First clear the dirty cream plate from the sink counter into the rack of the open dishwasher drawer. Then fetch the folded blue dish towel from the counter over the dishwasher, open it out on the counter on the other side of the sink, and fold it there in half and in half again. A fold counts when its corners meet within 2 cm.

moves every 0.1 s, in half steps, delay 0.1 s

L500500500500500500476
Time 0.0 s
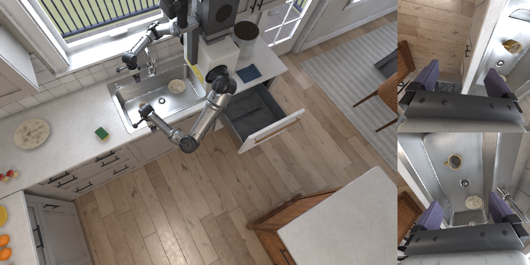C567 R399824499500600500452500588094e437783571 L435827404500600500452500588094e501786356

R498472502 L498486488506498506500
R494430502 L497464472516494514500
R492402502e464454509 L495450460523492521500
R492396502e452426517 L495448458525490521500
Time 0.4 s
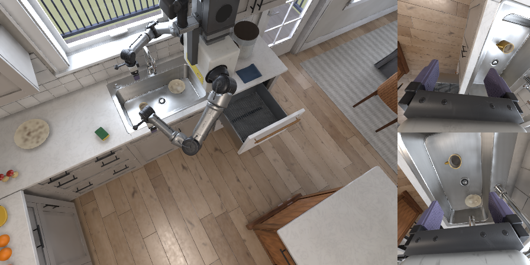C567 R397808500500600500452500588094e432778573 L434819398488599512449483585094e507784350

R492398502e450412517 L495450460525490521500
R492402498e454414511 L495448458525490521500
R498412486e458432497 L495448456523492521500
R505422470500500500500e458452483 L495448458523492523500
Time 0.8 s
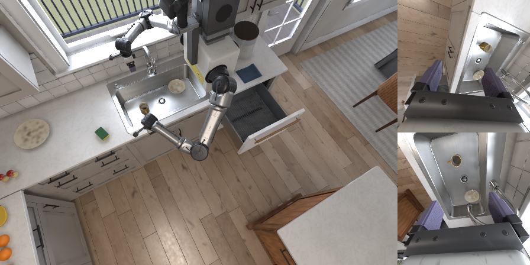C567 R396790499500600500452500588094e422760574 L433809390474593527448463577074e518781343

R511436450498502504500e455464465 L495446458525490523500
R516448434498504506500e451470451 L497446456525490521500
R520460419496506506500e448472437 L495446456523490521500
R525470407496506506500e446474424 L495444456523490523500
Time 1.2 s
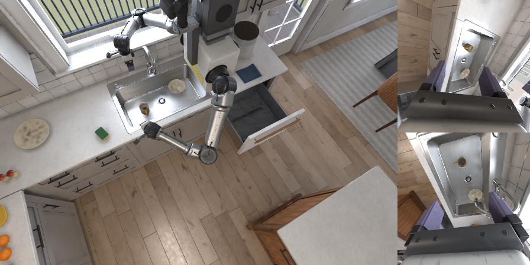C567 R400777482495600498456500590094e412753564 L432795379455579542451439562070e528779338

R527474401496506508500e446468412 L497446458525492523500
R529476397496506508500e449458407 L495444456525492521500
R529476399496504506500e455454403 L495444456523490521500
R529476399496504506500e463456399 L495444456523490523500
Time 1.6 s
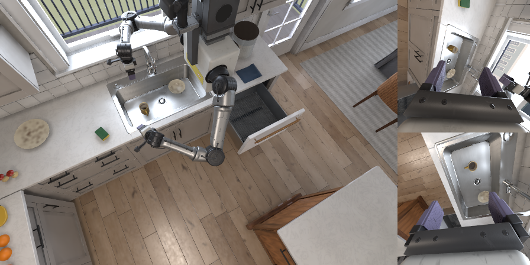C567 R406772463490599496459499591094e400745544 L431785371442564551458423548070e536777336

R529476399496506508500e471460393 L497446456525490523500
R529476399496506508500e479456389 L495444456525492521500
R529474397496504508500e485456394 L497444454523492521500
R527474399496504508500e495468392 L497442454523490523500
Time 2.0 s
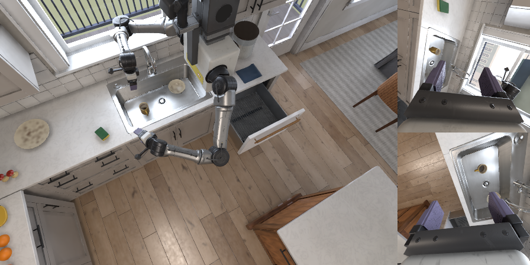C567 R412767440484599494463499593094e395735520 L431772361430543557469410530070e541777336

R529476401496506506500e503474394 L497452460521490519500
R531476399496506508500e509458396 L497458466520494517500
R529476399496504508500e515454398 L499472478512496510500
R529474399496504508500 L500488492504498504500
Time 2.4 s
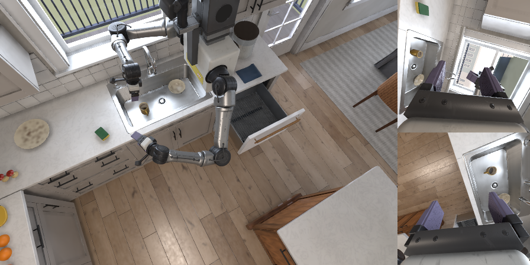C567 R418762418478597493466499594094e397727496 L430763353423527557479404516070e542779337

R522482425496504506500
R509492466
hold
hold
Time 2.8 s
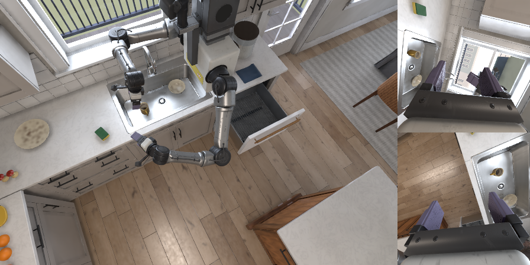C567 R421759408475597492468500595094e400725486 L430763353422526557479404516070e542779337

hold
R500502500 L500502500
R500508500e500506500 L500508500e500510502
R500516500e500514500 L500516500e500518502
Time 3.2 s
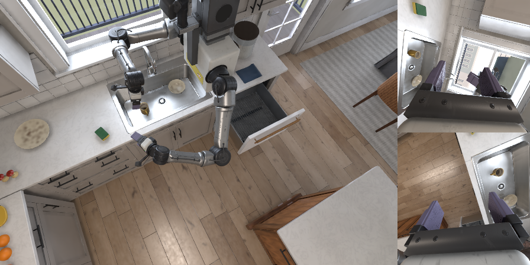C567 R421760408475597492468500595094e400725487 L430764353422526557479404516070e542780337

R500522502e500522500 L500522500e500524500
R500528500e500530500 L500528500e500530500
R500536500e500536500 L500536500e500536500
R500542500e500542500 L500542500e502542502
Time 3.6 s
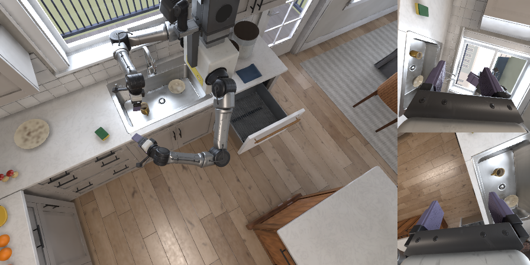C567 R421767408475597492468500595094e400732487 L430770353422526557479404516070e542786337

R500548500e500546500 L500548500e502544502
R500548500e500544500 L500548500e502544502
R500546500e500542500 L500546500e502544502
R500542500e500540500 L500542500e500542500
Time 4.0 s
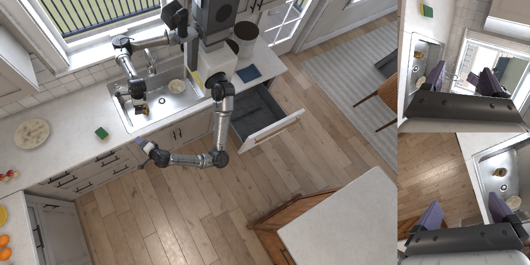C567 R421777408475597492468500595094e400742487 L430780353422526557479404516070e542796337

R500540500e500540500 L500540500e500540498
R500542500e500544500 L500542500e500542500
R500540500e500542500 L500540500e500542500
R500540500e500542500 L500540500e500542500
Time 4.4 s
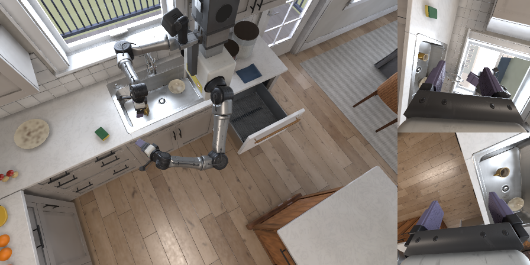C567 R421786408475597492468500595094e400751487 L430790353422526557479404516070e542805337

R500542500e500542500 L500542500e502542500
R500540500e500540500 L500542500e500540500
R500538500e500538500 L500540500e500540500
R500540500e500540500 L500540500e500540500
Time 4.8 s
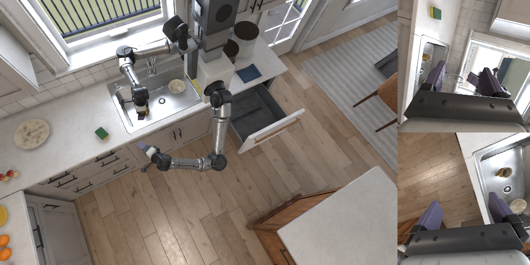C567 R421795408475597492468500595094e400760487 L430799353422526557479404516070e542814337

R500542500e500542500 L500540500e500540500
R500540500e500540500 L500540500e500540500
R500538500e500540500 L500538500e500540500
R500538500e500538500 L500538500e500540500
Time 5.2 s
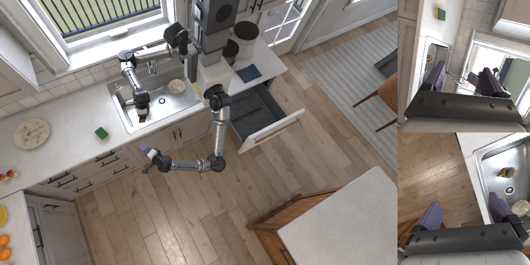C567 R421804408475597492468500595094e400769487 L430807353422526557479404516070e542823337

R500542500e500542500 L500542500e500540500
R500542500e500540500 L500542500e500540500
R500540500e500538500 L500538500e500540500
R500540500e500540500 L500540500e500540500
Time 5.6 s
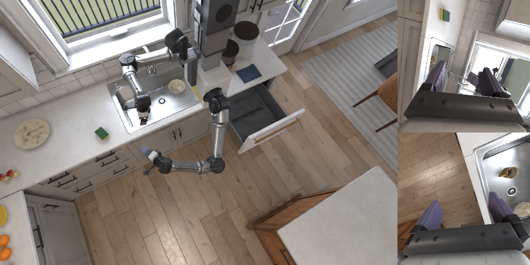C567 R421814408475597492468500595094e400777487 L430817353422526557479404516070e542832337

R500538500e500540500 L500540500e500540500
R500540500e500540500 L500542500e500540500
R500538500e500540500 L500538500e500540500
R500538500e500540500 L500538500e500538500
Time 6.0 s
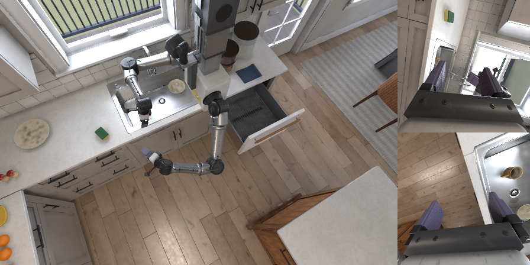C567 R421822408475597492468500595094e400786487 L430825353422526557479404516070e542841337

R500538500e500538500 L500538500e500538500
R500538500e500538500 L500538500e500538500
R500538500e500538500 L500536500e500538500
R500538500e500538500 L500538500e500538500
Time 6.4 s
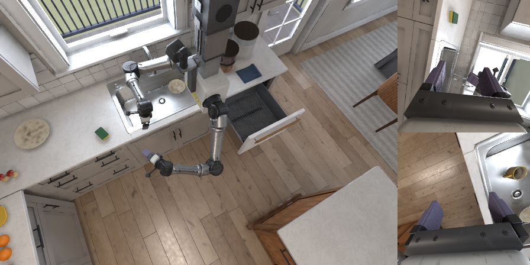C567 R421831408475597492468500595094e400795487 L430834353422526557479404516070e542849337

R500538500e500538500 L500538500e500538500
R500538500e500538500 L500538500e500538500
R500538500e500538500 L500538500e500538500
R500538500e500536500 L500538500e500538498
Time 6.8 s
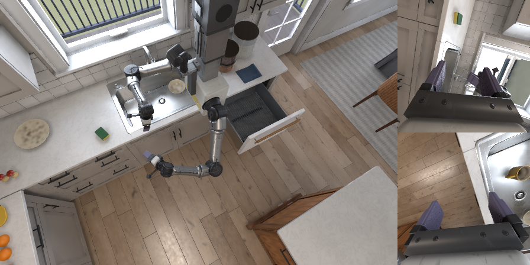C567 R421838408475597492468500595094e400803487 L430842353422526557479404516070e542857337

R500534500e500536500 L500534500e500538496
R500526500e500532498 L500526500e498534496
R500518500e500522498 L500518500e498524498
R500512500e500512500 L500510500
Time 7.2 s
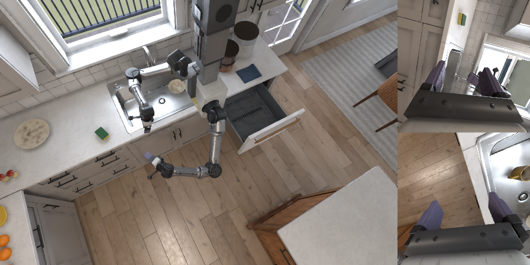C567 R421845408475597492468500595094e400810487 L430848353422526557479404516070e542865337

hold
hold
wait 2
B502500499
B506500498
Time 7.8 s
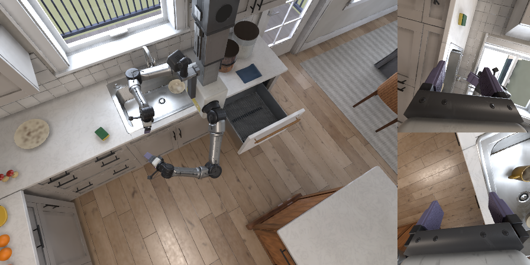C567 R421845408475597492468500595094e400810487 L430848353422526557479404516070e542865337

B512500496
L496500498 B519500494
B526500492
B532500490
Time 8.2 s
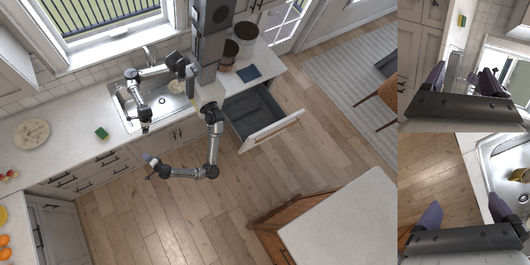C567 R415845407475597492470500595094e393810485 L423849352423526558479404516070e532865333

B537501488
B542501486
B547501485
B552503483
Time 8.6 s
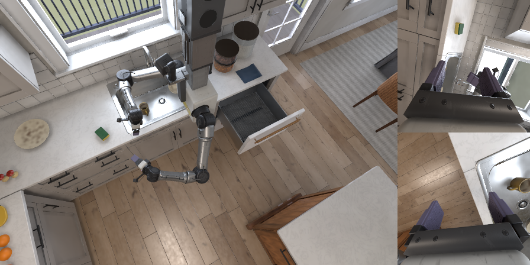C567 R398845403475597493473500596094e378810482 L404848347426526561480404517070e511865324

B557504482
B560504481
B563505480
R500500502 B567506478
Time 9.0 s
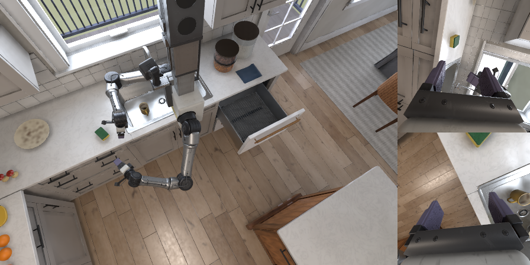C567 R372845397475597494479500598094e357810476 L375848341429526565481404518070e480865311

B569508477
B570510477
B571511477
B571512477
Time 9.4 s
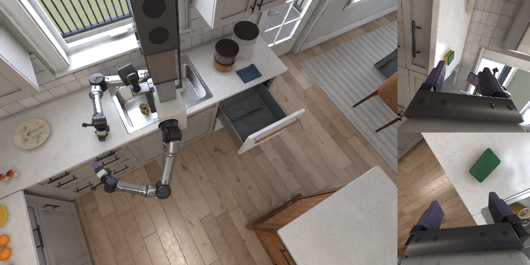C567 R342845390474597496486500599094e332810470 L341848334434526570482404519070e443865297

B571513477
B570514477
B569516477
B567517478
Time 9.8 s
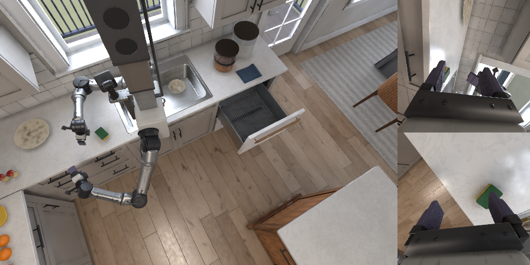C567 R311845384474597498493500600094e307810464 L306848328439526575484404520070e406865283

B565517479
B561517480
B557517480
B553516482
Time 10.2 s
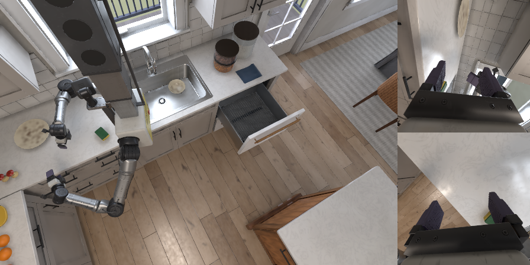C567 R284845377474597499499500600094e286810458 L275848322444526579485404521070e373865271

B549516483
B545516485
B540514486
B534512488
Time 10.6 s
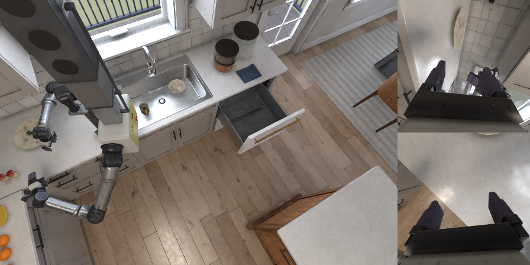C567 R263845373474597501504500600094e270810453 L252848318448526581486404522070e348865262

B529511490
B523510492
B517507494
B512504496
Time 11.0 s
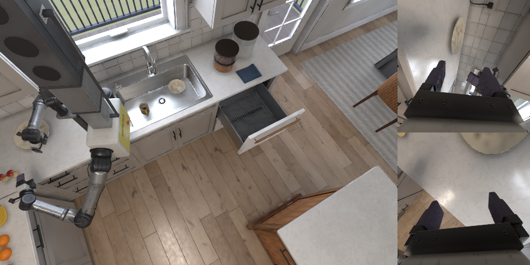C567 R251845370474597502507500600094e261810450 L238848315450526583487404523070e335865258

B506503498
hold
hold
hold
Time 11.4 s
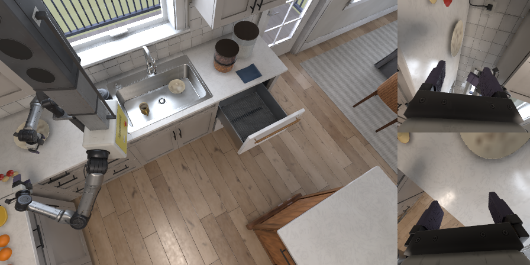C567 R249845369474597502507500600094e260810450 L236848315451526583487404523070e333865257

hold
hold
hold
hold
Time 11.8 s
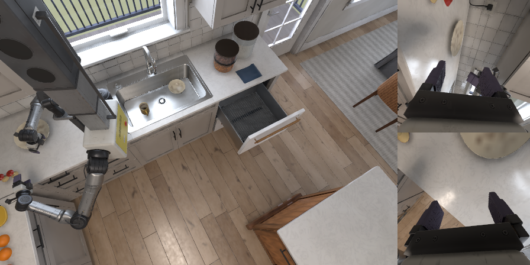C567 R249845370474597502507500600094e260810450 L236848315451526583487404523070e333865257

hold
R509498524500506502500 L489510538
R521496547500514502500e505478544 L480518577
R524494561502516502500e507466550 L477522597
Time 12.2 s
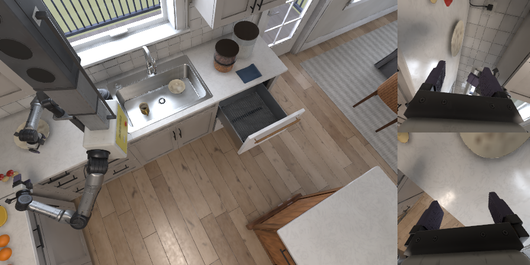C567 R251845373473596502511501599094e261808455 L235850320451527583487404523070e329867260

R522492559502516504500e509472548 L477522595
R524494555500516502500 L478522587500498500500
R524496555500516502500e513478546 L478524587
R524492557502516502500e515462546 L475520591
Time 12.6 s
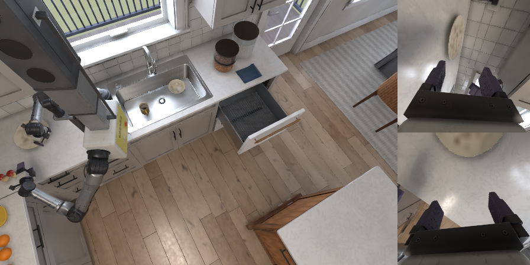C567 R256843385472596506523500597094e263803465 L230855341450526583486404522070e320872270

R522494555502514502500e515474542 L475522593
R517496538502510502500 L477522589
R509500522500506500500 L480524585
R504500508500504500500 L478528577
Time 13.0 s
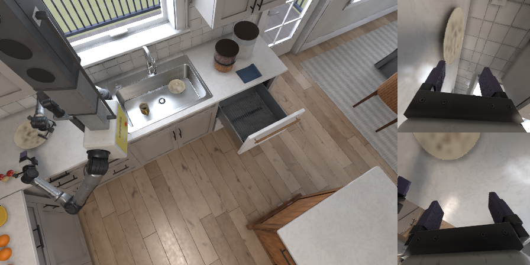C567 R261842395471595510532500595094e265800472 L224860361450526583486403522070e312876284

L480534565
L485544548
L487550532
L489554522
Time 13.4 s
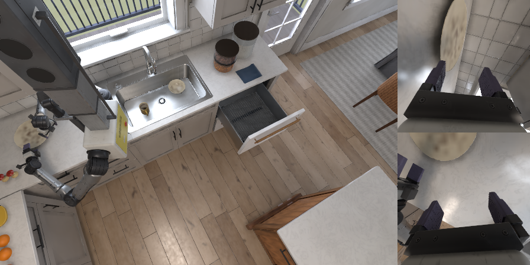C567 R261842396471595510533500594094e265800472 L220869375450526583486404522070e309879293

L492552516
L496532510
L498510502
hold
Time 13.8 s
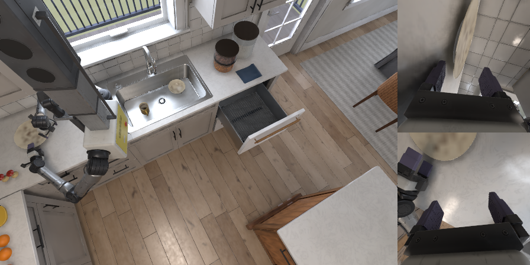C567 R261842396471595510533500594094e265800472 L219876377450526583486403522070e310882296

hold
L494500512
L487502526
L483502532
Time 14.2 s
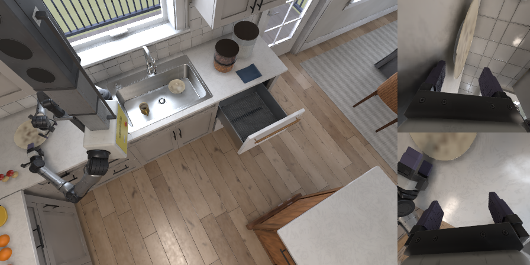C567 R261842396471595510533500594094e265800472 L218877379450526583486404522070e308881299

L481500529
L483502530
L483502530
L485502530
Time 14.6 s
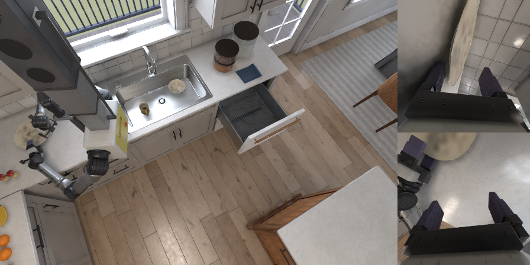C567 R261842396471595510533500594094e265800472 L214877385450526583486404522069e304880304

L485502530500500500460
L489502520502500500460
L496502508502498500460
hold
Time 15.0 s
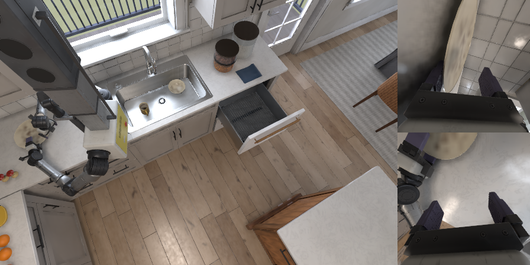C567 R261842396471595510533500594094e265800472 L212877389450526583486403522069e303880308

L500500502500500502460
L500498500500500502460
L500498500500500500460
L500498500500500500463
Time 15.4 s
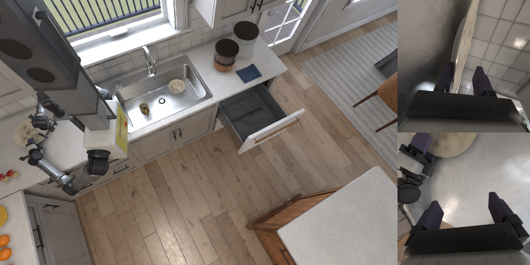C567 R261842396471595510533500594094e265800472 L212877390449526582487403522033e303880308

hold
hold
hold
L498496500502500500500
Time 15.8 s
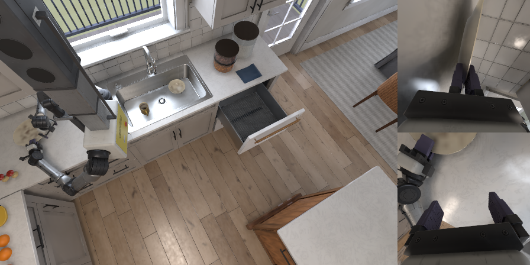C567 R261842396471595510533500594094e265800472 L212877390450526582487404523004e303880308

hold
L500496500
hold
hold
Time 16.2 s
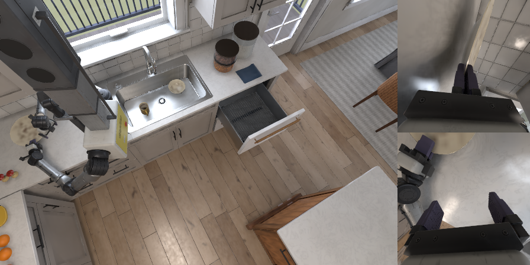C567 R261842396471595510533500594094e265800472 L212877390450527582486404523004e302880308

hold
hold
hold
L498496500
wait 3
L500472500500500500500
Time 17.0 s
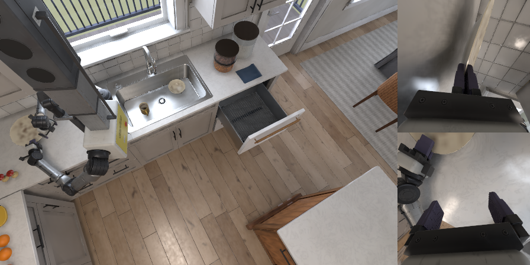C567 R261842396471595510533500594094e265800472 L212877390450527582486404523004e302879308

L502446500498500500500
L500430496498500500500
L502428492498500498500e480470483
L506418488
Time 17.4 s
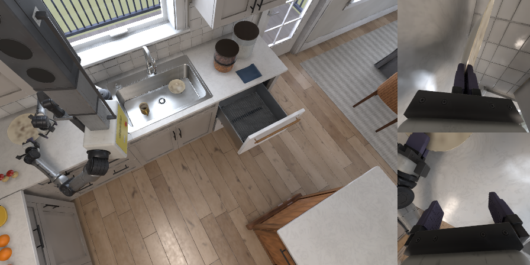C567 R261842396471595510533500594094e265800472 L212866389450531581484405526004e298874305

R500500500 L508414486500502500500
L508412484500502500500
L506414484500500500500
L502446490
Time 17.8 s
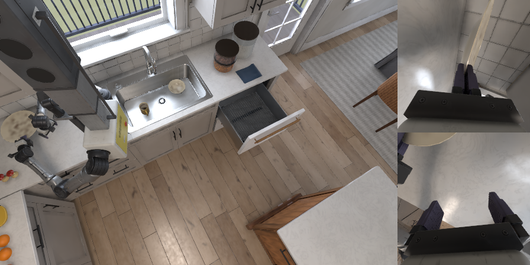C567 R261842396471595510533500594094e265800472 L214848386451534581483406529004e293866302

hold
L502500502
hold
hold
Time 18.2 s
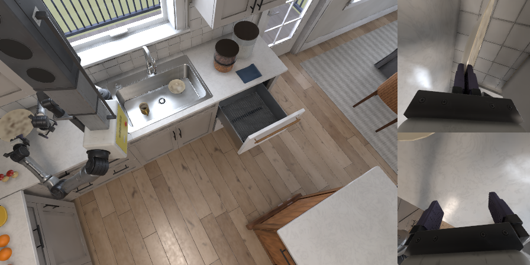C567 R261842396471595510533500594094e265799472 L214844385451534581482406529004e293866301

B498499505
L498498500504500502500 B495498514
B492496525
B488495534
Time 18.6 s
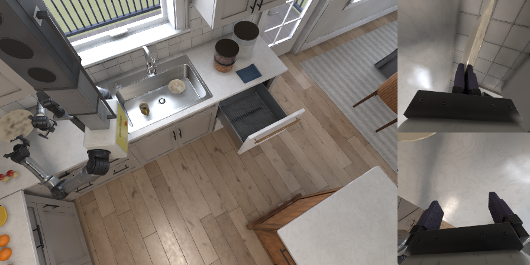C567 R262842394470595509530500595094e264799469 L215844382449533579482406528004e298866300

B485495543
B482494552
B478493559
B475493565
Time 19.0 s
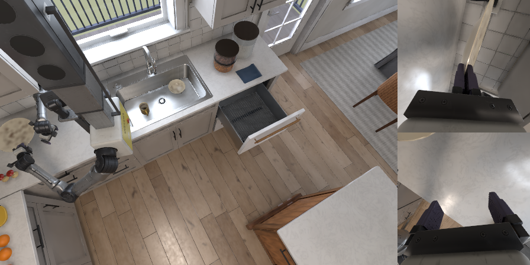C567 R270842380469595504514500599094e260799456 L226843360436533570478406524004e319866293

B472494571
B470496575
B469497577
B468498579
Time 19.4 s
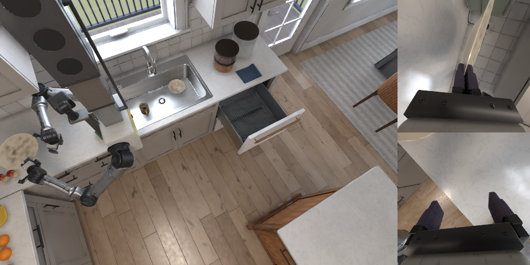C567 R284842364469595498495500600094e260799434 L245844337424533556473406519004e354866289

B468501580
B469503579
B470504576
B472506572
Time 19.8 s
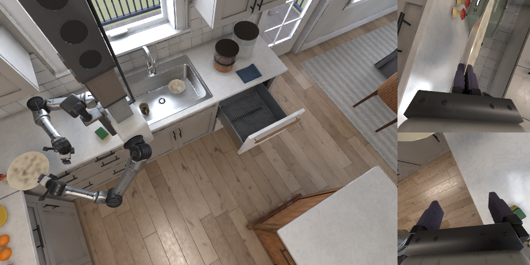C567 R308842347471595491471500596094e267799408 L276844310413533536469406512004e393866290

L498498504 B474507567
B477507562
B481508555
B484508546
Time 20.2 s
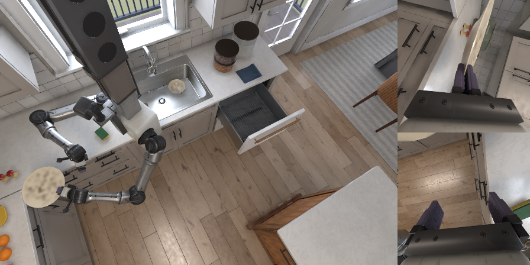C567 R331842335473595485452500588094e278799388 L307844293407533518467406506004e425866295

B487506537
B491504528
B494503519
hold
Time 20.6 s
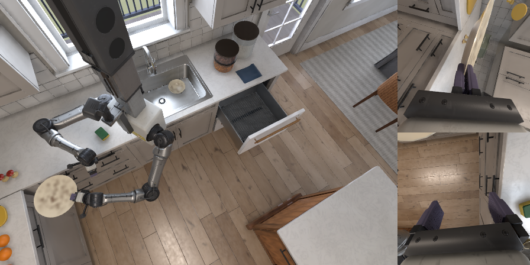C567 R344843330475595483443500582094e285799378 L325844286406533509467406502004e439866300

B499501502
B497502501
B493504503
B490506504
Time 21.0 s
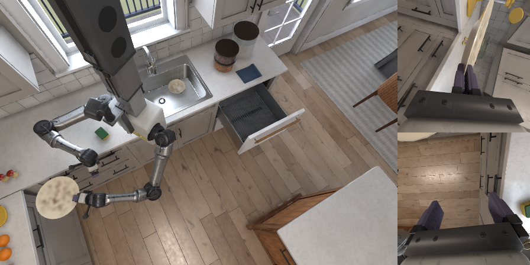C567 R345842329475595482443500582094e287799378 L327843285406533508467406502004e441866301

B487508505
L500498500500500504500 B484510506
L500498500 B482512508
B479513509
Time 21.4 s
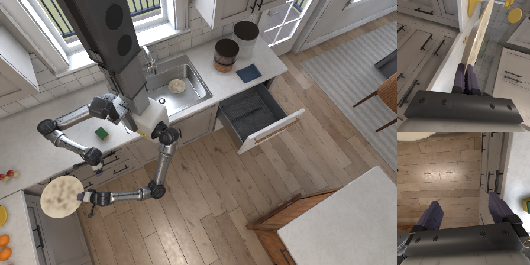C567 R353842332475595482441500581094e294799379 L335843287406532506468405502004e451866305

B476515510
B473518511
B471519512
B468521513
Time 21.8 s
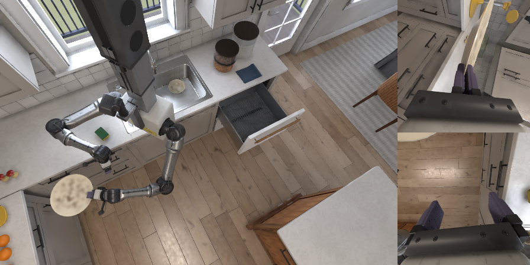C567 R367842336476595481439500579094e308799381 L351844291405532503468405501004e466866312

B466523514
B464526515
B462528516
B460530517
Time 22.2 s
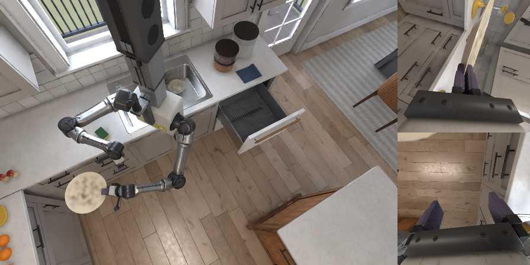C567 R391842342477595480435500576094e327799385 L376844297405532498468405499004e488866323

B458532518
B456534518
B455536519
B454538520
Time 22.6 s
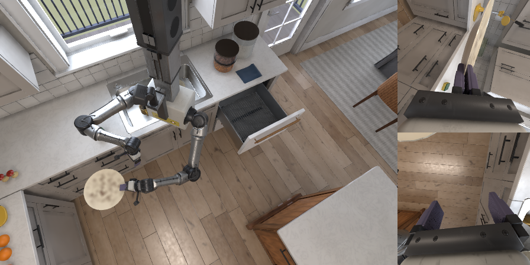C567 R413842349478595479431500572094e351799389 L401844303406533494468405497004e516866336

B452541521
B451543521
B450545522
B450547523
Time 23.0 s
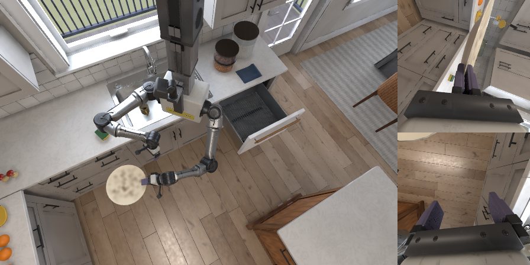C567 R444842359479595477427500568094e379799395 L435844312406533488468405495004e547866353

B450549523
B450551523
B449552523
B449554524
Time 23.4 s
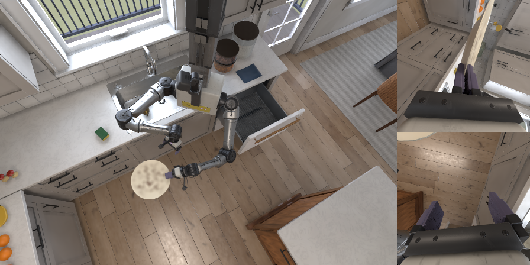C567 R478842370481595476422500563094e412799401 L473844323407532481468405493004e582866372

B451556524
B451557524
B452558525
B453559525
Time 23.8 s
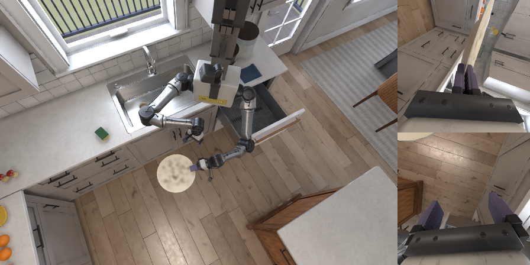C567 R515842383482595474418500557094e447799408 L513843335409532474469405491004e619866391

B454559524
B455560524
B457561524
B459562524
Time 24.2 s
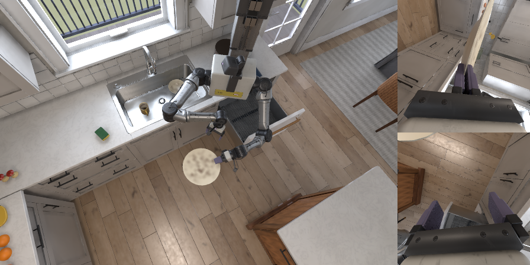C567 R551842396484595473414500550094e482799416 L553844348411532467470405488004e655866412

B460561524
B461561523
B464560523
B465560522
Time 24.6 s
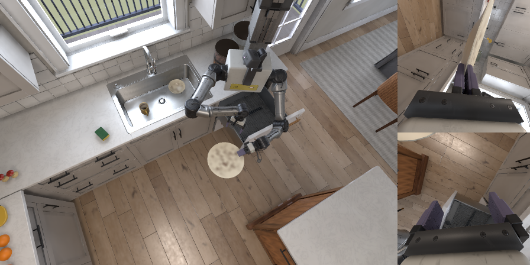C567 R592842411487595472410500543094e516799424 L597844364414533460471405486004e689866432

B467559522
B469558521
B471556521
B473555520
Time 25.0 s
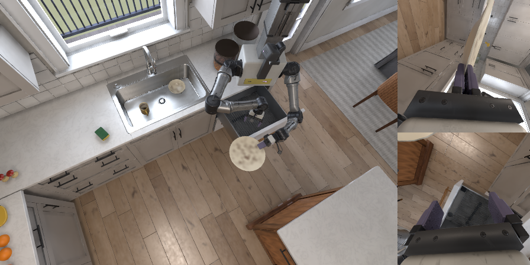C567 R621842422488595471407500538094e548799432 L629844375417533455471405484004e720866451

B475553520
B477551519
B478549518
B480547517
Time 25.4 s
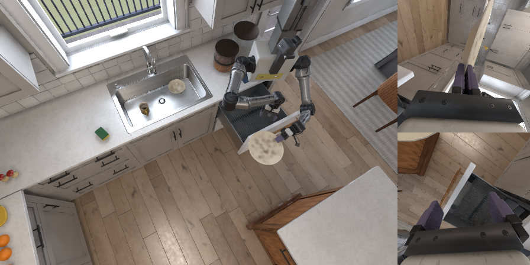C567 R653842435490595471405500532094e576799438 L664844388420533450473405483004e747866468

B482545516
B484543515
B485540514
B486537513
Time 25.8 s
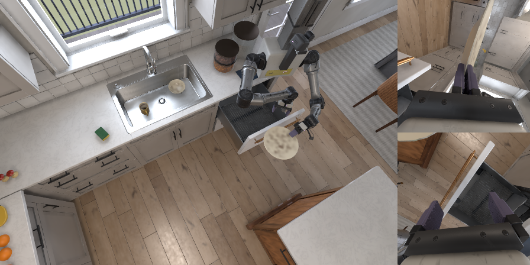C567 R673842443491595470404500528094e599799444 L687844397422533447473405481004e768866482

B488533512
B490530511
B491528510
B492525509
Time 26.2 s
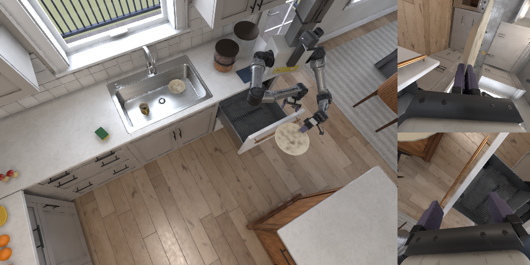C567 R691842450492595470403500524094e616799448 L705844405424533444474405480004e783866492

B494521507
B495518506
B495515505
B496511504
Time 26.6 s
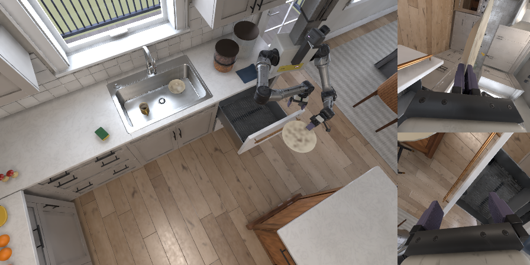C567 R702842455493595470402500522094e625799451 L718844410425533442474405480004e792866498

B498508503
B499505502
hold
hold
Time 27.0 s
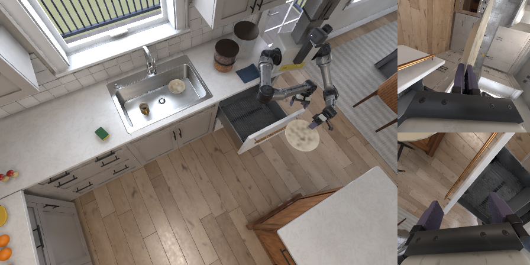C567 R705842456493595470402500521094e628799452 L721844411426533442475405480004e795866499

hold
hold
hold
hold
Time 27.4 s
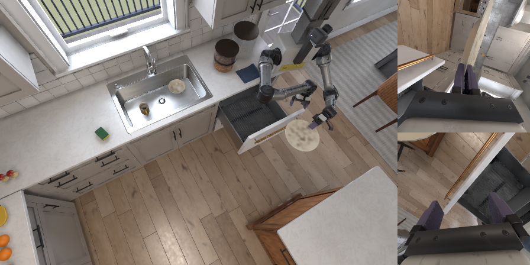C567 R705842456493595470402500521094e628799452 L721844411426533442475405480004e795866499

hold
hold
Le506494498
Le524480497
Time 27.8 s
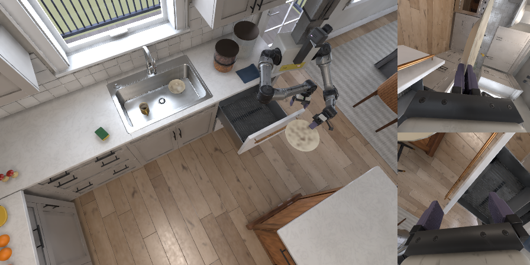C567 R705842456493595470402500521094e628799452 L721844411426533442475405480004e795865499

Le536468495
Le538462493
Le536460493
R496494498504490500500 L485510522498504502500e526480503
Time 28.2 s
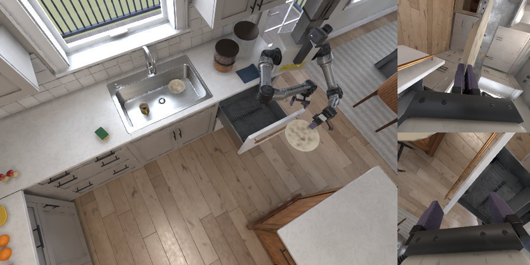C567 R705842456493595470402500521094e628800452 L721844411426532442475405480004e803857498

R492484496508476502500 L462526557498508502500
R486480498512468504500 L446538581500510502500
R486478496512466502500 L440540584498512500500
R492474492512466500500 L438540582494506498500
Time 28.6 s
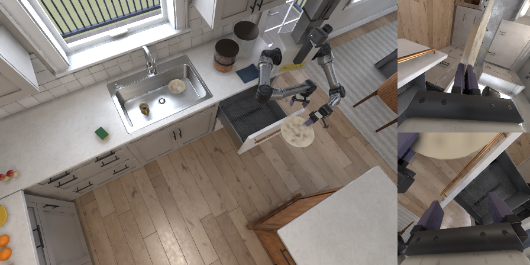C567 R701839456497597477400496499091e623799453 L712850426419532451474405481004e805862502

R494472490512468500500 L436542582494502496500
R494472492512468500500 L434544584494500496500
R496468488512470498500 L430548588492500496500e465560531
R486478496512468500500 L438540584496510502500e475542527
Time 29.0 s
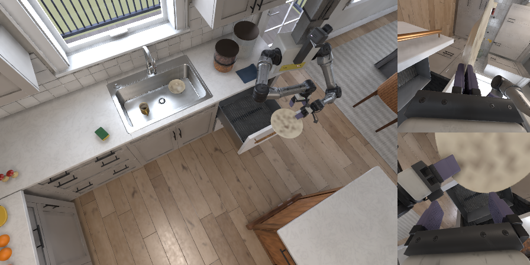C567 R700834455500599485403496475094e619798454 L700858442418533453471406483004e800873509

R486478496512468500500 L446536581498514502500
R486478496512468502500 L448536579498512502500
R484478498514466504500 L444538582500512502500
R486480498512470502500 L442538584500512502500
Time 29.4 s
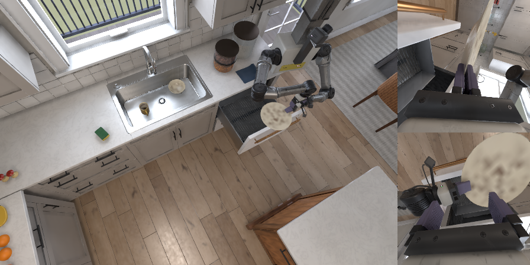C567 R697829454501600494413498451094e616798455 L688867460414533460470406486004e794882515

R492486498508478502500 L444538582500512502500
R496492498504486502500 L446538583500512502500e467534531
L446538583500512502500e467532531
L448542579498512502500e467530535
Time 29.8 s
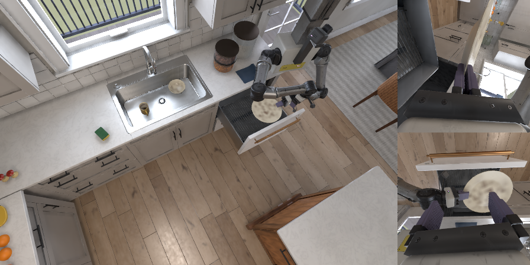C567 R695826454500600500421500439094e615798455 L676876479411534468468406488004e787890523

R498500500 L452548571498514502500e471528537
L465562553500510502500e483522538
L479578533500504500500e493518538
L491592518e501514536
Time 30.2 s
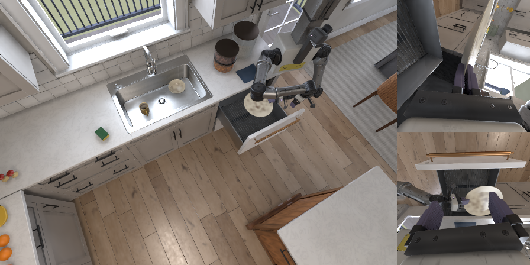C567 R695826454500600500421500439094e615798455 L666888492409534475467406491004e783895531

L498600506e505510526
L500604502500500500500e505506518
L502604500e502504510
L500602502502500500500e496502504
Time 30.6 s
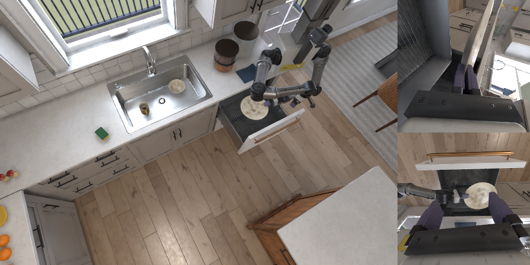C567 R695826454500600500421500439094e615798455 L665911494410535475466406491004e783897535

L500604502502500498500e492500498
L498602504e486500492
R500500500 L498600506e480500489
L496594512500500498500e474502489
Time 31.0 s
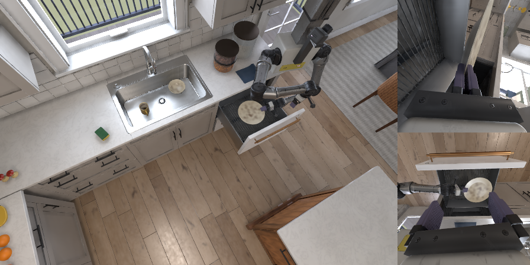C567 R695826454500600500421500439094e615798455 L665934495410537476465407490004e780897534

L494588516e470504491
L491584518500500498500e464504491
L491584518500500496500e458502491
L490584518502500496500e450502493
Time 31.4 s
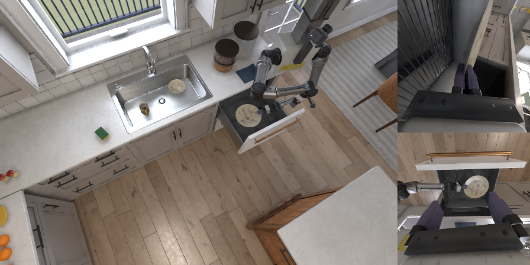C567 R695826454500600500421500439094e615798455 L664954498411539475462408490004e772898532

L489588522502502498500e440502492
L489586522500500498500e434502496
L490580518500500496500
L494564514
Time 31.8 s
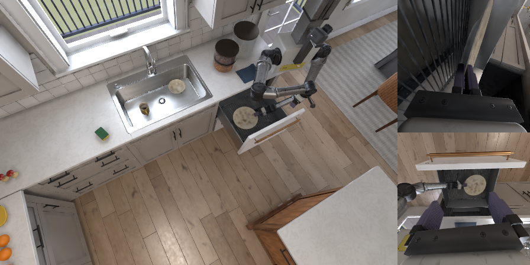C567 R695826454500600500421500439094e615798455 L661973502413542476459409489004e757898531

L496542508502500498500
L498530506502500496500
L498526506500500496500
L498518504
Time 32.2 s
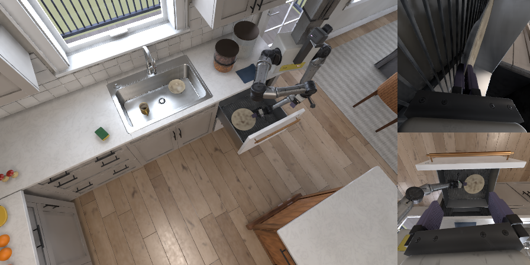C567 R695826454500600500421500439094e615798455 L661983504415547477455412488004e748898533

hold
hold
hold
L500498500500500502540
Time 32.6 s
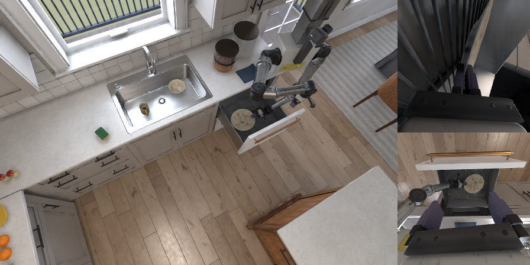C567 R695826454500600500421500439094e615798455 L660984505415547477455412488004e746898533

L500498500500500500540
L500498500500500500540
L500498500500500502540
L500500500500500502540
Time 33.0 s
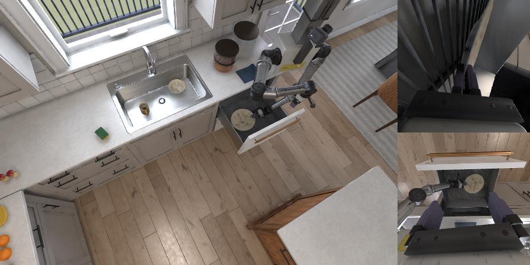C567 R695826454500600500421500439094e615798455 L660984505415548477454412488007e747898533

L500500500500500500540
L500500500500500500540
L500500500500500500536
hold
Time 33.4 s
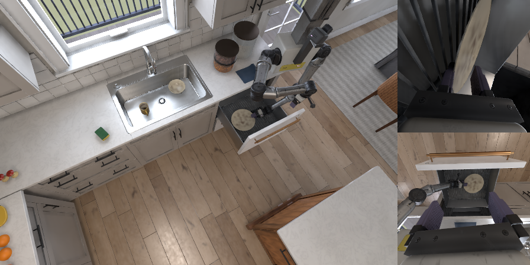C567 R695826454500600500421500439094e615798455 L660984505415547477455412488043e746898533

hold
hold
L502500500
hold
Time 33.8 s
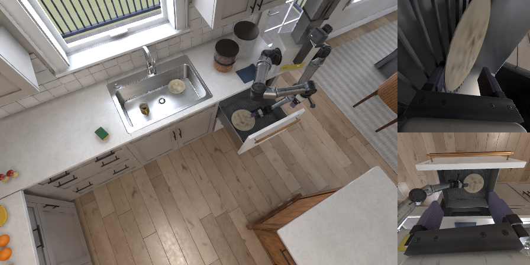C567 R695826454500600500421500439094e615798455 L660984505415547477454412488066e746898533

L510502502502498492500
L524506507507498478500
L534504509509500468500
L536494509509502466500
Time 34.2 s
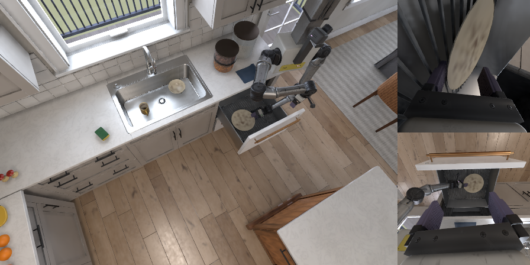C567 R695826454500600500421500439094e615798455 L664985506423560478442420484066e755899534

L524468501509502468500
L510436490509500470500
L505414482509500472500e534502509
L505408480507500472500e524494485
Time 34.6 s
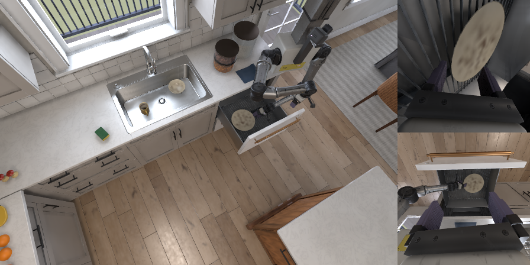C567 R695826454500600500421500439094e615798455 L668975505436575483428434480066e765901540

L509406482507500474500e521490477
L512406490507498480500e521490475
L518408499504500484500
L524408503502500486500
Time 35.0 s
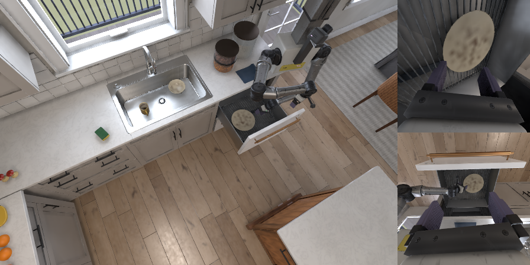C567 R695826454500600500421500439094e615798455 L671954502450586486418448477066e770899535

L526406505504500488500
L526408505504500490500e523484471
L524408505504500490500
L526408505504500490500
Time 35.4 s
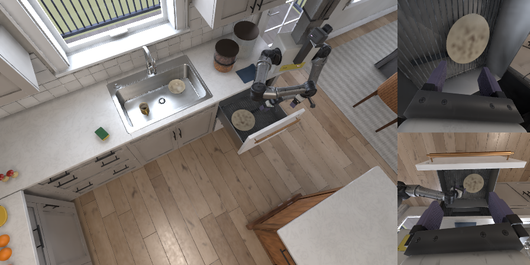C567 R695826454500600500421500439094e615798455 L677934503458590488413456476066e775897530

L526408505504500490500
R500500500500500500481 L526410505504502490500e503480462
L530412503502502488500e503476456
R502500498 L536416499502500488491
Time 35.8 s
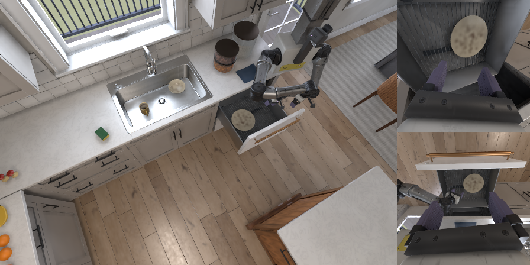C567 R695826454500600500421500439094e615798455 L684911503466593490410464475066e776893523

R516506496500490500500 L544420497504502490500
R534512491500476500500 L554424494504506490500e523468457
R546514487500468500500 L564430488502508490500e548440433
R550514485500464500500 L572434484502510490500e572412418
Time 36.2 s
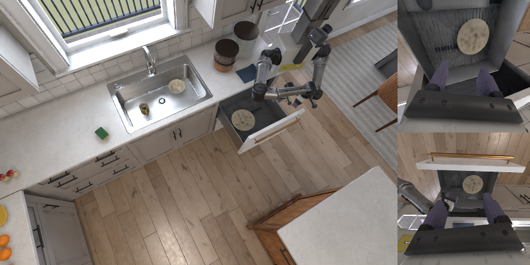C567 R700828452500600500428500430075e621799453 L694896502471596492407470477057e782885513

R550514483500464500500 L581438480502512490500e588392422
R548514485500466500500 L585442480502510490500e594386439
R548514487500466500500 L587444480502510490500e587404466
R548516487500466500500 L587444478504510492500e582420490
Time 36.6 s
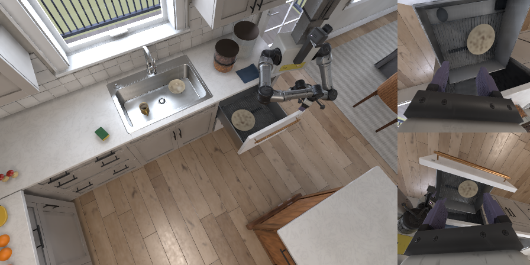C567 R711831449500600500450500414075e632801451 L712882498478597494404477485057e801862501

R542514489500470500500 L587444478504512492500e584410498
R534510489500476500500 L589442478502512490500e582408506
R522506493500484498500 L589442478500510490500
L587442478502510492500
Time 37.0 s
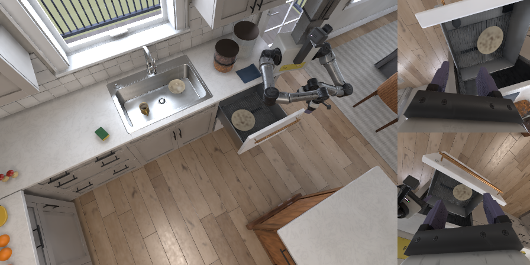C567 R719834446500600500469500405075e639803450 L732869493484599497402484493057e819845503

R500500502498500500500 L587444478502510492500
L587444476500510490500e559436538
L589442476500510490500e559418542
L589442478502510492500e553426547
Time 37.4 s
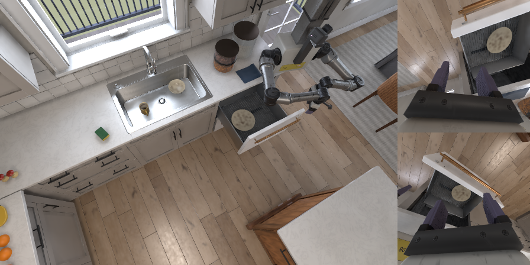C567 R720834446500600500470500405075e639803450 L751856488490599498401490501057e833830511

L589442478502510492500
L587442478500510490500e541440549
L587442476500510490500e535440547
Re502500500 L589442476500510490500e531440549
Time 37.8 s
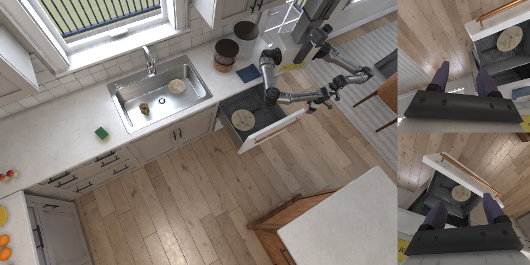C567 R720834447500600500470500405075e639803450 L770843483496600500400496508057e842817522

Re502500500 L564458484500508494500e521452537
L528480493
L504498498
L498502500
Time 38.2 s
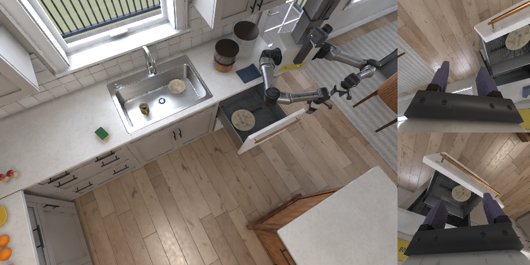C567 R720834447500600500470500405075e639803450 L781836481499600500401499513057e845811527

hold
hold
hold
L498502500
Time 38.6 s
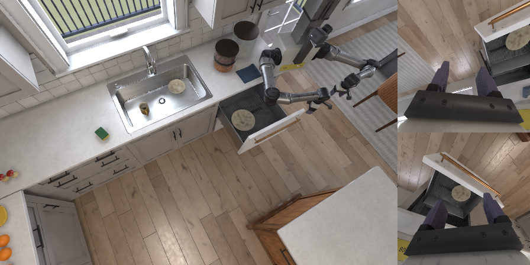C567 R720834446500600500470500405075e639803450 L781836481500600500401500513057e845811527

hold
L500502500
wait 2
B500501499
B498505494
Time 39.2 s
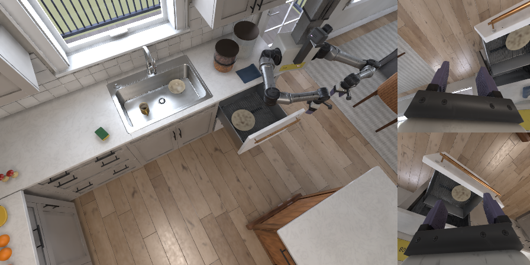C567 R720834446500600500470500405075e639803450 L781837481500600500401500513057e845811527

B496514484
B494524473
R504500500 B490533464
B486541455
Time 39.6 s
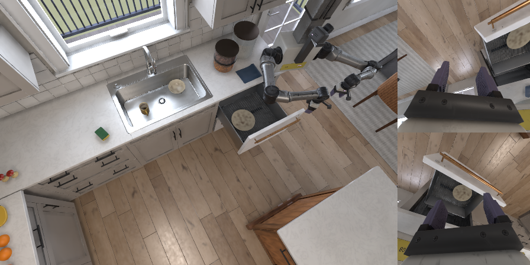C567 R719834449500600499464500407075e640803459 L782837479500600500402500519057e851811521

B482547447
B478552440
B474557435
B470559432
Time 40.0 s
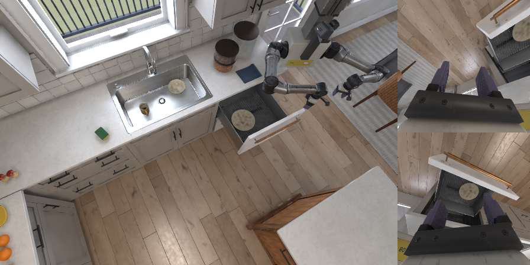C567 R719834460500600499449500414075e642803485 L786837479500600500406500535057e861811509

B466558431
B463556431
B462552433
B461547436
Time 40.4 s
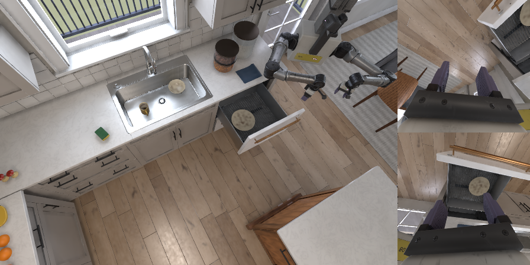C567 R720834479500600500432500427075e650803520 L790837483500600500416500554057e869811497

B462541440
B465535447
B469528455
B474521464
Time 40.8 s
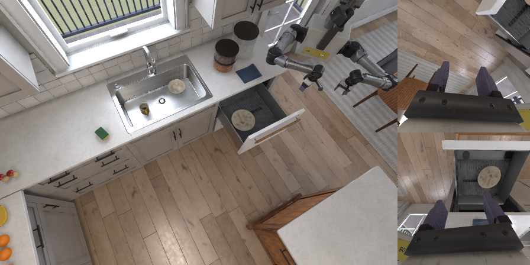C567 R722834499500600499419500441075e659803549 L792837491500600500427500569057e871811491

B481515474
B488509484
B495503493
B499501493
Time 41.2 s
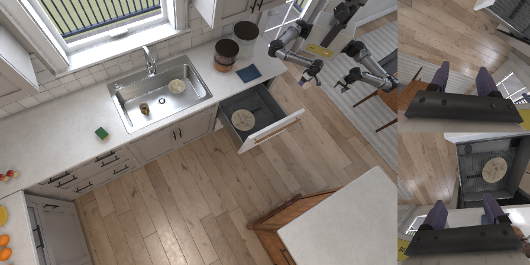C567 R723834506500600500416500445075e662803560 L792837494500600500431500573057e871811489

B499501485
B497502473
B496503463
B494504453
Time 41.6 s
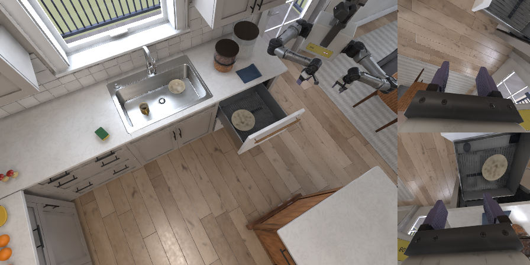C567 R717834510500600500413500450075e660803569 L786837494500600500436500577057e862811484

B492504445
B491505438
B491505432
B490504427
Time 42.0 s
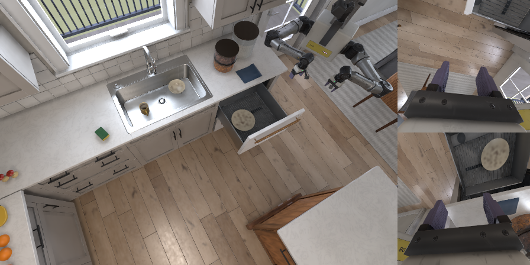C567 R704834525500600500406500466075e658803595 L769837497500600500450500587057e841811473

B489504423
B489504421
B489503421
B488501423
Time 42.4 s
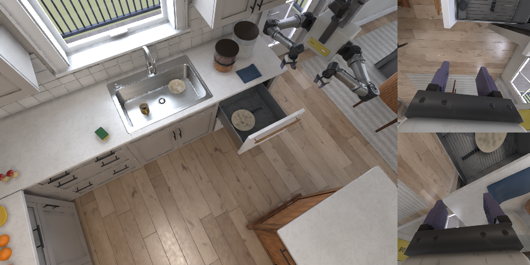C567 R691834549500600500401500489075e662803628 L747837507500600500472500596057e811811467

B488501425
B489501428
B491500434
B492499441
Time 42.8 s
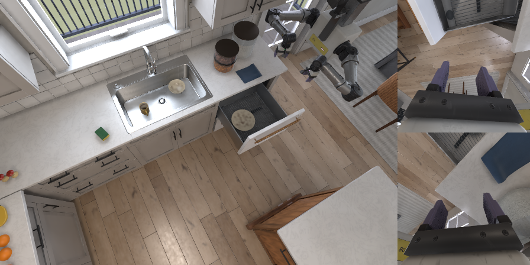C567 R683834576500600500401500512075e672803659 L728837522500600500494500600057e783811469

B493499448
B494499456
B495499466
B497500477
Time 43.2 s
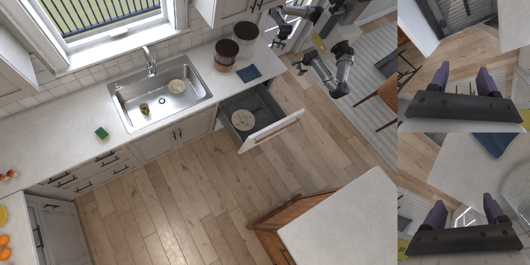C567 R681834597500600500404500528075e682803677 L717837536500600500510500600057e765811473

B498500488
hold
hold
hold
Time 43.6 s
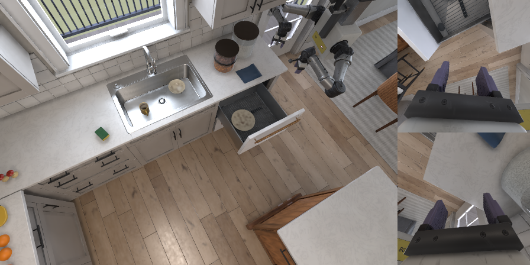C567 R681834599500600500404500530075e683803679 L715837538500600500512500599057e763811474

hold
R480526483500486500500
R461550467500470500500
R453562459500464500500
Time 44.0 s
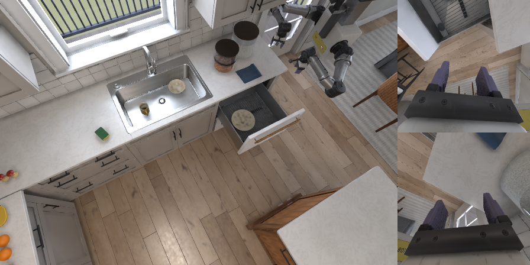C567 R678838597500600500403500522075e683806676 L715837538500600500512500599057e763811474

R453560459500466500500
R453562461500466500500
R453560461500464500500
R453560461500464500500
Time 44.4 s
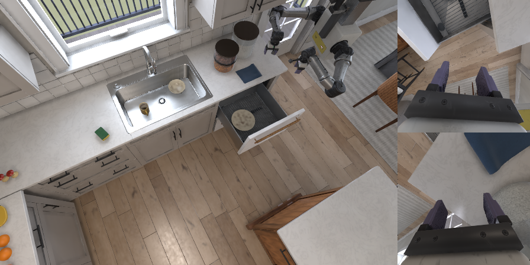C567 R668851588500600500400500496075e683813666 L715837538500600500512500599057e763811474

R453560461498466502500
R453562461500466502500
R453562461500464500500
R453560459498464500500
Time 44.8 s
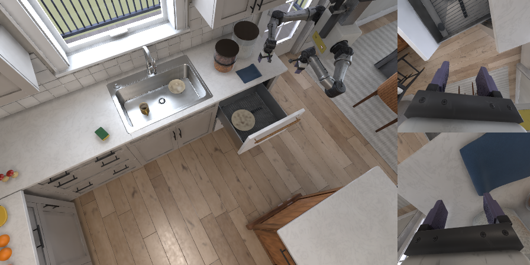C567 R656865578501600501406501467075e685820654 L715837538500600500512500599057e763811474

R457556463498468502500
R473536477500480502500
hold
hold
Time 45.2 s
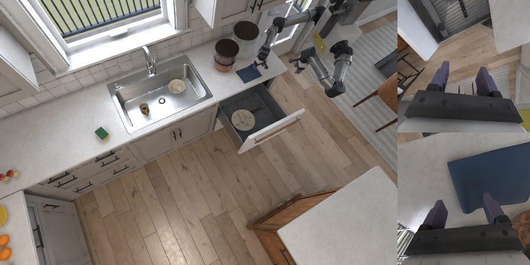C567 R650873573501600500412501452075e688823645 L715837538500600500512500599057e763811474

hold
R498520500e502504502
R498540500e504514500
R500548502
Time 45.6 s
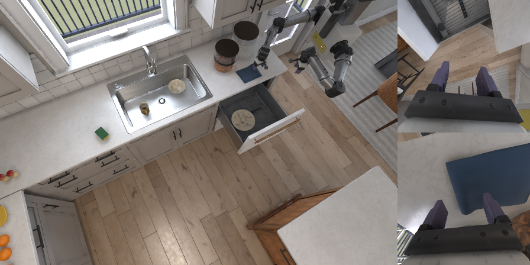C567 R650876573500600500412500453075e688824645 L715837538500600500512500599057e763811474

R500546502
R498538500
R498532500
R500522500
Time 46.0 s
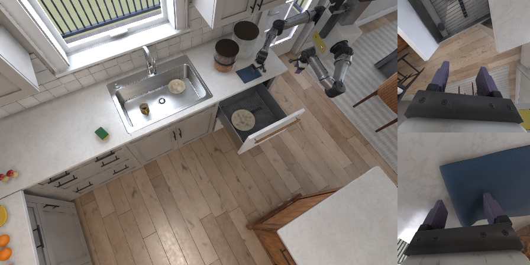C567 R650885574500600500412500453075e689829644 L715837538500600500512500599057e763811474

R500516500
R500510500
hold
R502510502500500498460
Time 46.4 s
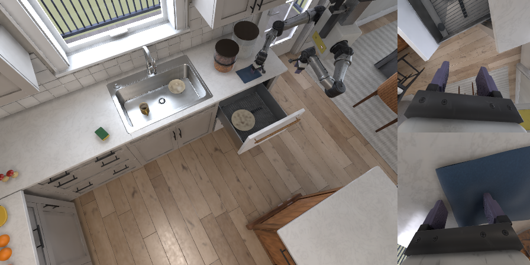C567 R649887573499600500412499453074e689830644 L715837538500600500512500599057e763811474

R502510502500500498460
R504510502502500498460
hold
R504508502502500496460
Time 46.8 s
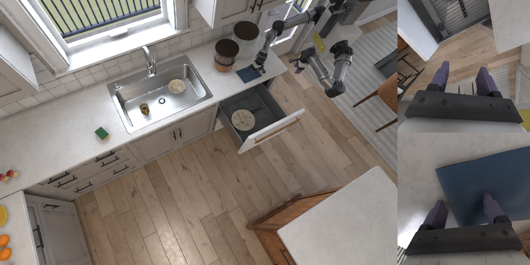C567 R649887573498600499412498453066e689830645 L715837538500600500512500599057e763811474

R506508504502500496490
R506510504502500498490
R504510502502500498490
R506510502502500496490
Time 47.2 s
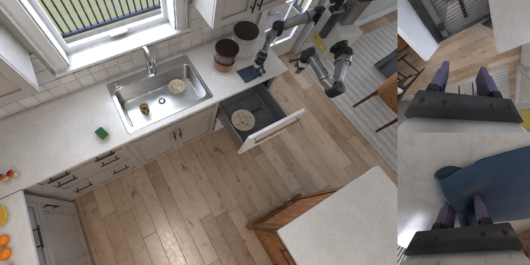C567 R649887573498600499412498453032e689830644 L715837538500600500512500599057e763811474

R506510502502500496490
R502510502500500498490
R504510502500500498490
R506510504502500498490
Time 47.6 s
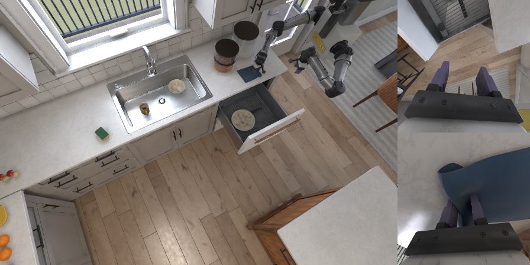C567 R649887573499600499412499453026e689830644 L715837538500600500512500599057e763811474

R506510504502500498490
R504510502502500498490
R504510502500500498490
R506512502500500498491
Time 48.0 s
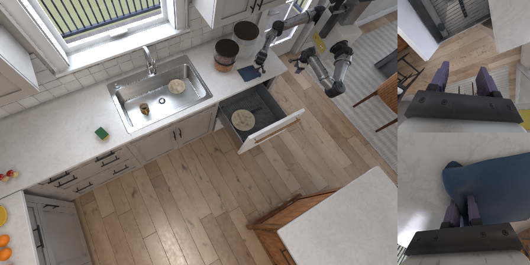C567 R649887573499600500412499453018e689830644 L715837538500600500512500599057e763811474

R506512502502500498491
R506510502502500498490
R504510500500500498490
R506512502500500498493
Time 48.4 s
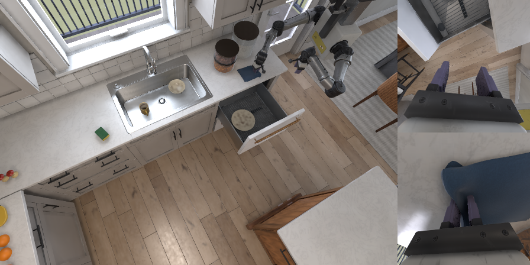C567 R649887573499600500412499453011e689830644 L715837538500600500512500599057e763811474

R506512502502500498494
R506512502502500498494
R506512502500500498494
hold
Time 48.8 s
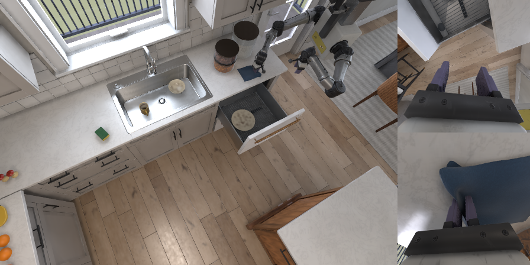C567 R649887573500600499412499453006e689830644 L715837538500600500512500599057e763811474

hold
hold
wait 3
R504484498502508500500
R502458496502514500500
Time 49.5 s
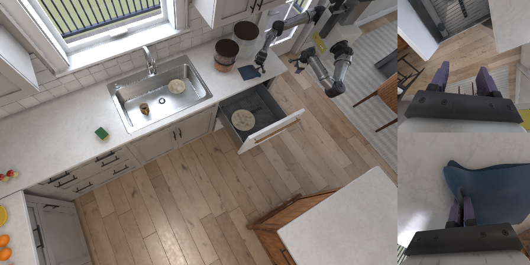C567 R649885573500600500411500455005e689829644 L715837538500600500512500599057e763811474

R498440492500518500490
R496432494500520498500e496458498
R502434496500522498500
R506438498500524500500
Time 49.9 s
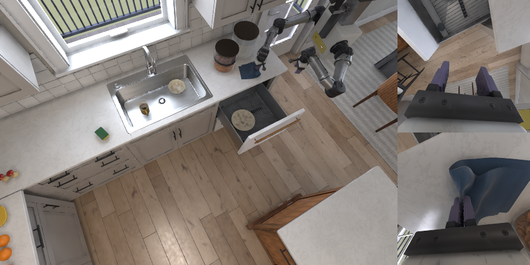C567 R649870572500600500404500471004e688821644 L715837538500600500512500599057e763811474

R510442502500530500500
R512444502500534500500 L500500498500502500495
R514446504500536500500 L498500486500506500500
R516446504500536500500 L499500474500512500500
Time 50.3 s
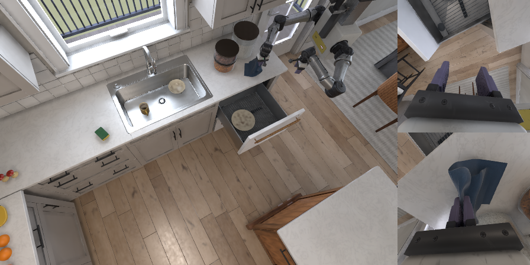C567 R652859573500600500400500493004e687816647 L715837537500600500514500599057e763811474

R518446507500536500500 L501500464500516500500
R522448507500536498500e498468516 L501500458500520500500
R524452509500536498500 L499500456498520500500
R524456513502536500500 L497500458498520500500
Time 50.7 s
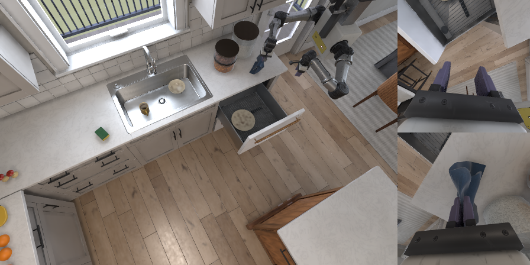C567 R657847575500600500403500523004e686809650 L715837527500600500530500596052e770811471

R520470511500536500500 L499500464500516500500
R518478509500536500500 L499500472500512500500
R516484508500536498500 L498500484500508500500
R516484508500536498500
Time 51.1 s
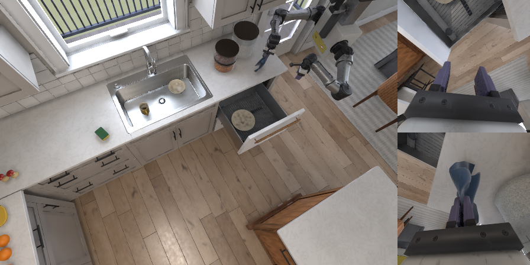C567 R661842576500600500411500546004e685807654 L715836522500600500537500593052e774812470

R516486508500536500500 L500500500
R518488510500536500500
R518490510500536500500
R518490510500536500500
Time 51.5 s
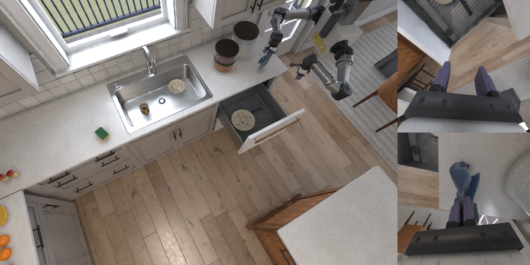C567 R664839578500600500427500568004e684807657 L715836522500600500537500593052e774812470

R520488511500538500500e498490512
R520488513500538498500e498490514
R520490513500536498500e498494514
R520492511500536500500e498496512
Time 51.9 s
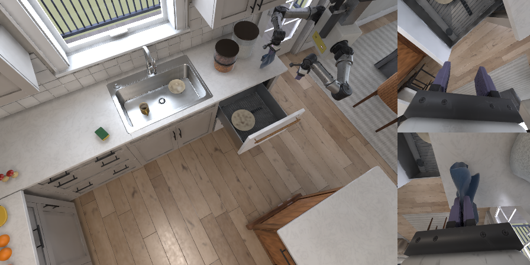C567 R669837581500600500448500586004e684805660 L715836522500600500537500593052e774812470

R520490511500536500500e500490516
R520490513500536500500e500490516
R520490513500536500500e500494514
R518490510500534500500e500494512
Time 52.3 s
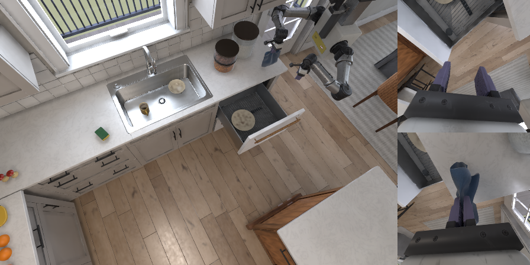C567 R673835584500600500474500596004e684803663 L715836522500600500537500593052e774812470

R510494506500520498500e500496508
Re498502498
R500500500500502500500
hold
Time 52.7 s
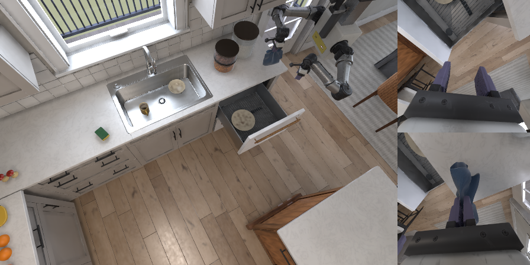C567 R674834584500600500482500598004e684803664 L715836522500600500537500593052e774811470

hold
hold
hold
hold
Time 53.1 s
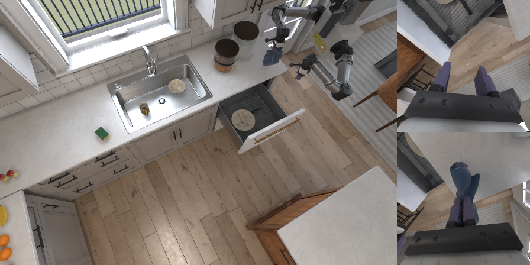C567 R674834584500600500483500598004e684803664 L715836522500600500537500593052e774811470

hold
hold
hold
hold
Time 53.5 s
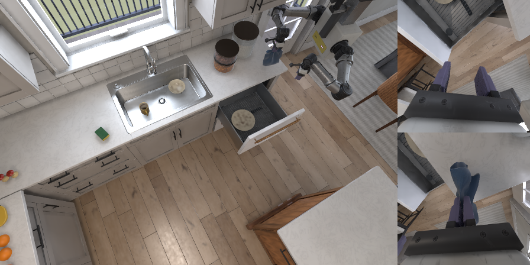C567 R674834584500600500483500598004e684803664 L715836522500600500537500593052e774811470

hold
hold
hold
hold
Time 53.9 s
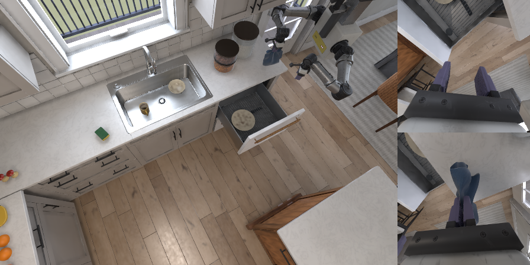C567 R674834584500600500483500598004e684803664 L715836522500600500537500593052e774811470

hold
hold
B501500502
B503500509
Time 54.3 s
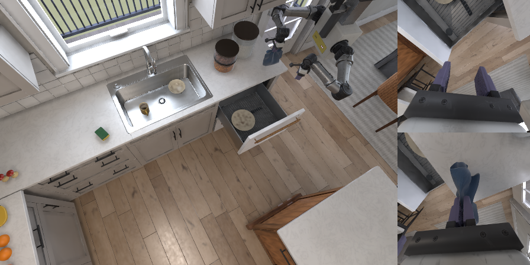C567 R674834584500600500482500598004e683803664 L715837522500600500537500593052e774811470

B506501520
B509503533
B513504544
B516503554
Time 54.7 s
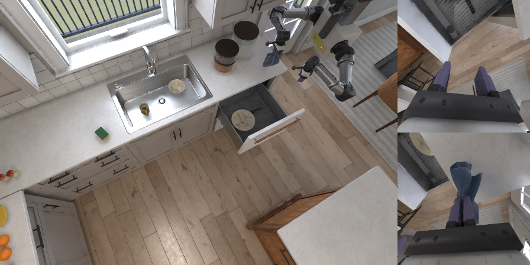C567 R675834571500600500473500596004e676803651 L721837512500600500528500596052e785811466

B519503562
B521503568
B523502572
B524501576
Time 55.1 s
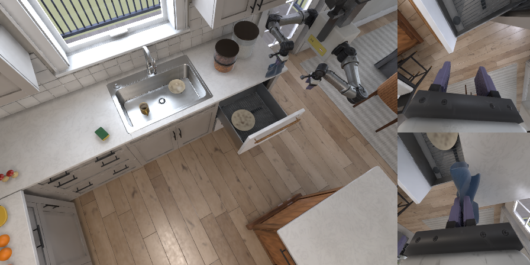C567 R678834543500600500455500589004e664803622 L735836495500600500509500600052e807811463

B524499577
B524497576
B523497573
B521496568
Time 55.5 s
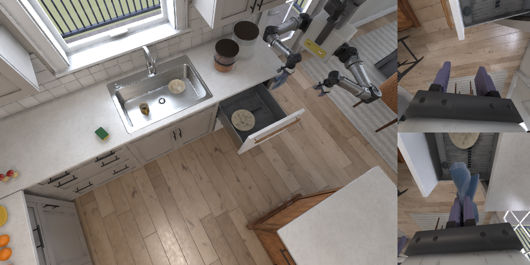C567 R689834512500600500434500575004e655803588 L756836480500600500483500599052e832811466

B518495561
B515495552
B512496542
B508497531
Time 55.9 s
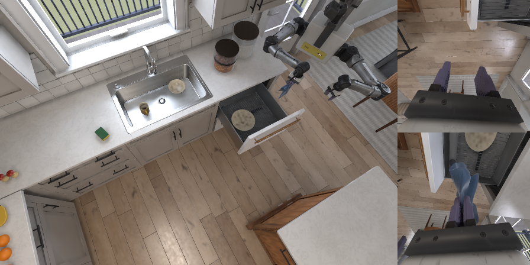C567 R698834498500600500424500565004e654803565 L769837475500600500469500595052e848811473

B505498520
hold
B502499501
B504497499
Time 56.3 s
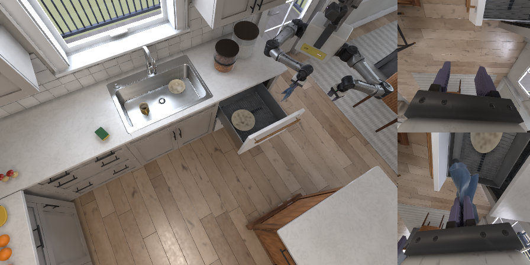C567 R700834494500600500422500562004e654803560 L772837475500600500466500594052e851811475

B508496500
B512495500
B515493501
B518491501
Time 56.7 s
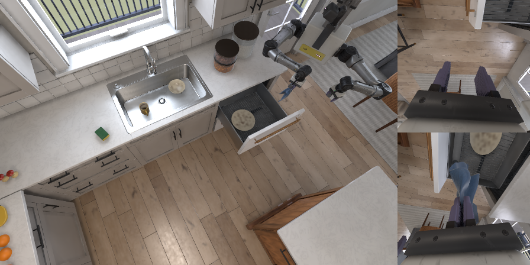C567 R696834492500600500422500562004e649803557 L768836472500600500466500594052e846811472

B521489500
B524488500
B527487500
B529485500
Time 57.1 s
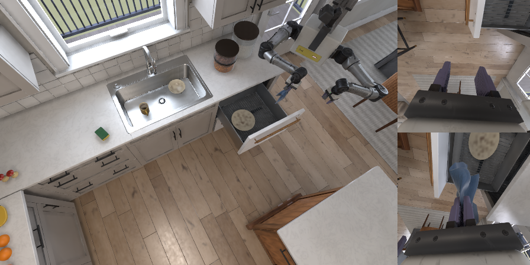C567 R684834485500600500422500562004e639803552 L756836466500600500466500594052e836811467

B532484501
B536483501
B539481500
B541479500
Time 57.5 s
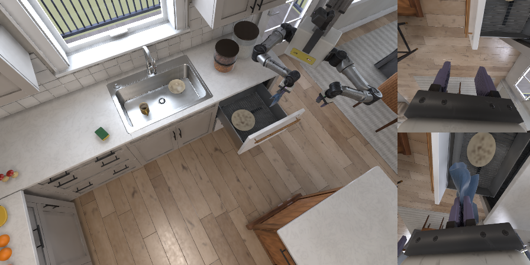C567 R669834477500600500422500562004e624803543 L740836457500600500466500594052e821811459

B543478500
B546477501
B548476501
B550475501
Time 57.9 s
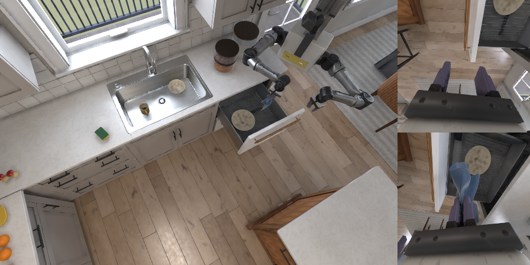C567 R651834467500600500421500562004e604803533 L723836448500600500466500594052e802811449

B553474500
B555473500
B557471501
B558470501
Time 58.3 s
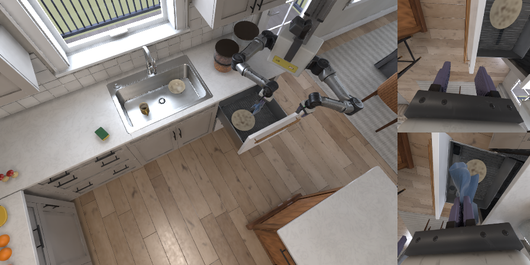C567 R625834453500600500421500562004e581803520 L696836434500600500465500594052e779811436

B560470500
B561470500
B562469501
B563468501
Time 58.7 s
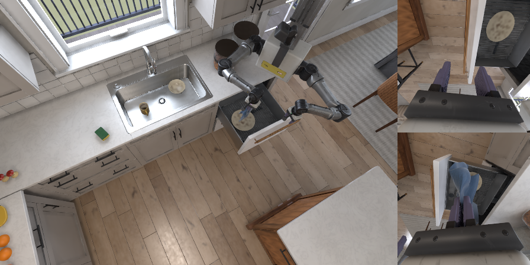C567 R602834440500600500421500562004e555803506 L674836421500600500465500594052e752811422

B565467501
B566467501
B566467500
B567466500
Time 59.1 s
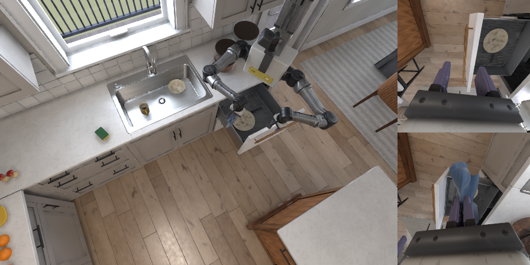C567 R573834424500600500421500561004e526803490 L645836406500600500465500594052e724811407

B567466501
B567466501
B567466501
B568466501
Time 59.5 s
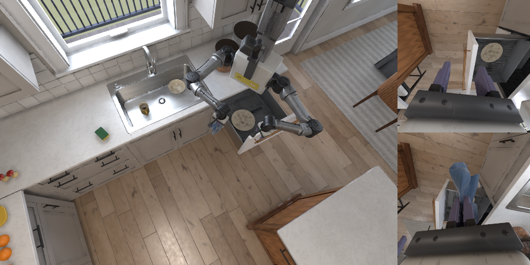C567 R544834409500600500421500561004e497803474 L616836390500600500465500594052e695811391

B567466500
B567465500
B566466501
B566467501
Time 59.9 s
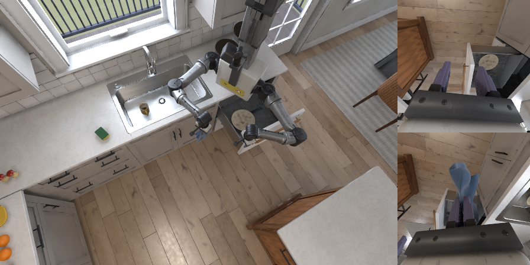C567 R515834393500600500421500561004e468803458 L587837374500600500465500594052e666811376

B565467501
B564467501
B562468500
B561468500
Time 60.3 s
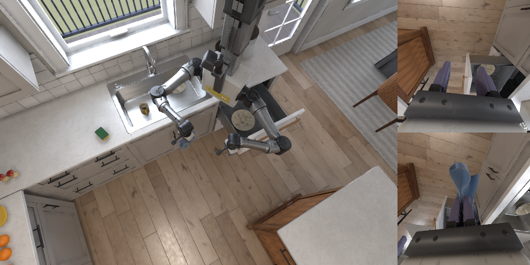C567 R488834378500600500421500561004e440803443 L560837359500600500465500594052e639811361

B559469501
B558471501
B557472500
B555471500
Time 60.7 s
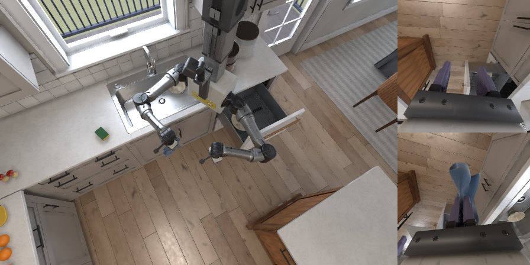C567 R463834364500600500421500561004e415803429 L535836345500600500465500593052e614811347

B553472501
B550474501
B548475500
B546477500
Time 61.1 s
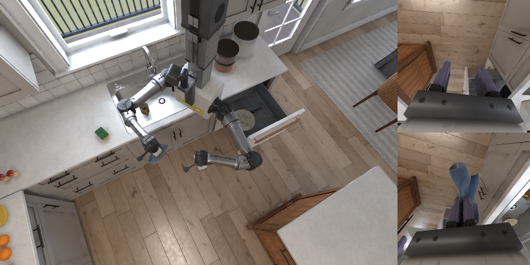C567 R440834352500600500421500561004e393803417 L513836334500600500464500593052e592811335

B544478501
B541478501
B538480500
B535482500
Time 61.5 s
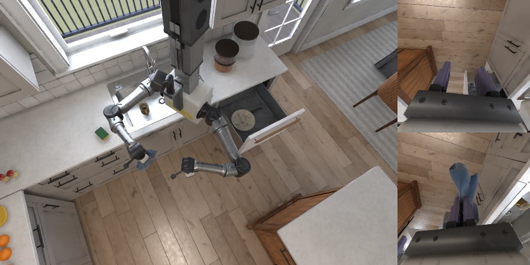C567 R422834342500600500420500561004e375803407 L494837324500600500464500593052e574811326

B533483500
B530484501
B527486500
B524488500
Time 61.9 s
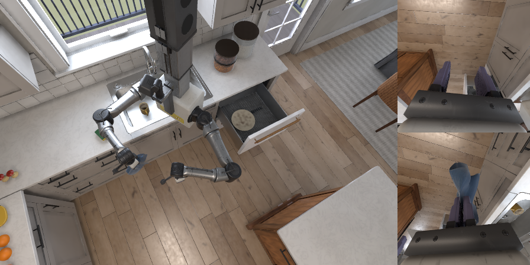C567 R409834335500600500420500561004e362803399 L481837317500600500464500593052e560811319

B521489500
B518490501
B515492500
B512494500
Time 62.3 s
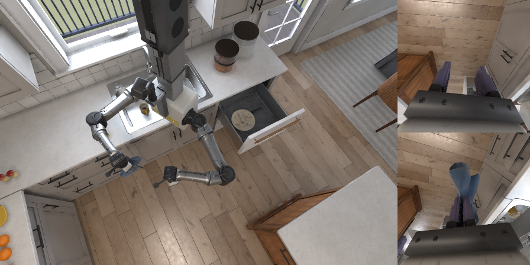C567 R400834330500600500420500560004e353803395 L473837312500600500464500593052e552811314

B508496500
B505497500
hold
B503499495
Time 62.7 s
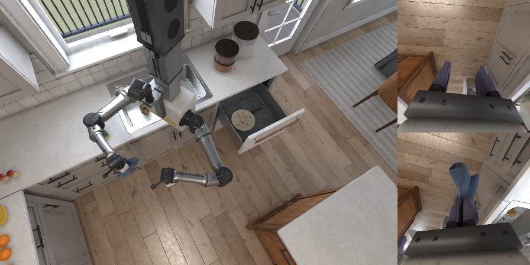C567 R398834329500600500420500561004e351803394 L471837311500600500464500593052e550811313

B508496486
B514493476
B520490466
B526487457
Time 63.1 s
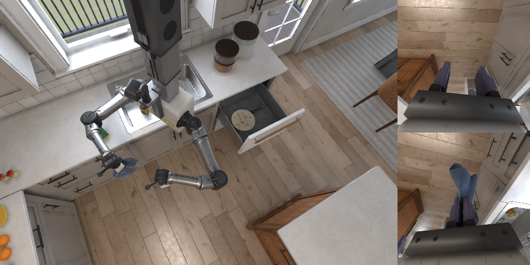C567 R383834332500600500426500567004e343803399 L454836307500600500472500596052e536811305

B532486449
B537486442
B542485436
B548486430
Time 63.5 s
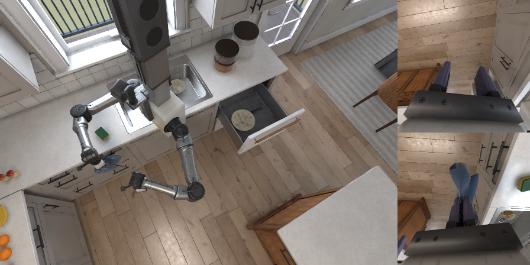C567 R354834337500600499437501578004e323803412 L420836303500600500487500599052e497811286

R498500502502500500500 B552488426
B555489423
B557492420
B558497420
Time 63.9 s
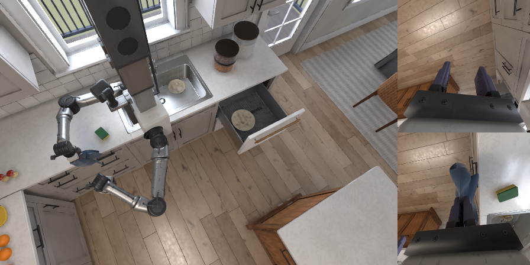C567 R314834350500600500457500590004e301803429 L370837301500600500511500599052e441811267

B557500421
B555503423
B552506426
B548508430
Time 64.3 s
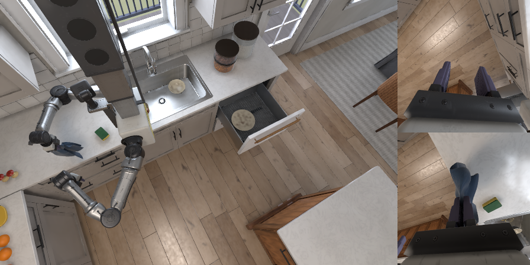C567 R276834369500600500482500598004e286803446 L317836306500600500536500593052e384811256

B543510436
B537511443
R502500500 B532511450
B526510458
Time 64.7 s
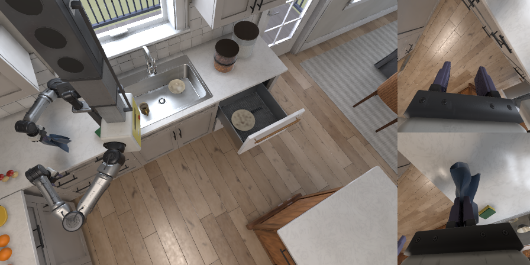C567 R260834381500600500497500600004e280803458 L291836313500600500550500587052e342811253

B520509467
B513507477
B507504487
hold
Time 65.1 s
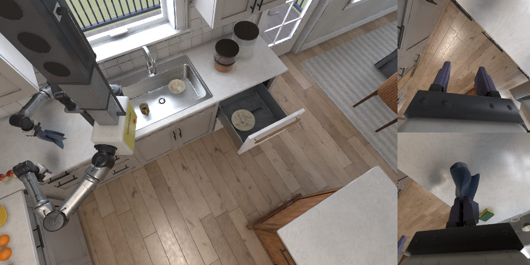C567 R252834387500600500504500600004e279803463 L278836317500600500557500582052e325811254

hold
hold
hold
hold
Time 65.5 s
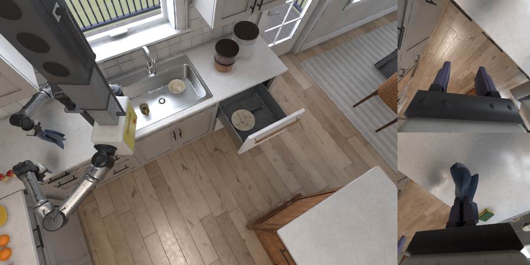C567 R253834387500600500504500600004e279803463 L279836317500600500557500582052e325811254

hold
hold
hold
hold
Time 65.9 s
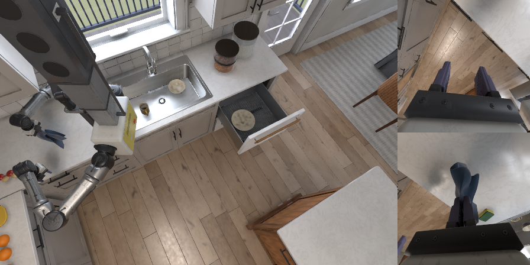C567 R253834387500600500504500600004e279803463 L279836317500600500557500582052e325811254

hold
hold
hold
hold
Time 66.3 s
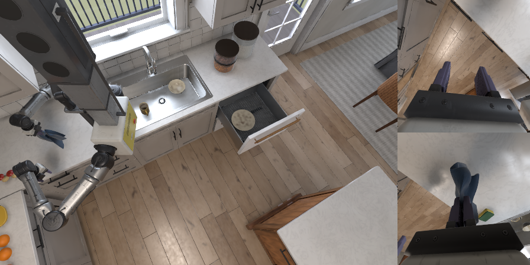C567 R253834387500600500504500600004e279803463 L279836317500600500557500582052e325811254

hold
hold
hold
hold
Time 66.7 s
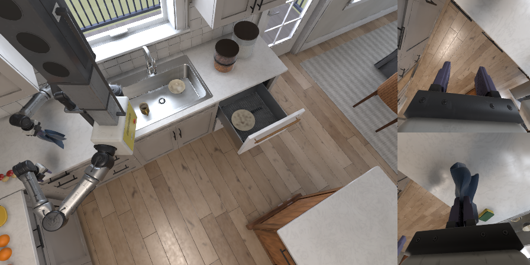C567 R253834387500600500504500600004e279803463 L279836317500600500557500582052e325811254

hold
hold
R497512534500502500500 L496504486500490500500
R496524570 L493510474500480500500
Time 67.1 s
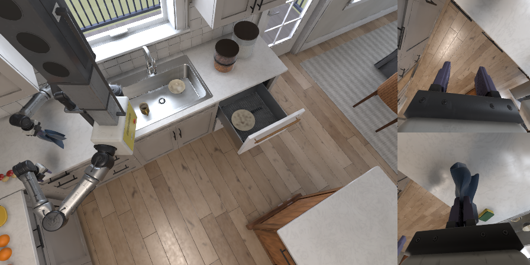C567 R252836392500600500505500600004e279804465 L278837315500600500552500585052e326812253

R498526586500504500500 L491514470500476500500
R498522586 L491512470500476500500
R500516584 L491510468500476500500
R502512582 L491510470500478500500
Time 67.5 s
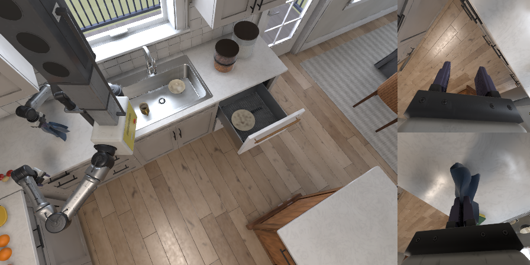C567 R252840408500600500506500600004e283808483 L276839309500600500538500593052e330812251

R504510574e526500565 L495508482500486500500
R504510558e523502549 Le506498500
R502512512e506508514
R497516466e489508474
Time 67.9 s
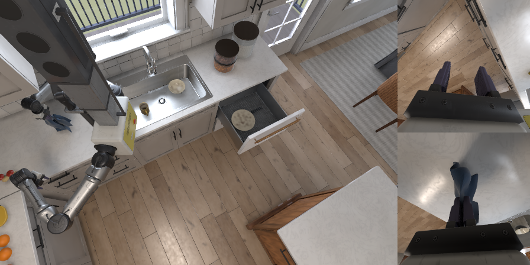C567 R253843418500600500506500600004e287809492 L276840307500600500532499595052e332812250

R496524438e479510453
R496522434e478510443
R496526434e480508443
R496536436
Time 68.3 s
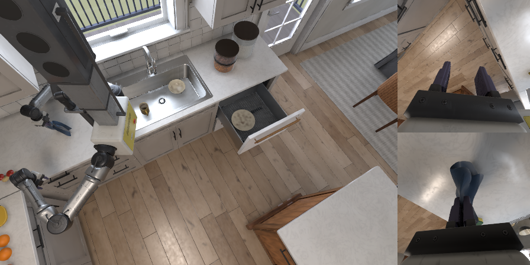C567 R252849404500600500506500600004e282812481 L276841307500600500532500595052e331813250

R496542438
R496550440
R498554442
R498552444
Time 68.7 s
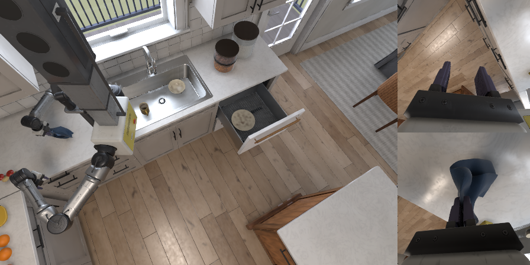C567 R251858392500600500506500600004e280817469 L276840307500600500532500595052e331813250

R498552444
R496552442
R496552442
R496552442
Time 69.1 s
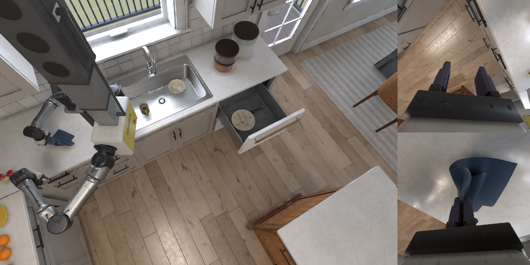C567 R250870380500600500506500600004e279824456 L276840307500600500532500595052e331813250

R498550444
R498548442e506518440
R498540446
R497528452
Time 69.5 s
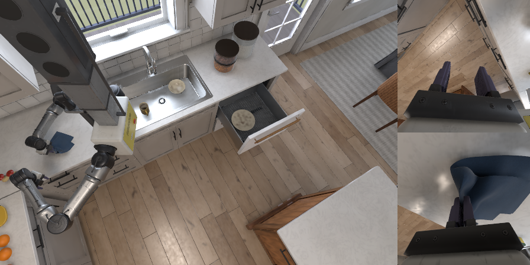C567 R249880367500600500506500600004e280828443 L276840307500600500532500595052e331812250

R497524456
R497522454
R497522452
R497522456500500500540
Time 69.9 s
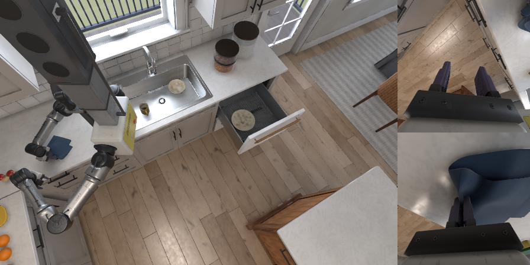C567 R249885357500600500506500600005e282831431 L276840307500600500532500595052e331813250

R499514474500500500540
R500506492498500502540
R500504500498500502540
R500502502500500500534
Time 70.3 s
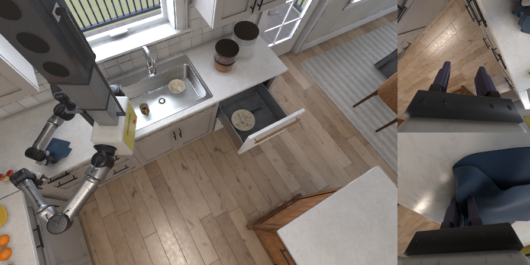C567 R248886354500600500506500600027e283832427 L276840307500600500532500595052e331813250

hold
hold
hold
R500496502
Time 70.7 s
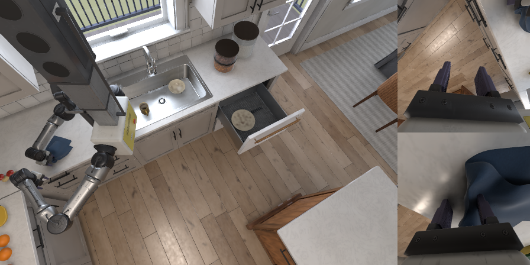C567 R248886354500600500506500600052e283832427 L276840307500600500532500595052e331813250

R500474500 L500500500
R500448500
R498440506
R500444516e487466520 L498502506
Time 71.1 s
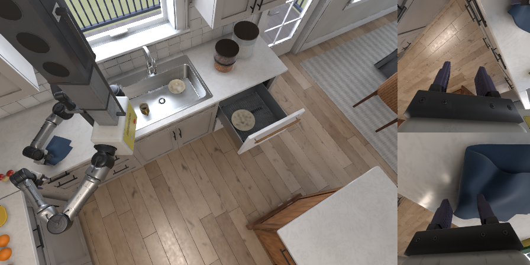C567 R248878354500600500506500600052e282827428 L275840307500600500532500595052e331813250

R503456540500498500500e485472548 L493514536500496500500
R504464568500494500500e482482574 L490528568500492500500
R505474592500490498500e485490598 L486536586500490500500
R505482602500490498500e491492606 L486536588500490500500
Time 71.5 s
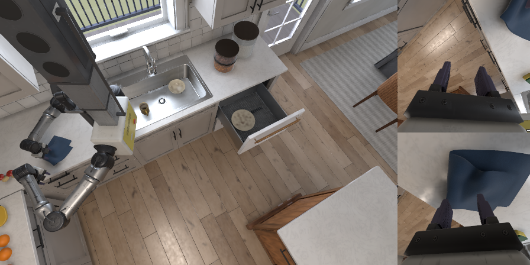C567 R249869367500600500502500600052e279823444 L273845319500600500527500596052e322815255

R505486604500490500500 L486536588500490500500
R507486604500490500500 L486536588500490500500
R507484606500492498500 L485536590500490500500
R507484606500492498500 L485536590500490500500
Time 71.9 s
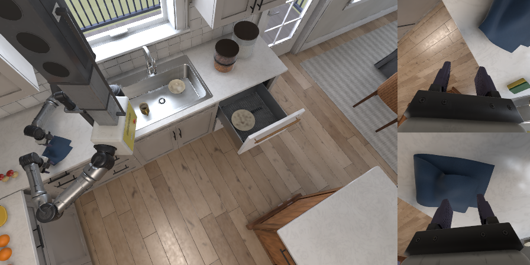C567 R251866390500600500495500600052e280822467 L270853339500600500520500598052e308819267

R507486604500490500500e521490599 L486536588500490500500
R507486602502490500500e525486593 L486534588502490502500
R505486600502490498500e530488587 L488536588502492502500
R505486592500492498500e532492579 L486536588500490500500
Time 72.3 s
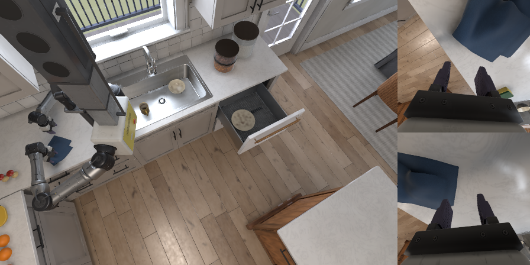C567 R252863413500600500488500599052e285819487 L267861358500600500513500599052e296825282

R504492556e521496547 L486536588500490500500
R501498518e508498516 L488532582500492500500
Re500500500 L493520546500494500500
R498500498 L498506514
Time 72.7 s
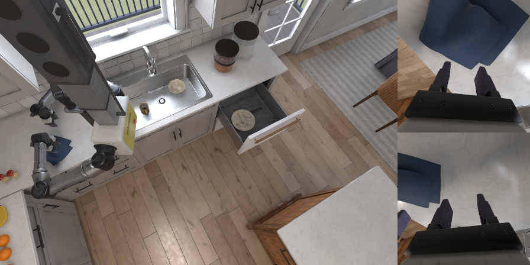C567 R253862420500600500486500599052e288819494 L265868374501600500506500600052e289829296

hold
hold
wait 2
L500500498
hold
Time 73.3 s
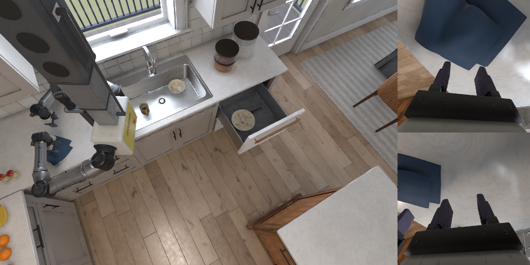C567 R253862420500600500486500599052e288819494 L265868374500600500506500600052e289829296

hold
hold
L504516496500516500500
L510532494500532500500
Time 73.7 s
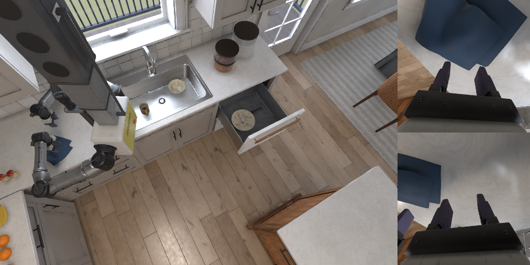C567 R253862420500600500486500599052e288819494 L265869374500600500511500599052e289829296

L512538492500538500500
L512536494500538500500
L510538494500534500500
L508538494500528500500
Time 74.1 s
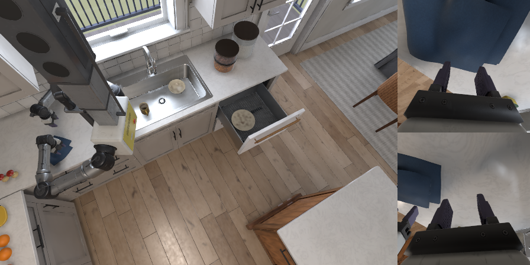C567 R253862420500600500486500599052e288819494 L268877372500600500538500593052e291833294

L506540496500518500500
L504542498
L500532500e502510500
L500520500
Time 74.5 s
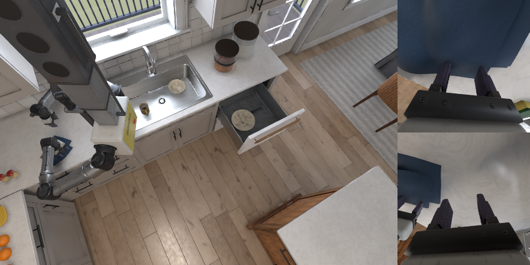C567 R253862420500600500486500599052e288819494 L268886372500600500545500589052e292836294

L498510500
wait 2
L502504500500500500490
L500504500500500500490
L500504500500500500490
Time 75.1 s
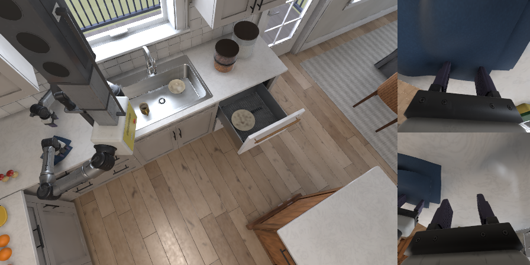C567 R253862420500600500486500599052e288819494 L268886372500600500545500589052e292837294

hold
L502504500500498498490
L502504500500498498490
L502504498498500500490
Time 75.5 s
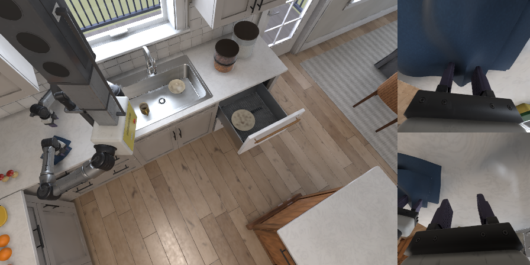C567 R253862420500600500486500599052e288819494 L268886372500600501545499589032e292837293

L502504500498500500490
L500504500500500500490
L500504500500500500490
L500504498500500498491
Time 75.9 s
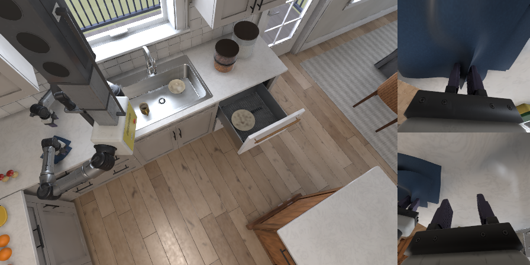C567 R253862420500600500486500599052e288819494 L268886372499600500545500589013e292837294

L502504500500500498493
hold
L502504500498498500495
hold
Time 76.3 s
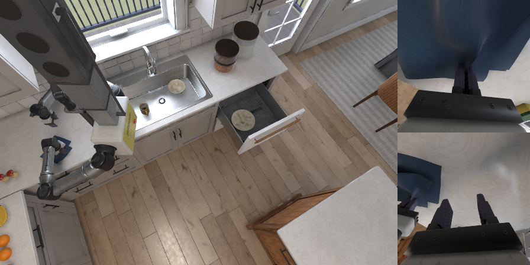C567 R253862420500600500486500599052e288819494 L268886372500600500545500589003e292837294

hold
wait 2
L496484496
L490462494
L484454492
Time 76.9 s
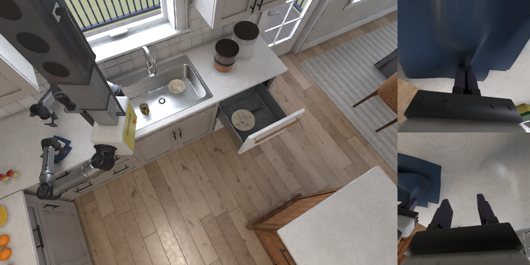C567 R253862420500600500486500599052e288819494 L268884371500600500545500589003e292835293

L480458491502502500500
L480470491504512498500
R504500496 L478480491508522496500
R519506477498510500500 L478488491510528494500
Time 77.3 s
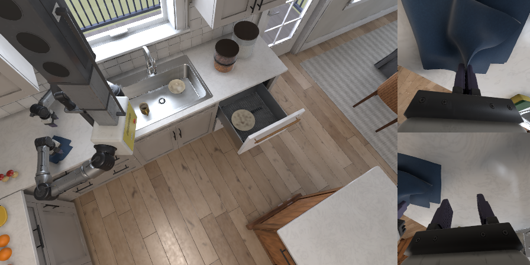C567 R253862420500600500486500599052e288819493 L264876370501600502550498586003e291831292

R535512455494522502500 L476492489512530494500
R548516439492530502500 L474496487512532494500
R556516434492534502500 L474500487512534492500
R556518432492536502500e487516464 L472500489512534492500
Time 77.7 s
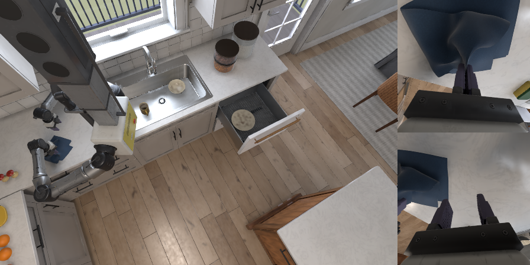C567 R261864410499600496503504600052e286823488 L258875367507599510568488572003e292831290

R556518432492534500500 L472498489512534494500
R556518432492534500500 L472498489512532494500
R556516432492534502500 L474498487512532494500
R550514437492532502500 L474498487512534494500e496494506
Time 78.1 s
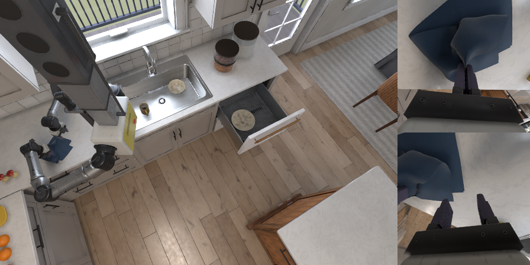C567 R275868393495599490532511594052e283827478 L251874364517597517584477548003e292832291

R543514447492528500500 L472498487512534494500
R525508469496516500500 L470498487512532494500
R508502490 L474498487512530494500
L486498494508520496500
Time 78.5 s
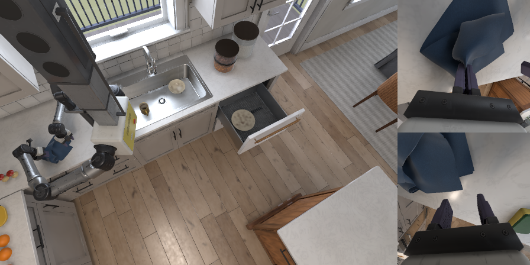C567 R281870385494599488544514589052e282830472 L246874362525595520592470527003e290831294

L496500498
hold
hold
hold
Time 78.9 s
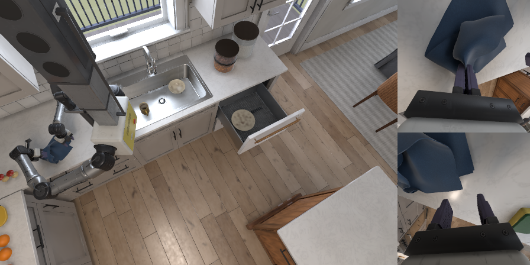C567 R281870385494599488544514589052e282830472 L245874361527594521593468521003e290831294

R473522475508498496500
R449544451514496492500
R448550445516496492500
R457548457514496494500
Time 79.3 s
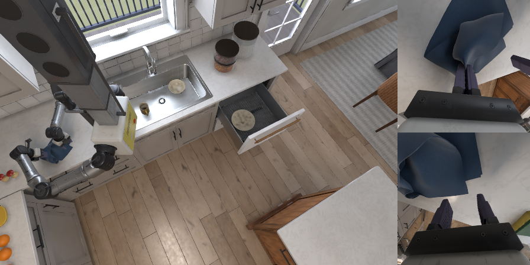C567 R272878377498600496543504590052e281832461 L245874361527594521593468521003e290831294

R473546477508498496500
R490542492
R498532498 L500500502
R500520500e500502498
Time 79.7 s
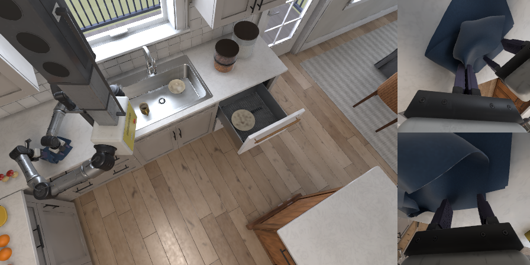C567 R269886374500600500542500591052e281836455 L245874361527594521593468521003e290831294

R500510500e500498502
R500506500
hold
R500506500500500500490
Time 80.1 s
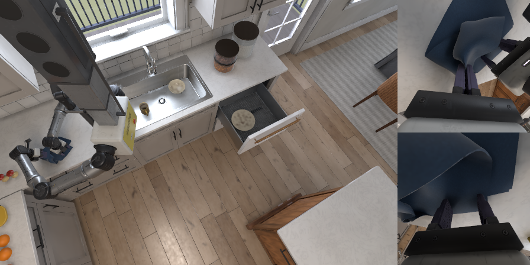C567 R269887374500600500542500591052e281835455 L245874361527594521593468521003e290831294

R500506500500500500490
R500506500500500500490
hold
R502506500500500498490
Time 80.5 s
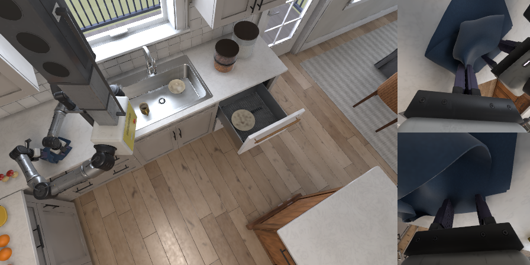C567 R269887374499600500542500591042e281835455 L245874361527594521593468521003e290831294

R502506502500500498490
R502506502500500500490
R502506502500500500490
R502506500500500498490
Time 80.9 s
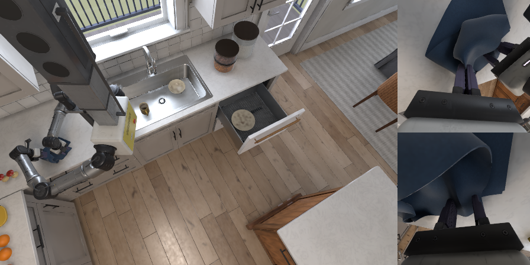C567 R269887374499600500542500591032e281835455 L245874361527594521593468521003e290831294

R500506500500500498490
R500506500500498500490
R502506500500500500490
R502506502500500498492
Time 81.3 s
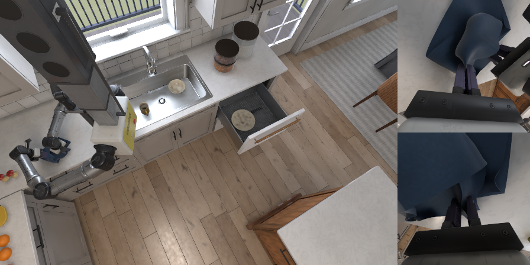C567 R269887374499600500542500591014e281835455 L245874361527594521593468521003e290831294

R502506502500500498493
hold
R502506502500500500495
hold
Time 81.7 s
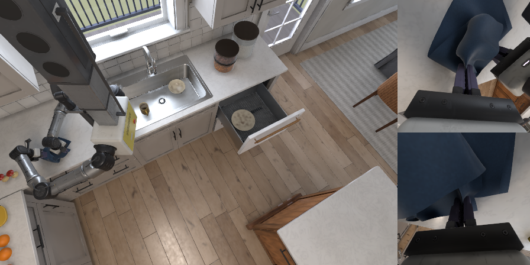C567 R269887374499600500542501591003e281836455 L245874361527594521593468521003e290831294

hold
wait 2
R508480514502484498500 L498490496498500510500
R513452524502470498500 L498478492497500518500
R511438530500464500500 L500472492497500522500
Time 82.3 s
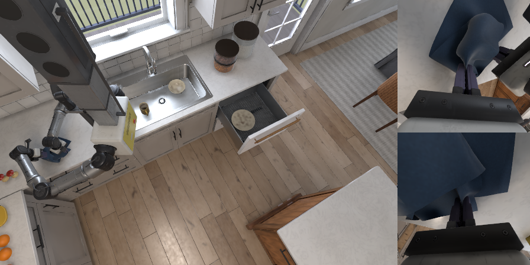C567 R270884376500600500534500594003e281833457 L245872360523595520594473521003e291830292

R511440532500462500500 L504472494497500520500
R511450530502462500500 L510474498498502516500
R511460530504462502500 L516476502498504514500
R509468532504462502500 L520478505496506510500
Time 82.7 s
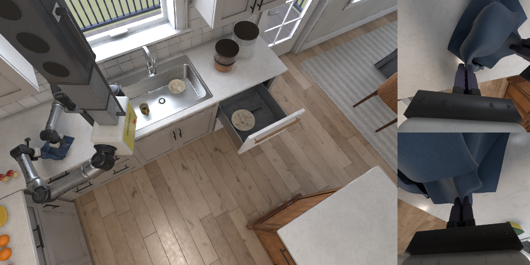C567 R272872382499600501506499600003e280826464 L246866360509598518597487521003e293827287

R509470530504462502500e499468526 L522480507496506508500
R509474532504462502500 L524480507496506506500
R507474534504462502500 L528480507496508506500
R507474536504462502500 L530478509496508506500
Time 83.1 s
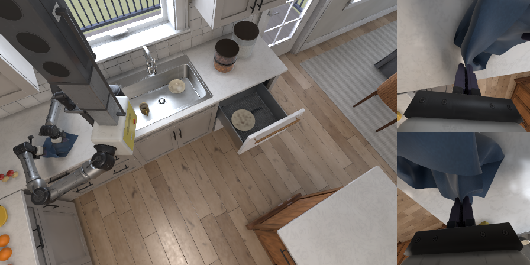C567 R274865389497600502477497597003e280820471 L251862361504599515598494517003e293824286

R509474534504462502500 L530478511496506506500
R509474534504462502500 L528478511496506508500
R509474534504462502500 L528478509496508508500e498480500
R509474534504462502500 L530478509496508506500
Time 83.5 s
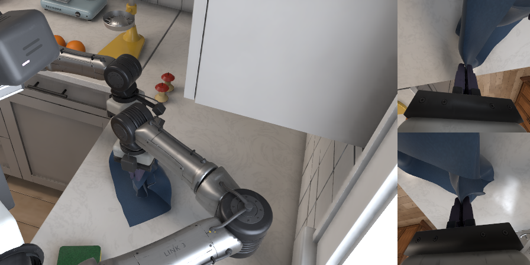C545 R490702411507600502597494475003e545658351 L479699447509599493439500420003e398663476

R518474470500464494500 L486478472507506499500
R518474470500462494500 L486478472507506499500
R518474470499462496500 L486478472508506500500
R518474470499462496500 L487478471510508499500
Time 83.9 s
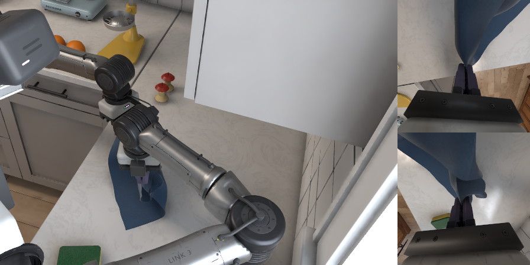C545 R494696404510599504599490504003e548654344 L475694441509600498436505424003e398660476

R518474470499462496500 L487478471509508498500
R518476470499462496500 L486478472507506499500
R518474470499462496500 L487478474507506499500
R518474470500462494500 L487476474507508499500
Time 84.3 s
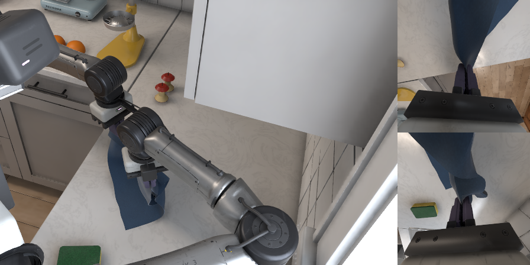C545 R499690396512599507592486536003e551650336 L472689435511599505431511428003e399657476

R517474471500462494500 L487476474507508499500
R513472472499462496500 L486476475507506499500
R508468473499464496500e507476469 L483472475509506498500
R502456466500474494500e504468472 L476458471509504498500
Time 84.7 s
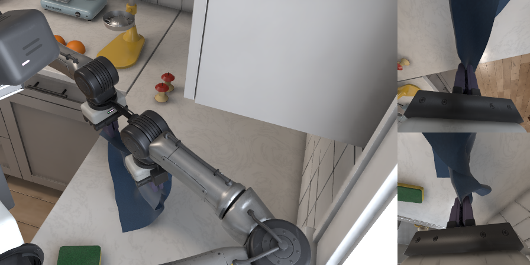C545 R501684391513599511580484558003e554646328 L469684430512599509428515432003e401653476

R491440457502484496500e503460473 L469442463506504497500e499436496
R475424455503492497500e497448481 L461426460503502497500e492414494
R464416457503498497500e490438495 L452416462503500497500e486420491
R458412457502500496500e485426498 L449410462503500497500e481412488
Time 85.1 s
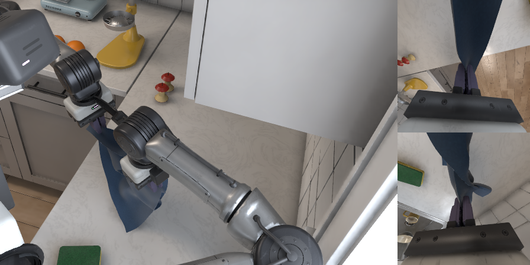C545 R498670382515598514572480566003e553635324 L462670422515598513428520434003e400637475

R457412456502500496500e478404485 L451410461503500497500e475404482
R457410453503500497500e473402479 L452410462503500497500e475414479
R460416456503500497500e474422483 L454416464e478432479
R474448475 L471448477501500499500
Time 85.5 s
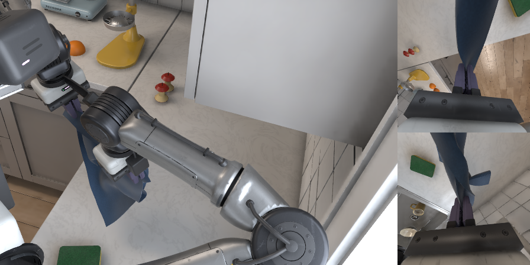C545 R489651372518597516571476566003e548616320 L451651413518597516428524435003e395619471

R490482492 L490482492
hold
hold
hold
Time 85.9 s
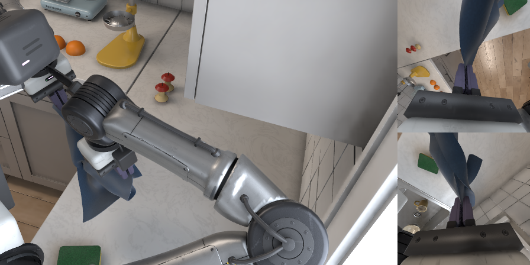C545 R487646370518597516571476566003e547615320 L448646411518597516428524435003e394617470

hold
hold
hold
hold
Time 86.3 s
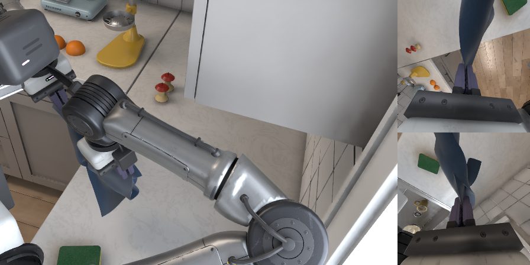C545 R487646370518597516572476566003e547615320 L449646411518597516428524435003e394617470

hold
hold
hold
hold
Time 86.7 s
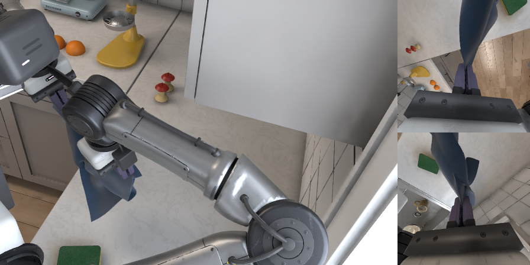C545 R487646370518597516572476565003e547615320 L449646411518597516428524435003e394617470

hold
hold
hold
hold
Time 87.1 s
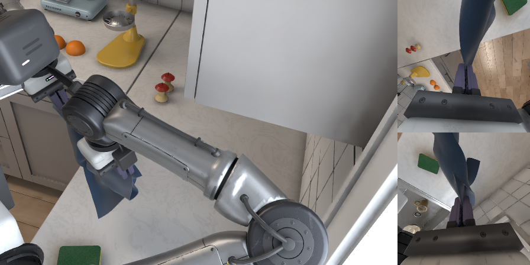C545 R487646370518597516572476565003e547615320 L449646411518597516428524435003e394617470

hold
hold
hold
hold
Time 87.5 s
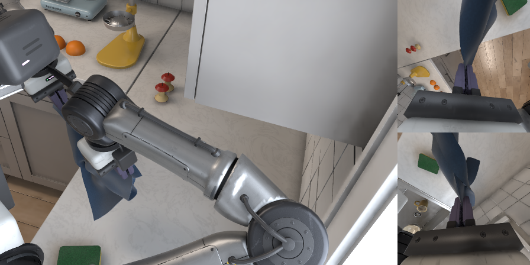C545 R487646370518597516572476565003e547615320 L449646411518597516428524435003e394617470

hold
hold
hold
hold
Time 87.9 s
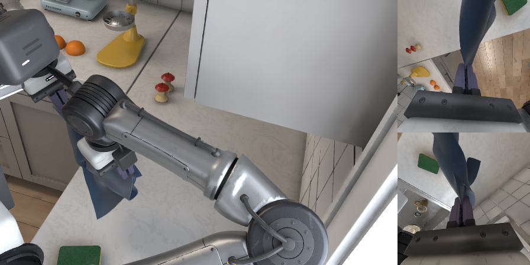C545 R487646370518597516572476565003e547615320 L449646411518597516428524435003e394617470

hold
hold
Re494484487
Re486462470
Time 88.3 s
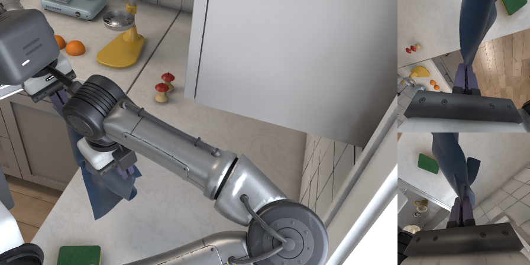C545 R487646370518597516572476566003e547613319 L448646412518597516428524435003e394617470

Re482452462
Re479452462
Re475452463
Re472452463
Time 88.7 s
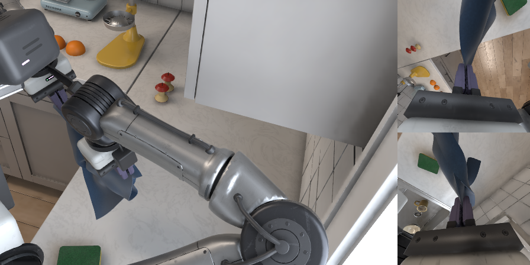C545 R487646370518597516572476566003e542603311 L449646412518597516428524435003e394617470

R500498500e469454466
Re468454467
Re471464475
hold
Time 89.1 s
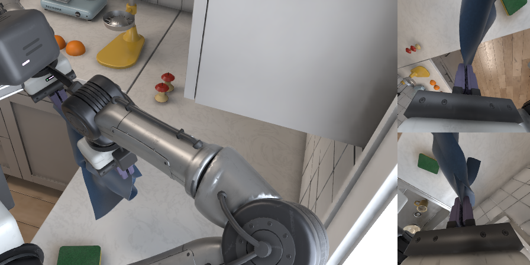C545 R487646370518597516572476566003e536593304 L449646411518597516428524435003e394617470

hold
hold
hold
hold
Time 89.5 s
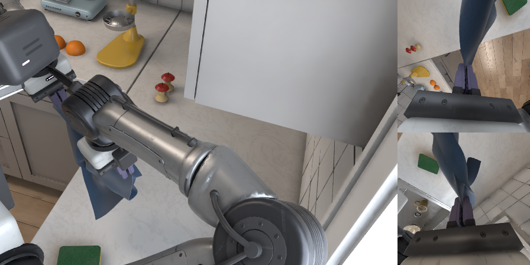C545 R487646370518597516572476565003e535593304 L449646412518597516428524435003e394617470

R511536509 L511536509499500501500
R520572519499500501500 L522572518
R523586522497500503500e524534535 L525586521499500501500
R522584521e521532532 L523584519499500501500
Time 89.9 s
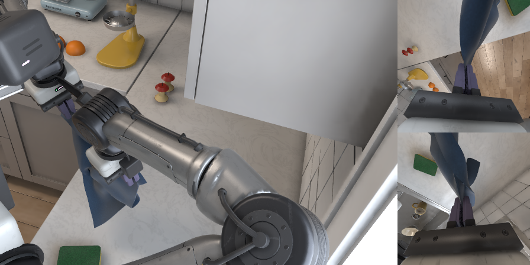C545 R490659373517597515572477566003e539598309 L452659415517597515428523434003e396626473

R522584521499500501500e523538534 L523584519499500501500
R525584521e524544535 L525584518499500501500
R526582522498500504500e524546532 L526584520497500503500
R526582522497500506500 L529582520497500503500
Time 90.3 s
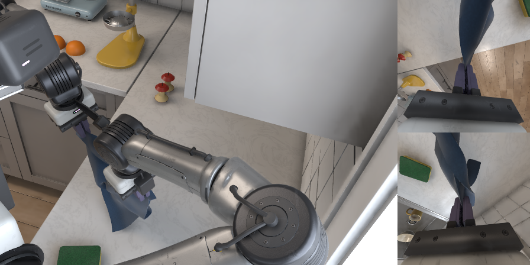C545 R495677378515598514572480566003e544608317 L458677419515598513428520434003e399639475

R527580524496500504500 L530580521496500504500
R530580524496500504500 L533580521496500504500
R533578524496500504500 L536576521496500504500
R537576526497500506500 L540572523494500505500
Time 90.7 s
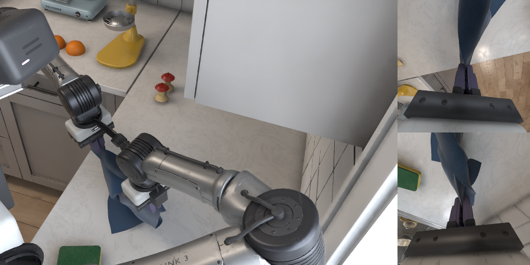C545 R502695383511599510573485566003e549620323 L465695423511599510427515433003e401651476

R541572527495500507500e512548513 L544566525495500507500
R545570529494500505500e511540512 L548560526494500505500
R548568529494500505500 L550556528494500505500
R548568529495500507500 L550554528494500505500
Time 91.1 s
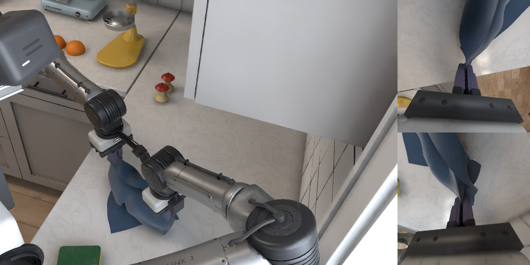C545 R513713390506600505574493567003e552631326 L476710430505600505426507433003e406660474

R546562526495500507500 L547550525494500505500e532518487
R543556523496500504500 L544544522496500504500e527518489
R536546521496500504500 L539534519497500503500e529516487
R529538514 L532526511497500503500e525518488
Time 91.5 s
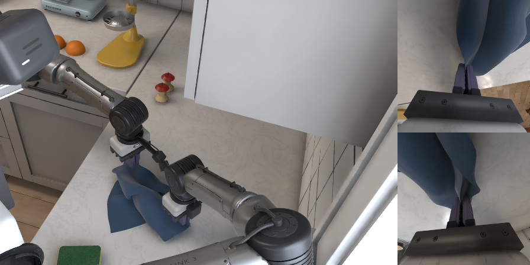C545 R522724395502600501574498567003e553639329 L486719434502600502426503432003e412664472

R524532511497500503500 L527520508497500503500e525512488
R521526508497500503540 L522516507497500503500
R512514508500500503540 L515508505
R504504502500500500540
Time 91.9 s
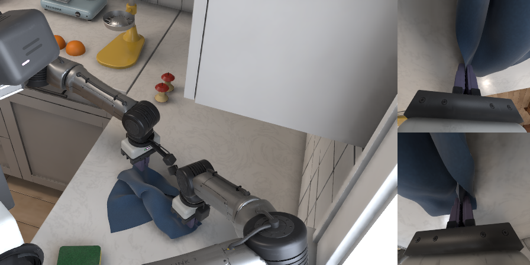C545 R525729396500600500574500567003e553643330 L490722435500600500426500432003e416666470

R500500500500500500540
R499500501500500500540 L497500500
R500500500500500500536
L500500500
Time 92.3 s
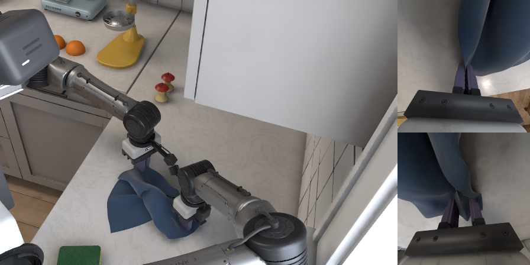C545 R525729396500600500574500567038e553643330 L489722435500600500426501432003e416666470

hold
hold
hold
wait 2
R505490493
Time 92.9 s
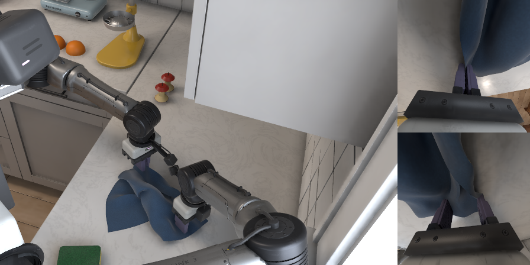C545 R525729396500600500574500567051e553643330 L490722435500600500426500432003e416666470

R509482486
R512488478
R511502476
R508516485
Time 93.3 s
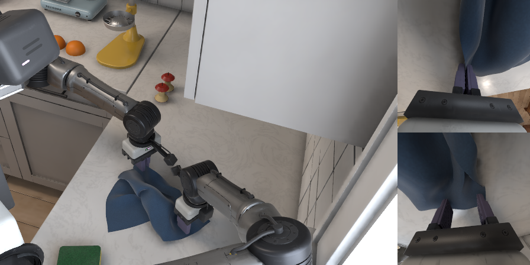C545 R527727393500600500574500567051e554642325 L490722435500600500426500432003e416666470

R503522494
R501516499
hold
R499504499500500500490
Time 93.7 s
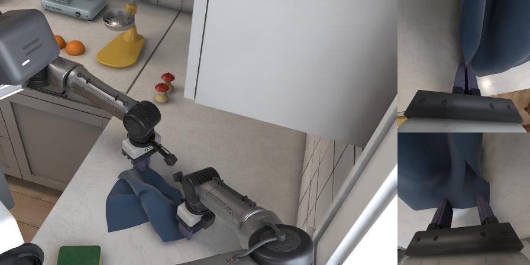C545 R528729392500600500574500567051e554644325 L490722435500600500426501432003e416666470

R499504499500500500490
R500504500500500500490
hold
hold
R500504497499500499490
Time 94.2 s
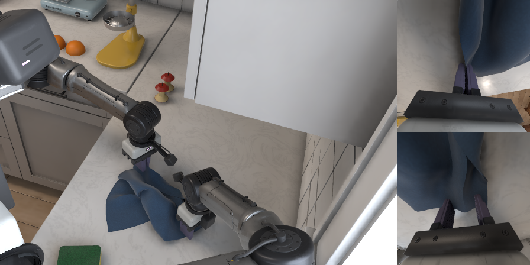C545 R528729392500600500574500567041e554644325 L490722435500600500426500432003e416666470

R500504497499500499490
R499504499500500500490
R499504499500500500490
R500504500500500500490
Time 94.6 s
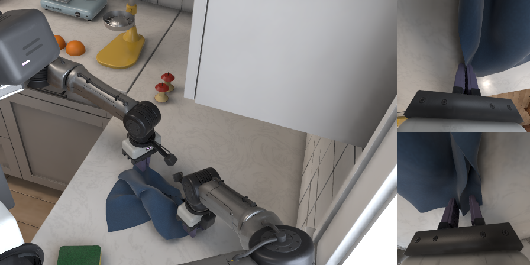C545 R528729391500600500574500567022e554644325 L490722435500600500426500432003e416666470

R500504500500500500490
R499504499499500499493
R499504499499500499494
Re498498504
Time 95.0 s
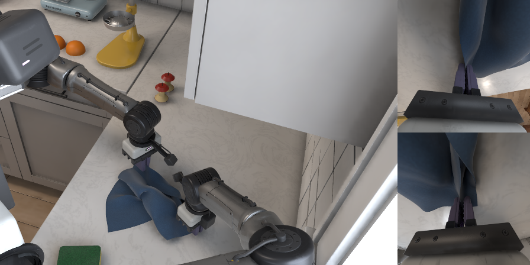C545 R528729392500600500574500567004e554644325 L490722435500600500426501432003e416666470

hold
R499506499499500501495
hold
hold
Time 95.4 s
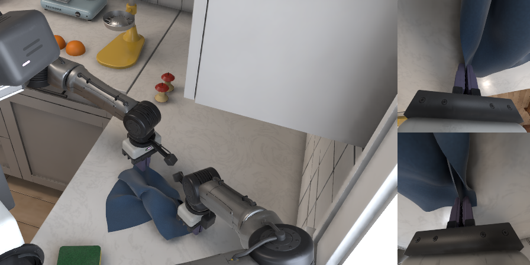C545 R528729392500600500574500567002e554644325 L490722435500600500426501432003e416666470

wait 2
R490478495502502496500 L487488498501500499500
R480450493505502493500 L476474495504500496500
R476436495506500495500e496456487 L471464492506500495500
R476434492506500495500e495454486 L469460490506500495500
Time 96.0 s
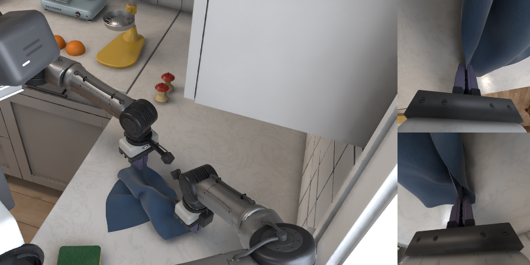C545 R525723391503600503574496567002e554638323 L486719435503600503426504432003e412663472

R471426486506500492500e494452481 L464448487505502493500
R460420480506500492500e492450480 L456436481506502492500
R453416475509500492500e490446477 L449424479509500492500
R450416472509500492500e485444478 L447416478509500492500
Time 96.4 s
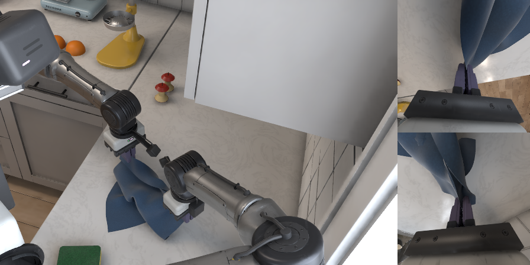C545 R518706387509599508574489566002e552627318 L477706431509599507427512433003e405656475

R449414471508500490500 L446412473509500492500
R447412472508500490500 L445410472507500493500
R449410471506500492500 L447410475507500493500
R452408471505500493500 L450410472507500493500
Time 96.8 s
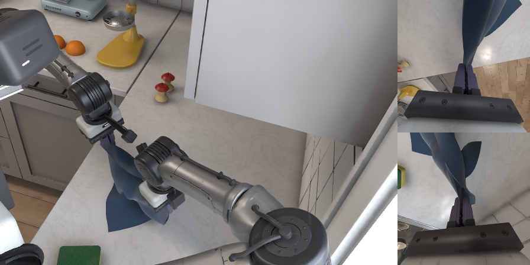C545 R507687381516598514573479565002e548614314 L465687426515598514428521434003e399644476

R456408470504498496500e470438470 L455408471504500496500
R459406470503498497500e468438465 L459406470503500497500
R460406468501500499500e469446463 L462404467
R460404468501500499500e469450463 L462404467501500499500
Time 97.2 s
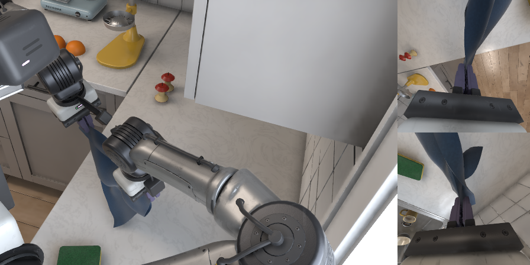C545 R496664373519596518571474565002e541601306 L455664419519597518429526435003e395630474

R462404470501500499500e468454462 L465404467
R466412472e468460465 L466410469501500499500
R478444482500500500500e480476478 L480442481
R492478494 L493480493
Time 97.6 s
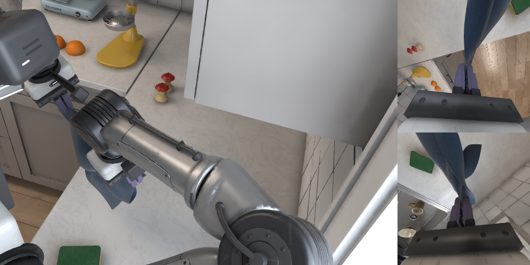C545 R489647368521596519571472564002e535593299 L448647413521596519429528435003e393618470

hold
hold
hold
hold
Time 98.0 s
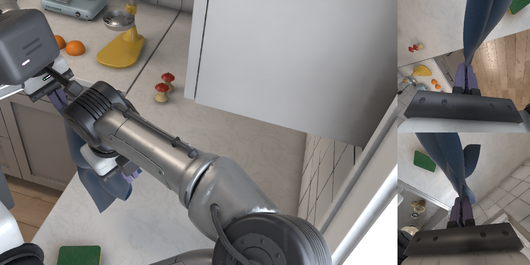C545 R489646367520596518571473565002e535593299 L448646412520596518429527435003e393617470

L501500501
L503500500
hold
hold
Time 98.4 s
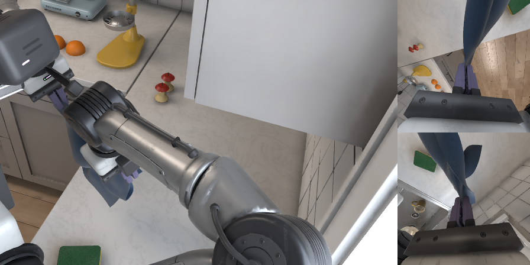C545 R489646367520596518571473565002e535593299 L448646412520596518429527435003e393618470

hold
hold
hold
hold
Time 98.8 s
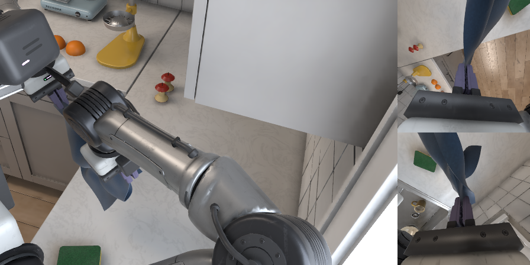C545 R489646367520596518571473565002e535593299 L448646412520596518429527435003e393618470

hold
hold
hold
hold
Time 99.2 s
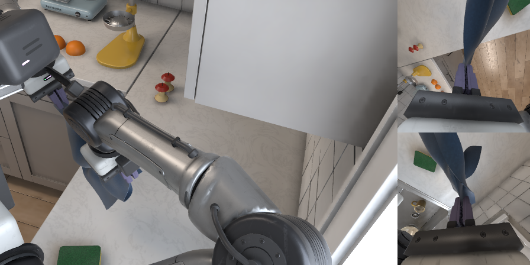C545 R489646367520596518571473565002e535593299 L448646412520596518429527435003e393618470

hold
hold
hold
hold
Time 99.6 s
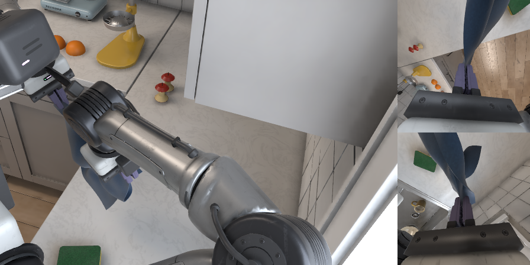C545 R489646367520596518571473565002e535593299 L448646412520596518429527435003e393618470

hold
R499500501497486500500
R497500503493472498500
R498500504493466498500
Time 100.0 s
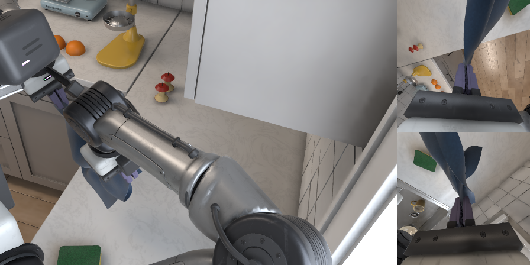C545 R489646368519597518564474572002e536594300 L448646412520596518429527435003e393618470

R500500503493466498500
R499500501493466498500
R497500503492466500500
R497500503492466500500e505508509
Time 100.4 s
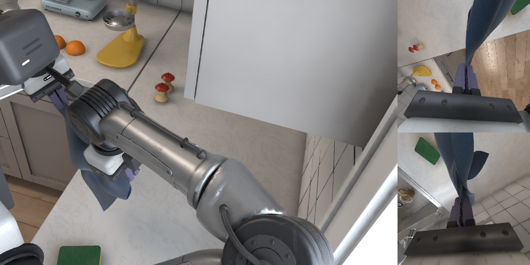C545 R488646368516597517546477586002e539597302 L448646412520596518429527435003e393618470

R497502503492466500500
R499500501493466498500
R499500501493466498500
R497500503492466500500
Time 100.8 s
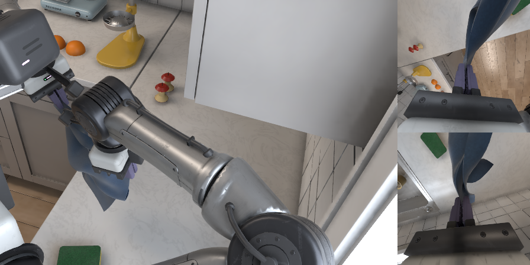C545 R488646369512598515522482596002e540600304 L448646412520596518429527435003e393618470

R497500503492466500500
R500500503493466498500e502506509
R499500501492466497500
R499500501490466498500
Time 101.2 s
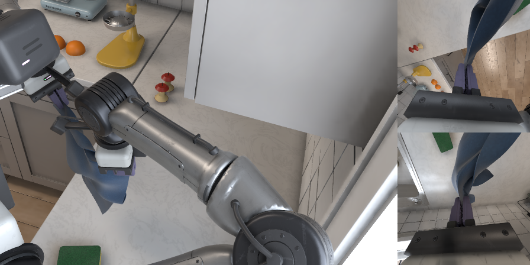C545 R487646369510599511493489599003e541601307 L448646412520596518429527435003e393618470

R499500501492466500500
R499500501492464500500
R499500501493466498500
R500500500496480498500
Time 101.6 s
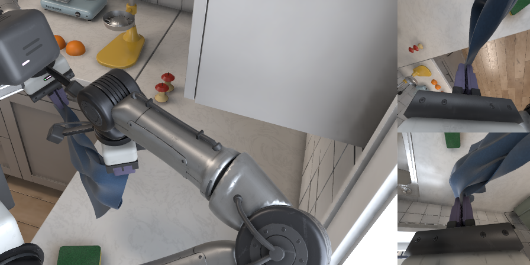C545 R487646370508599508471494596002e543604310 L448646412520596518429527435003e394618470

hold
hold
hold
hold
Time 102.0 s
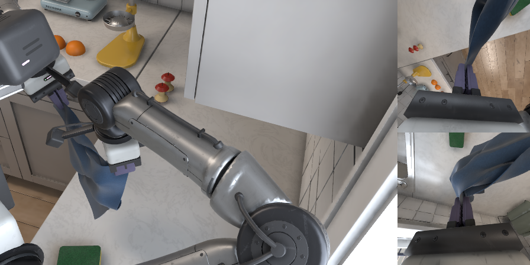C545 R487646370508599508466495594003e543604311 L448646412521596518429527435003e394618470

hold
hold
hold
hold
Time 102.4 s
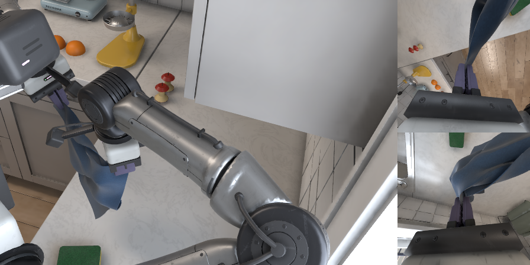C545 R487646370508599508466495594003e543604311 L448646412521596518429527435003e394618470

hold
R503498497503512500500 L498496504501500499500
R506494497508526500500 L500494506503500497500
R506492497510532499500e493484477 L501492507
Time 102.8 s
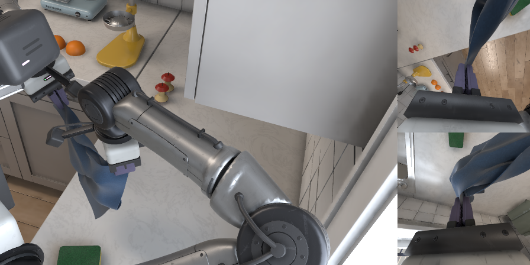C545 R487646370508599509472493596002e543604309 L448646412521596518429528435003e393617470

R504492499510534499500e490482480 L503492506504500499500
R504492499511536501500e491486481 L501492504
R506492500511536501500e494490481 L501492504503500497500
R506492500511534501500e492488483 L501492504
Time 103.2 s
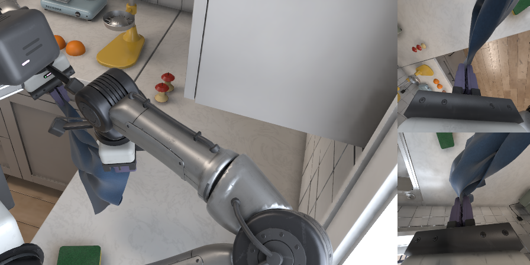C545 R488644370511598515497486599002e541600305 L449644413522595520429530436003e393617470

R506492500511534501500 L501492504503498497500e492490497
R506492500511534501500 L503492503e487482495
R504492502511534501500 L503492503503500497500e487484495
R504492502511534501500 L503492503e486484497
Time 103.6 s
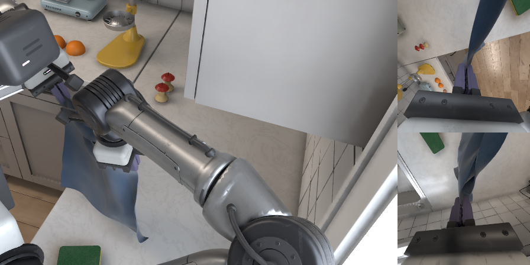C545 R489642370515597520523477595002e539598302 L449642414524595522430532436003e391614469

R504494499511534501500 L501492504502500496500e485486495
R504492499511534501500 L501492504e487488495
R506492500511532501500 L501494501503500497500e496494498
R506492500511532501500 L503492503e499496499
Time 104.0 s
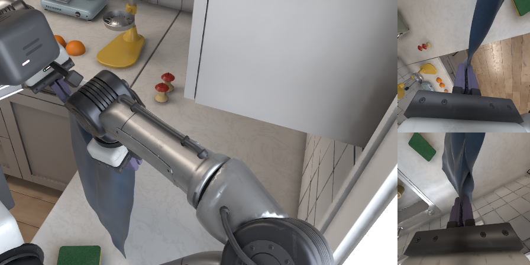C545 R491640370521595524548469582002e537595299 L449641415526594524431535437003e389611468

R506492500511534501500 L503492503503500497500
R506492500510534499500 L501492504
R508510503507532502500 L505510506500500500500
R522604518492520515500e529534538 L522604521488500514500
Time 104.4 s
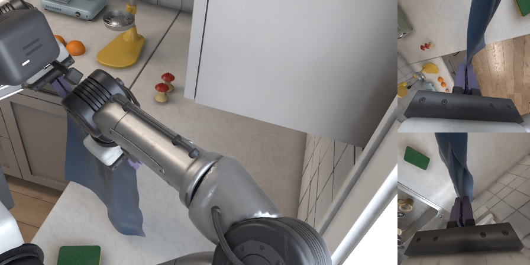C545 R492640370527593524567464565002e534592298 L450640416527593525431536437003e388612468

R537698531476506527500e564586577 L535700533476500527500
R518598514488500514500e532546535 L516598515488502514500
R481394482515500487500e464452454 L481392482513500485500
R473368476516500482500 L473368476516500482500
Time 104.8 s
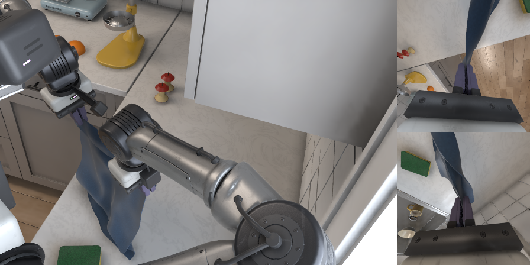C545 R496658374519597517572475565002e538597303 L454658419519597517428525435003e391619471

R506548503493500507500 L504550504494500505500
R530654527481498520500e551576562 L530654527481500520500
R505518506499498501500e504506504 L505516506497500503500
R471348475519500480500e446426438 L471348475519500480500
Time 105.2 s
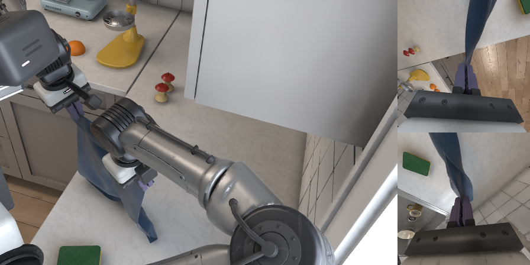C545 R497664374517598514572478565002e541600306 L455664420516598515428522434003e392625473

R482428484509500492500e476464471 L482430484510500491500
R522628518484500518500e544562552 L522628518484500518500
R525622521e542560549 L524620524
R488432490508500490500e477468472 L488432492508500490500
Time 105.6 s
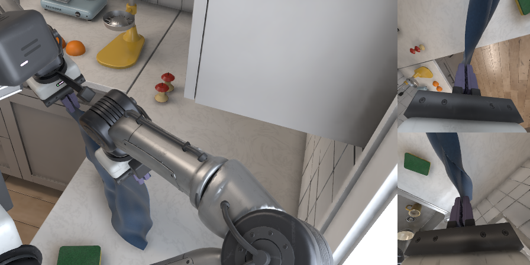C545 R497663374517597515573478565002e542602307 L455664420516598515428522434003e393627474

R463324466519500477500e438418429 L462324467522500477500
R470394470510500488500 L470394470512500489500
R489488488497500503500 L489488488498500504500
R500516500 L500514500
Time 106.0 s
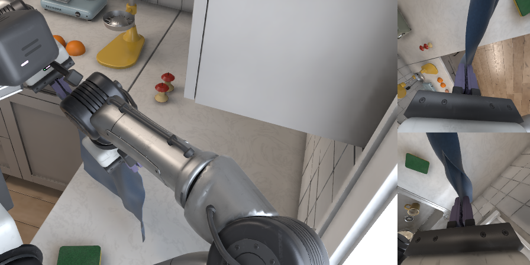C545 R491641369526594523570465563002e534592298 L449641415526594523431535437003e389613468

R500508500
L499502499
hold
hold
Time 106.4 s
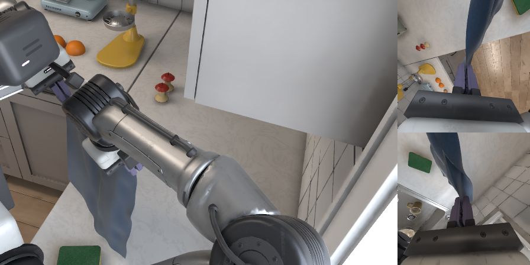C545 R491642369524595522570467563002e534593299 L449642415524595522430533436003e389613469

hold
hold
hold
hold
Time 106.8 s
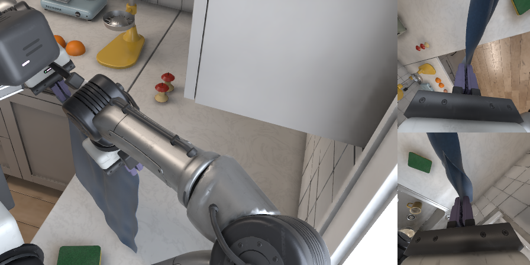C545 R491642369524595522570467563002e534593299 L449642415524595522430533436003e389613469

hold
hold
hold
hold
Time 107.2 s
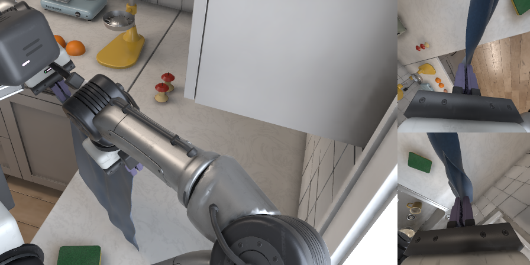C545 R491642369524595522570467563002e534593299 L449642415524595522430533436003e389613469

hold
hold
hold
hold
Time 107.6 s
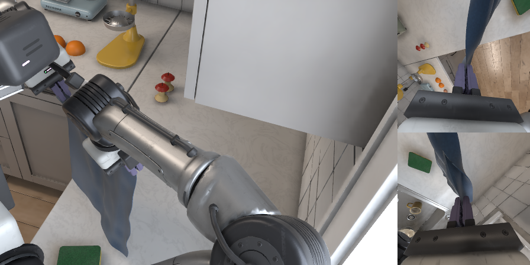C545 R491642369524595522570467563002e534593299 L449642415524595522430533436003e389613469

hold
hold
hold
hold
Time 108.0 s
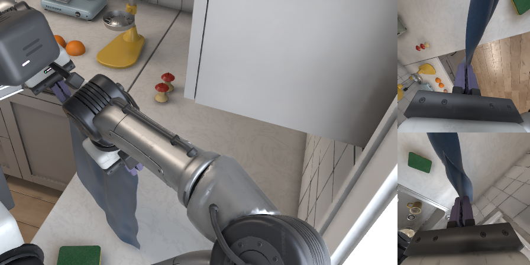C545 R491642369524595522570467563002e534593299 L449642415524595522430533436003e389613469

hold
hold
hold
hold
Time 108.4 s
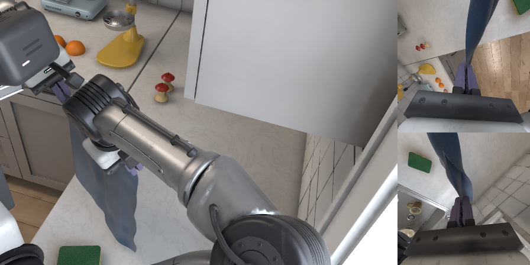C545 R491642369524595522570467563002e534593299 L449642415524595522430533436003e389613469

hold
hold
hold
hold
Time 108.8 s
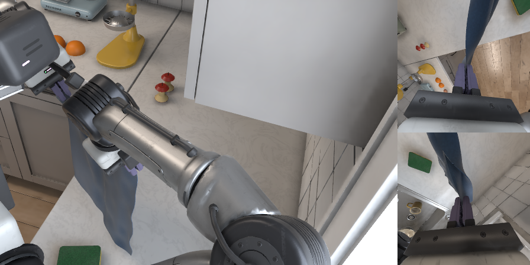C545 R491642369524595522570467563002e534593299 L449642415524595522430533436003e389613469

hold
hold
hold
R499502499 L499504499
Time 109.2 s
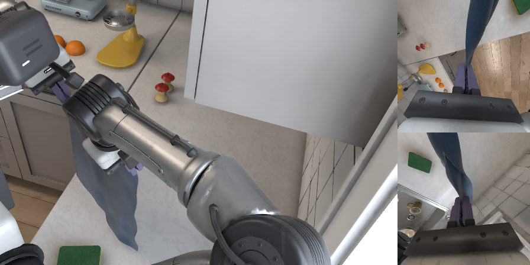C545 R491642369524595522570467563002e534593299 L449642415524595522430533436003e389613469

R488516490496500504500 L488516490496500504500
R481530485495500507500 L482530484494500505500
R501540504501500499500 L504540502501500499500
R529546525509500489500 L530546524509500489500e507524510
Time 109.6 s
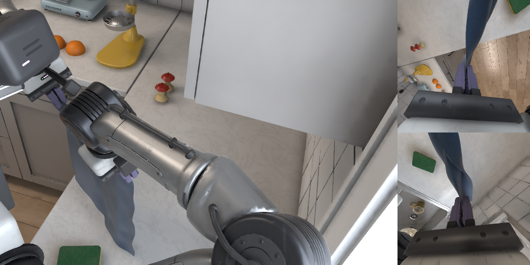C545 R490650369524595522570468563002e535594301 L449650414524595522430532436003e390615470

R545550540513500485500 L545550540513500485500e506530513
R549550545513500485500 L547550546515500484500
R546552545510500491500e519526526 L546552545
R545554540e519530524 L545554540
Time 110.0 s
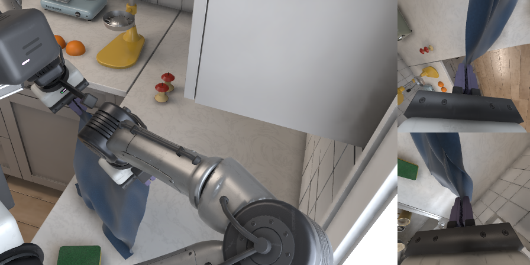C545 R499660377532591528567458561002e539599306 L458659422531591529433542439003e392623473

R544554539 L545556540
R544556539500500500500 L542556540
R542556540 L542556540500500500500
R542556540499500501500 L542558540
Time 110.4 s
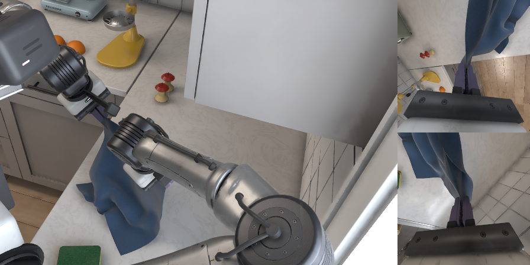C545 R510673387531591528567458561002e544607312 L468673432531591528433542439003e394633475

R545558540 L544558539500502500500
R546558539 L544556539499502501500
R544556539500500500500e512534525 L542556540499500501500
R544556539499500501500e510532526 L543556542499500501500
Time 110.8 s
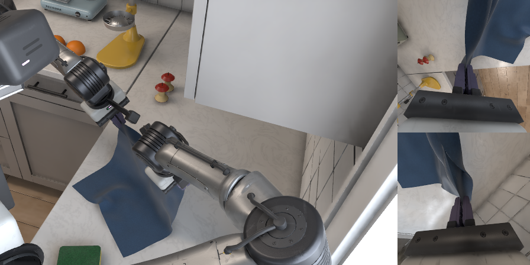C545 R519686395530591527568459561002e548616318 L478686441530592527432540438003e397642476

R545554540495500507500e509536527 L545556540496500504500
R545554540492500510500e509538527 L544556539491500508500
R545554540490500512500e507538529 L544554539490500512500
R542554540488500514500e506538533 L543554542488500514500
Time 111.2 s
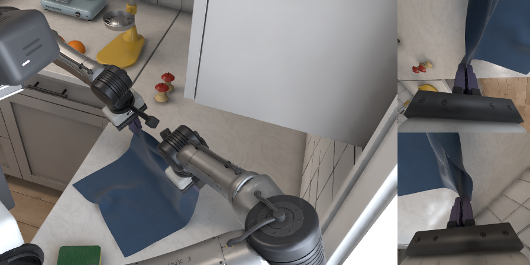C545 R528697403524595522570468563002e550623324 L486697448524595522430532436003e402649475

R544554539488500514500e504540534 L543554542488500514500
R544554539487500515500e501540537 L542554540487500515500
R544554539487500515500 L544552539485500513500
R544550539488500514500 L544552539485500513500
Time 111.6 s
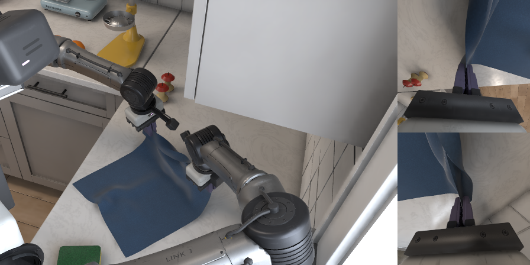C545 R537709411513598512573482566002e550633332 L496709457513598512427518434003e411656473

R544550539488500514500 L544550539488500514500
R542546540488500514500 L544546539488500514500
R541540539491500511500 L542538537491500511500e555520471
R537532534495500507500 L538530536494500505500e549512474
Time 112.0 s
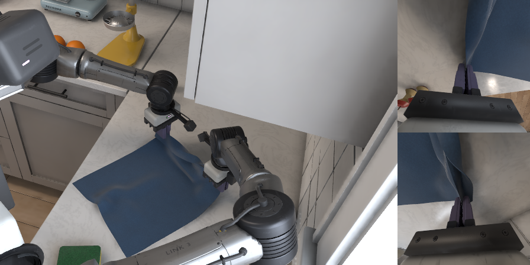C545 R547719420503600503574495567002e548643342 L505719465503600503426504433003e422662467

R537526531497500503500 L535526533497500503500
R537524531497500503500 L535524533497500503500
R535522533497500503500 L538522533498500504500
R534520531497500503527 L535520533500500503527
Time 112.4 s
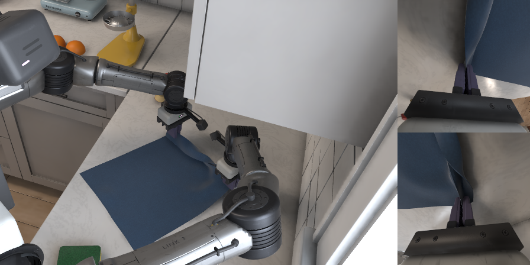C545 R555725428500600500574500567002e545651350 L514725473500600500426500433003e433665460

R522514521 L523514519499500501500
R509508510499500501500 L511508509
R505504506 L505504506499500501500
R507504505 L505504506
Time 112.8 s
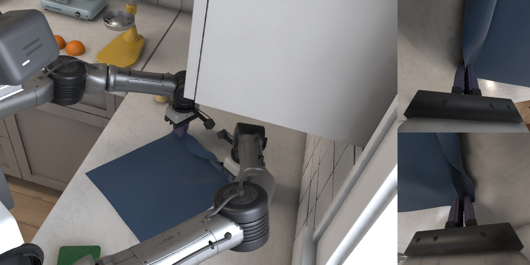C545 R558727430499600499574501567016e542655354 L516727476499600499426498433013e439667455

R507502505499500501500 L507502505
R505504506 L507504505499500501500
R505504506499500501500 L507504507
R508504506e491502514 L510504508
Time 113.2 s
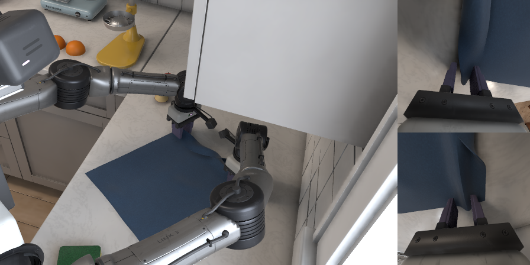C545 R559727431498600498574503567029e541657356 L518727477498600498426497433030e442668452

R515504513503500497500 L514504512503500497500
R520504519506500492500 L520504519507500493500
R526504525509500489500 L529504525510500491500
R531500528510500488500 L530500527512500489500
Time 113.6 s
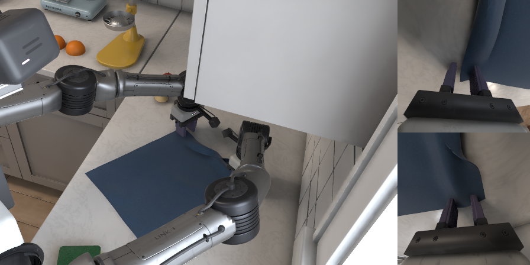C545 R564728436504600503574495567029e539658360 L523728482503600503426505433030e448668446

R525480521510500488500 L525480521510500488500
R511460512509500492540 L512458513508500490516
R494442497504500496540 L499444501504500496500
R478438482500500500540 L485442487
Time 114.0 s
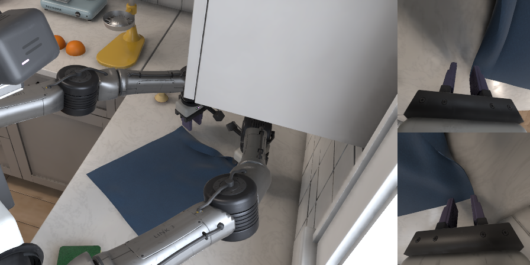C545 R566721438509599508573488567029e540654358 L525721484509599508426512433030e446665449

R460444468496500504540e521438464 L471450475496500504500e452464552
R442452458492500510540 L460460468490500509500
R436456453490502512539 L458466466490500512500
R441460453490502512500 L461468466490500512500
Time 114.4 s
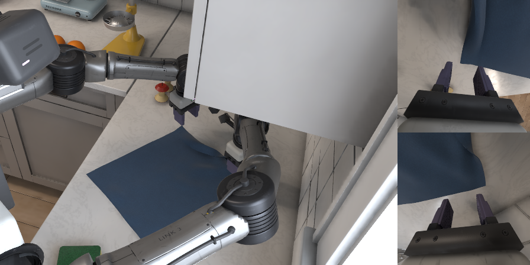C545 R555709430504600504574495567059e545642349 L517711477503600503426505433046e436658459

R462476470491500508500 L474482478
R485492489 L490494492
hold
L501500499499500501500
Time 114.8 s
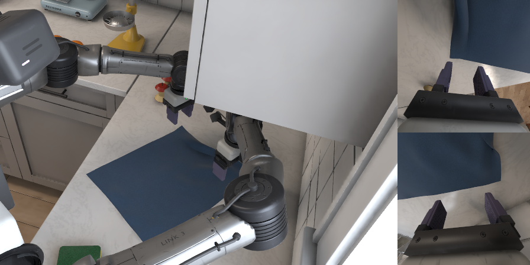C545 R550706426500600500574500567080e546639347 L514709475500600501426501433046e433657461

hold
hold
hold
L501520501501500499504
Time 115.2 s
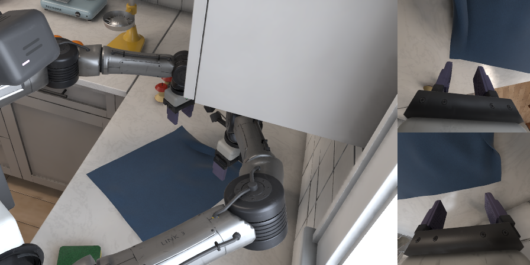C545 R550706426500600500574500567080e546639347 L514709474500600500426500433046e434657460

L504540502502500496500
L503550500502500496500
L503548503503500497500
L503548503503500497500
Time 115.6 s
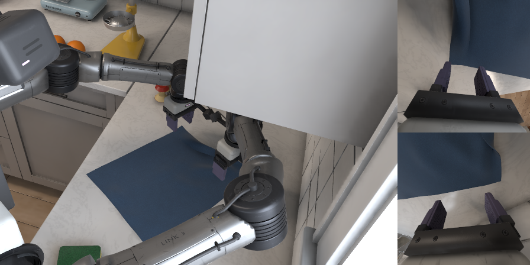C545 R550706426500600500574500567080e546640347 L515720475502600502426503433050e434662460

L504544502503500497500
L503528500503500497500e501506499
Le500498500
hold
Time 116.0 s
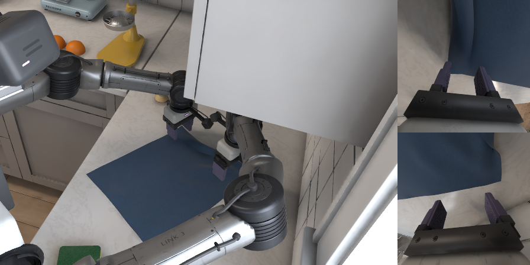C545 R550706426500600500574500567080e546640347 L515725475504600503426505433050e434665459

hold
L500510503501500499500
L500518503503500497500
L498522504503500497500
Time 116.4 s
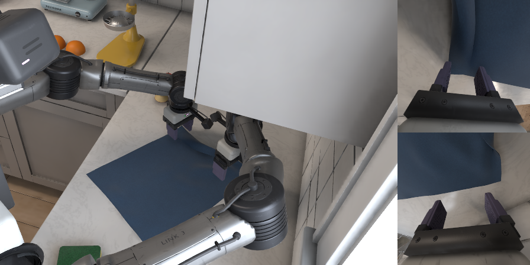C545 R550706426500600500574500567080e546639347 L515726475505600505426507433050e434666459

L500520506503500497500
L501512504
hold
hold
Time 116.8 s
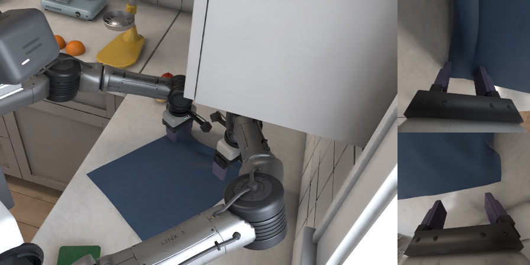C545 R550706426500600500574500567080e546639347 L516729476506600506426508433050e434667459

hold
L500500500
L501498501
L508498506
L512498510
L516500512
L515500513
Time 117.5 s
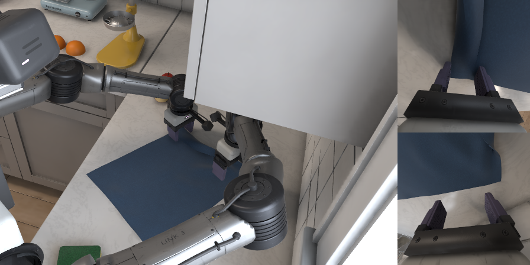C545 R550706426500600500574500567080e546639347 L517729478506600506426508433050e437668457

L514496512501500499500
L514490512
L514486512503500497500
L512488510
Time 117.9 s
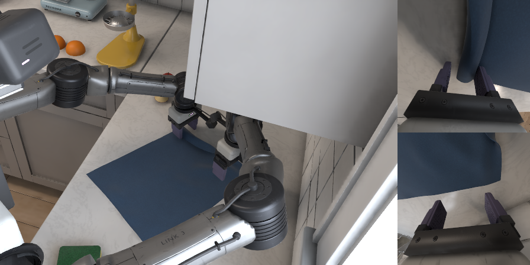C545 R550706426500600500574500567080e546639347 L520727480507600506426509433050e441667453

L507492507
hold
L500500500
hold
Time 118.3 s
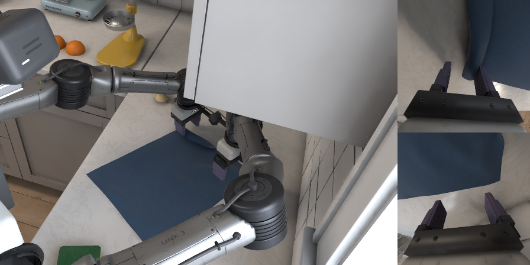C545 R550706426500600500574500567080e546639347 L522726482507599507426510433050e442667452

hold
hold
hold
hold
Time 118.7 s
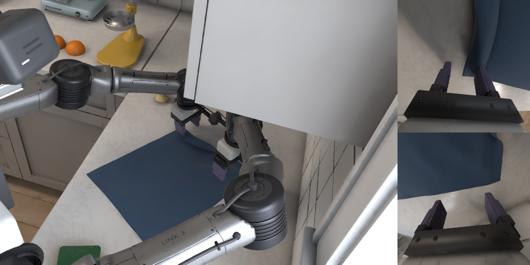C545 R550706426500600500574500567080e546639347 L522726482507599507426510433050e442667452

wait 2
R479498471 L503476492502500496460
R459496443e520472444 L509454481503500494460
R452496430e520468439 L520456463504500496460
R454496431e518476443 L534476445504500496500e513480491
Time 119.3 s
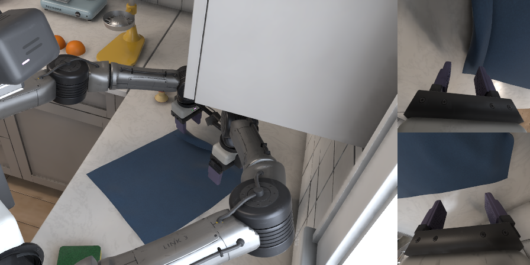C545 R544706418500600500574500567080e549635338 L523720479510599509427513433046e440663455

R460494442e513484452 L547490433506500495460e527488476
R471496456e509488465 L550500427505500493467e534498469
R483500475 L552504423505500493500e537502463
L553504425506500495500e540502455
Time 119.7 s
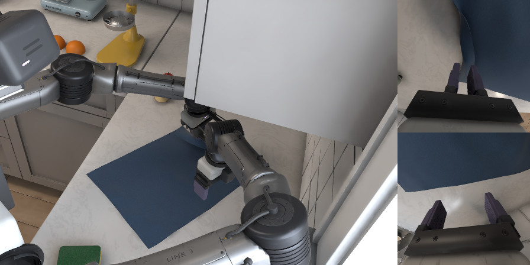C545 R537705407500600500574500567080e551632331 L533718464514598513427519434010e447662448

L550508430504500496500e542506451
R500498500 L542512440504500496500e535508455
L526524463
L512534486
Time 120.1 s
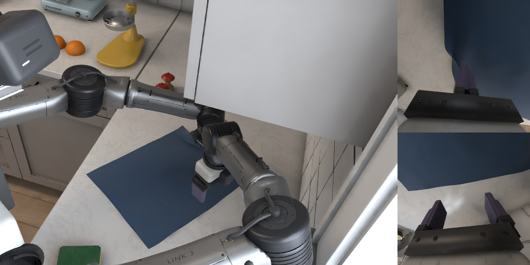C545 R536705406500600500574500567080e551632330 L543720450517597516428524435000e454664439

L504538499
L501536501
L500524500
L500508500
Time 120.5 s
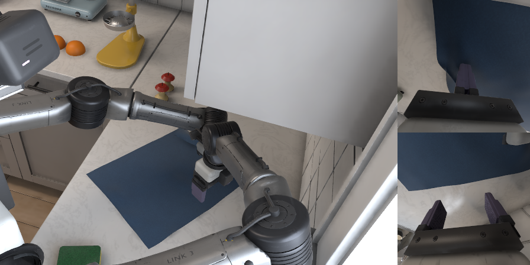C545 R536705406500600500574500567080e551632330 L544728449517597516428524435000e456668436

hold
hold
L501500516
L503500530
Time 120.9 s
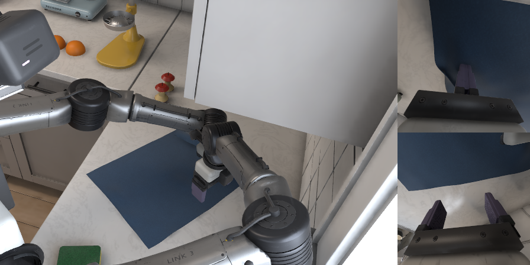C545 R536705406500600500574500567080e551632330 L544728449517597516428524435000e456668436

L501500534
L497500532499498499500
L487500533497496500500
L480500534497494503500
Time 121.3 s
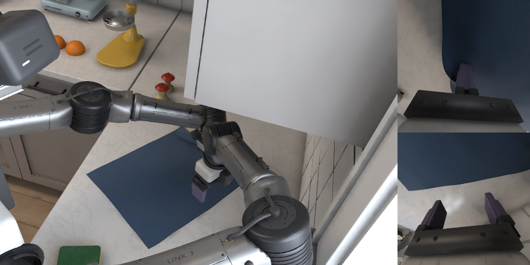C545 R536705406500600500574500567080e551632330 L543728458517597515429523433000e456669435

L479500533497494503500
L477500532497494503500
L477498532496494501500
L476498533496494501500
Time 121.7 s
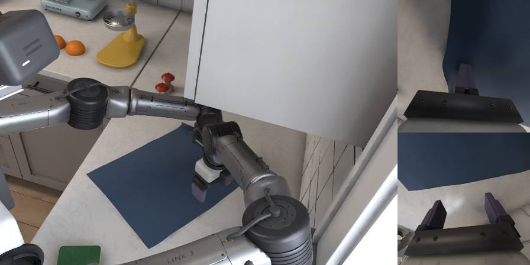C545 R536705406500600500574500567080e551632330 L539728464515598514432520430000e453669440

L477500532497494503500
L477500532497492503500
L477500532496490501500
L477500532496490501500
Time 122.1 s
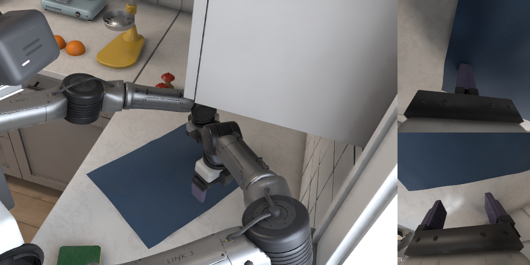C545 R536705406500600500574500567080e551632330 L534728471513598512435517426000e450669443

L477500532497490500500e488492519
L479500533497492500500
L479498536500492500500
L479500533500492500500
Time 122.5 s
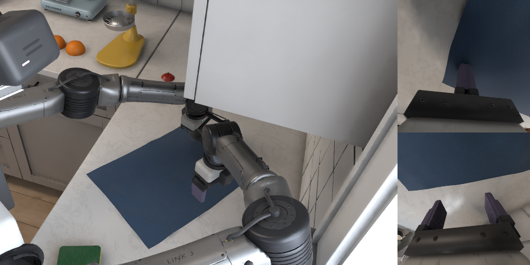C545 R536705406500600500574500567080e551632330 L529728478512599510441515421000e447668447

L482500533500494497500
L484498533502494496500
L493490528503496494500
L502476520506498495500
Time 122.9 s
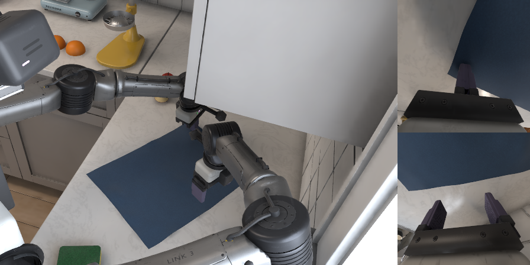C545 R536705406500600500574500567080e551632330 L525728485514598512445518418000e444668450

L500458503504506499500
L489442485500514506540
L473440470494520511540
L462448459488522516540
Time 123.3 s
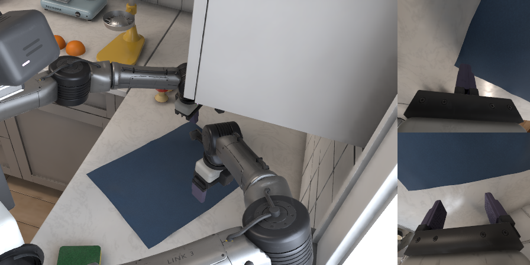C545 R536705406500600500574500567080e551632330 L524718485513598512440518422000e439662456

L453456448483522520540e468468527
L451464447483522520537
L468480467488514514500
hold
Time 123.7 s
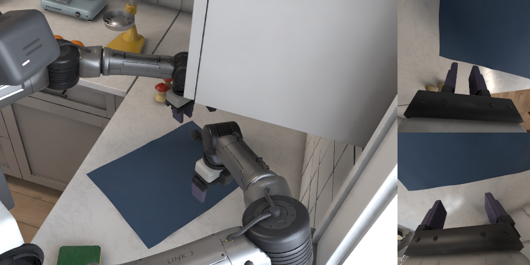C545 R536705406500600500574500567080e551632330 L514709475501600501427502432035e433657461

hold
hold
R495524510 L473520473500500500530
R489550518 L444540445
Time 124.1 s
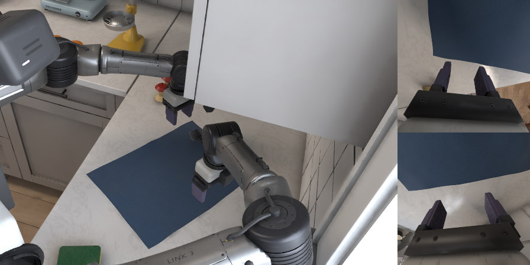C545 R536705407500600500574500567080e551634332 L513709473500600500426500432054e430658463

R483562520 L429548437
R483560520e494528532 L435548438500502500500e442516531
R489556518e493526531 L446546444e455512522
R492552512e495528524 L455546454
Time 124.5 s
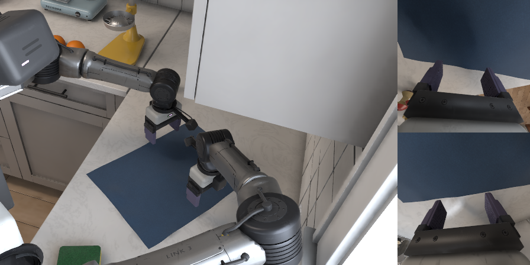C545 R533718411500600500574500567080e549640339 L499719460501600501426501433080e418662469

R494548508e496528517 L470546473499500501500
R498542504e498524510 L488540490
R501530501e498516507 L500528497
R501520501 L501520499
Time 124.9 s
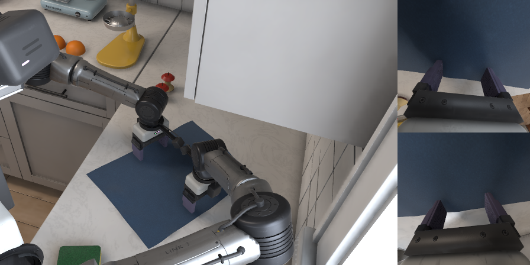C545 R532728413500600500574500567080e549646342 L494728455500600500426500433080e416666470

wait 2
R500504497500500500490 L499504501500500500490
R500504497500500500490 L499504501500500500490
R499504499500500500490 L497504500500500500490
hold
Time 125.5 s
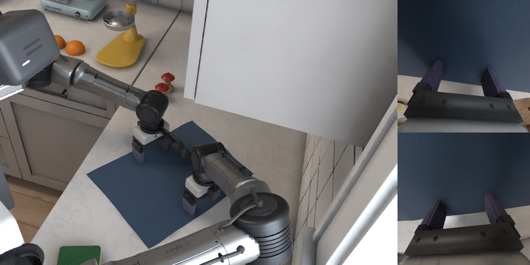C545 R532730413500600500574500567080e549646342 L494730455500600500426500433080e416666470

R500504497500500500490 L499504501500500500490
R500504497500500500490 L500504500500500500490
R500504497500500500490 L499504499500500500490
R499504499500500500490 L499504499500500500490
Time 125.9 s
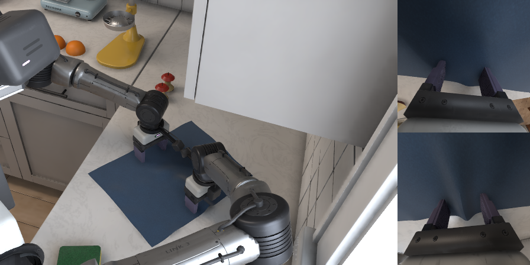C545 R533729413500600500574500567058e549646342 L495730455500600500426500433063e416666470

R499504499500500500490 L497504500500500500490
R499504499500500500490 L499504501500500500490
R500504497500500500490 L499504501500500500490
R500504497500500500490 L499504499500500500490
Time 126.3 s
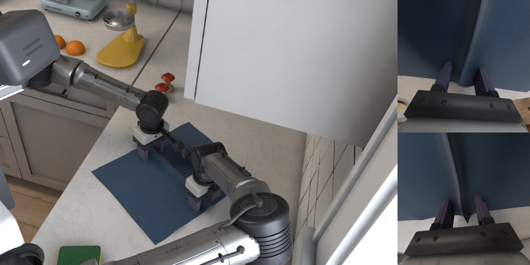C545 R532729413500600500574500567038e549646342 L494730455500600500426500433044e416666470

R499504496500500500490 L499504499500500500490
R497504497500500500490 L499504499500500500490
R499504499500500500490 L499504499500500500490
R499504499500500500490 L497504500500500500490
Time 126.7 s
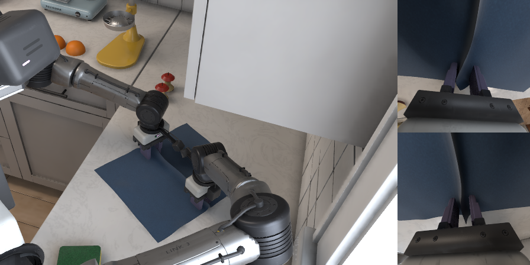C545 R532729413500600500574500567019e549646342 L494730455500600500426500433024e416666470

R500504497500500500490 L499504501499500499490
R500504497500500500494 L499504501499500499491
L499504499500500500494
R499504499499500501495 L499504499500500500495
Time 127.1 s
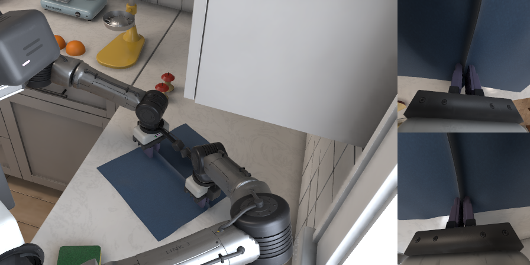C545 R533730413500600500574499567003e549646342 L495730455501600500426500433007e416666470

hold
hold
hold
hold
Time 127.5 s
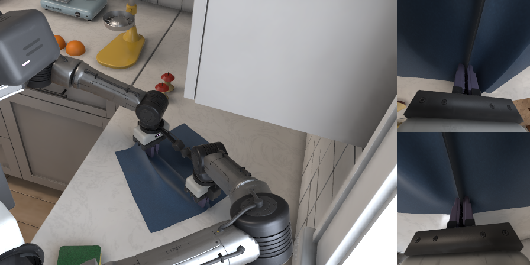C545 R533730413500600500574500567002e549646342 L495729455501600500426501433003e416666470

hold
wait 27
R495484494 L493484495
R491462490 L488464492
R489448488501500499500 L488448490
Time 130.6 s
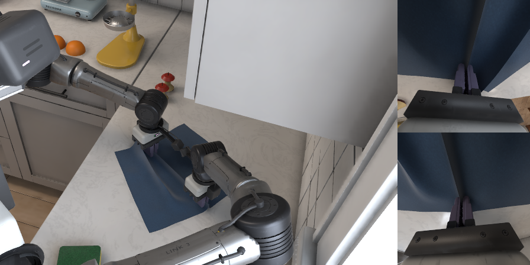C545 R531724412500600500574500567002e549644340 L493724454501600500426500433003e414665471

R486444488501498499500e502460482 L485444487
R482444484503492494500e501456480 L482442484504504496500
R478442482506488492500e501458477 L480442481507510493500
R474440480508488490500e501456472 L476440476510514493500
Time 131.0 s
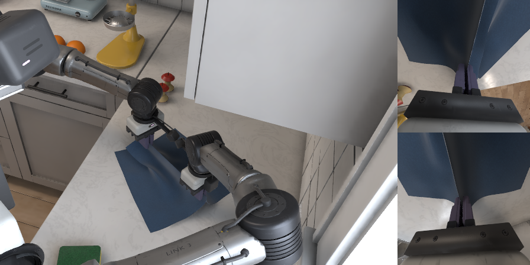C545 R527712408505600504570494571002e550635336 L489712450504600504423506437003e410658473

R473438476508486490500e498452472 L474438475510514491500
R470440476506486489500 L474440472510514491500
R467440476506486489500 L472440469509514492500
R464444473506486492500 L469444466509514495500
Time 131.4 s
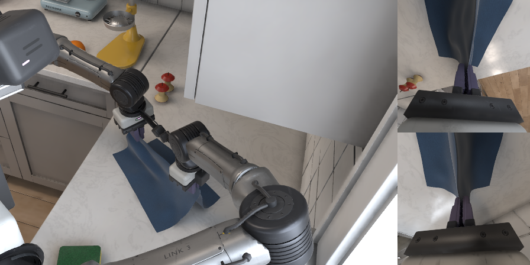C545 R520698403512599510561484577002e549625330 L483698443512599511417516446003e405650475

R460448468505484493500 L466448463507516496500
R455452468503482492500 L465452459506518497500
R452456468500482492500e486460488 L462456456507518499500e489464499
R451458467499482493500e486458488 L462458453507518499500
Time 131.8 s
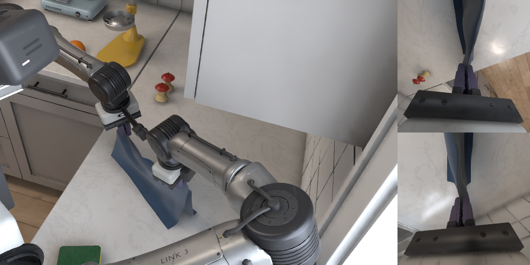C545 R510688396516598514549479584002e547617326 L475688434516598515411521459003e401643475

R451460467500482494500e486464491 L462460453507518499500
R452464468502482493500e488468492 L465464456507518499500
R453470470500484494500e485472498 L467470455506516500500
R442482469496490501500e484476509 L463482445498510504500
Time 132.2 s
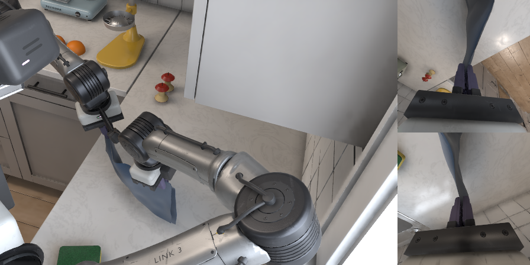C545 R499680389519597517538477590002e544610324 L467680424518597517407523471003e400636474

R436492469493496507500e483482520 L463492439494504508500
R457498480494498505500 L476498459
R485500492 L492500485497500503500
hold
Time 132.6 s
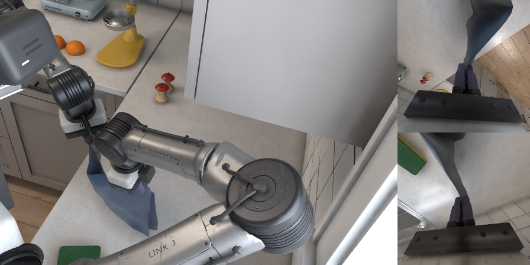C545 R492680385516598514537481591002e542607327 L462680417516598514406519472003e403635473

hold
hold
hold
hold
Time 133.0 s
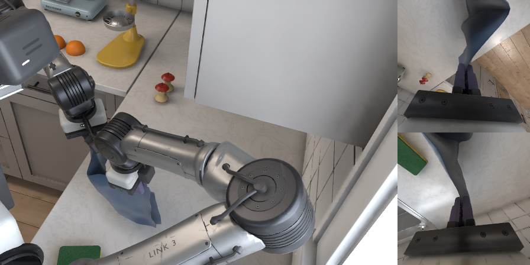C545 R492680385515598514537481591002e542607327 L462680417515598514406519471003e403635473

hold
hold
hold
hold
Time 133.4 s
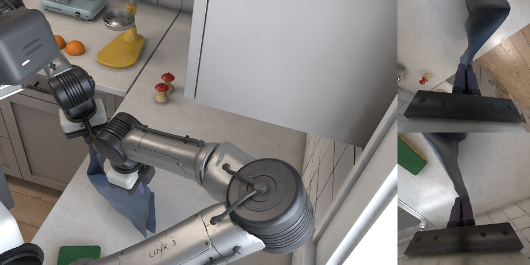C545 R492680385515598514537481591002e542607327 L463680417515598514406519471003e403635473

hold
hold
hold
hold
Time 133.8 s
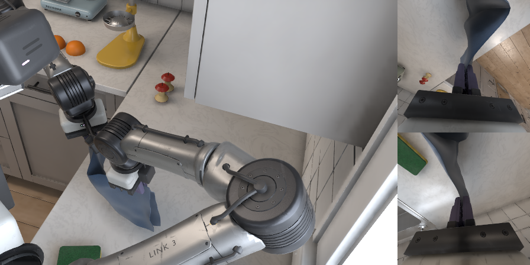C545 R492680385515598514537481591002e542607327 L463680417515598514406519471003e403635473

hold
hold
hold
hold
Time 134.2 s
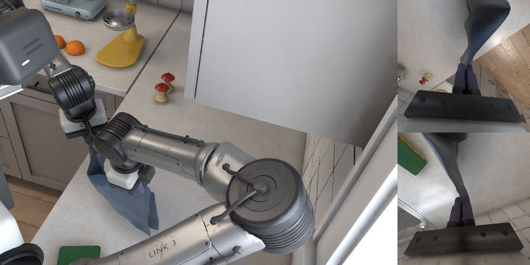C545 R492680385515598514537481591002e542607327 L463680417515598514406519471003e403635473

hold
hold
hold
hold
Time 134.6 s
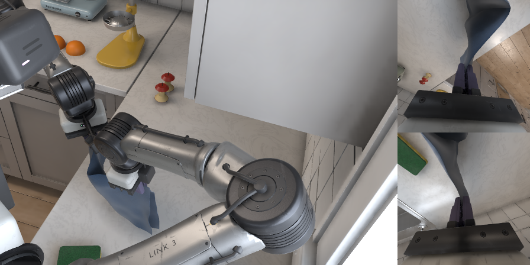C545 R492680385515598514537481591002e542607327 L463680417515598514406519471003e403635473

hold
hold
hold
hold
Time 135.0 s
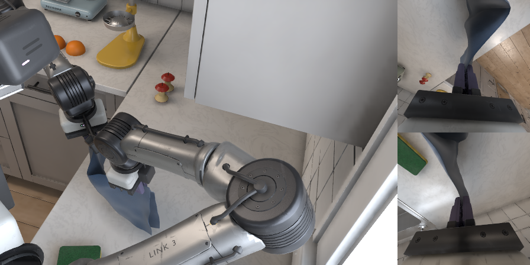C545 R492680385515598514537481591002e542607327 L463680417515598514406519471003e403635473

hold
hold
hold
hold
hold
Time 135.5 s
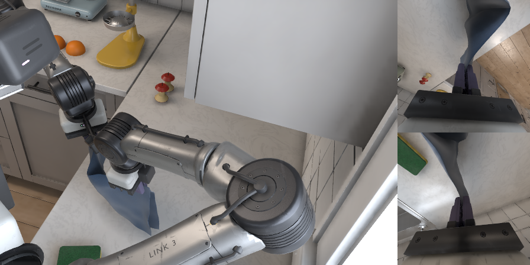C545 R492680385515598514537481591002e542607327 L463680417515598514406519471003e403635473

R522516521497500503500 L522518521497500503500
R542534540494500505500 L544534539494500505500
R550542546495500507500 L552542548494500505500
R549544545495500507500 L549544545495500507500
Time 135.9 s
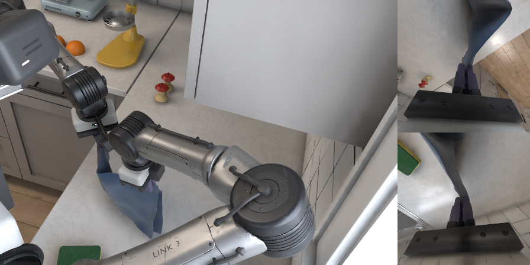C545 R499686392512599511538485591002e545614329 L470686424512599511405515471003e404640474

R546548542492504510500e511536517 L545548540492494510500
R544550539490510509500e507536523 L544548539491488508500
R542552537490514509500e507542526 L542550540491486508500
R539554537491514511500e507544526 L541554539491486511500
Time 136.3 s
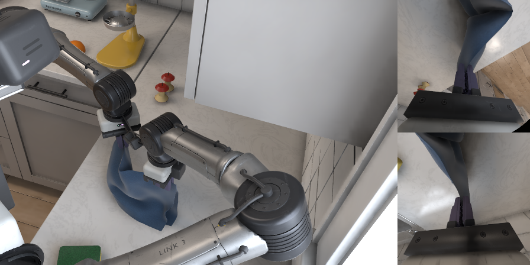C545 R510698402504600502546496589002e547623334 L481698434503600504408504462003e408648473

R541554536491514511500 L539556537491486511500
R541554536492514510500 L541554536490488509500
R539554537491514511500 L541554536490486509500
R541554539491514511500 L541554536491486511500
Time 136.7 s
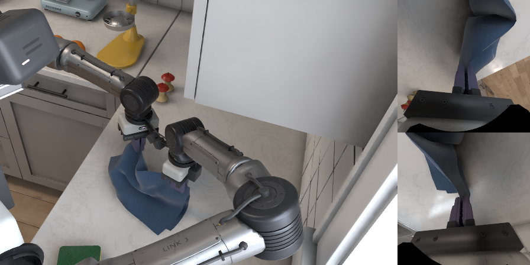C545 R518709409497600496554505584002e548633340 L488709440496600497411495454003e414656471

R542552537490514509500 L542552537492486510500
R541548536490514509500 L542548537492486510500
R537540534491514508500e489536532 L537540534492486510500
R534532531491514505500e486528532 L534532531494486508500
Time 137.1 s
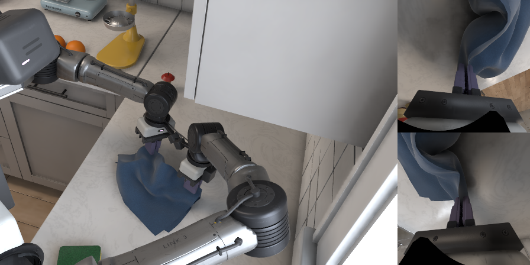C545 R527720417488599488563517576002e546644347 L498720449488599489418483445003e423662467

R531526531491514505500e484526530 L533528530495484510500
R533526530491516505500 L534526531495484510500
R533526530491516505500 L535524530497486508500
R531524528493514504530 L531522528497486508530
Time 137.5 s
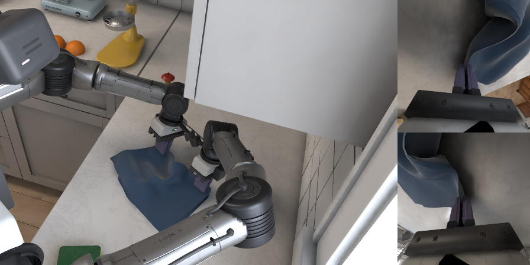C545 R534725423482597484569524568002e542651354 L505725455482597484426476438003e432666461

R520512519496508501500 L522512518
R509502510 L511504509
R505498506 L505500506
R507496505 L505496506
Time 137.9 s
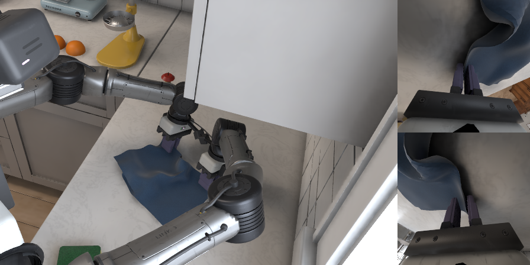C545 R537727426481597483571526565026e540654358 L508727458481597482429474435016e437668457

R508486506 L507486505
R507476507501500499500 L508476506503500497500
R507464507504500496500 L508464506506500495500e494472508
R507454505507500493527e506464489 L505452506507500493527e492464512
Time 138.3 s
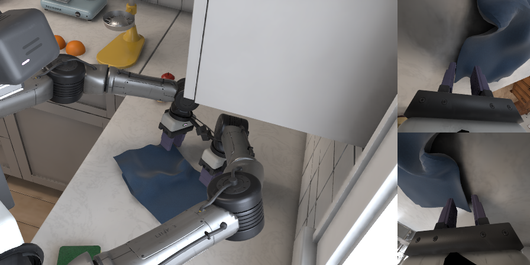C545 R539720428483597485572523566032e540651357 L509720459484598485428478434033e437664457

R506450503509498492500e508456485 L496450498507496493500e476466522
R501454499509492492500 L483456491507490493500
R499468496507480493500 L468468480506480495500
R497478494507470496500 L456476470506470495500
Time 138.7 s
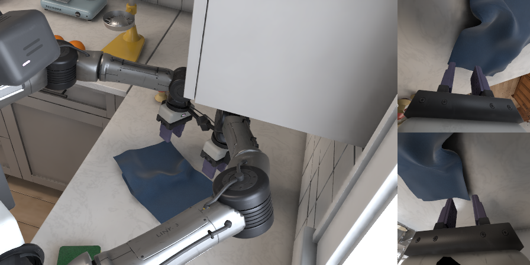C545 R539712427489599489568515572043e542643354 L506712457489599489433484428044e430658463

R496484493507466496500 L449482462507466496500
R498484491507466496500 L444484459507466496500
R498486491507466496500 L442486458507466496500e446480527
R495486491507464496500e506482483 L442488458507464496500
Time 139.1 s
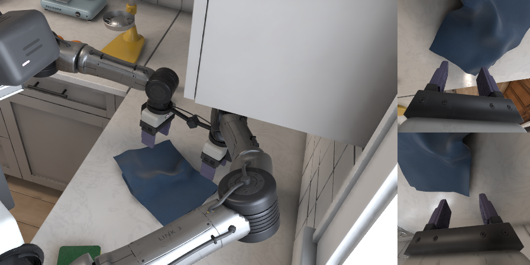C545 R538708425495600494544508589059e544641350 L493708448496600494456493411060e417655470

R493486490507464496500 L441488456506464497500
R493488490507466496500 L441488456506466497500
R495488488507466496500 L441488456507466496500
R496488490507468496500 L445488461506466497500
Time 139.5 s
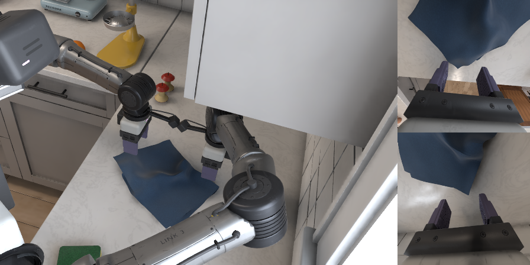C545 R537706423499600498522502597059e546638346 L481706439500600498477498403060e408652474

R497492494506480497500 L466492477504478499500
hold
hold
hold
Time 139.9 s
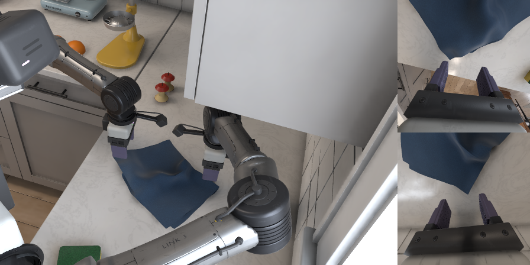C545 R537705423500600500513499599059e546637344 L477705436500600500487500401060e405651475

R500506503499510501500 L516508512499516501500
R498514504497520503500 L533514524496530501500
R500516506496522501500e492500515 L540514529496534501500
R500514506496522501500e492500515 L538514530497534500500
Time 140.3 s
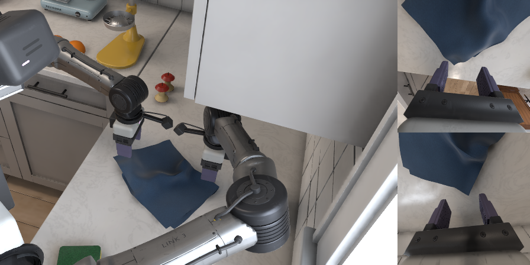C545 R537707423499600499525502597059e546638346 L483707441499600498470498405060e408653474

R498514504497522503500 L538514530499534501500
R500514503499522501500 L537516529499534501500
R501514504499522501500 L538514527497534500500
R500514506497522503500 L538514530497532500500
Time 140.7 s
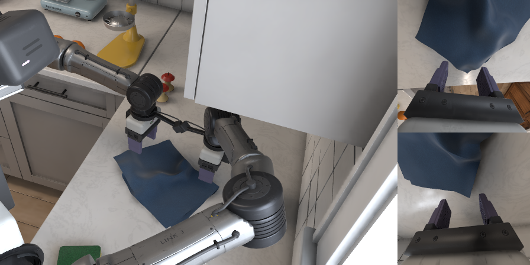C545 R537710424497600497541504591059e545640348 L491710447498600496446495416060e414655471

R498516504496522501500 L538514530499532501500e530506486
R498514504497522500500 L537516529499534501500e535504485
R498514504499522501500 L538516530497534500500e536506483
R500516503497522503500 L537514529496534501500
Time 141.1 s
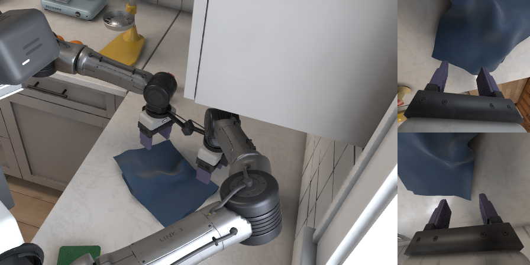C545 R536714425495600495555507583059e544642350 L499714454495600495427493432060e421657468

R500512506497522503500 L538510530497534500500
R501516504496520501500 L537514529497532500500
R500508503500512500500 L520508517500520500500
R499502501500504500500
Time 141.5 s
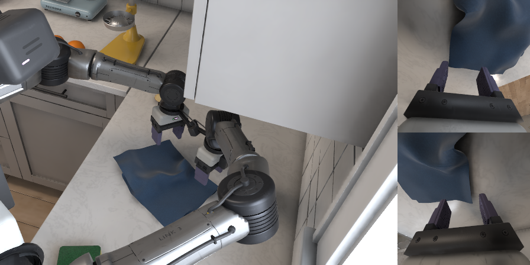C545 R536716426494600494566509574059e543644352 L506716459493600494414491450060e428659464

L500500500
R500500500
R500504500 L501504501
R501522499 L504524502503500497500
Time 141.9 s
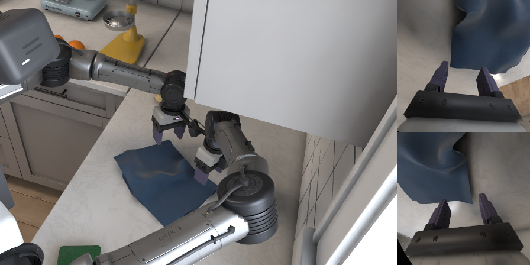C545 R536716426494600494566509574059e543644352 L506716459494600494414492450060e428659464

R501538499 L505546506504500496500
R499542499e497520508 L504550504504500496500
R500536500e497516506 L503542503
R500530500e498516504 L503532503
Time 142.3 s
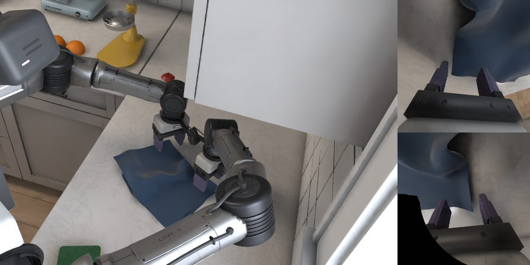C545 R536725426493600494566509574059e543648353 L507726460496600497414495450060e429665463

R501526499e498512504 L501526501
R500516500 L500518500
hold
hold
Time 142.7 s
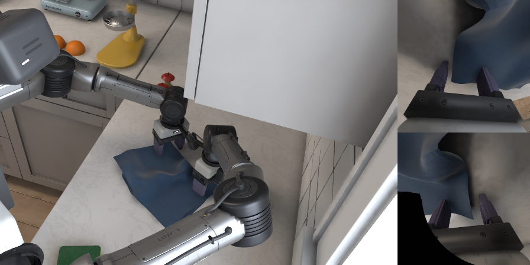C545 R536728426494600494566509574059e543650354 L508730460496600497414495450059e429666462

hold
R504488502501500499482 L500502500501500499494
R506478503502500496500 L500502500503500497488
R508480509503500494500 L497502500
R511490512 L494502497500500500483
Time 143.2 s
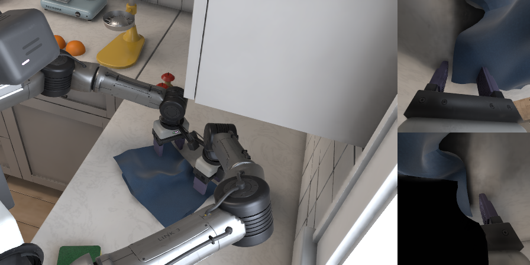C545 R537725427496600495566507574055e543648354 L508730460497600499414497450060e429666463

R509498510503500497500 L493502495
R507504507503500497500 L493504495499498501490
R503510503 L494504497497500503492
R500516500 L494504497497500503500
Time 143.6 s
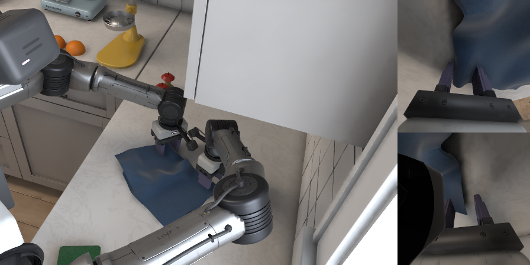C545 R539725429497600497567504575041e542649354 L506730459496600498414496449036e428666463

R499520499 L493504495
R500518500 L493504495499500501500
R499510499 L494504497
hold
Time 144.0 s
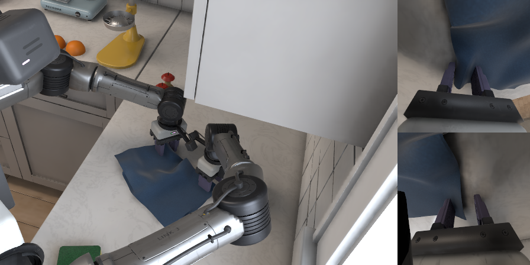C545 R539729429497600497567504575041e542651355 L505730459495600497414494450035e428667463

L499504499499500501503
hold
hold
hold
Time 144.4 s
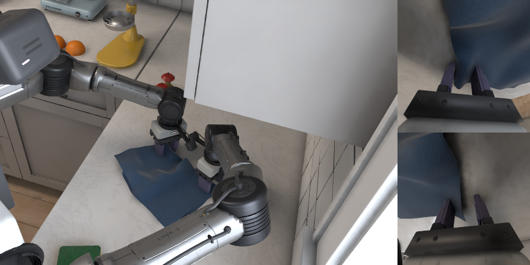C545 R539729429498600497567504575041e542651355 L505730459495600496414493450035e428667463

hold
hold
L499504499500500500500
hold
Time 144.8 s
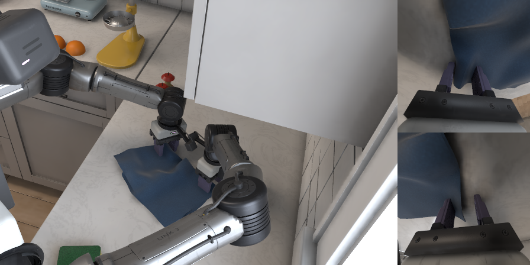C545 R539729429498600497567504575041e542651355 L505730459495600497414494450038e428667463

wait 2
R500502500500500500491 L499504499500500500490
R500502500500500500482 L499504499499500501490
R496500496 L496504498497500503490
R493500493497500503475 L493504495498500504500
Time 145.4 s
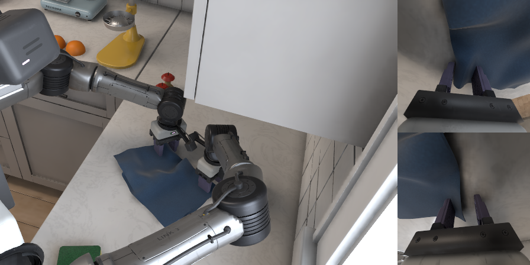C545 R539729429498600497567504575041e542651355 L505729459494600496414493450038e428667463

R493500493 L490504495497500506490
R492502491497500503475 L490504492497500506490
R492500491496500504500 L489504494497500506490
R493500493496500504492 L488504492497500506490
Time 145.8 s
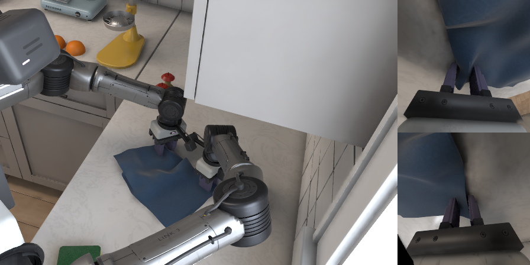C545 R538729427496600495566507574012e542651354 L504729458491600495414490450029e428667463

R493500493499500501495 L488504492
R493500493 L490502492497498503490e497494503
R493500493 L492502494499498501490
R495500494 L492502494499500501490
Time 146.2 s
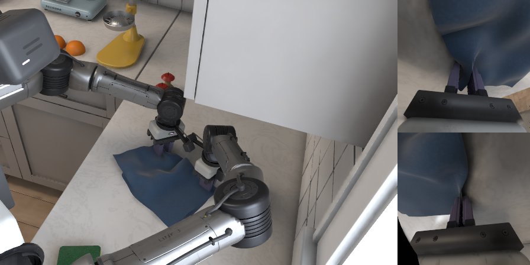C545 R536729426495600494566508574003e543651353 L502729457489599493415487450019e427666464

R496500496 L493502495499500501490
L497502497500500500493
L500502500500500500495
L500502500500500500495
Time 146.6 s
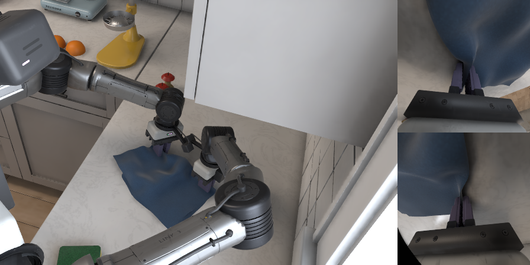C545 R536729425495600494566508574003e543651353 L501729457489599493415487450010e427666464

L499502499500500500495
hold
hold
L500502500
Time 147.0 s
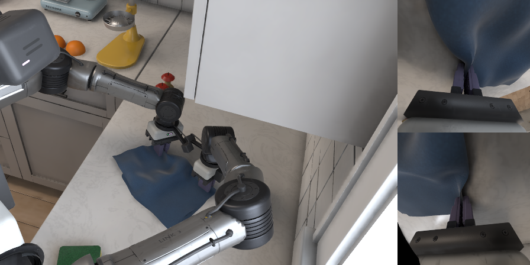C545 R536729425494600494566508574003e543651353 L501729457489599493415487450006e427666464

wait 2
R497480494501496499500e503480494 L497480494502498496500
R495460488504492499500e509466481 L493458490505496490500
R492448485506490497500e511456474 L491444487506496489500
R485446481504490496500 L487442482506498489500
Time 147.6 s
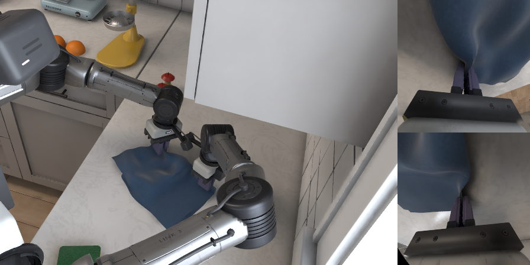C545 R535723424496600496563506577003e545645350 L500724455493600496415492448006e423661467

R478442476506492495500 L481444479506502489500
R473440473509494492500 L478448479508504490500
R470438473508494490500 L476448476509504492500
R469436472508494490500e501446469 L474446475509506492500
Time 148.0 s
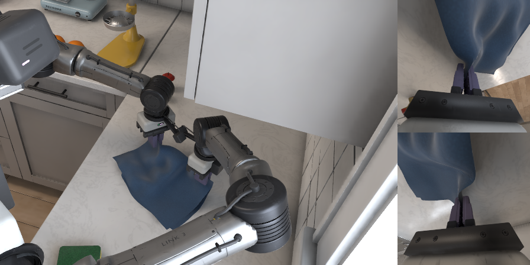C545 R529708418502600502559497581003e547634342 L495710450502600502414503449006e416655471

R466438469509494492500e500446467 L471446475508506490500
R463442466507496493500 L469450472506506492500
R458448463505498493500 L463456466506504495500
R454452458503498494500 L458458463504500496500e476466506
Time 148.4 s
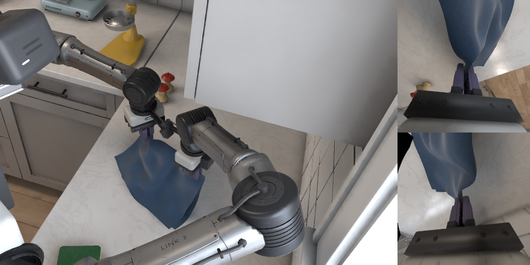C545 R522697411508599507556490582003e547624335 L489700444508599507412510453006e410648473

R451458455504498496500 L454460458504500496500
R451460455504500496500 L452464457504500496500
R450462454502500496500e490460477 L451468455502500496500
R450462454502500496500e487458480 L451466455502500496500
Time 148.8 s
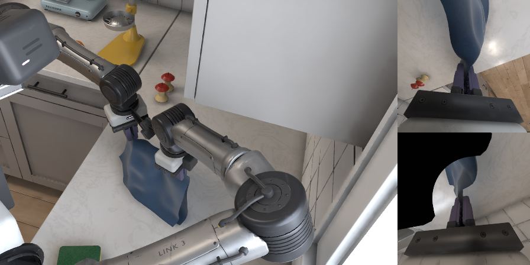C545 R511687401512599511555485582003e545615329 L479692435512599511413515453006e404642474

R448464455504500496500e488464481 L452468457504500496500
R451466455504500496500e489468483 L455470457504500496500
R452474457e488472487 L455478457
R454482458e488476492 L455484460
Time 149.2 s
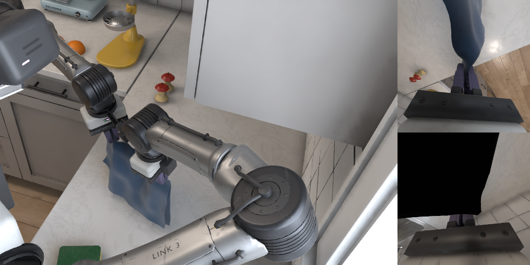C545 R500680391515598514554480582003e543608325 L469685426515598513414520454006e401637474

R455492460497500503500e490484498 L456496461498500504500
R462502464496500504500e494490503 L463502466496500504500
R478504479 L477504478
R492500494
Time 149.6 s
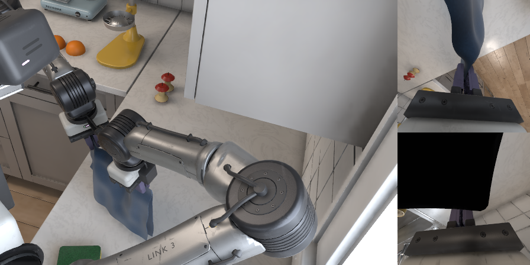C545 R491679383514598512554483582003e541605325 L460684418513598512413517453006e400636474

hold
hold
hold
hold
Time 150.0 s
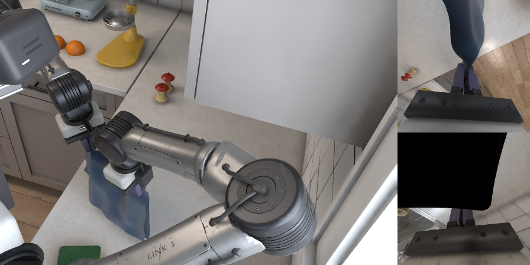C545 R491679383513598512554483582003e541605325 L460684417513598511413517453006e400636474

hold
hold
hold
hold
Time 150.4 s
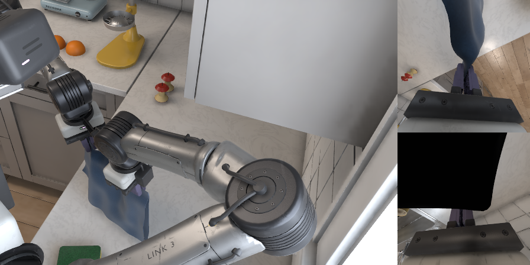C545 R491679383513598512554483582003e541605325 L460684417513598511413517453006e401636474

hold
hold
hold
hold
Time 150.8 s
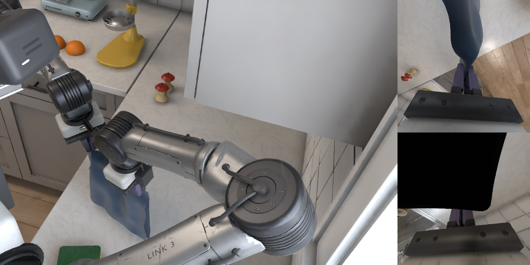C545 R491679383513598512554483582003e541605325 L460684417513598511413517453006e401636474

hold
hold
hold
hold
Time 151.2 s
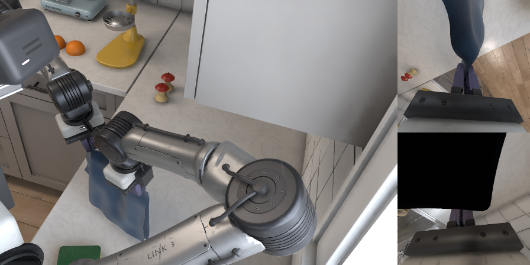C545 R491679383513598512554483582003e541605325 L460684417513598511413517453006e401636474

hold
hold
hold
hold
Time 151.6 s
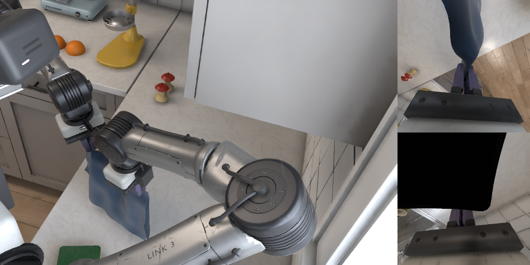C545 R491679383513598512554483582003e541605325 L460684417513598511413517453006e401636474

hold
hold
hold
hold
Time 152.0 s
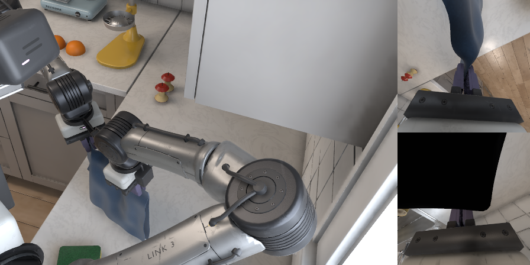C545 R491679383513598512554483582003e541605325 L460684417513598511413517453006e401636474

hold
hold
hold
hold
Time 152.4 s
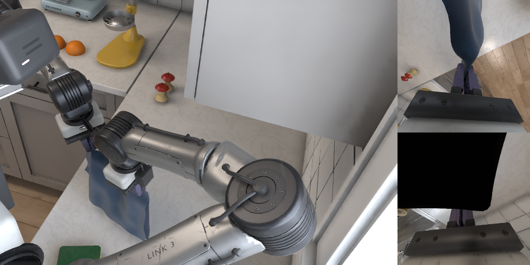C545 R491679383513598512554483582003e541605325 L460684417513598511413517453006e401636474

hold
hold
hold
hold
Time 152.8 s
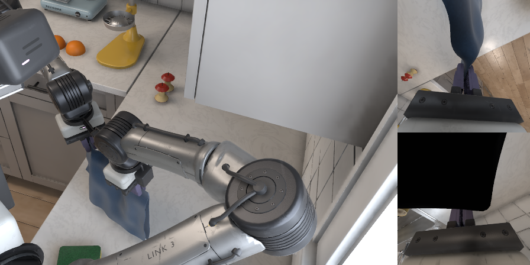C545 R491679383513598512554483582003e541605325 L460684417513598511413517453006e401636474

hold
R506502495501510501500 L494500505499490499500
R510502488503522503500 L490502512497480497500
R513502485503526503500 L487502515497476497500
R513502485503522503500 L487502515497476497500
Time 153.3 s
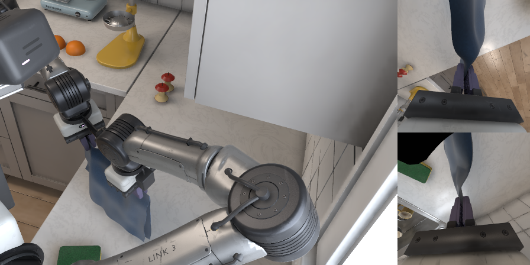C545 R493679381513598511565483574003e542606322 L458684419513598511420517443006e397637475

R510502491501514501500 L492500510499484499500
L497500503
R501500499 L499500501
R501500499500500500500
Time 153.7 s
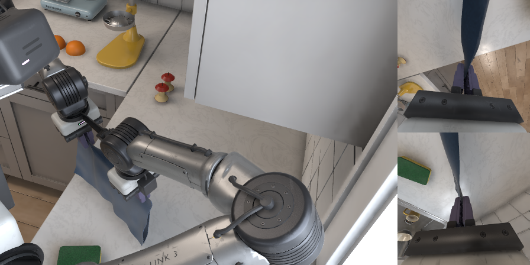C545 R494679380513598512569483570003e543606320 L457685420513598512424518437006e396637476

hold
hold
hold
hold
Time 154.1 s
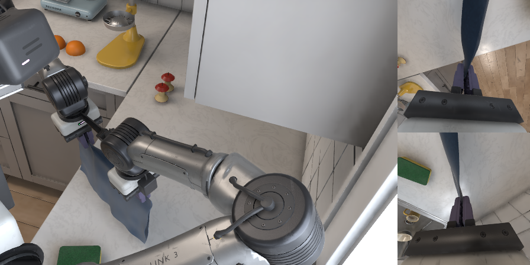C545 R494679380512598512570483570003e543606320 L457685421513598512424518437006e396637476

hold
hold
hold
hold
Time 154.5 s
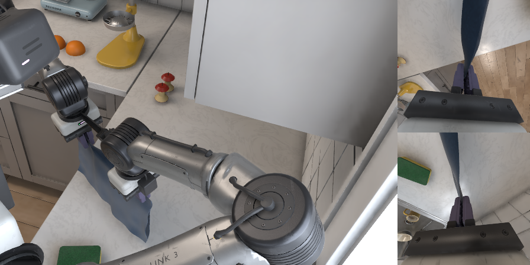C545 R494679380512598512570483570003e543606320 L457685421513598512424518437006e396637476

hold
hold
hold
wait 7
R495502507497490497500 L507504496501510501500
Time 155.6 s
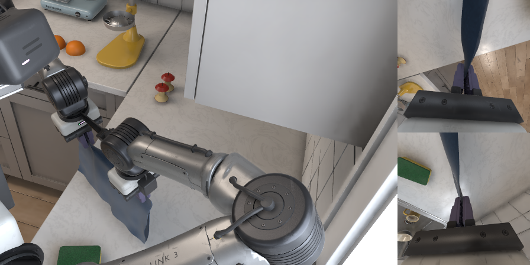C545 R494679380512598512570483570003e543606320 L457685421513598512424518437006e396637476

R491506514497480497500 L513506491503520503500
R489508518497478497500 L517506489503522503500
R491508519497480497500 L517508489503520503500
R500516521497484497500 L520518498501516501490
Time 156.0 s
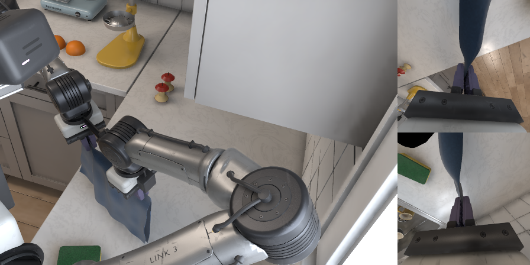C545 R492680383513598512560483579003e542607326 L460686419513598512416517448006e400638475

R513524523e502514517 L525526510500510500500
R526530528e506520513 L532528523
R537530534499500501500e511524509 L535528533500498500500
R545526540e512526508 L542526540499498501500
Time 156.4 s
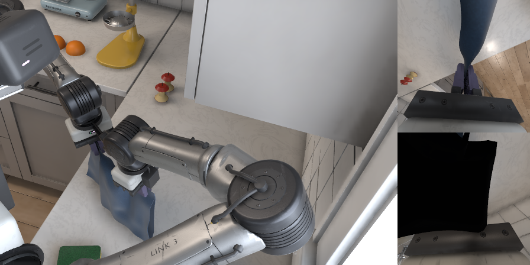C545 R496686389513599511555483582003e543612329 L466691422513599511413516453005e402642475

R549524545500502503500e509528510 L546524542499498501500
R549526545500504503500e509528510 L546524542499496501500
R546530542498504504500e508528515 L545526540497496503500
R544534539495504507500 L541530539496496504500
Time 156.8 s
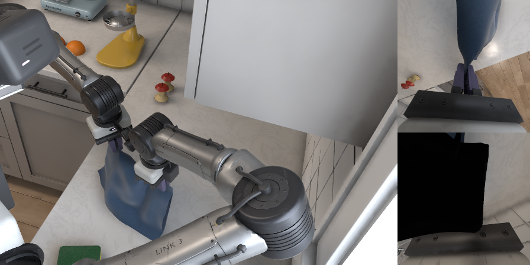C545 R507692398511599510557486581003e546618331 L476697431511599510414514451005e405646474

R542538537493506507500 L538532536493496507500
R539542537491506508500 L534536531491494508500
R538546536491506511500 L533540530491494511500
R537548534491506511500 L533542530491494511500
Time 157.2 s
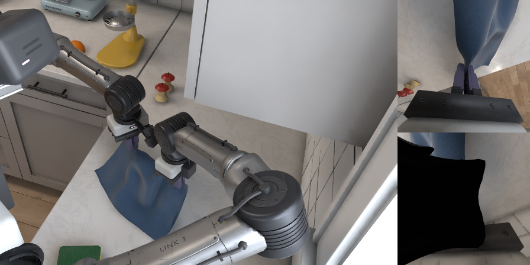C545 R517702407503600502562496579003e547627337 L485706439503600503416504446005e410652473

R537548531491506511500 L531542528491494511500e530522489
R537546534491504511500 L531542528490494509500e532522487
R537546534491504511500 L533540530490494509500e529524487
R537546534491506511500 L530538530490494512500e532524484
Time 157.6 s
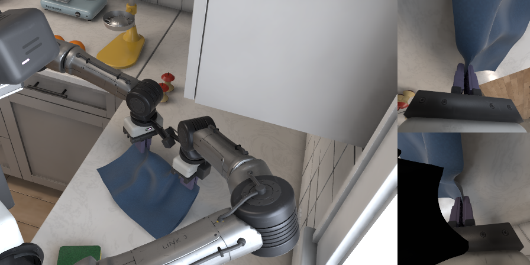C545 R524711414496600496564506577003e547637343 L491714445496600496418494443005e416657470

R535542533490506509500 L530534527491494511500
R534536531491506508500 L530530527492496510500
R531532528493506507500 L529528525494494508500
R530528527494506505500e484530530 L529524525495494507500
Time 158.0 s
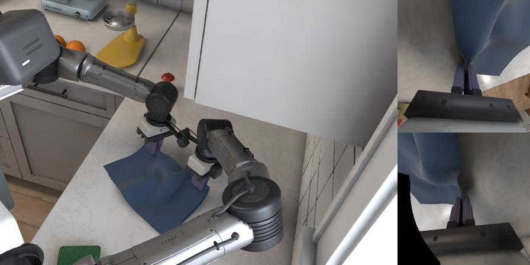C545 R532720421488599489567517573003e544646351 L497721451488599489421484441005e424662466

R530526527494506505500e482528533 L529522525495494507500
R531526528494506505500e479532536 L529520525495494507500
R529524525493506504532 L526518525495494507529
R519514518 L518510516
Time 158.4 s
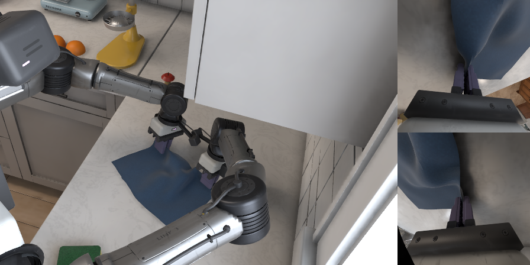C545 R538726427483597484569523569003e540653358 L504726456483597485425477438005e432666461

R508502509 L510502508
R504496504 L504498504
R505494506 L504496504
R505488506 L505488506
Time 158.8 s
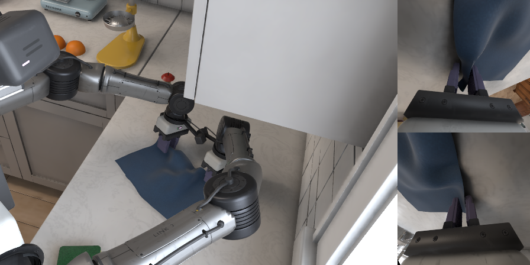C545 R540726429482597483569524568021e538654360 L506727458482597484426476437030e434666459

R505480506501500499500 L505478506501500499500
R507466505504500496500 L507466505504500496500
R506456503507500493500 L506454503506500495500
R503448500507500493500 L499448499506500492500e481464518
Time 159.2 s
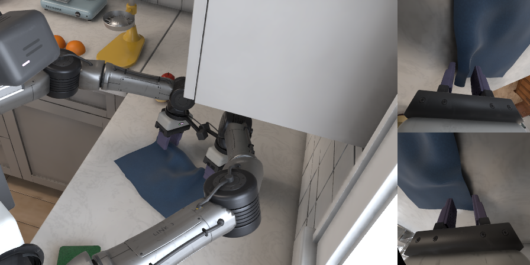C545 R542721430484598486570521568035e540650358 L507721459484598486425479437034e434662460

R500450497507498493525 L489452494506498492526e469464523
R496462496507488493500 L477462486507486493500e466472525
R495474491506478495500 L470472479507474496500e456478526
R495482488507472496500 L460480471507468496500
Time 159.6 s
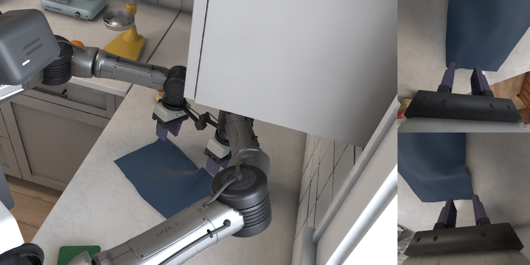C545 R541711429490599490566514574041e542643354 L504711457490599490429486431034e426655466

R492486488507470496500e509484481 L455488465506466497500
R491484487507470496500e508476482 L451486464506466497500
R492488485507470496500 L451488464507466496500
R491488484507468496500 L449488462507466496500
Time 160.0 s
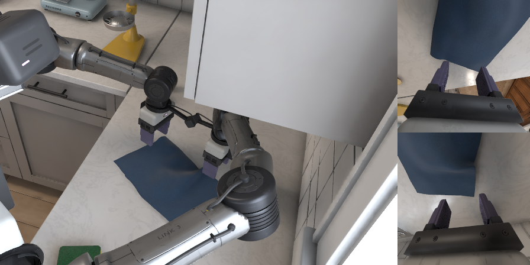C545 R540708426495600494548507587060e544639350 L494708450495600494449493414060e415653471

R491490484506468495500 L449490462506466497500
R489488485506470495500 L448490464506466497500
R491488487506472497500 L451490467506468497500
R495494491504484499500 L470494479503480497500e483488505
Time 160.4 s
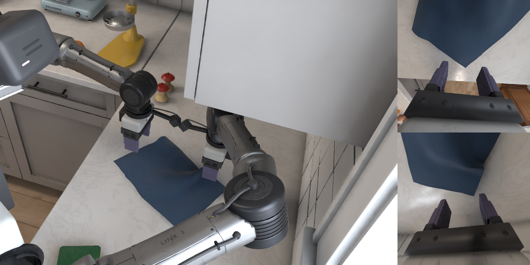C545 R538705423500600499527501596060e546637345 L483705442499600499472499404060e407650474

L492498494
hold
hold
L497510503500484500460
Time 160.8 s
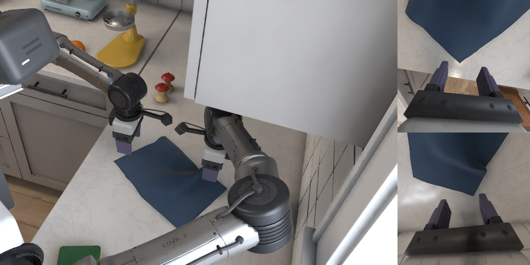C545 R537705422500600500523500597060e546637344 L480705440500600500478500402060e406649474

L493522507500470500460
L490526507500466500460
L490524507500464500500
L491524508500464500500
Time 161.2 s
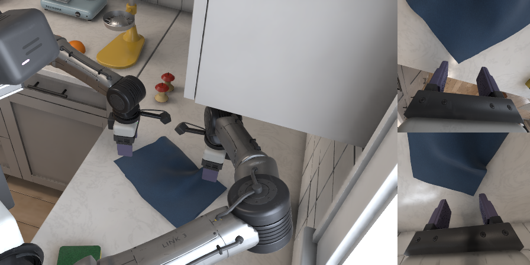C545 R537705422500600500523500597060e546637344 L479709441501600500499500400058e404652475

L491524508499466501460
L491524508500466500460
L491526508500464500465e491506502
L491526508500464500500
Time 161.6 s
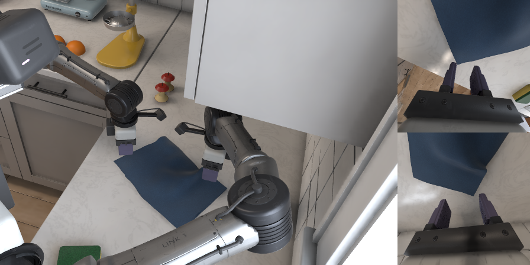C545 R537705422500600500523500597060e546637344 L477715443500600500526500403022e402655475

L491522508500466500500
L490524507500466500500
L491524508500466500500
L493524507500472500500
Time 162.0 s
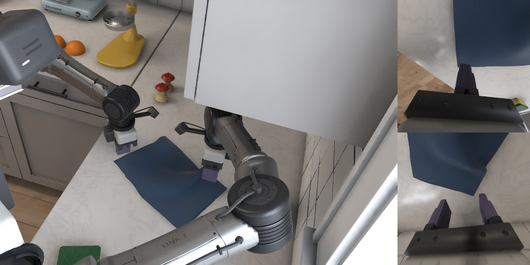C545 R537705422500600500523500597060e546637344 L475720445500600500551500414000e400658476

L496522504500482500500
L497520503500490500500
L499520501
L499520501
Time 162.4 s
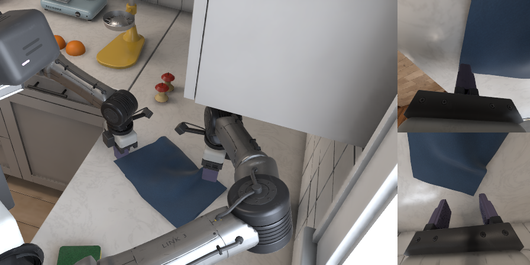C545 R537705422500600500523500597060e546637344 L474725446500600500561500421000e400661476

L500518500
L500518500
L500518500
L500512500
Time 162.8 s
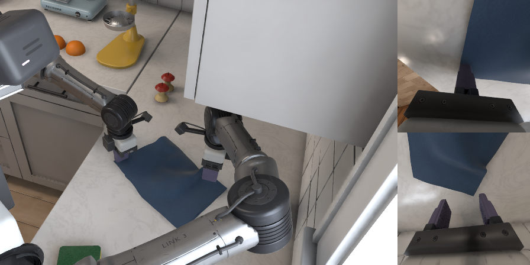C545 R537705422500600500523500597060e546637344 L474729446500600500561500421000e400663476

hold
hold
L501488499500500500540
L504472496500500500540
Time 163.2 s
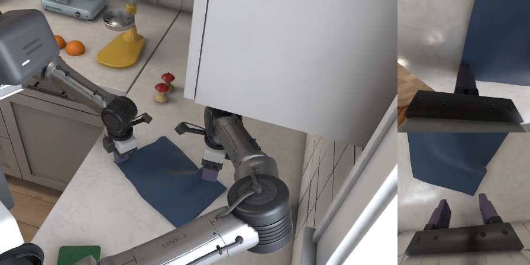C545 R537705422500600500523500597060e546637344 L474728446501600500561500421000e400663476

L516472485500500500540
L528482472500500500540e536488492
L534490463501500501540e546490488
L534492463501500501540e545496486
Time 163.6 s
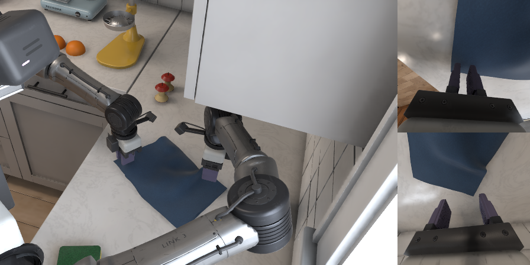C545 R537705422500600500523500597060e546637344 L479724441500600500561500421025e406660474

L531496463499500501540e543500485
L530500465499500501533
L528504466
L527506464
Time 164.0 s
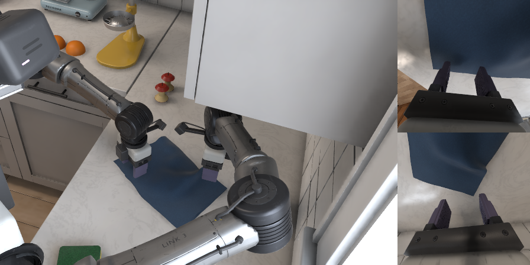C545 R537705422500600500523500597060e546637344 L486724433499600500561500421061e415661471

L523508468
L517512477
L510518488
R499500501 L504520496
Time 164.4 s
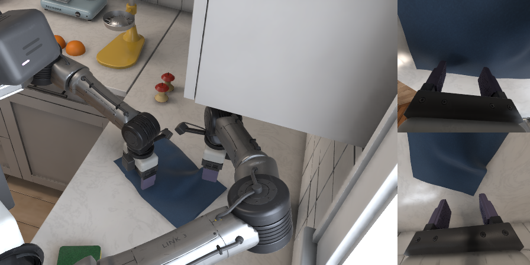C545 R537705422500600500523500597060e546637344 L490727428499600500561500421067e421663468

L500518500
L499514501
hold
L500504500500500500490
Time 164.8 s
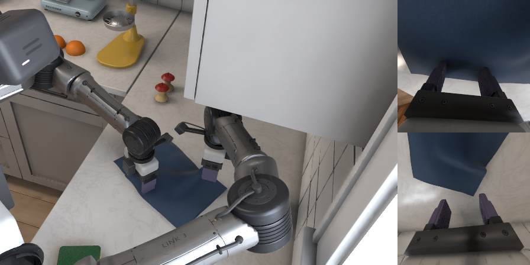C545 R537705422500600500523500597060e546637344 L490729428499600500561500421067e421665468

L501504499499500499490
L502504496499500499490
L505504493500500500490
L506504489500500500490
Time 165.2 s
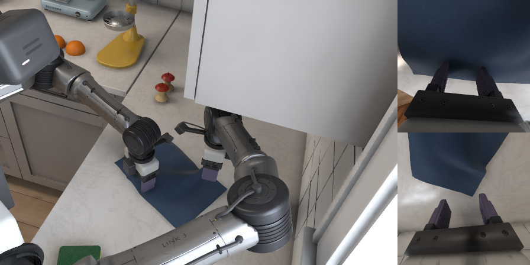C545 R537705423500600500523500597060e546637344 L490729427500600500561500421057e422665467

L508504485500500500490
L508504485499502499490
L511504485499502499490
L509504486500500500490
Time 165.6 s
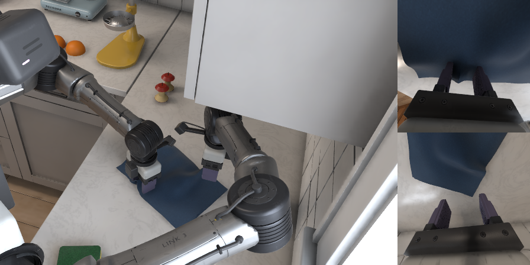C545 R537705423500600500523500597060e546637344 L492729424500600500561500420038e424665466

L509504483500500500490
L509504483500500500490
L508504488499500501490
L505504490497500500490
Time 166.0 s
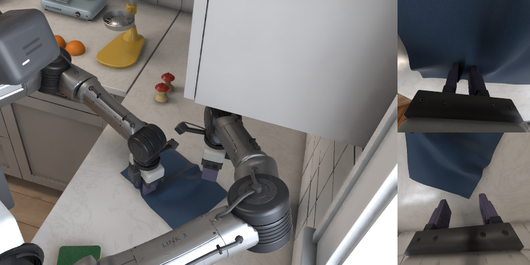C545 R537705422500600500523500597060e546637344 L494729422500600500561500421015e427665464

L502504493499500499490
L499504496500500500493
hold
L499504499500500500495
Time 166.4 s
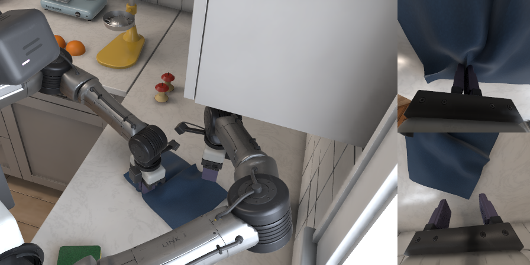C545 R537705422500600500523500597060e546637344 L495729421500600500561500421005e427666464

hold
hold
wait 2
L501486499e503488500
L504468499e506474500
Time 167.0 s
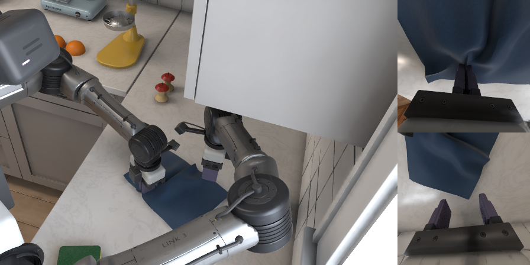C545 R537705422500600500523500597060e546637344 L495729421500600500561500421003e427665464

L507458499
L507458499
L508458500
L510456499
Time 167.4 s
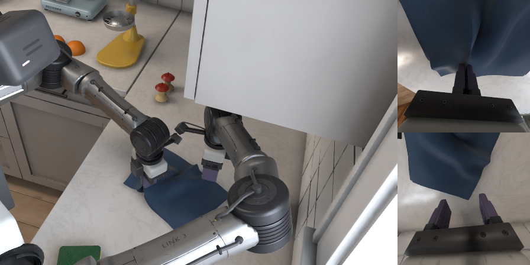C545 R537705422500600500523500597060e546637344 L496720421500600500561500421003e428659464

L513458499
L513462499
L507478499
L503492500
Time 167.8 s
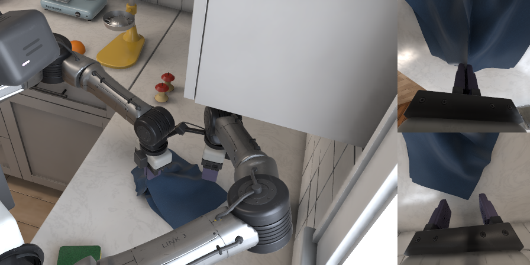C545 R537705422500600500523500597060e546637344 L499711421500600500561500421003e429655463

hold
hold
hold
hold
R504500496500484500500 L502512496507500507500
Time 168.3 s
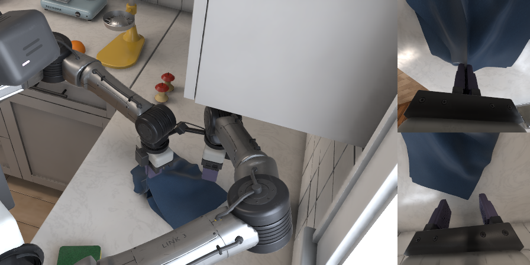C545 R537705422500600500523500597060e546637344 L499711421500600500561500421003e429655463

R510500491500472500500e505498490 L506522492514500512500
R513500488500468500500e505498490 L510524488518500514500
R512500489500466500500e505500490 L508524490519500512500
R510500491500466500500 L502528493515500511500
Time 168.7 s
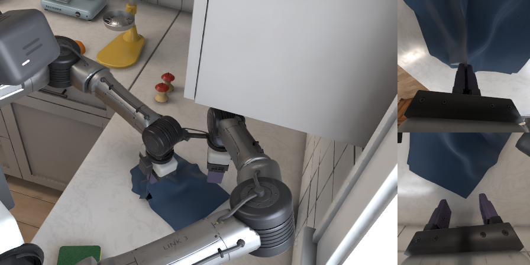C545 R539705420500600500499500600060e547637342 L500716419491599512560515422003e437655458

R513500491500468500500 L499528493511500509500
R513500491500468500500 L496526496508500506500
R512500489500468500500 L494524500506500503500
R510500491500468500500 L490520504501500501500
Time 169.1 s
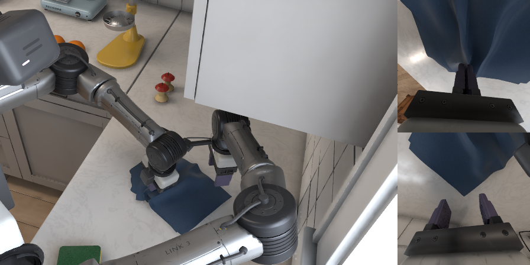C545 R542705418500600500474500597060e549638339 L499722418486597519559523423003e441658455

R510500491500468500500 L490516507497500500500
R512500492500468500500 L490512507496500498500
R512500492500470500500e503498489 L491510505497500497500
R507500493500482500500 L494506503
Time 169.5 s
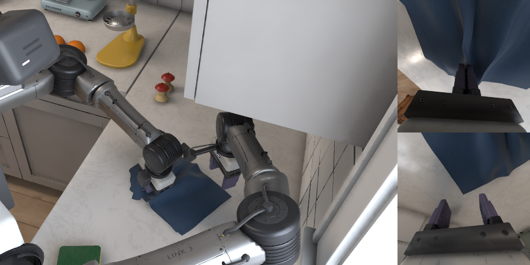C545 R544705416500600500452500588060e550639337 L497725419487598517560521422003e438659457

hold
L500502500
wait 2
L510492493500486500500e513490491
L519484488500470500500
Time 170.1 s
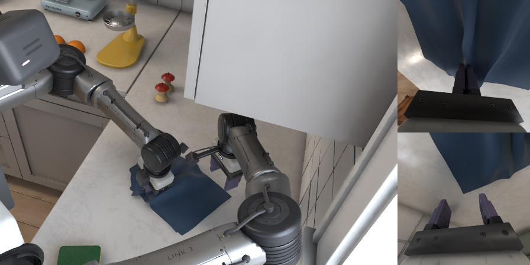C545 R545705416500600500450500587060e550639337 L497725419487598516561521423003e439659456

L523486487500468500500
L525494488500470500500
L526502490500472500500
L525502488500474500500
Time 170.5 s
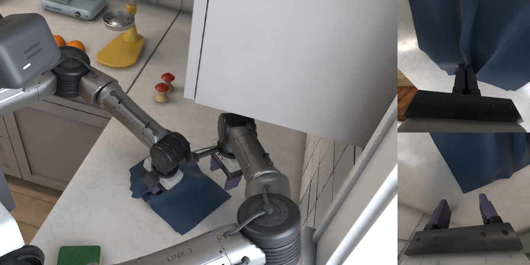C545 R545705416500600500450500587060e550639336 L503723417484598513577521440003e443659452

L515502492500484500500
L506500497
hold
hold
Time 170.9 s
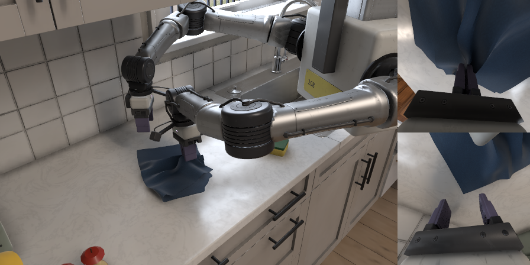C531 R455631477500600500498500400060e491565548 L489649457509598481457521588003e522586395

hold
L500500500500500500537
L500498500
L498498501
L498498501
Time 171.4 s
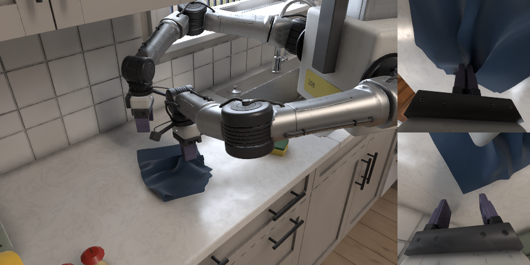C531 R455631477500600500498500400060e491565548 L488648457509598481457521588008e522586395

L498498501
L499494502
L500480500504508501500
L501466498509516505500
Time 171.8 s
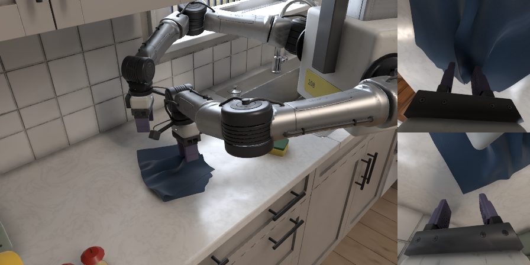C531 R455631477500600500498500400060e491565548 L488646457509598482459520589040e522585395

L501452496513522506500
L502448492513526504512
L506460481510532503500
L510480467506534500500
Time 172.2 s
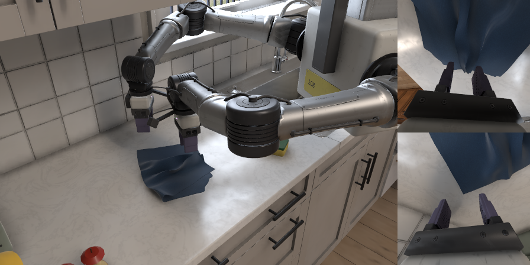C531 R454631477500600500498500400060e491565548 L489636455502599490477510597040e524580387

L512488460504536499500
L510488457504536499500
L510488459504536499500e519490458
L509488461504536499500e521488458
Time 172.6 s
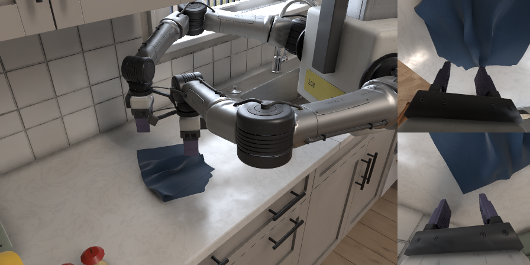C531 R455630477500600500498500400060e491565548 L491633445500600494508506599052e528579377

L512488460504536499500e523490457
R506500495500500500490 L512488460505536497500
R525498472 L512486460505536497500
R546500449 L510488459504536499500
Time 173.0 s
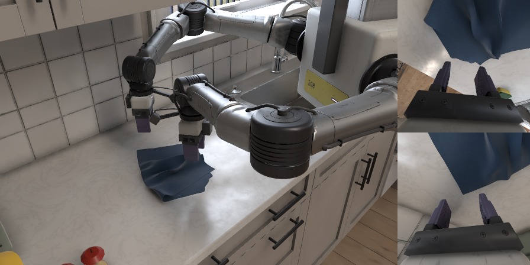C531 R457630475500600500498500400060e491565546 L493631438500600497532503595052e533577368

R564502431e496488457 L510490457504536499500
R572500425e496486449 L510492457504536499500
R570500423e496490441 L509492455502536499500
R567500428e498494441 L509494448500536500500
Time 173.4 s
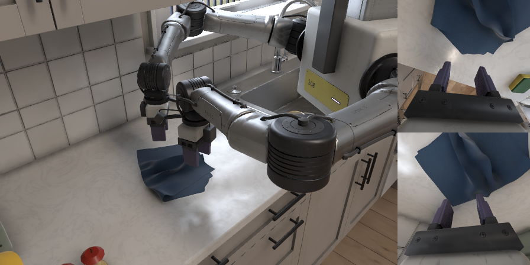C531 R473631457500600500498500400050e490563536 L496628427500600500560500580052e539577359

R549500448 L509496442500536500500
R529500471 L507498440500536500500
R512498489 L505498441500536500500
L505500441500536500500
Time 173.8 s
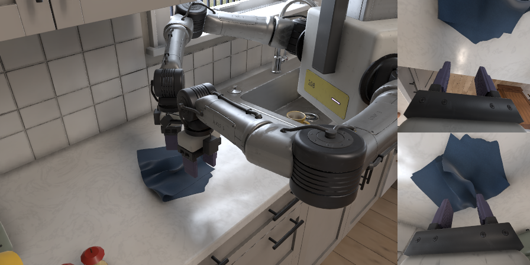C531 R479631451500600500498500400050e490562529 L497628415500600500577500564052e547577350

L505500439500536500500
L506500443500534500500e536494469
L504500466500522500500
hold
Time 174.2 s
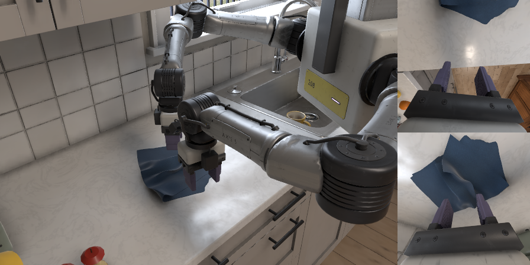C531 R479630451500600500498500400050e490562529 L498628404500600501590500544052e554577344

hold
hold
R512510495500514500503
R521520492500530500500
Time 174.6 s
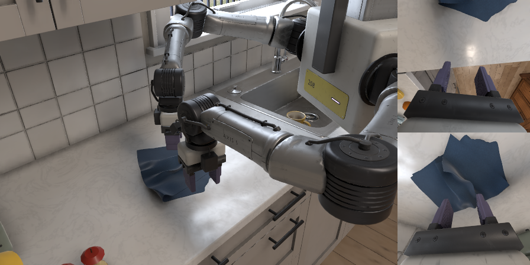C531 R480632451500600500490500400050e490563529 L498628404500600500590500544052e554577344

R526524489500536500500
R528522489500534500500
R528520491500534500500e501498484
R526520491500536500500e501498484
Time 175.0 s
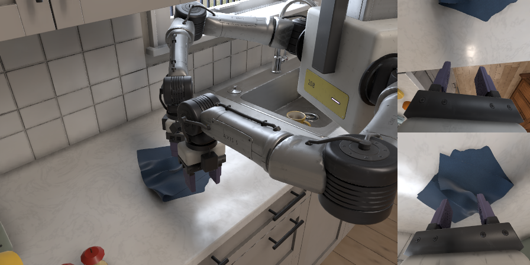C531 R485636449500600500467500405053e490563526 L498628404500600500590500544052e554577344

R526522491500536500500e501502484
R526524491500536500500e501506484
R526522491500534500500e501506484
R524522490500534500500e500506485
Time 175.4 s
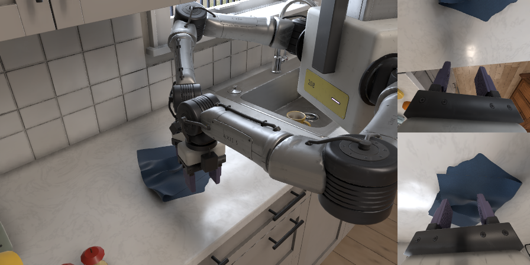C531 R492642446500600500440500420053e490564522 L498628404500600500590500544052e554577344

R519524491500530500500e500508487
R514528494500522500500e500512487
R509536498e498518491
R506540500e498520493
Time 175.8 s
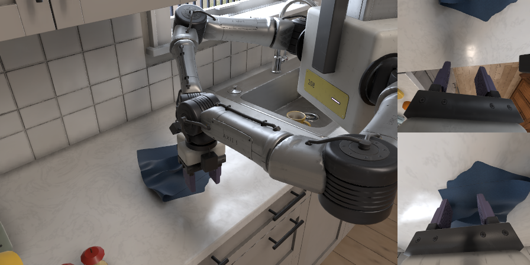C531 R494648445500600500430500428053e490567519 L498628404500600500590500544052e554577344

R502536499500500500500
R500530500
R500522500
R500514500
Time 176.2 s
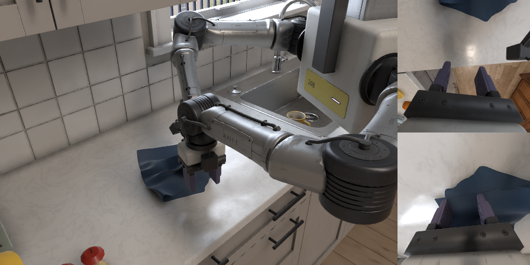C531 R495655445500600500430500428053e490571518 L498628404500600500590500544052e554577344

hold
R500502500500500500490
R500504500500500500490
R498502499500500500490
R497502497
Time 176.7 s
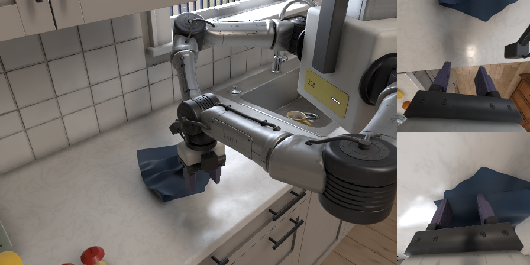C531 R494655445500600500430500428053e490572518 L498628404500600500590500544052e554577344

R497502497500500500490
R495502494500500500490
R492502491500500500490
R491502489500500500490
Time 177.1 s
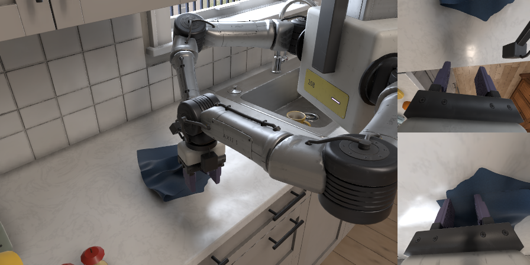C531 R493655444500600500430500428033e490572517 L498628404500600500590500544052e554577344

R491502489500500500490
R491502489500500500490
R490504491500500500490
R492502491500500500490
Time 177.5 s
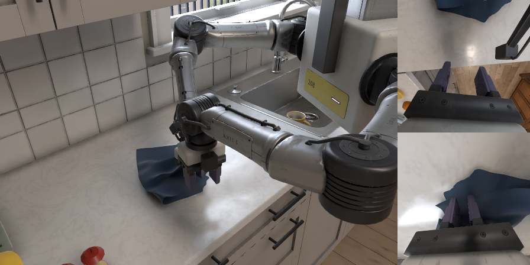C531 R491655442500600500430500428014e490573515 L498628404500600500590500544052e554577344

R492502493499500502493
R495504496499500502495
hold
R500502500
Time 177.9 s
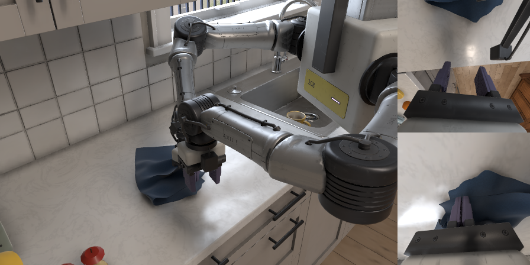C531 R490655441500600500430500428000e490573515 L498628404500600500590500544052e554577344

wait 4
Re499508504
Re496532513
Re495548517
Re497548518 Le500498500
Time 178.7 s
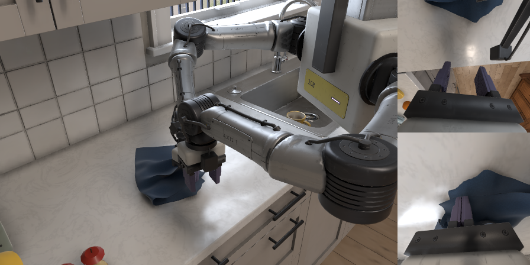C531 R490655441500600500430500428000e489579517 L498628404500600500590500544052e554577344

hold
hold
hold
hold
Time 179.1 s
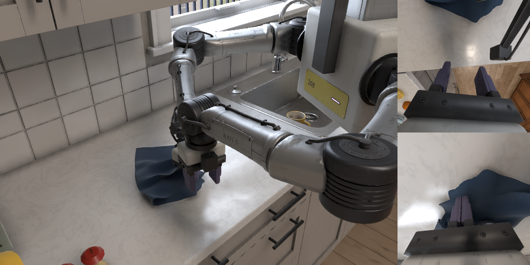C531 R490655441500600500430500429000e489582518 L498628404500600500590500544052e554576344

hold
R502488499 L525506480500512500508
R504474499 L548510458500526500500
R513468498501494498500 L558512450498530499500
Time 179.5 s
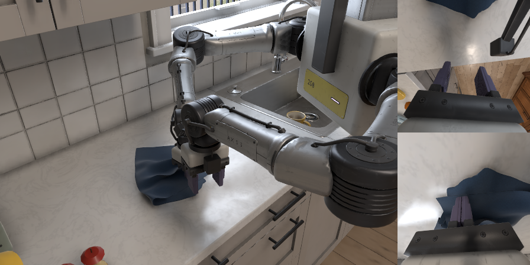C531 R491651441500600500431500428000e489581518 L505629398500600500595500532052e559577340

R520470502501486498500 L552510457500528500500
R527474506500478500500 L530506475500516500500
R533478508500474500500
R535478510500474500500 L500502500
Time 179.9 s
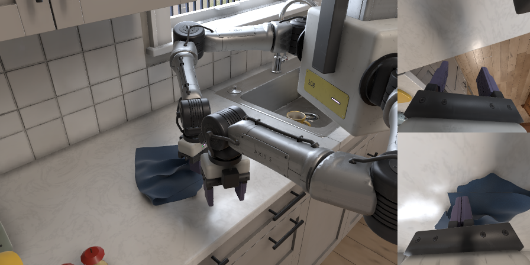C531 R496646441500600500442500419000e489577520 L510630394500600500597500523060e567578335

R531480509500476500500
R522488504500484500500 L500500500
hold
R500500500
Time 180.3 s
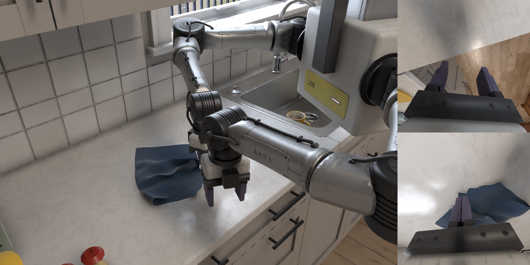C531 R501643443500600500452500413000e489576521 L510631394500600500597500523060e567578335

hold
R501504502 L498498493
R507520510 L490490457
R511536518 L480484427
R514542517 L487488444
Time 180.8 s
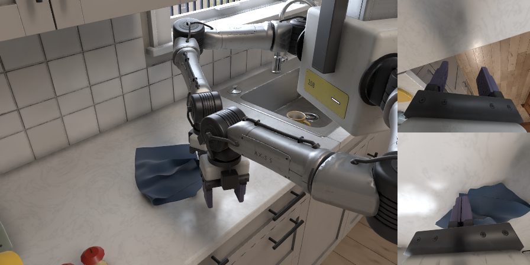C531 R502646444500600500451500413000e489578522 L509629387500600500597500523060e571578333

R511540512 L495496480
R504532507 L498500499500502500500
R501524504 L499500502
R500516500e499500496
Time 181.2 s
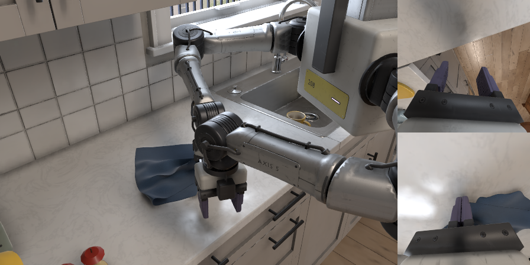C531 R504655447500600500451500413000e489582523 L507628383500600500598500522060e572578333

R501510498e500498494 Le498496501
R504508495
R506508487
R511506478
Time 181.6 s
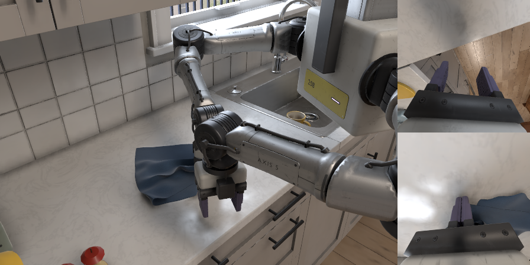C531 R504655446500600500451500413000e489582521 L507628383500600500598500522060e572577333

R515508471
R515508469501502498500
R514506467501506498500
R512508466501510498500
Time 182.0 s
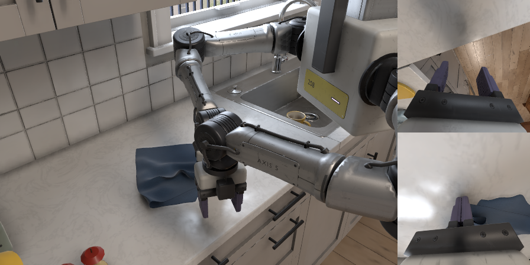C531 R506655439500600500449500414000e490583514 L507628383500600500598500522060e572577333

R509508463501512498500
R507508462501514498500
R506508464501514498500
R506508466498512499500
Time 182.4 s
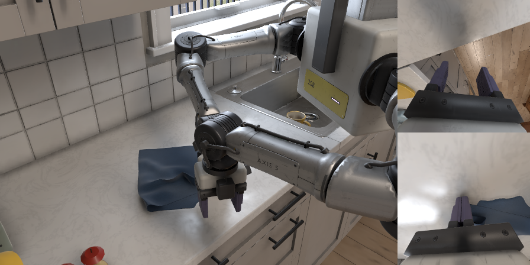C531 R507655431500600501441500419000e492584507 L507628383500600500598500522060e572577333

R503508468498510499500
R501508467501510498500
R501504469501510498500
R499494481
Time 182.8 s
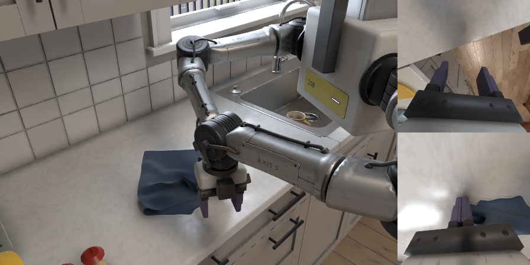C531 R507655424500600500435500424000e493585501 L507628383500600500598500522060e572577333

R500482494499498498540e501486498
R495476503500488500540
R492480506500476500540
R493486508500468500540
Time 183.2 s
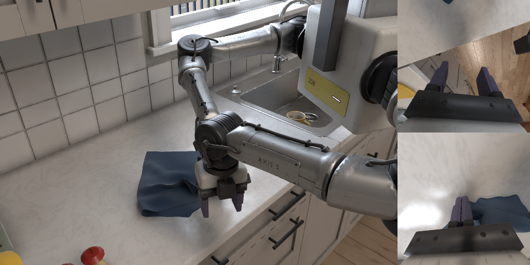C531 R506652424500600500439500420006e493583502 L507628383500600500598500522060e572576333

R493484510500466500540
R491484510500466500535
R489486509500466500500
R489488509500464500500
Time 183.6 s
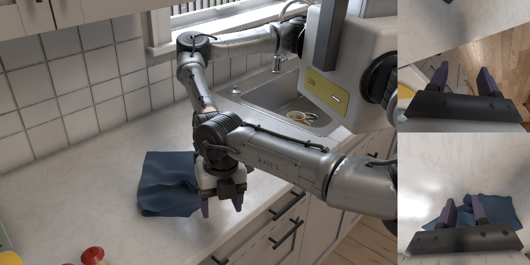C531 R504648426500600500465500406046e492581504 L507628383500600500598500522060e572576333

R491488510500466500500
R491486510500466500500
R491486510500468500500
R496492507500480500500
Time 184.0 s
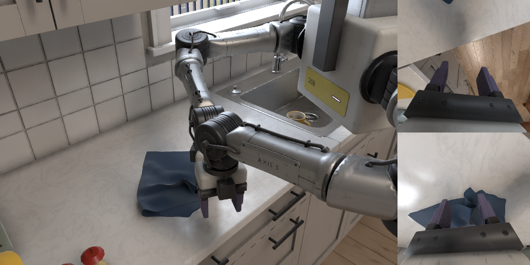C531 R502645429500600500490500400054e491579507 L507628383500600500598500522060e572576333

R499498502
hold
hold
R497478510500516500500 L499504504500500500460
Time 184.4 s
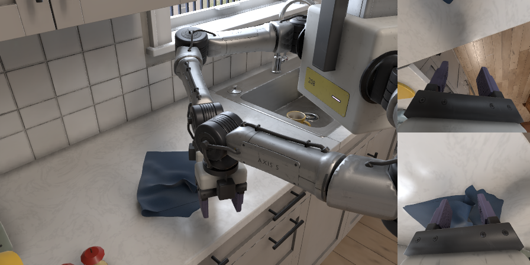C531 R502644429500600500492500400054e491579507 L507628383500600500597500522060e572576333

R492458519500532500500 L500508508500500500460
R491462524500536500500 L501510511500502500460
R492478527501536498500 L501510511
R494488529501538498500 L502510509500502500460
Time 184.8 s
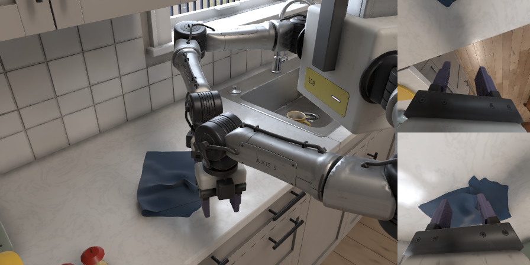C531 R500638434500600500468500405054e490575513 L507630385500600500598500521044e571577333

R493494531500538500500 L499510510500502500460
R490498533500538500500e496492528 L499510512500502500465
R492500533500536500500e497486532 L500510515
R492500533500536500500e497492532 L499510516500502500500
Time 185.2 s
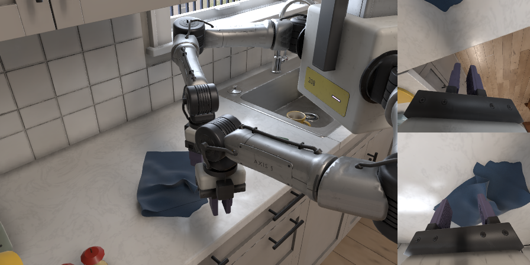C531 R499637441500600500442500418054e489573520 L507632387500600500598500520008e569578334

R492500533502536501500 L500512521
R490500533502536501500 L499516531
R493504531500536500497 L498522541
R493506531500538500500 L495526553
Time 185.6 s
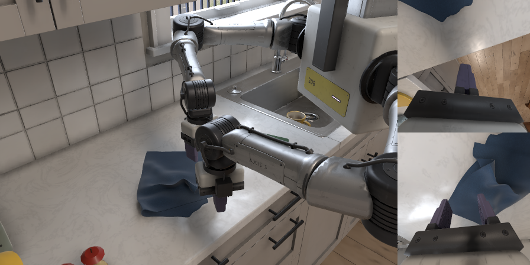C531 R497637448500600500422500437054e489573527 L507636394500600500598500519000e565580337

R493506531500536500500 L496526557
R492508529500536500500 L495526559
R492510529500536500500 L495528559
R494512529500536500500 L495528559e456510535
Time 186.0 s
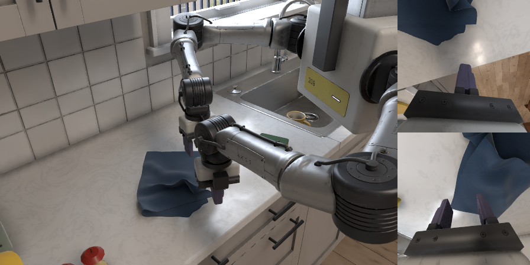C531 R495639455500600500406500465051e489574534 L506642408500600500598500519000e556584343

R494514529500538500500 L495526559
R494514527500538500500 L495526553
R494514527500536500500e502502521 L497528547
R492514527500536500500e503500526 L496524536
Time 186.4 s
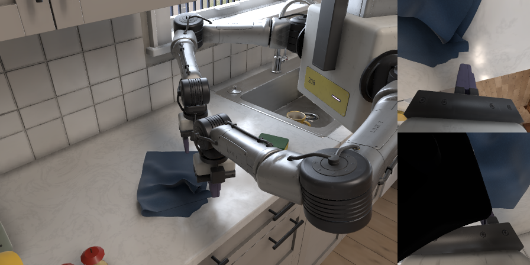C531 R494642461500600500400500492051e489575540 L505648419500600500598500519000e548587350

R493512525500534500500e503504526 L497522526
R497508516501520498500 L498512514
R499502504500506500500
hold
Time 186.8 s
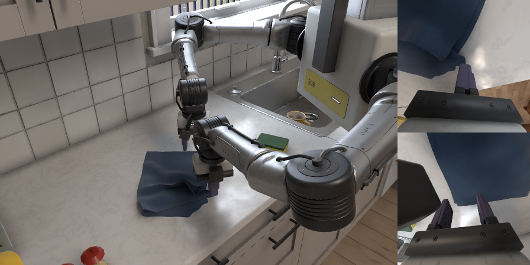C531 R493644464500600500400500505051e489576543 L505651422500600500598500519000e545589353

L501500498
hold
hold
R490514505500502500500 L500506500
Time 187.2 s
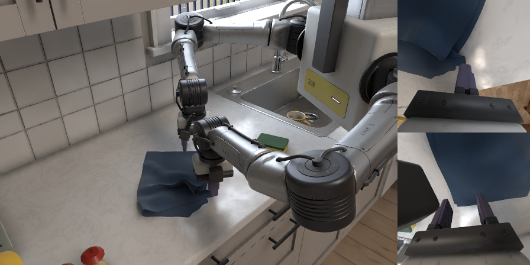C531 R493644464500600500400500505051e489576543 L505651422500600500598500519000e545590353

R480530511 L500512500
R480536511500502500500 L500516500
R488532507500502500500 L500516500
R494528505 L500514500
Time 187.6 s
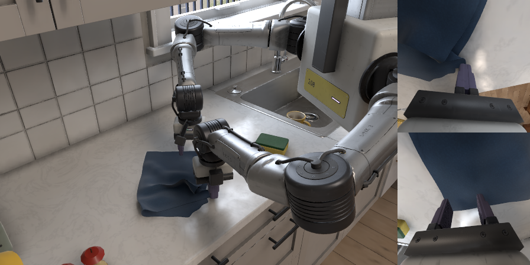C531 R489650466500600500400500507051e490580544 L505654422500600500598500519000e545591353

R498524501 L500512500
R498520499 L500508500
R500514500 L500506500
R502508501 L500506500
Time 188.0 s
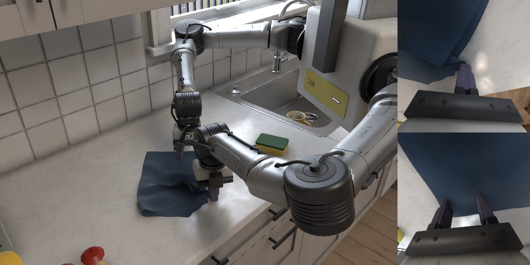C531 R489655466500600500400500507051e490583544 L505655422500600500598500519000e545592353

hold
R500502500500500500490
R502502501500500500490
R502502501500500500490
hold
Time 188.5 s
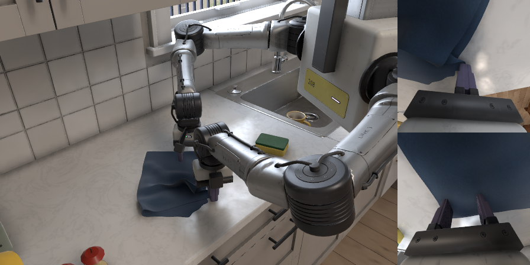C531 R489655466500600500400500507046e489583544 L505655422500600500598500519000e545592353

R500502500500500500490
R500502500500500500490
R502502501500500500490
R502502501500500500490
hold
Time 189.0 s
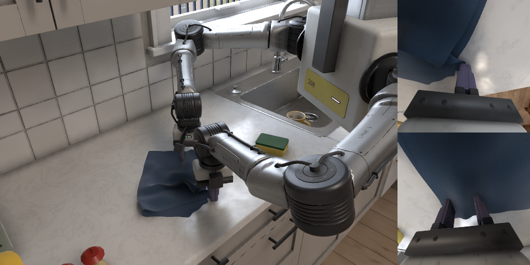C531 R489655466500600500400500507039e489583544 L505655422500600500598500519000e545592353

R499502502500500500490
R499502502500500500490
R500502500500500500490
R502502501500500500490
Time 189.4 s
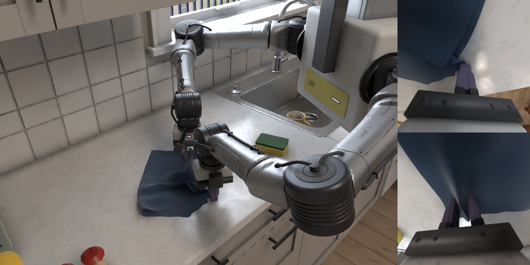C531 R489655466500600500400500507018e490583544 L505655422500600500598500519000e545592353

R502502501500500500492
R502502501500500500494
hold
R502502501500500500495
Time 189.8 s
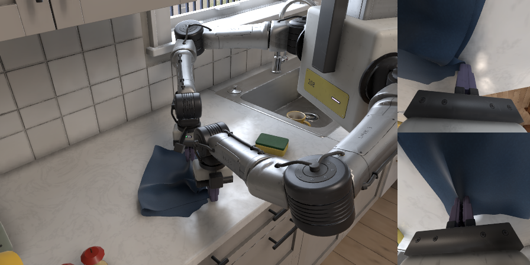C531 R489655466500600500400500507003e490583544 L505655422500600500598500519000e545592353

hold
hold
hold
R500490506506496500500
R500478513514494502500
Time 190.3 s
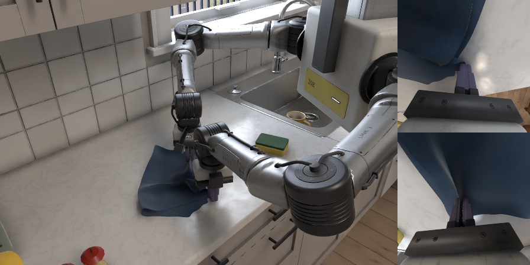C531 R489655466500600501400500507002e489582543 L505655422500600500598500519000e545592353

R499474516516492503500
R498478520516492503500
R496486528516492503500e501476498
R496492534516494501500e501478504
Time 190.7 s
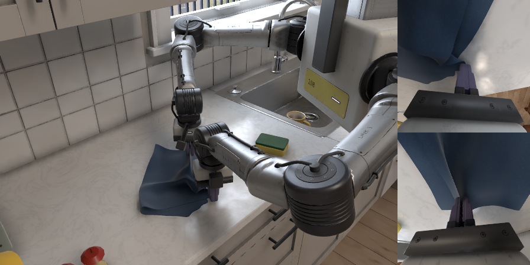C531 R488650471497599513400497500002e489577542 L505655422500600500598500519000e545592353

R495496538516494501500
R493498538514494502500
R495500538514494502500
R495496538516494501500
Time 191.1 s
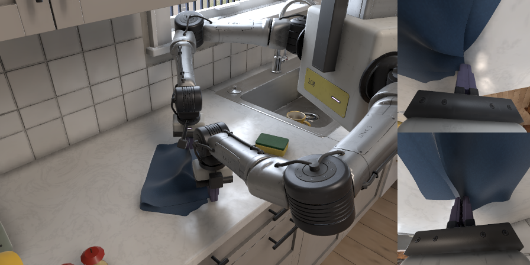C531 R487649478496597523400497496002e490575544 L505655422500600500598500519000e545592353

R493496538516494501500
R494498536514494502500
R498500522508496500500
R500500508504498501500
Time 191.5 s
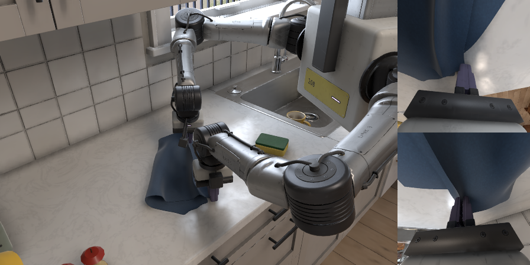C531 R486648486494594533400497491002e490573546 L505655422500600500598500519000e545592353

hold
hold
hold
hold
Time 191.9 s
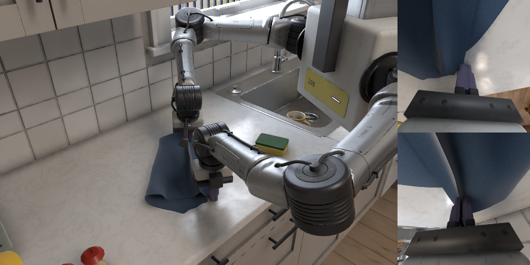C531 R486648486493594534400496491002e490573546 L505655422500600500598500519000e545592353

hold
hold
hold
hold
L500490500
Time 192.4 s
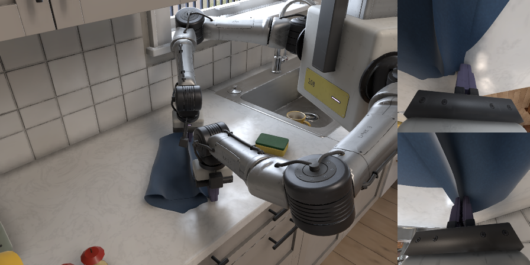C531 R486648486493594534400496491002e490573546 L505655422500600500598500519000e545592353

L498474501500500500540
L493470504500500500540
L490478507500500500540
L485486510500500500540
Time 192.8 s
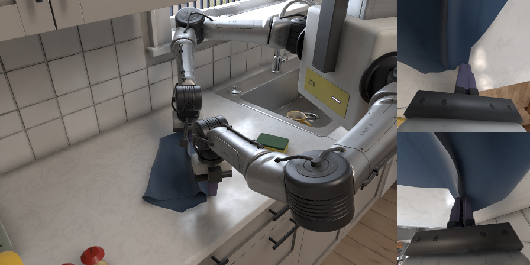C531 R486648486493594534400496491002e490573546 L503650423500600500598500519000e545590354

L482490511500500500540
L482490511500500500540
L482490511500500500537
L480490511
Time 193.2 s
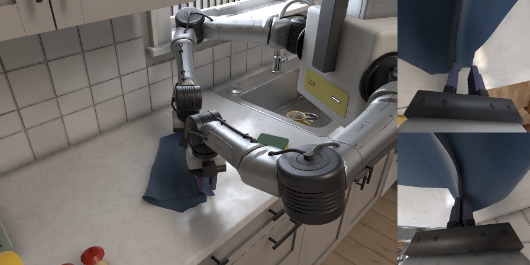C531 R486648486493594534400496491002e490573546 L499647426500600500598500519035e542589357

L482490511
L482492511
L485492510
L490494505
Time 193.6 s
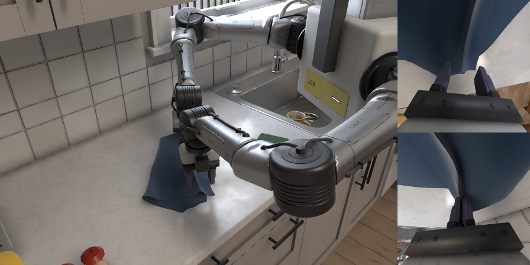C531 R486648486493594534400496491002e490573546 L495646428500600500598500519050e539588360

hold
hold
L494514507500498500500
L488526513500494500500
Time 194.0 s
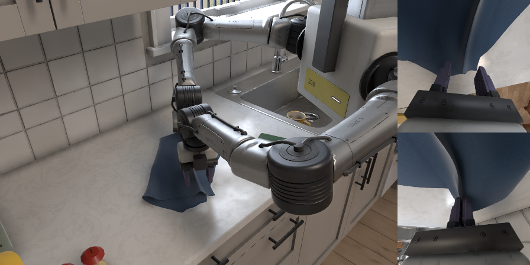C531 R486648486493594534400496491002e490573546 L494647429500600500598500520050e539588361

L490530514
L494526507500498500500
L498524501500498500500
L500522500
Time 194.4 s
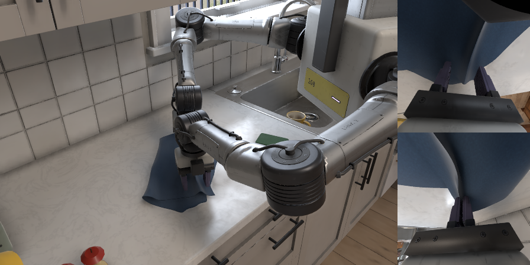C531 R486648486493594534400496491002e490573546 L493652430500600500597500522050e537592363

R500500500 L499518502
L499512502
L500506500
hold
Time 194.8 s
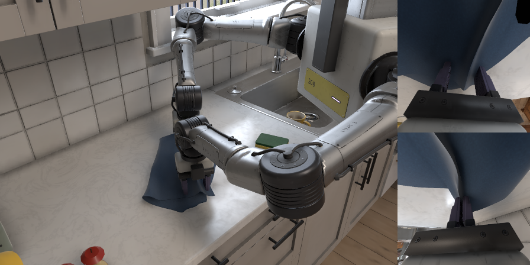C531 R486648486493594534400496491002e490573546 L493655430500600500597500522050e537593363

L501504498500500500490
L501504498500500500490
L500504500500500500490
hold
L501504498500500500490
L502504499500500500490
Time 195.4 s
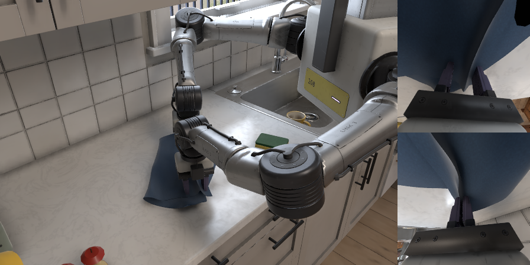C531 R486648486493594534400496491002e490573546 L493655430500600500597500522040e537593363

L502504499500500500490
L501504498500500500490
L500504500500500500490
L500504500500500500490
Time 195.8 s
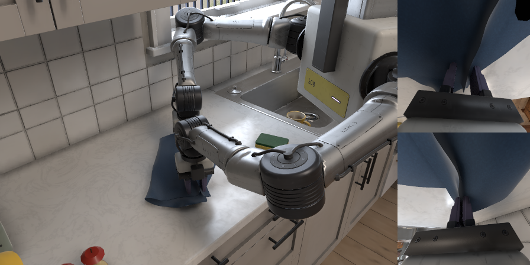C531 R486648486493594534400496491002e490573546 L493655430500600500597500522023e537594363

L502504501500500500490
L502504499500500500490
L501504498500500500493e498494501
L500504500500500500494
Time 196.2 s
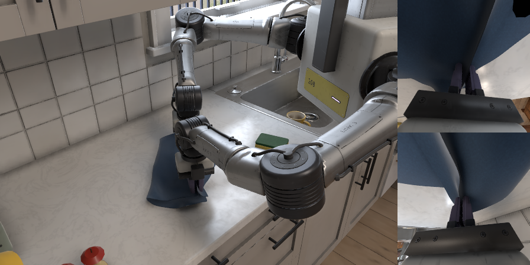C531 R486648486493594534400496491002e490573546 L493655430500600500598500522005e537593363

hold
hold
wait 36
R498492499499496498500 L502484499500502500500
R499482498497492497500 L503464497
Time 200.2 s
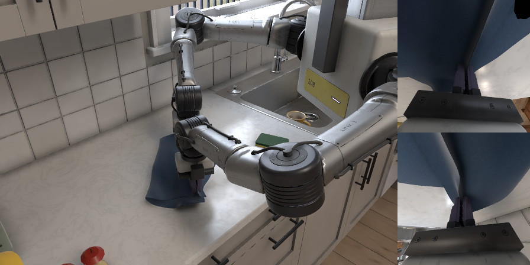C531 R486648486494594533401497490002e490573546 L493654430500600500598500522003e537592363

R499474496495490496500 L503452497500504500500
R502470494495490496500e504478509 L507448496499504502500
R506460493491492502500e506474516 L516442494498502506500
R511452491486494504500e508470521 L523440492498502508500
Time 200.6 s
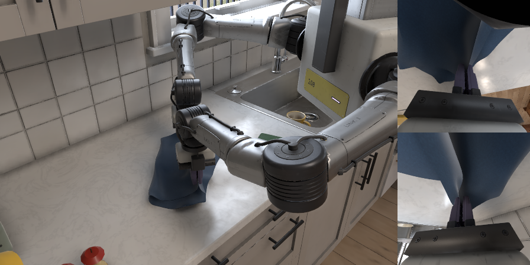C531 R486642485493595530401498483002e491569549 L495644430499600500598501520003e538586360

R515446490486494506500 L526436491497500510500
R515444490488492507500 L524440490497500510500
R508466494 L514464494
R502490499498498499500
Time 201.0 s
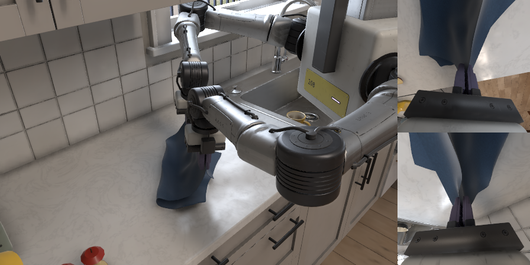C531 R489631483487597519403491479002e493563553 L500631428492600498598509519003e541579356

R500500500 L500500500500500500500
hold
hold
hold
L500500500
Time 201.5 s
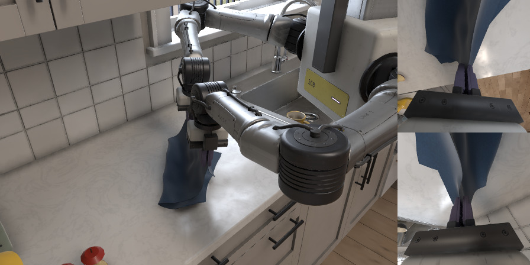C531 R489630483488597519403492479002e493563553 L500631428492600498598509519003e542579356

hold
R507482498495500503500 L509482498501500504500
R521452492489498509500 L521450492499500510500
R532430489486498513500 L532428489496500513500e523452478
R537424488486498513500 L537424488496500515500e525450480
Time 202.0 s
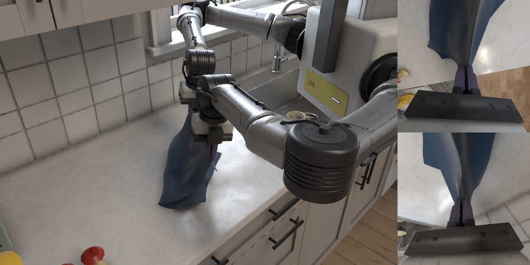C531 R493621482482598512403485479002e495558555 L504621426485599497597515519003e545573353

R538424490486498513500 L538424490497500516500e526454481
R540426493486498511500 L540428493498500514500e526456483
R543428494489498509500 L543430494497500510500e525454486
R547430495491500508500 L547432495498500508500
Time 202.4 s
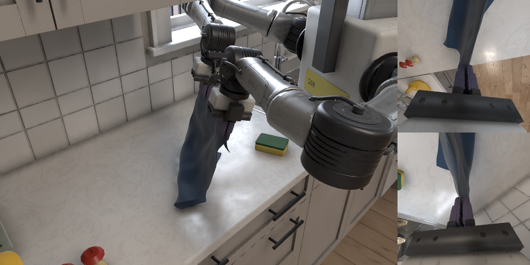C531 R502605480473596502406474480002e498549558 L513605424475597495595526518003e550563349

R551434496492500506500 L551432498498500508500
R553434497492498506500 L553432497498500508500
R552432499492500506500e525448501 L552432499500500506500
R550434500492500506500e529448502 L550434500498500506500
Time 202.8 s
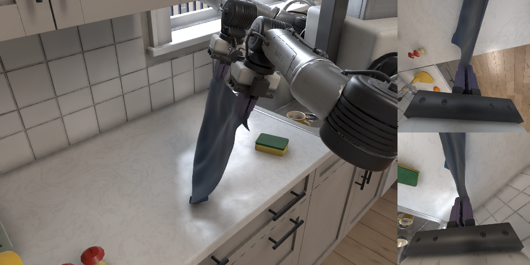C531 R515588479468595495407467482002e503539558 L526588424468595494593532518003e556554347

R546432501e529452502 L548432501499500504500
R545428503498500499500e529456502 L544428505500500500500
R543424504499500496500e530458505 L542424506501500496500
R540424505502500494500e530460505 L540424507502500494500
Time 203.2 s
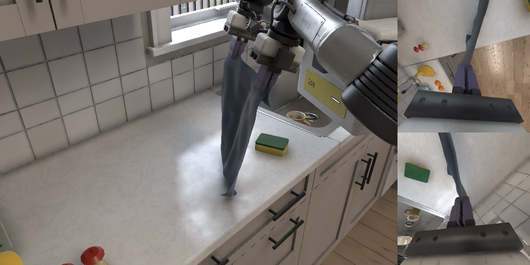C531 R525572480469595494407468482002e509529559 L536572424468595494593533518003e562544347

R530442505 L531442507
R514474502501500498500 L513474504499500498500
L502494501
hold
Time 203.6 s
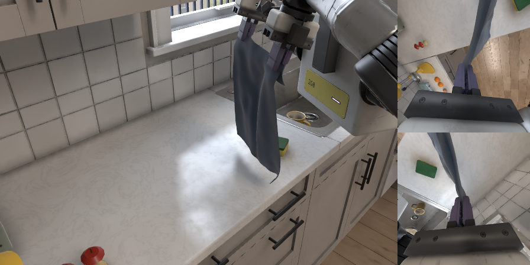C531 R528567481470595494407469482002e512525559 L539567425470595494593531518003e564539349

R500500500 L500500500
hold
hold
hold
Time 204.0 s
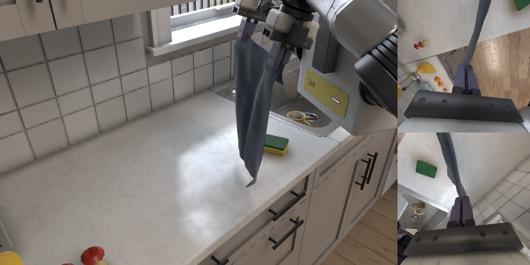C531 R528567481470595494407469482002e512525559 L539567425470595494593531518003e564539349

hold
hold
hold
hold
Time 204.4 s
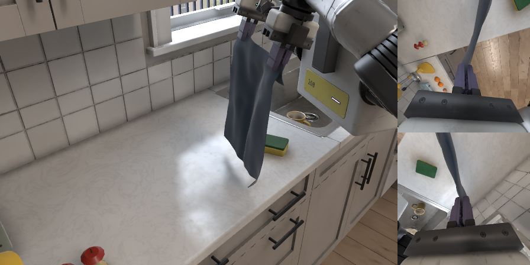C531 R528567481470595494407469482002e512525559 L539567425470595494593531518003e564539349

hold
hold
hold
hold
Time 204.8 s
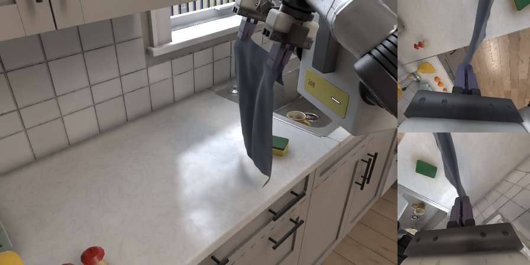C531 R528567481470595494407469482002e512525559 L539567425470595494593531518003e564539349

hold
hold
hold
hold
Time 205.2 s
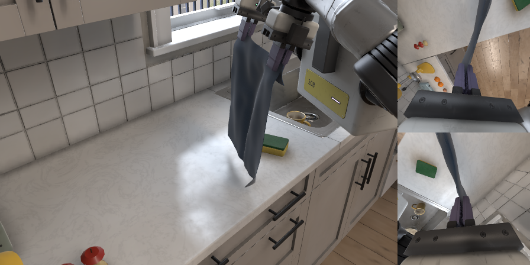C531 R528567481470595494407469482002e512525559 L539567425470595494593531518003e564539349

hold
hold
hold
hold
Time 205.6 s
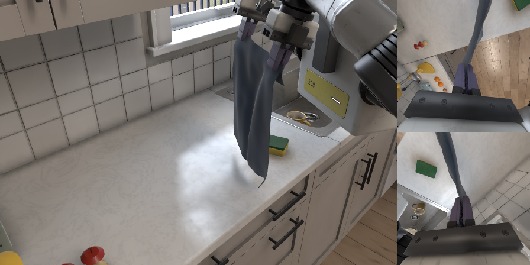C531 R528567481470595494407469482002e512525559 L539567425470595494593531518003e564539349

hold
hold
hold
hold
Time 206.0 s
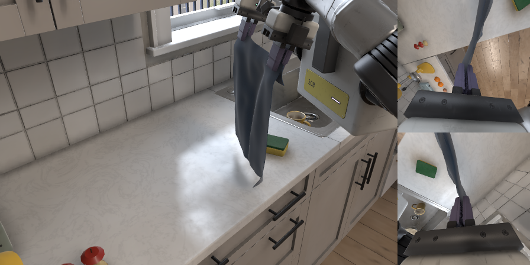C531 R528567481470595494407469482002e512525559 L539567425470595494593531518003e564539349

hold
hold
hold
hold
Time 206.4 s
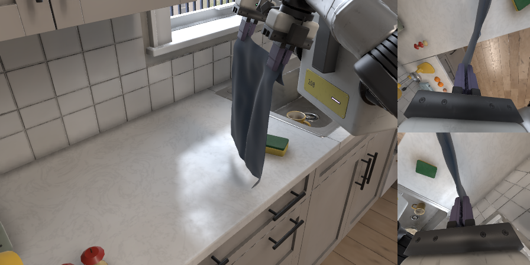C531 R528567481470595494407469482002e512525559 L539567425470595494593531518003e564539349

hold
hold
hold
hold
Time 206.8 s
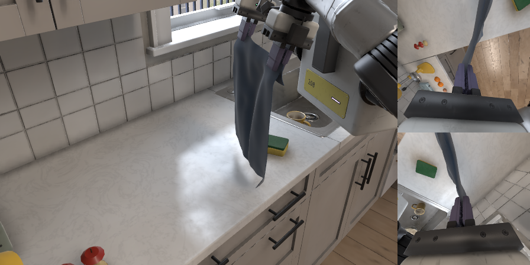C531 R528567481470595494407469482002e512525559 L539567425470595494593531518003e564539349

hold
hold
hold
hold
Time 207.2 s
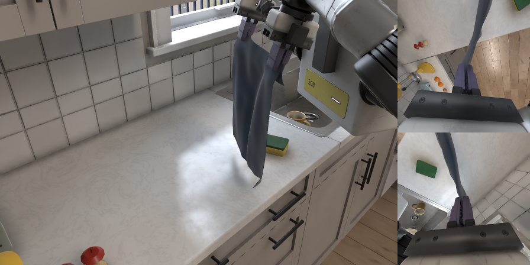C531 R528567481470595494407469482002e512525559 L539567425470595494593531518003e564539349

hold
R501500496 L501500496
R505506474 L505504474
R510510451 L510510451
R511512441 L512514439
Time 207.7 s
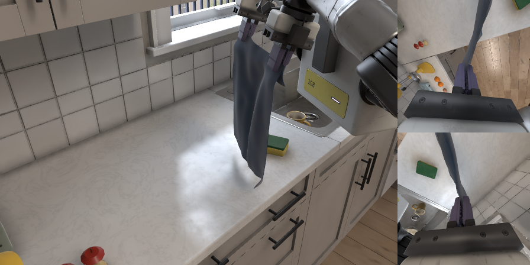C531 R529567477470595495407470482002e511523553 L539568422470595494593531518003e568542344

R508516444 L508516444
R499524454497500503500 L498524456499500502500e541528466
R487534465494500507500 L487534465498500506500e531528474
R473546478491500508500 L474546476498500508500
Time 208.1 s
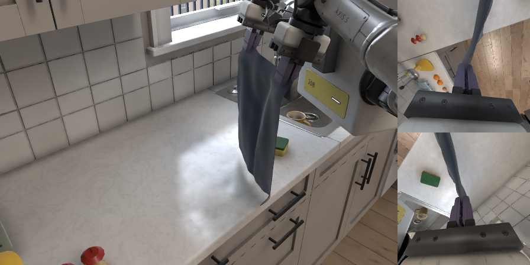C531 R529573465468594493407467483002e509523542 L539573409468594494593533518003e576549336

R462554487491500508500e482524499 L462554487499500510500
R458556494491500508500 L456556493499500510500
R456556495491500508500 L456556493497500510500
R456554495494500507500 L456554495498500508500
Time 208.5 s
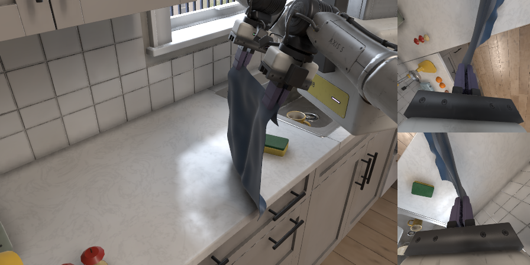C531 R520585463463592487409461485002e504530542 L530585407461592492590539517003e574558334

R453552497494500505500 L453552497498500506500
R451552496494500505500 L451552498498500506500
R451554498494502505500 L451554498500500506500
R451552498494502505500 L451552498501500504500
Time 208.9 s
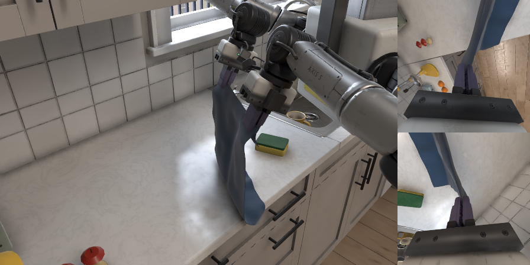C531 R509597462460590484410457487002e499539544 L520597407458590492589543517003e570565335

R450548500494500505500 L451548498499500504500
R446542501498500501500e489532516 L446544501499500502500
R443540504501500498500 L443540504501500498500
R440536505503500497500 L440536505501500496500
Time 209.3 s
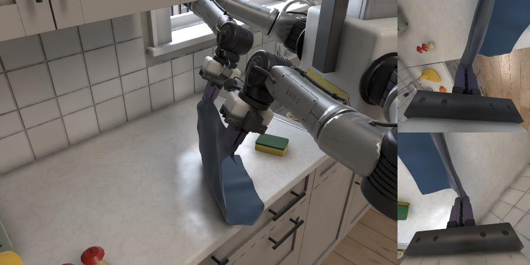C531 R499606462459589482411457488002e496547547 L510606406457590492588544517003e564571337

R438534507506500495500 L438534507501500496500e464510523
R437532509507500496500 L436530506502500494500
R437530509506498495500 L436528506502500494500
R436528506506500495500 L435530508502500494500
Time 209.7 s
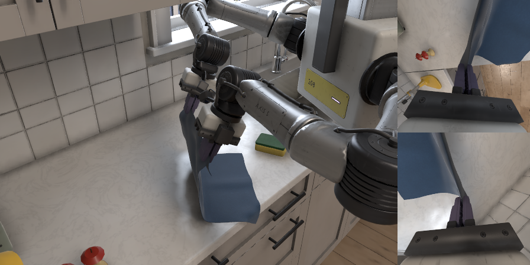C531 R485614463462592486409460485002e494553550 L496614408461592492590540517003e556574343

R436528506506500495500 L435528508502500494500
R436528506506500493500e495514496 L435526508502500492500
R435526508507500492500 L435524508503500490500
R436524506507500492500 L435524508503500490500
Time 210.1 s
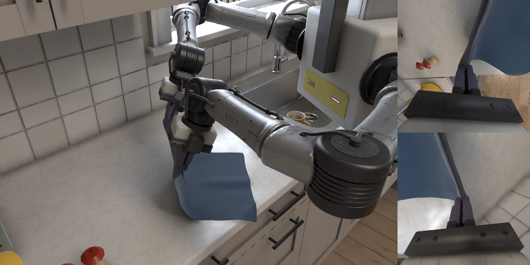C531 R471620465467594490407466484002e493558548 L482620410466594494592534518003e548578350

R436524504507500492500 L436522506501500490500
R439522503505500491500 L437520502501500490500
R439518501505500491500 L437518500503500490500
R440516497504500493500 L440516499502500492500
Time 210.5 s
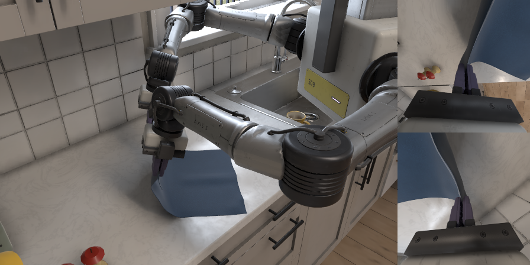C531 R457625466474596494405474482002e491563544 L468625410474596495595526518003e539580359

R441514495502500494500 L443514496502500494500
R452512494502500494500e495514474 L452510494502500494500
R468508497502500492500e497508476 L466506496502500494500
R502498501503500490500e500496492 L501498502500500492500
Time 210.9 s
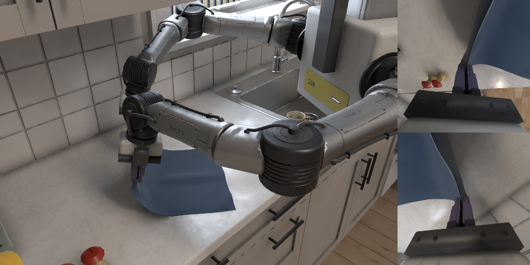C531 R446628465479598496404479482002e490566538 L456628410480598496596521518003e534582367

R535490508501500490500 L536490506501500490500
R553486511501500488500 L552484509503500488500e512486479
R551488511502500486500 L552486509503498488500e512486479
R530490505 L531490507
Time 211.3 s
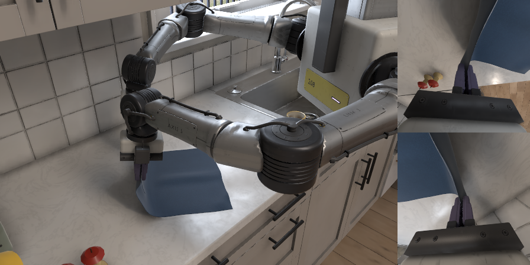C531 R453626467488599498403487481002e491564542 L463626411487599498597513519003e536580364

L510496501501500496500
R502500501
R500500500
hold
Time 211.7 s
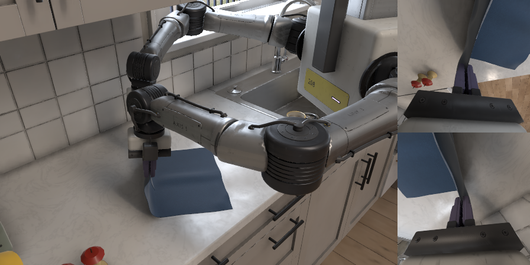C531 R455625467490599498402490481002e491564542 L466625411490599498598510519003e536580363

hold
hold
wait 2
R526508503504500487500 L521508506501502488500
R550518508505502474500 L545518511505502476500
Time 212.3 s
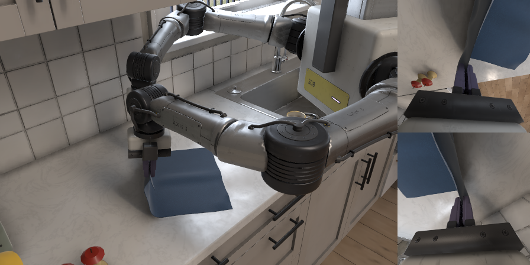C531 R456625467491600498402491481002e491564542 L467625412491600499598509519003e536580363

R560524509506502471500 L553524511506502471500
R558526509506502471500 L553524511505502470500
R554526507505502474500 L549526510505502474500
R550528508505502476500e499516504 L547530510505502476500
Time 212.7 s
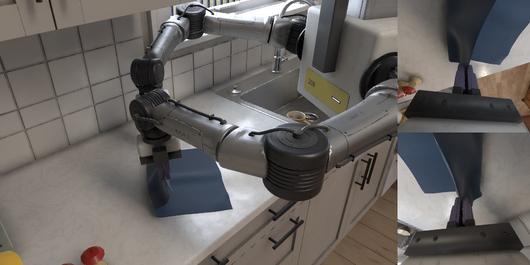C531 R468630469512599503402512483002e490569543 L478630414512599502598488517003e537584362

R548534506505502476500e498520499 L545534509505502476500
R546536505504502478500e498522499 L543536508504502478500
R543536504503502482500 L542536506503502482500
R540538505503502484500 L540538505504502485500e509518492
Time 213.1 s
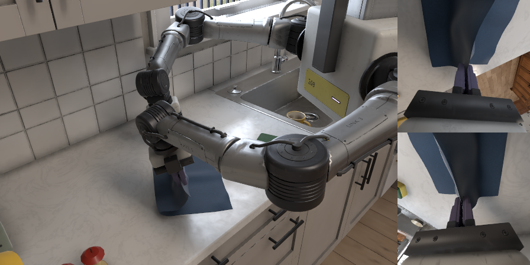C531 R480639470529595506406530485002e490573543 L489639416529595505594470515003e538590361

R538538505502500486500 L536538506504500487500
R534536504503500490500 L534536506501500490500
R530536503 L527536506
R524534503499500502500 L522534504499500502500
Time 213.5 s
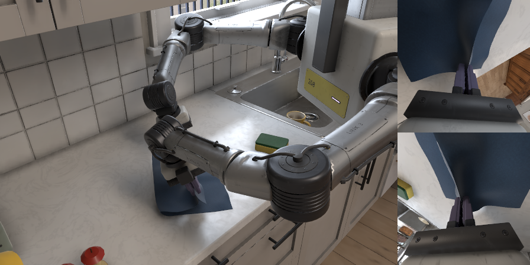C531 R487646471536593507408537486002e489579543 L495646417536593507592464514003e540594360

R510530501496500515500 L510530501497500516500
R496526499494500529500 L496524499495500530500
R492520498494500536500 L492520500494500536500
R492514498492500533500 L492516500494500534500
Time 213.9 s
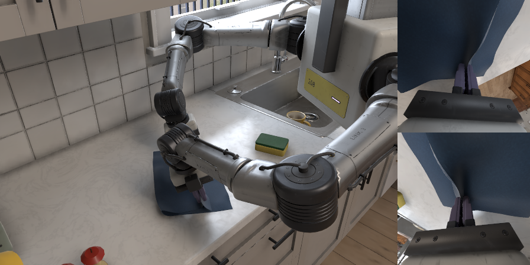C531 R488652471522598504404522485002e490579545 L497652417521598504596478515003e543596356

R494508498494500521500e501486504 L494510500496500522500
hold
hold
hold
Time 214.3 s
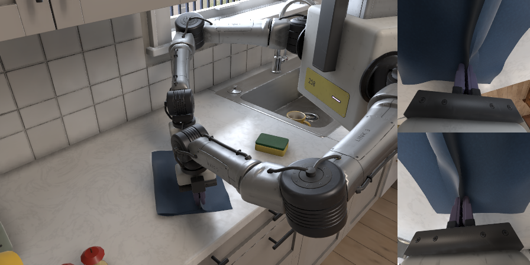C531 R487654471509600501402509485002e490577546 L496654418508600502598491515003e544596355

hold
hold
R500502500499500510500 L500502500499500510500
R500506500497500518540 L501506498497500518540
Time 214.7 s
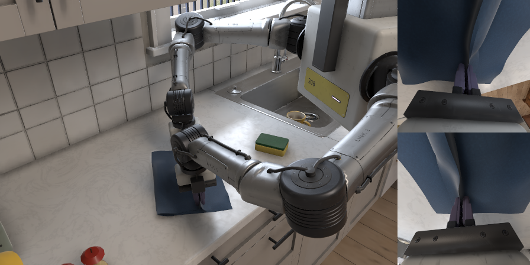C531 R487654471508600501402508485002e490577546 L495654418508600502598492515003e545596355

R502508501498500514540 L502508499497500512540
R502506501500500506540 L502506501499500504540
R502502501499500502540 L504502501499500502540
R510504503500500500537 L512502501500500500540
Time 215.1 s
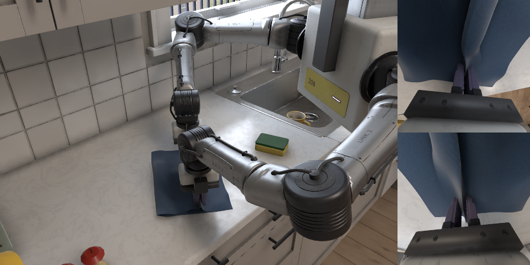C531 R488655471500600500401500485027e490576546 L496655417500600500599500515019e546596354

R518504503 L516504503501500498536
R518502503 L518502503
R518504503 L518502503500500500500
R518504503 L518504503
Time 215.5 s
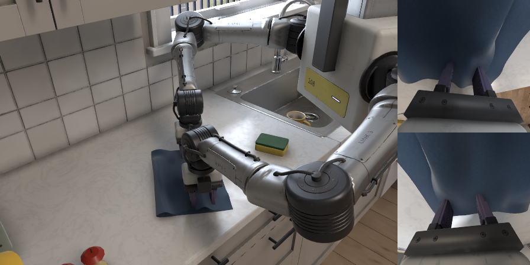C531 R490655471499600500401499485055e490577547 L499655418500600500599500515050e547596353

R518504503 L518504503
R517504505 L516502503
L512502501
hold
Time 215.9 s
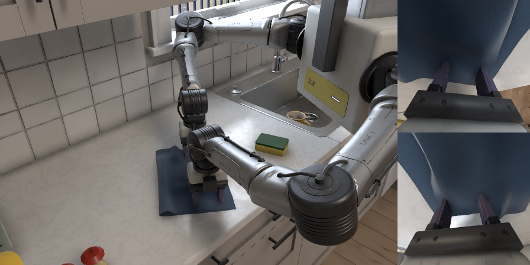C531 R494655472500600500401500485055e490577547 L502655418500600500599500515055e548596352

R502502501
hold
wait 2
R502492501 L500492500
R504482501 L502484501
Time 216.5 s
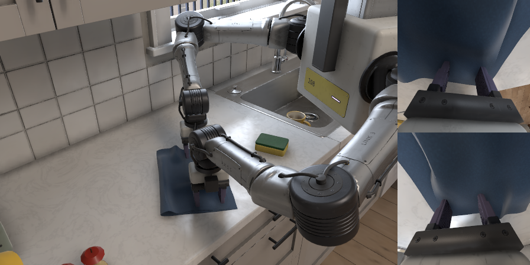C531 R494655472500600500401500485055e490576547 L502655418500600500599500515055e548596352

R516482503499500502500 L516482503499500502500
R530488505499500504500 L530488503499500504500e510488486
R540498505e501490498 L539498503
R540506505e500494494 L537506502
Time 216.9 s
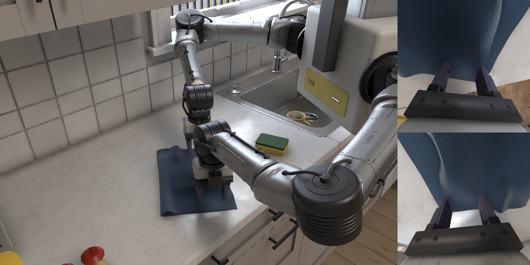C531 R498652473498600500401498485055e490574548 L506652419498600499599502515055e550594349

R524512505e499504496 L522512502
R508516502e499510498 L508516502
R500514500e499510496 L500514500
R498512499e499512502 L500510500
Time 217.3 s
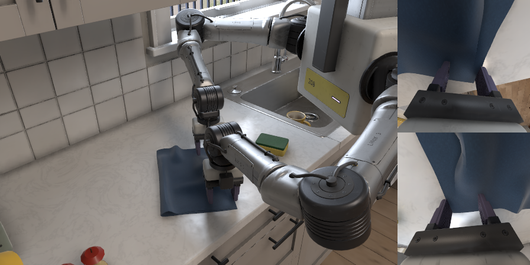C531 R503654473498600500401498485055e490575547 L511654419498600499599502515055e551596349

R500506500e501510498 L500506500
Re500502500
hold
R500504500500500500490 L500504500500500500490
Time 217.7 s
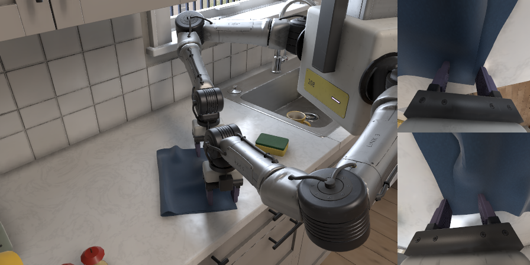C531 R503655473498600500401498485055e490576547 L511655419498600499599502515055e551596349

R500504500500500500490 L500504500500500500490
R502504501500500500490 L502502501500500500490
hold
L500504500500500500490
R502504501500500500490 L501504498500500500492
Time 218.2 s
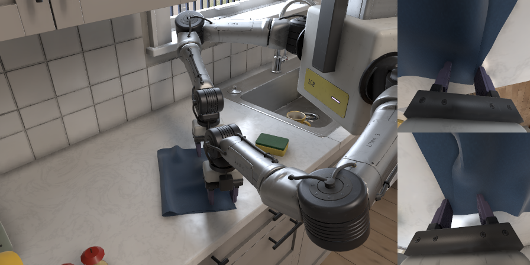C531 R503655473498600500401498485045e490576547 L510655419498600499599502515045e551596349

hold
hold
hold
hold
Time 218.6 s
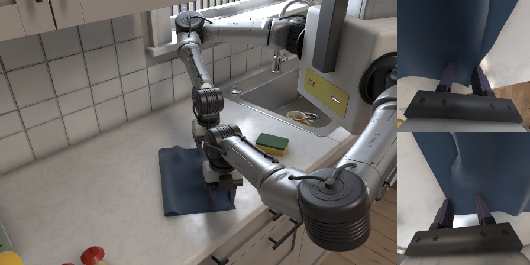C531 R503655473498600500401498485040e490576547 L510655419498600499599502515038e551596349

hold
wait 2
L502504501500500500503
hold
R504504501 L506504500
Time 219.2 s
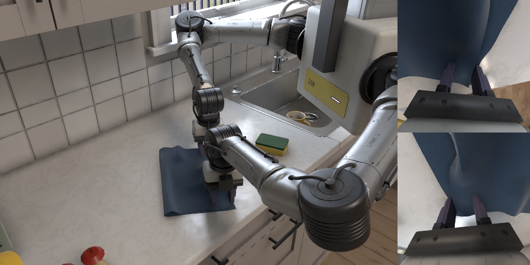C531 R503655473498600500401498485037e490576547 L510655419498600499599502515040e551596349

R508504502 L508504500500500500497
R512504501 L512504501
R514504502 L514504502
R512504503 L512504501501500498509
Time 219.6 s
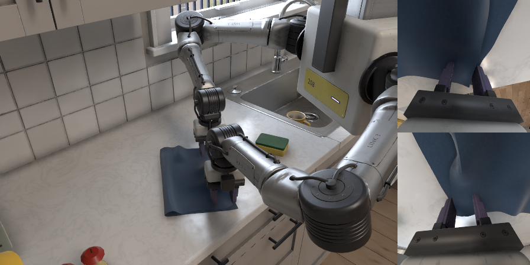C531 R505655473498600500401498485037e490576547 L512655419497600499599503515039e551596348

hold
hold
hold
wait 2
R504498501 L504498501
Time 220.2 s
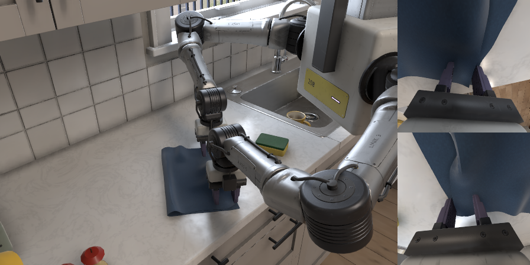C531 R505655474498600500401498485037e490576547 L513655419498600500599502515040e551596348

R504490501 L504490501
R502480501 L502480501
R500472500 L500472500
R500468500 L500468500
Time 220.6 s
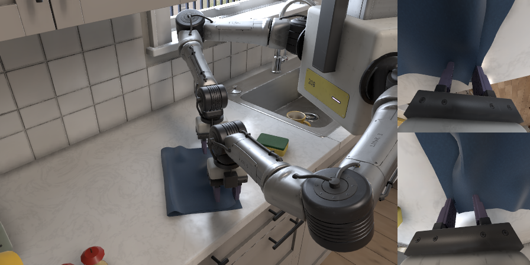C531 R505650474498600500401498485036e490574548 L513650420498600500599502515040e551594348

R498466499500500500540 L498468499500500500540
R486460498501498498540 L484460499500498500540
R470454495501496498540 L470452497501496498540
R460450493501496498540e505468504 L461450497501496498540
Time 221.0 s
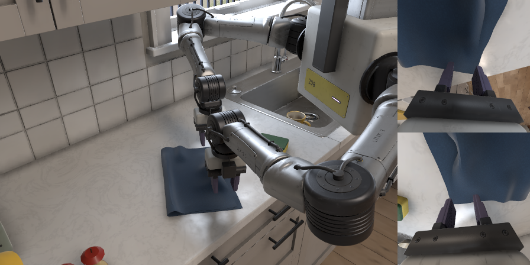C531 R502642473499600500401499483047e491569550 L510642419499600500599501517041e550590348

R460450493501498498540e505468504 L459450496501498498540
R460450493501498498538e505472504 L462452495501498498540
R462454493501498498500 L464454496501498498535
R476472495 L475472499
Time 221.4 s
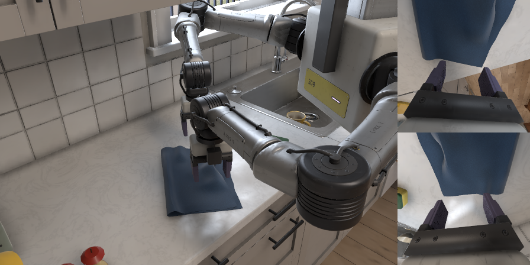C531 R493631472500600500402500481088e492563550 L501631418500600500598500519082e547584350

hold
hold
hold
hold
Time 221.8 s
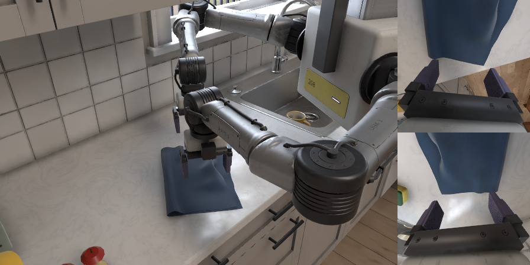C531 R493630472500600500402500481094e492563550 L501631418500600500598500519094e547584351

hold
R490522491500502500500 L486522504500502500500
R478546483500504500500 L472546509500504500500
R473554480500506500500 L466554511500506500500e481520522
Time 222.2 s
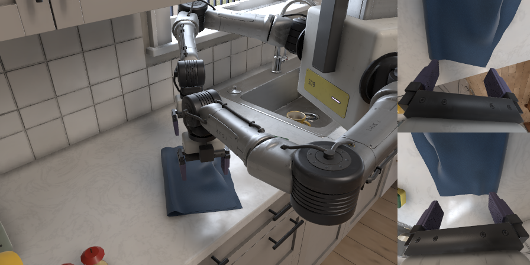C531 R490635470501600500401501483094e491566548 L497635419500600500599499517094e545587353

R475552480500506500500 L466552511499506502500
R478552481500506500500 L470550510499506502500
R484548485499506502500 L477548508500506500500
R490540491 L486540506
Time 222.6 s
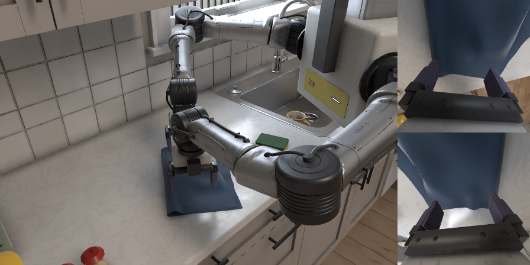C531 R486646466500600500401500488094e490573542 L491646421500600500599500513094e541591358

R497534495e498516487 L495534503
R502528499e498512491 L502528501
R504522501e499510496 L506522500
R504518501 L506518502
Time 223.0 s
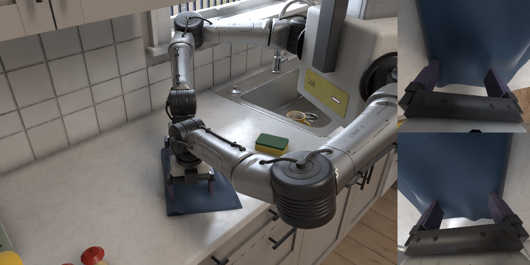C531 R486653465500600500401500488094e489576541 L491653422500600500599500512094e541595359

R504514501 L504514501
R504510501 L502510501
R502508501 L500508500
R501504496 L501504504
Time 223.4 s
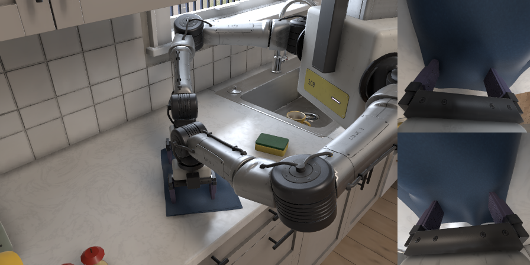C531 R486655465500600500401500488094e489577541 L491655422500600500599500512094e541596359

R502502492 L500504506
R503504490 L502504509
R503504490 L501504511
R503502490 L500504513
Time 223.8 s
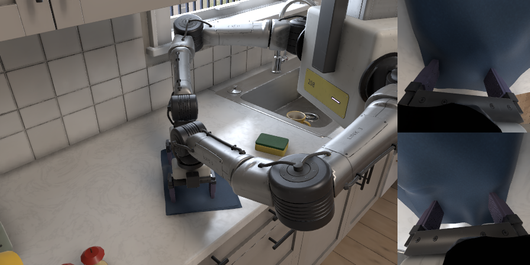C531 R486655463500600500401500488094e489577539 L491655424500600500599500512094e540596360

R503502490 L501504511
R500504492 L501504511
R500504492 L501504511
hold
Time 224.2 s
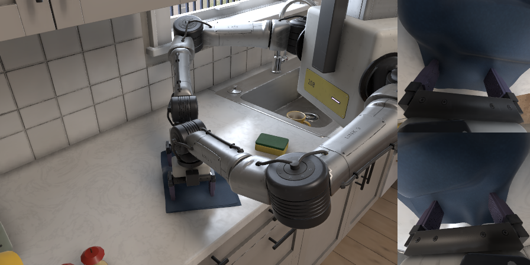C531 R486655462500600500401500488094e489578537 L491655426500600500599500512094e539597361

hold
hold
R502492499 L501494502
R502480499 L501480502
R500460500 L502458501
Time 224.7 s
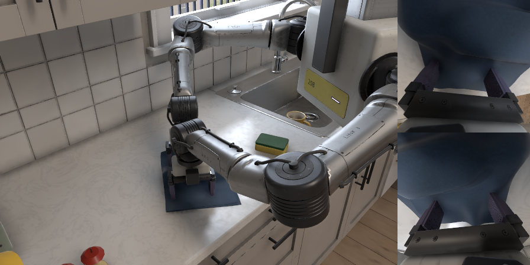C531 R487654461500600500401500488094e489577537 L491654426500600500599500512094e539596361

R494444498500498500476 L502444501500498500476
R489450495498486499500e503466505 L505452504500486500500
R485468494498474499500 L512468508502474501500
R483478493498466499500 L519478508504466501500e504488493
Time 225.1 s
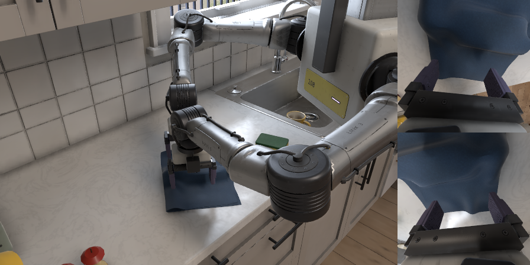C531 R485643460500600499403500478094e489571538 L492643427500600501597500522086e539591360

R482484491497464497500 L519482508504464501500
R480484490497462497500 L518486509502462501500
R478486489498462499500 L519488512502462501500
R481490488498462499500 L519488514504462501500
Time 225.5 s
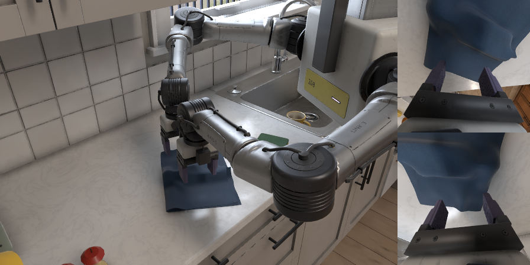C531 R481640459502600498411501454070e489571537 L496640429498600502589500546070e540590358

R484492485496462499500 L517490513504462501500
R484494485496462499500 L515494513502464501500
R486494485498464499500 L514496515501464502500
R486498483499464498500 L513498518501462502500
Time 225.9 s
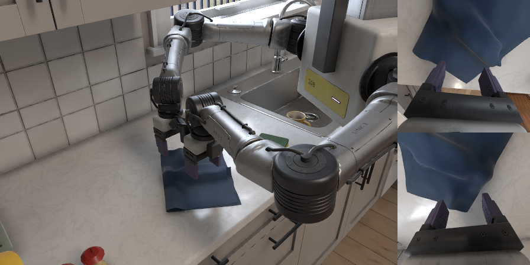C531 R477638456504600496428500431070e489573535 L500638432496600503572500569070e541591358

R487500482499462498500e499504481 L513498518501462502500
R489500482499462498500e500500479 L511500518503462503500
R491500481499462498500 L510500517503462503500
R493500481499462498500 L507500519502464501500e490500514
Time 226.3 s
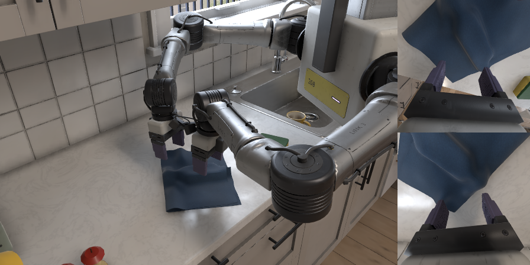C531 R474638452507600497451501413070e489574530 L502638436493600504549500587070e540592360

R494500479499464498500 L506500521502464501500e490498512
R494500479499464498500 L505500520501462502500
R495500480499462498500 L505500520499462504500
R497500480499462498500 L504500522499462502500
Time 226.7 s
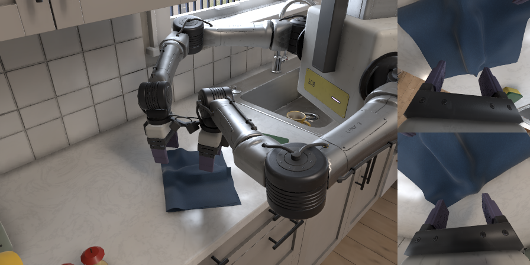C531 R473638447510600499477501403070e489576525 L504638440491600502522500597070e537592363

R500500479499462498500 L502500523501462502500
R500500479499462498500 L500500521501462504500
R498500479501466498500 L501500519501466502500
R500500487501480498500 L501500511499480502500
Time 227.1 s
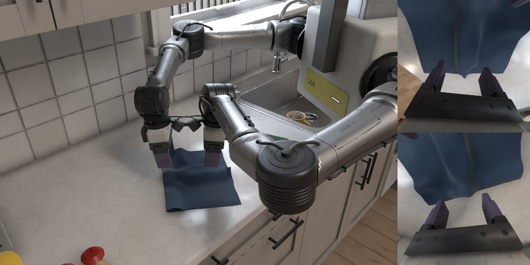C531 R473638443512599501506500400070e489578519 L504638445488599499494500600070e534594368

hold
hold
hold
R502522501499500502504e500504500 L498522499501500498504
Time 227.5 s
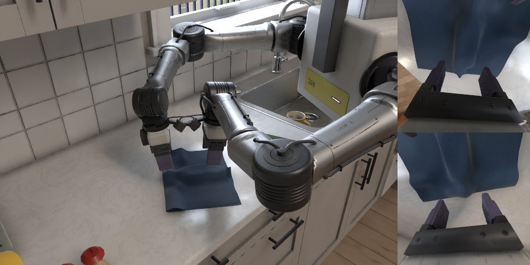C531 R473638442513599502512500401070e489578518 L504638446488599498488500599070e534594368

R506544500e499516498 L498544499
R510552501499500502500e501524498 L500552500501500498500e502516501
R510548501 L498548499501500498500e503522503
R504538499499498502500 L496538499
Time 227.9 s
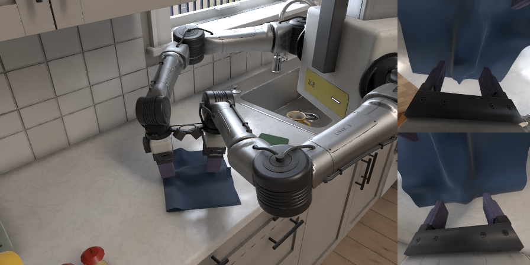C531 R474647442511599501512500401074e489582518 L504647445489599498488500599074e535599369

R502528501 L498528501
R501522502 L500522500
R499518502 L500518500
R498514499 L500514500
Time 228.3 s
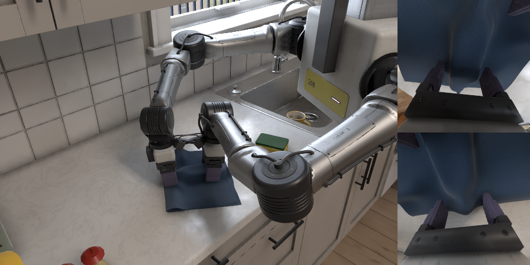C531 R475653442511599501513500401074e490585518 L503653445489599499488500599074e535602369

R501508498 L500508500
R500506500 L501506498
R500504500 L500506500
hold
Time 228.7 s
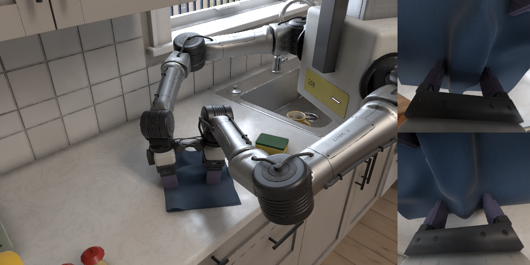C531 R475655442511599501513500401074e490586517 L503655446489599499488500599074e536603369

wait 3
R500502500500500500490 L500504500500500500490
R500502500500500500490 L500504500500500500490
R500502500500500500490 L500504500500500500490
hold
R502502501500500500490 L502504499500500500490
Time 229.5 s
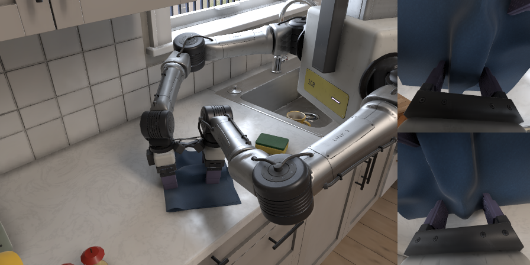C531 R474655442510599501513500401064e490586517 L503655446490599499488500599064e536603369

R502502501500500500490 L502504499500498500490
R502502501500500500490 L502504501500498500490
R502502501501500498490 L502504501500500500500
R502502501501500498490 L502504501500500500490
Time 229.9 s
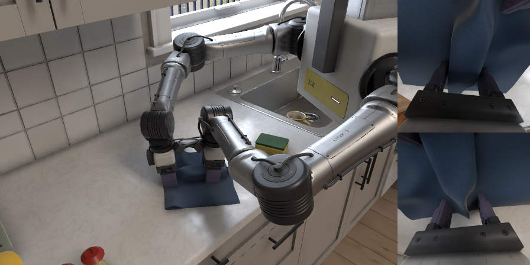C531 R475655442510599501513500401049e490586517 L503655446490599499487500599054e536603369

R502502501500500500490 L500504500500500500490
R502502501500500500490 L500504500500500500490
R499502502500500500490 L502504501500500500490
R499504502500500500490 L502504501500500500490
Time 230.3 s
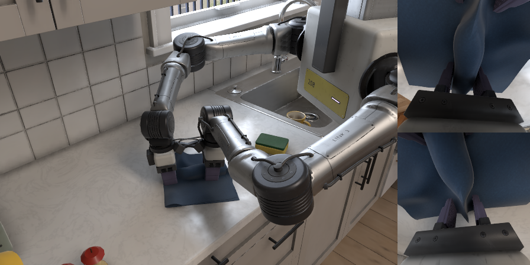C531 R475655442510599501513500401030e490586517 L503655445490599499487500599035e536603369

L502504501500500500490
hold
hold
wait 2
L504498499
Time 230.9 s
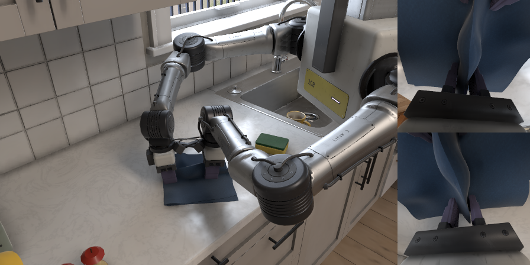C531 R474655442510599501513500401024e490586517 L503655446490599499487500599025e536603369

L508490500499500502500
L516488501
L524490503499500504500
L532494503
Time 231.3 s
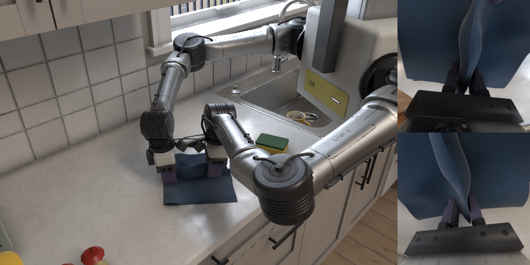C531 R474655442510599501513500401024e490586517 L508652446488599498487500599025e536603368

L536498504
L536500504
L536500504
L536500504e503502497
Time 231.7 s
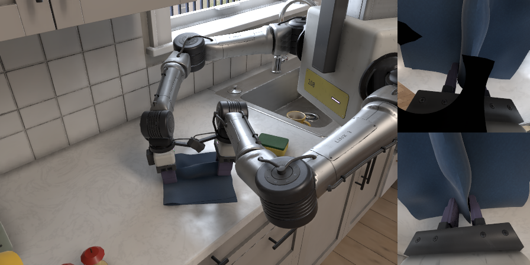C531 R474655442510599501513500401024e490586517 L515652446488599498487500599025e537604367

L534502506e501500498
L522502504
R502502501
hold
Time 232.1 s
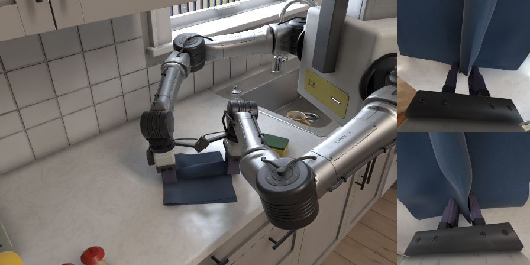C531 R474655442510599501513500401024e490586517 L519652447488599498487500599025e537604367

hold
L502504499
L505508497
L507508496
L507508496
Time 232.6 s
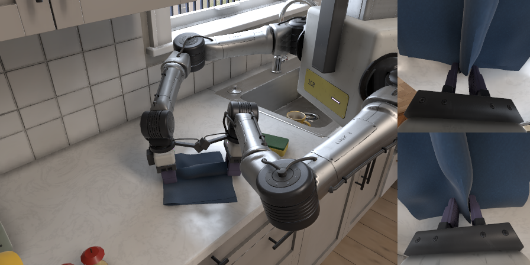C531 R474655442510599501513500401024e490586517 L520654447488599498487500599025e538605367

hold
hold
R502502501500500500490 L499500502500500500475
R502502501500500500490
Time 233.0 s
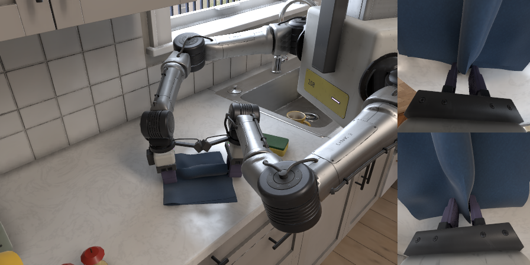C531 R475655442510599501513500401024e490586517 L520654446488599498487500599025e538605366

R500502500501500498490
hold
hold
R501504502500500500492
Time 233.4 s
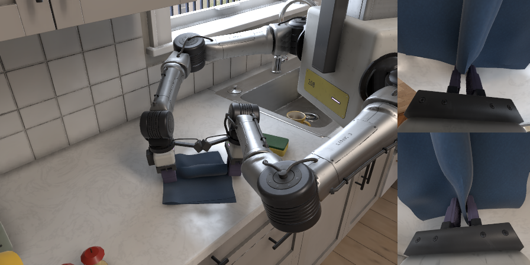C531 R475655442511599501513500401014e490586517 L520654446488599498487500599005e538605366

R502504501500500500493
hold
R500502500500500500495
hold
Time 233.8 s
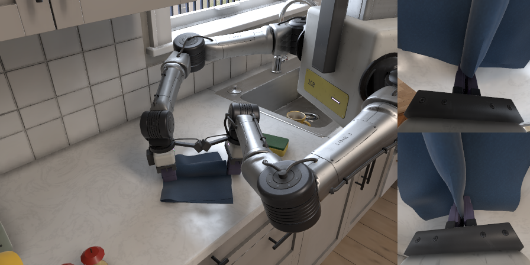C531 R475655442511599501513500401004e490586517 L520654446488599498487500599002e538605366

hold
hold
R502500501501500496500 L500490500501500496500
R502494501500500492500 L500480500503500490500
R500490500501500490500 L498476499501500490500
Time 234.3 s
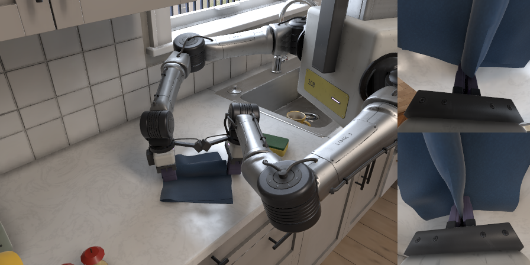C531 R475655442513599502513500401004e490587517 L520653447490599499487500599002e538604366

R500488500501500490500 L498474499501500490500
R500480500500500492500 L498466501500500492500
R499468502500502494500 L499460502500500494500
R499454502501500496500e499468504 L499450502
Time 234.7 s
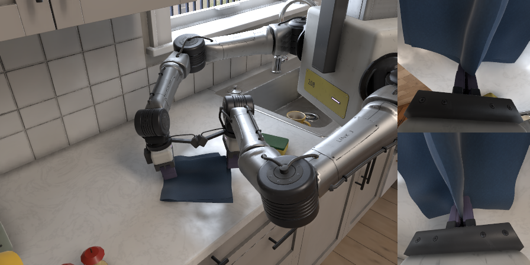C531 R475651442519598502512500401004e490586517 L520646447497600499487500599002e536600367

R499444504 L499442502
R499442504 L499440504
R500444508 L500442508501500498500
R498442514 L497442516
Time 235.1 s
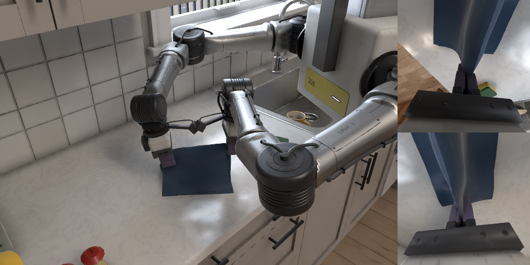C531 R475637443520598503513500401004e489578519 L520632448498600499487500599002e534593367

R496446522 L496446522
R496456534 L496456534
R498466543e499478546 L495468544
R496480551e501480548 L495482553e474482547
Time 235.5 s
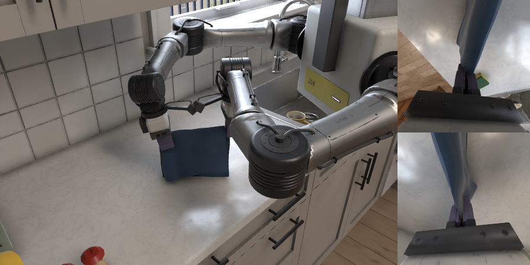C531 R474628449520598503513500401004e489573526 L519623453498600499487500599002e530587374

R494492555 L494490555
R494498557 L494496557
R494498557 L494500557
R493500558 L494500557
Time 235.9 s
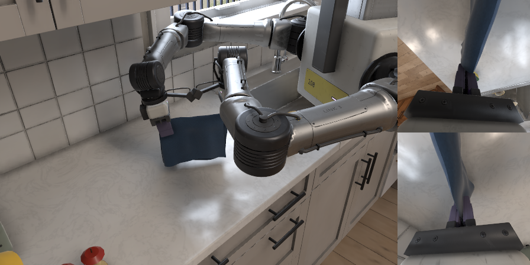C531 R473626461520598503513500401004e489572538 L518621465499600499487500599002e524585386

R493500554 L495500553
R497500532501500498500 L497500532
R499500510 L499500510
L501500498
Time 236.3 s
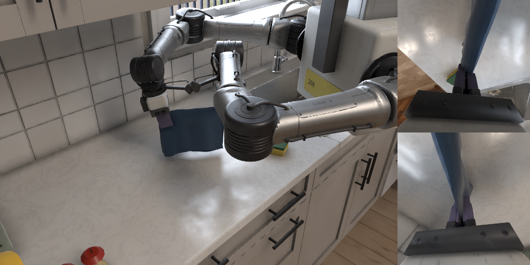C531 R472626470521598503513500401004e490572545 L517621475498600499487500599002e522585394

hold
hold
hold
hold
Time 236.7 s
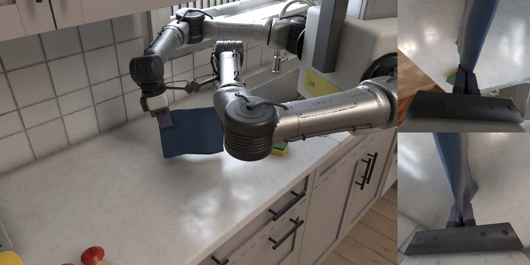C531 R472626470521598503513500401004e490572545 L517621474498600500487500599002e522585394

hold
hold
hold
hold
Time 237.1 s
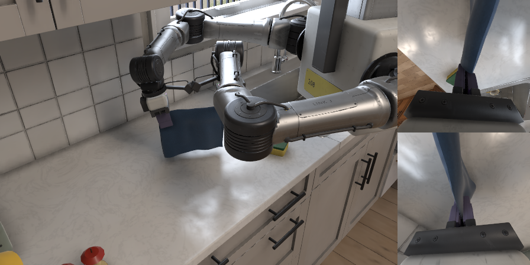C531 R472626470521598503513500401004e490572545 L517621474498600500487500599002e522585393

hold
hold
hold
hold
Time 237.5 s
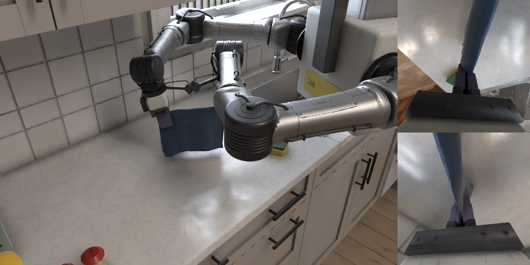C531 R472626470521598503513500401004e490572545 L517621474498600500487500599002e522585393

hold
hold
hold
hold
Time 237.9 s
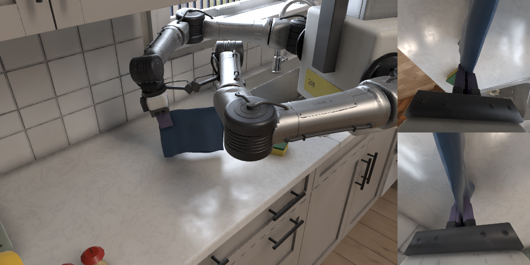C531 R472626470521598503513500401004e490572545 L517621474498600500487500599002e522585393

hold
hold
hold
hold
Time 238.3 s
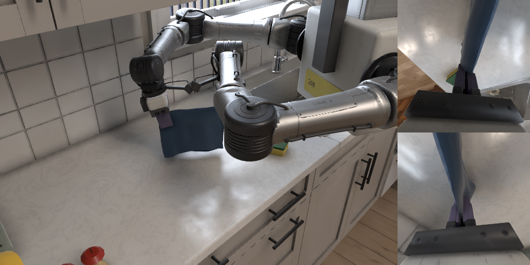C531 R472626470521598503513500401004e490572545 L517621474498600500487500599002e522585393

hold
hold
hold
hold
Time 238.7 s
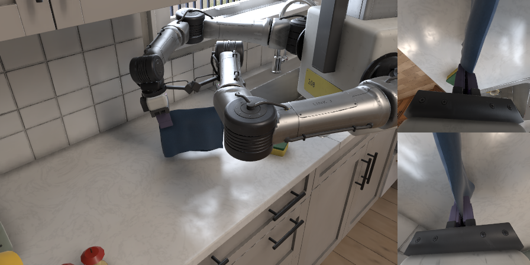C531 R472626470521598503513500401004e490572545 L517621474498600500487500599002e522585393

hold
hold
hold
hold
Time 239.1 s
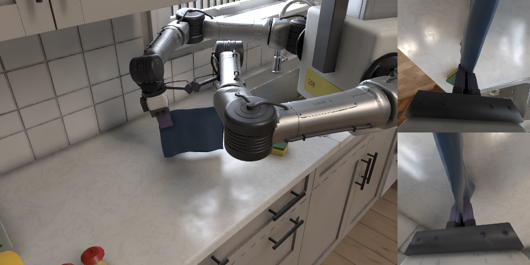C531 R472626470521598503513500401004e490572545 L517621474498600500487500599002e522585393

hold
hold
hold
hold
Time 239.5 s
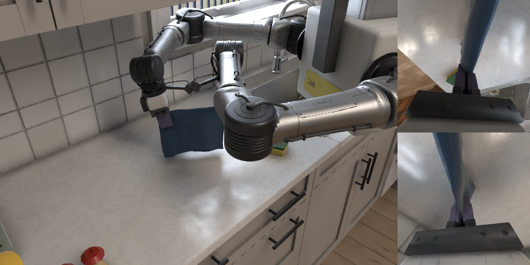C531 R472626470521598503513500401004e490572545 L517621474498600500487500599002e522585393

hold
hold
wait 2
R501510490504500501500e500494487 L501510490504500501500
R502518480508500502500 L502520478508500500500
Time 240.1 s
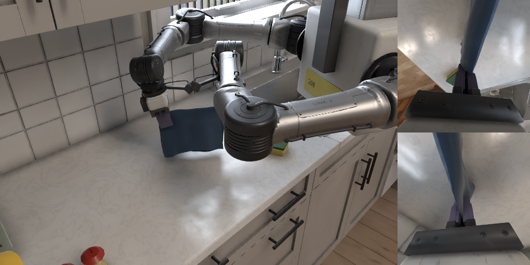C531 R472626470521598503513501401004e490572543 L517621474498600500487500599002e523586392

R505518468510500501500 L504520466510500501500
R505516460510500501500 L504516459510502501500
R505514456508500500500 L505514456510500501500
R505512454508500500500 L506514452510500501500
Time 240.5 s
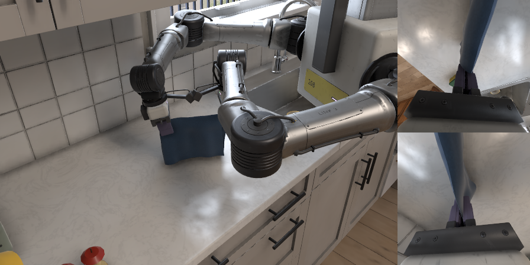C531 R473630462520597510513508401004e489573533 L518625467498600507488492599002e527591381

R506512452510500503500 L506512450510500501500
R506512452510500503500 L504512451508500500500
R505514454508500500500e505504439 L504514451508500500500
R505516456508500500500e508502438 L506514452508500500500
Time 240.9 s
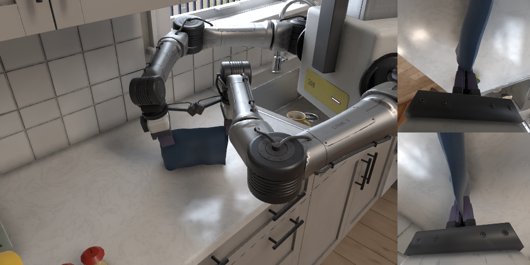C531 R474633452519597517512515402004e489574519 L519628456497599514488485598002e534595368

R505518456510500501500 L505518454510500501500
R504522457510500503500 L504524457510500501500
R505526462510500503500 L504528459510500501500
R504530464510500501500 L505530462510500501500
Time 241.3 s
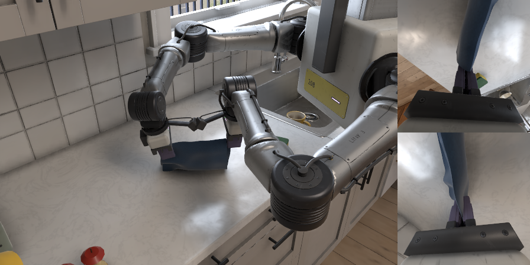C531 R475637442518595524512522403004e492577506 L520632446496598521488478597002e544599356

R504532464510500501500 L505532462510500501500
R504532464510500501500 L505532462510500503500
R503530468510500503500 L504530466510500503500
R503526470508500502500 L503526470508500500500
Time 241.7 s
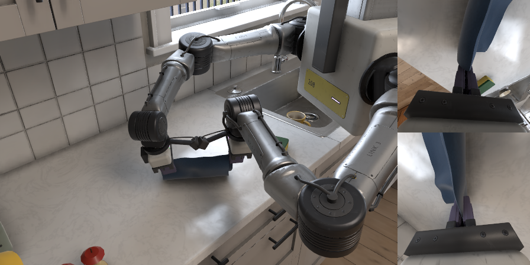C531 R476644434518593531512529405004e496583493 L521639437495596529488471595002e555604348

R504524472508500500500 L502524471508500500500
R503524474508500500500 L502524471508500500500
R504526472508498502500 L503524470508500500500
R502522473508498502500 L504524472506500502500e536502477
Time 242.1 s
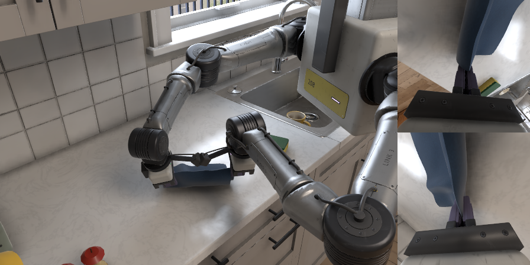C531 R476650428518591536512535407004e502588482 L522645431495594535488465593002e563607342

R501514484 L503514484504498501500
hold
L498500501
hold
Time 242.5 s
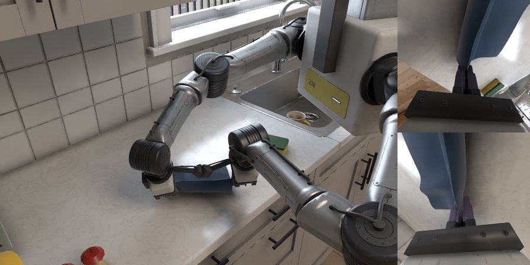C531 R476652425517591539512537408004e505590478 L522647428494593537488463592002e566607340

hold
L500500492
L500500487
L500500485
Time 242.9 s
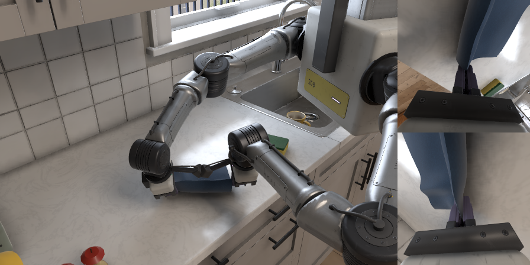C531 R476652426517591539512537408004e505590478 L522647427494593537488463592002e567607340

L500500485
L500500485
L500500485
hold
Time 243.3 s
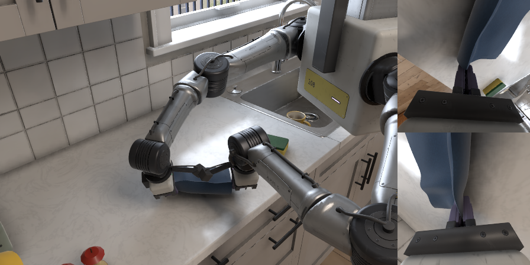C531 R476652425517591539512537408004e505590478 L522647423494593537488463592002e570606338

hold
hold
L500500500
hold
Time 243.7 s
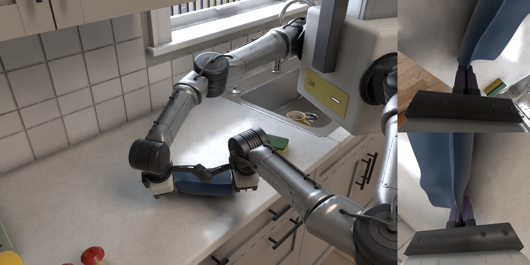C531 R476652425517591539512537408004e505590478 L522647423494593537488463592002e570606338

R501496496 L501496498498502499500
R500484485494500500500 L499482498492502500500
R500470473486500498500 L498470493486500498500
R496462470482502497500 L496462493484500497500
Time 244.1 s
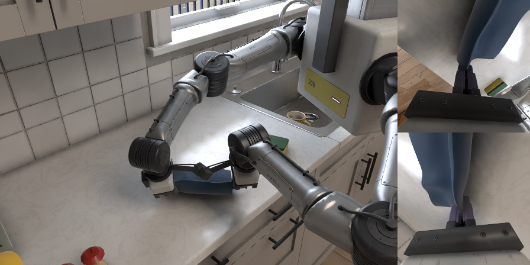C531 R476648422518593532512531406004e505589477 L522643422495595530488470595002e567603338

R496460470482502499500 L498460493482500499500
R497456476480500498500e488470513 L498456491480500498500
R497454480480500498500e486464521 L496452491478500498500
R496450484478500498500 L495448490478500498500
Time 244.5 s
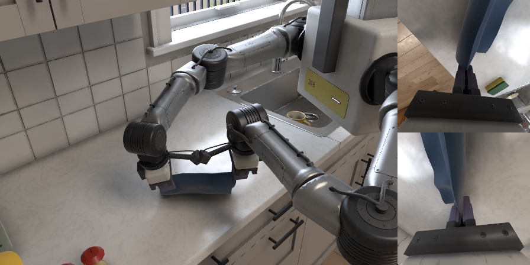C531 R476638416519597518512516402004e503583480 L521633420496599515488485598002e561596340

R496448486478500496500 L495448490480500498500
R496454491482500497500 L496456493482500497500
R498462491486500498500 L499462498486500498500
R499470496488500499500 L500468500488500499500
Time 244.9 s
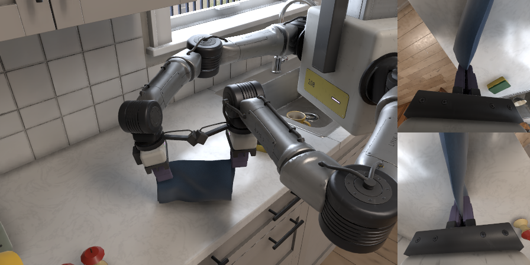C531 R475629414520598507512504401004e500578485 L520624419498600504488496599002e555589343

R501476498492500500500 L500476500490500499500
R500486500496500499500 L500488500
R500496500
hold
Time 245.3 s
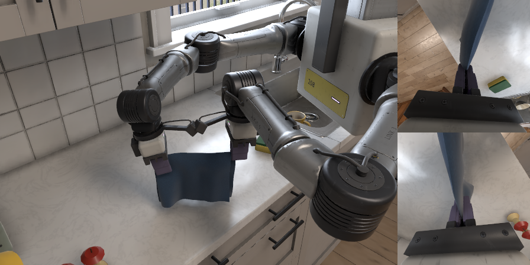C531 R475626414521598503512500401004e499576487 L521621419498600499488500599002e553586345

hold
hold
hold
hold
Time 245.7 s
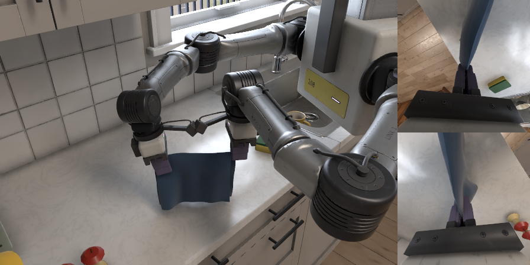C531 R475626414521598503512500401004e499576487 L521621419498600500488500599002e553586345

hold
hold
hold
hold
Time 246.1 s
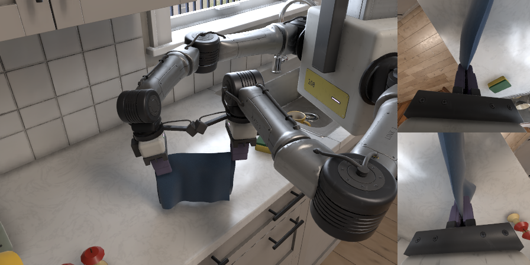C531 R475626414521598503512500401004e499576487 L521621419498600500488500599002e553586345

hold
hold
hold
hold
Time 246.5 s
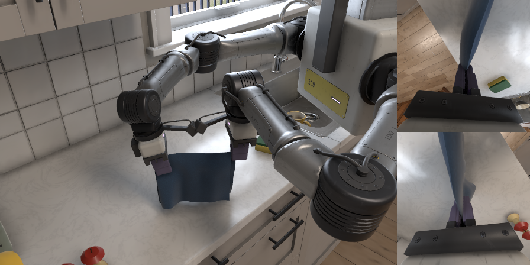C531 R475626414521598503512500401004e499576487 L521621419498600500488500599002e553586345

hold
hold
hold
hold
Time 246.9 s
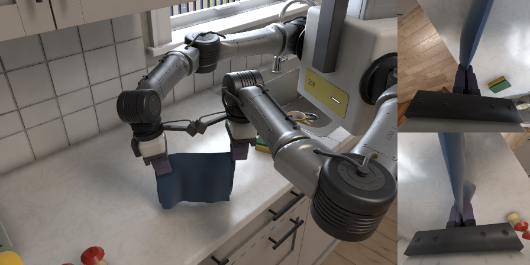C531 R475626414521598503512500401004e499576487 L521621419498600500488500599002e553586345

hold
hold
hold
hold
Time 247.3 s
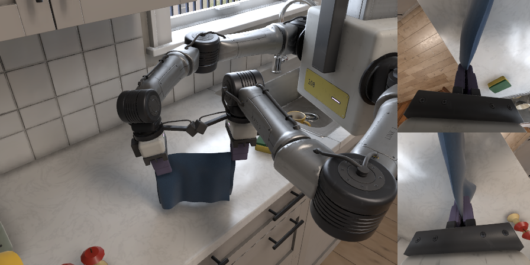C531 R475626414521598503512500401004e499576487 L521621419498600500488500599002e553586345

hold
hold
hold
hold
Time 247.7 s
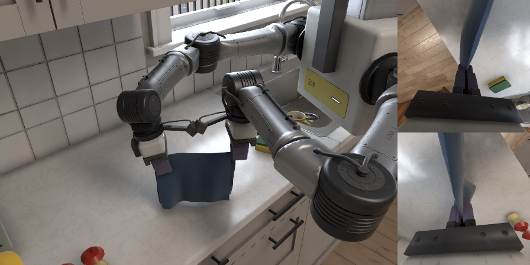C531 R475626414521598503512500401004e499576487 L521621419498600500488500599002e553586345

hold
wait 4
R499510510494500500500 L499510510496500499500
R498518520490500499500 L498518522492500498500
R494520534490500499500 L496520536490500499500
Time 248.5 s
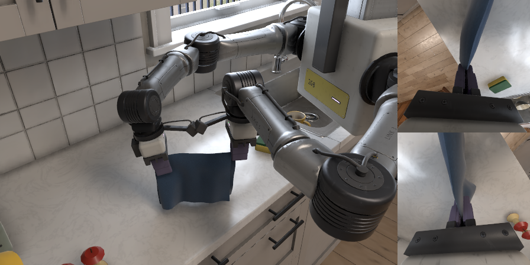C531 R475628415521598500512498401004e497577492 L520622420499600498488502599002e551587347

R495516538490500497500e477504558 L495516540490500499500
R496514543490500497500e479500565 L495514544490500499500e456494543
R495512546490500499500 L495512546490500499500e456482545
R496512549490500499500 L496512551492500500500e457474548
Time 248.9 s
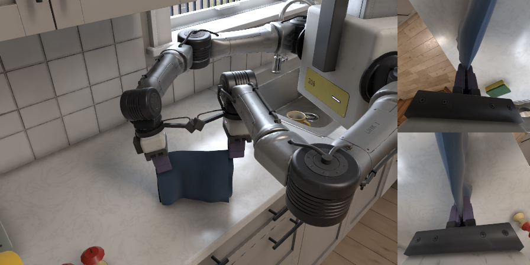C531 R474631424522597493512490401004e492578505 L519626429499599490488510599002e541586357

R494510548490500497500 L496510551492500500500e458476552
R495512546492500498500 L494512548492500500500e460492557
R497514547492500500500 L494514548492500498500e463486556
R495514544490500499500 L495516546492500500500e465474556
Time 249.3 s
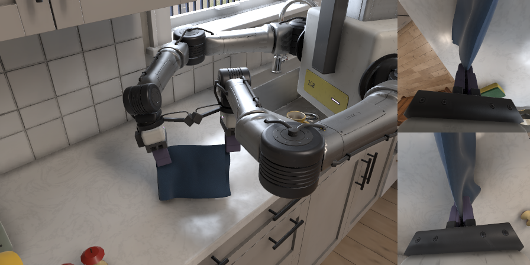C531 R473633435522597487512484402004e489580519 L518628440500599484488516598002e532581369

R493524544490500497500 L496522543490500499500e469488558
R495524538490500499500 L496524541490500499500e471500556
R498532537490500499500 L496532541490500499500
R498532537490500499500 L497532539490500499500
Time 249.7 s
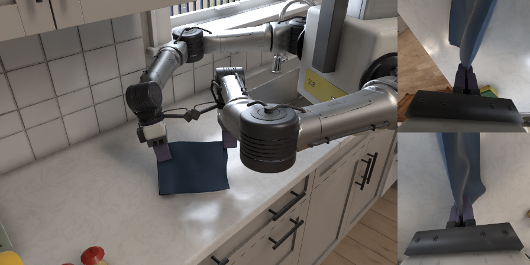C531 R472640445523595479512476404004e489585531 L517635451501597475488525596002e526581382

R496532536490500499500 L495532538490500499500
R497528532490500499500 L496530534492500500500
R495526530490500497500 L497526530492502500500
R496526528492500498500 L498526529492502498500e487494544
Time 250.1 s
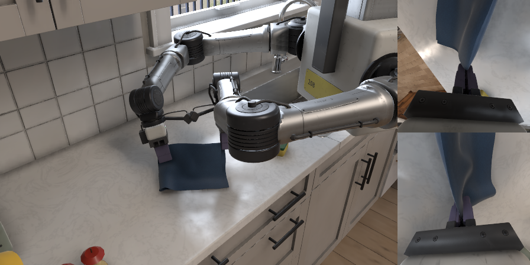C531 R471645451524593473512469406004e490590540 L517641458501595469488531594002e522584392

R498526527492500500500e505512533 L498526529492500498500e490482547
R498524527492500500500e508510531 L496524528492500500500e488492549
R497522526492500500500 L497522526494500500500
R497518516 L499516516
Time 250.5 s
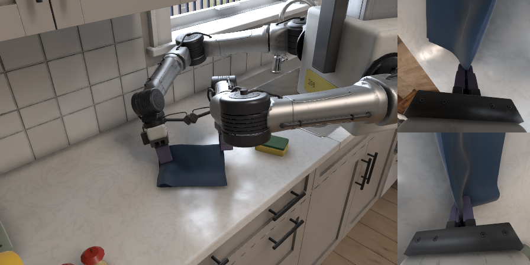C531 R471651457525591467512464408004e491593547 L516646464502593463489537592002e520583403

hold
hold
hold
hold
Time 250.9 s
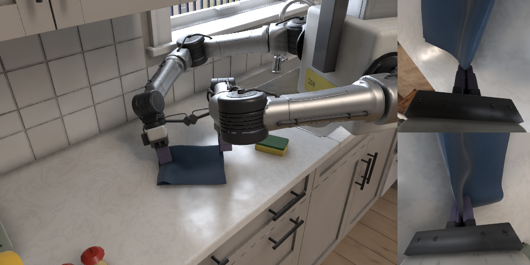C531 R470652458524591466512462408004e491594548 L516647465502593463488537592002e520584403

L500500500498500499500
L500500500
hold
hold
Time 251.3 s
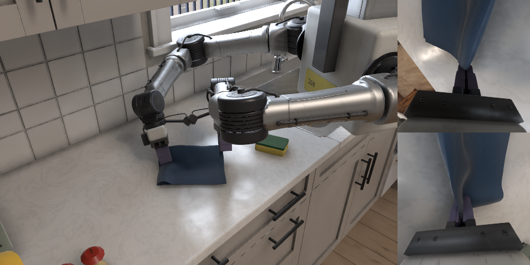C531 R470652459524591466512462408004e491594548 L516647465502593462489538592002e520584404

L501506502496500501500
R499502502 L500514506492500500500
L499516510490500499500
R499500504 L499516510490500499500
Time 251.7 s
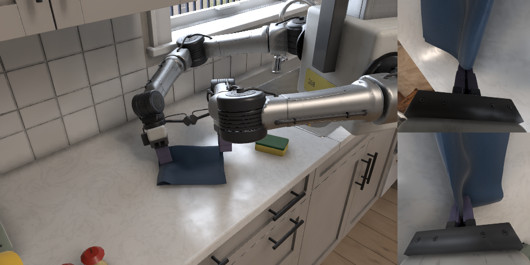C531 R470652459524591466512462408004e491594548 L516649466502591459489541590002e520585408

L500516508492500500500
R499500502 L501512511492500500500
R499500504 L501510511494500498500
L500508513494500498500
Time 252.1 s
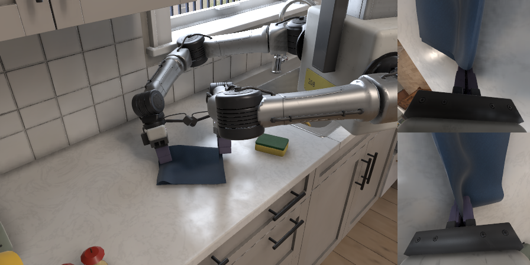C531 R470652459524591466512462408004e491594548 L516652468503588453489547587002e519587413

R499500504 L500506515
R499500504 L499502516498500499500
R498500506 L499502516498500499500
L501500517
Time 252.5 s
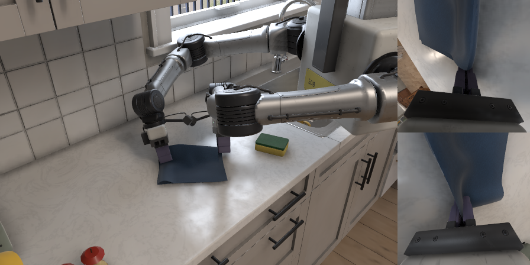C531 R470652460524591466512462408004e492594549 L515653471503587450489550586002e519587417

R499500504 L501500511
R499500502
hold
hold
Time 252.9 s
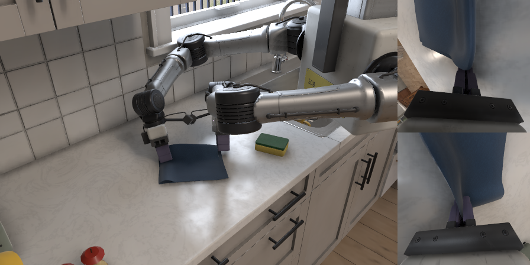C531 R470652461524591466512462408004e492594550 L515653473503587450489550586002e519588419

L502500501501500498528
hold
hold
hold
hold
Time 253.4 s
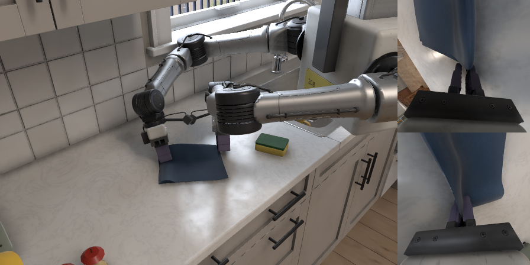C531 R470652461524591466512462408004e492594549 L515653473503587450489550586020e519588418

hold
L500504508
L500502508
hold
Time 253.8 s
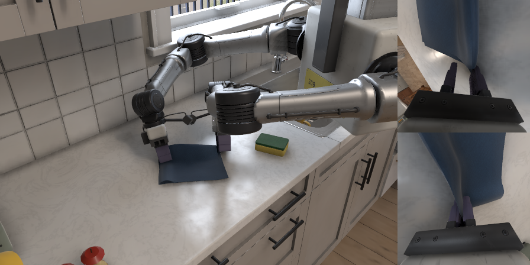C531 R470652460524591466512462408004e492594549 L515652472504586449489551586029e519587418

L500500506506500502500
L501498504512500501500
L501496502514500502500
L502494501514500502500
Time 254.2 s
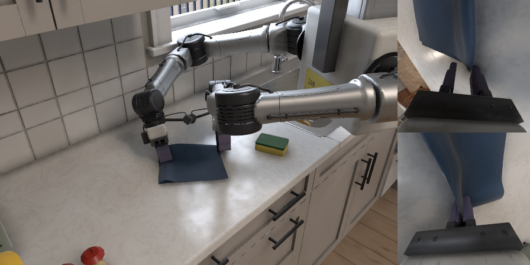C531 R470652461524591466512462408004e492594550 L515652473503589454489546588030e519587416

L506492502514498502500
L512492503510498501540
L520492504506500502540
L525492501504502501540
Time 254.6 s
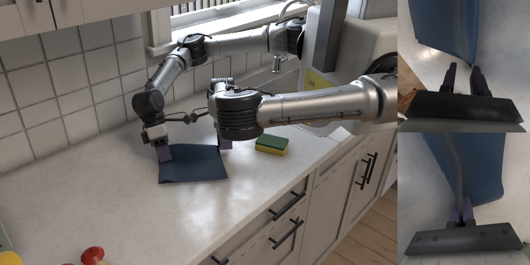C531 R470652461524591466512462408004e492594549 L517650474502593462488538592030e519587412

L518492495512502508540e501488475
L509492490525504516540
L504492485530504519540
L504492485532504520540
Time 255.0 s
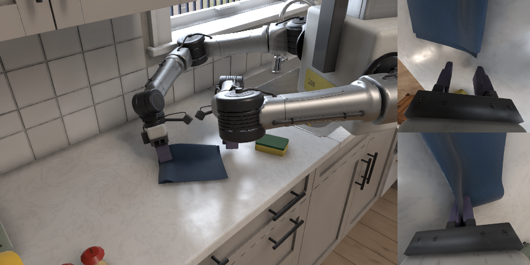C531 R470652461524591466512462408004e492594549 L521648472492597477488522597058e520585403

L506492487532504520536
L506492487528504517500
L502494492518504509500
L501498498507502504500
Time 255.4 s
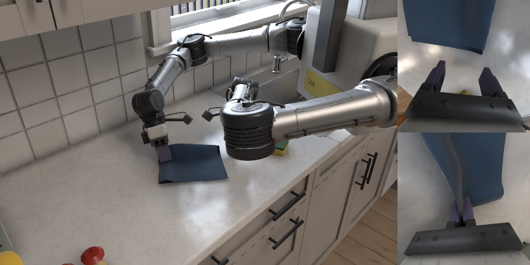C531 R470652460524591466512462408004e492594550 L521647469480598497489501599070e523586391

hold
hold
hold
hold
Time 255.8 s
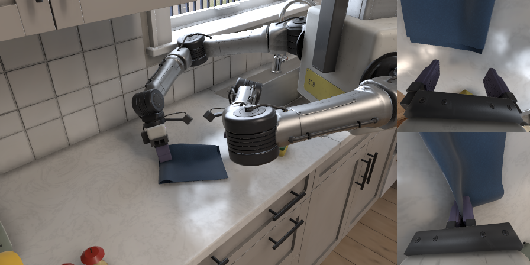C531 R470652461524591466512462408004e492594549 L522647470479598498490500599094e523587390

hold
R500500500502500501530
R500498500
R500496500502500499500
R500496500504500499500
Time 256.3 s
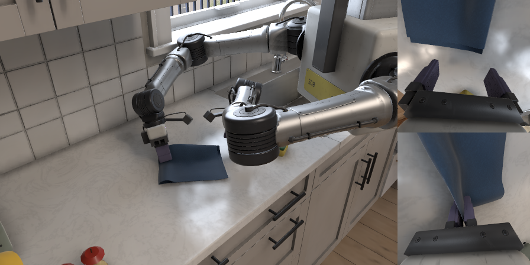C531 R470652461524591467512463408015e491594549 L522647470479598498489500599094e523587391

R500496500
R499496502504500501500 L501500496
R500494506508500502500 L502498486
R500490506514500502500 L503496474501500498500
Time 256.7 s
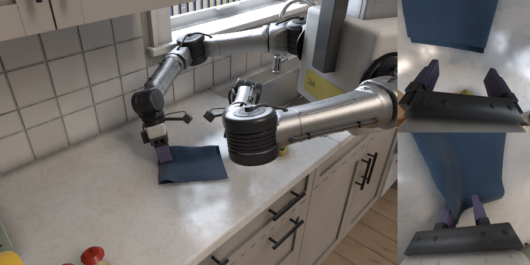C531 R470651461524592470512467406034e491592548 L522647469479598498490500599094e523587389

R498490508518500501500 L503494468
R497490512518500501500 L502494465
R498488520518500503500 L504494466501500498500
R499484525518500503500 L504494466
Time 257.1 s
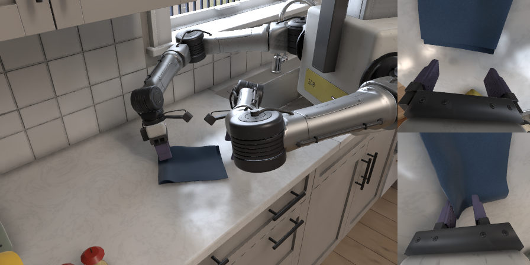C531 R470649463523596482512479403034e490588546 L522646462480598498489500599094e526586381

R498478522516500503500e497468497 L504494466499500498500e514486467
R497470518516500503500 L504494466e513484468
R498456514515500506500 L504494466
R500446508512500508500 L504494466501500498500
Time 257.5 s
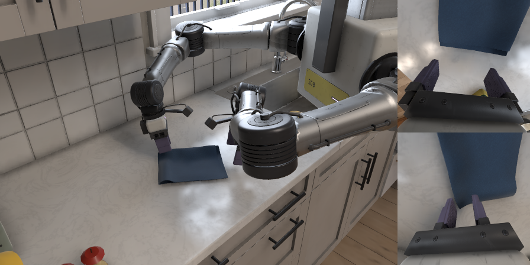C531 R469643468520598494512491401034e490580545 L523644454481598498490500599094e530583374

R500440506510500507500 L505494470
R499442504510500507500 L502494478
R499464504507500506500 L500498487
hold
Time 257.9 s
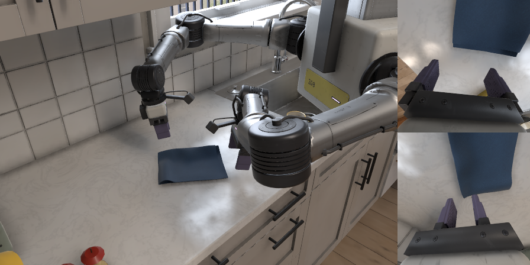C531 R469630469514599502513500401034e490573545 L524643448482598498490500599094e532582369

hold
hold
R501486496500500500540 L500470492
R502470494500500500540 L501442482
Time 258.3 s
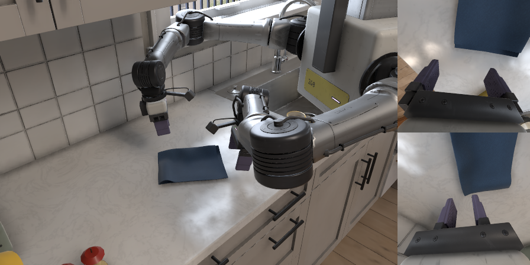C531 R469630470514599502513500401034e490573545 L524643448483598498490500599094e533581368

R502464492500500500540e502476499 L500430477
R504466495500500500540e502476499 L502432480
R503466497500500500540 L501432482
R504466495501500498540 L499432481
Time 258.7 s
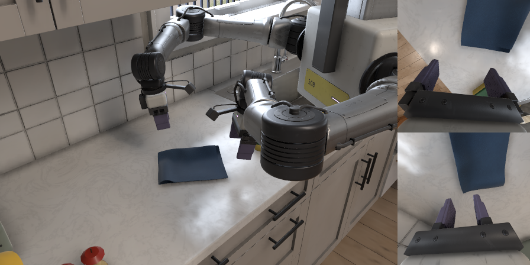C531 R470623468514599502512500401048e490568544 L524627444482598498490500599094e537571363

R502464492500500500540 L500432479
R502468494500500500532 L502438480e523458480
R502482499 L501462488e515470490
hold
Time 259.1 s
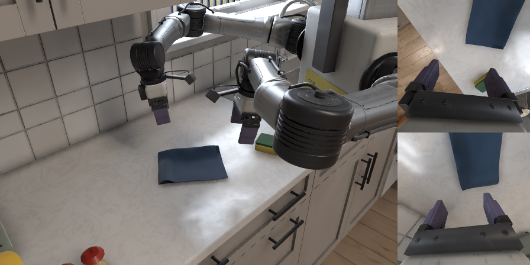C531 R471616467514599502512500401089e491566544 L524613439482598498490500599094e541562359

hold
hold
L500500500
hold
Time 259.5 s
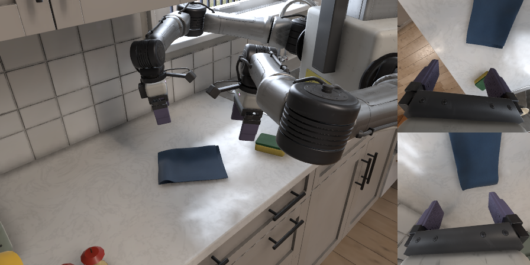C531 R471616467514599502512500401094e491566544 L524613439482598498490500599094e541562359

R500500500
hold
hold
hold
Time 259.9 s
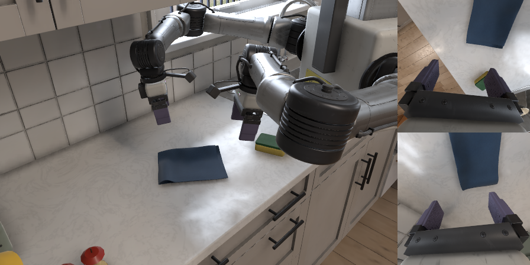C531 R471616467514599502512500401094e491566544 L524613439482598498490500599094e541562359

hold
hold
hold
hold
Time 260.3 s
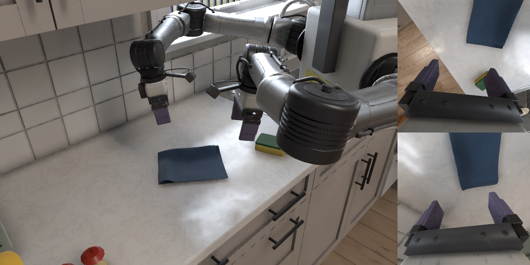C531 R471616467514599502512500401094e491566544 L524613439482598498490500599094e541562359

done
